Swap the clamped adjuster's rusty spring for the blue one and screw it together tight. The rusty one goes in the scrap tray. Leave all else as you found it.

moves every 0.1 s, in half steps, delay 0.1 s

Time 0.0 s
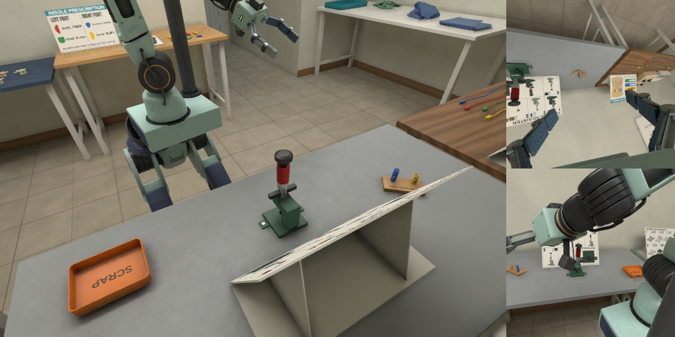C539 R520559464573555458552495585138e403481452

hold
R502498501
R507494500500498497500
R520486500500496493500
R530476499503494490500
R542466500502492487500
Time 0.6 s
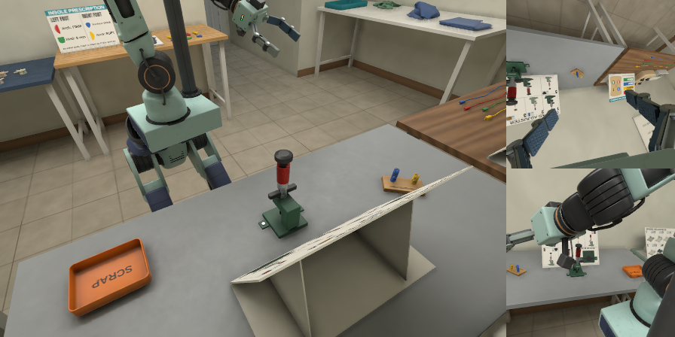C539 R522557464574553459551494586138e403481453

R550456499500488483500
R557448499500486480500
R560442499499484477500
R562438500498480479500
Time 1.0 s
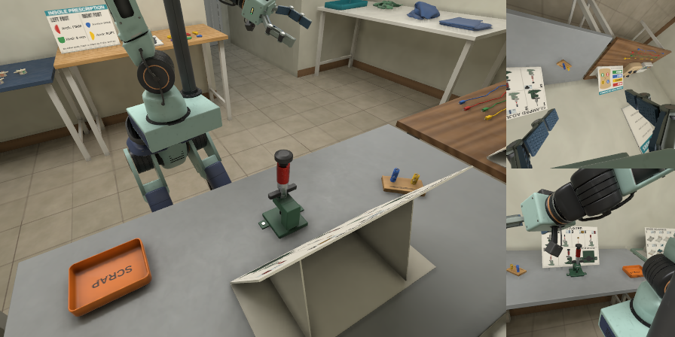C539 R533548464583544466543488589138e404481453

R560438499497478480500
R554442497494476484500
R547448492492476487500
R541456485489476492500e498500506
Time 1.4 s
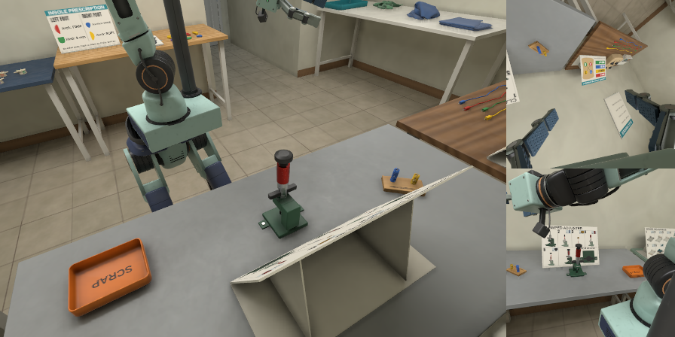C539 R546535464593532479527485595138e404480454

R531468478485476497500e497500508
R521482471483478503500e498500506
R512498457484482508500e501500506
R504518436484488518500
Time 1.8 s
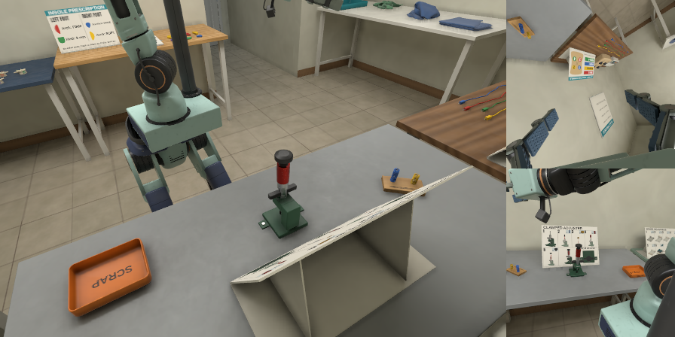C539 R553528460596528493509495599138e404480455

R496546403486496529500
R485576361491508540500e535496503
R463602323499520549500
R435610310506530554500
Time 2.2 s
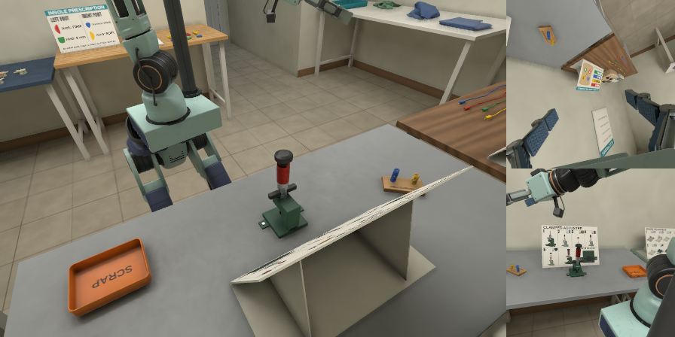C539 R553538439588547493505506600138e408480456

R410606314509534553500
R392594331511536550500
R384578353509536546500
R384562377508534540500
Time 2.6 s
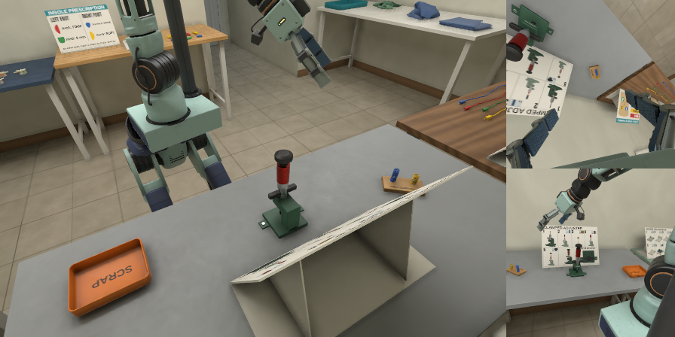C539 R538558404565574481523505597138e419479454

R393548403507530535500
R409534427505526528500
R430522450502520521500
R458512472501510513500
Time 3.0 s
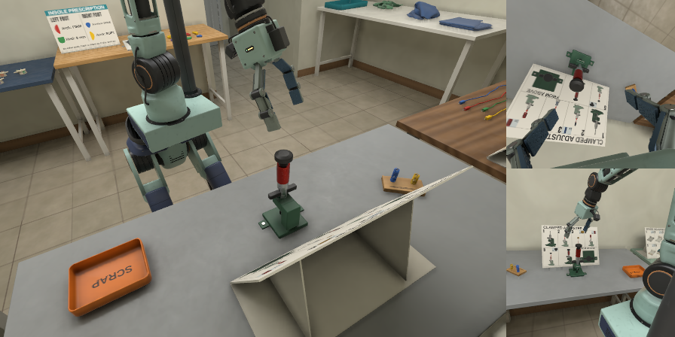C539 R511571378534591475545507589138e426479450

R484504488500504507500
hold
R503500502
hold
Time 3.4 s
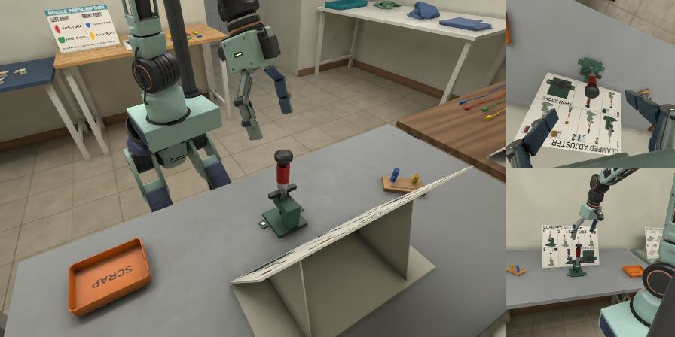C539 R506573374527593474549510587138e427479449

hold
hold
R506510495511510505460
R513520489522520514460
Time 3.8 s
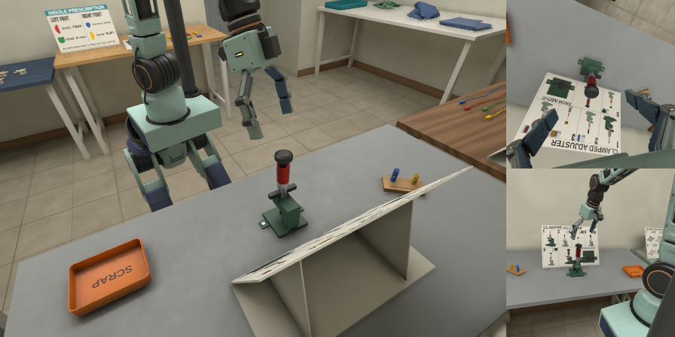C539 R506573374526593475550509586138e427479449

R518528486530528519460
R517528487532532523460e610530456
R517526487528528523460e620538478
R520524492520522520460e611544489
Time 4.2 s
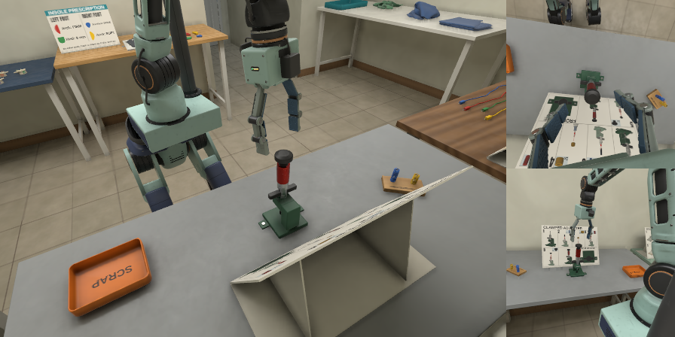C539 R509578371508599493566500575096e444484439

R509528494511516513471e572532493
R502534497
R498538499
R500538500500500500460
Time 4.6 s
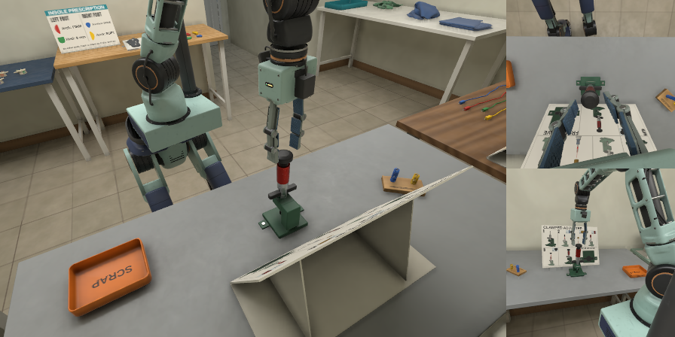C539 R511585370500600500573500568060e461490437

R500524500500500500460
R500508500500498500460
R499500502500498500460
R500500503500500500490
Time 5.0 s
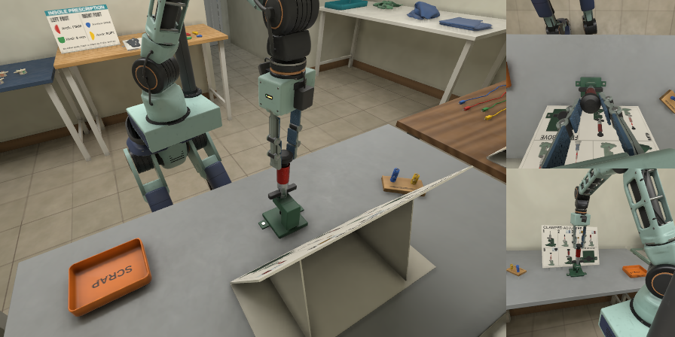C539 R511589370500600500573500568040e462491437

R500500503500500500490
R500500503500498500490
hold
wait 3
R502500501500456500500
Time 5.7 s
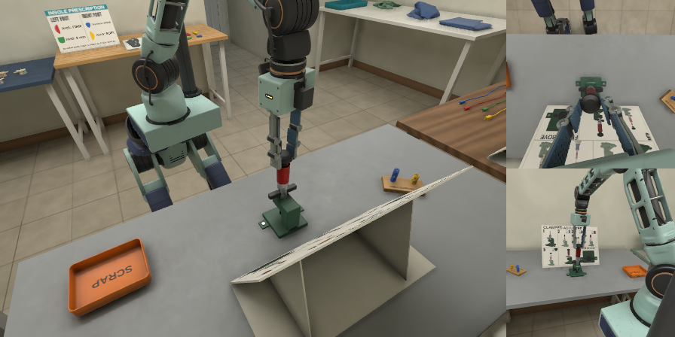C539 R511589370500600500573500568039e462491437

R502500501501410498500
R502500501501392498500
R502500501500394500500
R502500501501392498500
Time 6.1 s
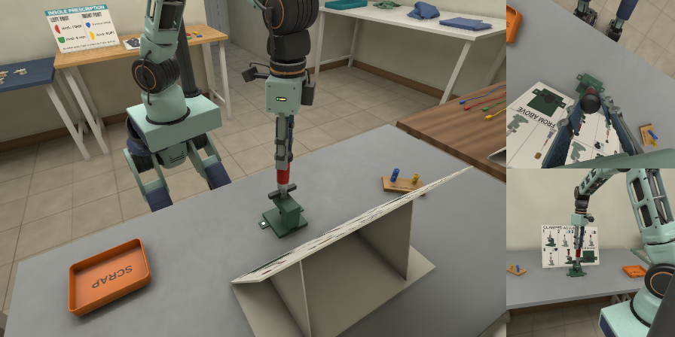C539 R511589370500600500519500598039e460490435

R502500501503396500500
R502500501502394501500
R500500503503394500500
R500500503503394500500
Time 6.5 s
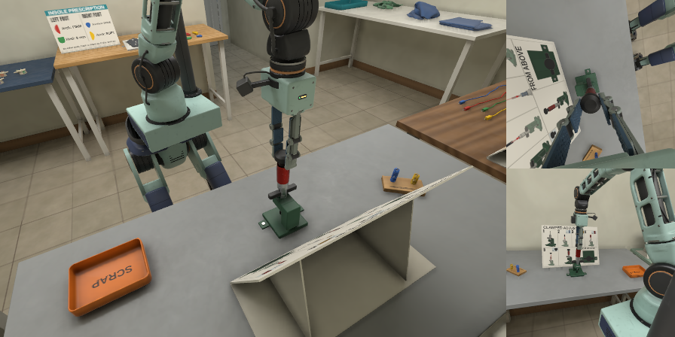C539 R511589370500600499443501582039e457490432

R500500503502392501500
R500500503502392501500
R500500503502396501500
R499500502502394501500
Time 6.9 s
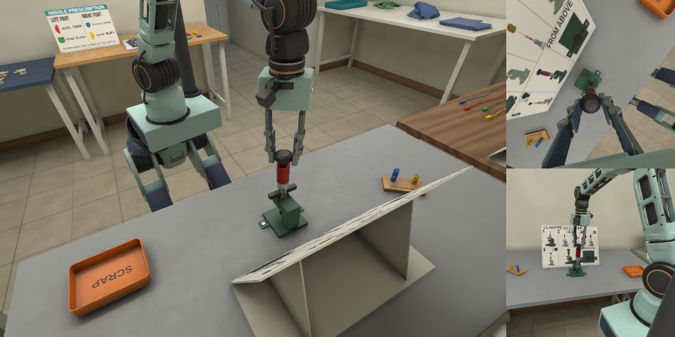C539 R511589370501600499401501516039e454489430

R499500502502394501500
R499500502502394501500
R499500502502394501500
R499500502502394501500
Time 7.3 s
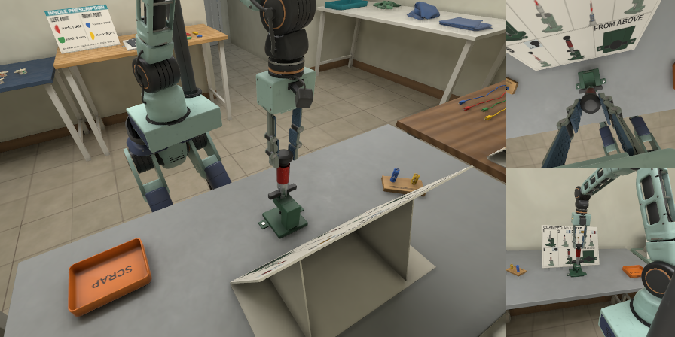C539 R511589370501600500420501440039e451489427

R500500500502394501500
R500500500500396500500
R500502500500396500500
R500502500500394500500
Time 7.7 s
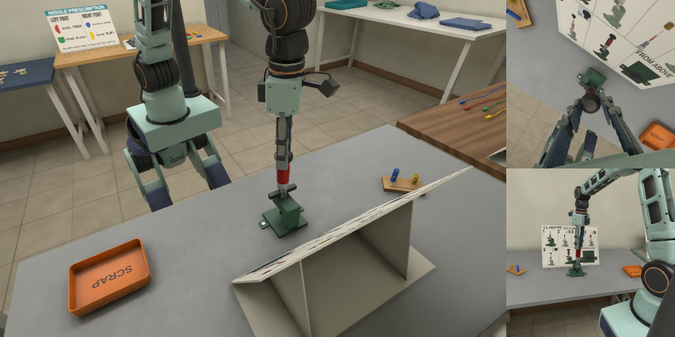C539 R511589370501600500487500401039e449489424

R500500500500394500500
R500500500500396500500
R500500500500394500500
R500502500500394500500
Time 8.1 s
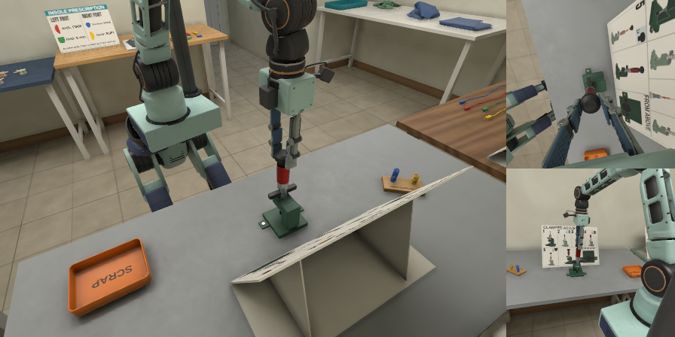C539 R511589370500600500562500422039e447489422

R500502500500394500500
R501502498500396500500
R501500498501394498500
R501500498501396498500
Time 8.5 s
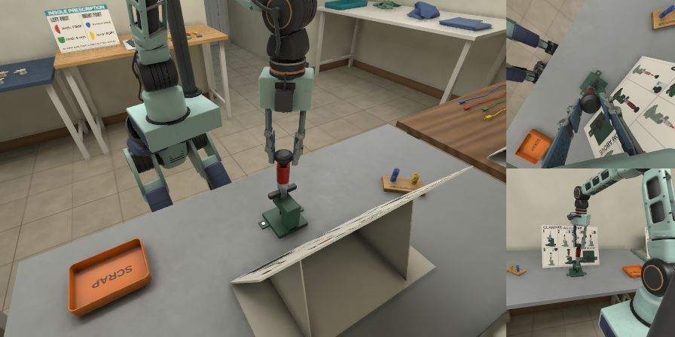C539 R511589370500600500600500490039e444490419

R501500498500394500500
R502500501501394498500
R502500501501400498500e493504490
R502500501500438500500
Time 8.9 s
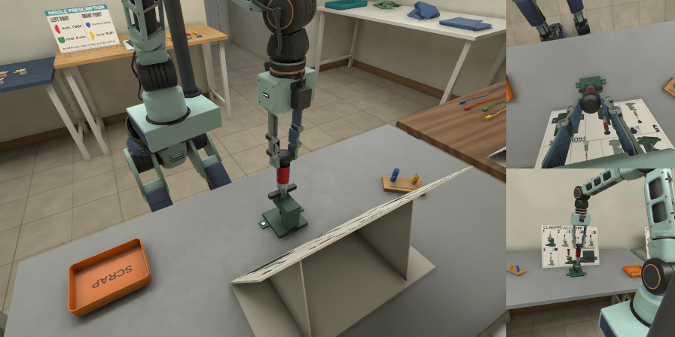C539 R511589370500600500577500564039e442491415

hold
hold
R501502498501500498500
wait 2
R501502498500500500515
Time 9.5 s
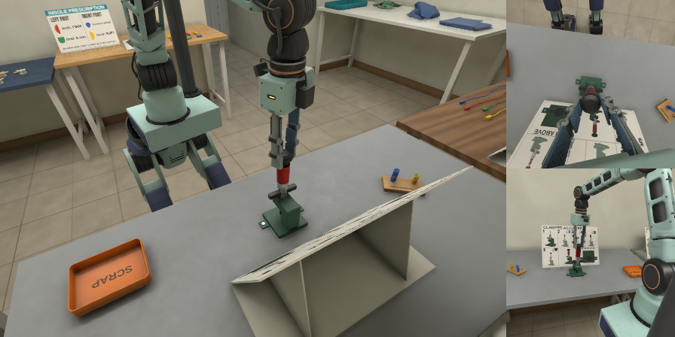C539 R511589370500600500564500577039e441491415

R501502498500500500512
R500500500
hold
R500500500501508498500
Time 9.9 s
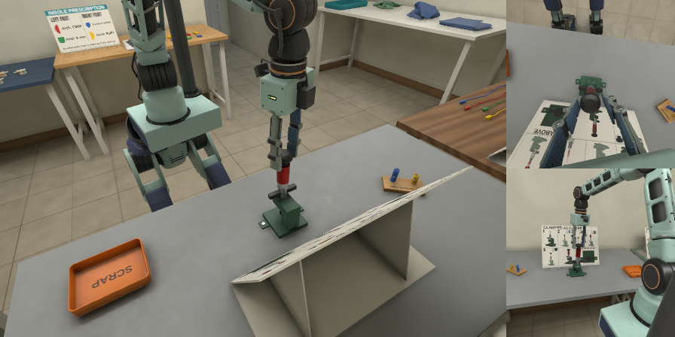C539 R511589370500600500564500577052e441491415

R500502500500544500500
R500500500500584500500
R502498501500604500500
R500500500500606500500
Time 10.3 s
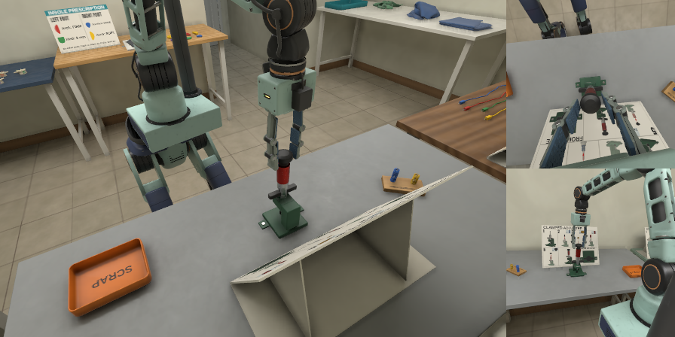C539 R511589370500600500585500552052e442491416

R500500500500604500500
R500500500500604500500
R500500500499606502500
R500500500499604502500
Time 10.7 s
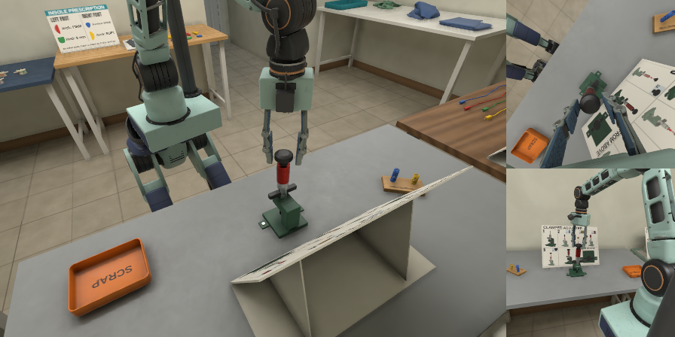C539 R511589370501600500597499475052e445490419

R500500500500606500500
R499500502500606500500
R499500502500606500500
R500500500500604500500
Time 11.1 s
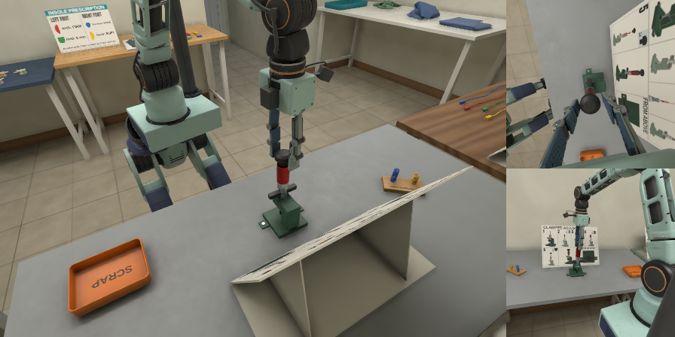C539 R511589370500600500549500413052e447490422

R500500500500606500500
R500500500500606500500
R500500500500606500500
R500500500500604500500
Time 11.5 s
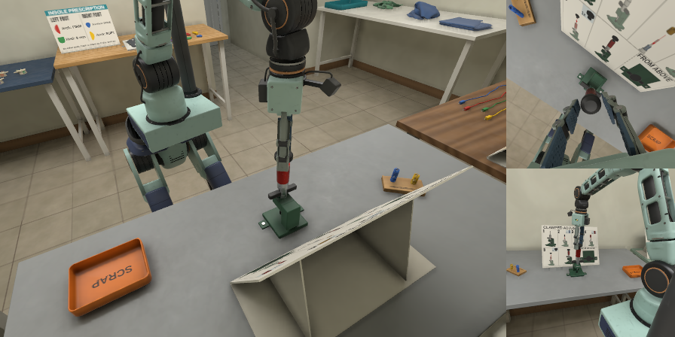C539 R511589370501600500472500404052e449489425

R500500500500606500500
R500500500500604500500
R500500500500604500500
R500500500500604500500
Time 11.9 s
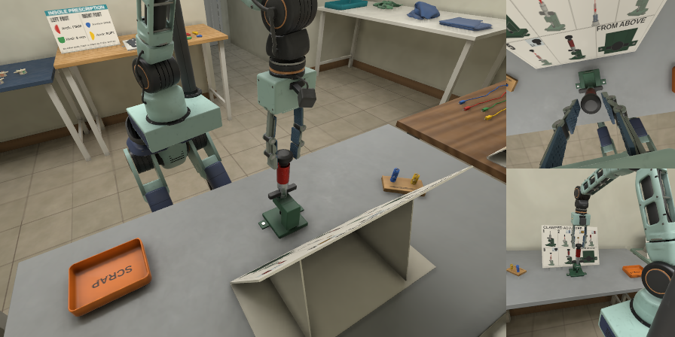C539 R511589370501600500411501454052e452489427

R499500502500608500500
R499500502500606500500
R500500500500604500500
R500500500500606500500
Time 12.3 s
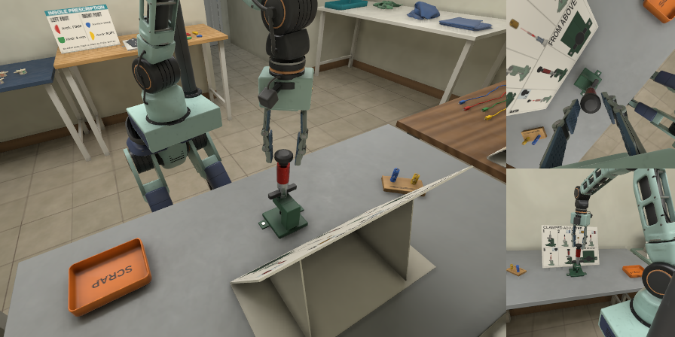C539 R511589370501600500405501531052e454489430

R500500500500604500500
R500500500500606500500
R500500500500606500500
R500500500500604500500
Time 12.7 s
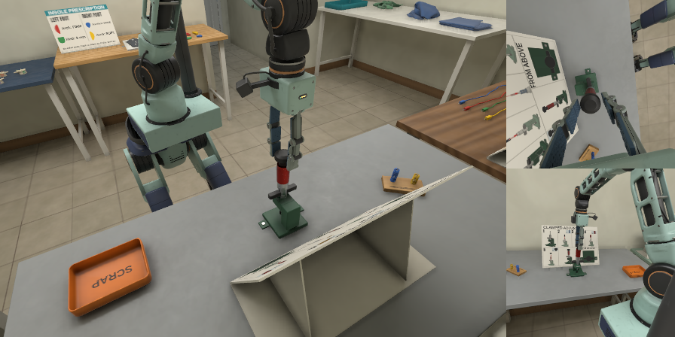C539 R511589370501600500456500590052e457490432

R502500501500606500500
R500500500499606502500
R500500500499604502500
R500500500500600500500
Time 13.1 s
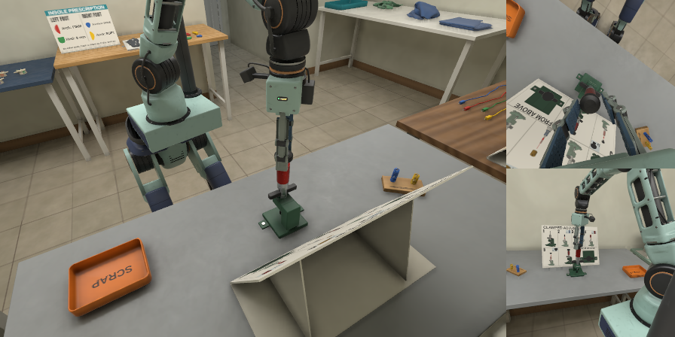C539 R511589370500600500533500594052e460490435

R500500500500562500500
hold
R500500500500502500500
R500500500500500500460
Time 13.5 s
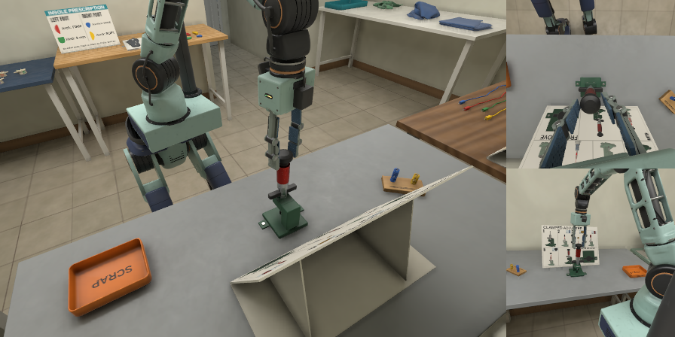C539 R511589370500600500573500568052e462491436

R500500500500500500460
R500500500500500500460
hold
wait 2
R500500500500500500460
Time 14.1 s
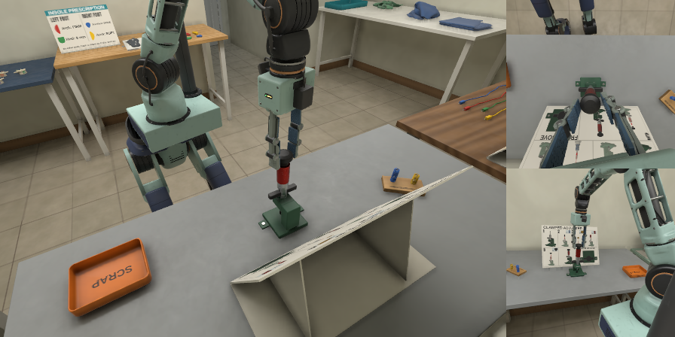C539 R511589370500600500573499568043e462491436

R502500501500500500490
R502500501500492500490
R502500501500454500490
R502500501500416500500
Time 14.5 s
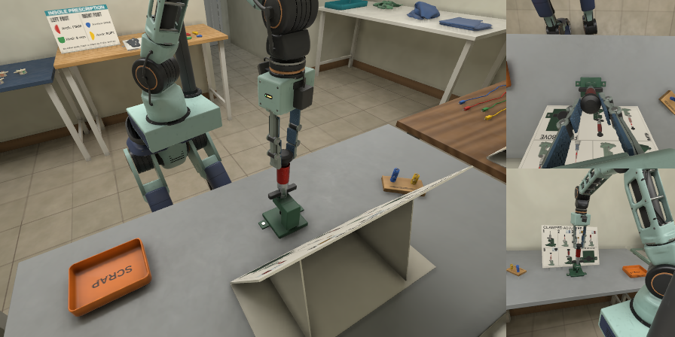C539 R511589370500600500571500570039e461491436

R502500501500398500500
R502500501500392500500
R502500501500394500500
R502500501500392500500
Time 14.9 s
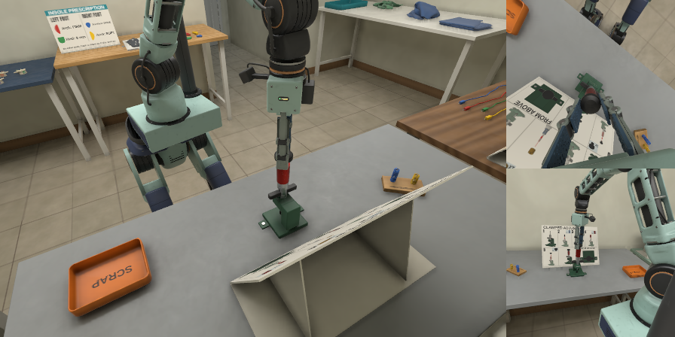C539 R511589370500600500510500600039e459490434

R502500501500394500500
R502500501501396498500
R502500501503394500500
R502500501502396501500
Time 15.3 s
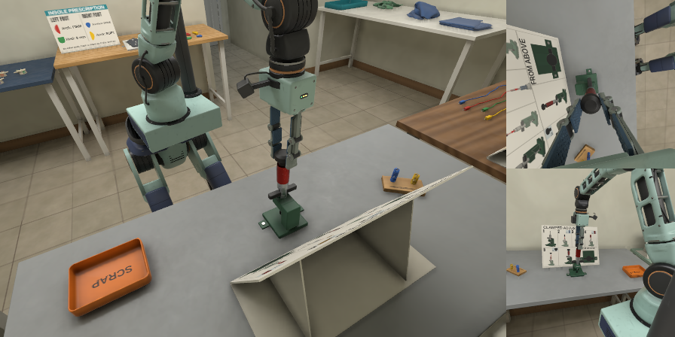C539 R511589370500600500434500575039e455490431

R502500501500394500500
R500500503502394501500
R500500503502394501500
R500500503502392501500
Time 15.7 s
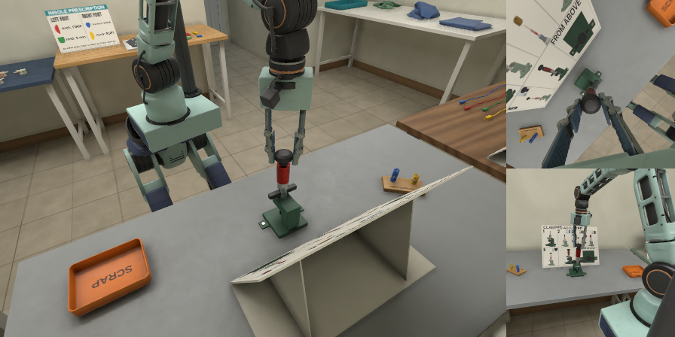C539 R511589370500600500400500506039e453489429

R500500503502394501500
R500500503502394501500
R499500502502394501500
R499500502502394501500
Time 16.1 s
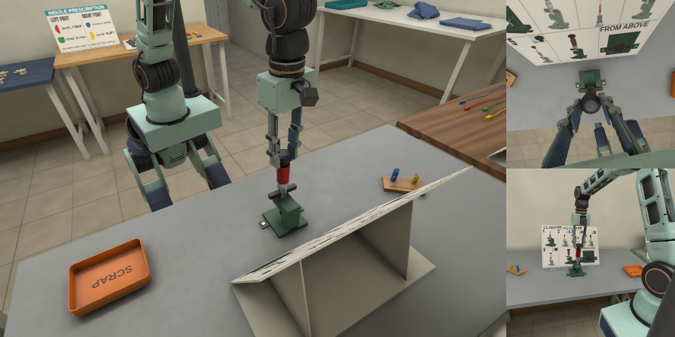C539 R511589370501600500426500433039e450489426

R499500502502394501500
R499500502500396500500
R499500502500396500500
R500500500502396501500
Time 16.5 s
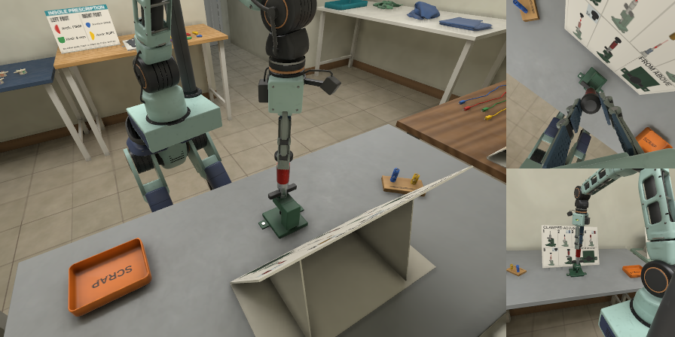C539 R511589370501600500498500400039e448489424

R500500500500392500500
R500500500500394500500
R500500500500394500500
R500500500500396500500
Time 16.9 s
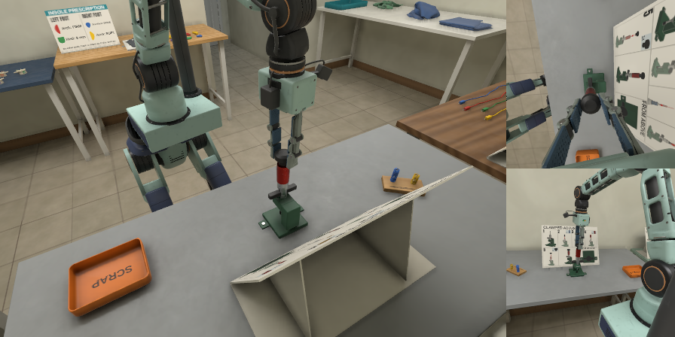C539 R511589370500600500571500429039e446490421

R500500500500394500500
R500500500500396500500e493502493
R500500500500396500500
R500500500500392500500
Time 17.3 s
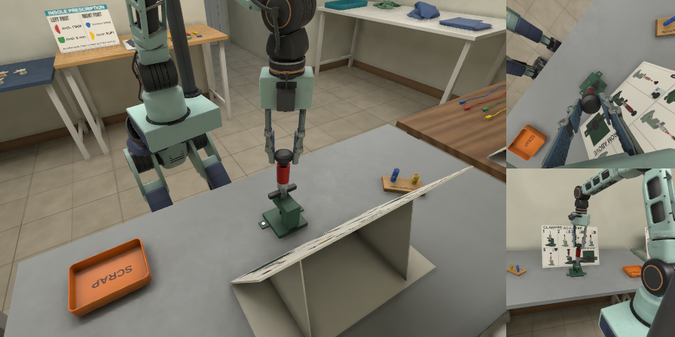C539 R511589370500600500600500499039e444490418

R500500500500394500500
R500500500500402500500
R500500500500440500500
R500500500500478500500
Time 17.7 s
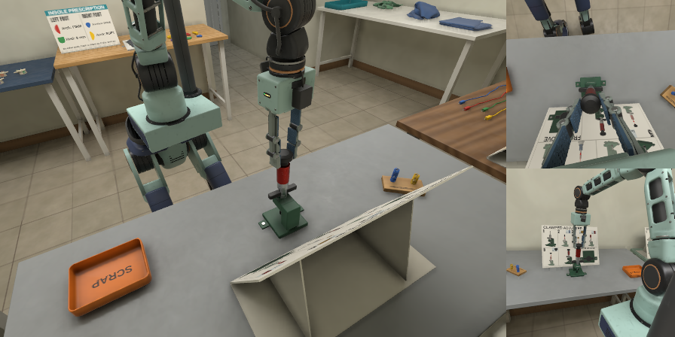C539 R511589370500600500571500570039e441491416

hold
hold
R500500500500500500515
R500500500500500500512
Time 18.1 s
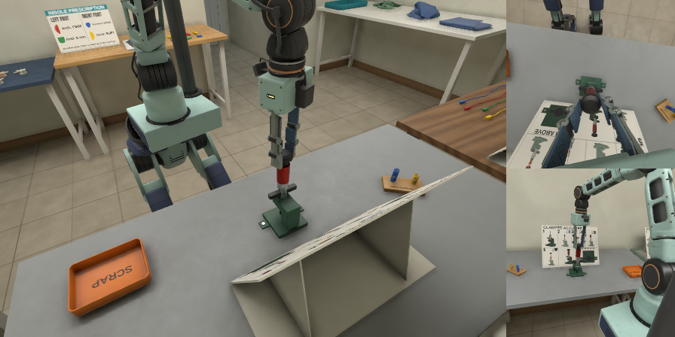C539 R511589370500600500564500577039e441491415

hold
hold
R500500500500508500500
R500500500500546500500
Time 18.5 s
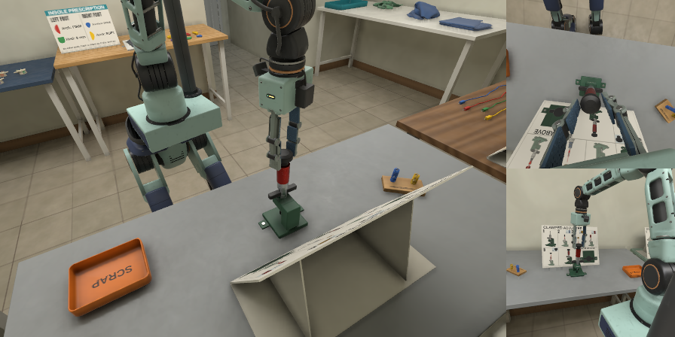C539 R511589370500600500564500577052e441491415

R502500501500584500500
R502500501500602500500
R500500500500606500500
R500500500500604500500
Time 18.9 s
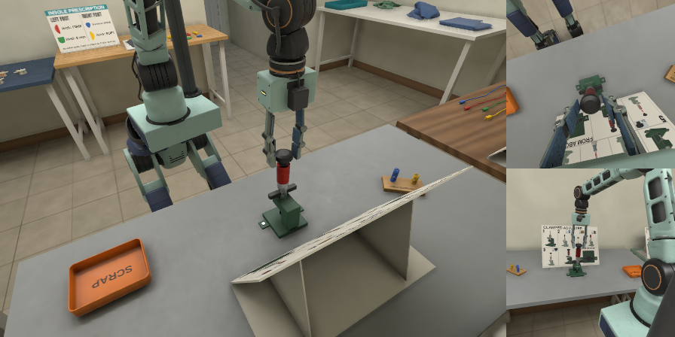C539 R511589370500600500594500534052e443490417

R500500500500606500500
R500500500500606500500
R500500500500606500500
R500500500499606502500
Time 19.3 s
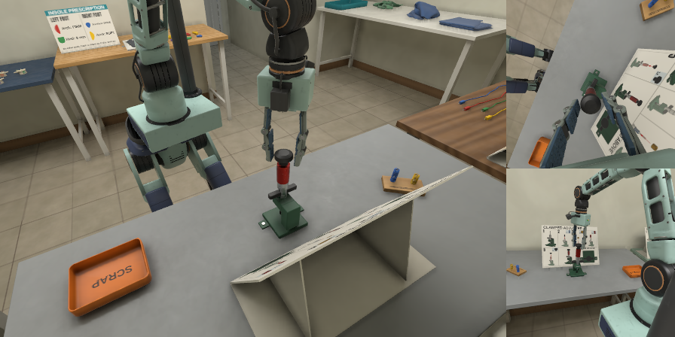C539 R511589370501600500590500457052e445490420

R500500500500604500500
R500500500500606500500
R498500499502606501500
R500500500502604501500
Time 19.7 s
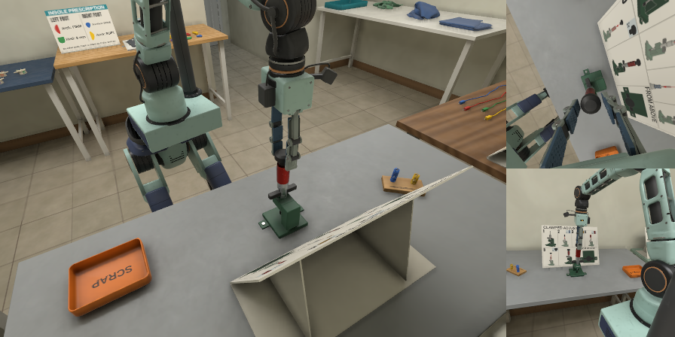C539 R511589370501600500531500405052e447489423

R500500500500606500500
R500500500499604502500
R500500500499604502500
R500500500500606500500
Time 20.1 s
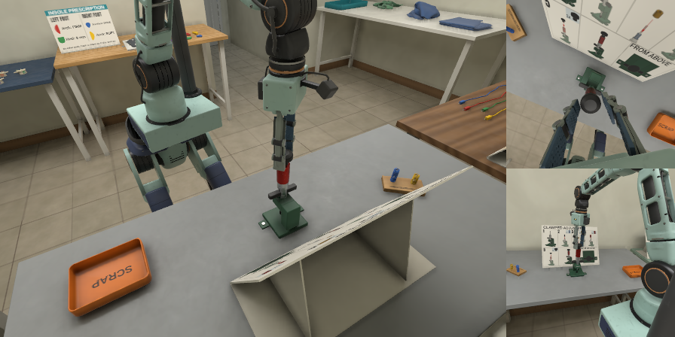C539 R511589370500600500454500411052e450489425

R500500500500606500500
R500500500500604500500
R502500501500606500500
R500500500500606500500
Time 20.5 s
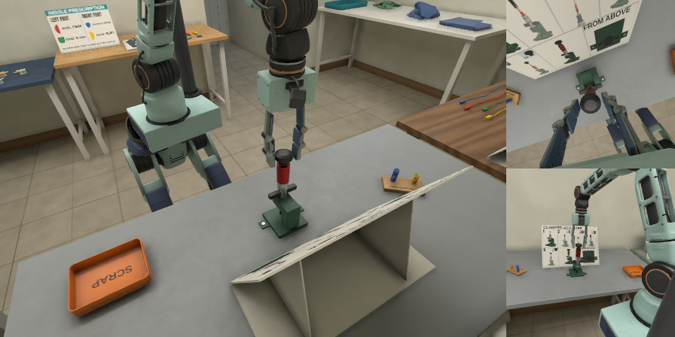C539 R511589370500600501404500472052e452489428

R500500500499604502500
R500500500499606502500
R500500500500606500500
R500500500498606499500
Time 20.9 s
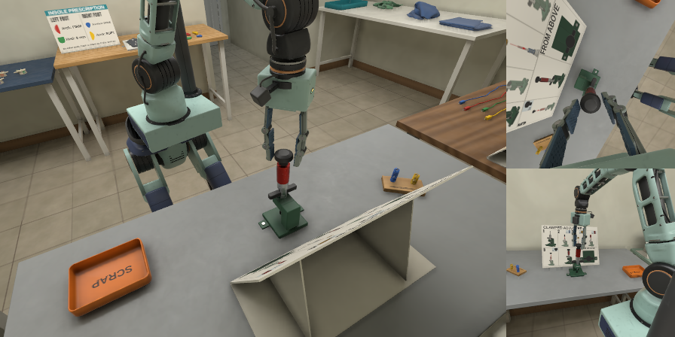C539 R511589370500600500413500549052e455490430

R500500500499606502500
R502500501500606500500
R501500498500604500500
R500500500500606500500
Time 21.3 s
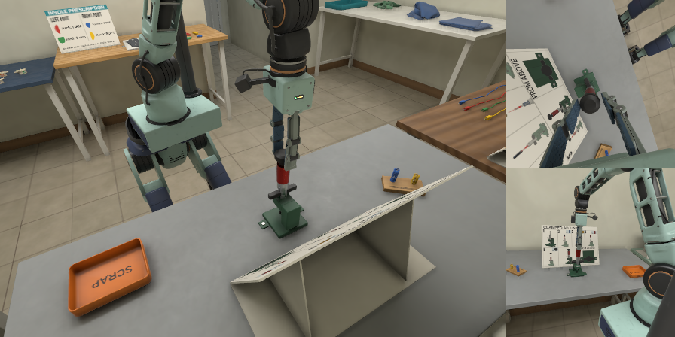C539 R511589370500600500474500597052e457490433

R500500500499606502500
R499500502499606502500
R500500500500598500500
R500500500500560500500
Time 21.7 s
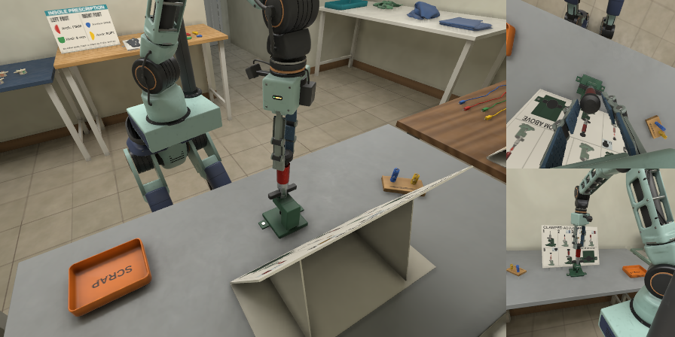C539 R511589370500600500552500586052e460491435

R500500500500522500500
R500500500
R500500500500498500460
R500500500500498500460
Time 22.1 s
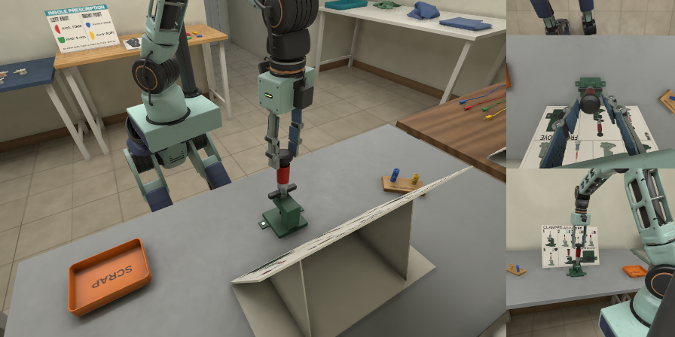C539 R511589370500600501573499568052e461491436

R500500500500500500460
R502500501500500500460
hold
hold
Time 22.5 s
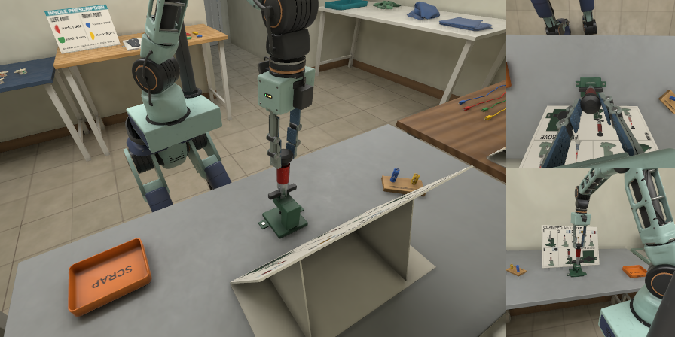C539 R511589370500600501573499568040e461491436

R502500501500492500500
R502500501500456500500
R502500501500416500500
R502500501500398500500
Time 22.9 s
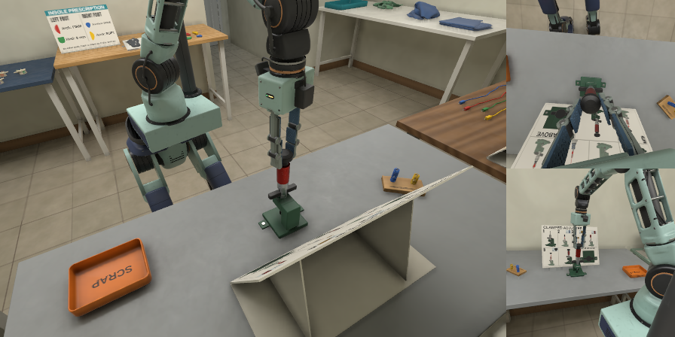C539 R511589370500600501562499578039e461491436

R502500501500392500500
R502500501500394500500
R502500501501394498500
R502500501501392498500
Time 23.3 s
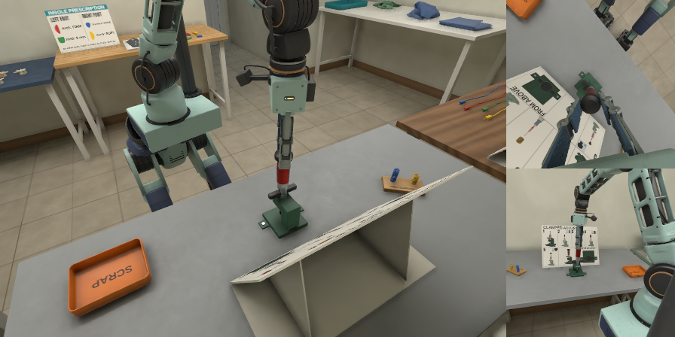C539 R511589370500600500490500599039e458490433

R502500501500396500500
R502500501500394500500
R502500501503394500500
R502500501503394500500
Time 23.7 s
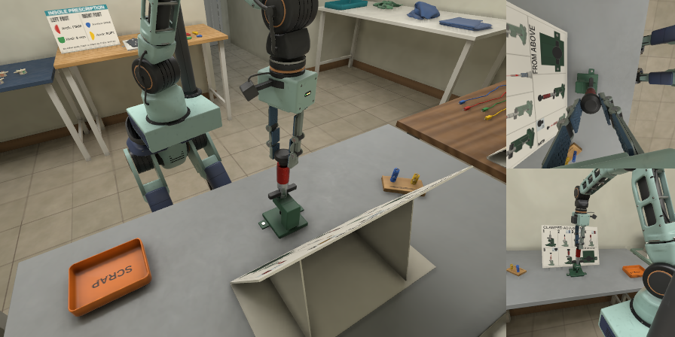C539 R511589370500600500421500562039e455490431

R502500501500396500500
R502500501500394500500
R502500501502396501500
R502500501502394501500
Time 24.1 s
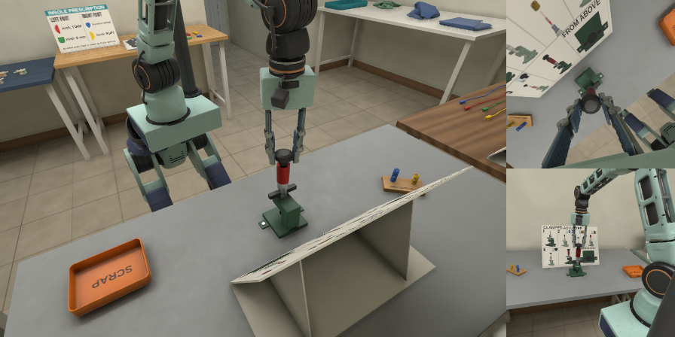C539 R511589370500600500401500486039e452489428

R500500503502394501500
R499500502500396500500
R499500502500396500500
R500500500502394501500
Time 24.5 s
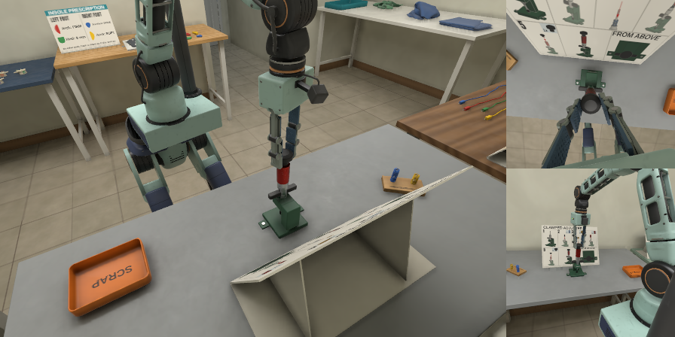C539 R511589370501600500441500419039e450489426

R500500500502394501500
R500500500500396500500
R500500500501394498500
R500500500500394500500
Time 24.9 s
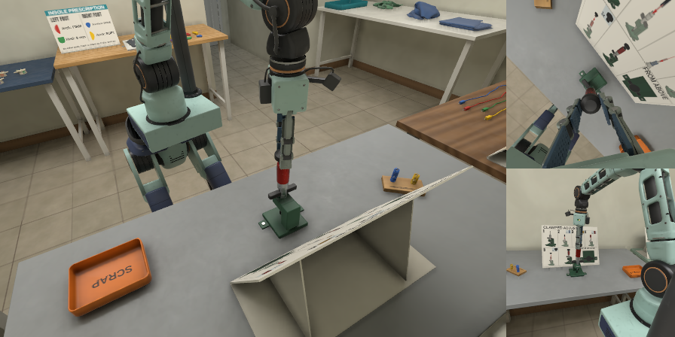C539 R511589370500600500517500401039e448489423

R500500500500392500500
R500500500502394501500e494500491
R500500500500396500500
R500500500500396500500
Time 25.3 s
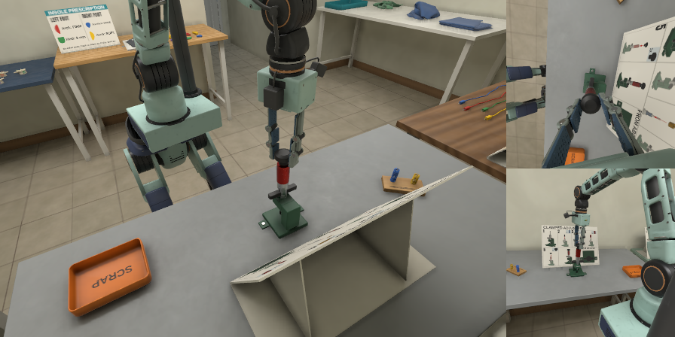C539 R511589370500600500583500444039e446490421

R500500500502396501500
R500500500500396500500
R500500500500396500500
R500500500502394501500
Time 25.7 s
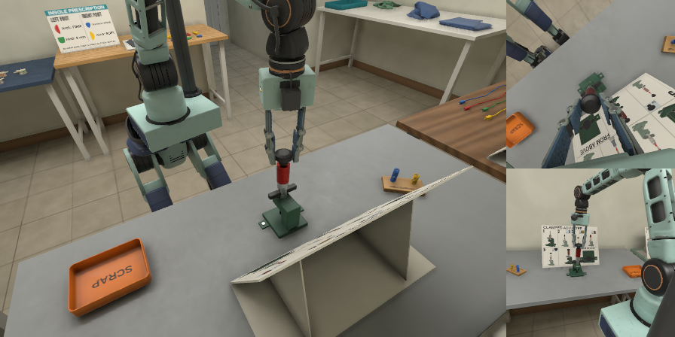C539 R511589370500600500598500520039e443490418

R500500500500402500500
R500500500500438500500
R500500500500478500500
hold
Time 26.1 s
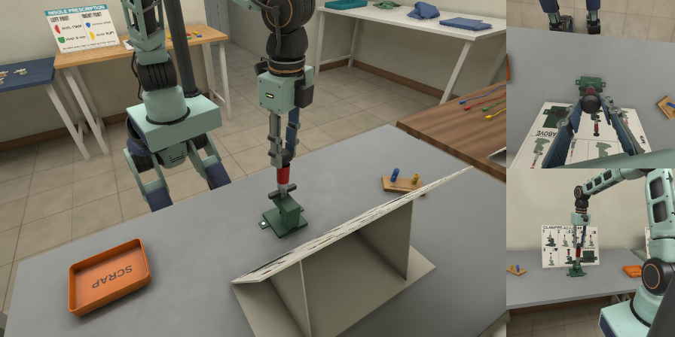C539 R511589370500600500565500576039e441491415

hold
R500500500500500500515
R500500500500500500512
hold
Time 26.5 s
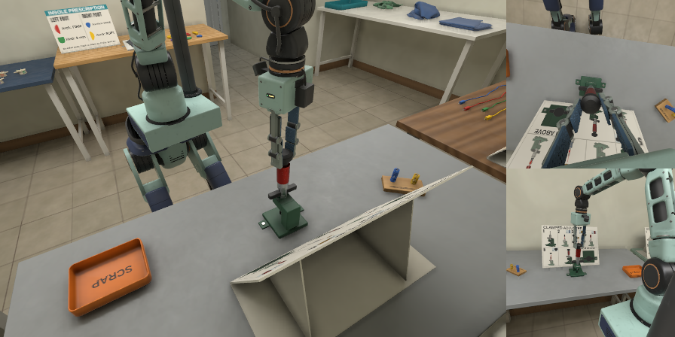C539 R511589370500600500564500577040e441491415

hold
R500500500500508500500
R500500500500544500500
R502500501500584500500
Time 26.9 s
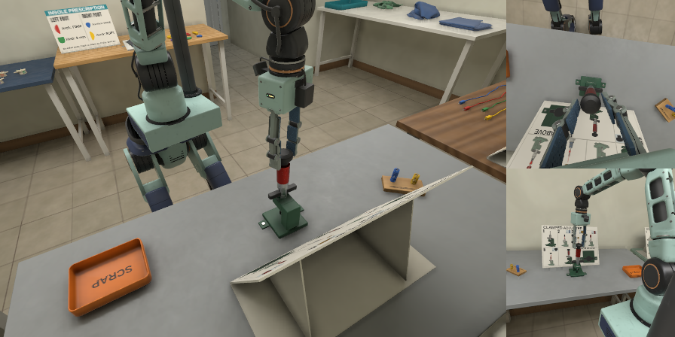C539 R511589370500600500566500576052e441491415

R502500501500604500500
R500500500500604500500
R500500500500606500500
R500500500500604500500
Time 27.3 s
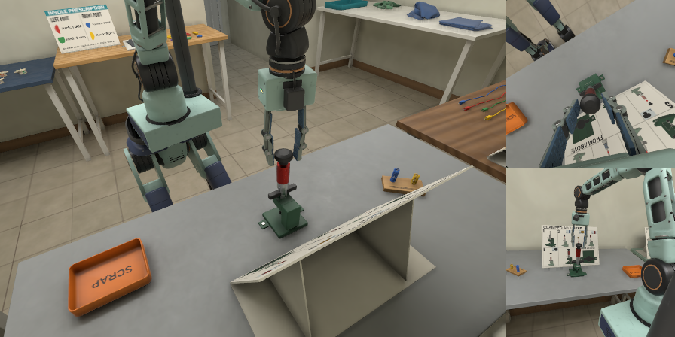C539 R511589370501600500599499515052e443490418

R500500500500604500500
R500500500500604500500
R500500500502606501500
R500500500502604501500
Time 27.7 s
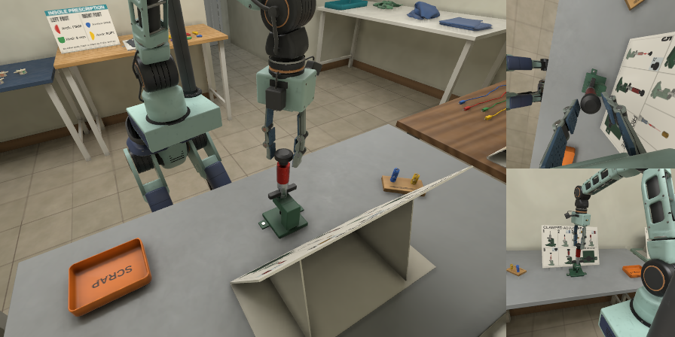C539 R511589370501600500579499439052e446489421

R500500500499606502500
R500500500499608502500
R500500500500604500500
R500500500500606500500
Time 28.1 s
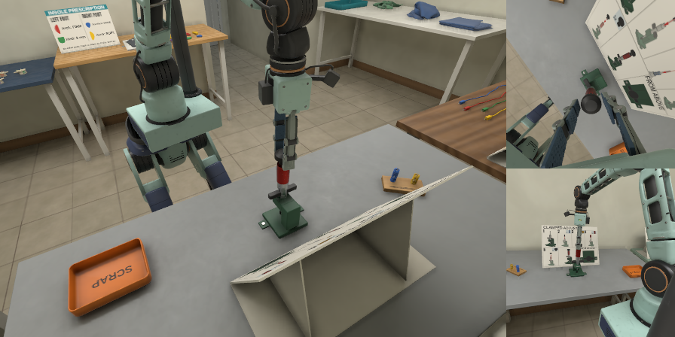C539 R511588370500600500512500401052e448489424

R500500500500604500500
R500500500500604500500
R500500500500604500500
R500500500500604500500
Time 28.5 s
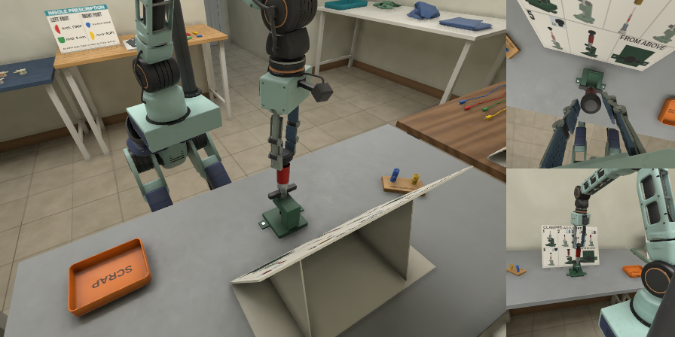C539 R511589370501600500436501423052e450489426

R500500500500606500500
R500500500499604502500
R500500500499606502500
R500500500500606500500
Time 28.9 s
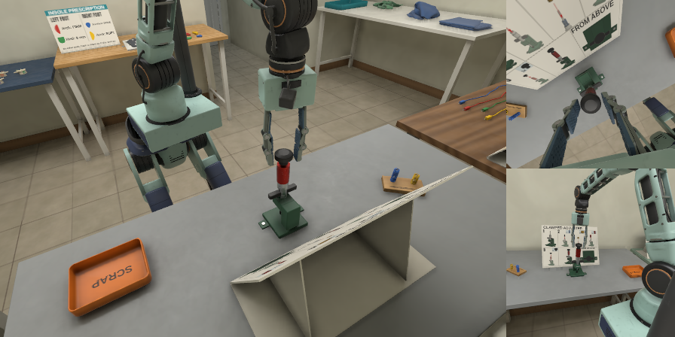C539 R511589370500600500400500491052e453489428

R500500500500604500500
R500500500500606500500
R502500501500604500500
R500500500500608500500
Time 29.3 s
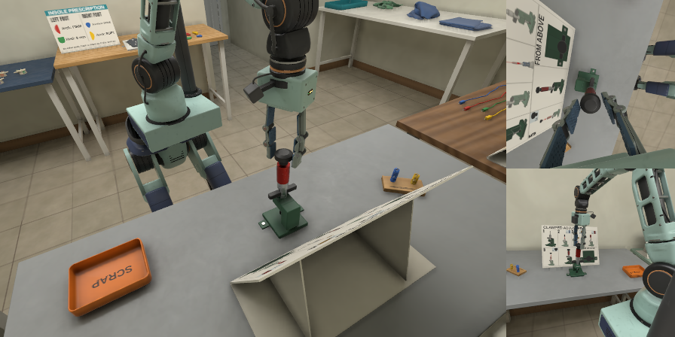C539 R511589370500600500424500565052e455489431

R500500500498606499500
R500500500499606502500
R500500500500606500500
R500500500500604500500
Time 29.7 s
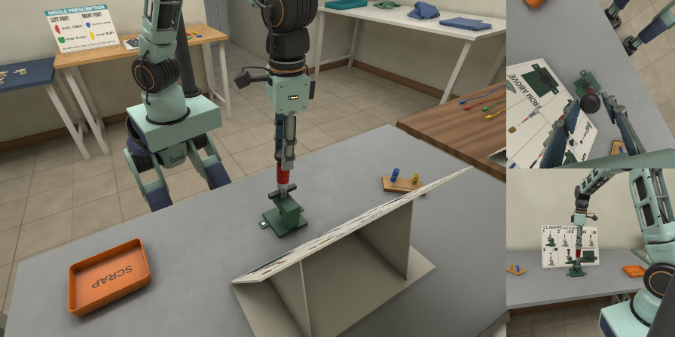C539 R511589370500600501495500600052e458490433

R500500500500606500500
R500500500499598502500
R500500500499562502500
R500500500500522500500
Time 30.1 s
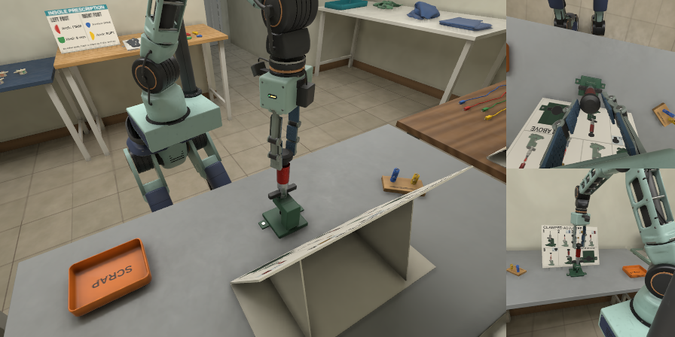C539 R511589370500600500566499575052e461491436

hold
R500500500500500500460
R500500500500498500460
R500500500500498500460
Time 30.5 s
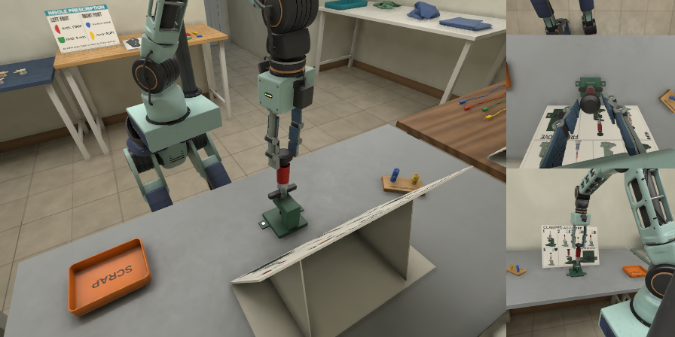C539 R511589370500600500573499568051e461491436

R500500500500500500460
R502500501500500500490
R502500501500500500490
R502500501500492500490
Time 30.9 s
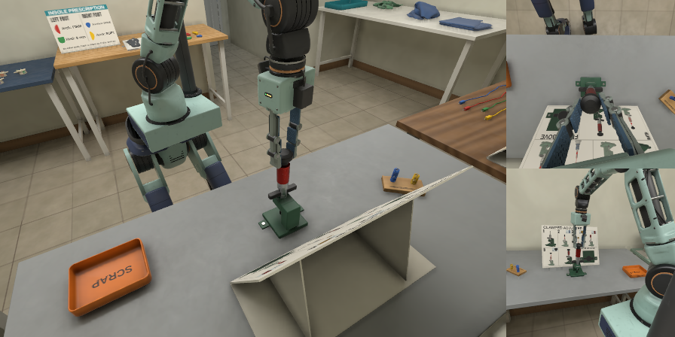C539 R511589370500600500573499568039e461491436

R502500501500456500500
R502500501500416500500
R502500501500396500500
R502500501500394500500
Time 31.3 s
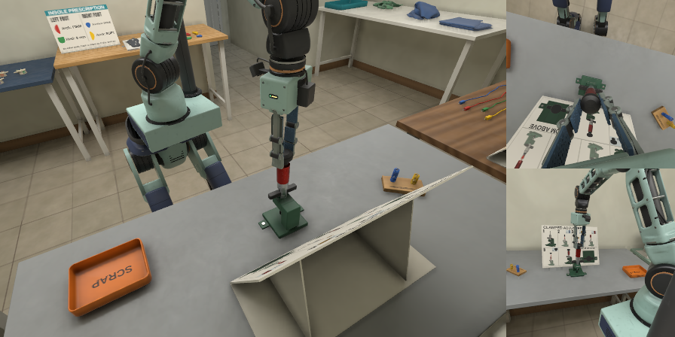C539 R511589370500600500547500588039e460490435

R502500501500394500500
R502500501500392500500
R502500501500392500500
R502500501501392498500
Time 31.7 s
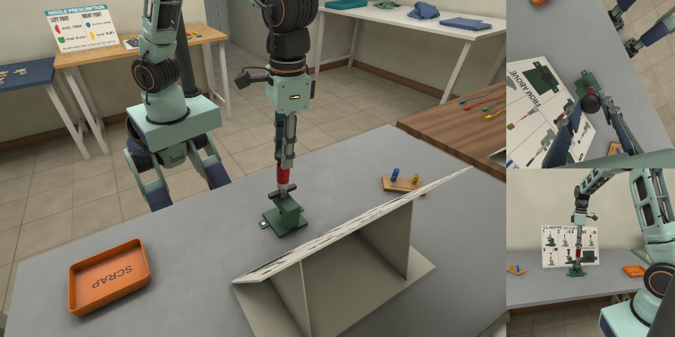C539 R511589370500600500470500595039e457490433

R502500501503392500500
R502500501502394501500
R502500501500394500500
R502500501502396501500
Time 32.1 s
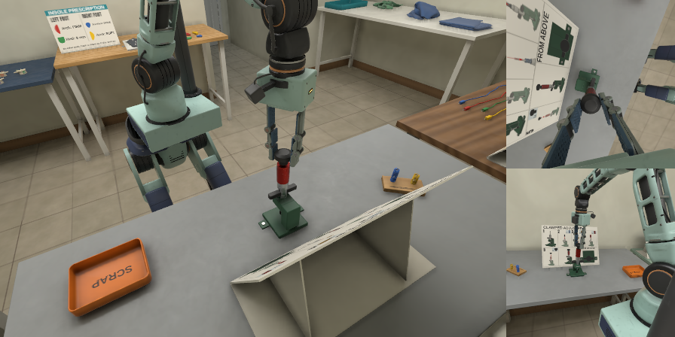C539 R511588370500600500410500543039e454489430

R502500501502394501500
R502500501502394501500
R500500500502396501500
R500500500500394500500
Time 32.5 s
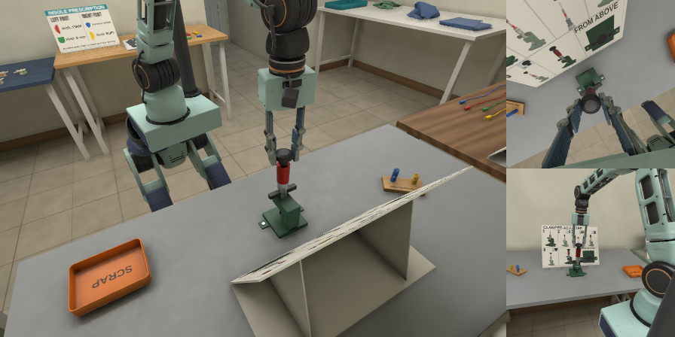C539 R511588370501600500406500467039e452489427

R500500500500394500500
R500500500502394501500
R500500500500394500500
R500498500500394500500
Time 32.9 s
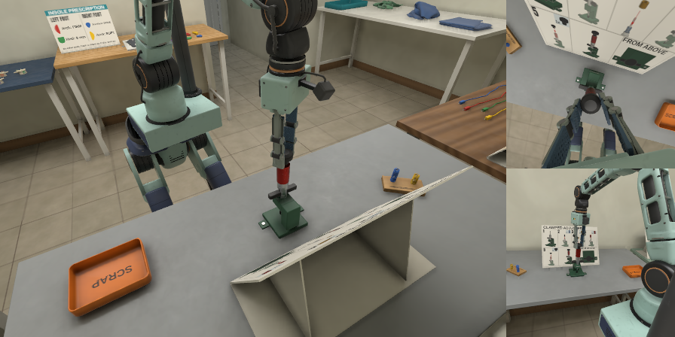C539 R511588370500600500458500409039e449489425

R500498500500396500500
R500496500500396500500
R500496500500394500500
R500496500500394500500e494502495
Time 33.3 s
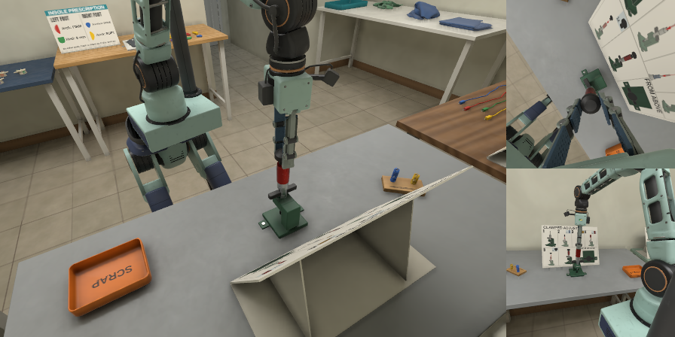C539 R511588370500600500536500407039e447489422

R500494500500394500500
R500494500500394500500
R500492500500396500500
R500492500500396500500
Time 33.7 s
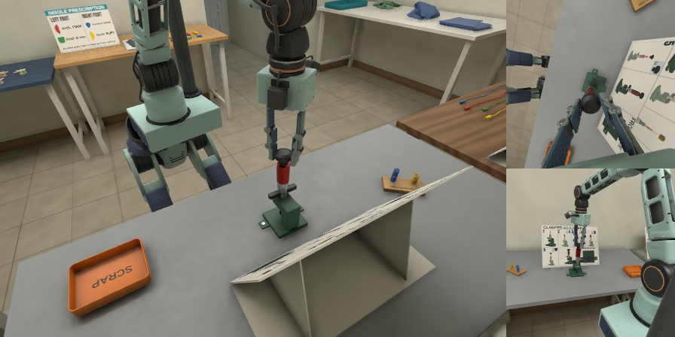C539 R511588370500600500592500462039e445490421

R500492500500394500500
R500490500500396500500
R500490500500392500500
R500490500500400500500
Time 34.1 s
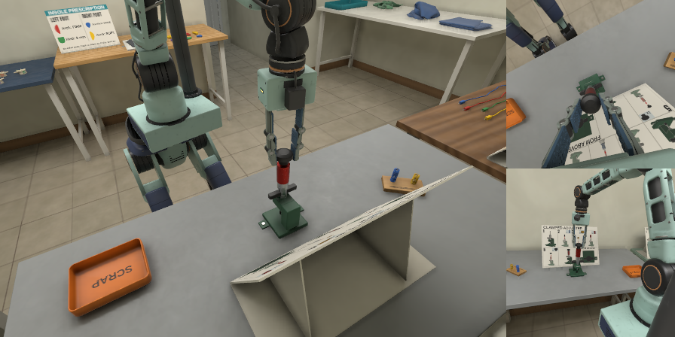C539 R511588370500600500592500539039e442490418

R500502500502440501500
R499504502502480501500
hold
hold
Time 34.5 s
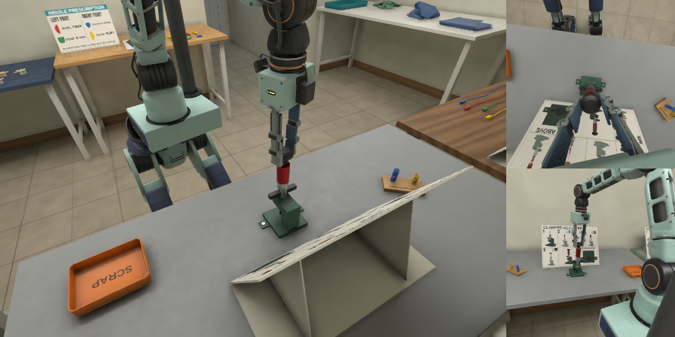C539 R511587370500600500564500577039e441491416

R499486502
R497474508501504498500
R492478529501520498500
R485496551500542500500
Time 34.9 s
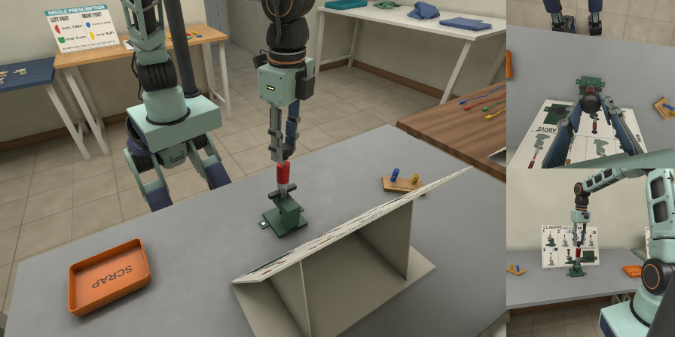C539 R511584371501600500565499576039e440490417

R489514563500570503500
R492526566500594503500
R498538560502600501500
R501546557500602500500
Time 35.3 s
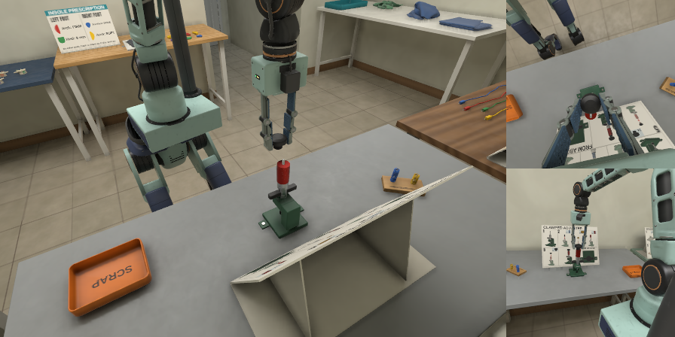C539 R508587383500600500593500536039e439486427

R505552551500604500500
R509556546500606500500
R514558539500602500500
R514562535500602500500
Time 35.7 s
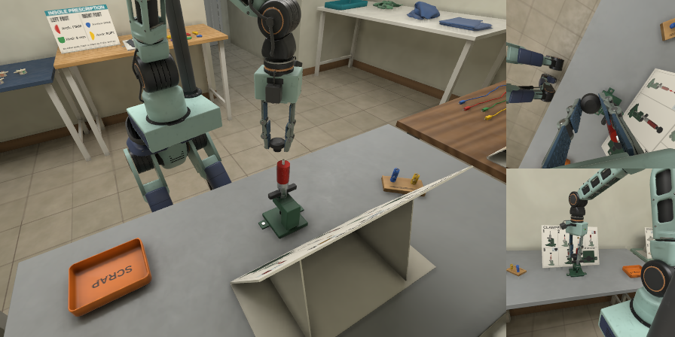C539 R509598395500600500591500459039e442485430

R516564529500602500500
R517566527500604500500
R518566523500602500500
R519568518498602499500
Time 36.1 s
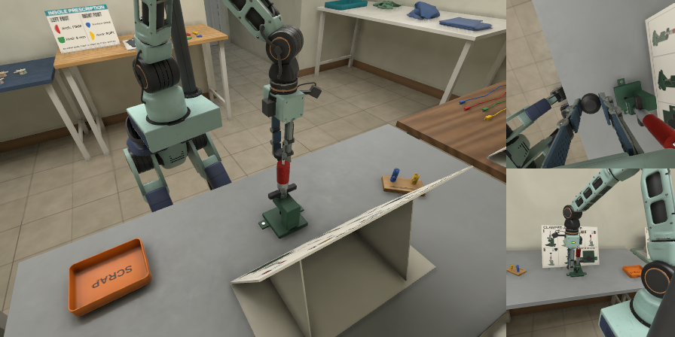C539 R513612401500600500537500407039e450488429

R518570513498600499500
R515568511500588500500
R510560507500558500500
R505546504498526499500
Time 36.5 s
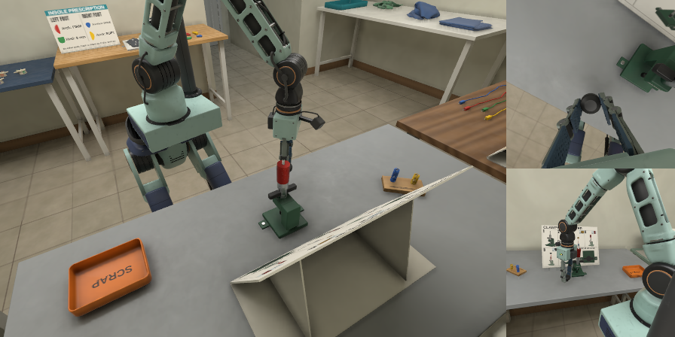C539 R517627405499600501465500406039e462494429

R500534500500508497500
R500526500
R500514500
R499504502
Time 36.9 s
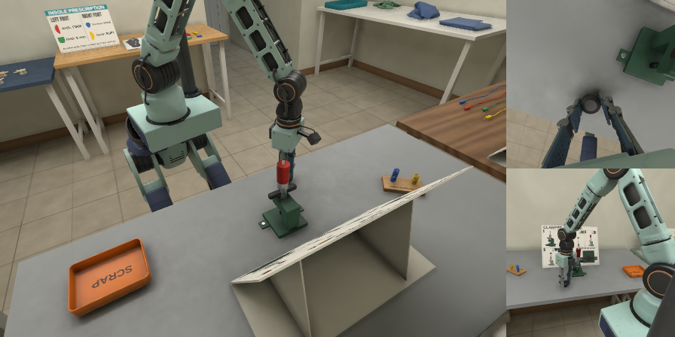C539 R517636405501600500454501411039e467497427

hold
hold
R500502500500500500517
hold
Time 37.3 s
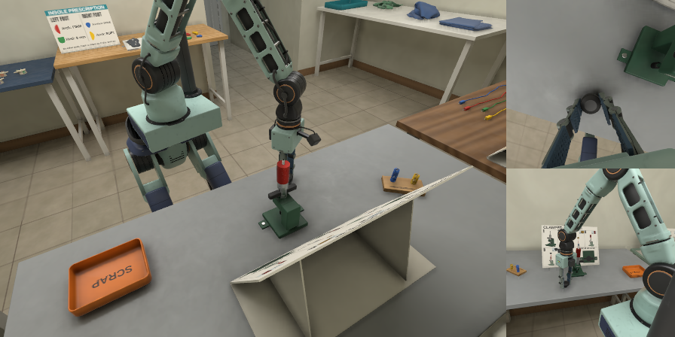C539 R517636405501600500454501411039e467497427

hold
hold
hold
hold
R500488500
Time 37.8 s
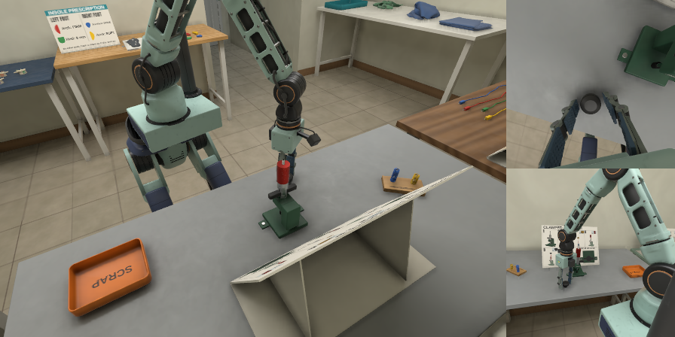C539 R517636405501600500454501411057e467498427

R500466500
R498444499500510500500
R498430496500530500500
R499426494502556501500
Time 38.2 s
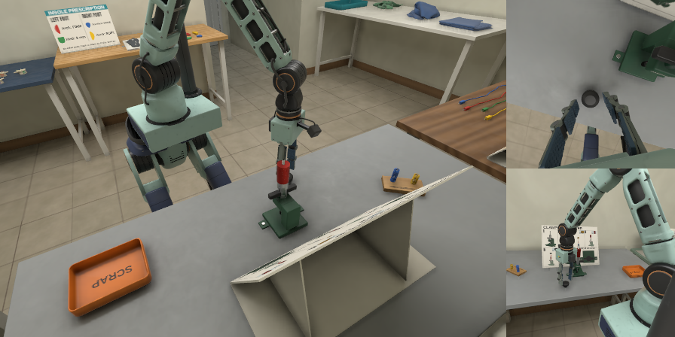C539 R517627405501600500449501414057e463494429

R500430493500582503500
R499436487499596502500
R498436486500602500500
R496438482500602500491
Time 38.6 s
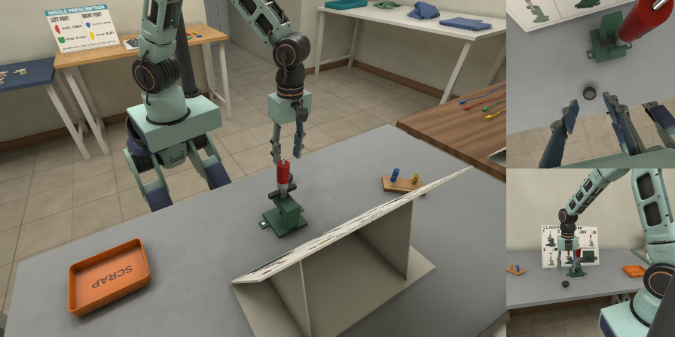C539 R517612403501600500408500461057e457489436

R497440480500600500500
R498440479500600500500
R496440478502602501500
R494442474502602501500
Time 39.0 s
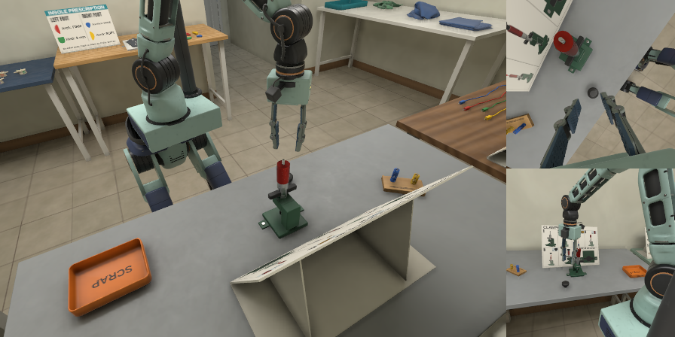C539 R516598398501600500407501537048e453486441

R494446471499600502500
R495446466499600502500
R494448464500602500500
R493454458500602500500
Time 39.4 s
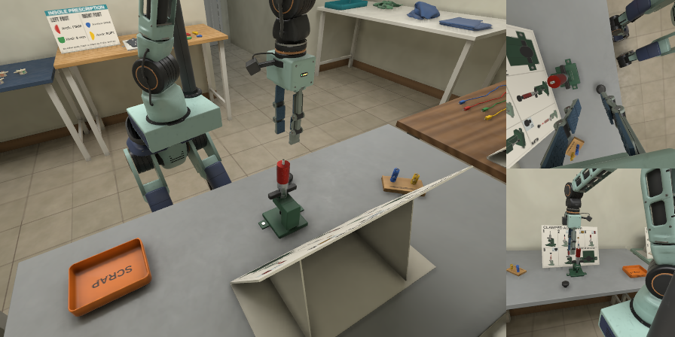C539 R515586392500600500459500591048e451485443

R492462453499598502500
R491474447499600502500
R489490440500602500500
R491512441500590500500
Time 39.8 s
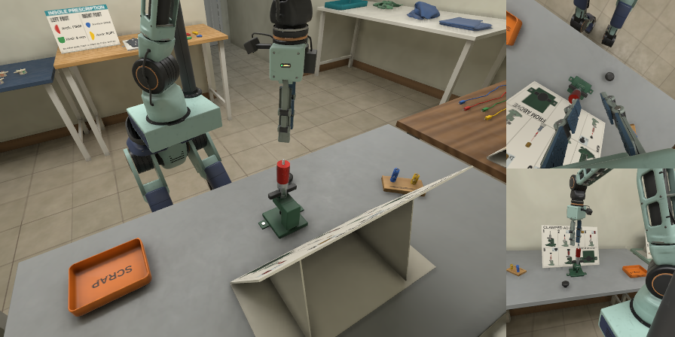C539 R513579381500600500533500594048e453486441

R491530447500572500500
R494540461500546500500
R495542479497522500500
R499542492
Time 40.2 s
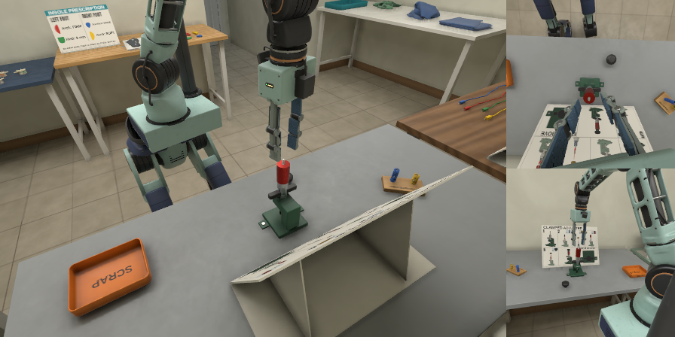C539 R511586371500600501572499569048e460490437

R500544500
R500544500
R500542500
R500532500500500500460
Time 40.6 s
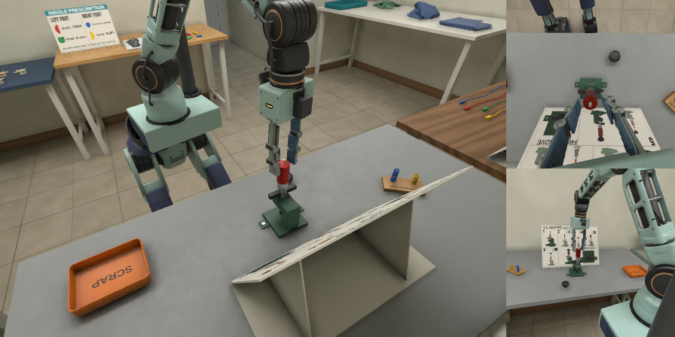C539 R511595370500600500573500568048e463492436

R500514500500500500460
R500502500501500498460
R500500500501498498460
hold
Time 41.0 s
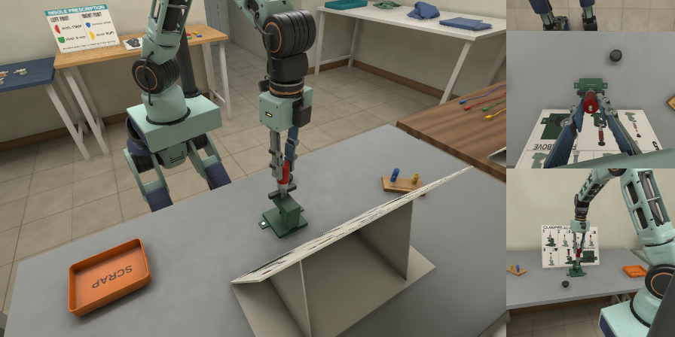C539 R511598370500600501573499568029e464493435

R502500501500500500500
hold
hold
R502500501500456500500
R502500501500412500500
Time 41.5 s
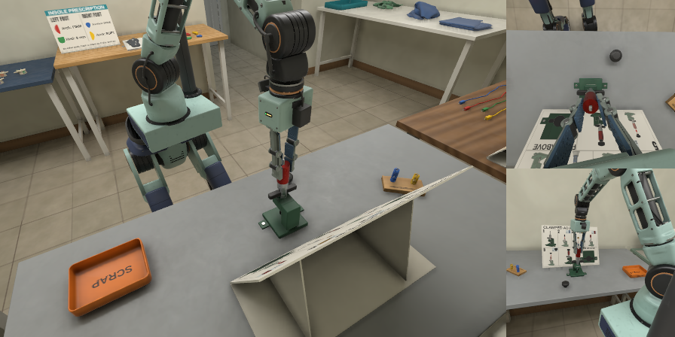C539 R511598370500600500573499569028e464493435

R502500501500392500500
R502500501500392500500
R502500501500390500500
R502500501500394500500
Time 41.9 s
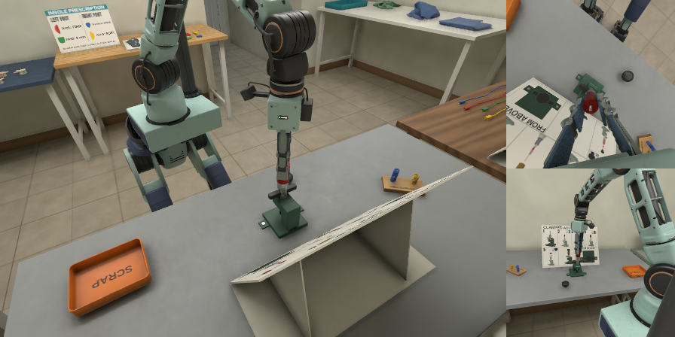C539 R511598370500600500509500600028e461492432

R502500501501394498500
R502500501501394498500
R502500501500394500500
R502500501502394501500
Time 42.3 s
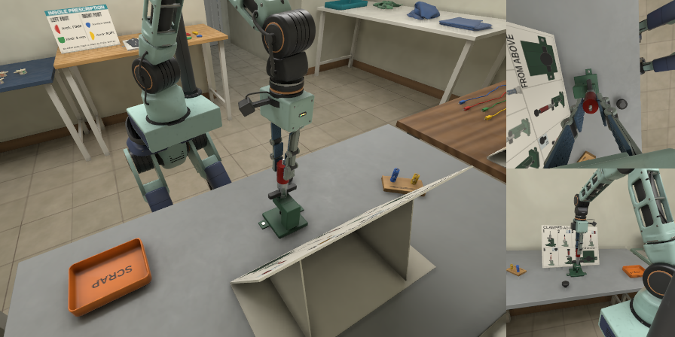C539 R511598370500600500435500576028e458491429

R502500501503394500500
R500500500503396500500
R502500501502396501500
R502500501500396500500
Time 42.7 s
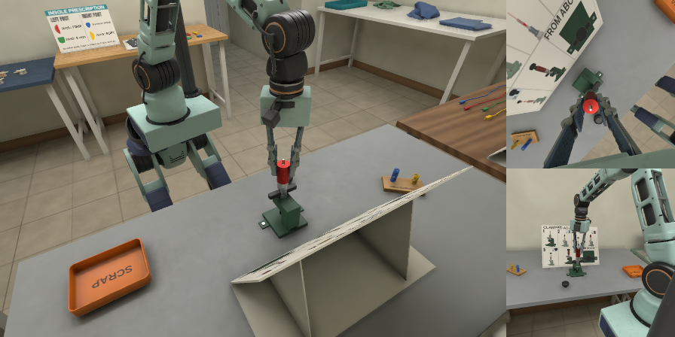C539 R511598370500600500400500505028e455491426

R502500501500392500500
R500500500502396501500
R500500500502396501500
R500500500500394500500
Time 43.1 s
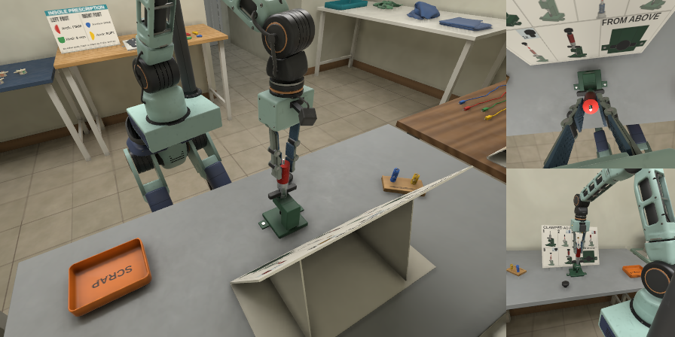C539 R511598370500600500426500433028e452491423

R500500500501394498500
R500500500500394500500
R500500500500394500500
R500500500502396501500
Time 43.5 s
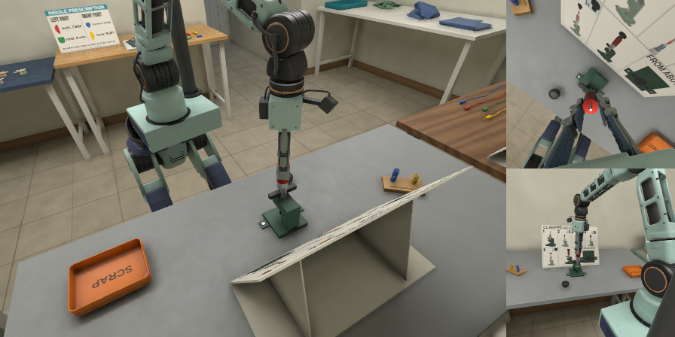C539 R511598370500600500498500400028e449491420

R500500500500394500500
R500500500501392498500
R500500500503392500500
R500500500500396500500
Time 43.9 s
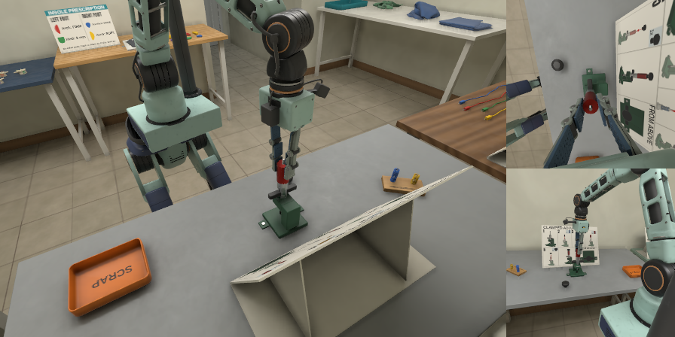C539 R511598370500600500570500429028e446492417

R500500500500394500500
R500500500500394500500
R500500500500394500500
R500500500500394500500
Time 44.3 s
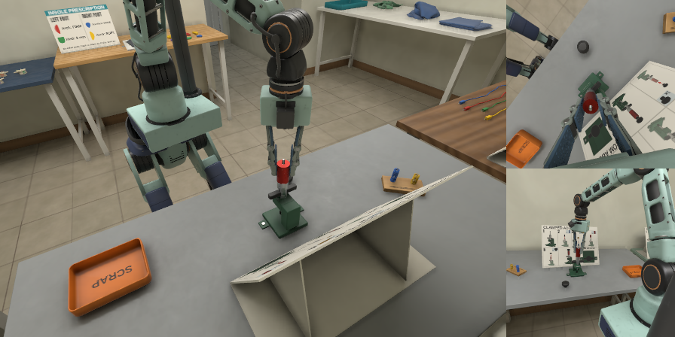C539 R511598370500600500600500500028e443493413

R500500500500394500500
R501500498500400500500
R501500498500438500500
R501500498500480500500
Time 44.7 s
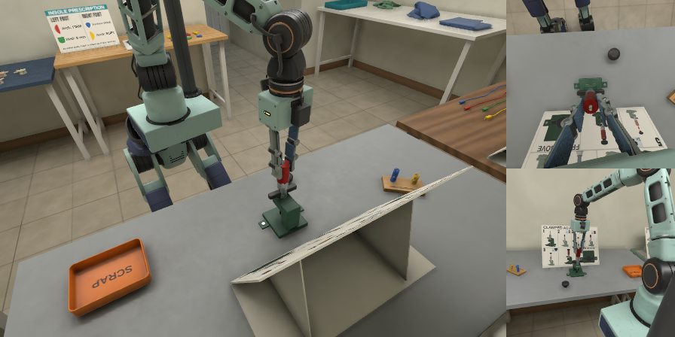C539 R511598370500600500571500571028e440494409

hold
R500500500500500500500
hold
R500500500500500500515
R501500498500500500512
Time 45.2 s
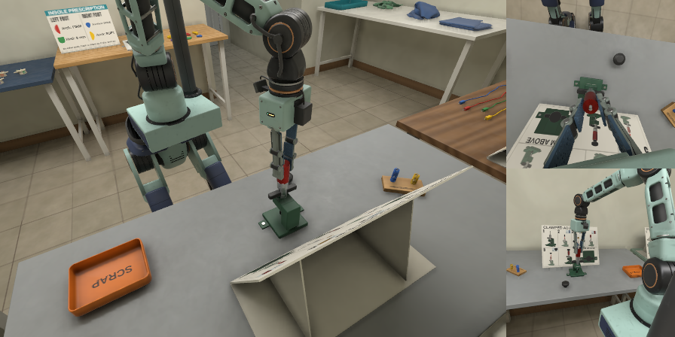C539 R511598370500600500564500577028e439494408

hold
hold
R499500502500508500500
R499500502500546500500
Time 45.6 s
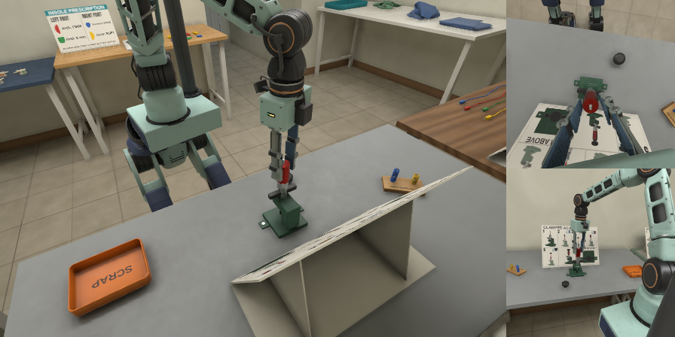C539 R511598370500600500564500577040e439495408

R502500501500584500500
R502500501500602500500
R500498500500604500500
R500500500500608500500
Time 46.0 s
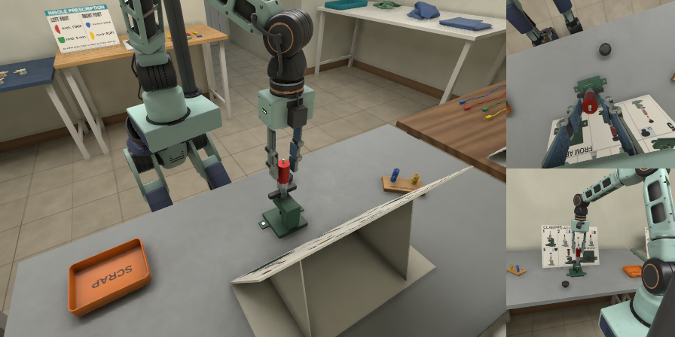C539 R511598370500600500594500535040e441493411

R500500500500604500500
R500500500500606500500
R500500500500606500500
R500500500502604501500
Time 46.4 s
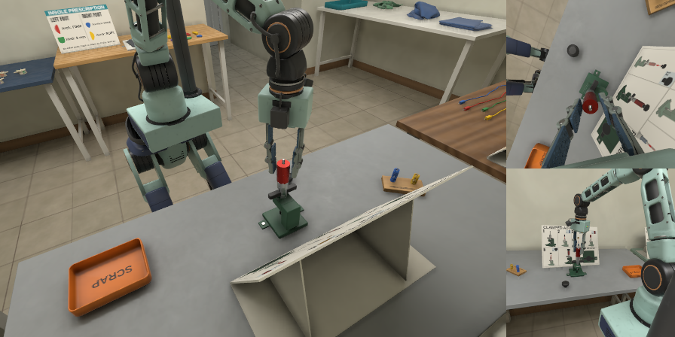C539 R511598370501600500594499465040e445492415

R500500500502604501500
R500500500499606502500
R500500500499606502500
R500500500500606500500
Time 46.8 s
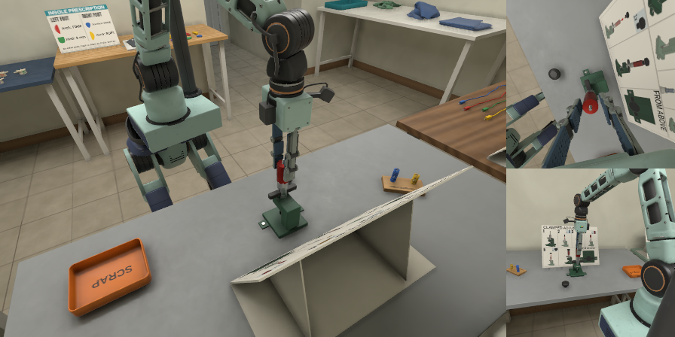C539 R511598370500600500531500405040e448491418

R500500500500604500500
R500500500500604500500
R500500500499604502500
R500500500500608500500
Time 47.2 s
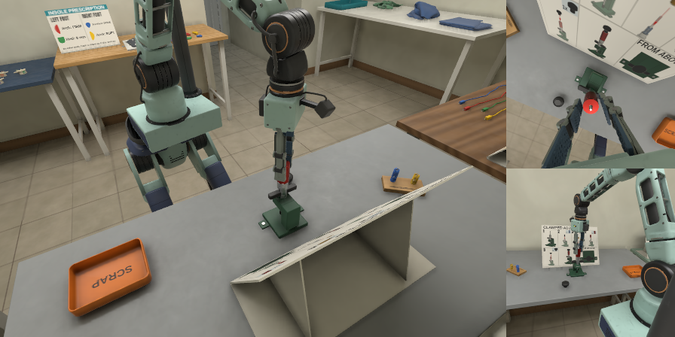C539 R511598370501600500454501411040e451491422

R500500500500604500500
R500500500500606500500
R500500500500604500500
R500500500499606502500
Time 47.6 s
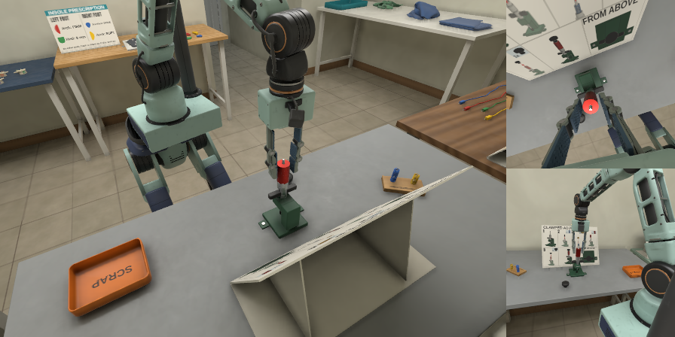C539 R511598370501600500404501471040e453491425

R500500500500604500500
R500502500500604500500
R500500500500604500500
R500500500499604502500
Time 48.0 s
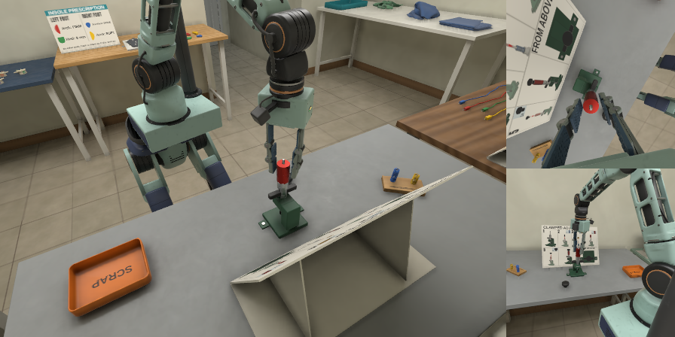C539 R511598370501600500413500549040e456491428

R500500500499608502500
R500500500500604500500
R500500500500606500500
R500500500500606500500
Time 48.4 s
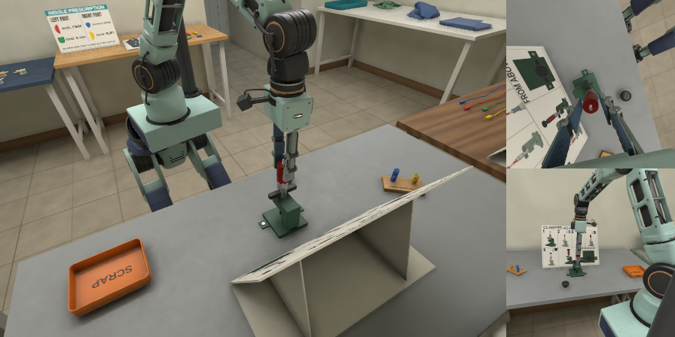C539 R511598370500600500474500597040e459492430

R502500501500604500500
R499500502499606502500
R499500502499598502500
R500500500500560500500
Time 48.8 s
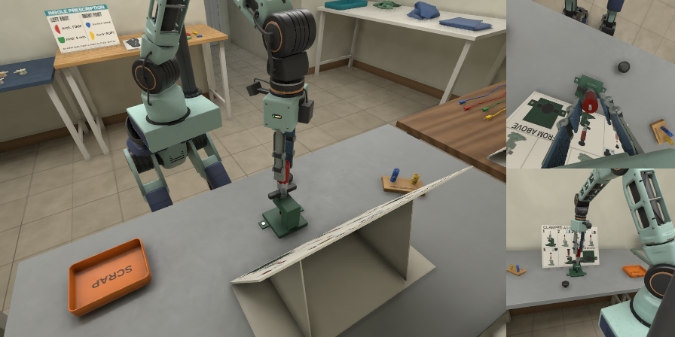C539 R511598370500600501552499585040e463493434

hold
hold
R502500501500500500460
hold
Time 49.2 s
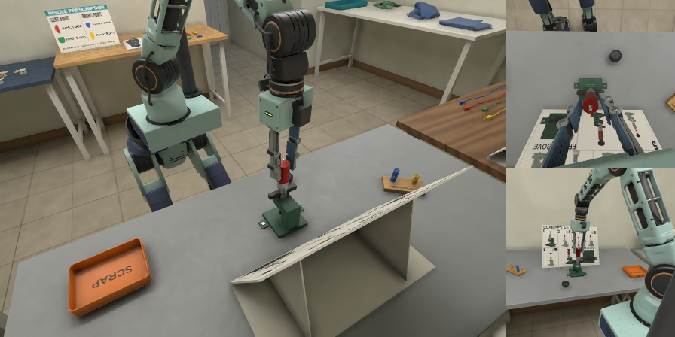C539 R511598370500600501573499569040e464493435

R500500500
hold
hold
hold
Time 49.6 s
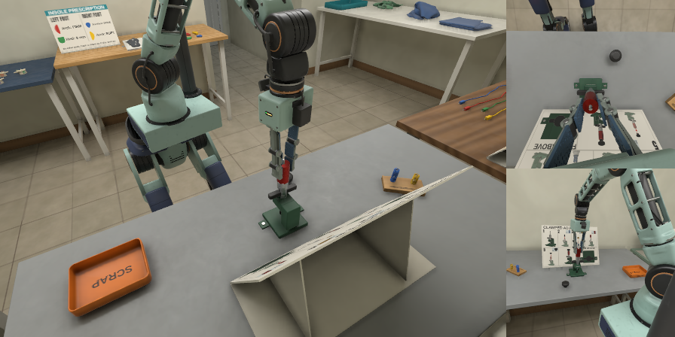C539 R511598370500600501573499568029e464493435

R502500501500492500500
R502500501500454500500
R502500501500416500500
R502500501500396500500
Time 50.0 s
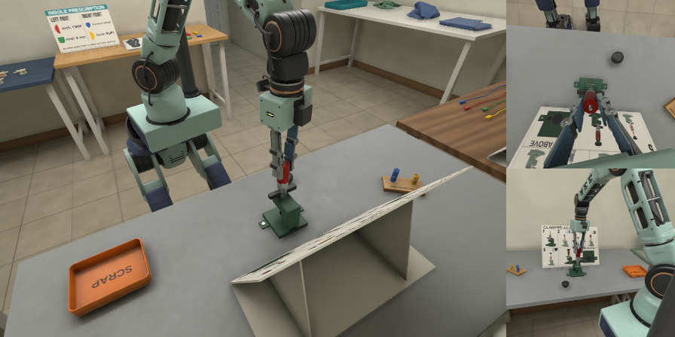C539 R511598370500600501563499578028e464493434

R502500501500394500500
R500500500501394498500
R500500500501392498500
R502500501500396500500
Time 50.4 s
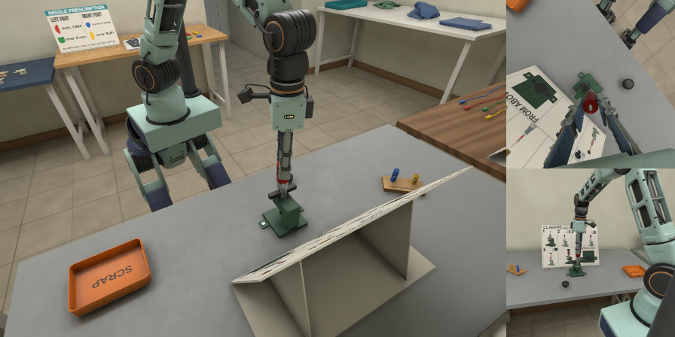C539 R511598370500600500488500599028e460492431

R502500501501396498500
R502500501501396498500
R502500501501392498500
R502500501502396501500
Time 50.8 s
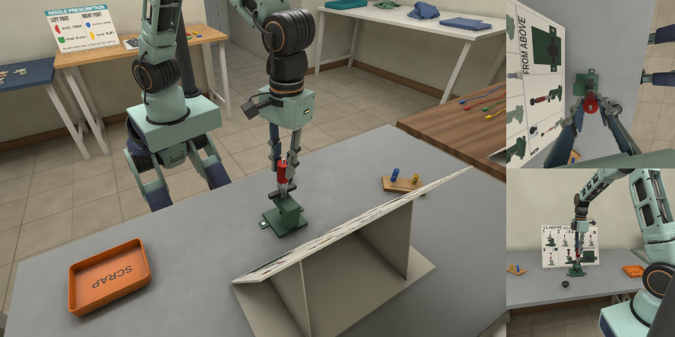C539 R511598370500600500420500561028e457491428

R502500501502394501500
R502500501503396500500
R502500501501394498500
R502500501500392500500
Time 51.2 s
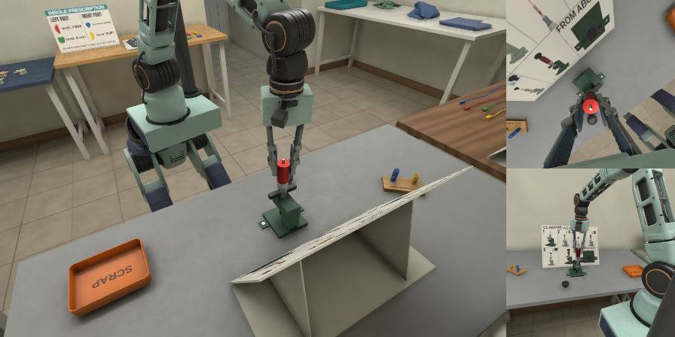C539 R511597370500600500401500487028e454491425

R502500501500394500500
R502500501500394500500
R502500501500396500500
R502500501502394501500
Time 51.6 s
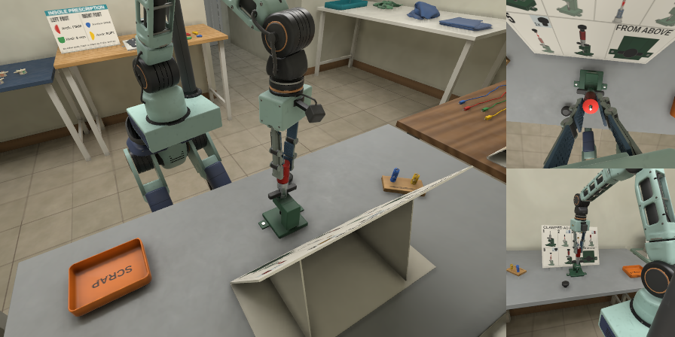C539 R511597370500600500441500419028e451491423

R502500501502394501500
R502500501501396498500
R502500501501394498500
R502500501501396498500
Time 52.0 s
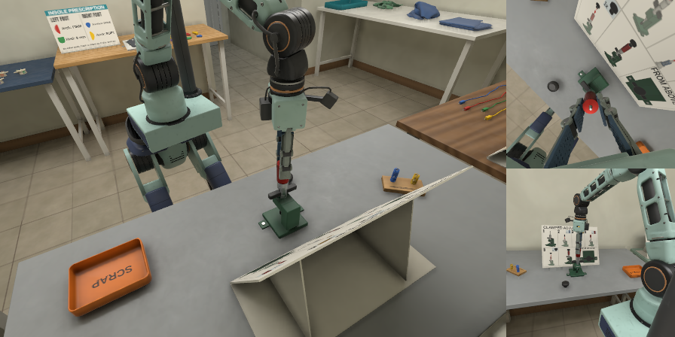C539 R511597370500600500517500402028e448491419

R502500501501396498500
R502500501500392500500
R502500501500394500500
R502500501503394500500
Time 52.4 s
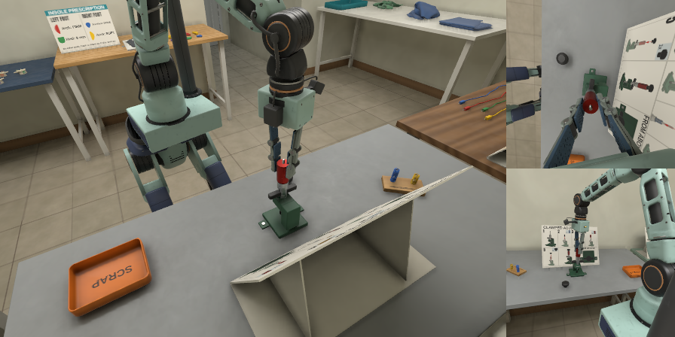C539 R511597370500600500583500444028e445492416

R502500501503396500500
R502500501500396500500
R502500501500396500500
R502500501501394498500
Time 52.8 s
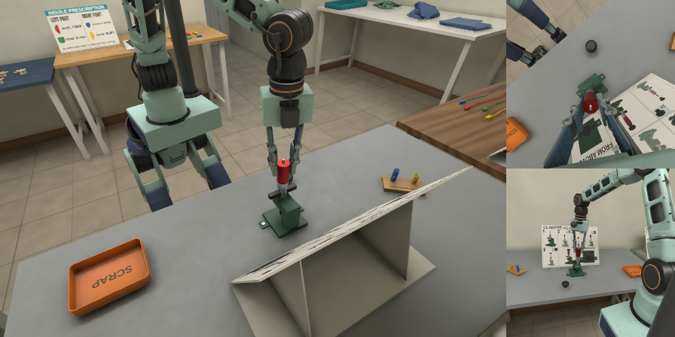C539 R511597370500600500598500520028e442493412

R502500501501400498500
R502500501500438500500
R502500501500478500500
hold
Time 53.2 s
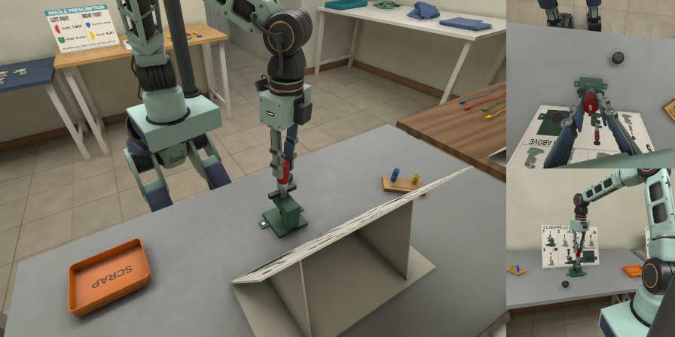C539 R511597370500600500565500576028e439494409

hold
R502500501500500500515
R502500501500500500511
hold
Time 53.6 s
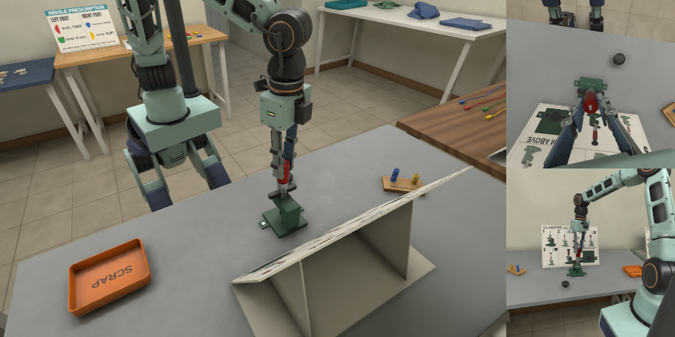C539 R511597370500600500563500577029e439494409

hold
R498500499500510500500
R498500499500546500500
R500500500502584501500
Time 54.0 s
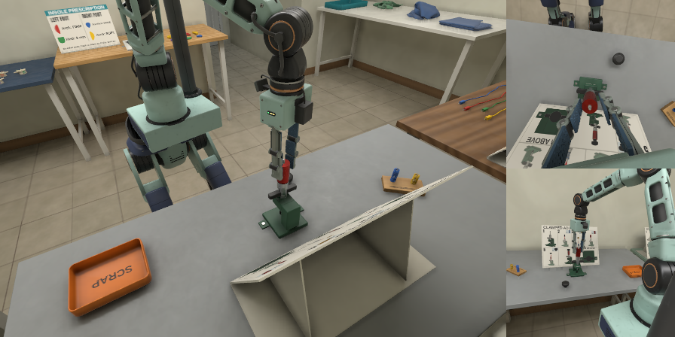C539 R511597370500600500566500575040e439494409

R500500500500602500500
R500500500500606500500
R500500500500606500500
R501500498500606500500
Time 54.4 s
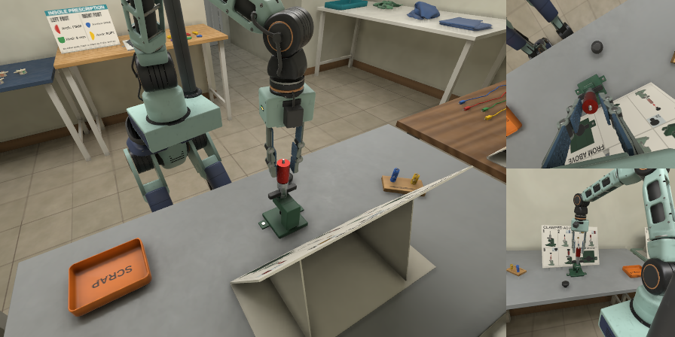C539 R511597370500600500599500515040e442493412

R500500500500604500500
R499500502499604502500
R500500500499606502500
R500500500500604500500
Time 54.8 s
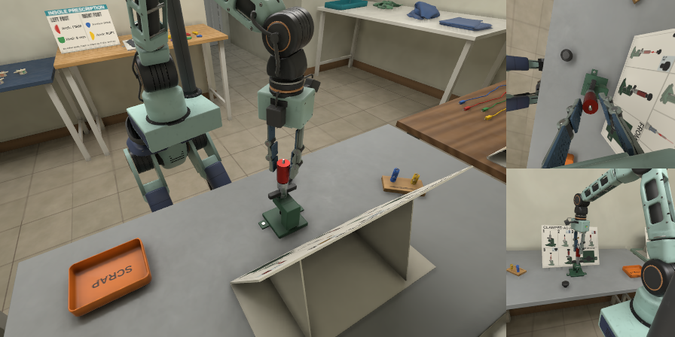C539 R511597370500600500579500439040e446492416

R500500500500604500500
R500500500500604500500
R500500500500606500500
R500500500500606500500
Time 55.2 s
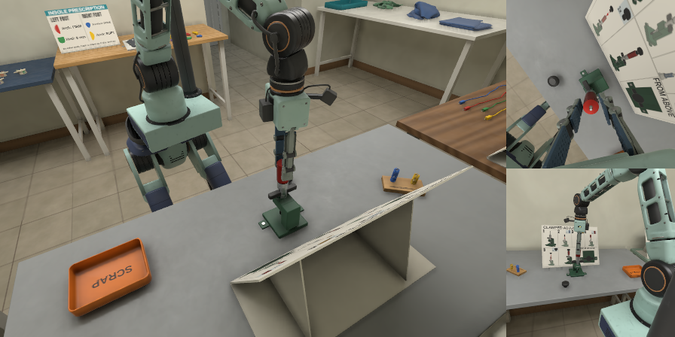C539 R511597370500600500513500401040e448491420

R500500500500606500500
R500500500500606500500
R500500500500604500500
R500500500500604500500
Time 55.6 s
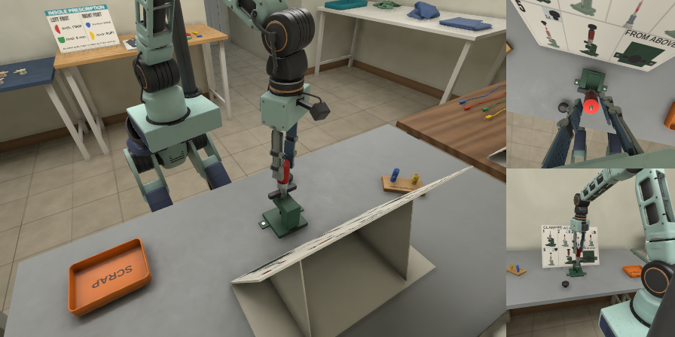C539 R511597370501600500436501423040e451491423

R500500500500606500500
R500500500500604500500
R500500500499604502500
R500500500500606500500
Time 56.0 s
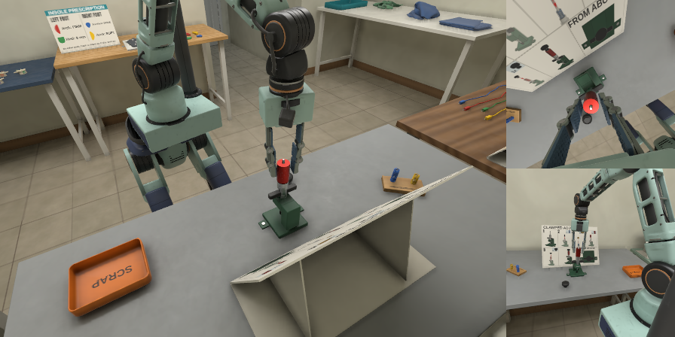C539 R511597370501600500400501490040e454491426

R500500500500606500500
R498500499500606500500
R500500500500606500500
R500500500500604500500
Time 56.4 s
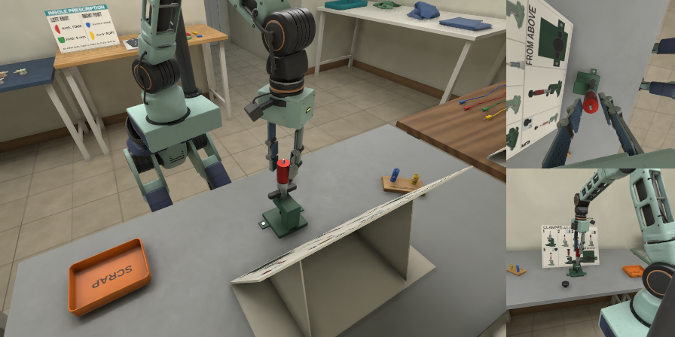C539 R511597370501600500425500566040e457491429

R500500500500604500500
R500500500499606502500
R500500500499604502500
R502500501500604500500
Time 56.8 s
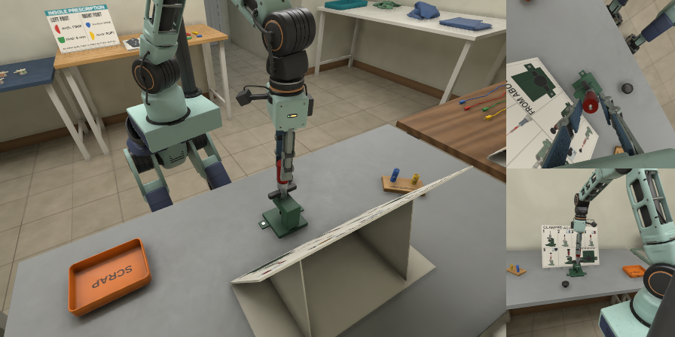C539 R511597370500600500495500600040e460492431

R500500500500604500500
R500500500500598500500
R500500500500562500500
R500500500500522500500
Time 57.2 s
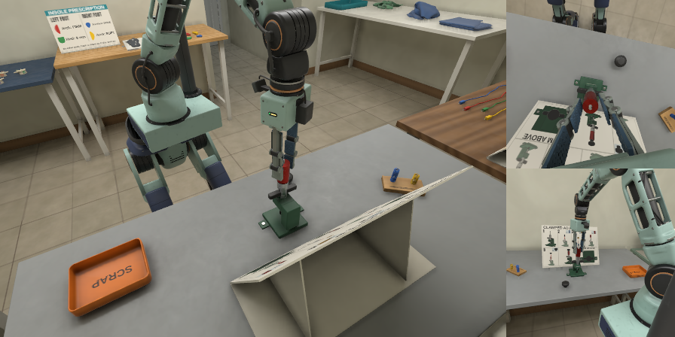C539 R511597370500600501566499575040e463493434

hold
R500500500500500500460
hold
hold
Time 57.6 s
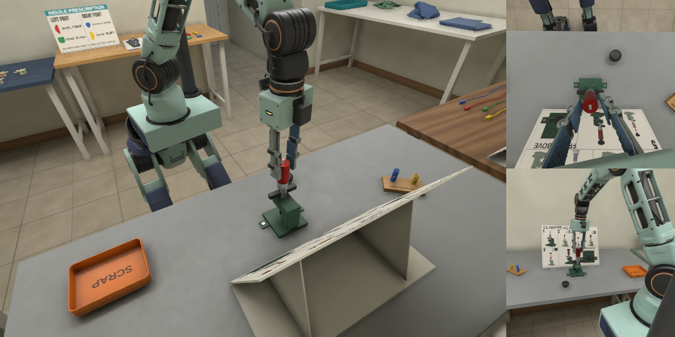C539 R511597370500600501573499568039e464493435

hold
hold
hold
R502500501500492500500
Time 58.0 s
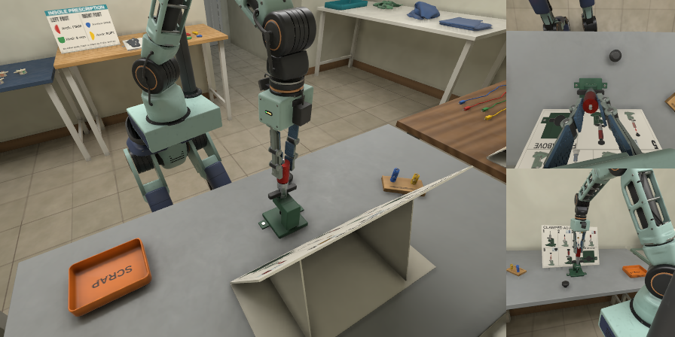C539 R511597370500600501573499568029e464493435

R502500501500456500500
R502500501500416500500
R500500500500396500500
R500500500500394500500
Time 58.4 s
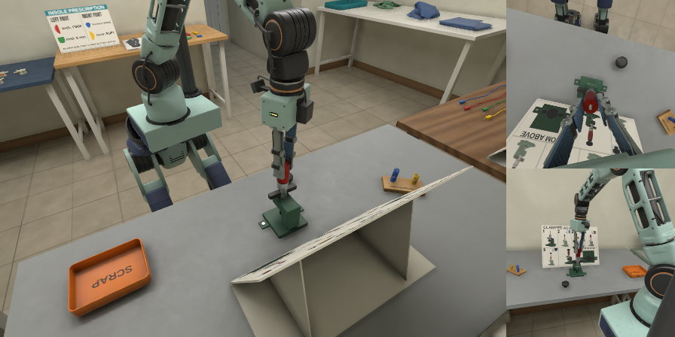C539 R511597370500600500547500588029e462492434

R500500500500396500500
R500500500500394500500
R500500500501392498500
R500500500501394498500
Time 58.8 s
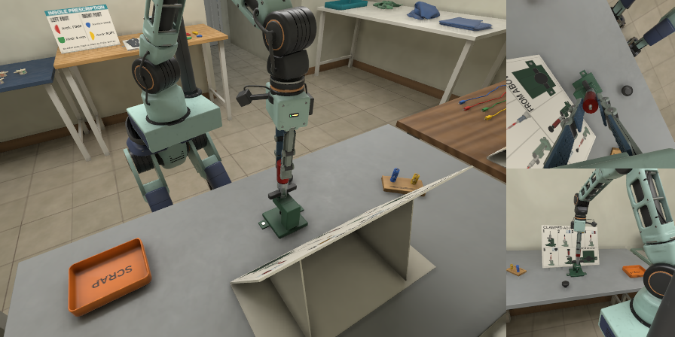C539 R511597370500600500470500595029e459491431

R500500500500394500500
R500500500500394500500
R500500500502394501500
R500500500502392501500
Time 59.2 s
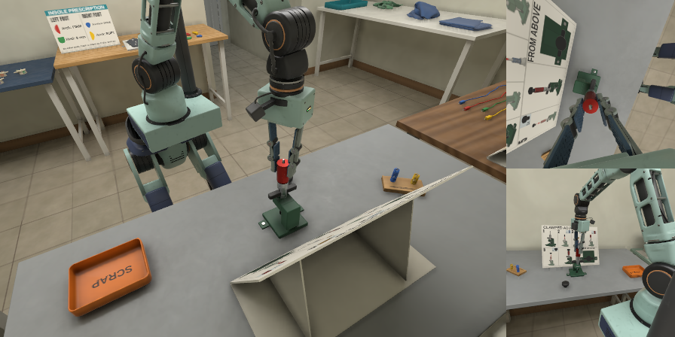C539 R511597370500600500411500545029e456491428

R500500500503394500500
R500500500502394501500
R500500500500394500500
R500500500500396500500
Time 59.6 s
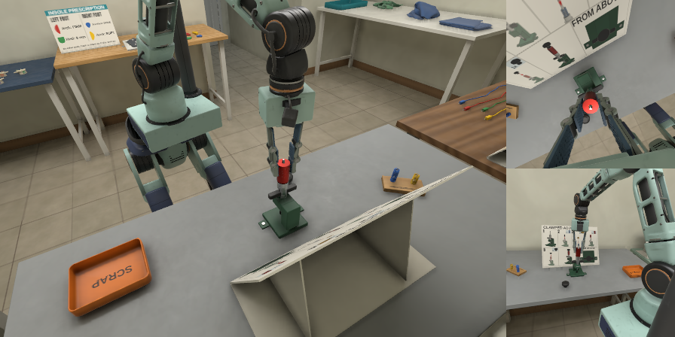C539 R511597370500600500406500466029e453491425

R502500501500394500500
R502500501500394500500
R502500501500394500500
R502500501500394500500
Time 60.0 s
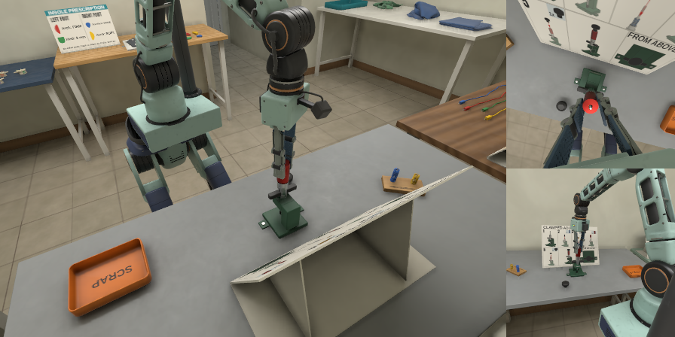C539 R511597370500600500458500409029e450491422

R502500501501396498500
R502500501501396498500
R502500501500394500500
R502500501500394500500
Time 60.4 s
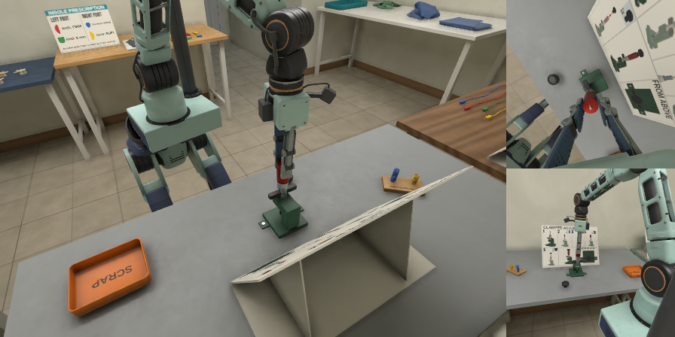C539 R511597370500600500536500407029e447491419

R502500501503392500500
R502500501503394500500
R502500501500394500500
R502500501500394500500
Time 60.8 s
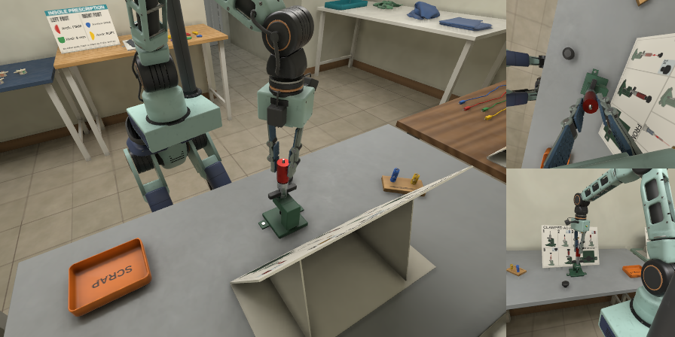C539 R511597370500600500592500461029e445492415

R502500501500396500500
R502500501500394500500
R502500501502392501500
R502500501502404501500
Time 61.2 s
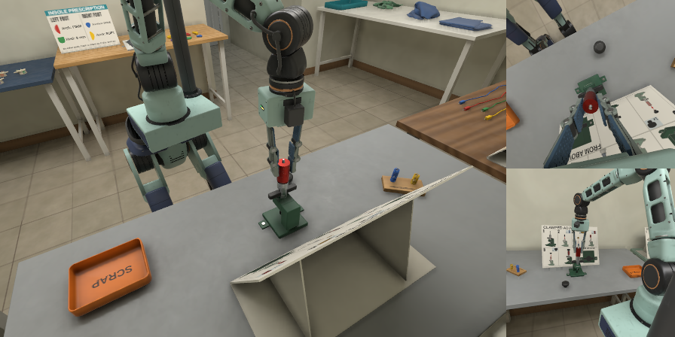C539 R511597370500600500592500540029e441493412

R502500501500438500500
hold
hold
hold
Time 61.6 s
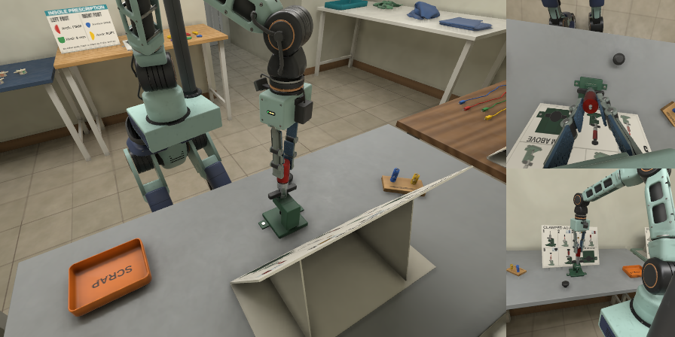C539 R511597370500600500564500577029e439494409

R502500501500500500515
R502500501500500500511
hold
hold
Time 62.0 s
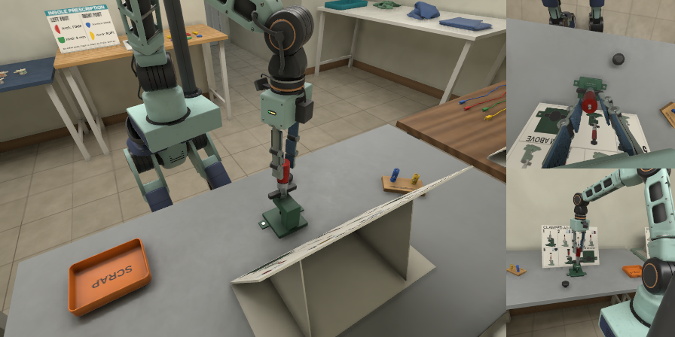C539 R511597370500600500563500577040e439494409

R498500499500526500500
R498500499500568500500
R500500500500596500500
R500500500500606500500
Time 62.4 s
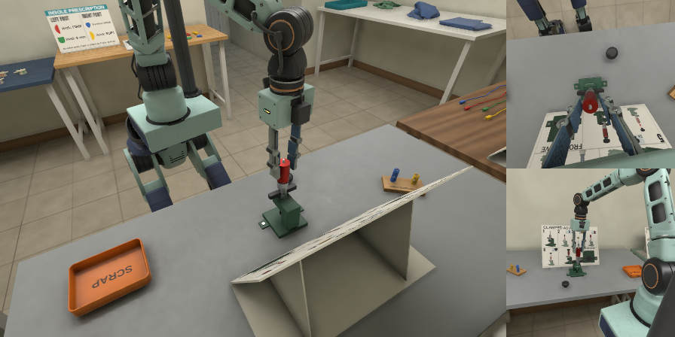C539 R511597370500600500580500560040e440494410

R500500500500604500500
R500500500500604500500
R500500500500604500500
R500500500500604500500
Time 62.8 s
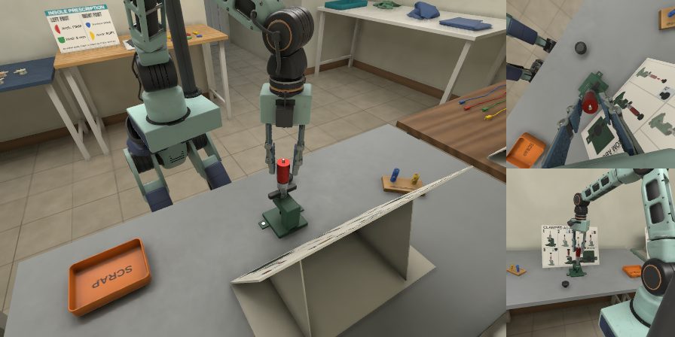C539 R511597370501600500597499475040e444492414

R500500500500606500500
R500500500499606502500
R500500500500604503500
R500500500500604500500
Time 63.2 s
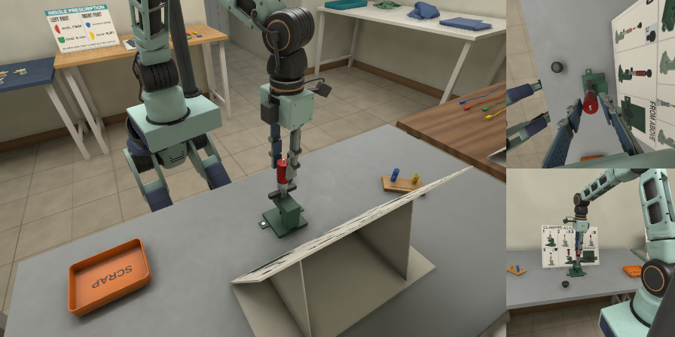C539 R511597370500600500550500413040e447491418

R498500499500606500500
R499500502500606500500
R500500500500606500500
R500500500500604500500
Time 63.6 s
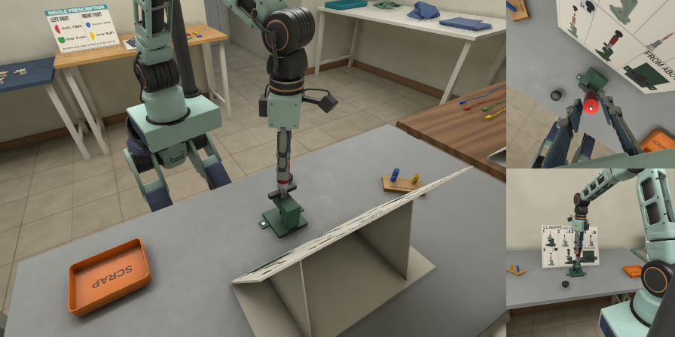C539 R511597370500600500472501404040e449491421

R500500500500604500500
R500500500499606502500
R500500500500604500500
R500500500500604500500
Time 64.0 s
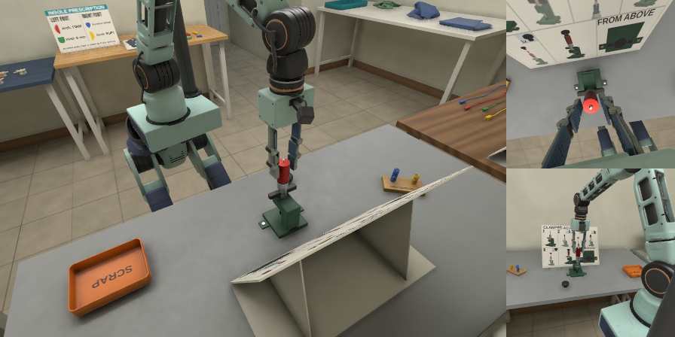C539 R511597370500600500412500453040e452491424

R500500500500606500500
R500502500500606500500
R500502500500604500500
R500500500500606500500
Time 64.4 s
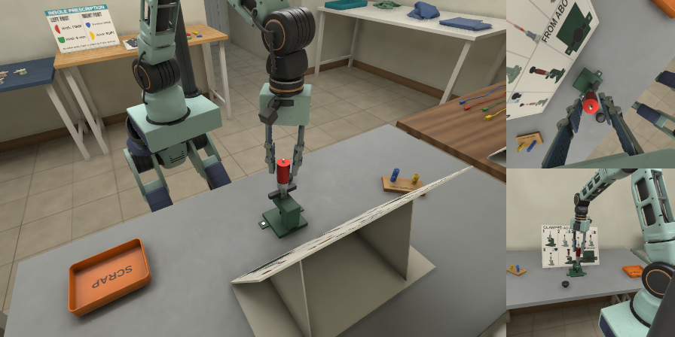C539 R511597370501600500405500531040e455491427

R500500500499604502500
R500500500499606502500
R500500500500604500500
R500498500500604500500
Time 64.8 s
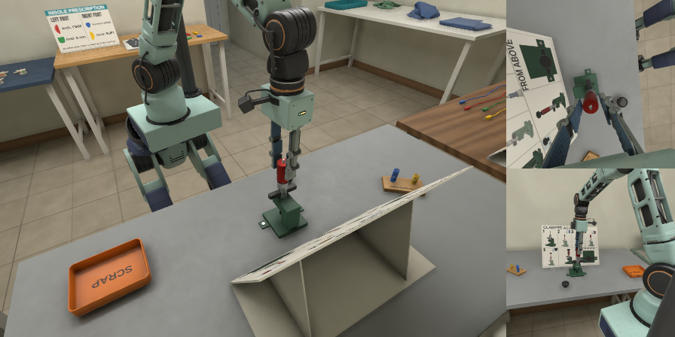C539 R511597370500600500456500590040e458491430

R500500500500606500500
R502500501500606500500
R500500500499604502500
R500500500499604502500
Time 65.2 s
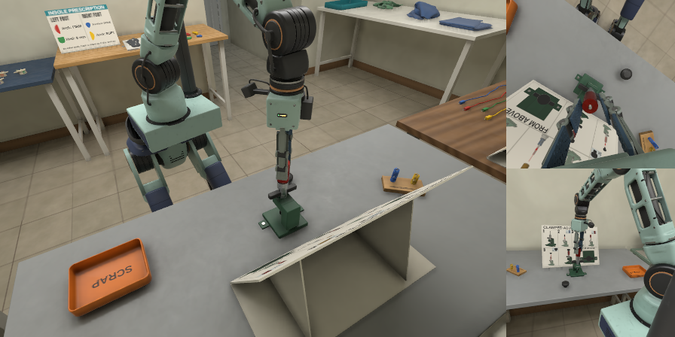C539 R511597370501600501533499594040e461492433

R500500500500584500460
R500500500500540500500
hold
hold
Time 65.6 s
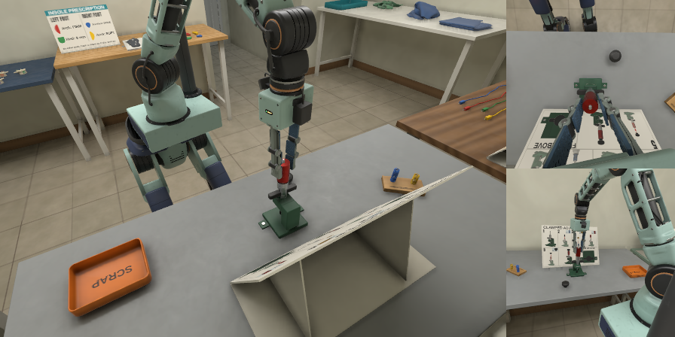C539 R511597370500600501573500568030e464493435

hold
hold
R500500500500476500500
R502500501500434500500
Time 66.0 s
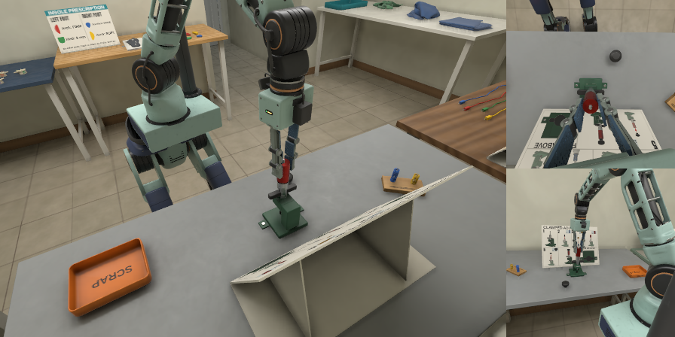C539 R511597370500600501571500570029e464493435

R502500501500406500500
R500500500501396498500
R500500500501394498500
R502500501500394500500
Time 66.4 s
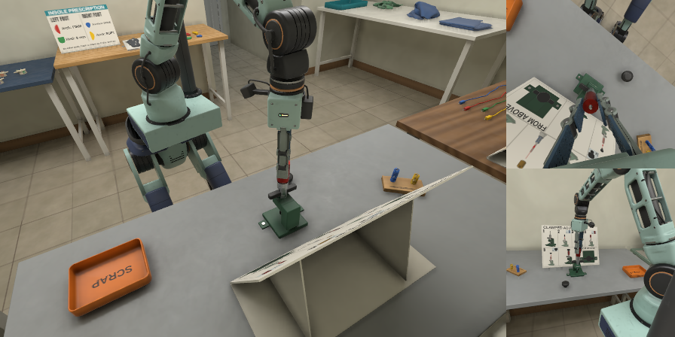C539 R511597370500600500519500598029e461492432

R502500501501394498500
R500500500501396498500
R500500500501394498500
R502500501502396501500
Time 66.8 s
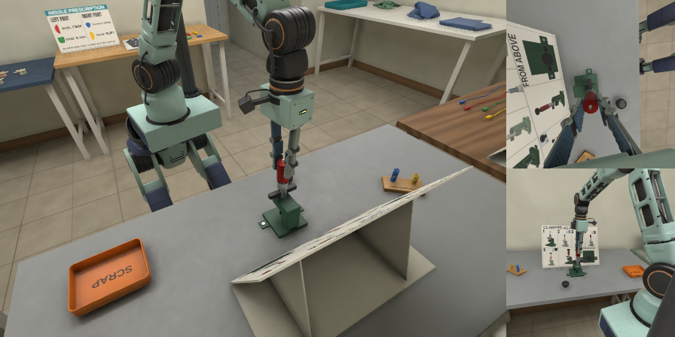C539 R511597370500600500434500576029e457491430

R502500501502394501500
R502500501503394500500
R500500500502396501500
R502500501500394500500
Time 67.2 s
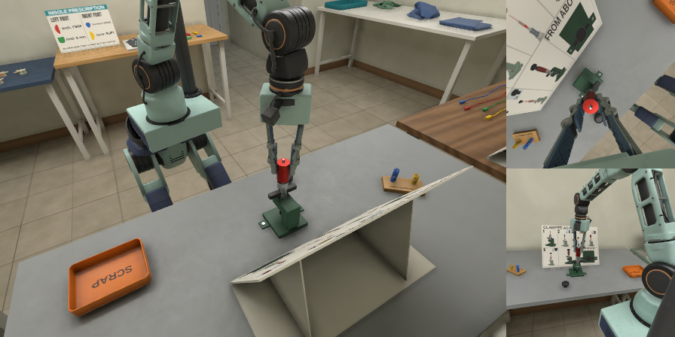C539 R511597370500600500400500506029e455491427

R502500501500396500500
R502500501500392500500
R502500501500394500500
R502500501502396501500
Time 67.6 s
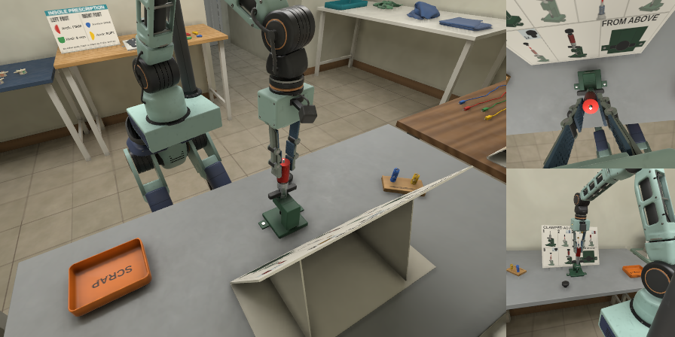C539 R511597370500600500427500432029e452491424

R502500501502396501500
R502498501501394498500
R502498501501394498500
R502498501501394498500
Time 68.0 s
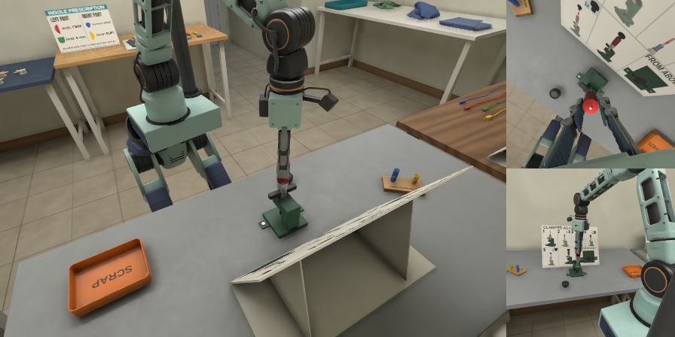C539 R511597370500600500496500400029e449491421

R502496501501392498500
R502496501500392500500
R502494501500394500500
R502494501500394500500
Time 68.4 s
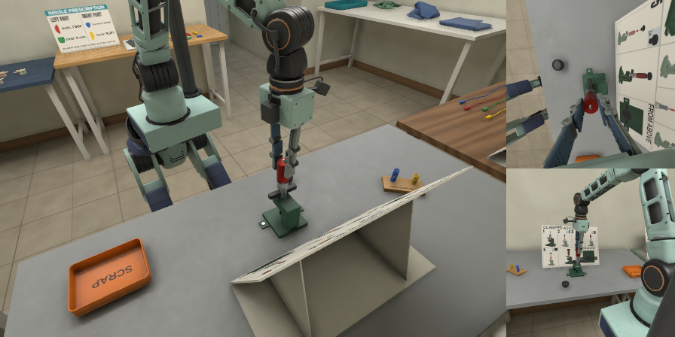C539 R511597370500600500570500429029e446491418

R502492501501394498500
R502492501503394500500
R502492501500394500500
R502490501500396500500
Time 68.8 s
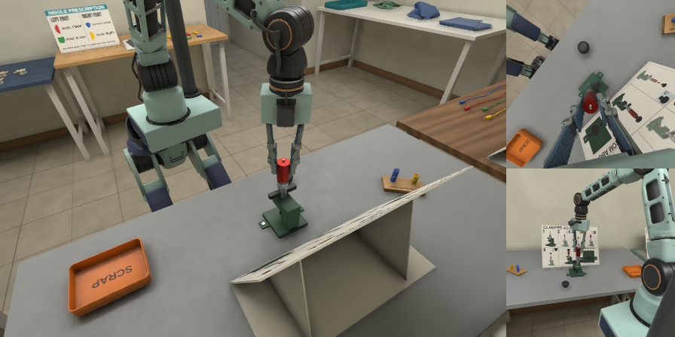C539 R511596370500600500600500500029e443492414

R502490501500392500500
R502490501501394498500
R500494500501418498500
R501502498501462498500
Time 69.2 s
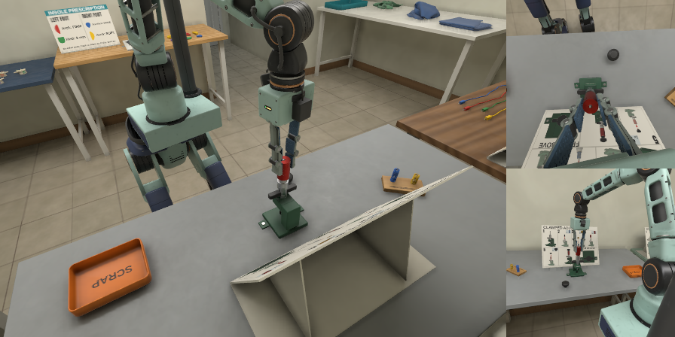C539 R511595370500600500571500571029e440493410

R500500500500490500500
R500500500
hold
R500488500
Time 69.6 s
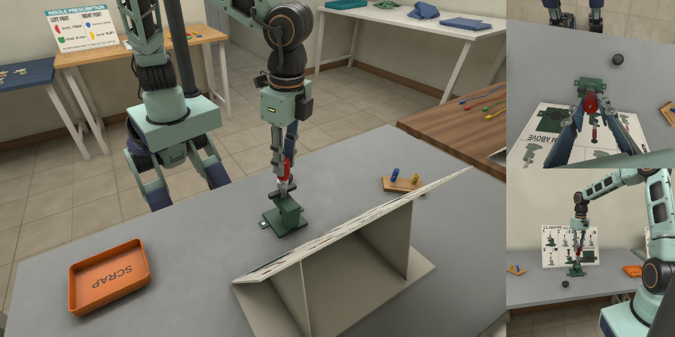C539 R511595370500600500563499577029e439494409

R500464500
R500442500
R500434500
R497442498500502500500
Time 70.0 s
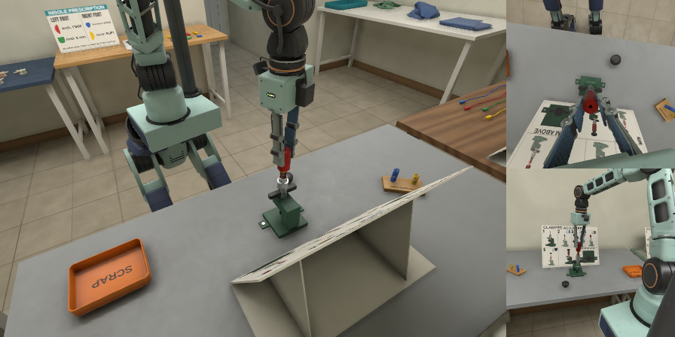C539 R511586370501600500564499577029e438492412

R489460495500506500500
R474480488502524501500
R455498480502554501500
R448514477500578500500
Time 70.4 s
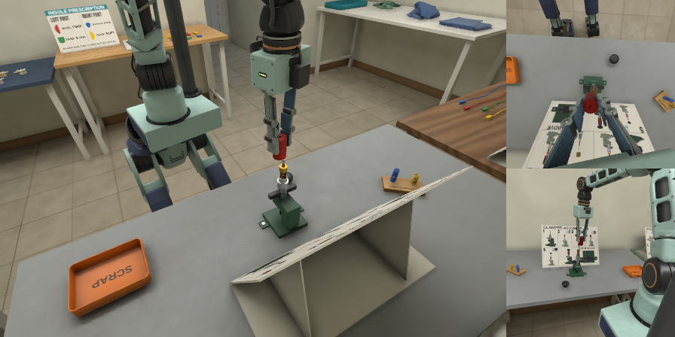C539 R507579368500600500574499567029e436490415

R449526478499592502500
R454534482499602502500
R457538481500604500500
R460540484500602500500
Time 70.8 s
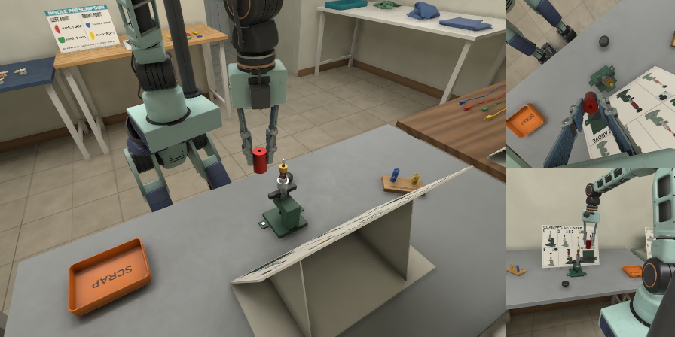C539 R496585364501600500600499502029e434488419

R462544485500602503500
R466548485500604503500
R468550487500602500500
R469552488498604499500
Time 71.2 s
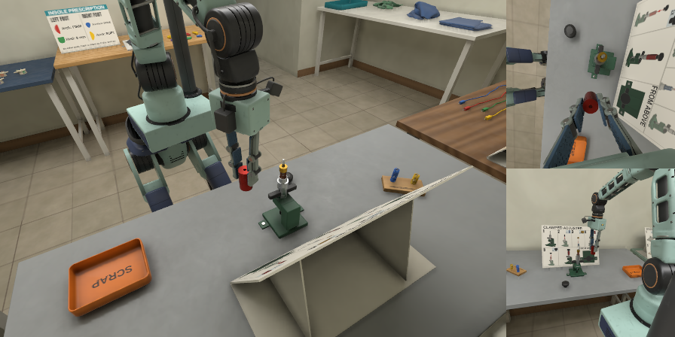C539 R488595360500600501573500431029e435488419

R474552488499602502500
R477554491499602502500
R479556492500604500500
R480556493500604500500
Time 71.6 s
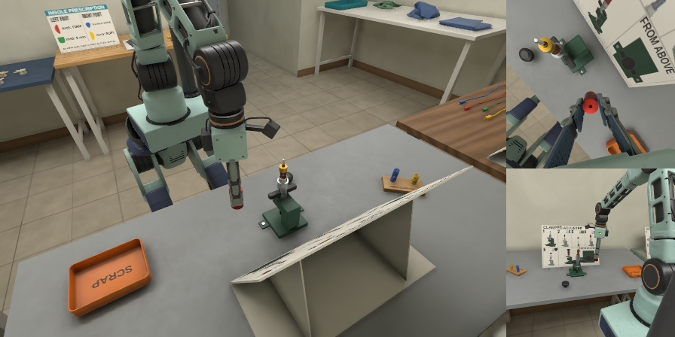C539 R483607358500600500503500400029e437489417

R483556493499604502500
R487560493499602502500
R489562495500596500500
R490560497500578500500
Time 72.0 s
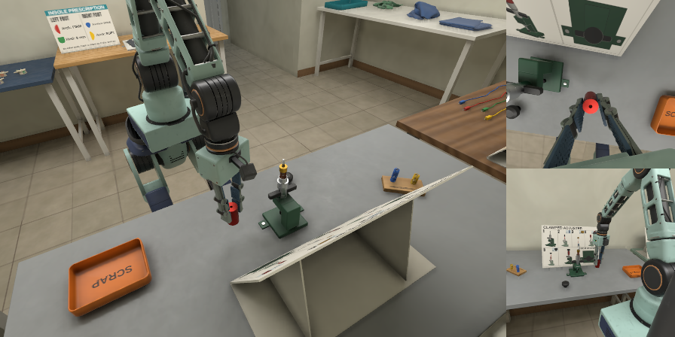C539 R479620356500600500433500426029e443493413

R496550499500546500500
R500540500498518499500
R500532500
R499520502500500500500
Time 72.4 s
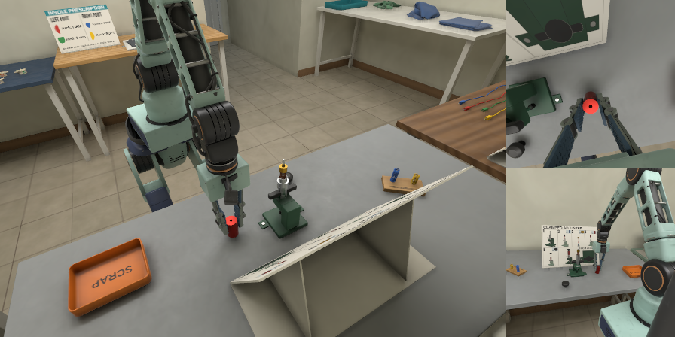C539 R479630356501600500414501450029e448497409

hold
R500504500
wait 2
R500504500500500500516
hold
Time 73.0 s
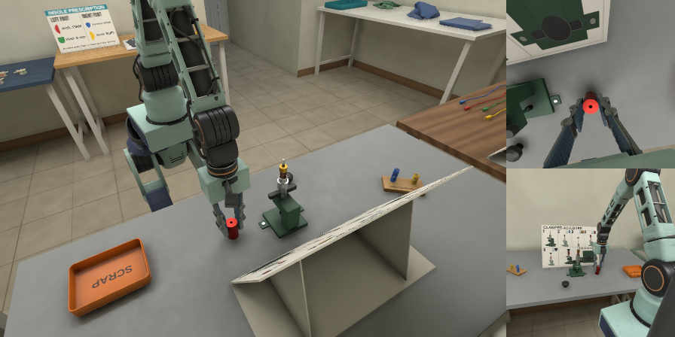C539 R478632356501600500414501450029e448498408

hold
hold
R500486500
R500466500
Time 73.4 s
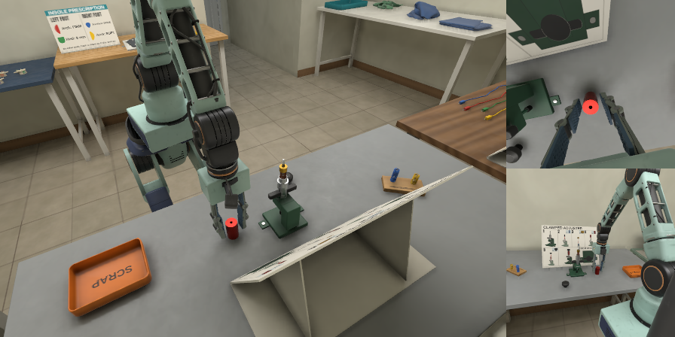C539 R478632356501600500414501450045e449498407

R500444500
R500430500498498499500
R502416504492494497500
R505406514486490492500
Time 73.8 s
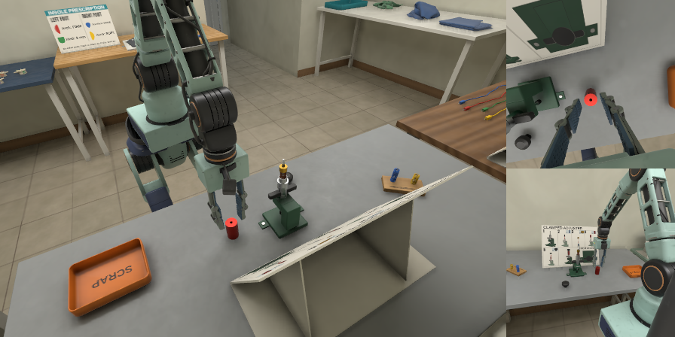C539 R479621356501600500414501449045e445493413

R511400523484486488505
R515402528484484488500
R524406535484484488500
R536412546485486487500
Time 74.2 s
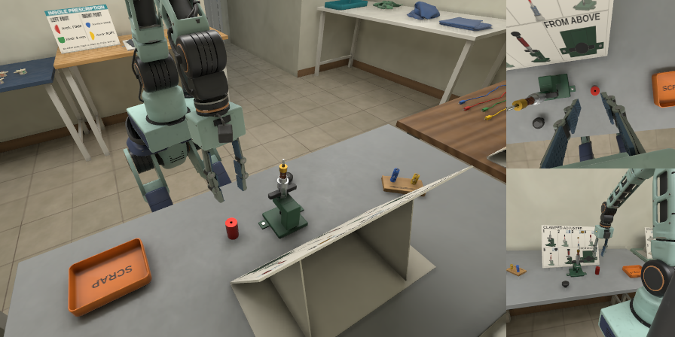C539 R480600360509599488419500441050e435484431

R548428547487486488500
R560448541487486488500
R571474531488488489500
R581496521489488487500
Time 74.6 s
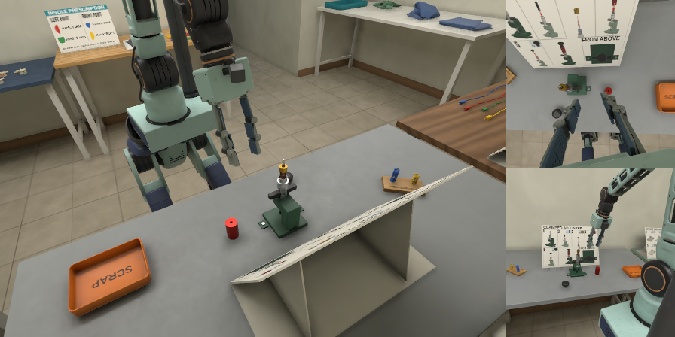C539 R490584370520595478426500433050e427480447

R581512511491490489500
R562518503495494494500
R538514498498496496500
R517506497
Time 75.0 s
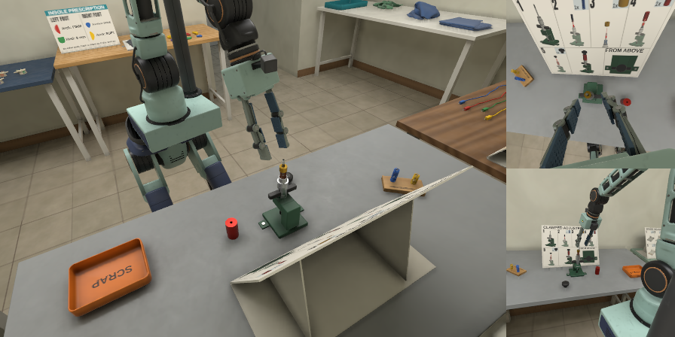C539 R506585373528592473431500428050e430480445

hold
hold
hold
R504518495500500500483
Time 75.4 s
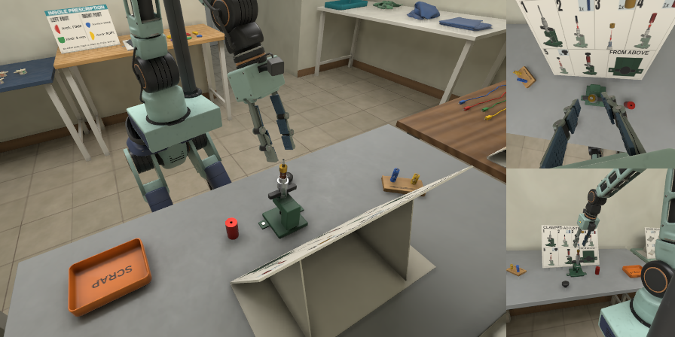C539 R508586373529592473432501427050e431480444

R509534491
R510542490
R509536491
R506522495
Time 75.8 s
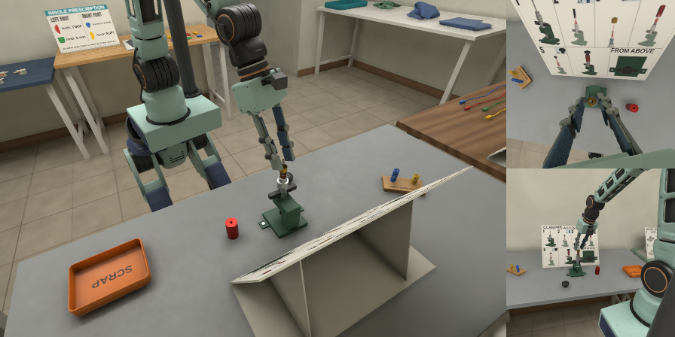C539 R510593371529592473432501427033e434481440

hold
hold
R500498500498500499467
R500500500
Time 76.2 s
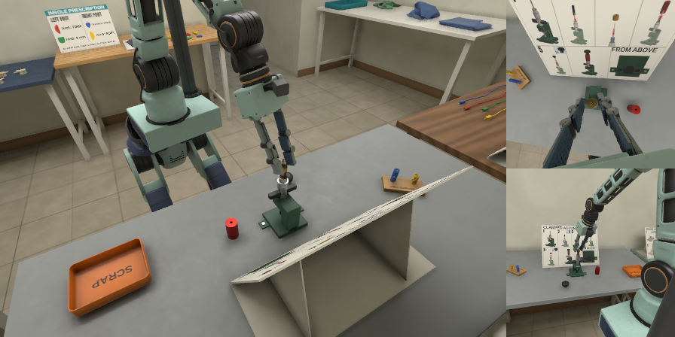C539 R511594370529592473432501427033e436482438

hold
hold
hold
hold
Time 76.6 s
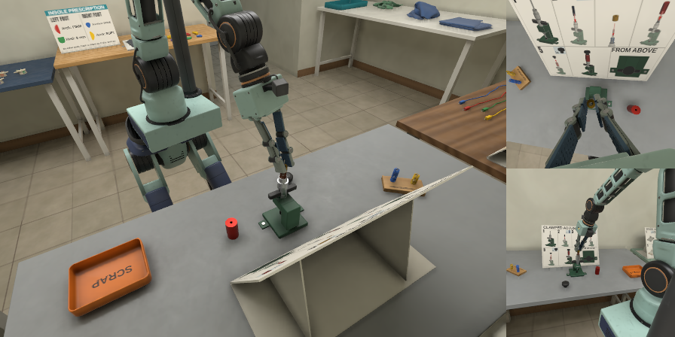C539 R511595370530591473432500427017e436482438

R500498500
R500486500
R500474500
R499466502
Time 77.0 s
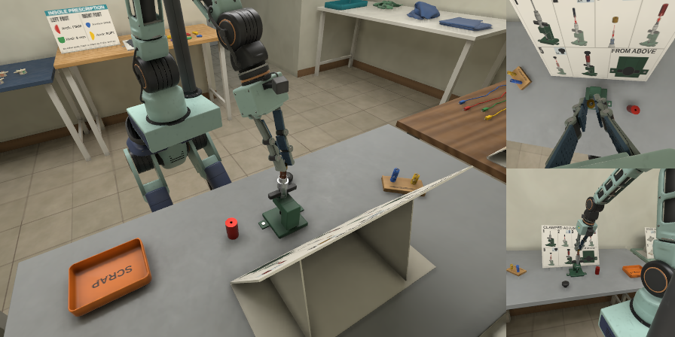C539 R511593370530591473432500427017e435482439

R499468502
R500470500
R500472500
R500482500
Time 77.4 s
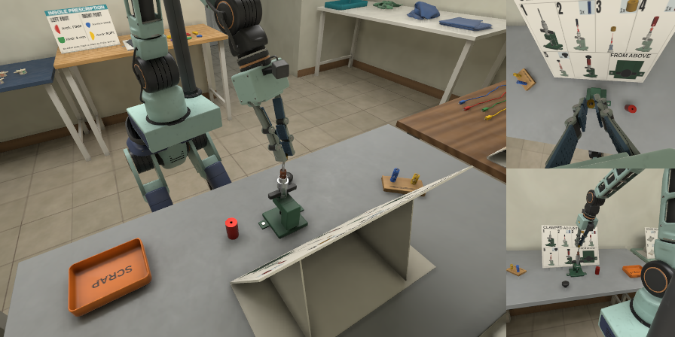C539 R511586370530591473432500427017e433481441

hold
hold
R515494513
R532490528500498500500
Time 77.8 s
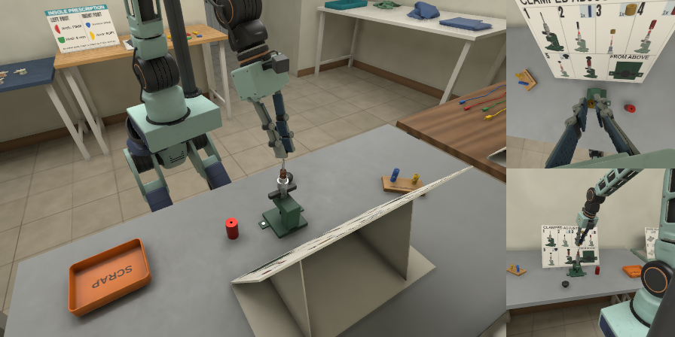C539 R511584371530592473432501427017e432481442

R554502544499494502500
R572522557500490500500
R571548559500488500500
R563568553498486499500
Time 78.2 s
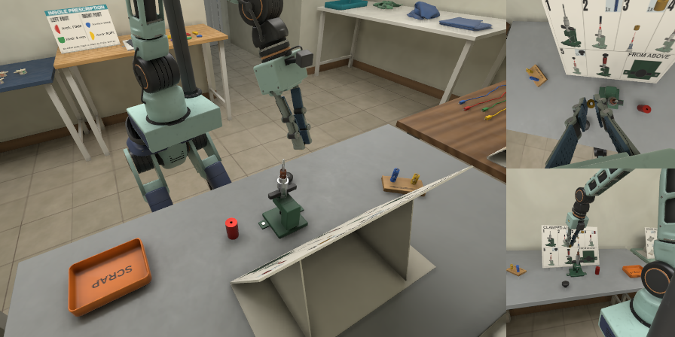C539 R524587381531592474436500423017e436481442

R548586540500486497500
R535600530501488498500
R524606522501488498500
R516608516500486500500
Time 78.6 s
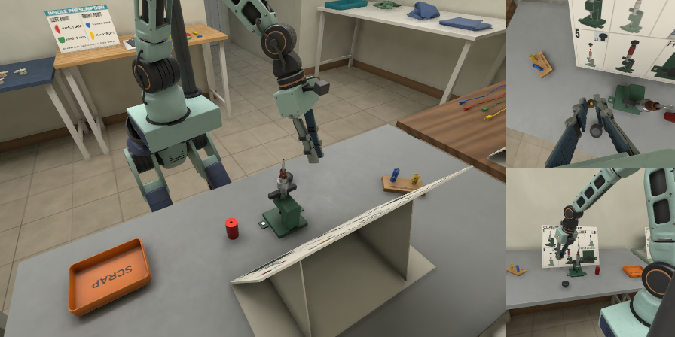C539 R533606389533592477443500418017e448486435

R509606509500486500500
R504602505500490500500
R500582503500494500500
R497558500
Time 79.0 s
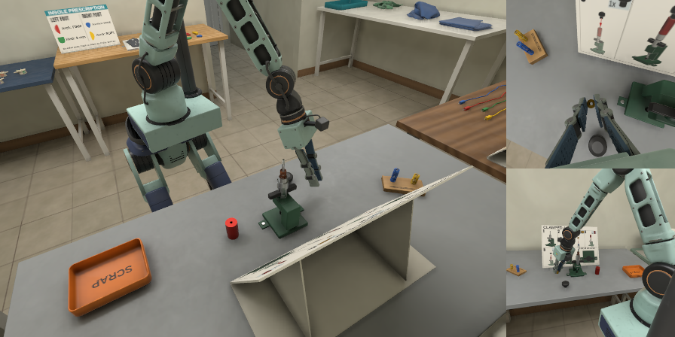C539 R536629392535592480451500413017e461494428

R498538499
R498528499
R498516499
hold
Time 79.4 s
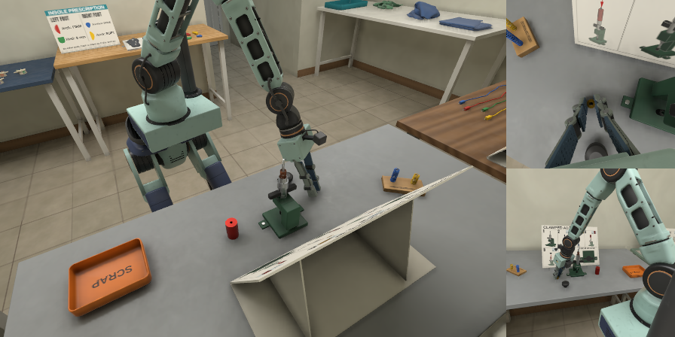C539 R536636391535592480451500413017e468498426

hold
R500504500502500501517
hold
hold
hold
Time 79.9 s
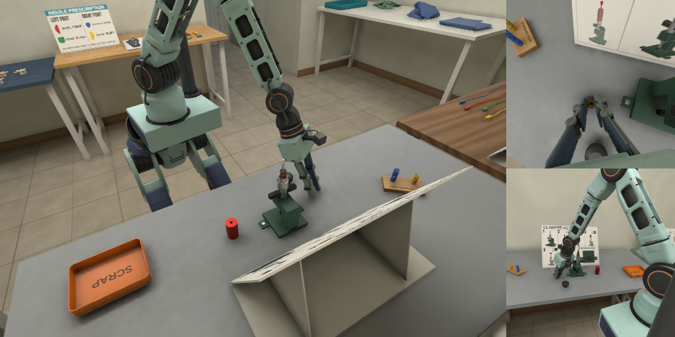C539 R536636391535592481451501413017e468499426

hold
hold
hold
hold
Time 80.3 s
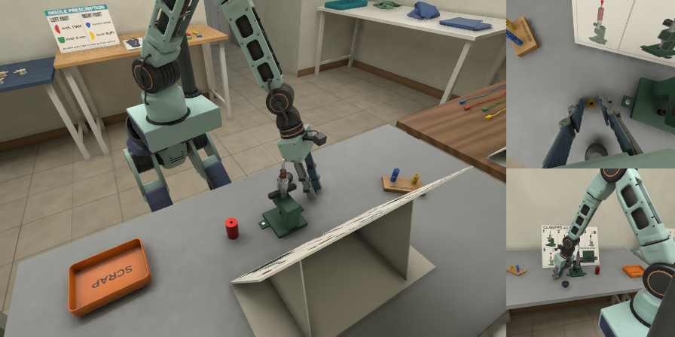C539 R536636391535592481451500413034e469499426

R500488500
R498464499
R493436500500502500500
R484412501500508500500
R469404502500512500500
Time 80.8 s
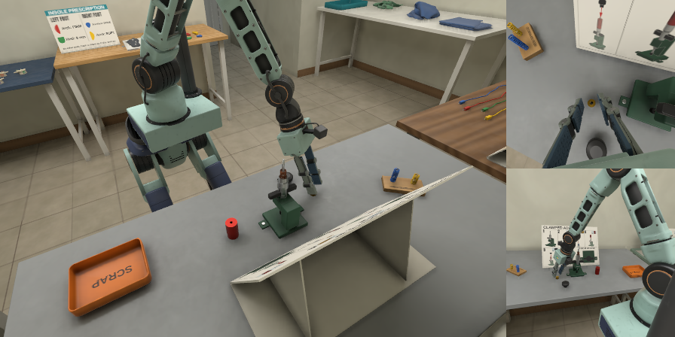C539 R535629391535592481451500413034e463495427

R453406503500512500500
R437414499502514501500
R427426495500514503500
R421434487500514503500
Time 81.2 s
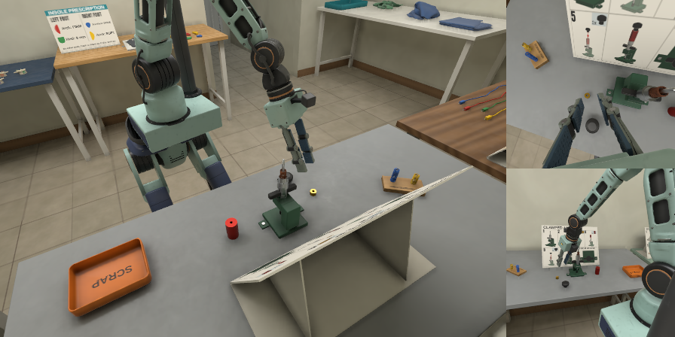C539 R525609392533592477443500418034e445485436

R415444478502514501500
R421456465502512501500
R438470453502510501500
R465484445500508500500
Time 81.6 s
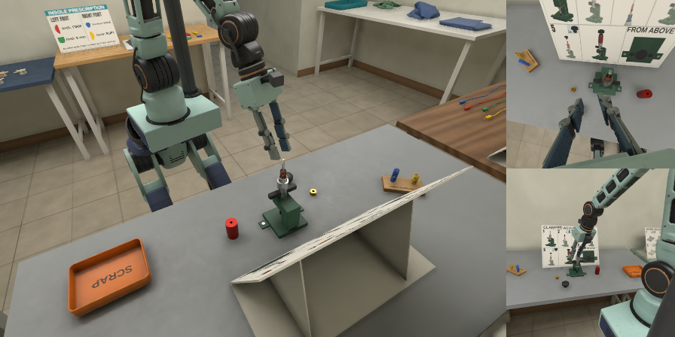C539 R508596387530592474435500424034e430480447

R493498448499506502500
R512508457499504502500
R523516465
R524518473
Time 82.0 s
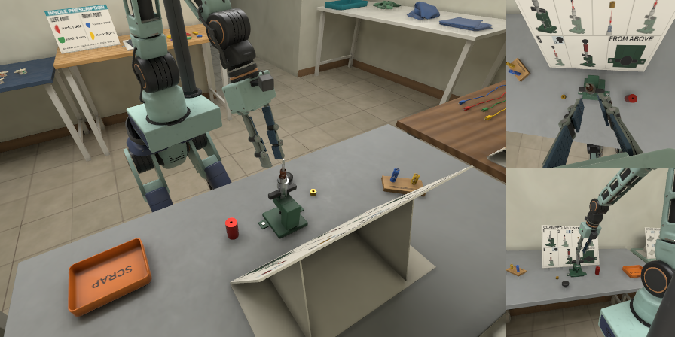C539 R505595376529592473432500427034e431481443

R528518475
R520512482
R509506491
hold
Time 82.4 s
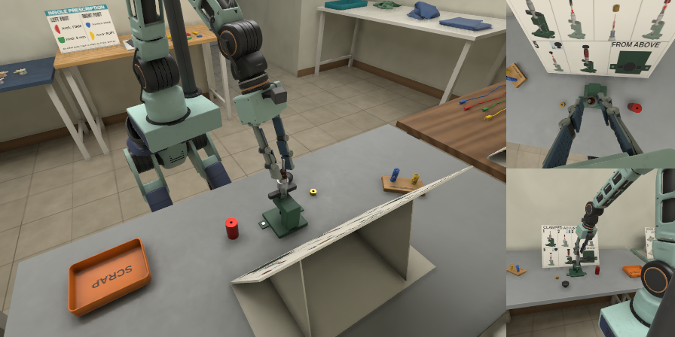C539 R510599371529592473431500427034e437483437

hold
R499500502500500500466
hold
hold
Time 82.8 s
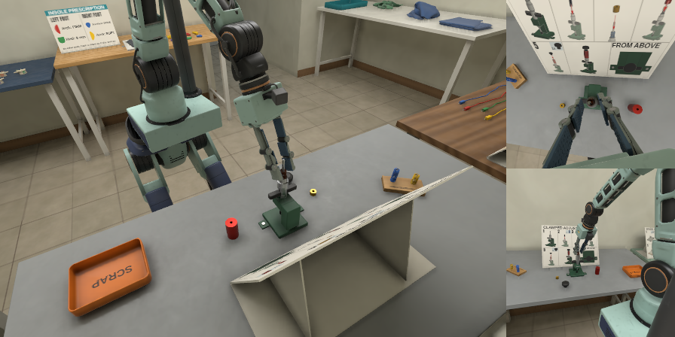C539 R510599371529592473431500427032e437483436

hold
hold
hold
R500490500
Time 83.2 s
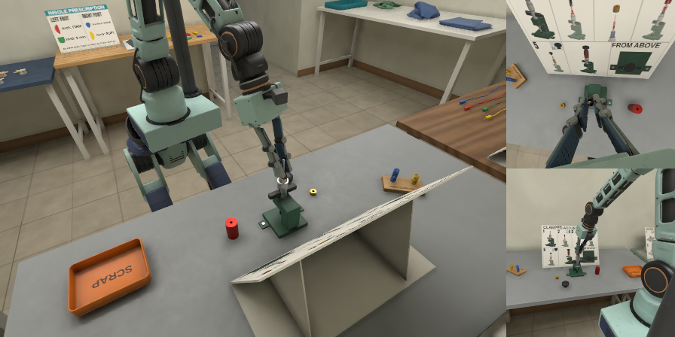C539 R510599371529592473431500427014e437483436

R500470500
R500454500
R500448500
R501446498
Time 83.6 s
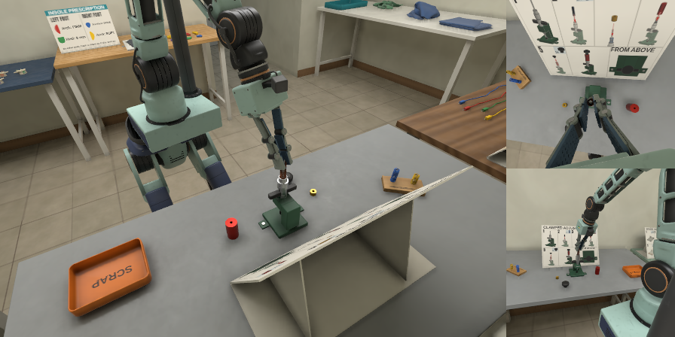C539 R510592371529592473431500427014e435482439

R500444500
R500448500
R500456500
R500470500
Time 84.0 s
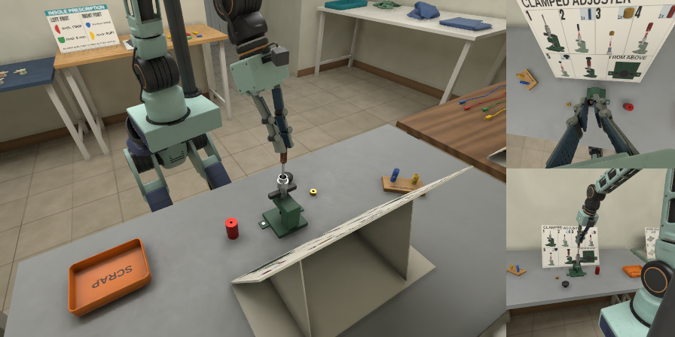C539 R510580371529592473431500427014e431480443

hold
R501498498
hold
R500500500
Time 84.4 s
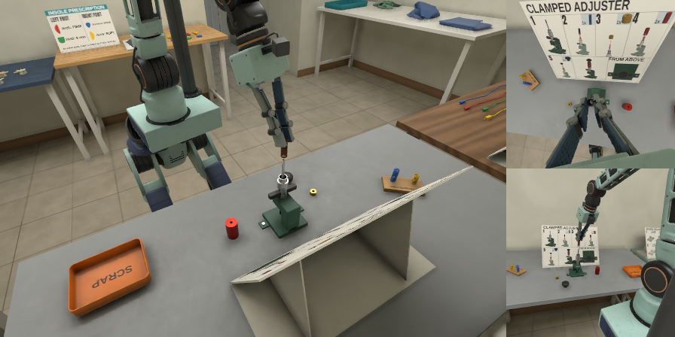C539 R510578371529592473431500427014e430480445

R491498499
R477494491500502500500
R455498480500506500500
R431510470500512500500
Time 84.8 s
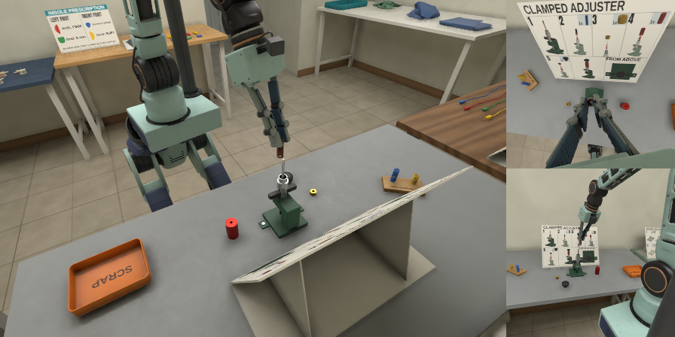C539 R507577369529592473431500428014e429480445

R414522465502518501500
R409526462502524501500
R408532461500526503500
R408534463500526503500
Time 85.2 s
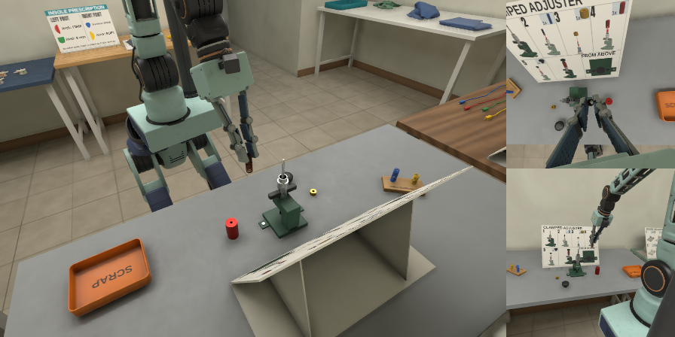C539 R488582362524592470421501439014e426480447

R410534464502526501500
R409536462502526501500
R409538462500526503500
R411538463499526502500
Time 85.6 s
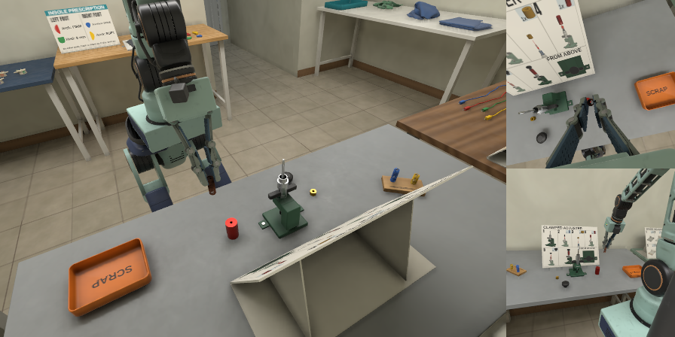C539 R468589353518593467411501455014e425480446

R409538462499528502500
R409538462499528502500
R411540463499526502500
R411540466497526500500
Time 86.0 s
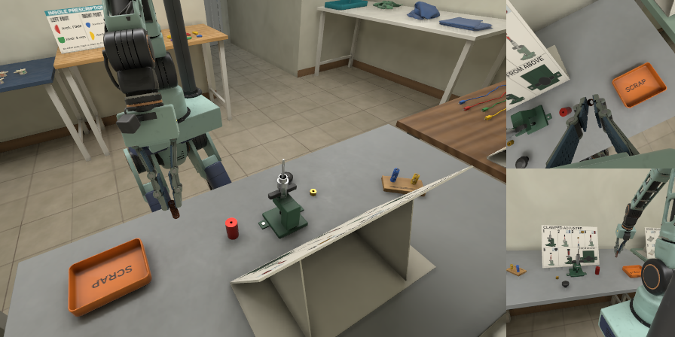C539 R449598345510593464403500474014e425481440

R413542464497526500500
R413542464497526500500
R415544464499524502500
R417546465499522502500
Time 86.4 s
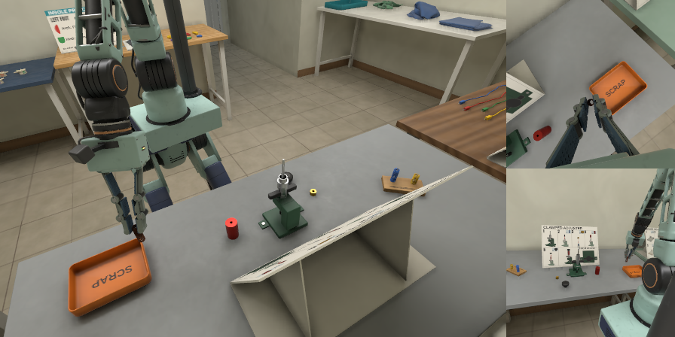C539 R429607337503592461400500494014e426483430

R433544474497516500500
R451540482497508500500
R475526490
R491510496500502500500
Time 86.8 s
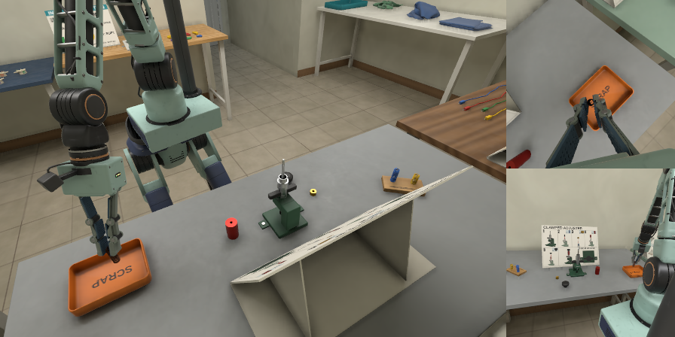C539 R416617332499592460400500504014e423487419

hold
hold
hold
R492524497
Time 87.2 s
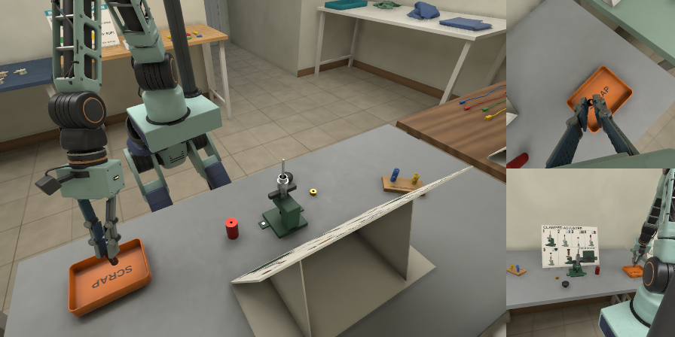C539 R416617332499592461400500504014e422487417

R486544492
R486546492
R492534497500498500500
R498526499
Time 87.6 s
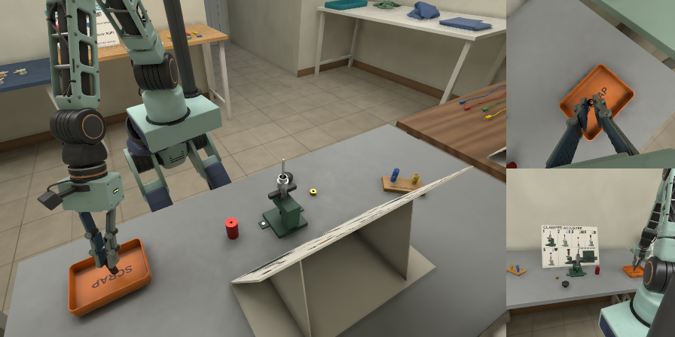C539 R413625330499592461400500504014e420491411

R500522500
R500512500
hold
hold
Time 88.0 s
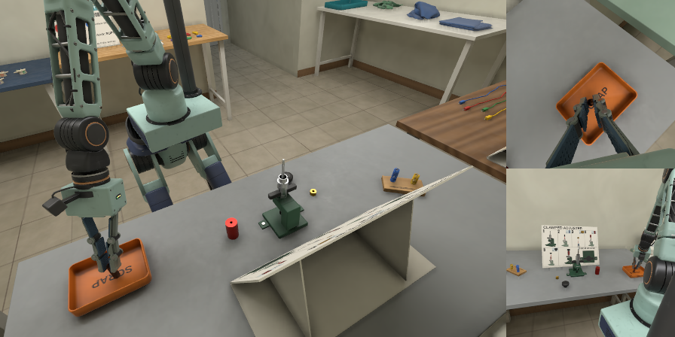C539 R413628330499592460400500503014e418492408

R500504503501500498519
hold
hold
R500502500
hold
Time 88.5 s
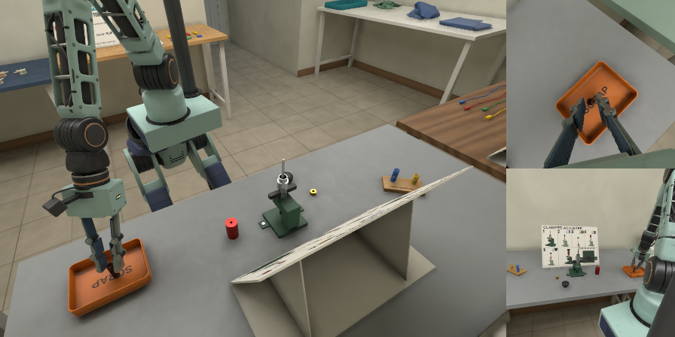C539 R413629331499592461400501503032e418493408

hold
R500486500
R500464500
R504446505
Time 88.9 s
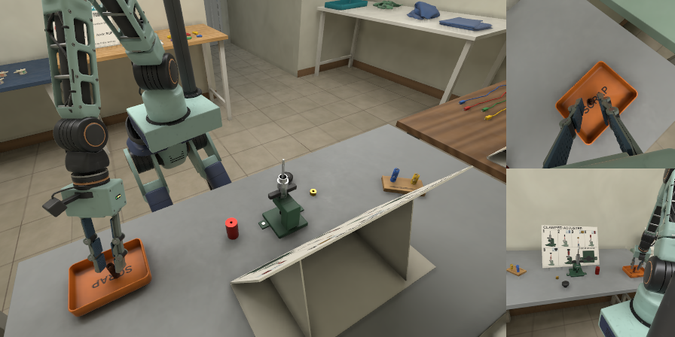C539 R413628330499592461400501503033e418492408

R508436513
R521436532500496503500
R539440552502492501500
R554452566500488500500
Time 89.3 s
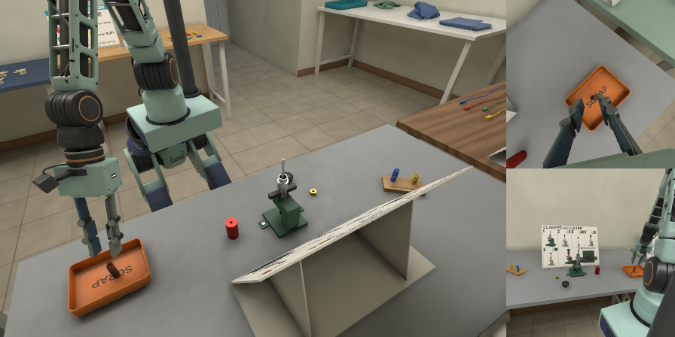C539 R415615334499592461400500502033e421486420

R563464570502484501500
R572472574504480501500
R577480571506478499500
R560488553504484501500
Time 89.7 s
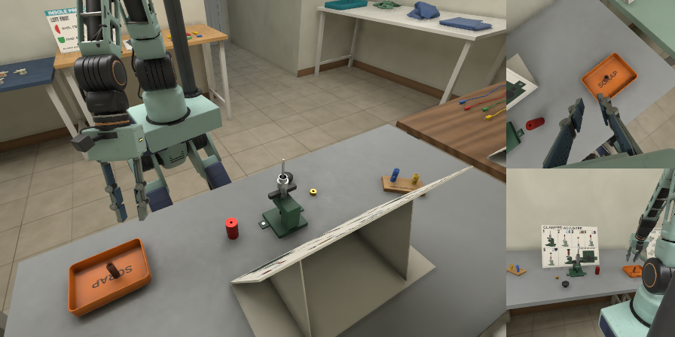C539 R429606349503592461400500490033e423481439

R530494524503492500500
hold
hold
hold
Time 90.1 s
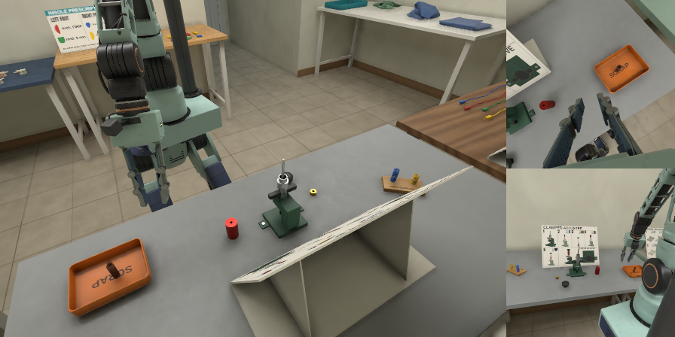C539 R437604356506593463401500483033e422480445

R506500505500498500517
R537496527502490501500
R570492550502482501500
R587490560502480501500e485496534
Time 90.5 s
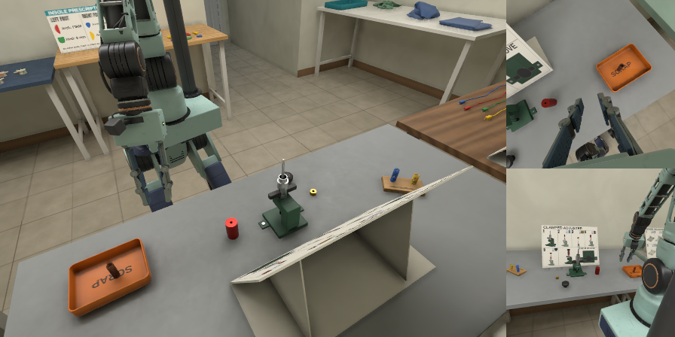C539 R438604357507593464402500481035e422479447

R590494560502480501500e484498523
R605496563501476498500e484498516
R608498563501476498500
R596498552501478498500
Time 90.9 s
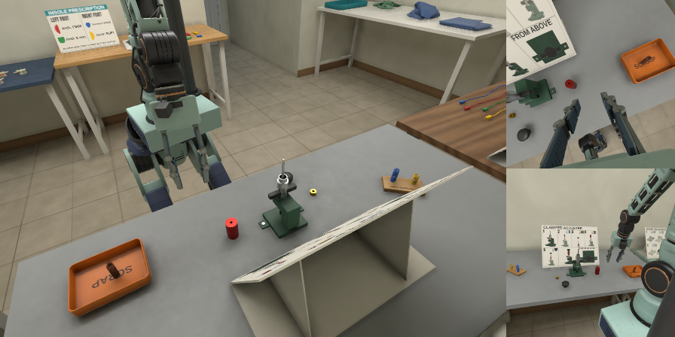C539 R456603370511593466406499467050e419479452

R598500546500478497500
R600500545500476497500
R600502543501476498500
R602504539501478498500
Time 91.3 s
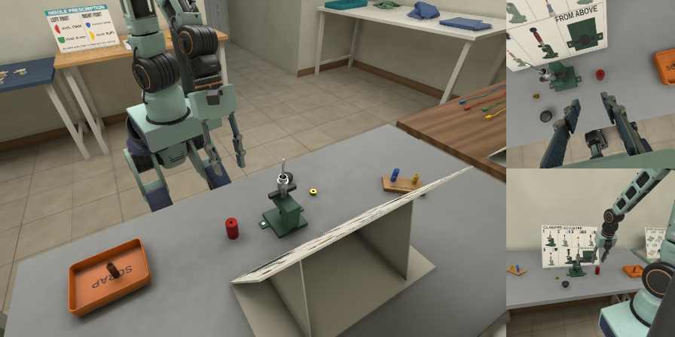C539 R481603382518593468414499450050e423479451

R602504537500478497500
R603504535500478497500
R603504532501478498500
R607506530501478498500
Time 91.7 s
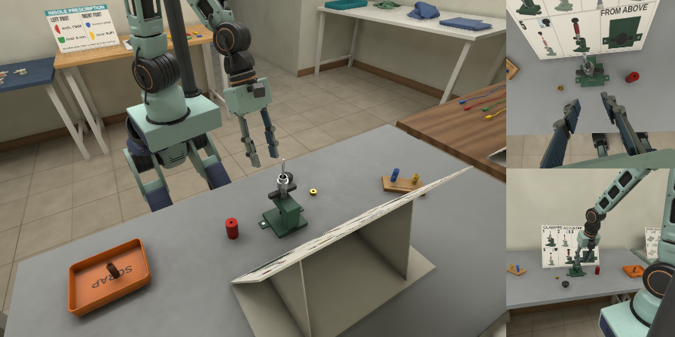C539 R503603390523593471423500436050e433480447

R605508526500478497500
R601508524500478497500
R607508523500476497500
R605508519500478497500
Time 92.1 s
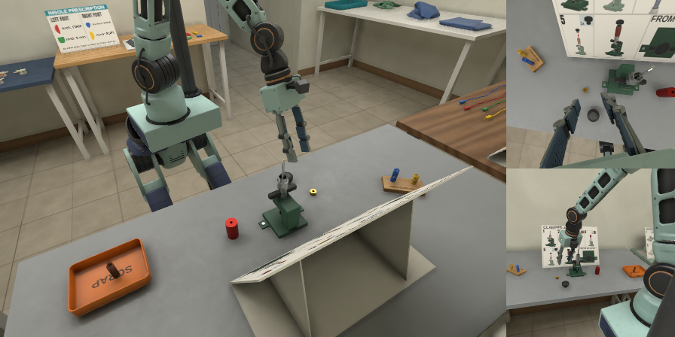C539 R526605396528593476435500424050e446484442

R606508517498478496500
R605510514497478493500
R605510512497478493500
R605512509497478493500
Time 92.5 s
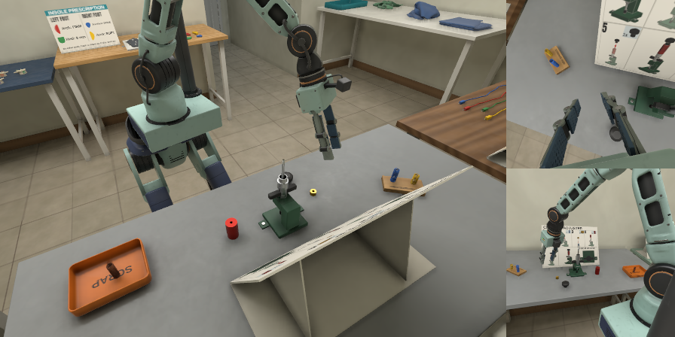C539 R549607400533592480448500414050e460490437

R606512507497478493500
R606514503497480493500
R603516500499482494500
R600522498500486497500
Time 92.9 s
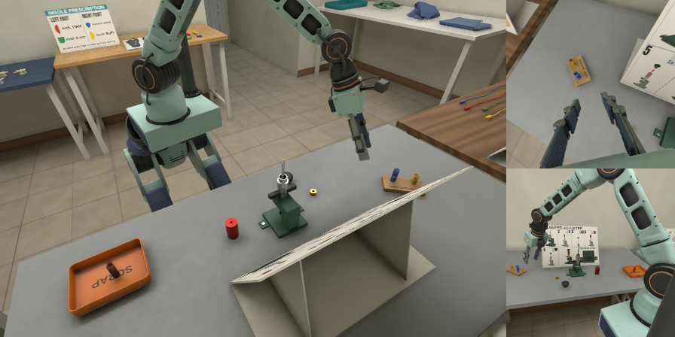C539 R573609402539591484462500407050e473500431

R596526497500490497500
R573528498498494496500
R545524496
R518514496
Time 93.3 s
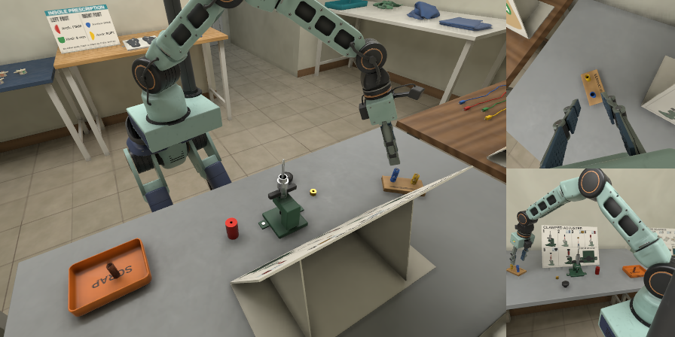C539 R592615402541590487470500405050e486514427

hold
hold
hold
R501500498
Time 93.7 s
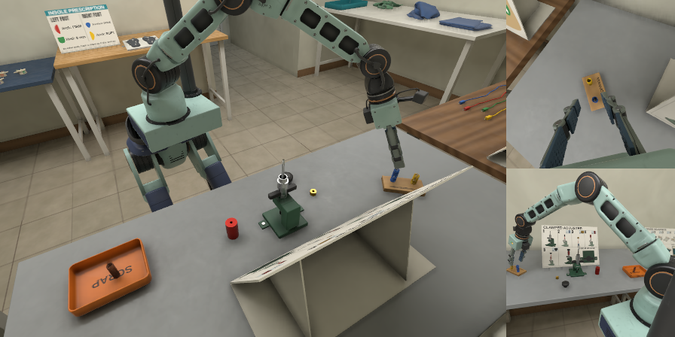C539 R595617402542590487470500405050e488516427

hold
R501506496
R499516492
R499524487500500500483
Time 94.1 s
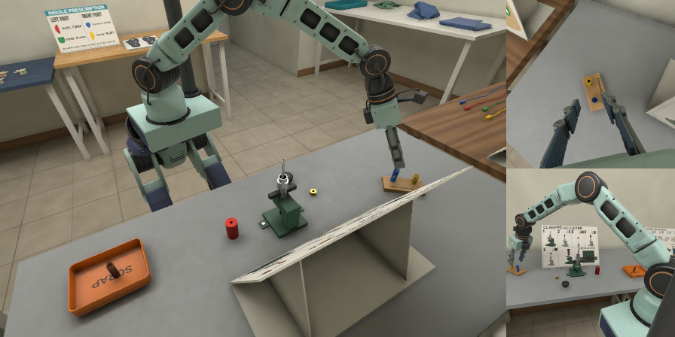C539 R595617401542590487470500405050e488516427

R501530491
R504530495
R505528496
R504520498
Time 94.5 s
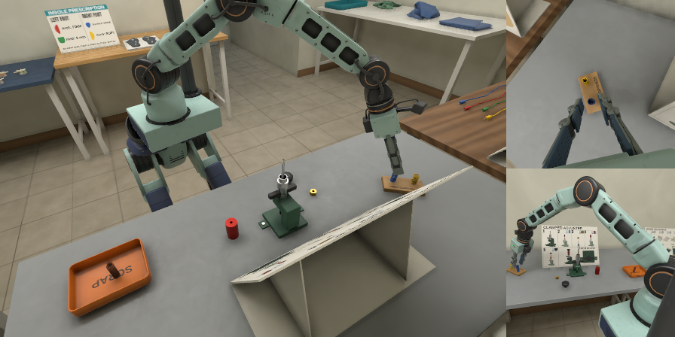C539 R595623399542590487470500405033e490520425

R503510500
hold
hold
R499500502500502500467
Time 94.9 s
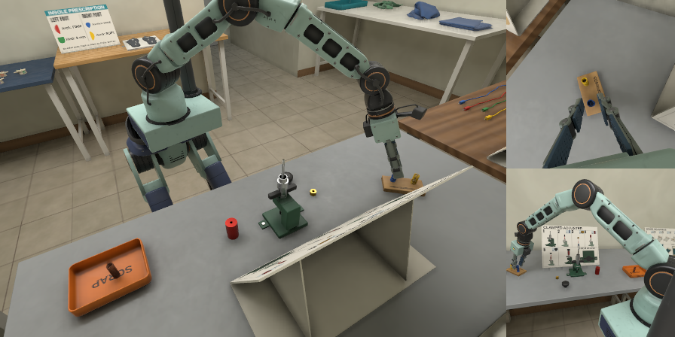C539 R596626399542590487470500405033e491521425

hold
R500500500
hold
hold
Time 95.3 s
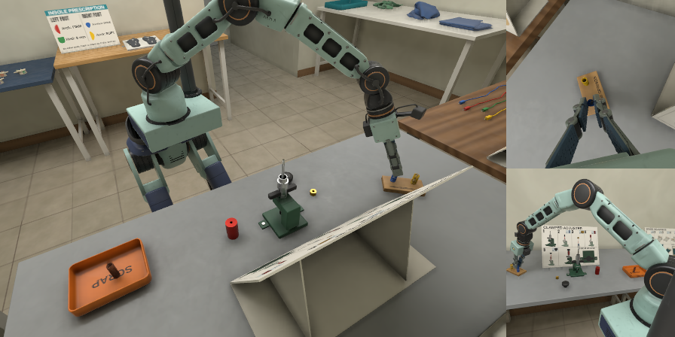C539 R596626399542590486469500405015e491521426

hold
R500494500
R500480500
R500470500
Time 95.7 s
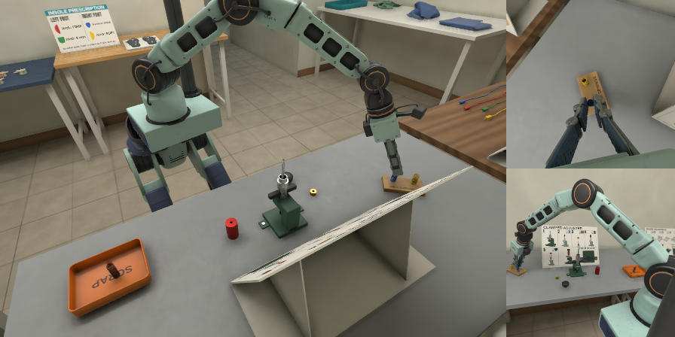C539 R596625399542590486469500405014e491521425

R500468500
R500478500
hold
hold
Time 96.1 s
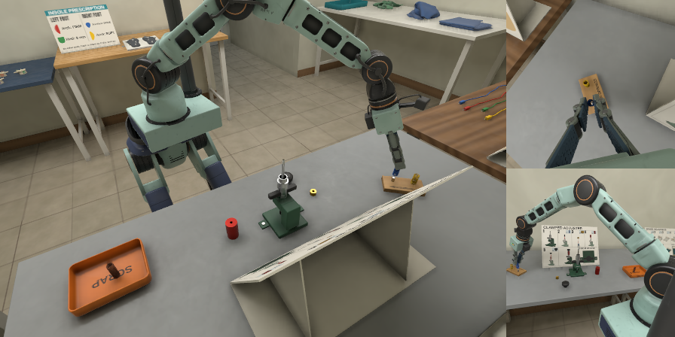C539 R595619399542590486469500405014e489519426

hold
R492472497
R480444493500502500500
R458422487502506501500
R442420481502512501500
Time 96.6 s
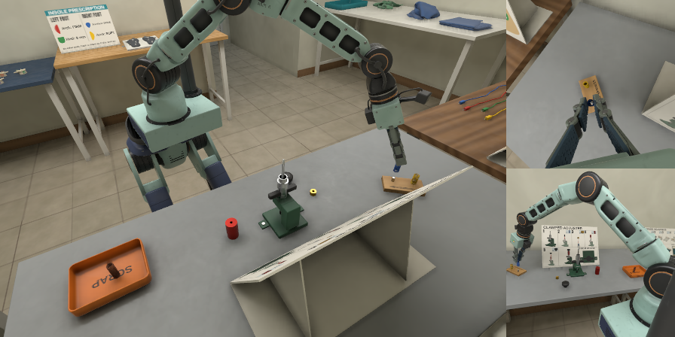C539 R594613398542590486469500405014e486515426

R433424476500514500500
R424428475499514502500
R417434472500516503500
R413438470502516501500
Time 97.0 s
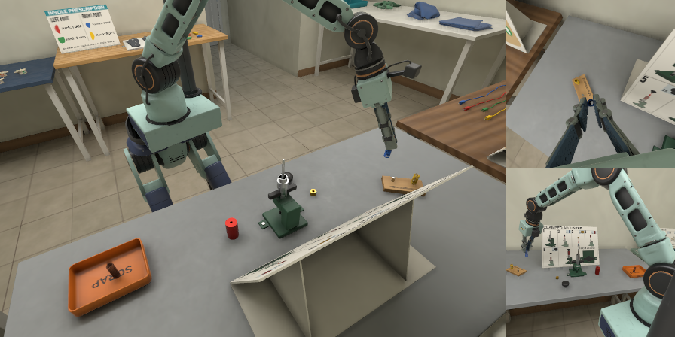C539 R580597394541589482460500408014e473501429

R411444470502516501500
R409448469500514503500
R407456468500514503500
R405462468500516503500
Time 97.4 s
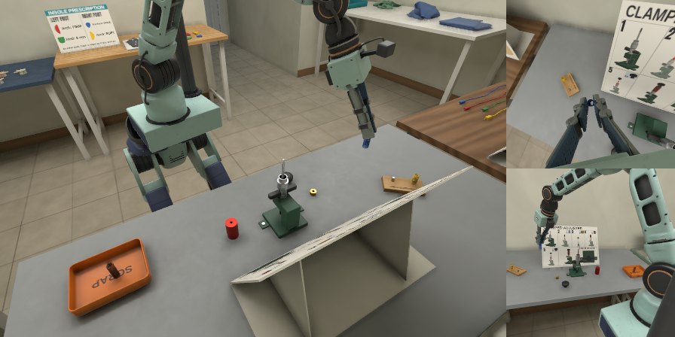C539 R560584387539589478450500413014e457490433

R400468467502516501500
R403474467502514501500
R401482466500514503500
R397488465500516503500
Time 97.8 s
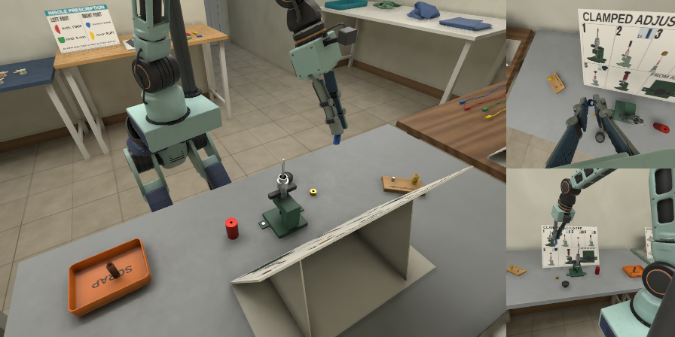C539 R539577380536590474441501419014e443483439

R400498467499514502500
R403506467500512503500
R424508475502508501500
R448508483
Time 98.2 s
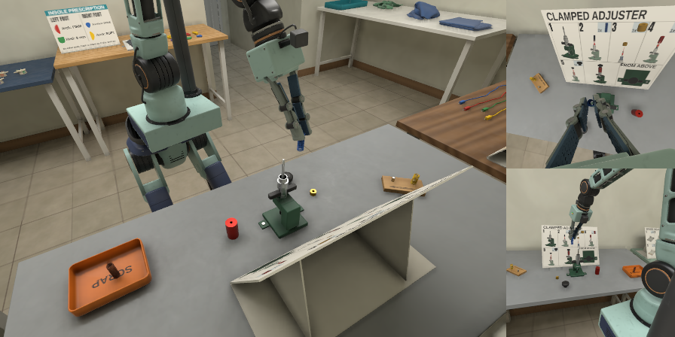C539 R517576373533590471433500426014e432480445

R474506491
hold
R498500499
hold
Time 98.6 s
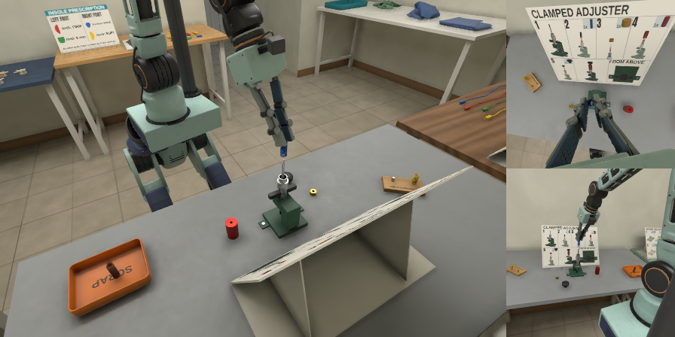C539 R510577371532590471432500427014e429480447

R500502500
R500510500
R500520500
R500530500
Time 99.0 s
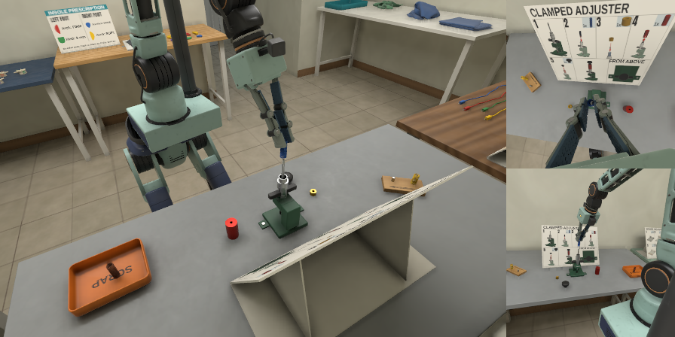C539 R510579371532590471432500427014e429480446

R500538500
R500544500
R499546502
R499538502
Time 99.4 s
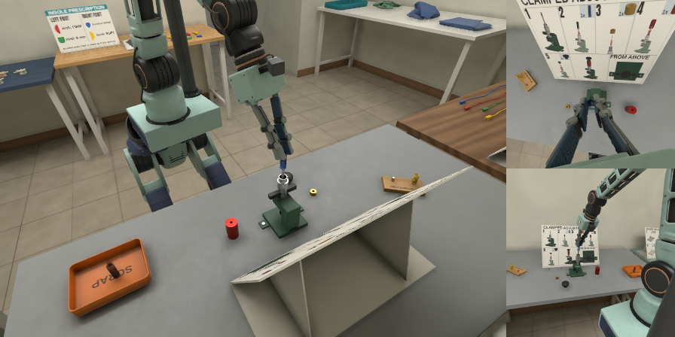C539 R510587371532590471432500427014e432480444

R500530500
R500524500
R500518500
hold
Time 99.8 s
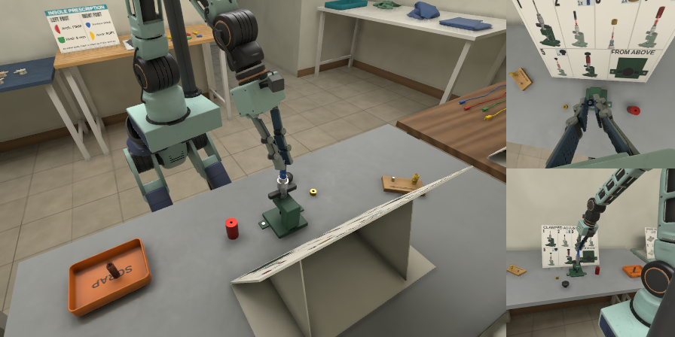C539 R510594371532590471432500427014e434481441

hold
R500500500
hold
R500502500
R500510500
R500516500
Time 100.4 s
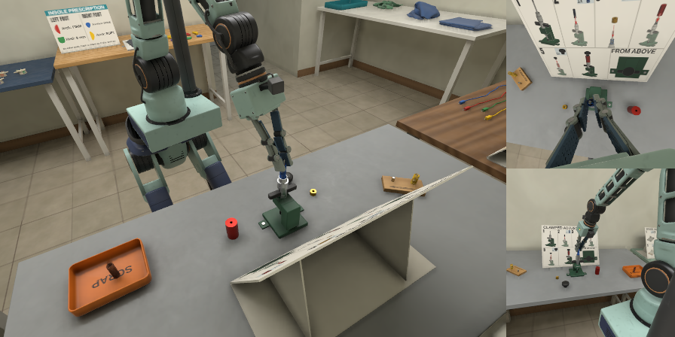C539 R510594371532590470432500427014e435481440

R500520500
R498518499
R498512499
R500504500
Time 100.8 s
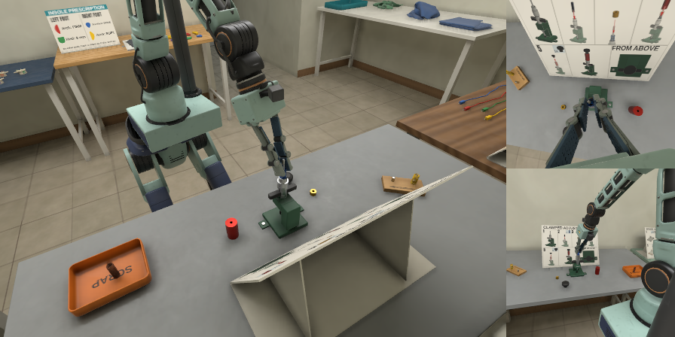C539 R510598371532590470432500427014e437482439

hold
hold
R500500500500500500519
hold
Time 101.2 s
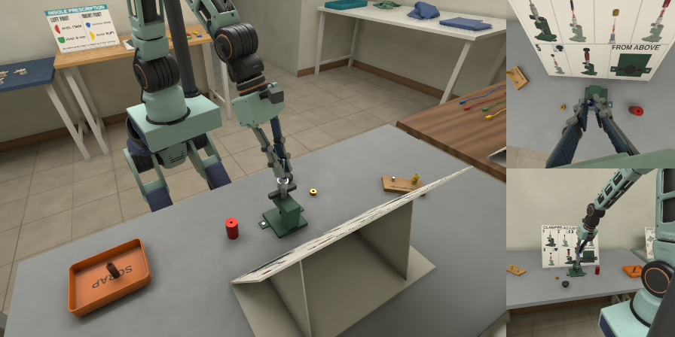C539 R510599371532590470432500427014e437482438

hold
hold
hold
hold
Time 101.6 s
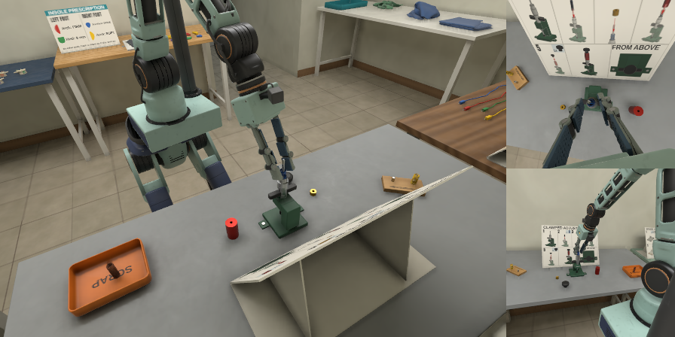C539 R510599371532590470432500427034e437482438

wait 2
Re507500507
R498498503
R487488515
R468480527
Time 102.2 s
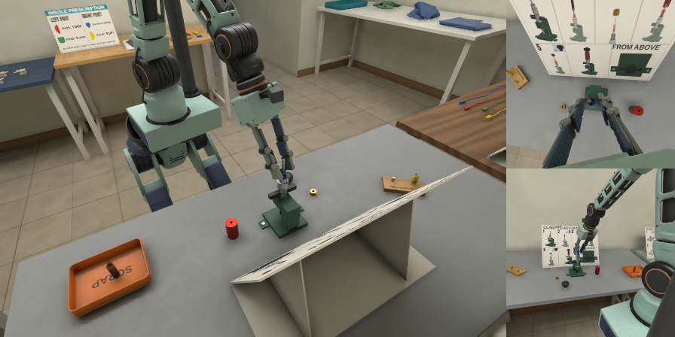C539 R509598372532590471432500427034e438482440

R465478539
R467480545
R482490556500496503500
R500502564502492504516
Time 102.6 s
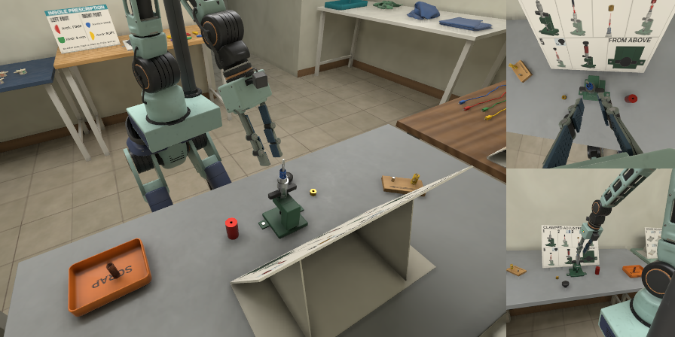C539 R502594380532590470432500427034e429480447

R528518560502490504500
R553528550503488502500
R573540533503488502500
R586550518502486501500
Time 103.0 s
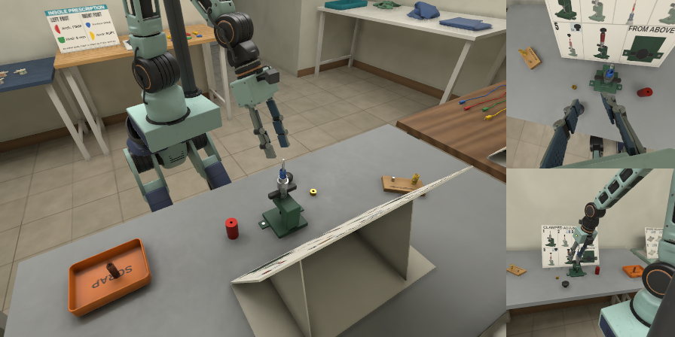C539 R510598392532591474438500422050e429480449

R589562507502486501500e593526456
R580568499500486500500
R566580494500486500500
R549584491501486498500
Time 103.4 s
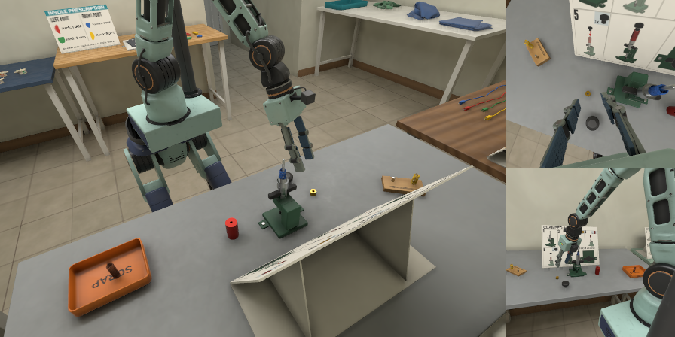C539 R528612393533592478447499416050e449485439

R529576494501490498500
R512556497
R503528500
hold
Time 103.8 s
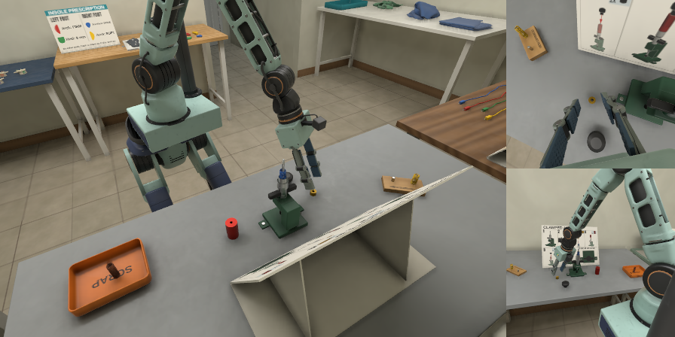C539 R534627392534592481451500413050e462493431

hold
hold
R502520497500498500483
R505538496
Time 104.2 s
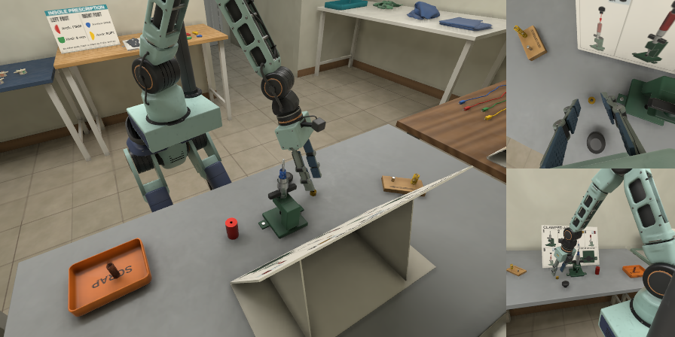C539 R534627392535592481451500413049e462493430

R508544496500500500500
R508536496
R505522496
hold
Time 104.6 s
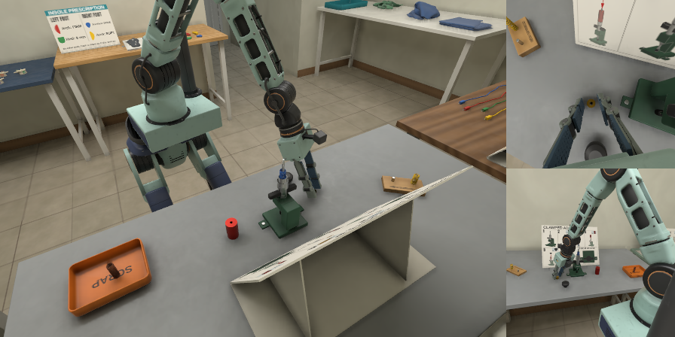C539 R535636391535592481452500412033e468498427

hold
R500500500500500500467
R500500500
hold
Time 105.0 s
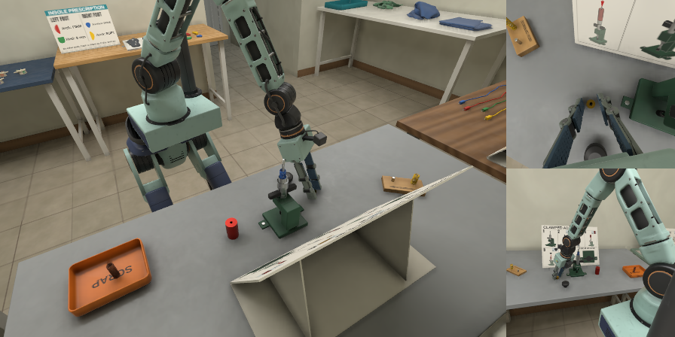C539 R535636391535592481452500412030e469499427

hold
hold
hold
R500498500
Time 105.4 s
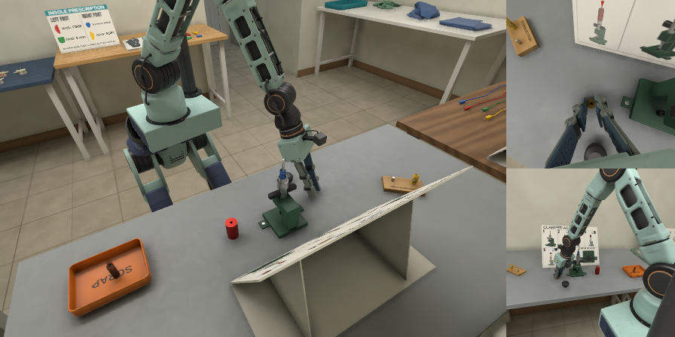C539 R535636391535592481452500412017e469499427

R500488500
R500478500
R500474500
R500478500
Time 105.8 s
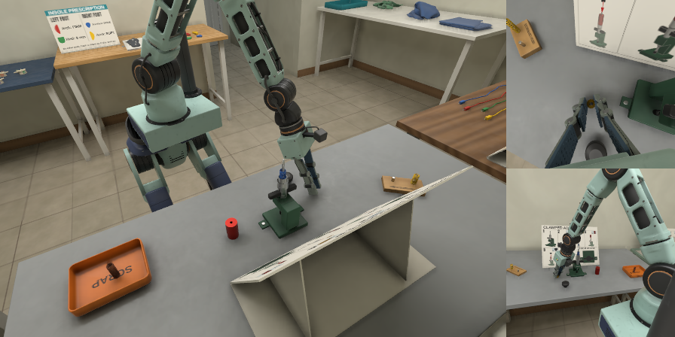C539 R535633391535592481452500412017e467497428

R500486500
hold
hold
hold
R496474495500502500500
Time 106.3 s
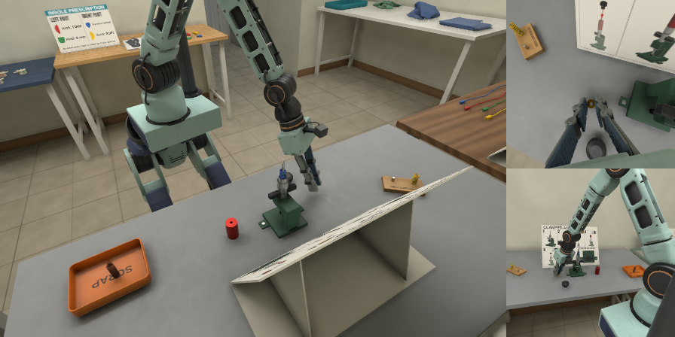C539 R535631391535592481452500412017e465496428

R490446490500504500500
R483424486500508500500
R478412482500510500500
R474404478500512500500
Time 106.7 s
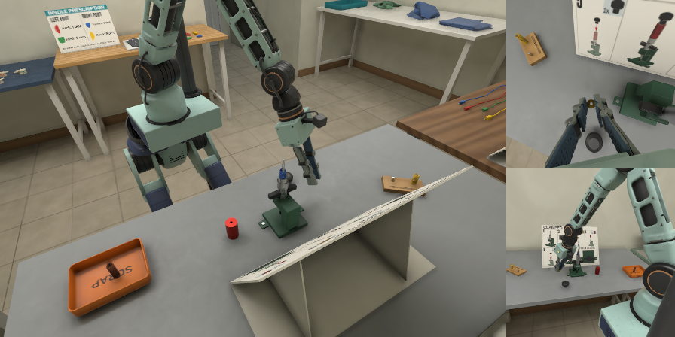C539 R533621389534592479449500414017e458491431

R472406475500514500500
R468408472500514500500
R463410469502514501500
R460418464500512503500
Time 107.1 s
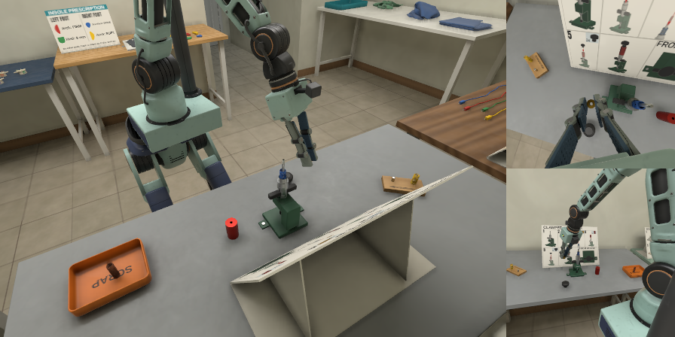C539 R527600384533591476441500419017e445484439

R456424458499512502500
R453444459500512500500
R454468462500510500500
R460494466
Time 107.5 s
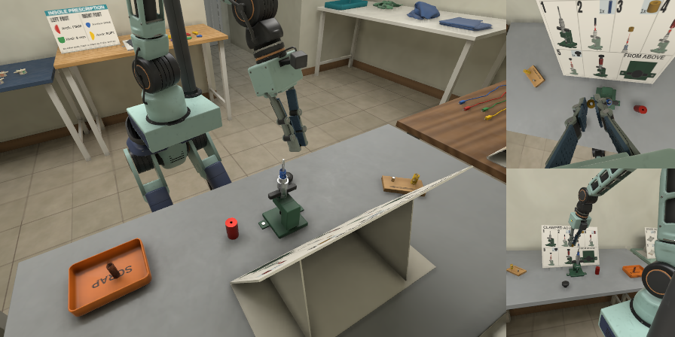C539 R517584376530592474434500425017e435481443

R468510472
R483510486500502500500
hold
R500500500499500502500
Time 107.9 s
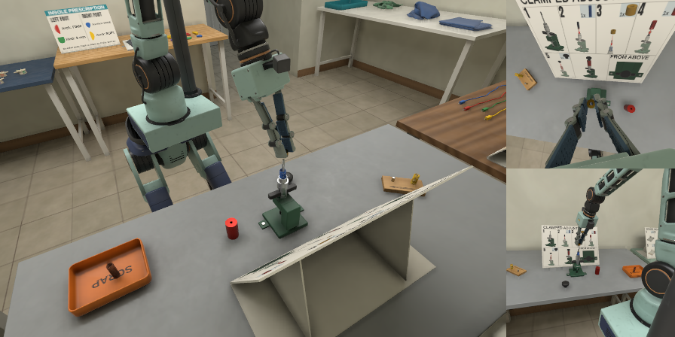C539 R511584370529592473432501427017e433481443

hold
hold
R500504500
R500510500
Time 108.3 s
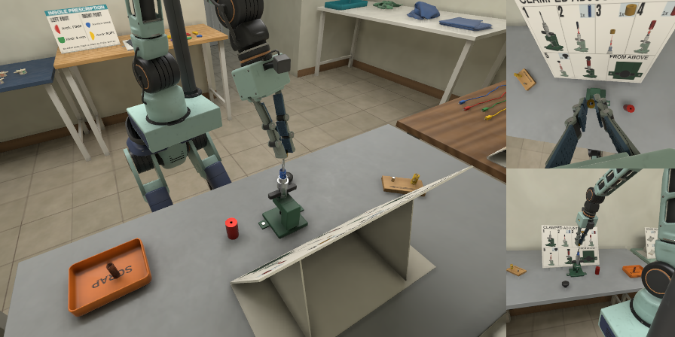C539 R511584370529592473432500427017e433481443

R500514500
R500514500
R500514500
R500512500
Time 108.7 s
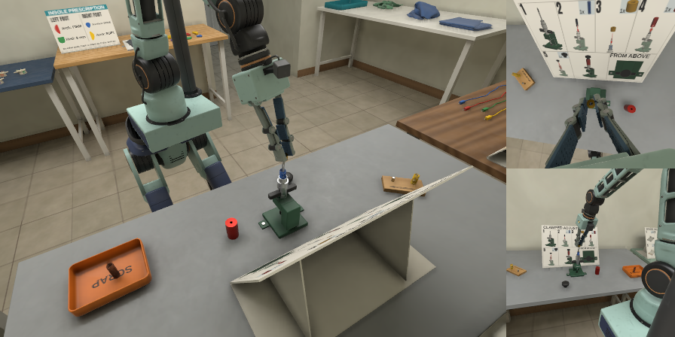C539 R511587370529592473432500427017e434481442

R499506502
R499502502
hold
hold
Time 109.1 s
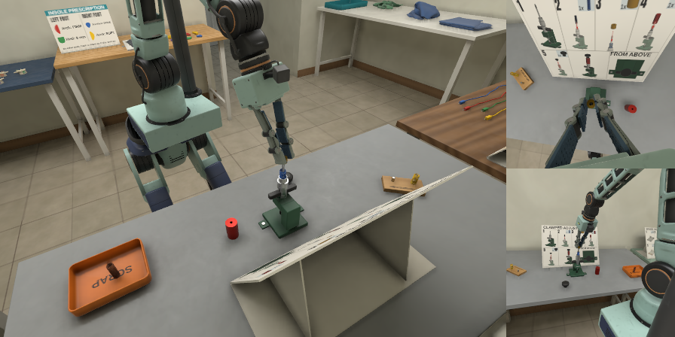C539 R510588370529592473432500427017e435481442

R500512500
R500524500
R500528500
R500524500
R500514500
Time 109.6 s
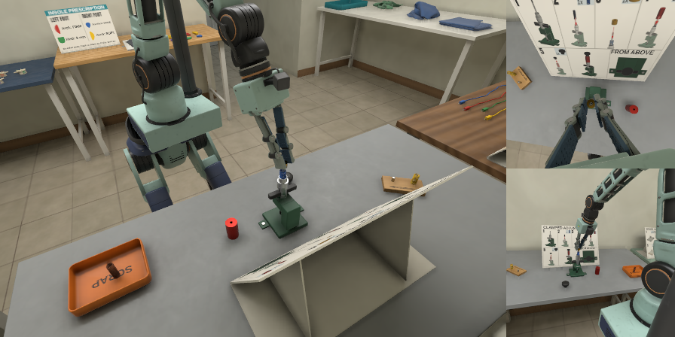C539 R510592370529592473432500427017e437482440

hold
R500500500
hold
R500500500500500500517
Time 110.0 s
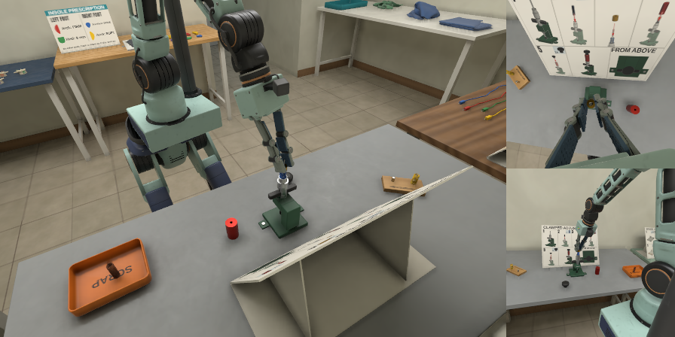C539 R510594370529592473432500427017e437482440

hold
hold
hold
R498498503
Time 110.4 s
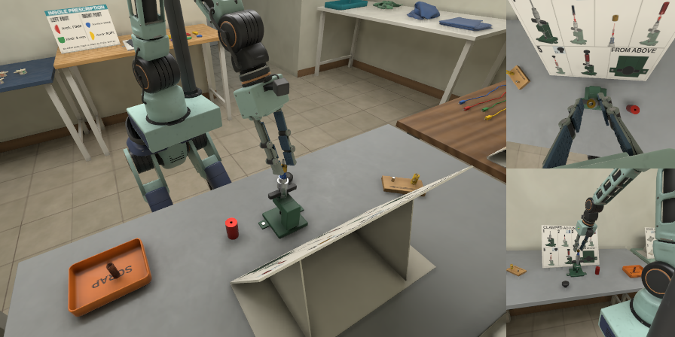C539 R510594370529592473432500427034e437482440

R486490512
R472482525
R465480529
R462486522502502501500
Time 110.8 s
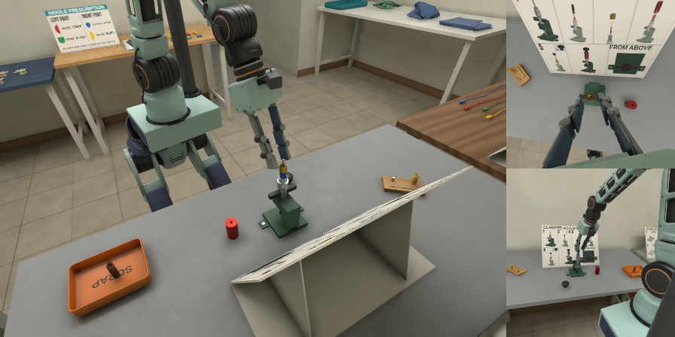C539 R507592374529592472432500427034e434481443

R445502507508506506500
R430518491512512511540
R421532470517516517540
R424542455520518520540
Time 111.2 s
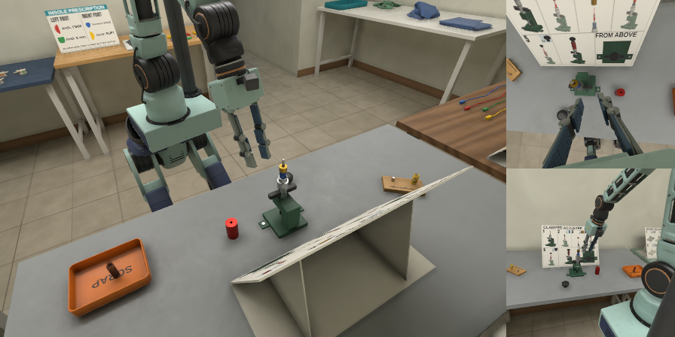C539 R494593374523595477427500431038e429480446

R434552440522520518540
R448558435522520518530
R466568441522518518500
R480574453519518514500
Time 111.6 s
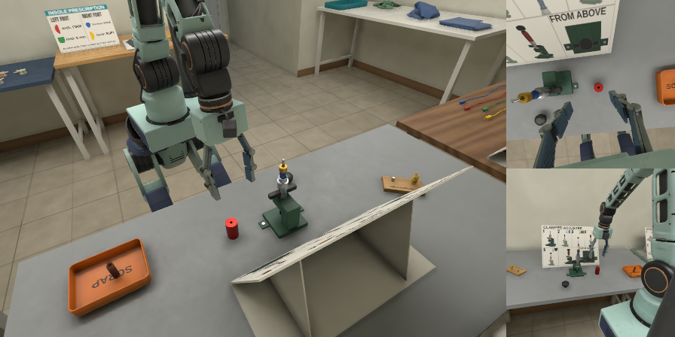C539 R481605362507599491418501443086e438484432

R489568470513514509500
R495548486506506505500
R500524497
hold
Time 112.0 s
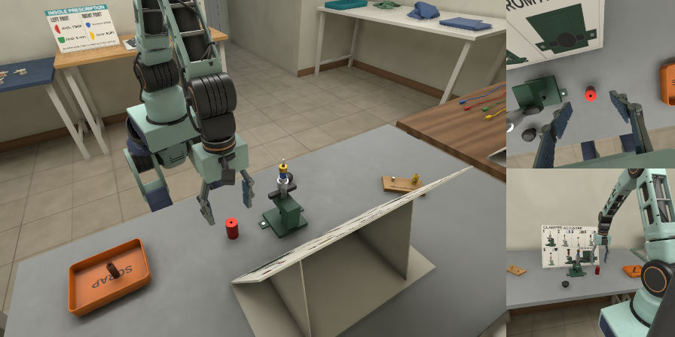C539 R478618356500600501414501450086e448492417

hold
hold
R500518500499500502461
R500536500
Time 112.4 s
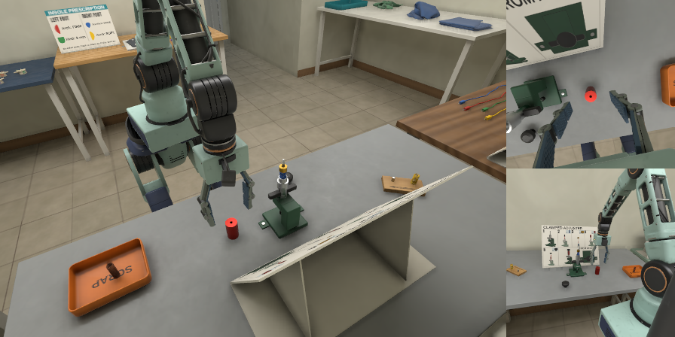C539 R479618356500600500414500449086e448493416

R500546500500500500500
R500544500
R500542500
R500536500
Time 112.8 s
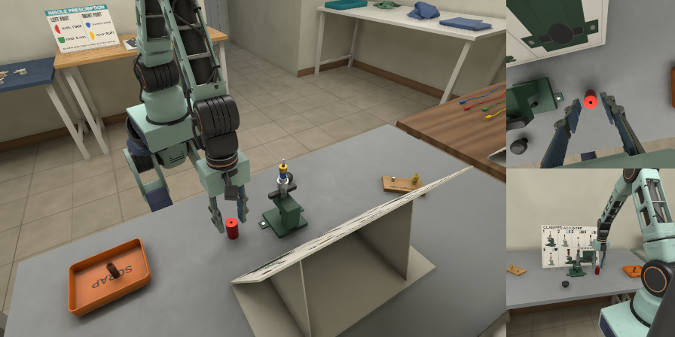C539 R479628356500600500414500449047e451496412

R500520500
hold
hold
R498500499500500500460
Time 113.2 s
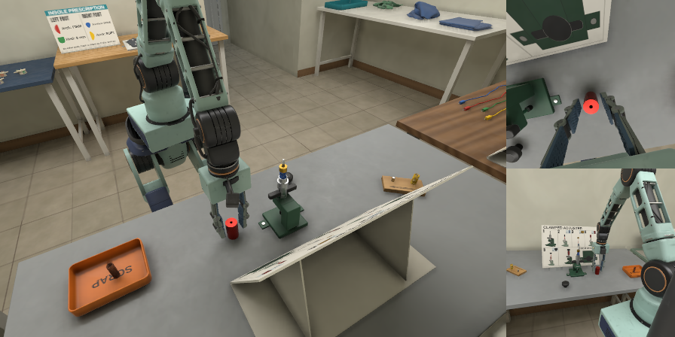C539 R479632356500600500414500449047e452498410

R498500499500500500460
R500500500500500500460
R500498500500500500462
R500500500
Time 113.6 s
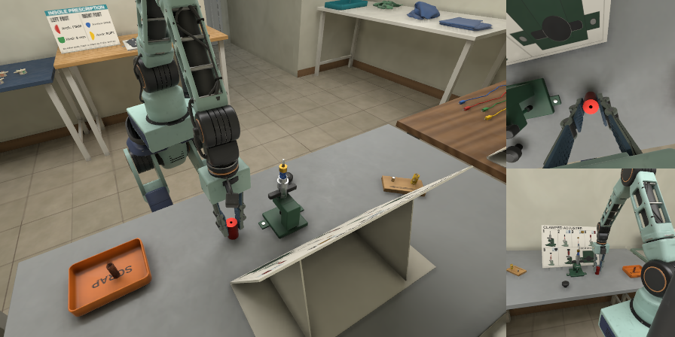C539 R479632356500600500414500449029e452498410

hold
R500498500
R500486500
R500474500
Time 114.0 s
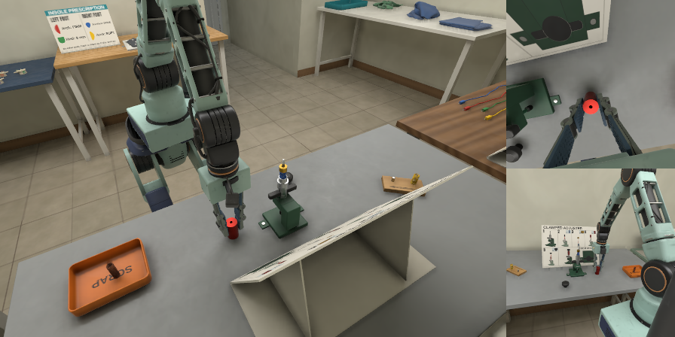C539 R479631356500600500414500449029e452498410

R500470500
R500474500
R500484500
hold
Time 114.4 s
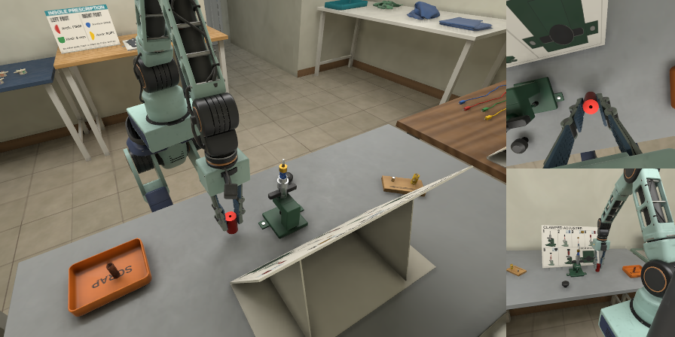C539 R479625356500600500414500449029e450495413

hold
R508476503500480500500
R514448505500456500500
R515436506500428500500
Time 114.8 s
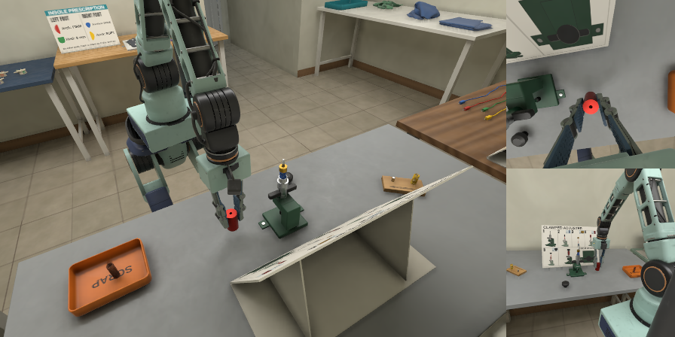C539 R480622356500600500420500440029e450495414

R517442507500406500500
R520446507502396501500
R521446508502396501500
R521446508501394498500
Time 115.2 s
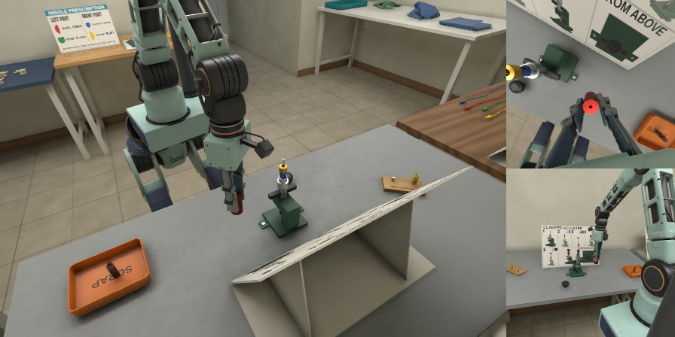C539 R483609358500600500477499403029e443490418

R522444511501394498500
R523446509500396500500
R526448509502394501500
R527448510502394501500
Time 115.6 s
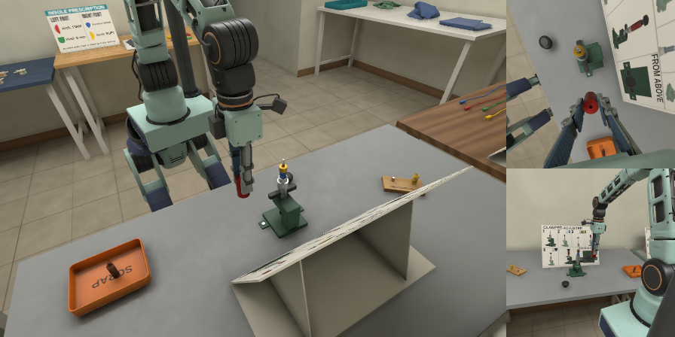C539 R488597360500600499554499416029e439488421

R528450513500394500500
R529450514500394500500
R532454513503396500500
R537458514503396500500e504500501
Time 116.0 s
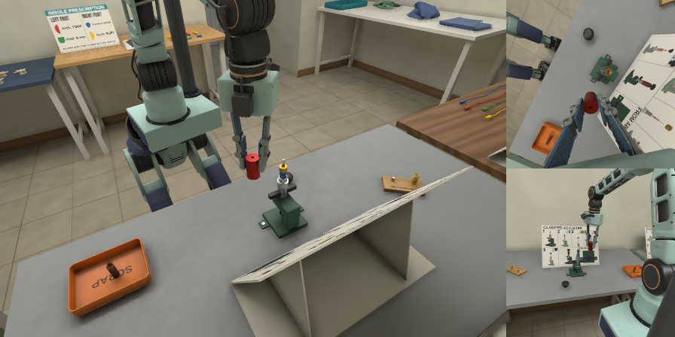C539 R495586363500600499598500482029e437487422

R542464518500396500500
R546472521500398500500
R549482521500402500500
R548500520501428498500
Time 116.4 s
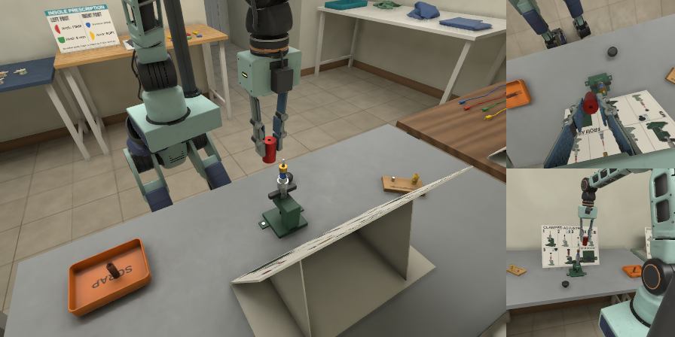C539 R504578367499600500583501556029e438487421

R542512518501460498500e508512476
R525512510500480500500e502510480
hold
hold
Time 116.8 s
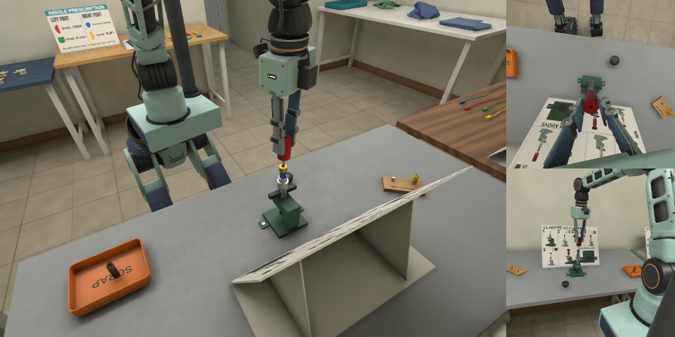C539 R511580370499600500564501577029e440490417

hold
R502512501
R502524501
R500530500501500498500
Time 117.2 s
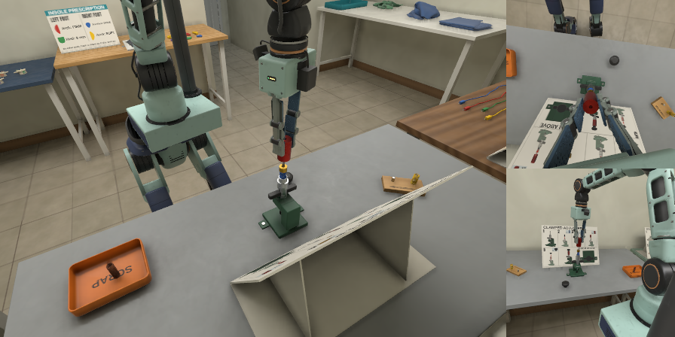C539 R511582370500600500564500577029e440490417

R499530502
R500528500
R500528500
R500528500
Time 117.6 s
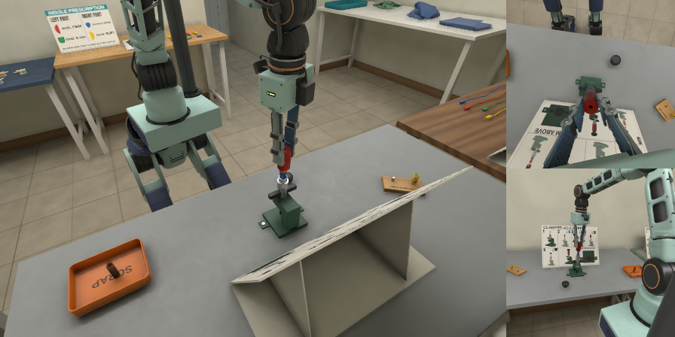C539 R511588370500600500564500577029e441491415

R500530500
R500526500
R500522500
R500516500
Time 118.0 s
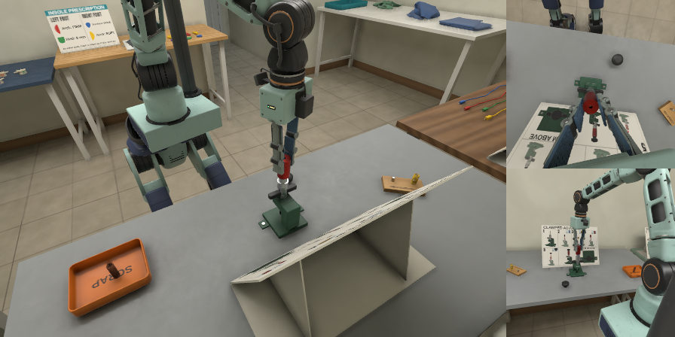C539 R511594370500600500564500577029e442492413

R500516500
R500510500
hold
hold
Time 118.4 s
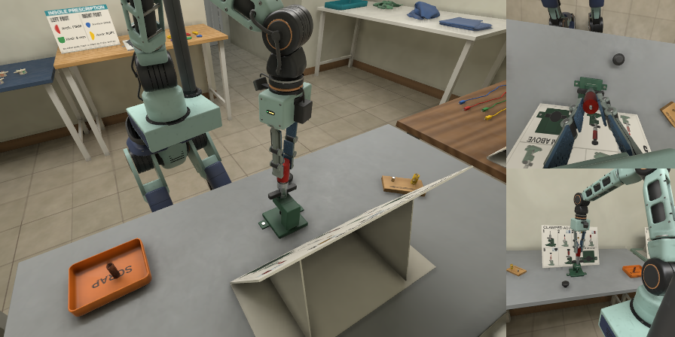C539 R511597370500600500564500577029e442493412

R503504500500544500500
R503504500500590500500
R503502500499604502500
R503502500499608502500
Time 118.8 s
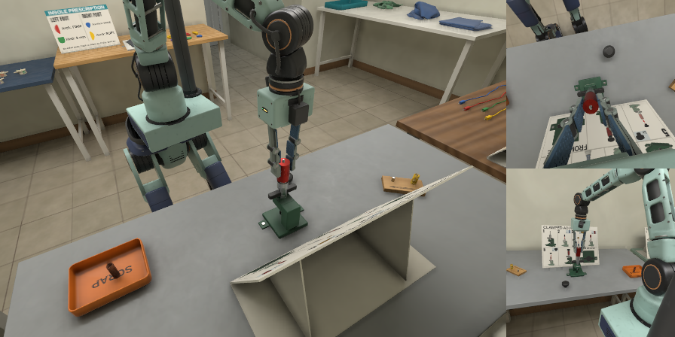C539 R511597370500600500590500544029e443492414

R501502498500606500500
R501502498500608500500
R500502500499606502500
R500500500499606502500
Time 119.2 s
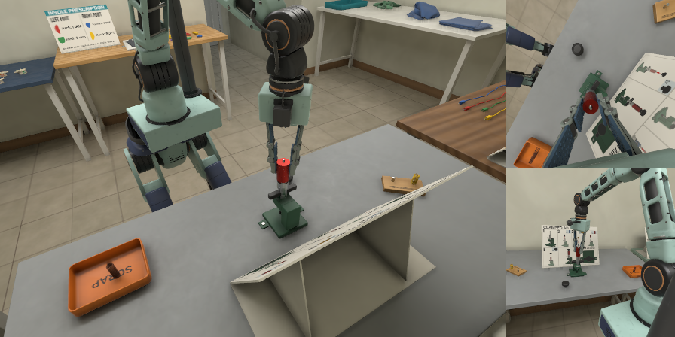C539 R511597370500600500594500467029e446491417

R500500500499608502500
R500500500499606502500
R500500500499608502500
R500500500500604500500
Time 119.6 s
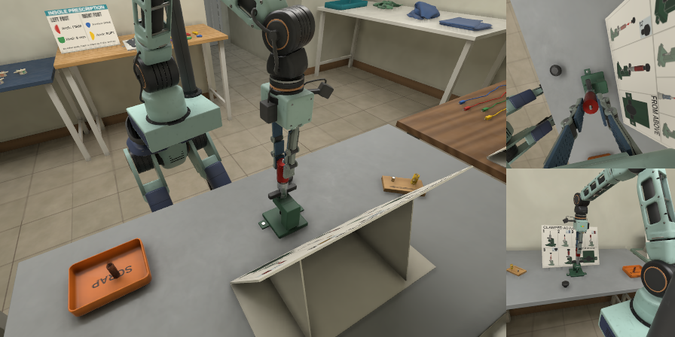C539 R511597370500600500541500409029e449491421

R500500500500606500500
R500500500500606500500
R500500500500604500500
R500500500499606502500
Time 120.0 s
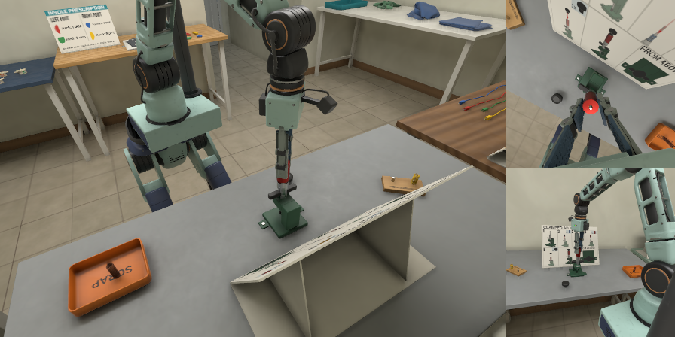C539 R511597370500600500463500407029e452491423

R499500502499606502500
R499500502500608500500
R499500502500606500500
R499500502499604502500
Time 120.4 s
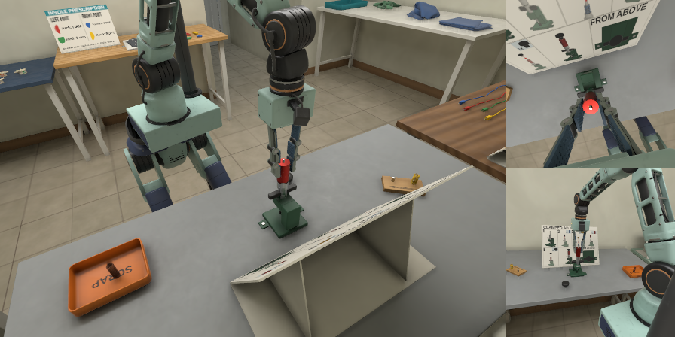C539 R511597370500600500408500462029e454491426

R500500503499606502500
R500500503499608502500
R500500503499606502500
R502500501499604502500
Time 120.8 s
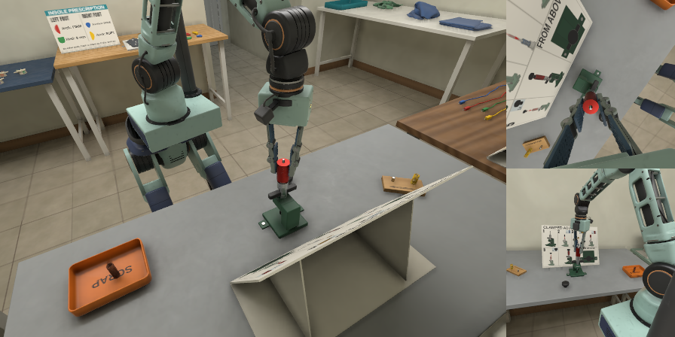C539 R511597370500600500408500540029e457491429

R502500501499604502500
R502500501500604500500
R502500501500606500500
R502500501500608500500
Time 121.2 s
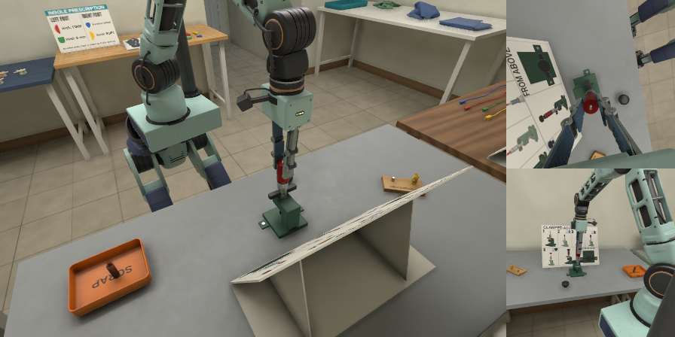C539 R511597370500600500464500593029e460492432

R502500501498608499500
R502500501497604500500
R502500501500604500500
R502500501498598499500
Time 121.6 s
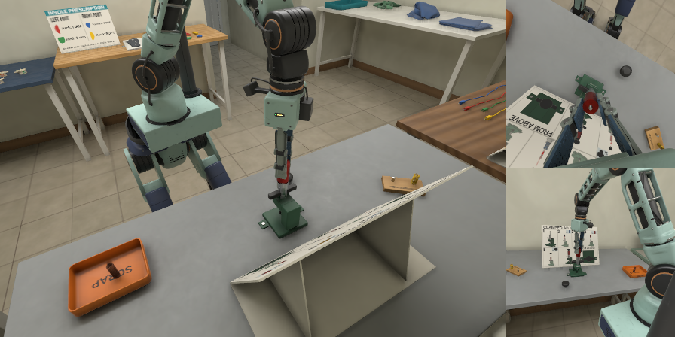C539 R511597370500600500542500591029e464493435

R502500501497562500500
hold
hold
hold
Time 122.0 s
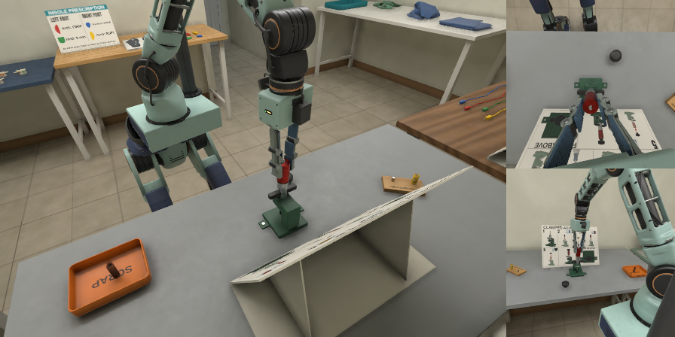C539 R511597370500600500573500568029e466493437

R500500500500500500515
R500500500500500500511
hold
R501500498
R501500498500476500500
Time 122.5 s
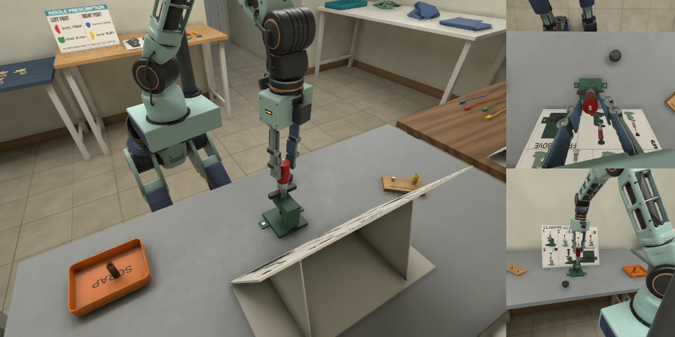C539 R511597370501600500573500568040e466493437

R500500500500434500500
R498500499500404500500
R498500499500394500500
R500500500500396500500
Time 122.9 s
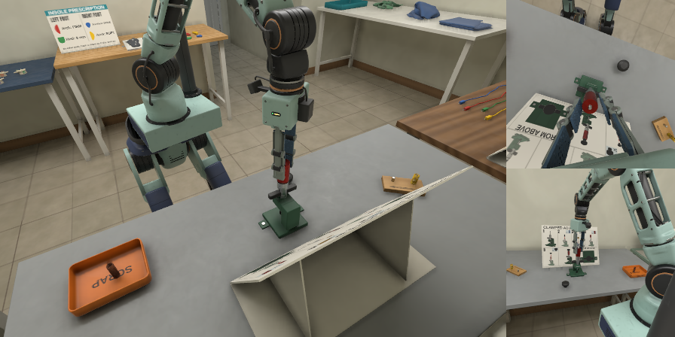C539 R511597370500600500538500593040e464493435

R500500500502396501500
R500500500502394501500
R500500500500394500500
R499500502500396500500
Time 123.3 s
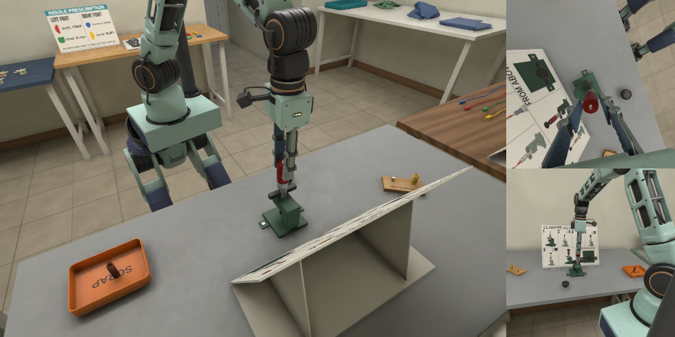C539 R511597370500600500459500591040e461492432

R500500500500394500500
R501500498500394500500
R500500500502396501500
R500500500502394501500
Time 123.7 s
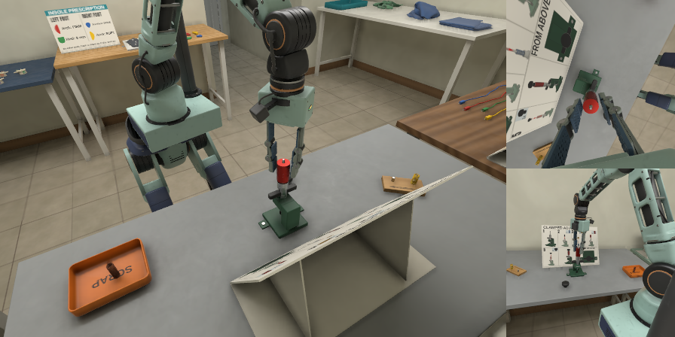C539 R511597370500600499406500535040e457491429

R500500500503394500500
R500500500501394498500e491500491
R500500500500396500500
R500500500500394500500
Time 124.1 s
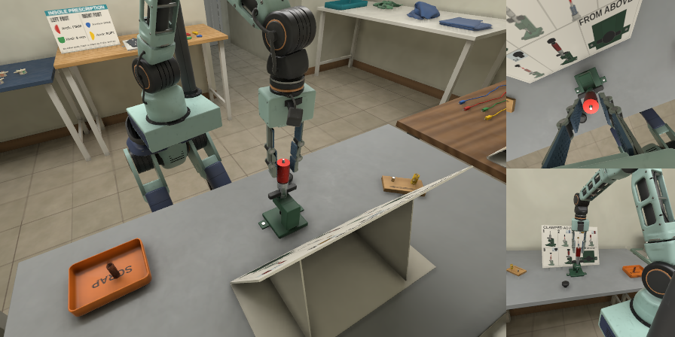C539 R511597370500600500406500467040e455491426

R498500499500394500500
R500500500500394500500
R502500501502394501500
R500500500502396501500
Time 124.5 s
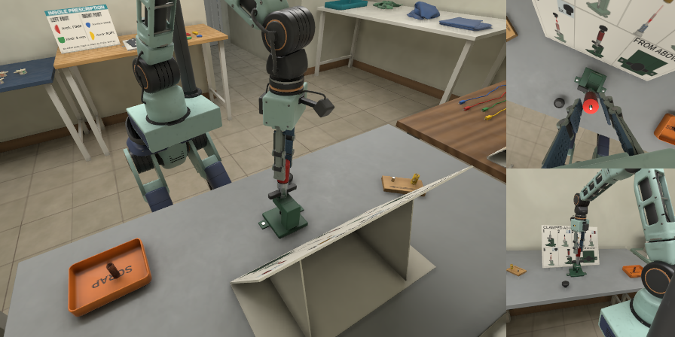C539 R511597370500600500468500405040e452491424

R500500500500396500500
R500500500500396500500
R500500500500394500500
R500500500501396498500
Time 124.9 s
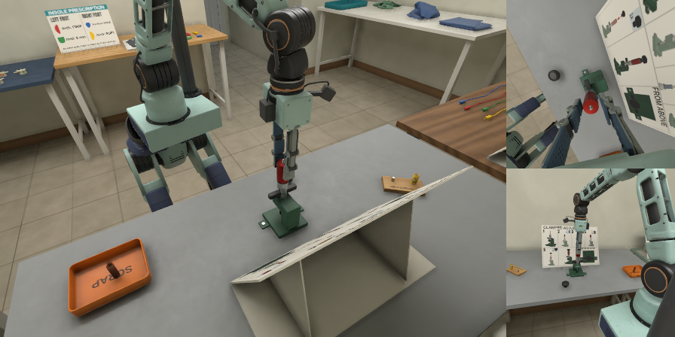C539 R511597370500600500546500411040e449491421

R500500500500394500500
R500500500500394500500
R500500500502392501500
R498500499500394500500
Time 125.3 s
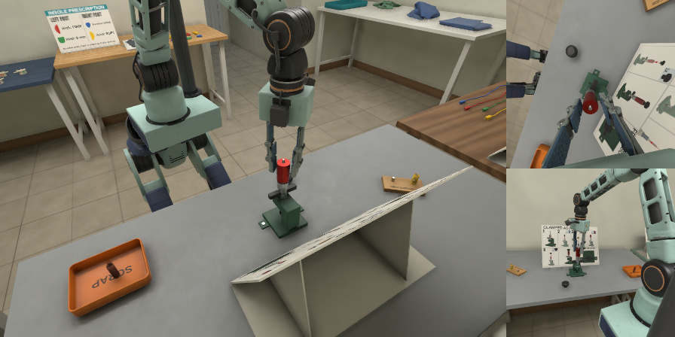C539 R511597370500600500596500471040e446491417

R500500500500396500500
R499500502500394500500
R500500500500394500500
R500500500500420500500
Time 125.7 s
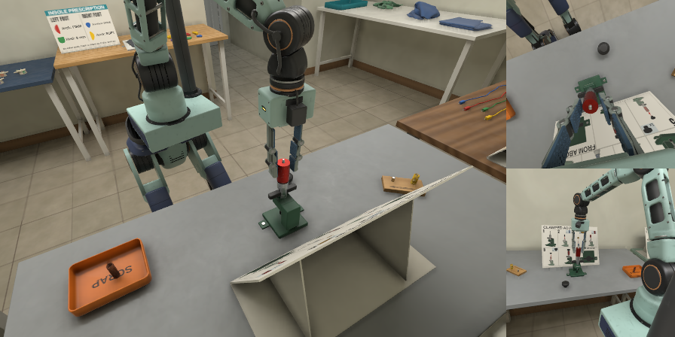C539 R511597370500600500587500549040e443492414

R502500501500464500500
hold
R500500500
R500500500503500500460
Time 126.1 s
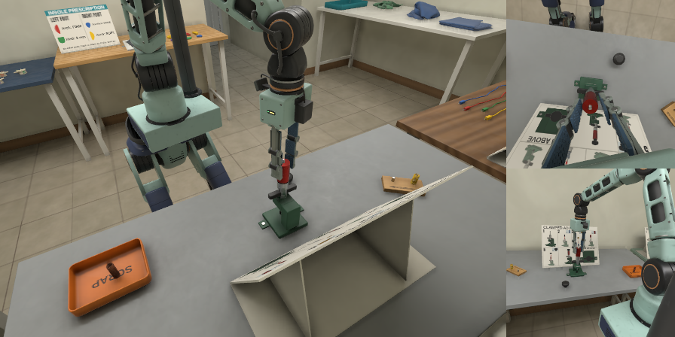C539 R511597370500600499564501577040e442493412

hold
R501500498500500500500
hold
hold
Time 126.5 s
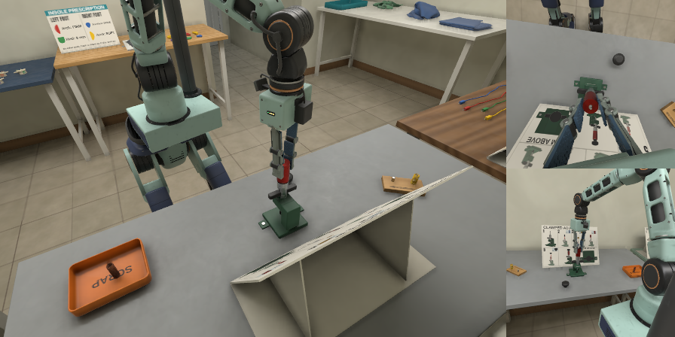C539 R511597370500600500564500577029e442493412

hold
R502500501500524500500
R502500501500566500500
R502500501500596500500
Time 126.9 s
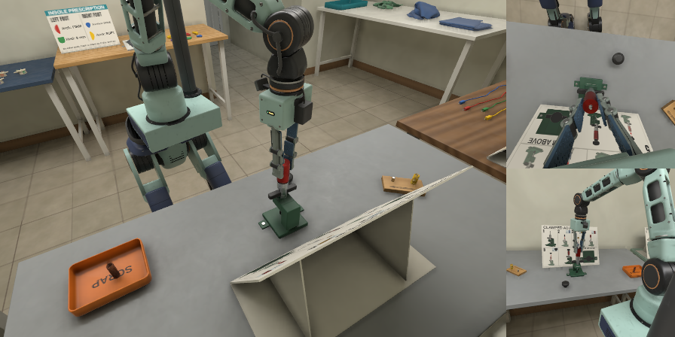C539 R511597370500600500569500572029e442493412

R502500501500606500500
R502500501499608502500
R502500501499606502500
R502500501499606502500
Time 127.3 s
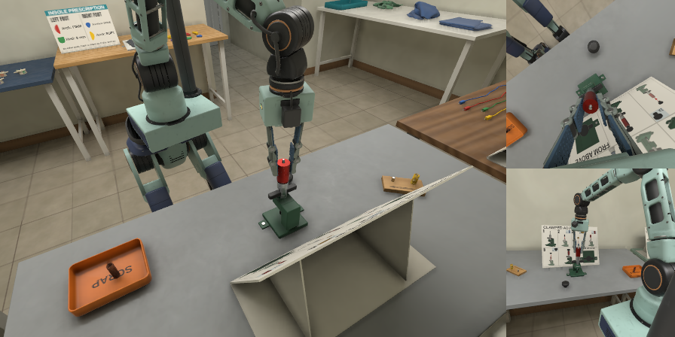C539 R511597370500600500600500505029e445492416

R502500501499606502500
R502500501500604500500
R500500500500606500500
R502500501500608500500
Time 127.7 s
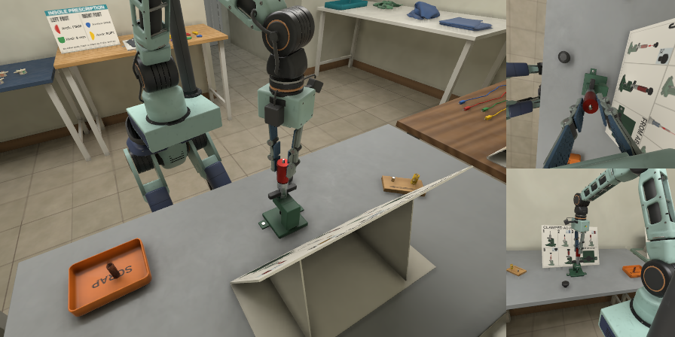C539 R511597370500600500574500432029e448491419

R502500501500608500500
R502500501500606500500
R502502501500604500500
R500502500500604500500
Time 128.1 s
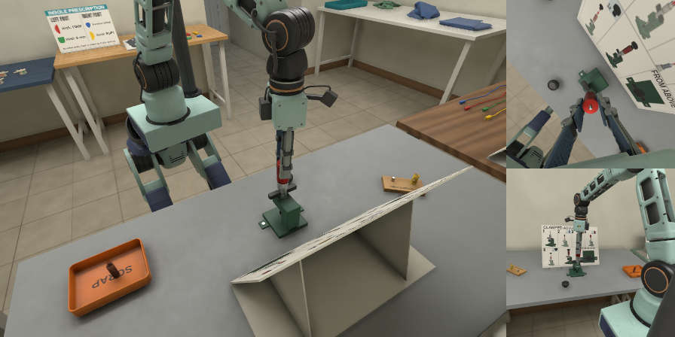C539 R511597370500600500501500400029e450491422

R500502500500606500500
R500502500500608500500
R502502501500606500500
R502502501499606502500
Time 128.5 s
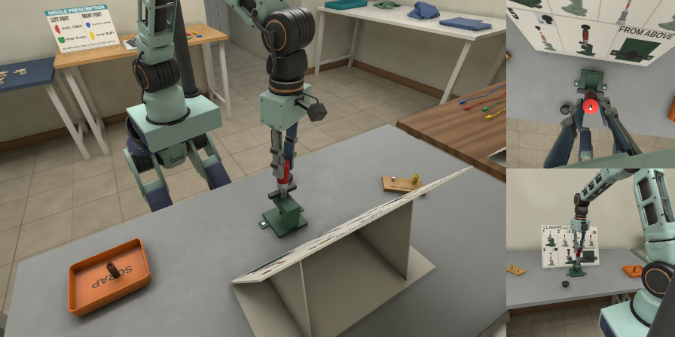C539 R511597370500600500430500429029e453491425

R502502501499606502500
R500502500500604500500
R500502500500606500500
R500502500499606502500
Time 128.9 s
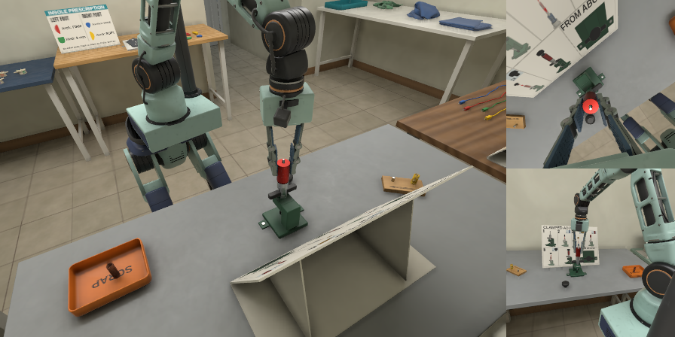C539 R511597370501600500400501501029e456491428

R502502501499604502500
R500502500499608502500
R500502500500606500500
R500502500500604500500e520504520
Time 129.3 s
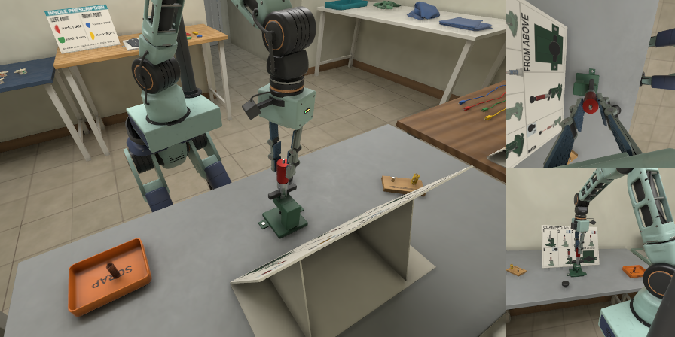C539 R511597370500600500432500573029e459491431

R500502500500606500500
R502502501499604502500
R502502501499604502500
R499502502500604500500
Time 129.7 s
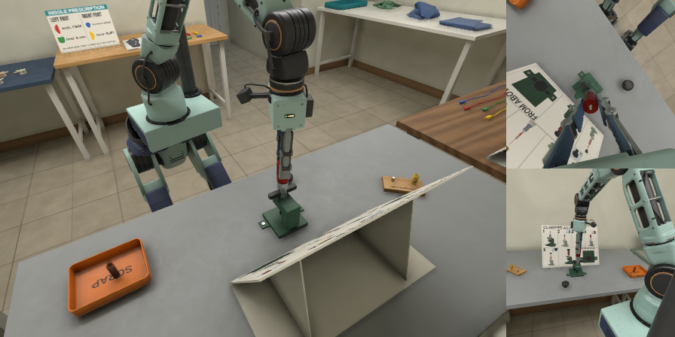C539 R511597370500600500505500600029e463493434

R499502502498604499500
R499500502499580502500
R502500501499540502500
hold
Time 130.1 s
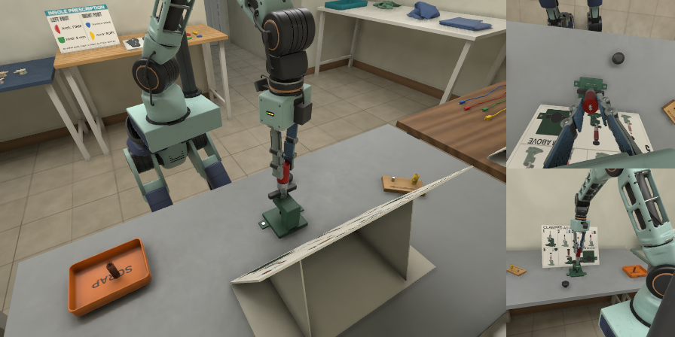C539 R511597370501600500570499572029e467494438

hold
R499500502500498500515
R499500502500498500511
R500500500
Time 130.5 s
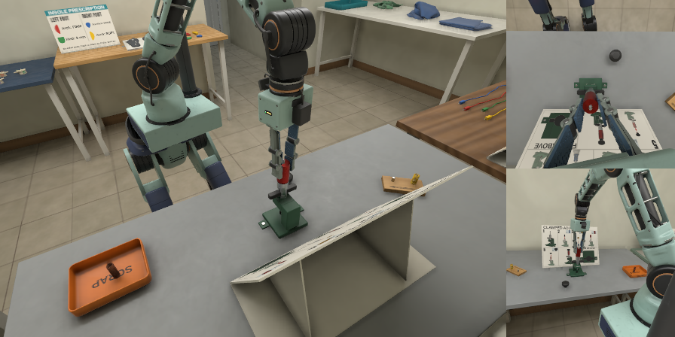C539 R511597370501600500573499568031e467494438

R501500498499500502500
R501500498499492502500
R500500500500456500500
R500500500500416500500
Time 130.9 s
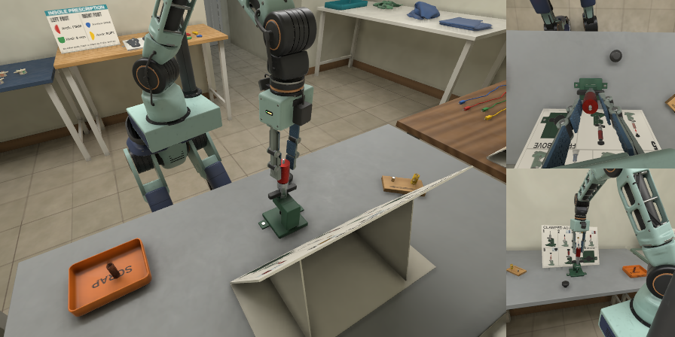C539 R511597370500600500571500570040e467494438

R498500499500396500500
R500500500500394500500
R500500500502394501500
R500500500502394501500
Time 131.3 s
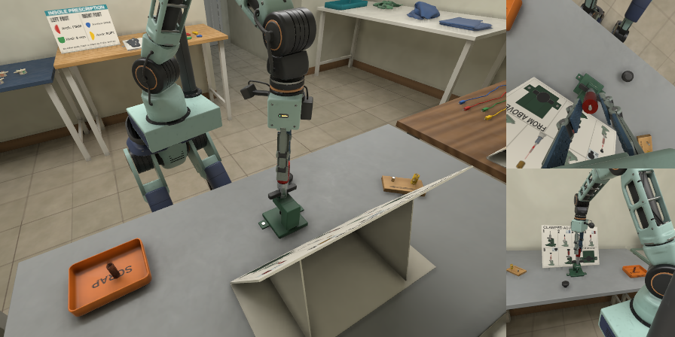C539 R511598370500600500509500600040e463492435

R500500500501394498500
R500500500501396498500
R498500499500394500500
R501500498500396500500
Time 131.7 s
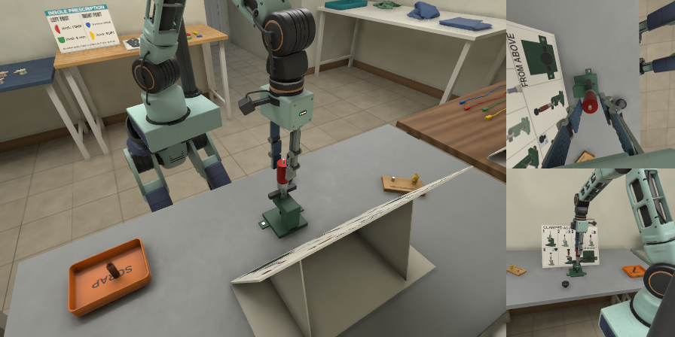C539 R511597370500600500434500575040e460491431

R500500500502394501500
R500498500502394501500
R500500500500396500500
R500500500500394500500
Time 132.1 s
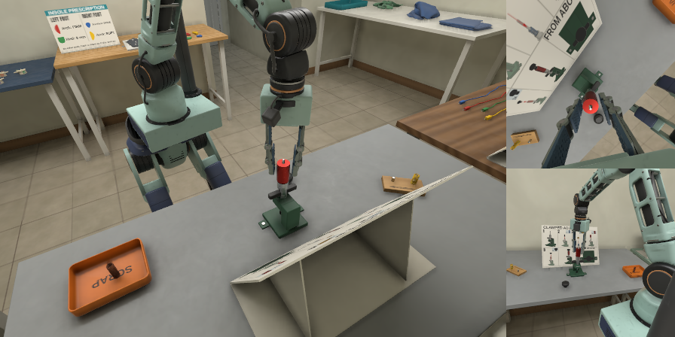C539 R511597370500600500400500506040e457491428

R500500500500394500500
R500500500502394501500
R500500500502396501500
R500500500501396498500
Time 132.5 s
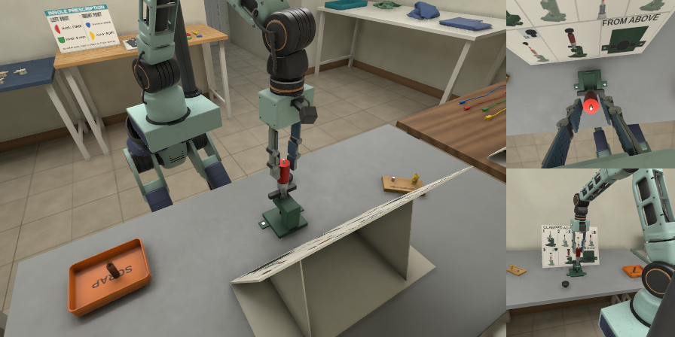C539 R511597370500600500427500432040e454491425

R500500500501396498500
R498500499500394500500
R500502500500396500500
R500500500502394501500
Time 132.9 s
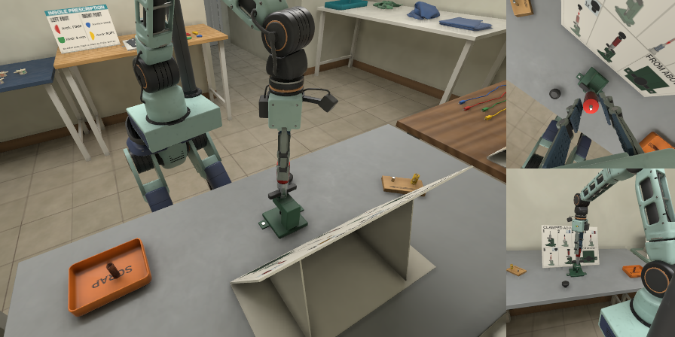C539 R511597370500600500497500400040e451491422

R500500500500394500500
R500500500500394500500
R500500500500396500500
R503500500500394500500
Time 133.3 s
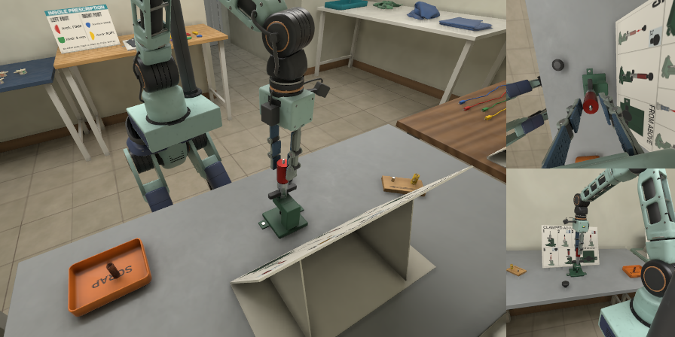C539 R511597370500600500570500428040e448491419

R500500500500394500500
R500500500500396500500
R500500500500396500500
R500500500502396501500e491504489
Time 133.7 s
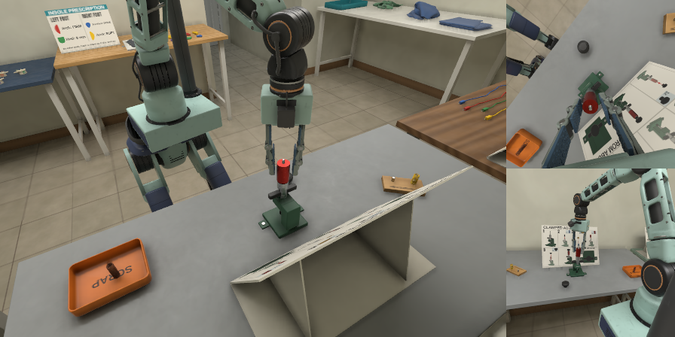C539 R511597370500600500600500501040e445492415

R499500502502396501500
R500500500501402498500
R500500500501438498500
R500500500500478500500
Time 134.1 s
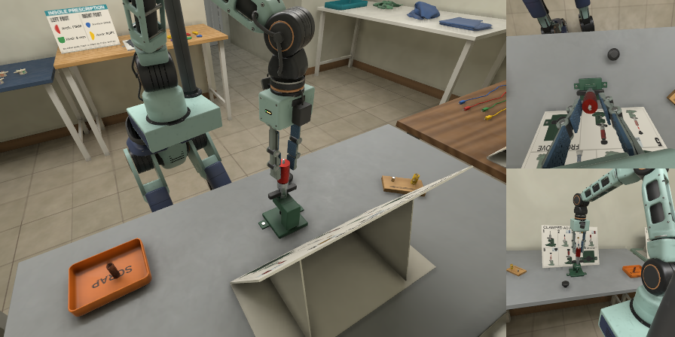C539 R511597370500600500571500570040e442493412

hold
R500500500500500500460
hold
hold
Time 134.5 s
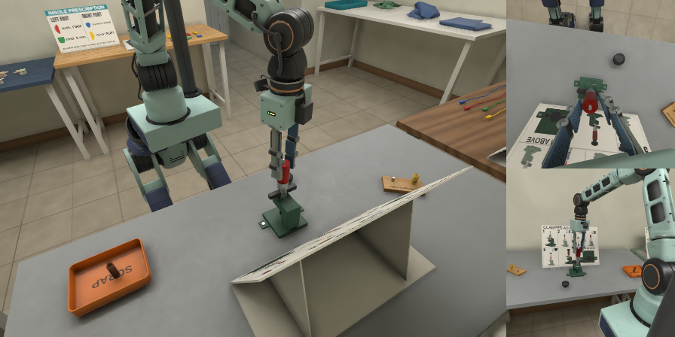C539 R511597370500600500564500577040e442493412

hold
hold
hold
R500500500500508500500
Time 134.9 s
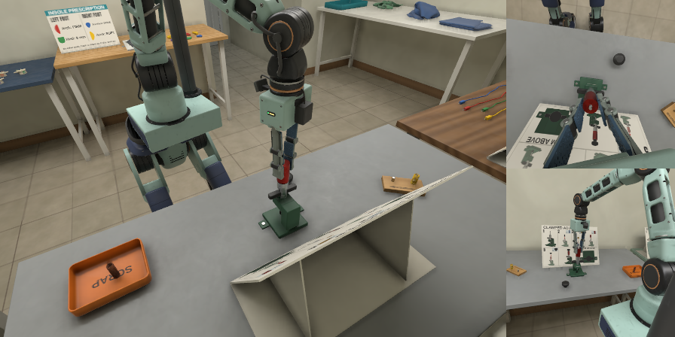C539 R511597370500600500564500577029e442493412

R502500501500546500500
R502500501500586500500
R502500501500600500500
R502500501500604500500
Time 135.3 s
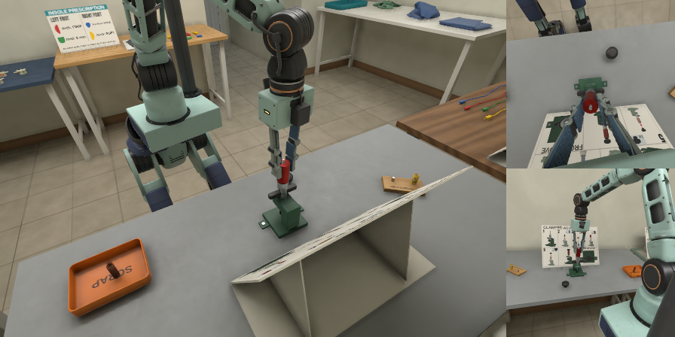C539 R511597370500600500586500552028e443493413

R502500501500604500500
R502500501500604500500
R502500501499608502500
R502500501499604502500
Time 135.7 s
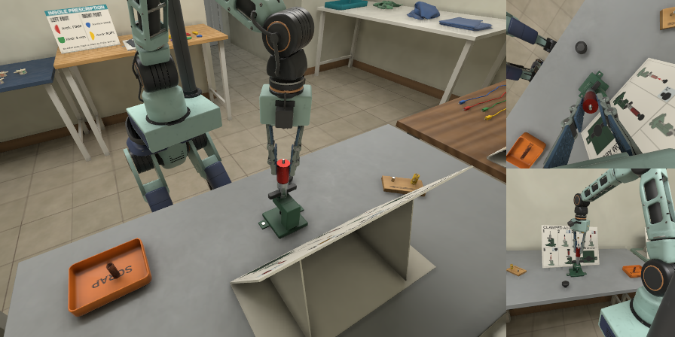C539 R511597370500600500597500475028e446492417

R502500501500606500500
R502500501500606500500
R502502501500606500500
R502502501500606500500
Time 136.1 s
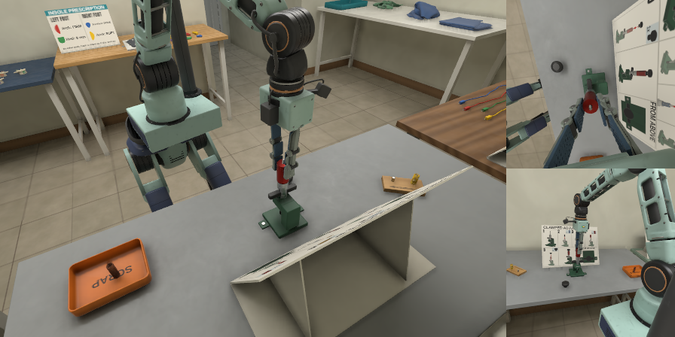C539 R511597370500600500550500413028e449491420

R502502501500608500500
R502502501500606500500
R502502501499604502500
R502502501499606502500
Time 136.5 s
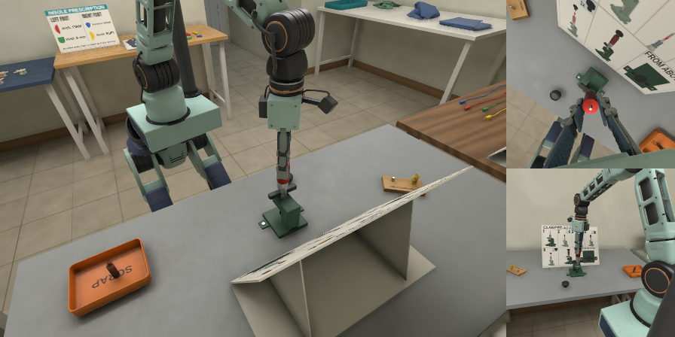C539 R511597370500600500473500404028e452491423

R500502500500606500500
R500502500498608499500
R500502500497606500500
R502502501499606502500
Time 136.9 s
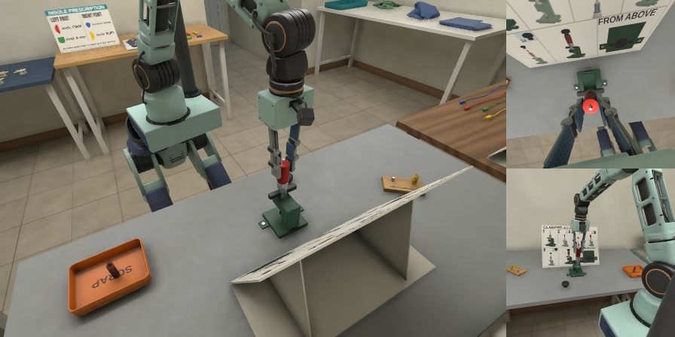C539 R511597370500600500412501453028e454491426

R500502500500606500500
R500502500500606500500
R500502500500606500500
R500502500500604500500
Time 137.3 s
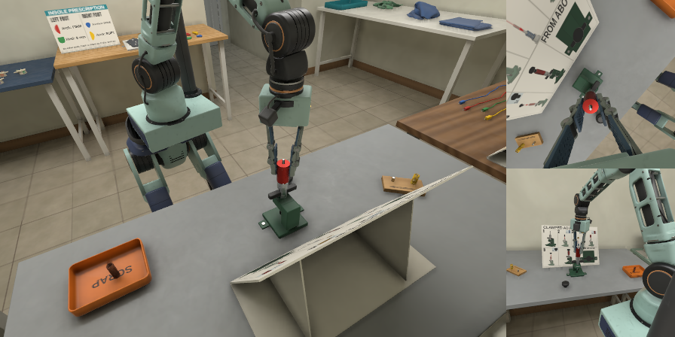C539 R511597370500600500405500531028e457491429

R500502500500606500500
R500502500499608502500
R500502500499604502500
R500502500500604500500
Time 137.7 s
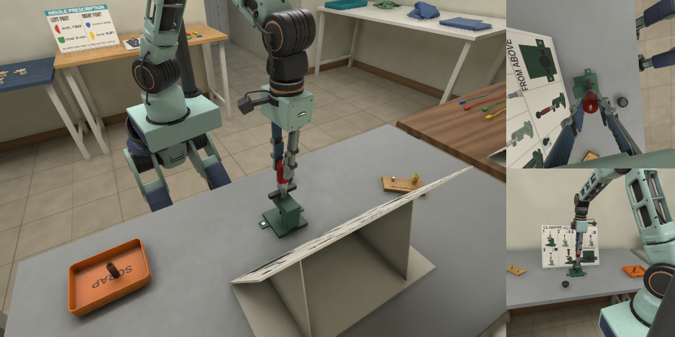C539 R511598370500600500456500590028e461492432

R500502500500604500500
R500502500499604502500
R500502500499608502500
R500502500497600500500
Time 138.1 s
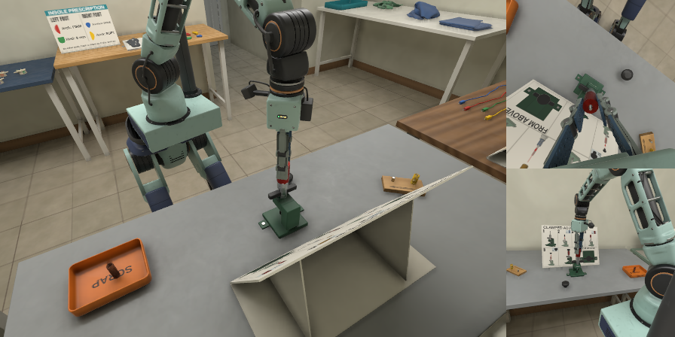C539 R511598370500600500533500594028e464493435

R500502500497562500500
R500500500499522502500
hold
hold
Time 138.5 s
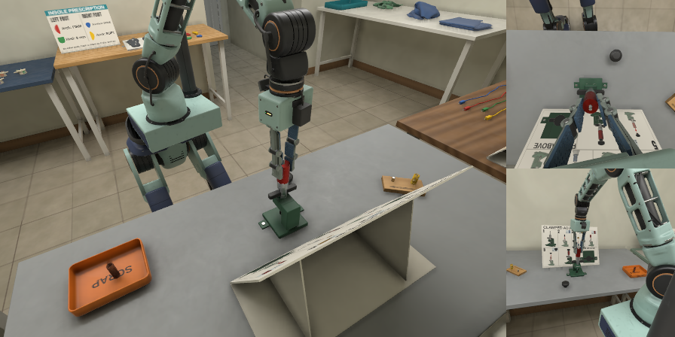C539 R511598370500600500573500568028e467494437

R500500500500500500514
R500500500500500500511
hold
hold
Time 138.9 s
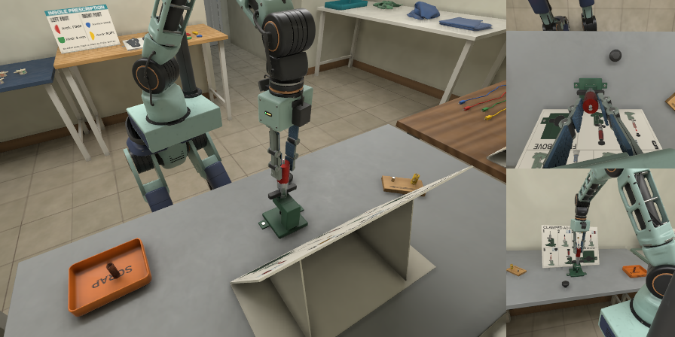C539 R511598370501600500573499568039e466494437

R500500500499492502500
R500500500500454500500
R500500500500416500500
R498500499500398500500
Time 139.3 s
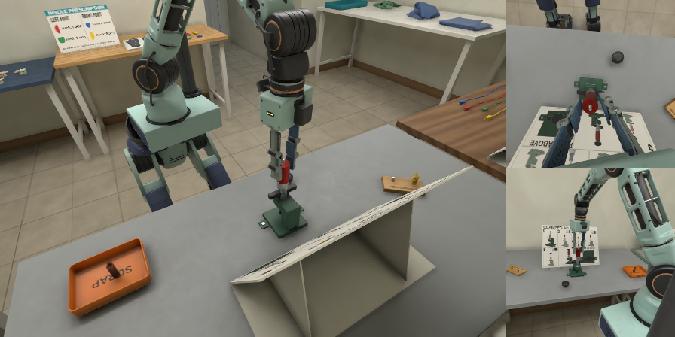C539 R511598370500600500562500578040e466493437

R500502500500394500500
R500500500502394501500
R500500500502396501500
R500500500500396500500
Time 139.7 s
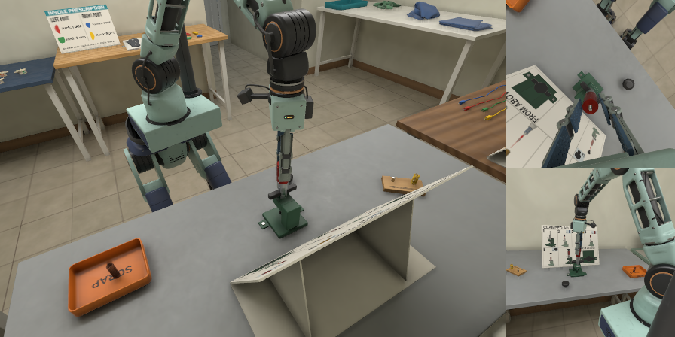C539 R511598370500600500488500599040e462492433

R499500502501394498500
R500500500503394500500
R501500498500396500500
R502500501500394500500
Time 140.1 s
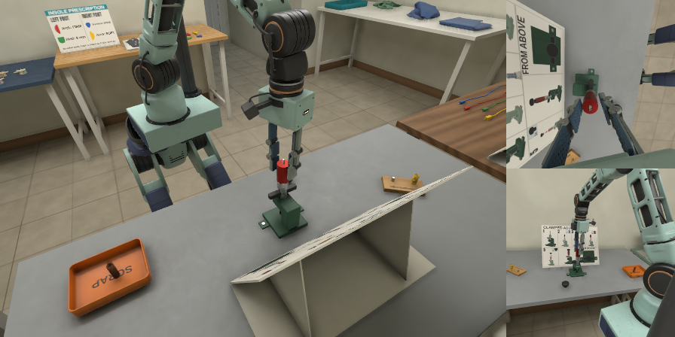C539 R511598370500600500421500561040e459491430

R500498503500396500500
R500500500500396500500
R500500500502394501500
R500500500502396501500
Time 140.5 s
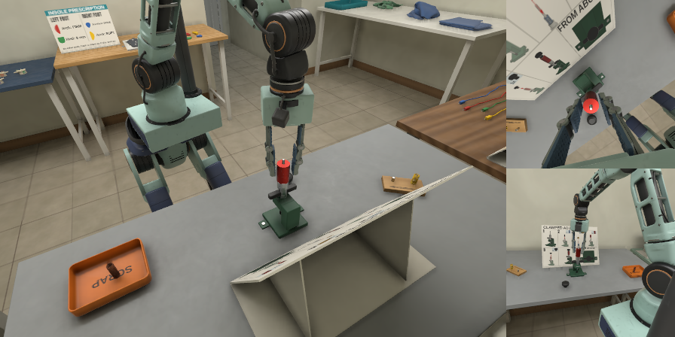C539 R511598370500600499401500485040e455491427

R500500500500394500500
R500500500500394500500e491500491
R500500500502394501500
R500502500502396501500
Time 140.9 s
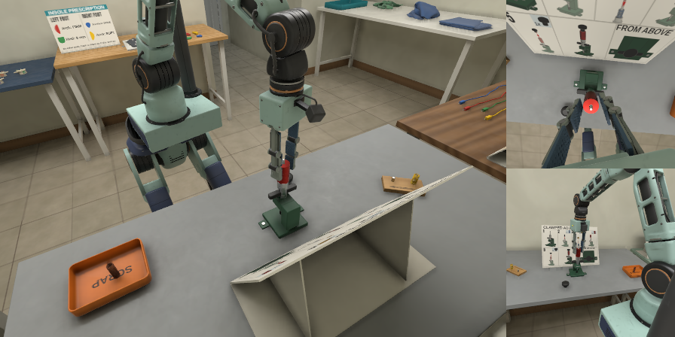C539 R511598370500600499442500419040e453491424

R498500499500394500500
R500500500501394498500
R500500500501396498500
R500500500500394500500
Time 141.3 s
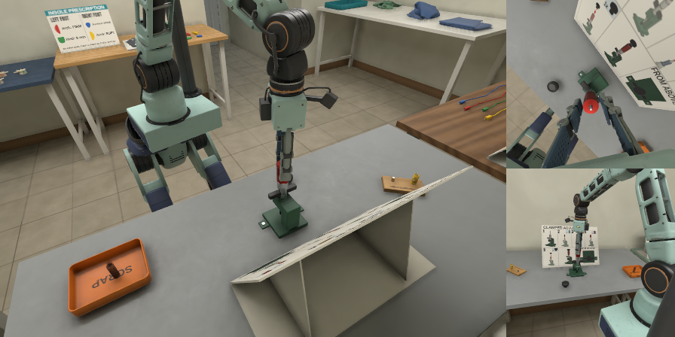C539 R511598370500600500507500400040e450491421

R500500500500394500500
R500500500500396500500
R500500500500396500500
R500500500500394500500
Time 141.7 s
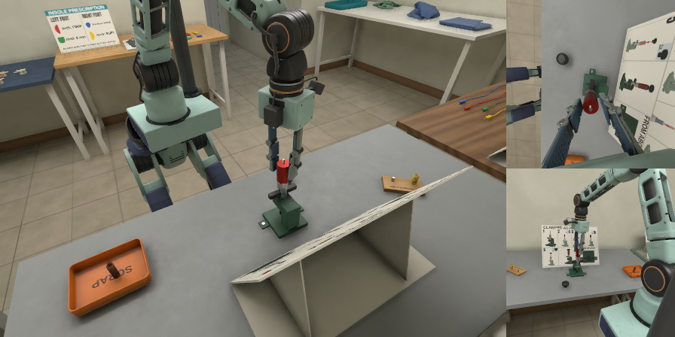C539 R511598370500600500582500443040e447491418

R501500498500396500500
R500500500500392500500
R500500500500392500500
R500500500500394500500
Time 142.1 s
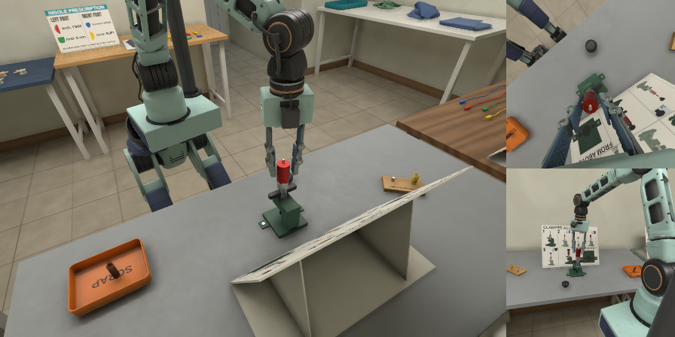C539 R511598370500600500598500520040e444492415

R500500500500402500500
R500500500500438500500
R500500500
hold
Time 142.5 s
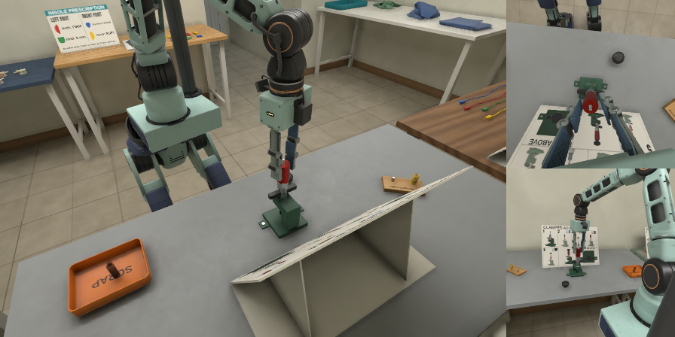C539 R511598370500600500565500576040e442493411

R500500500500500500460
hold
hold
hold
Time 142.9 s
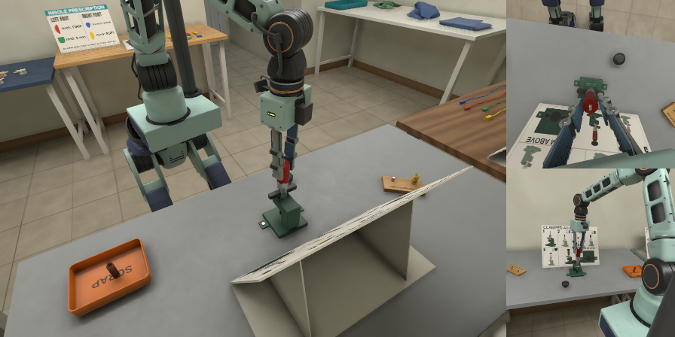C539 R511598370500600500564500577029e442493411

hold
hold
R500500500500508500500
R500500500500546500500
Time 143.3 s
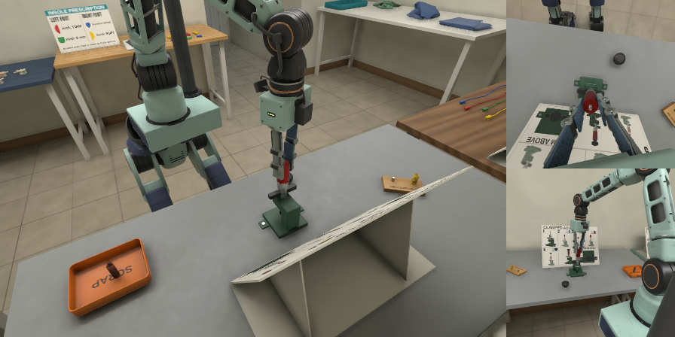C539 R511598370500600500564500577028e442493411

R500500500500584500500
R502500501500600500500
R502500501500604500500
R502500501500606500500
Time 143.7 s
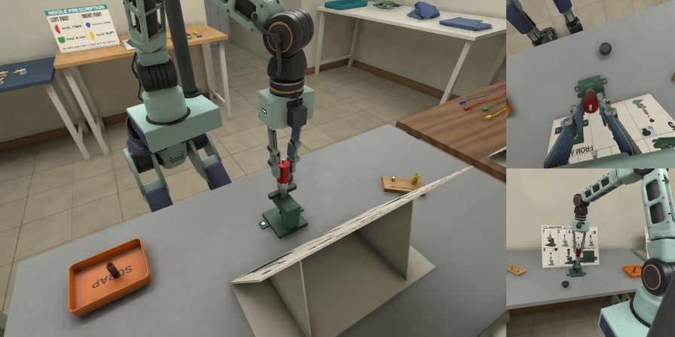C539 R511598370500600500594500535028e444492414

R502500501500606500500
R502500501500606500500
R502500501500606500500
R502500501500604500500
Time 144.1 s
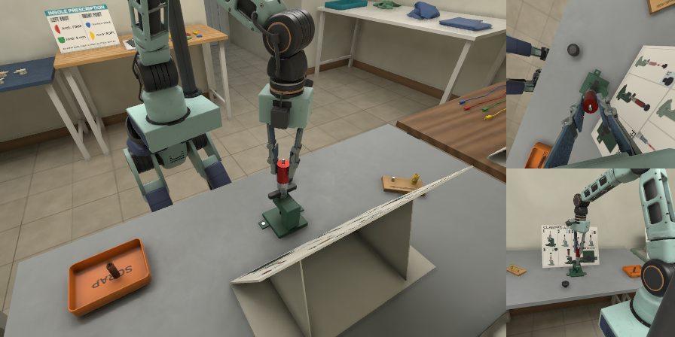C539 R511598370500600500590500456028e447492417

R502500501500606500500
R502500501500606500500
R502500501500608500500
R502500501499606502500
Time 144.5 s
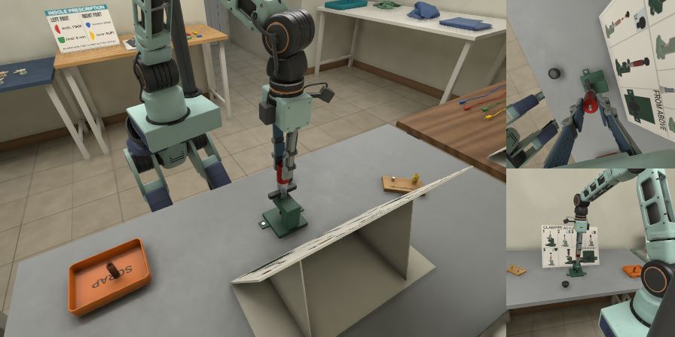C539 R511598370500600500532500405028e449491420

R502500501499604502500
R502500501498606499500
R502500501498608499500
R502502501499604502500
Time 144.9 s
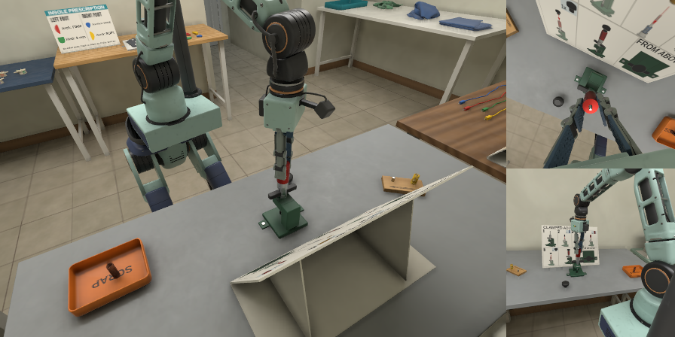C539 R511598370500600500453500412028e452491423

R502502501499606502500
R502502501497604500500
R500502500497606500500
R500502500499604502500e520502520
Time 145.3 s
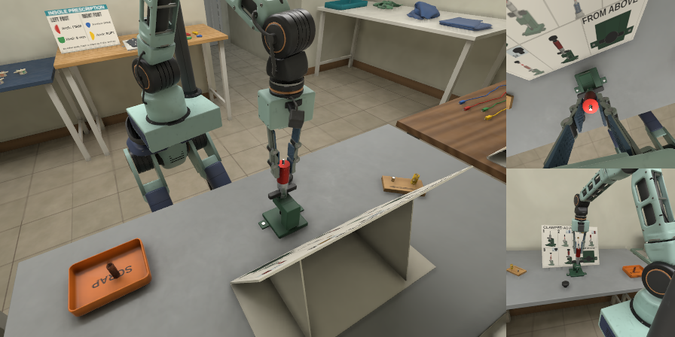C539 R511598370500600500404500472028e455491426

R500502500500608500500
R500502500500606500500
R500502500500606500500
R500502500499604502500
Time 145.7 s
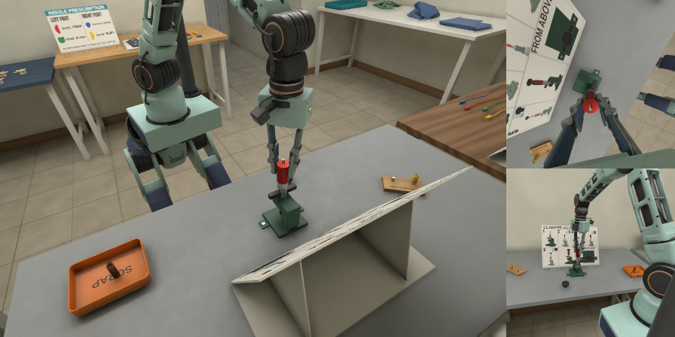C539 R511598370500600500413500549028e459491430

R500502500499608502500
R500502500500606500500
R500502500500606500500
R500500500499604502500
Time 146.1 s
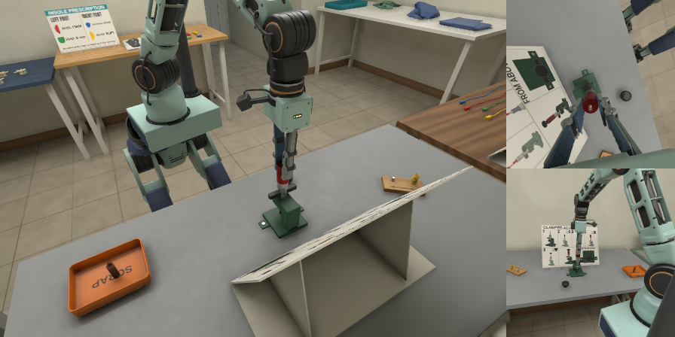C539 R511598370500600500475500597028e462492433

R500500500499606502500
R500500500499606502500
R499500502498600499500
R500500500498562499500
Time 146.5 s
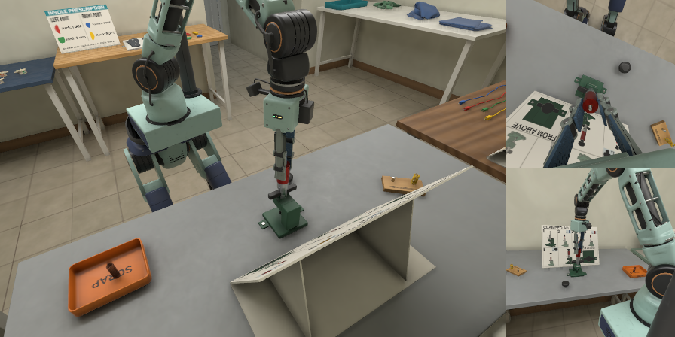C539 R511598370500600500551500586029e466494436

R502500501500524500500
hold
hold
R500500500500500500514
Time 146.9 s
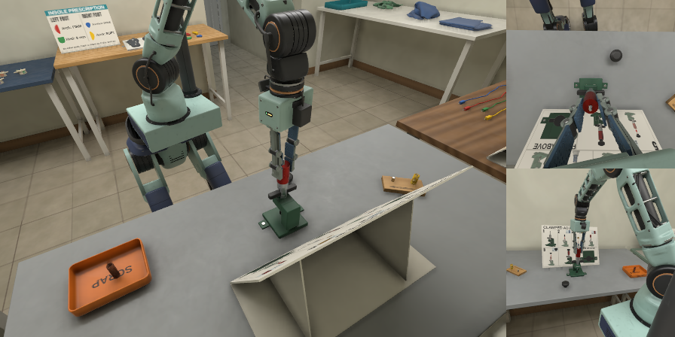C539 R511598370500600500573500569028e467494438

R500500500500500500511
hold
R500500500
R500500500500494500500
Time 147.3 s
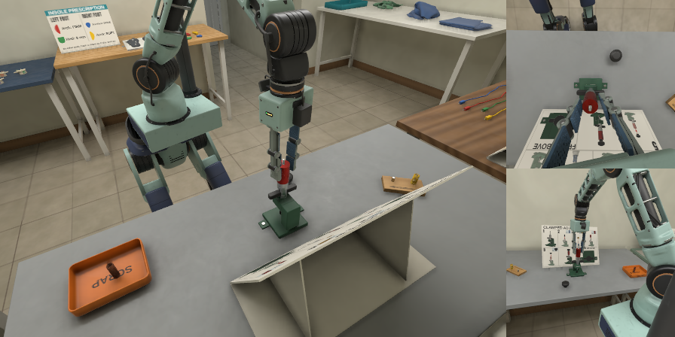C539 R511598370500600500573500569040e467494438

R500500500500458500500
R500500500500418500500
R498500499500400500500
R500500500500398500500
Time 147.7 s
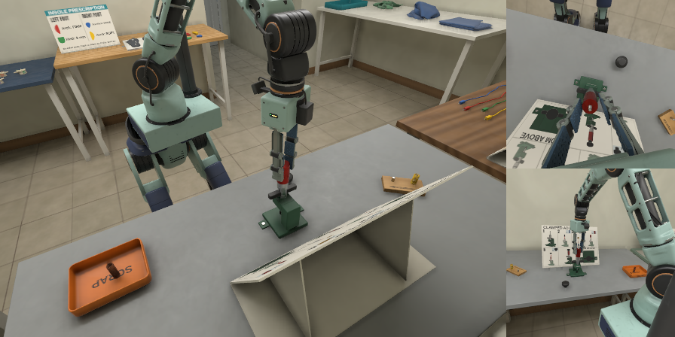C539 R511598370500600500548500587040e466493436

R500500500502400501500
R500500500502398501500
R500500500500398500500
R500500500501400498500
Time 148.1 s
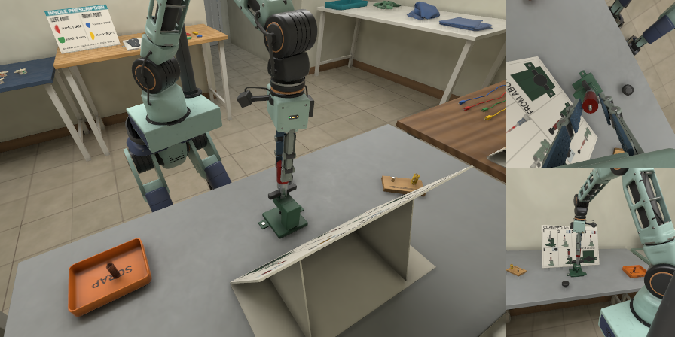C539 R511598370500600500473500596040e462492433

R500500500501398498500
R500500500500404500500
R500500500500442500500
hold
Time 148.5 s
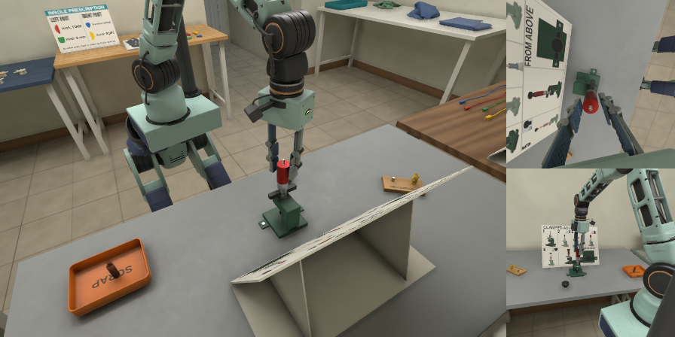C539 R511598370500600500415500553040e458491430

hold
R500500500500500500460
hold
hold
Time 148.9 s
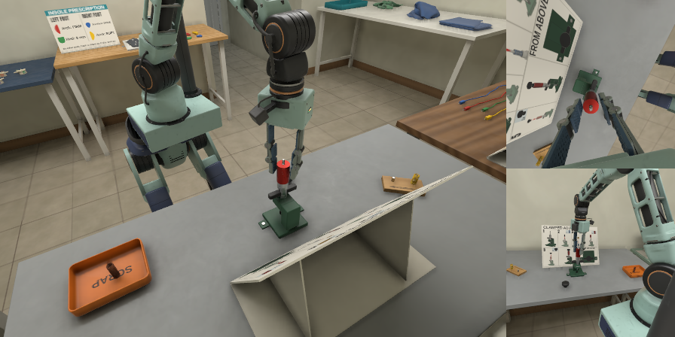C539 R511598370500600500411500545038e458491429

R502500501
hold
hold
R502500501500508500500
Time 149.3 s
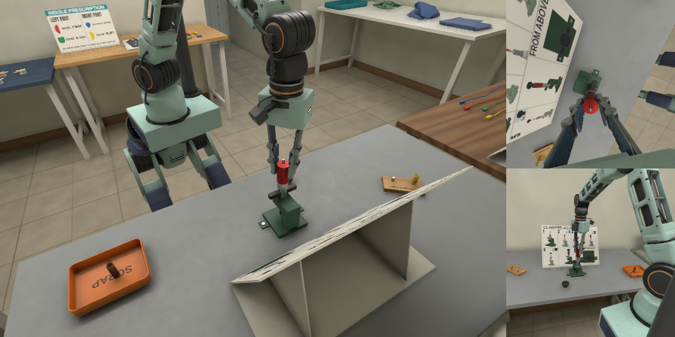C539 R511598370500600500411500545028e458491429

R502500501500544500500
R502500501500584500500
R501500498500602500500
R498500499498604499500
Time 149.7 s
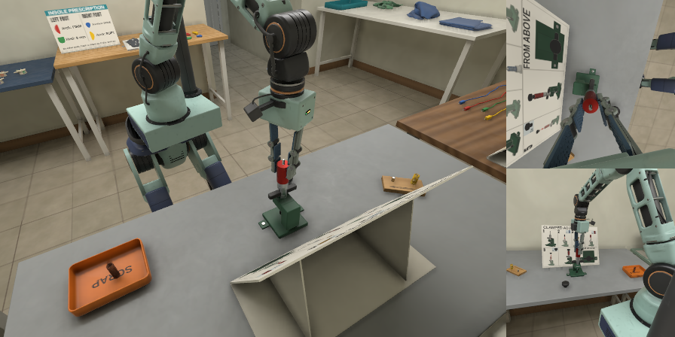C539 R511598370500600500428500570029e460492431

R500500500500604500500
R500500500502604501500
R500500500499602502500
R500500500499606502500
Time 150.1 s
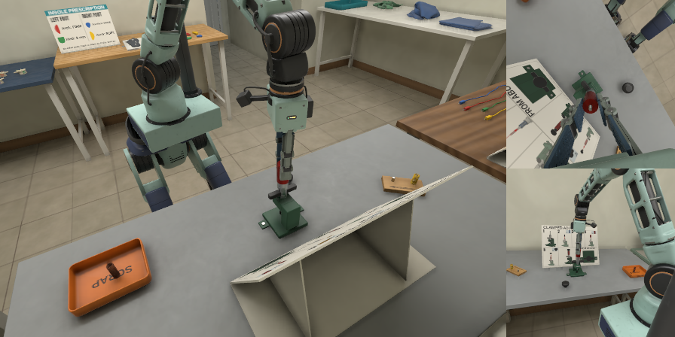C539 R511598370501600500496500600029e462492433

R499500502497602500500
R499500502497596500500
R499500502500564500500
hold
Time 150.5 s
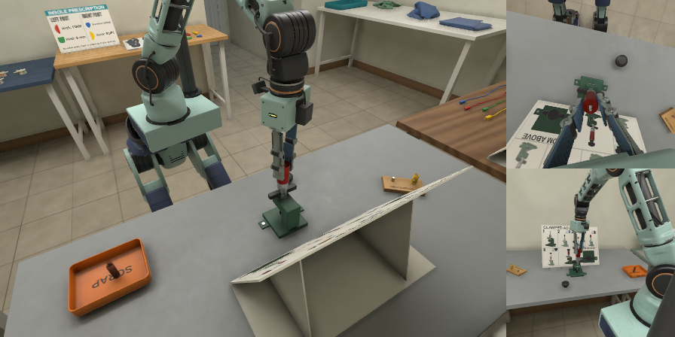C539 R511598370500600499565501576030e466494437

hold
hold
R500500500500500500515
hold
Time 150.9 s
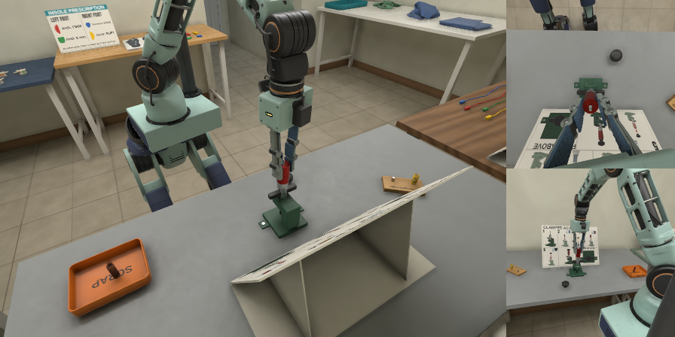C539 R511598370500600500573500569028e467494437

hold
R500500500
hold
hold
R500488500
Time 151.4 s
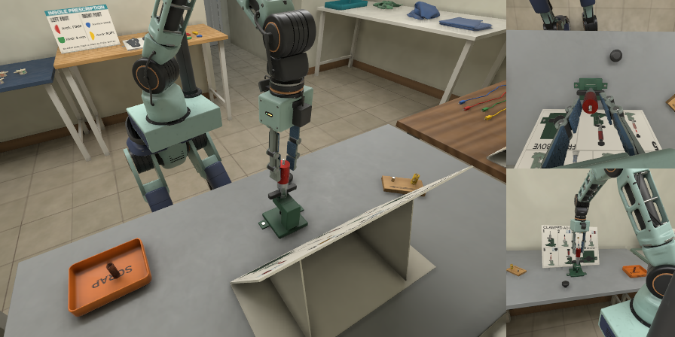C539 R511598370500600500573500569044e467494437

R500464500
R500446500
R500440500
R503444510502492501500
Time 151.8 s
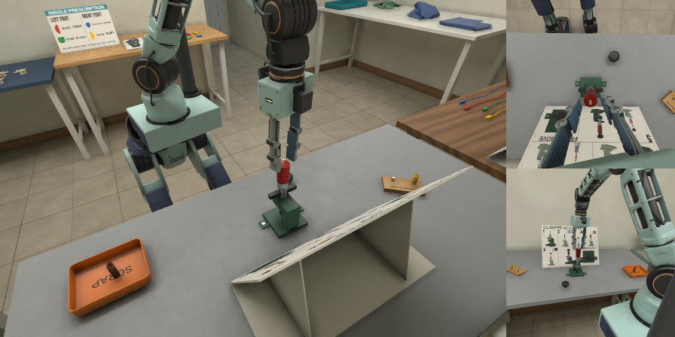C539 R511590370500600500573500569044e464492439

R505450528502476501500
R507460545500448500500
R511470557500416500500
R510484561502400501540
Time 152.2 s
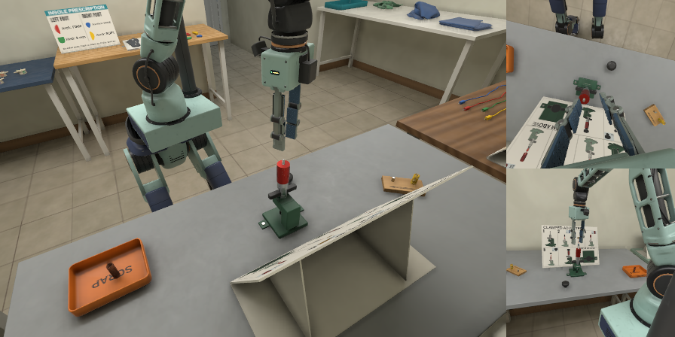C539 R512580377501600500550500586044e459489442

R513498564502394501540
R512514563502392501540
R511528557500394500536
R510540551500394500500
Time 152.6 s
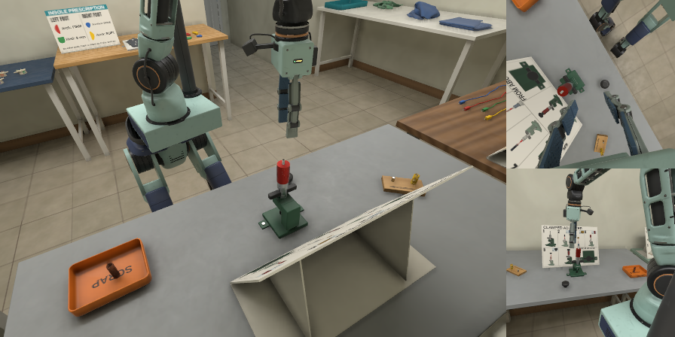C539 R515580391500600500473500596069e451485445

R507546545502394501500
R506554536502392501500
R506558529503396500500
R504562525503392500500e518508496
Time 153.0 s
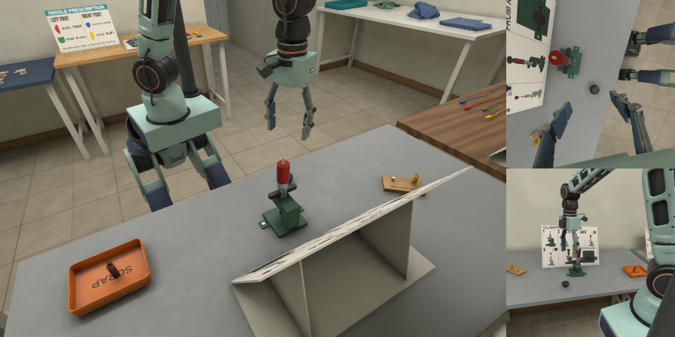C539 R516591400500600500412500547086e450485445

R504564518500394500500
R504564515500394500500
R502566511502394501500
R501566508501394498500
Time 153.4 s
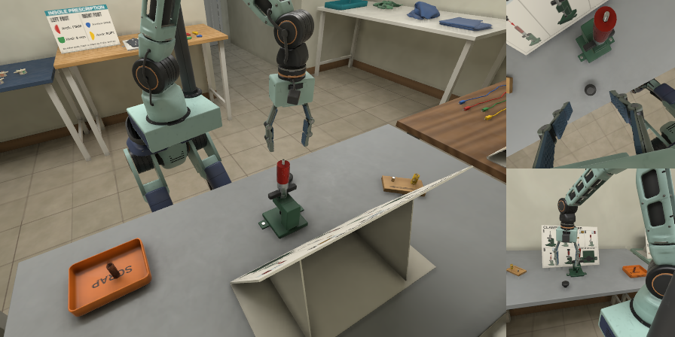C539 R517605404500600500405500469086e455487443

R501568508501394498500
R499562504500414500500
R500558503500444500500
R502540501500474500500
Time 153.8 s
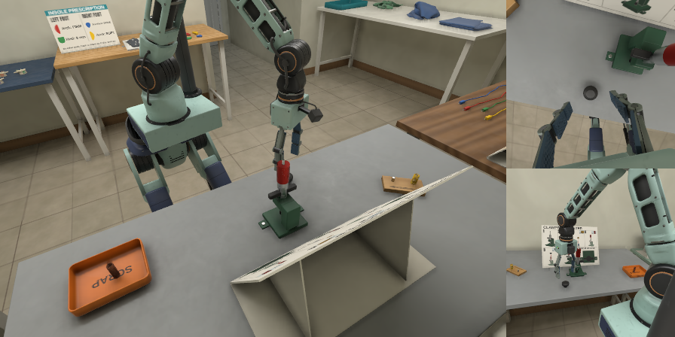C539 R517620405500600500447500415086e460490437

R499518502500490500500
hold
hold
hold
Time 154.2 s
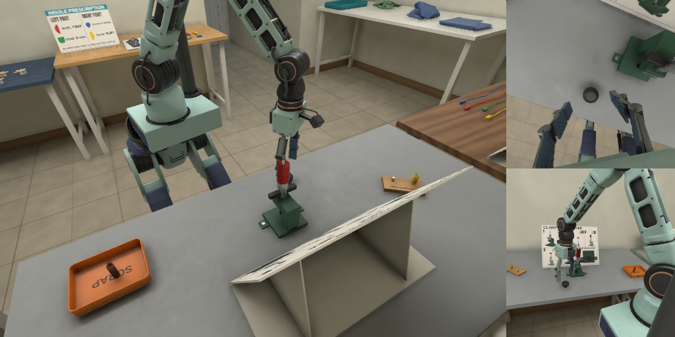C539 R517623405500600500454500411086e463492435

R501518498500500500472
R501534498
R500542500
R500540500
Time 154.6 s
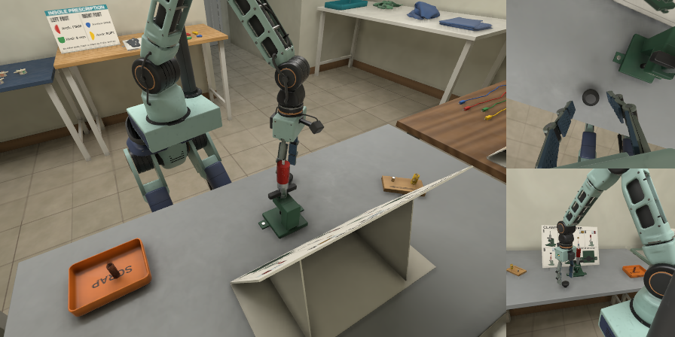C539 R518628405500600500454500411067e465494434

R500538500
R500534500
R500518500
R498506499
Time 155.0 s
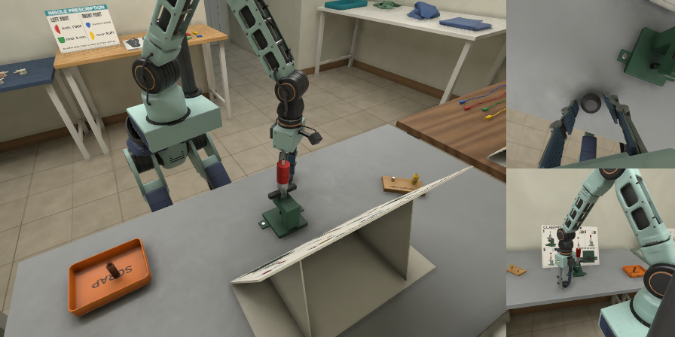C539 R517636405500600500454500411058e469497431

hold
R500500500501500498460
R502500501500500500460
R500500500500502500460
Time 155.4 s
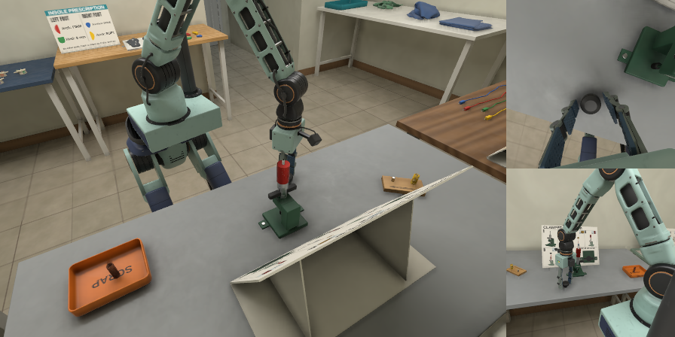C539 R517636405500600500454500411054e470498431

R500500500500500500460
R498500499500500500490
R500500500500500500490
R500492500500500500490
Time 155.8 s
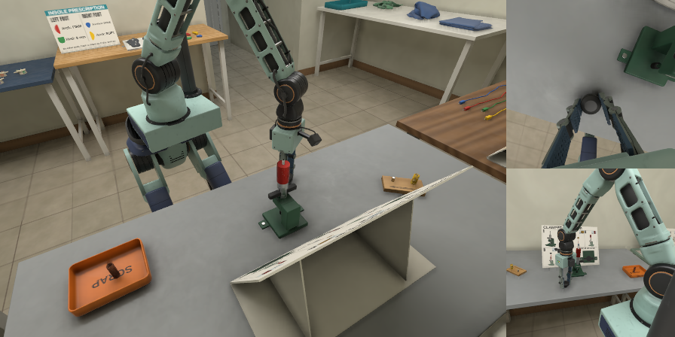C539 R517636405500600500454500411039e470498431

R500480500
R500472500
R500472500
R500480500
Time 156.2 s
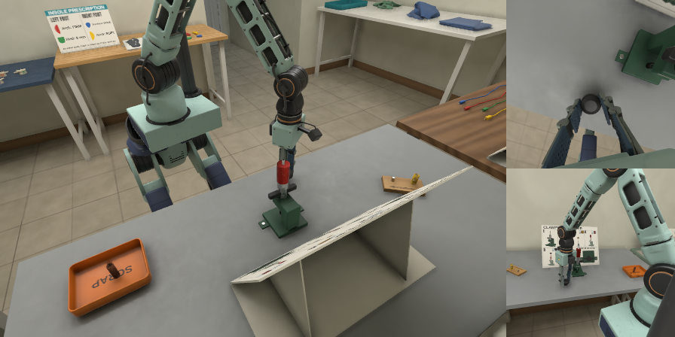C539 R517632405500600500454500411039e467496432

R500490500
hold
hold
hold
R500472497500482500500
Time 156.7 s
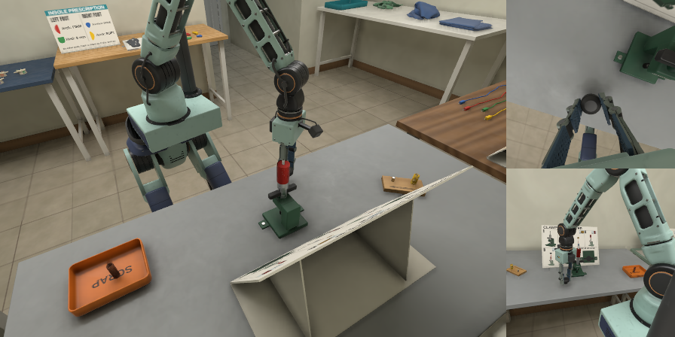C539 R517630405500600500454500411039e466495433

R499446494500460500500
R497432490500432500500
R497434488500410500500
R497432480500398500500
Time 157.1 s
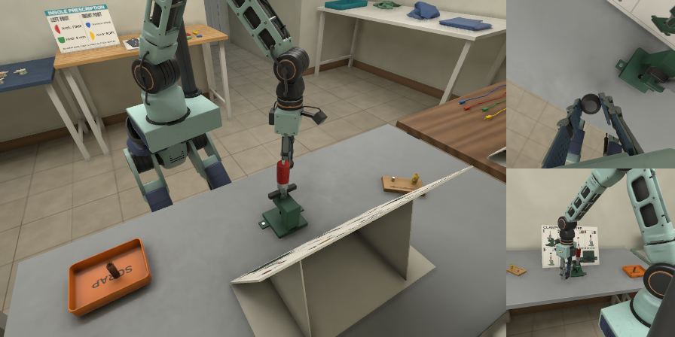C539 R517620404500600500481500402039e460491433

R495434476502398501500
R495436472502398501500
R495440469500396500500
R493442465500396500500
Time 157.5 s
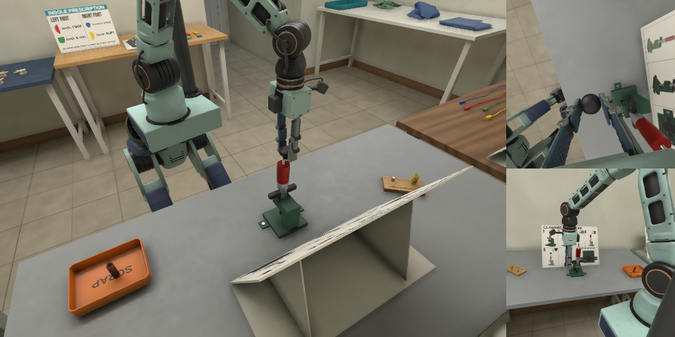C539 R516606399500600500555500416039e451488432

R492444463499398502500
R493446455500398500500
R492448453500396500500
R490454449502396501500e491502486
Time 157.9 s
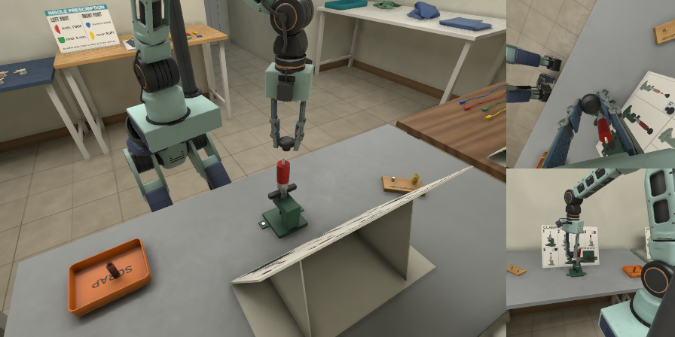C539 R515593391500600500598500479039e445486429

R490460446500396500500
R489470440500400500500
R489480440500412500500
R490494449500438500500e493512463
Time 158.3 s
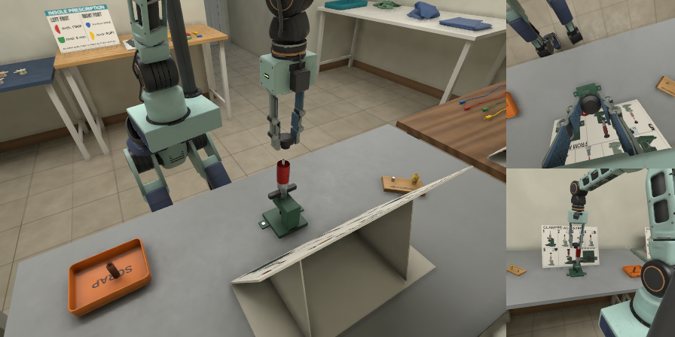C539 R512584379500600500585500553039e443487425

R492506463500468500500e484514457
R496508478e485510467
Re492504487
hold
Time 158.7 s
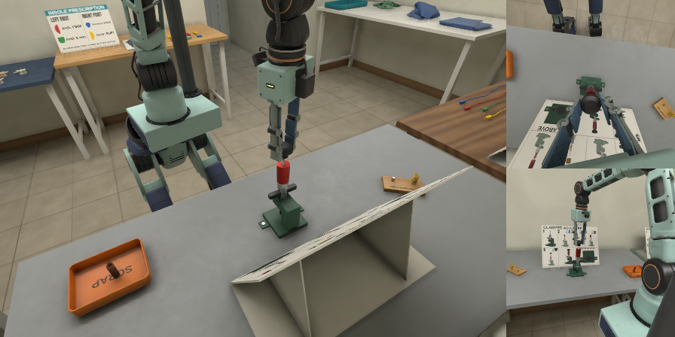C539 R511584370500600501564499577039e441490416

hold
R500506500
R500512500
R500516500
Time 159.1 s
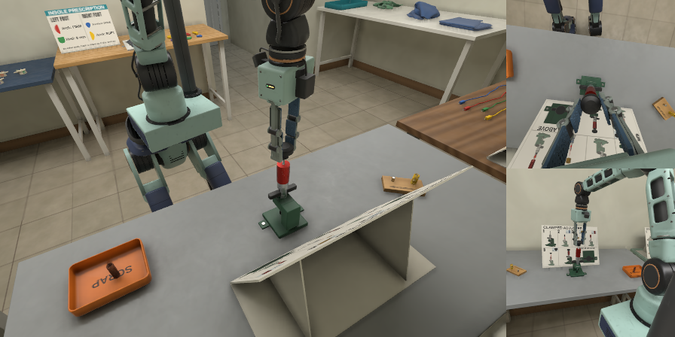C539 R511584370500600500564500577039e440490416

R499516502
R499514502
R500512500498498499500
hold
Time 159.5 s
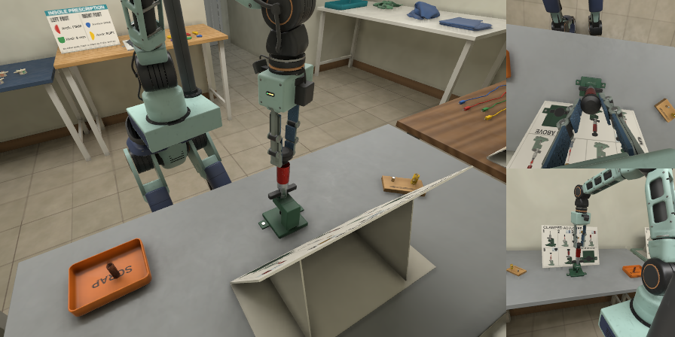C539 R511588370500600500564500577039e441491415

hold
R500504500499544502500
R500502500499590502500
R501502498499604502500
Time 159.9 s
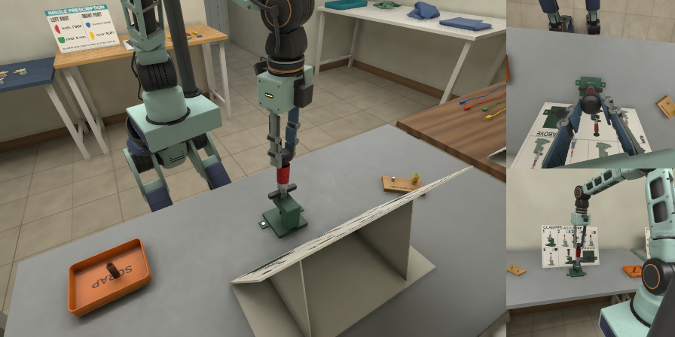C539 R511588370501600500573499568039e441491416

R501502498499604502500
R501502498499608502500
R500500497499608502500
R498500499499606502500
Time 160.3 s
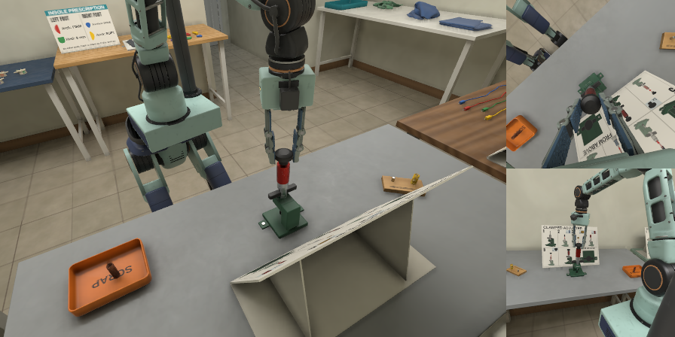C539 R511588370501600500600499495039e444490419

R498500499500606500500
R498500499500608500500
R498498499502608501500
R498498499500606500500
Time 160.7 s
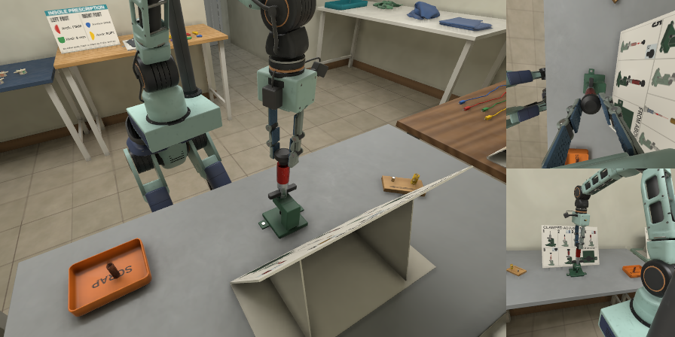C539 R511588370501600500566499425039e446489422

R498498499500604500500
R498498499502606501500
R497500500500606500500
R497500500500606500500
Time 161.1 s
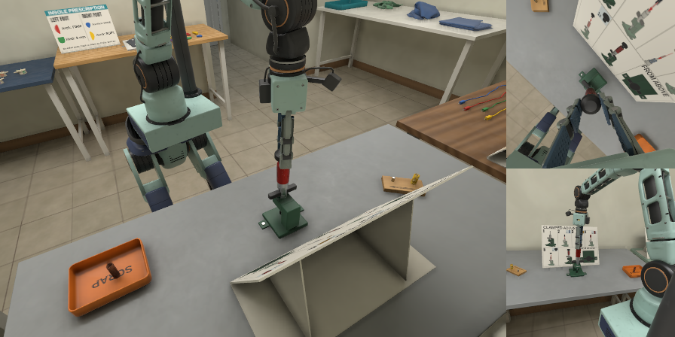C539 R511589370501600500492500400039e449489424

R497500500502604501500
R497500500500606500500
R499500502500606500500
R499500502500604500500
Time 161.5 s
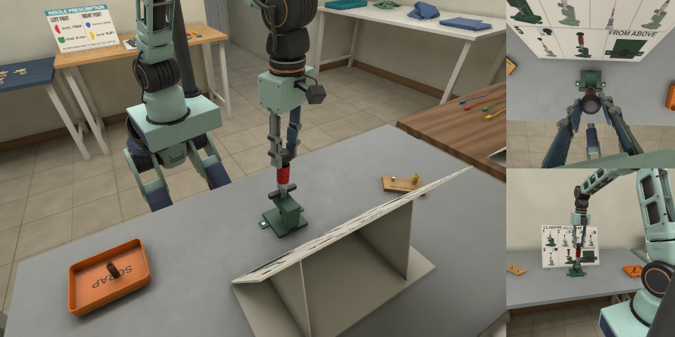C539 R511589370501600499423500437039e451489427

R499500502500606500500
R499500502500606500500
R499500502500606500500
R500500503500606500500
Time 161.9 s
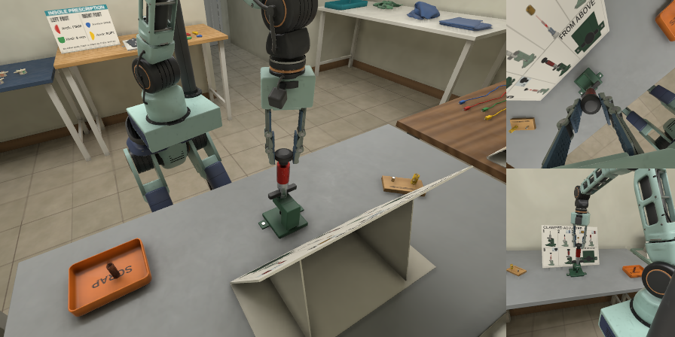C539 R511589370500600500401500511039e453489429

R500500503500604500500
R500500503500604500500
R500500503498604499500
R502500501498608499500
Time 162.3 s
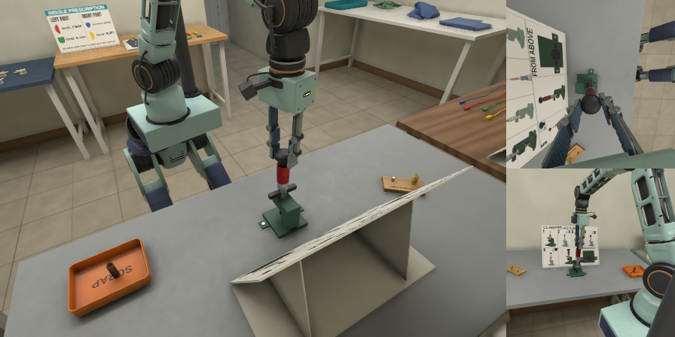C539 R511589370500600500438500579039e456490431

R502500501498606499500
R502500501498604499500
R502500501497604500500
R502500501497606500500
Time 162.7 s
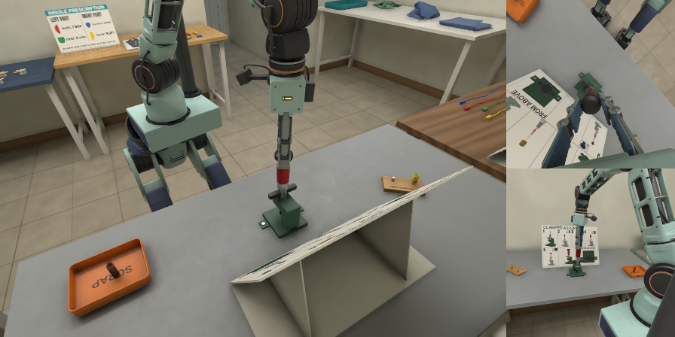C539 R511589370500600500514499599039e458490434

R503500500497596500500
R501500498497560500500
hold
hold
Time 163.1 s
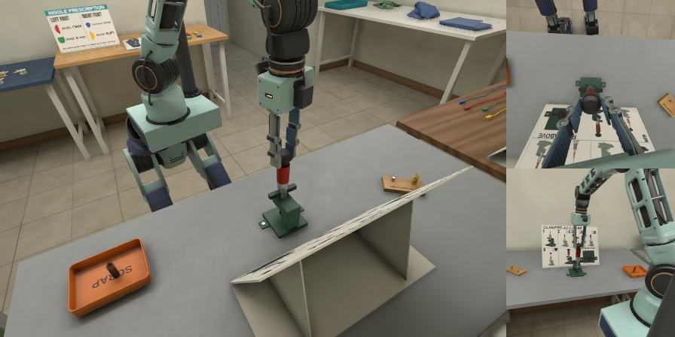C539 R511589370501600501572499570039e461491436

hold
R501500498499500502514
R501500498499500502512
hold
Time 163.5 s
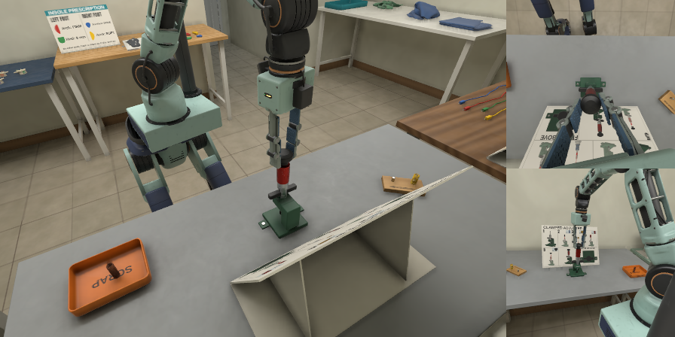C539 R511589370500600501573499568042e461491436

hold
hold
hold
R500500500500476500500
R500500500500434500500
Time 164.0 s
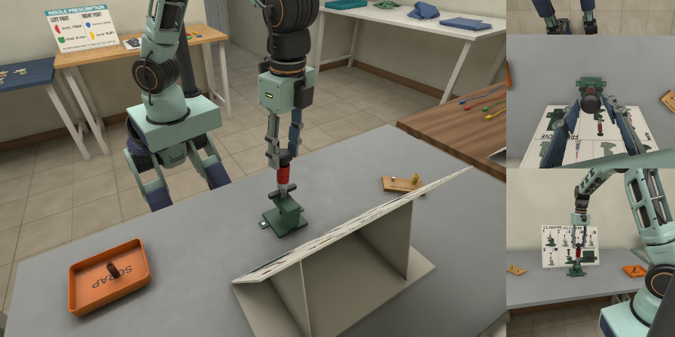C539 R511589370500600500573500569052e461491436

R500500500500404500500
R500500500500396500500
R500500500500396500500
R500500500502396501500
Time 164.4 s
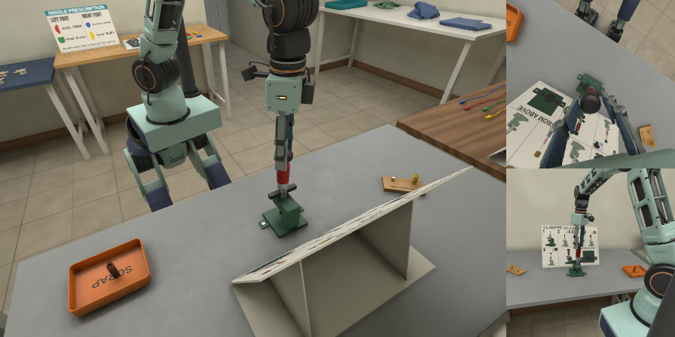C539 R511589370500600500518500598052e459490434

R498498499502394501500
R500500500501396498500
R500500500501396498500
R500500500500396500500
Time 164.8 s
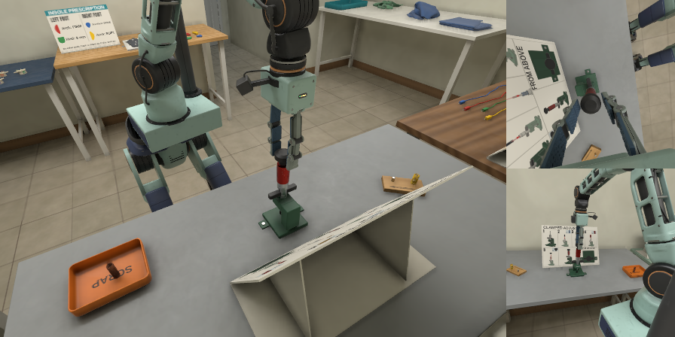C539 R511589370500600500442500581052e456489431

R500500500502396501500
R499500502502396501500
R500500500500394500500
R500500500500396500500
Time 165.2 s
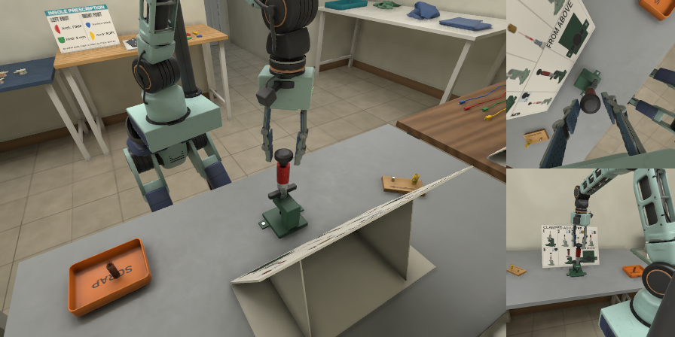C539 R511589370500600500401500515052e453489429

R500500500500396500500
R500500500502394501500
R500500500502394501500
R500500500500394500500
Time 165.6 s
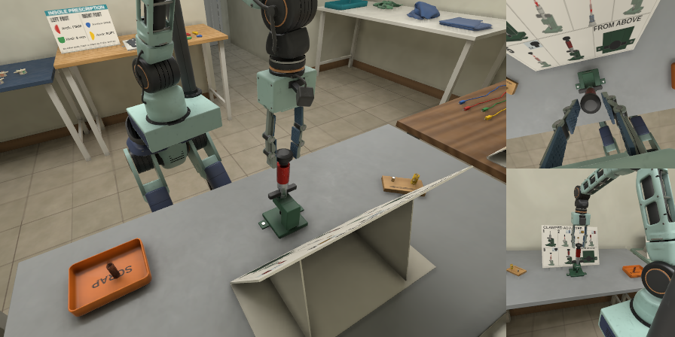C539 R511588370500600500420500440052e451489427

R500500500500394500500
R500500500500396500500
R500500500502396501500
R500500500502396501500
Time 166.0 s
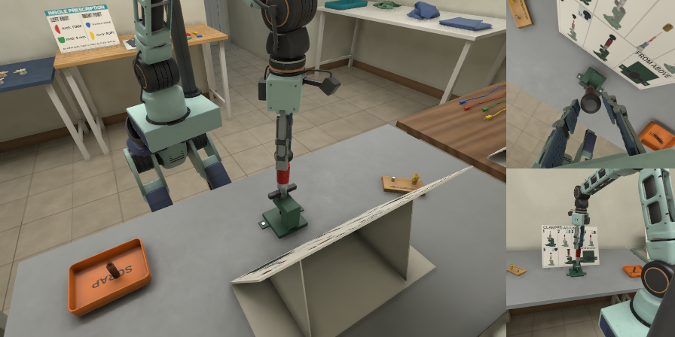C539 R511589370500600499488499401052e448489424

R500500500500394500500
R500500500501396498500
R500500500500392500500
R500500500500394500500
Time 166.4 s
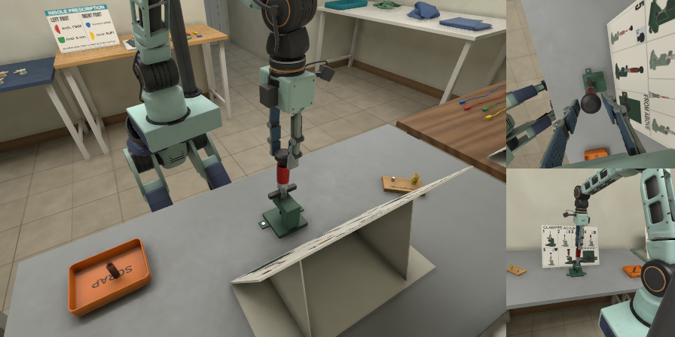C539 R511588370500600500562500422052e446489421

R500500500500396500500
R500500500500396500500
R500500500500394500500
R500500500500396500500e493502490
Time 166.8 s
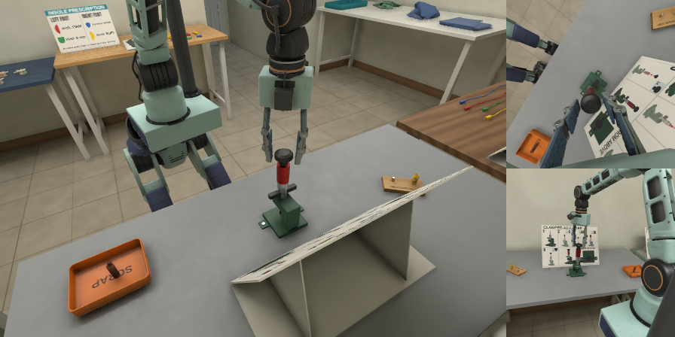C539 R511588370500600500600500491052e443490419

R500500500500396500500
R500500500502394501500
R500500500502418501500
R500500500500462500500
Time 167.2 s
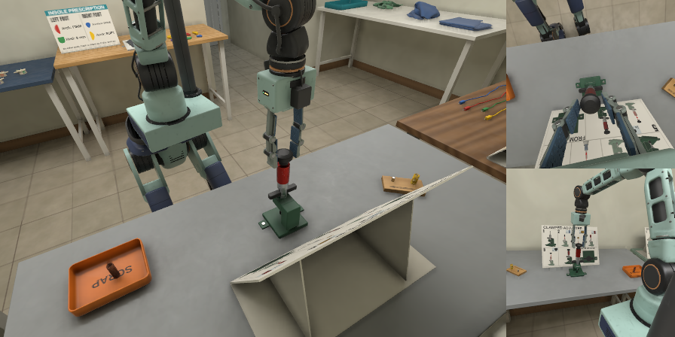C539 R511588370500600500576500565052e441491416

hold
hold
R500500500500500500460
R500500500500500500460
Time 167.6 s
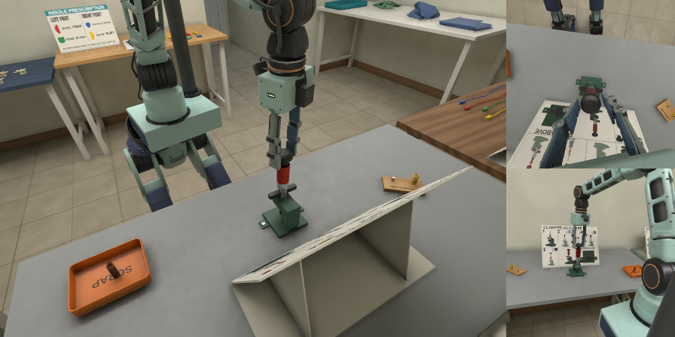C539 R511588370500600500564500577052e441491415

R500500500500500500460
R500500500500500500460
hold
hold
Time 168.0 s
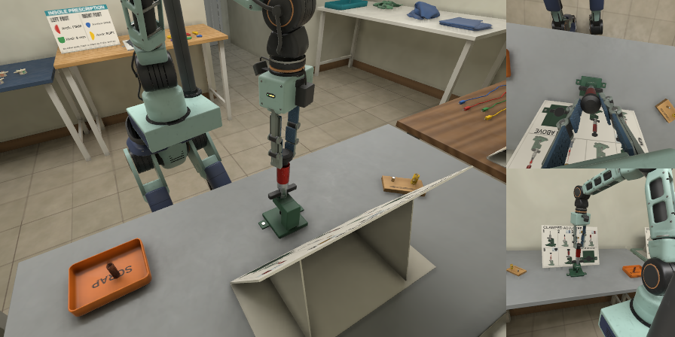C539 R511588370500600500564500577040e441491415

R500500500500524500500
R500500500500566500500
R500500500500596500500
R500500500500604500500
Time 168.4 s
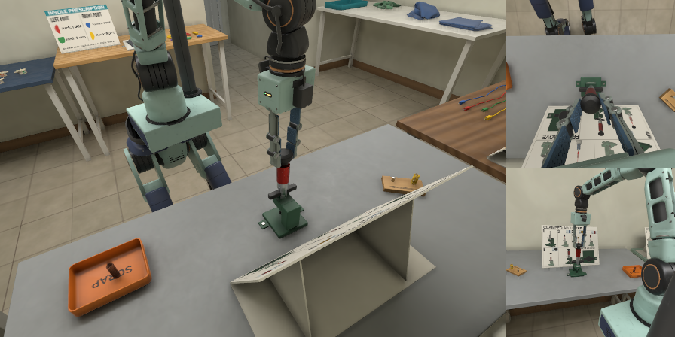C539 R511588370500600500580500560039e442491416

R500500500500606500500
R500500500498608499500
R500500500498608499500
R500500500500606500500
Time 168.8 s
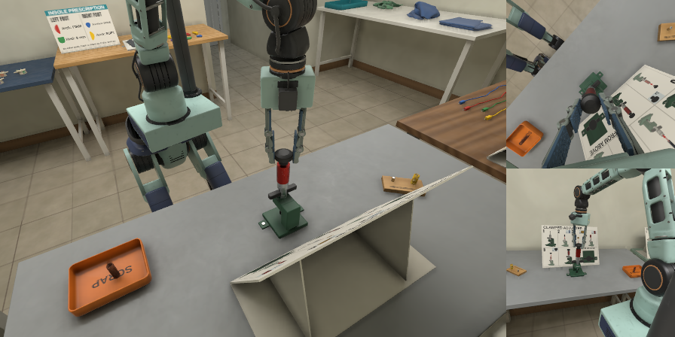C539 R511588370500600500599500486039e444490419

R500500500500604500500
R500500500498606499500
R498500499498606499500
R497502500498606499500
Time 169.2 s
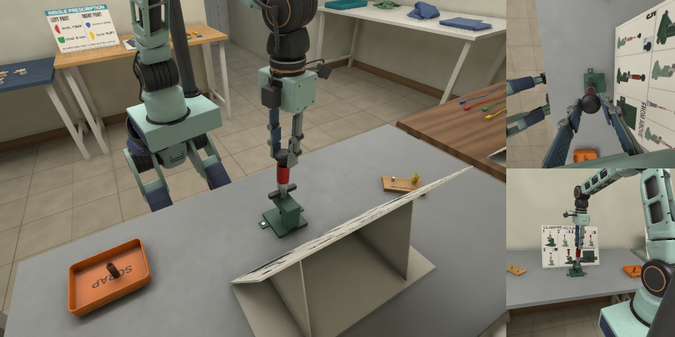C539 R511588370500600500558500419039e447489422

R497502500497606500500
R499502502499604502500
R499502502499606502500
R499502502499604502500
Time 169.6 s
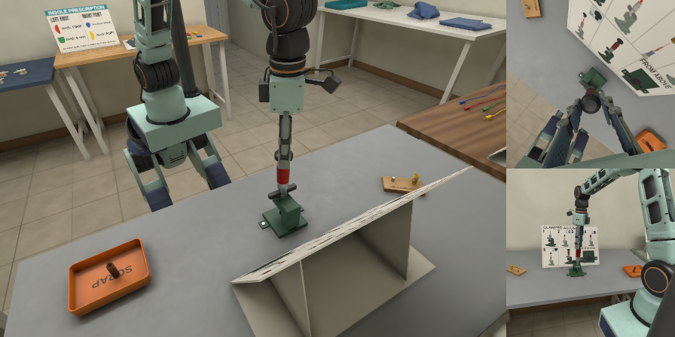C539 R511589370500600500481501402039e449489424

R499502502499606502500
R499502502499606502500
R499502502499604502500
R499502502499606502500
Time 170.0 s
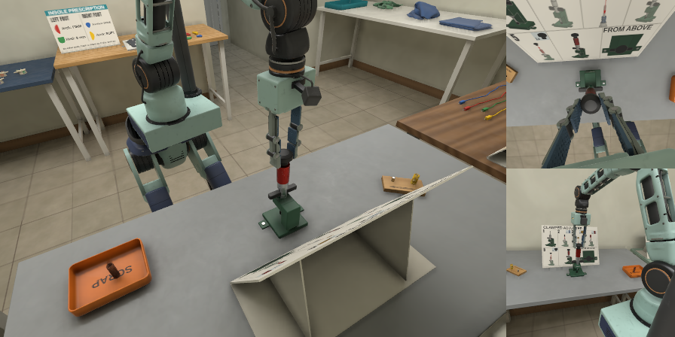C539 R511589370501600500417501444039e451489427

R499502502499606502500
R499502502499606502500
R499502502499606502500
R499502502499606502500
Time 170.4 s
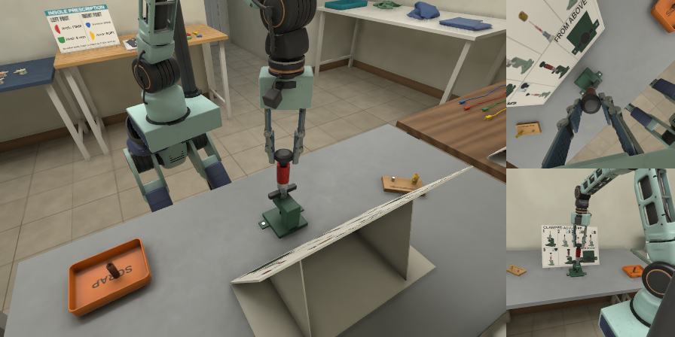C539 R511589370501600500402501520039e453489429

R499502502502606501500
R499502502502606501500
R499502502500606500500
R499502502500604500500
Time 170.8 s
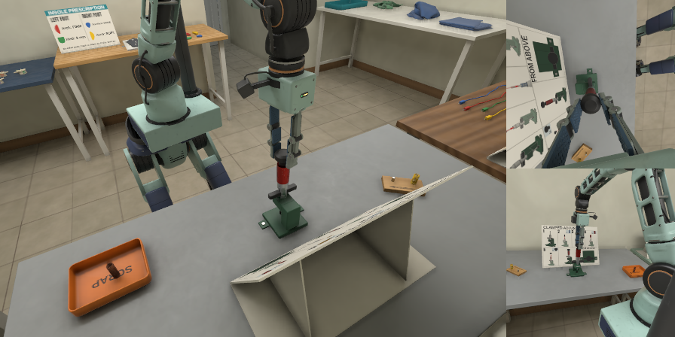C539 R511589370501600500447501585039e456489432

R499502502500604500500
R499502502500606500500
R499502502500608500500
R499502502500604500500
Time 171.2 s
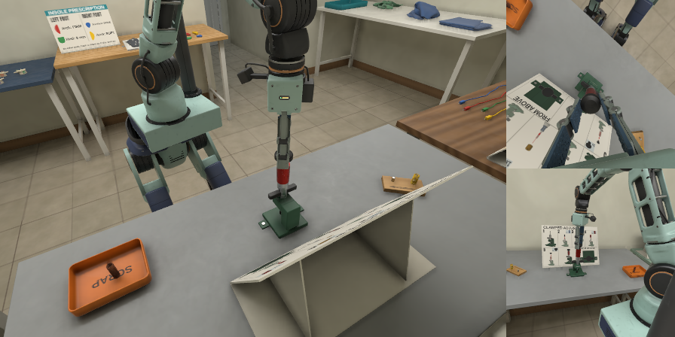C539 R511589370501600500524500597039e458490434

R499502502500582500500
R499502502500540500500
hold
hold
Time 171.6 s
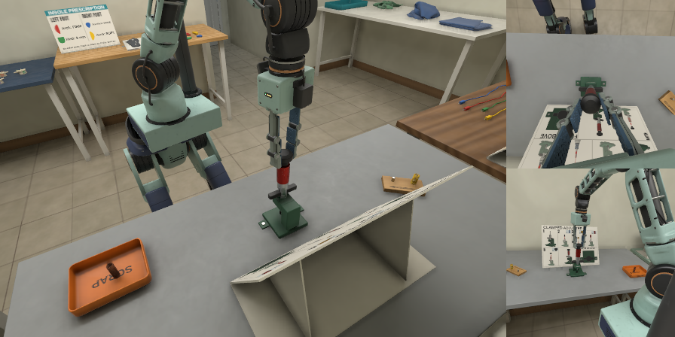C539 R511589370501600500573500569039e461490437

R499502502502498501515
R499502502502498501512
R501500498
hold
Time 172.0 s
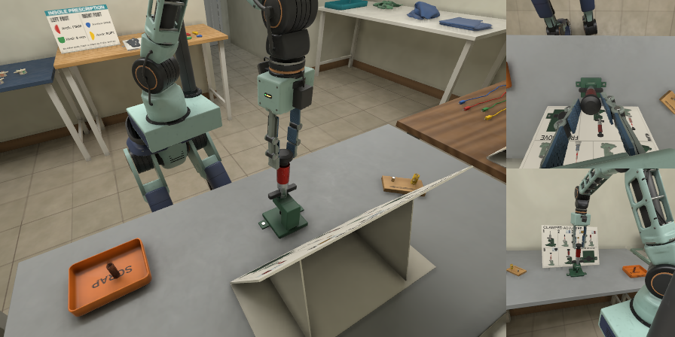C539 R511589370500600500573500568051e461491436

R500500500498492499500
R500500500500456500500
R500498500500416500500
R500500497500398500500
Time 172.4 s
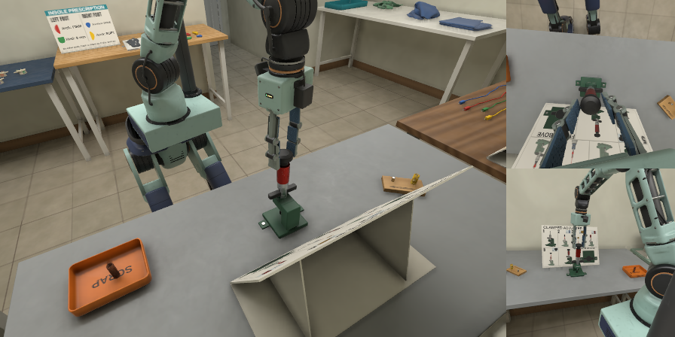C539 R511589370500600500562500578052e460490436

R500500500500394500500
R500500500500394500500
R500500500502396501500
R500500500502394501500
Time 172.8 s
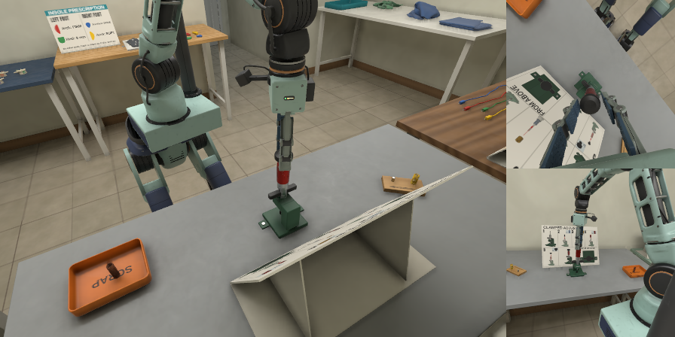C539 R511589370500600499489501599052e457490433

R500500500500396500500
R500500500501394498500
R500500500502396501500
R501500498502396501500
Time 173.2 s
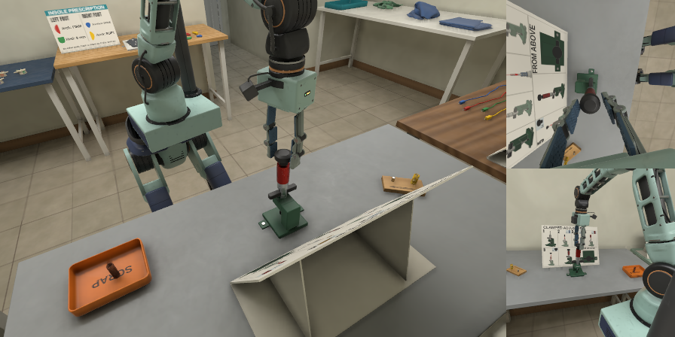C539 R511589370500600500421501561052e454489430

R500500500500392500500
R500500500500394500500
R500500500500396500500
R500500500502394501500
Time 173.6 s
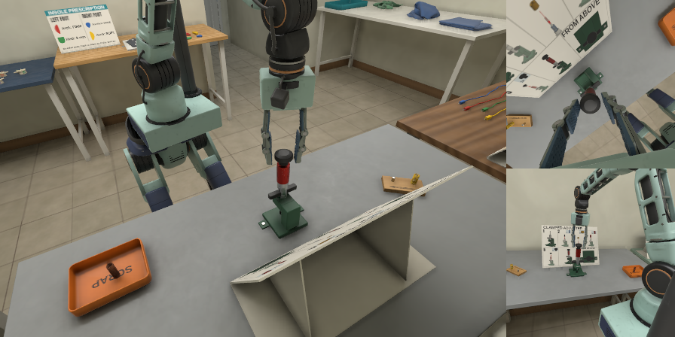C539 R511589370500600499401500486052e452489428

R498500499502394501500
R500500500500396500500
R500500500500394500500
R500500500500392500500
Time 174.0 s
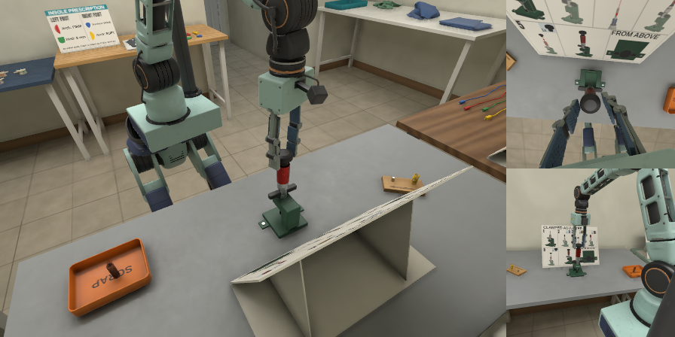C539 R511589370500600500441500419052e450489426

R500500500502394501500
R500500500502394501500
R500500500500394500500
R500500500501394498500
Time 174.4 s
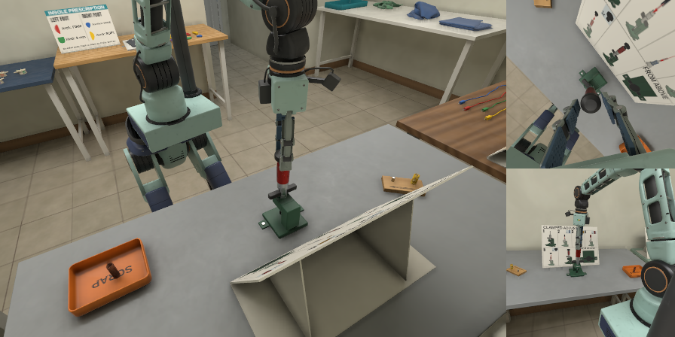C539 R511589370500600500517500401052e448489423

R500500500500394500500
R500500500500392500500
R502500501502394501500
R500500500500396500500e494502491
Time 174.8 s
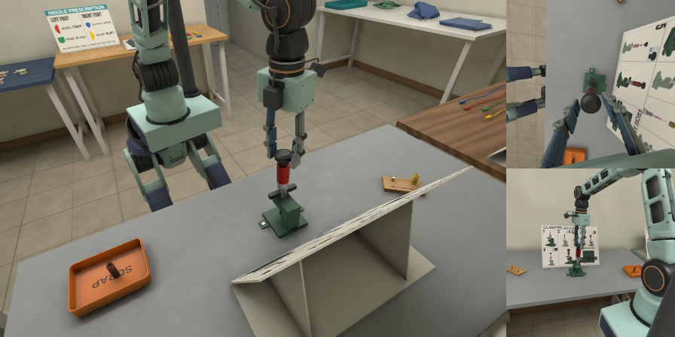C539 R511589370500600500583500444052e445490420

R501500498500394500500
R500498500500394500500
R500500500500396500500
R500500500500396500500
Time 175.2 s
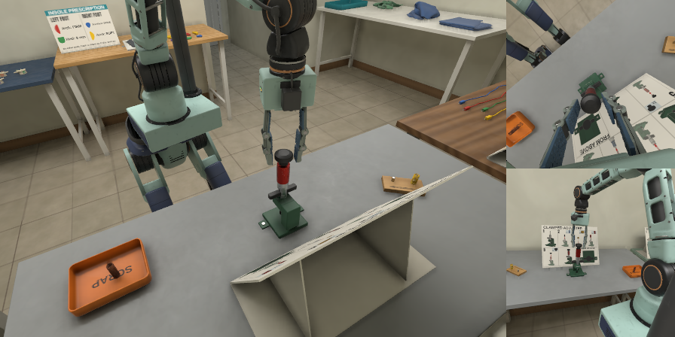C539 R511589370500600500598500521052e443490418

R500500500500402500500
R500500500500440500500
R500500500500480500500
hold
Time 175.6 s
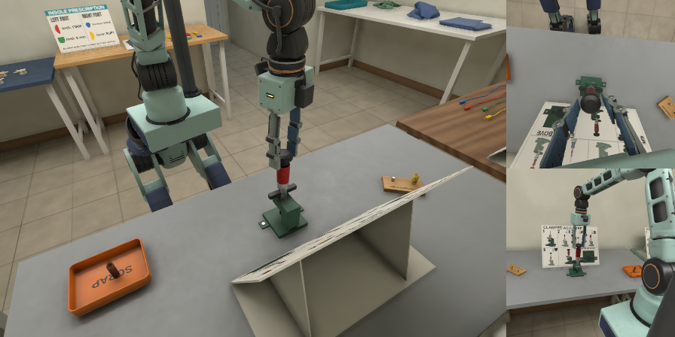C539 R511589370500600499565500576052e441491415

R500500500500500500460
R500500500500500500460
R500500500500500500460
R500500500500500500460
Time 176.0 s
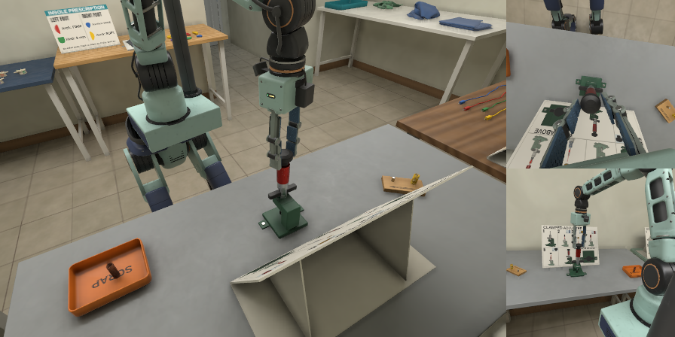C539 R511589370500600499564500577046e441491415

R500500500500502500490
R500500500500502500490
R500500500500508500490
R500500500500544500500
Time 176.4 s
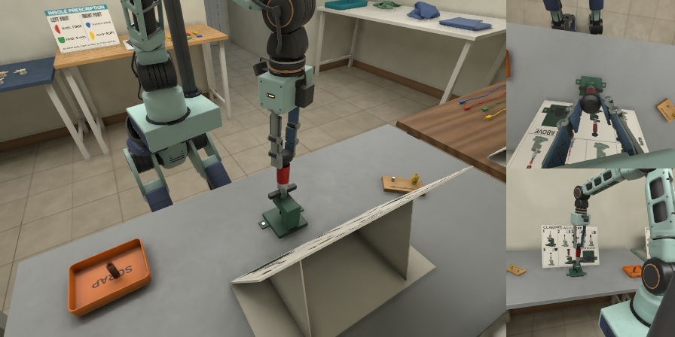C539 R511589370500600499564500577039e441491415

R500500500500584500500
R500500500500602500500
R500500500500604500500
R500500500500608500500
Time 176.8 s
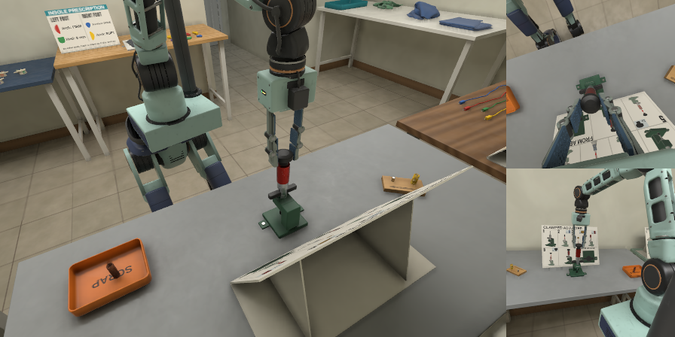C539 R511589370500600500594500535039e443490417

R500500500500606500500
R500502500500606500500
R500502500498606499500
R500502500498606499500
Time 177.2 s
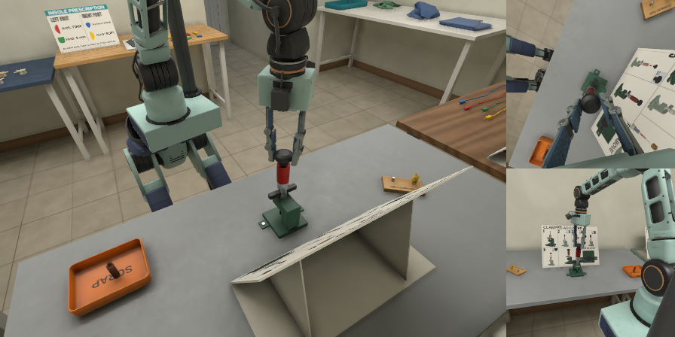C539 R511589370500600500594500466039e445490420

R500502500498604499500
R499502502498606499500
R499502502498606499500
R499502502497604500500
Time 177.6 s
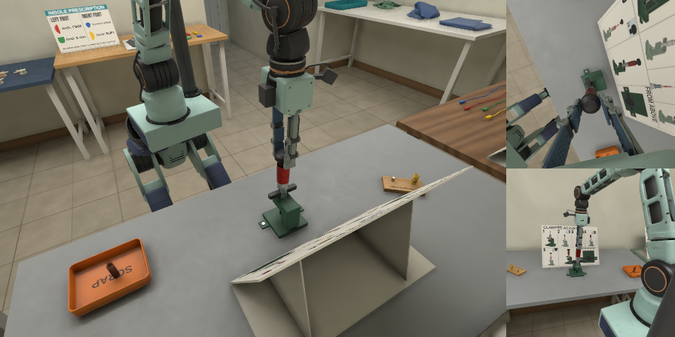C539 R511589370500600500531500405039e448489423

R499502502497606500500
R499502502499604502500
R499502502499604502500
R499502502499606502500
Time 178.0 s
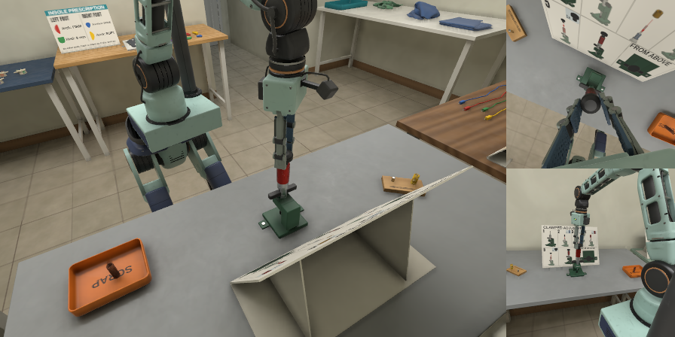C539 R511589370501600501454501411039e450489425

R499502502499606502500
R499502502499606502500
R499502502499604502500
R499502502499606502500
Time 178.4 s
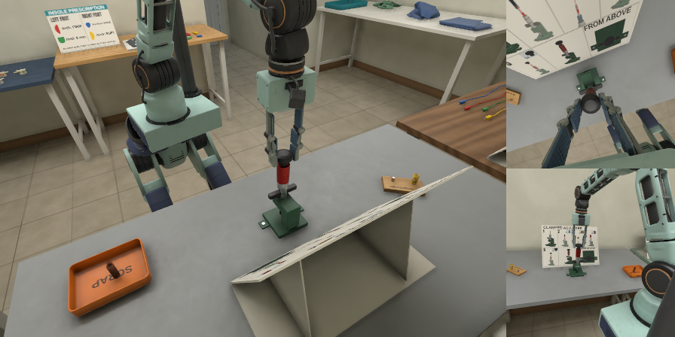C539 R511589370501600500404501471039e452489428

R499502502499606502500
R499502502499606502500
R499502502500606503500
R499502502500606503500
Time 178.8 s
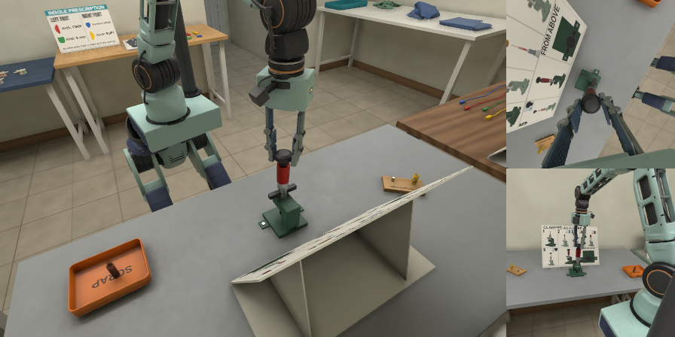C539 R511589370501600500413501549039e454489430

R499502502499604502500
R499502502500606500500
R499502502502606501500
R499502502500606500500
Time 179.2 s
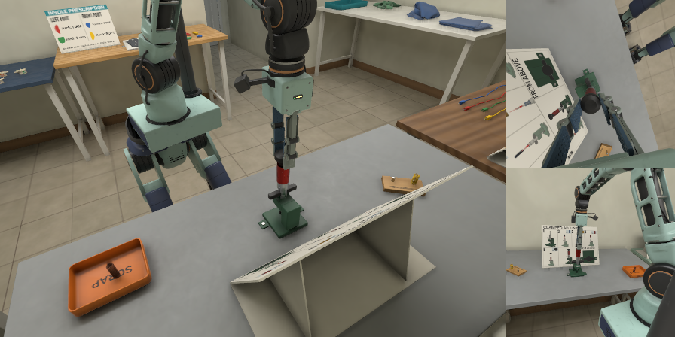C539 R511589370501600500474501597039e457489433

R499502502500608500500
R499502502500604500500
R499502502500598500500
R499502502500562500500
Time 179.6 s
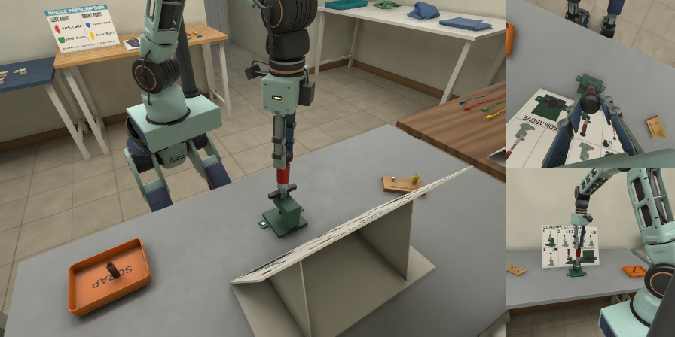C539 R511589370501600499551500586039e460490436

R499502502500522500500
hold
hold
R499502502500500500514
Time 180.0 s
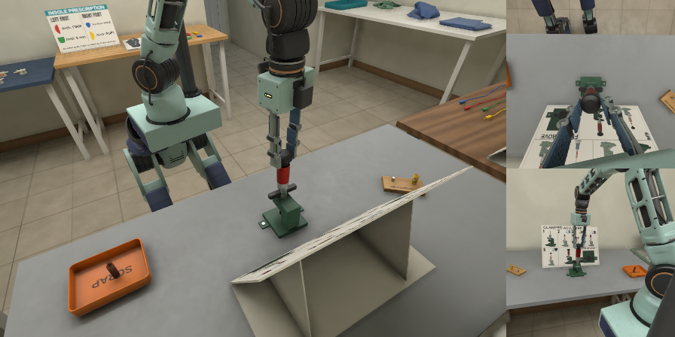C539 R511589370500600500573500569039e461491437

R499502502500500500512
hold
hold
R501500498500476500500
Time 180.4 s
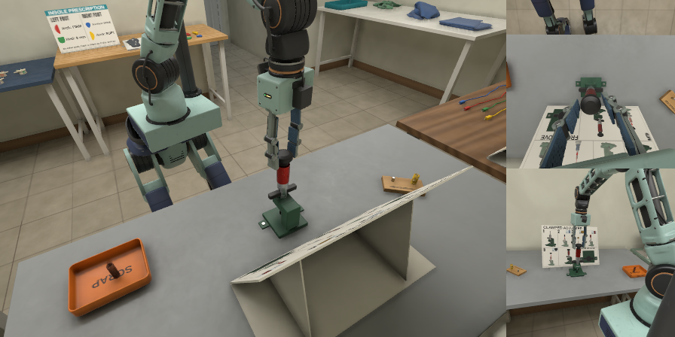C539 R511589370500600500573500568052e461491437

R501500498502434501500
R500498500502404501500
R500500500500394500500
R500500500500394500500
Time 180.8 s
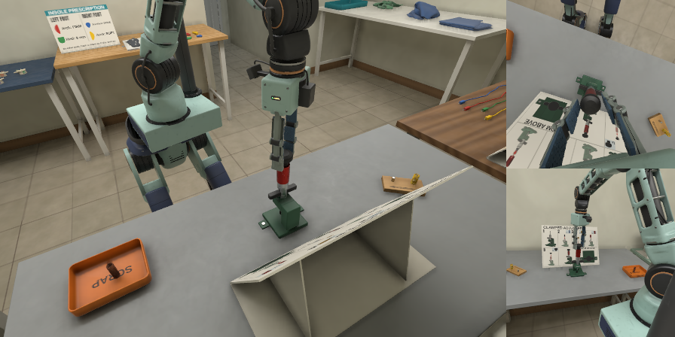C539 R511589370500600500538500592052e459490435

R500500500500396500500
R498500499500396500500
R498500499502394501500
R500500500502394501500
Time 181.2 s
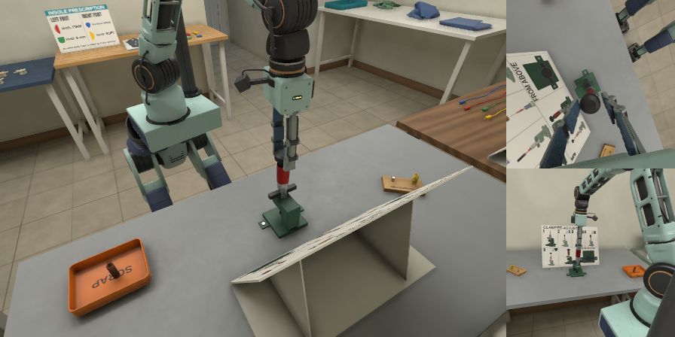C539 R511589370500600499460501592052e456489432

R502500501502394501500
R500500500501396498500
R500500500501396498500
R500500500500396500500
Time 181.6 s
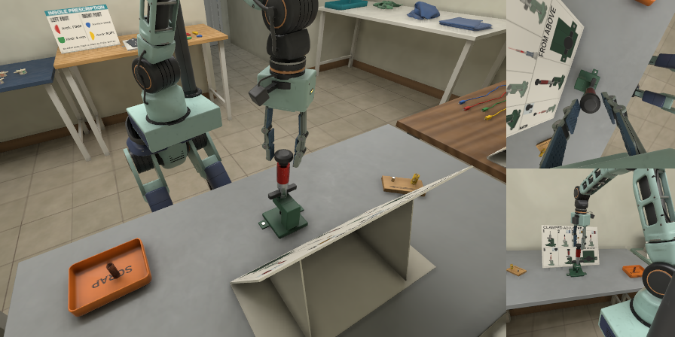C539 R511589370500600500406500534052e454489429

R500500500500392500500
R500500500502394501500
R500500500502396501500
R500500500500396500500
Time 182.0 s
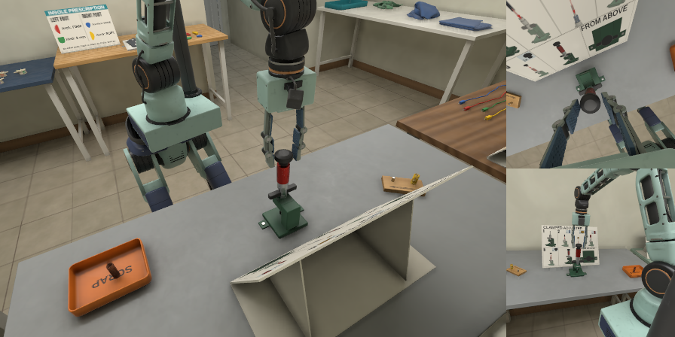C539 R511589370500600500410500456052e451489427

R500500500500396500500
R500500500500394500500
R500500500500392500500
R500500500500396500500
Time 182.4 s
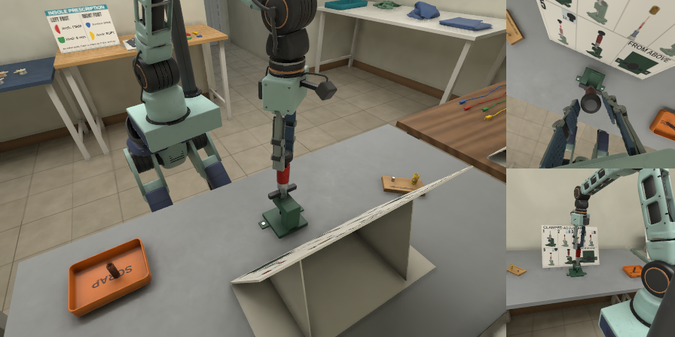C539 R511589370500600500468500405052e449489424

R500500500500396500500
R500500500500394500500
R500500500502394501500
R500500500502394501500
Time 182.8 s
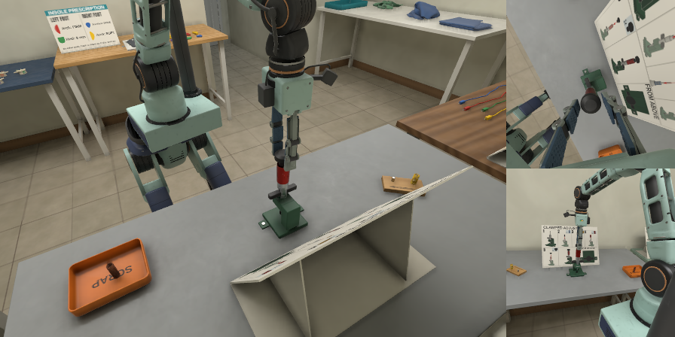C539 R511589370501600500545499411052e446489422

R501500498500394500500
R501500498498394499500
R500500500500392500500e493502493
R500500500500394500500
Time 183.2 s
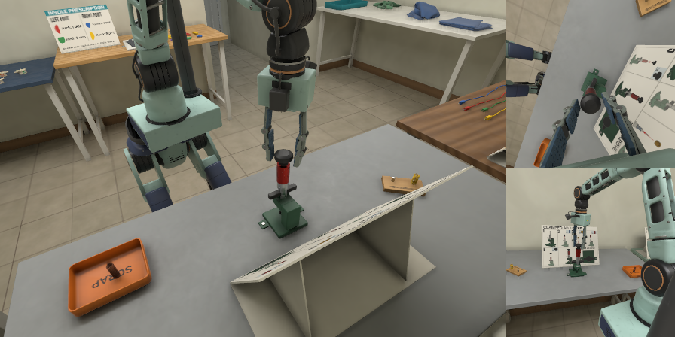C539 R511589370500600500595500470052e444490419

R500500500500396500500
R500500500500396500500
R500500500502394501500
R500500500500418500500
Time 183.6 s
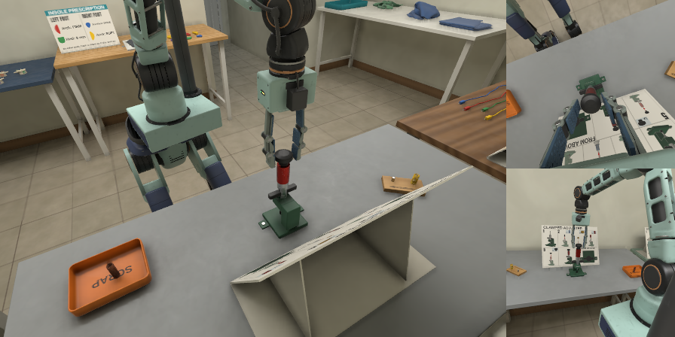C539 R511589370500600500587500548052e442490417

R500500500500458500500
hold
hold
R500500500500502500460
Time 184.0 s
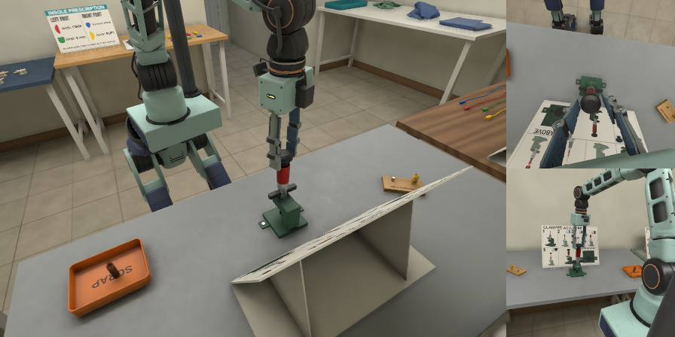C539 R511589370500600500563500577052e441491415

R500500500500502500460
R500500500500500500460
R500500500500500500460
R500500500501500498490
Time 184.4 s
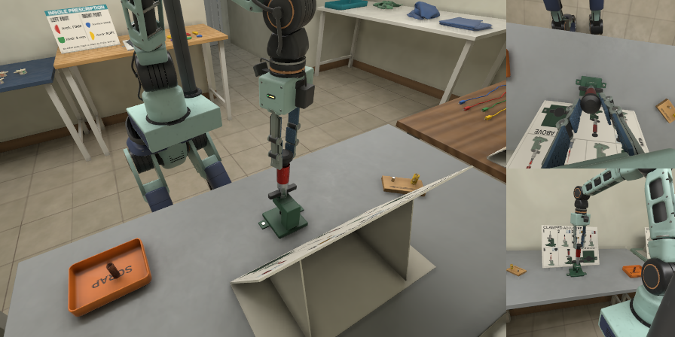C539 R511589370500600500564500577040e441491415

R500500500500500500490
R500500500500524500490
R500500500501566498500
R500500500500596500500
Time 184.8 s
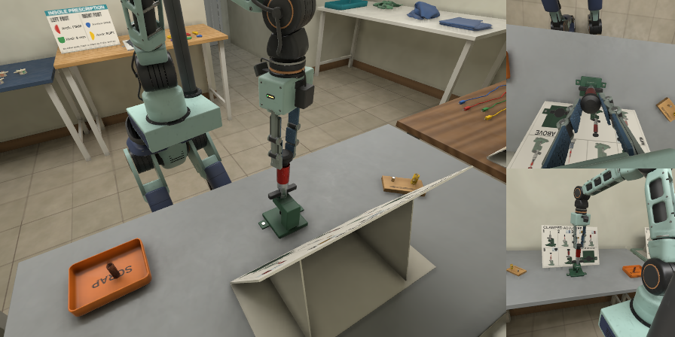C539 R511589370500600500569500572039e441491415

R500500500500604500500
R500500500500608500500
R500500500500608500500
R500500500498606499500
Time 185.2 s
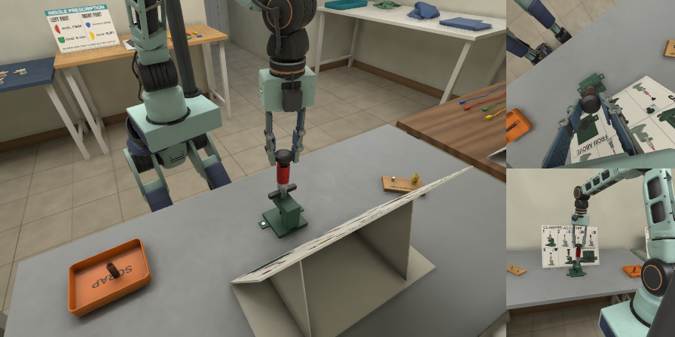C539 R511589370500600500600500506039e444490418

R500500500500604500500
R500500500500606500500
R500500500498606499500
R500500500498606499500
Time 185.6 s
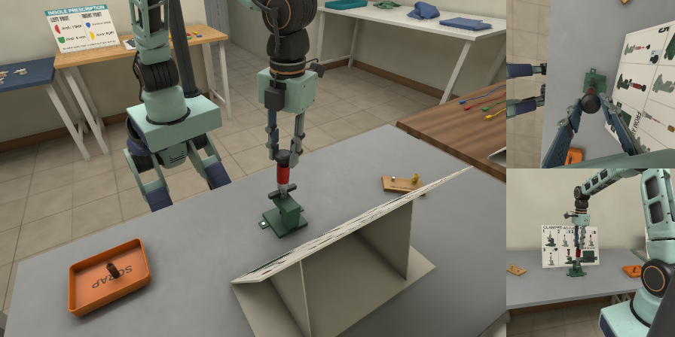C539 R511589370500600500573500432039e446490421

R500500500499606502500
R500500500499604502500
R499500502498604499500
R499500502498604499500
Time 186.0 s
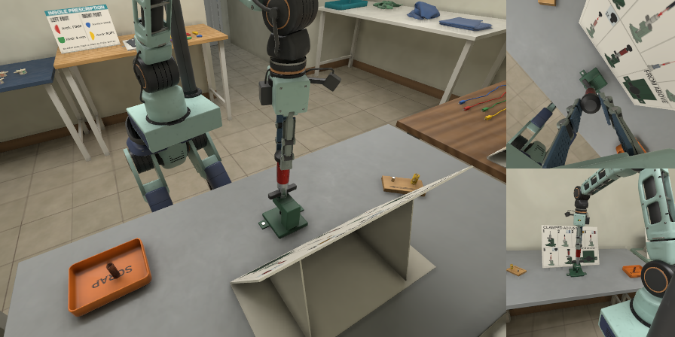C539 R511589370500600500502500400039e449490423

R499500502499608502500
R499500502499608502500
R499500502499604502500
R499500502499604502500
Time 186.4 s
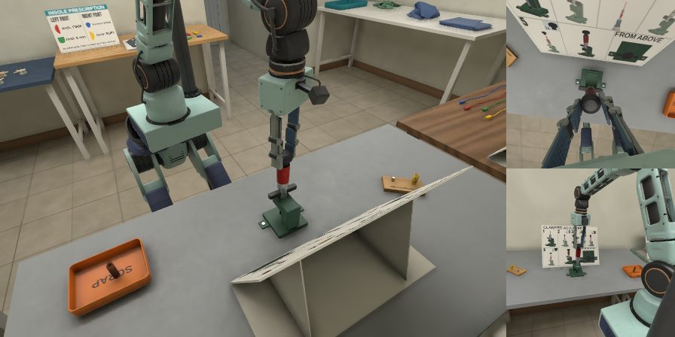C539 R511589370501600500429501429039e451489426

R499500502499604502500
R499500502499608502500
R499500502499606502500
R499500502499604502500
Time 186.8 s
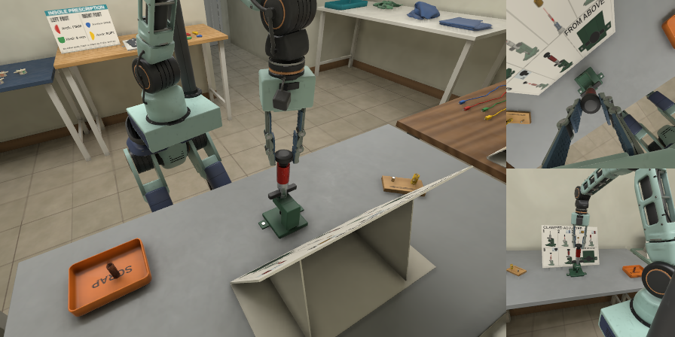C539 R511589370501600500400501502039e453489429

R499500502499606502500
R499500502499606502500
R499500502500606500500
R499500502500604500500
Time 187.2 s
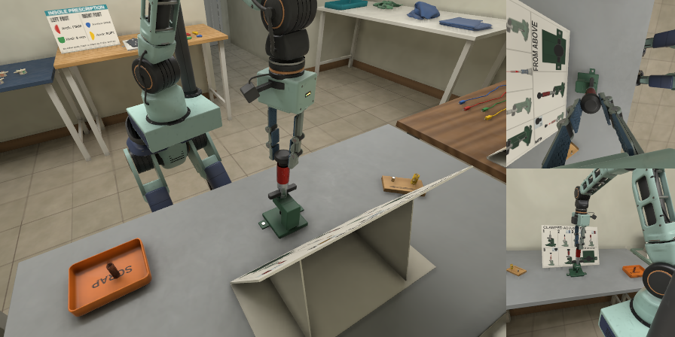C539 R511589370501600500431501573039e455489431

R499502502500606500500
R499502502500604500500
R500500500500606500500
R499500502500606500500
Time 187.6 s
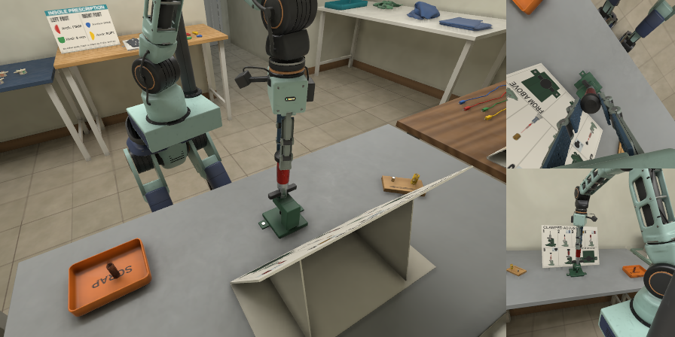C539 R511589370500600500504500600039e458490434

R499500502500606500500
R500500500500586500490
R500500500500546500490
R500500500500516500490
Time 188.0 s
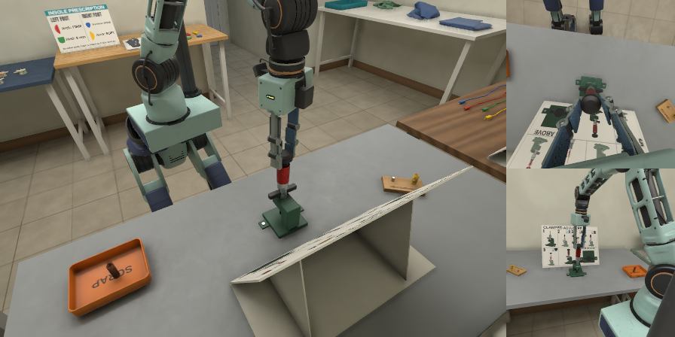C539 R511589370500600500568500573040e461491436

hold
hold
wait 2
R500500500500504500516
hold
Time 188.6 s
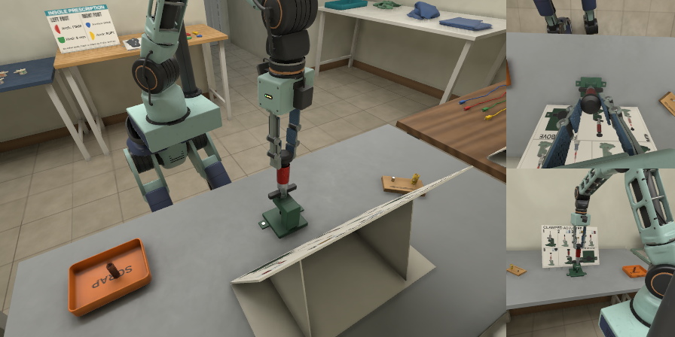C539 R511589370500600500571500570039e461491436

hold
hold
hold
hold
R500488500500500500540
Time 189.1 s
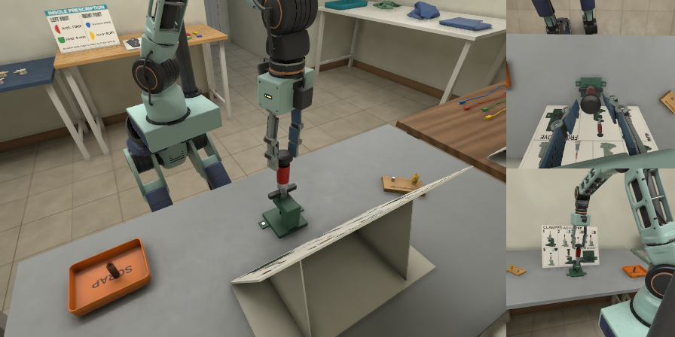C539 R511589370500600500573500569056e461491436

R500464500500500500540
R499442502495496496540
R497432500488486489539
R493430507478474482500
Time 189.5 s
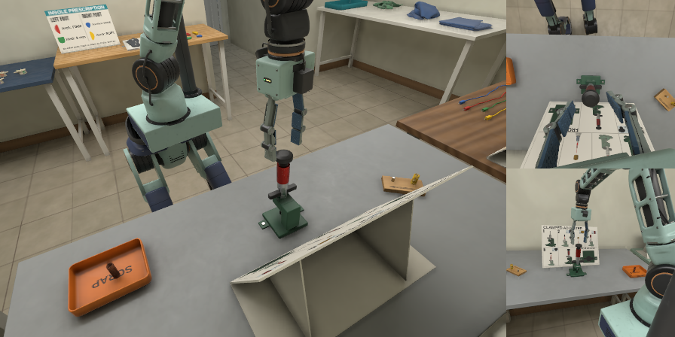C539 R511580370503600497571500571080e458489438

R483426513467462474500
R478432521464460474500
R478448521472470480500
R488470513481482489500
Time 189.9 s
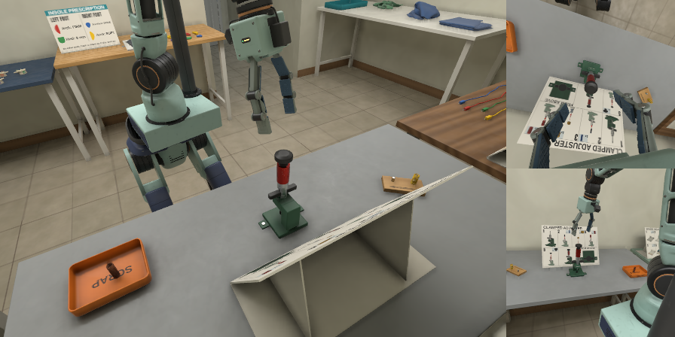C539 R507566374523595478551508586100e434480447

R495488506
R502498501500498500500
hold
hold
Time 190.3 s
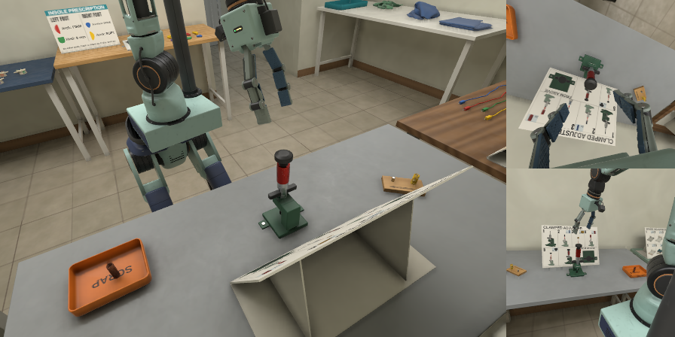C539 R506563375528592474546511588100e423479450

hold
hold
hold
hold
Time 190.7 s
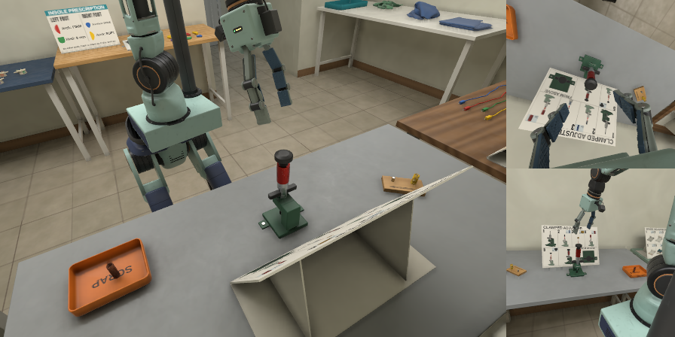C539 R506563375528593474546511588100e423479450

hold
hold
hold
hold
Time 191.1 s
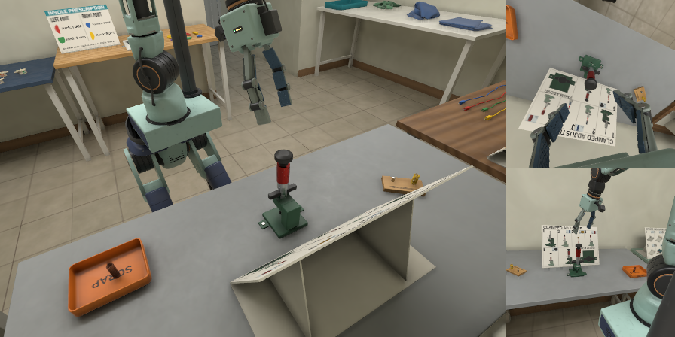C539 R506563375528593474546511588100e423479450

done
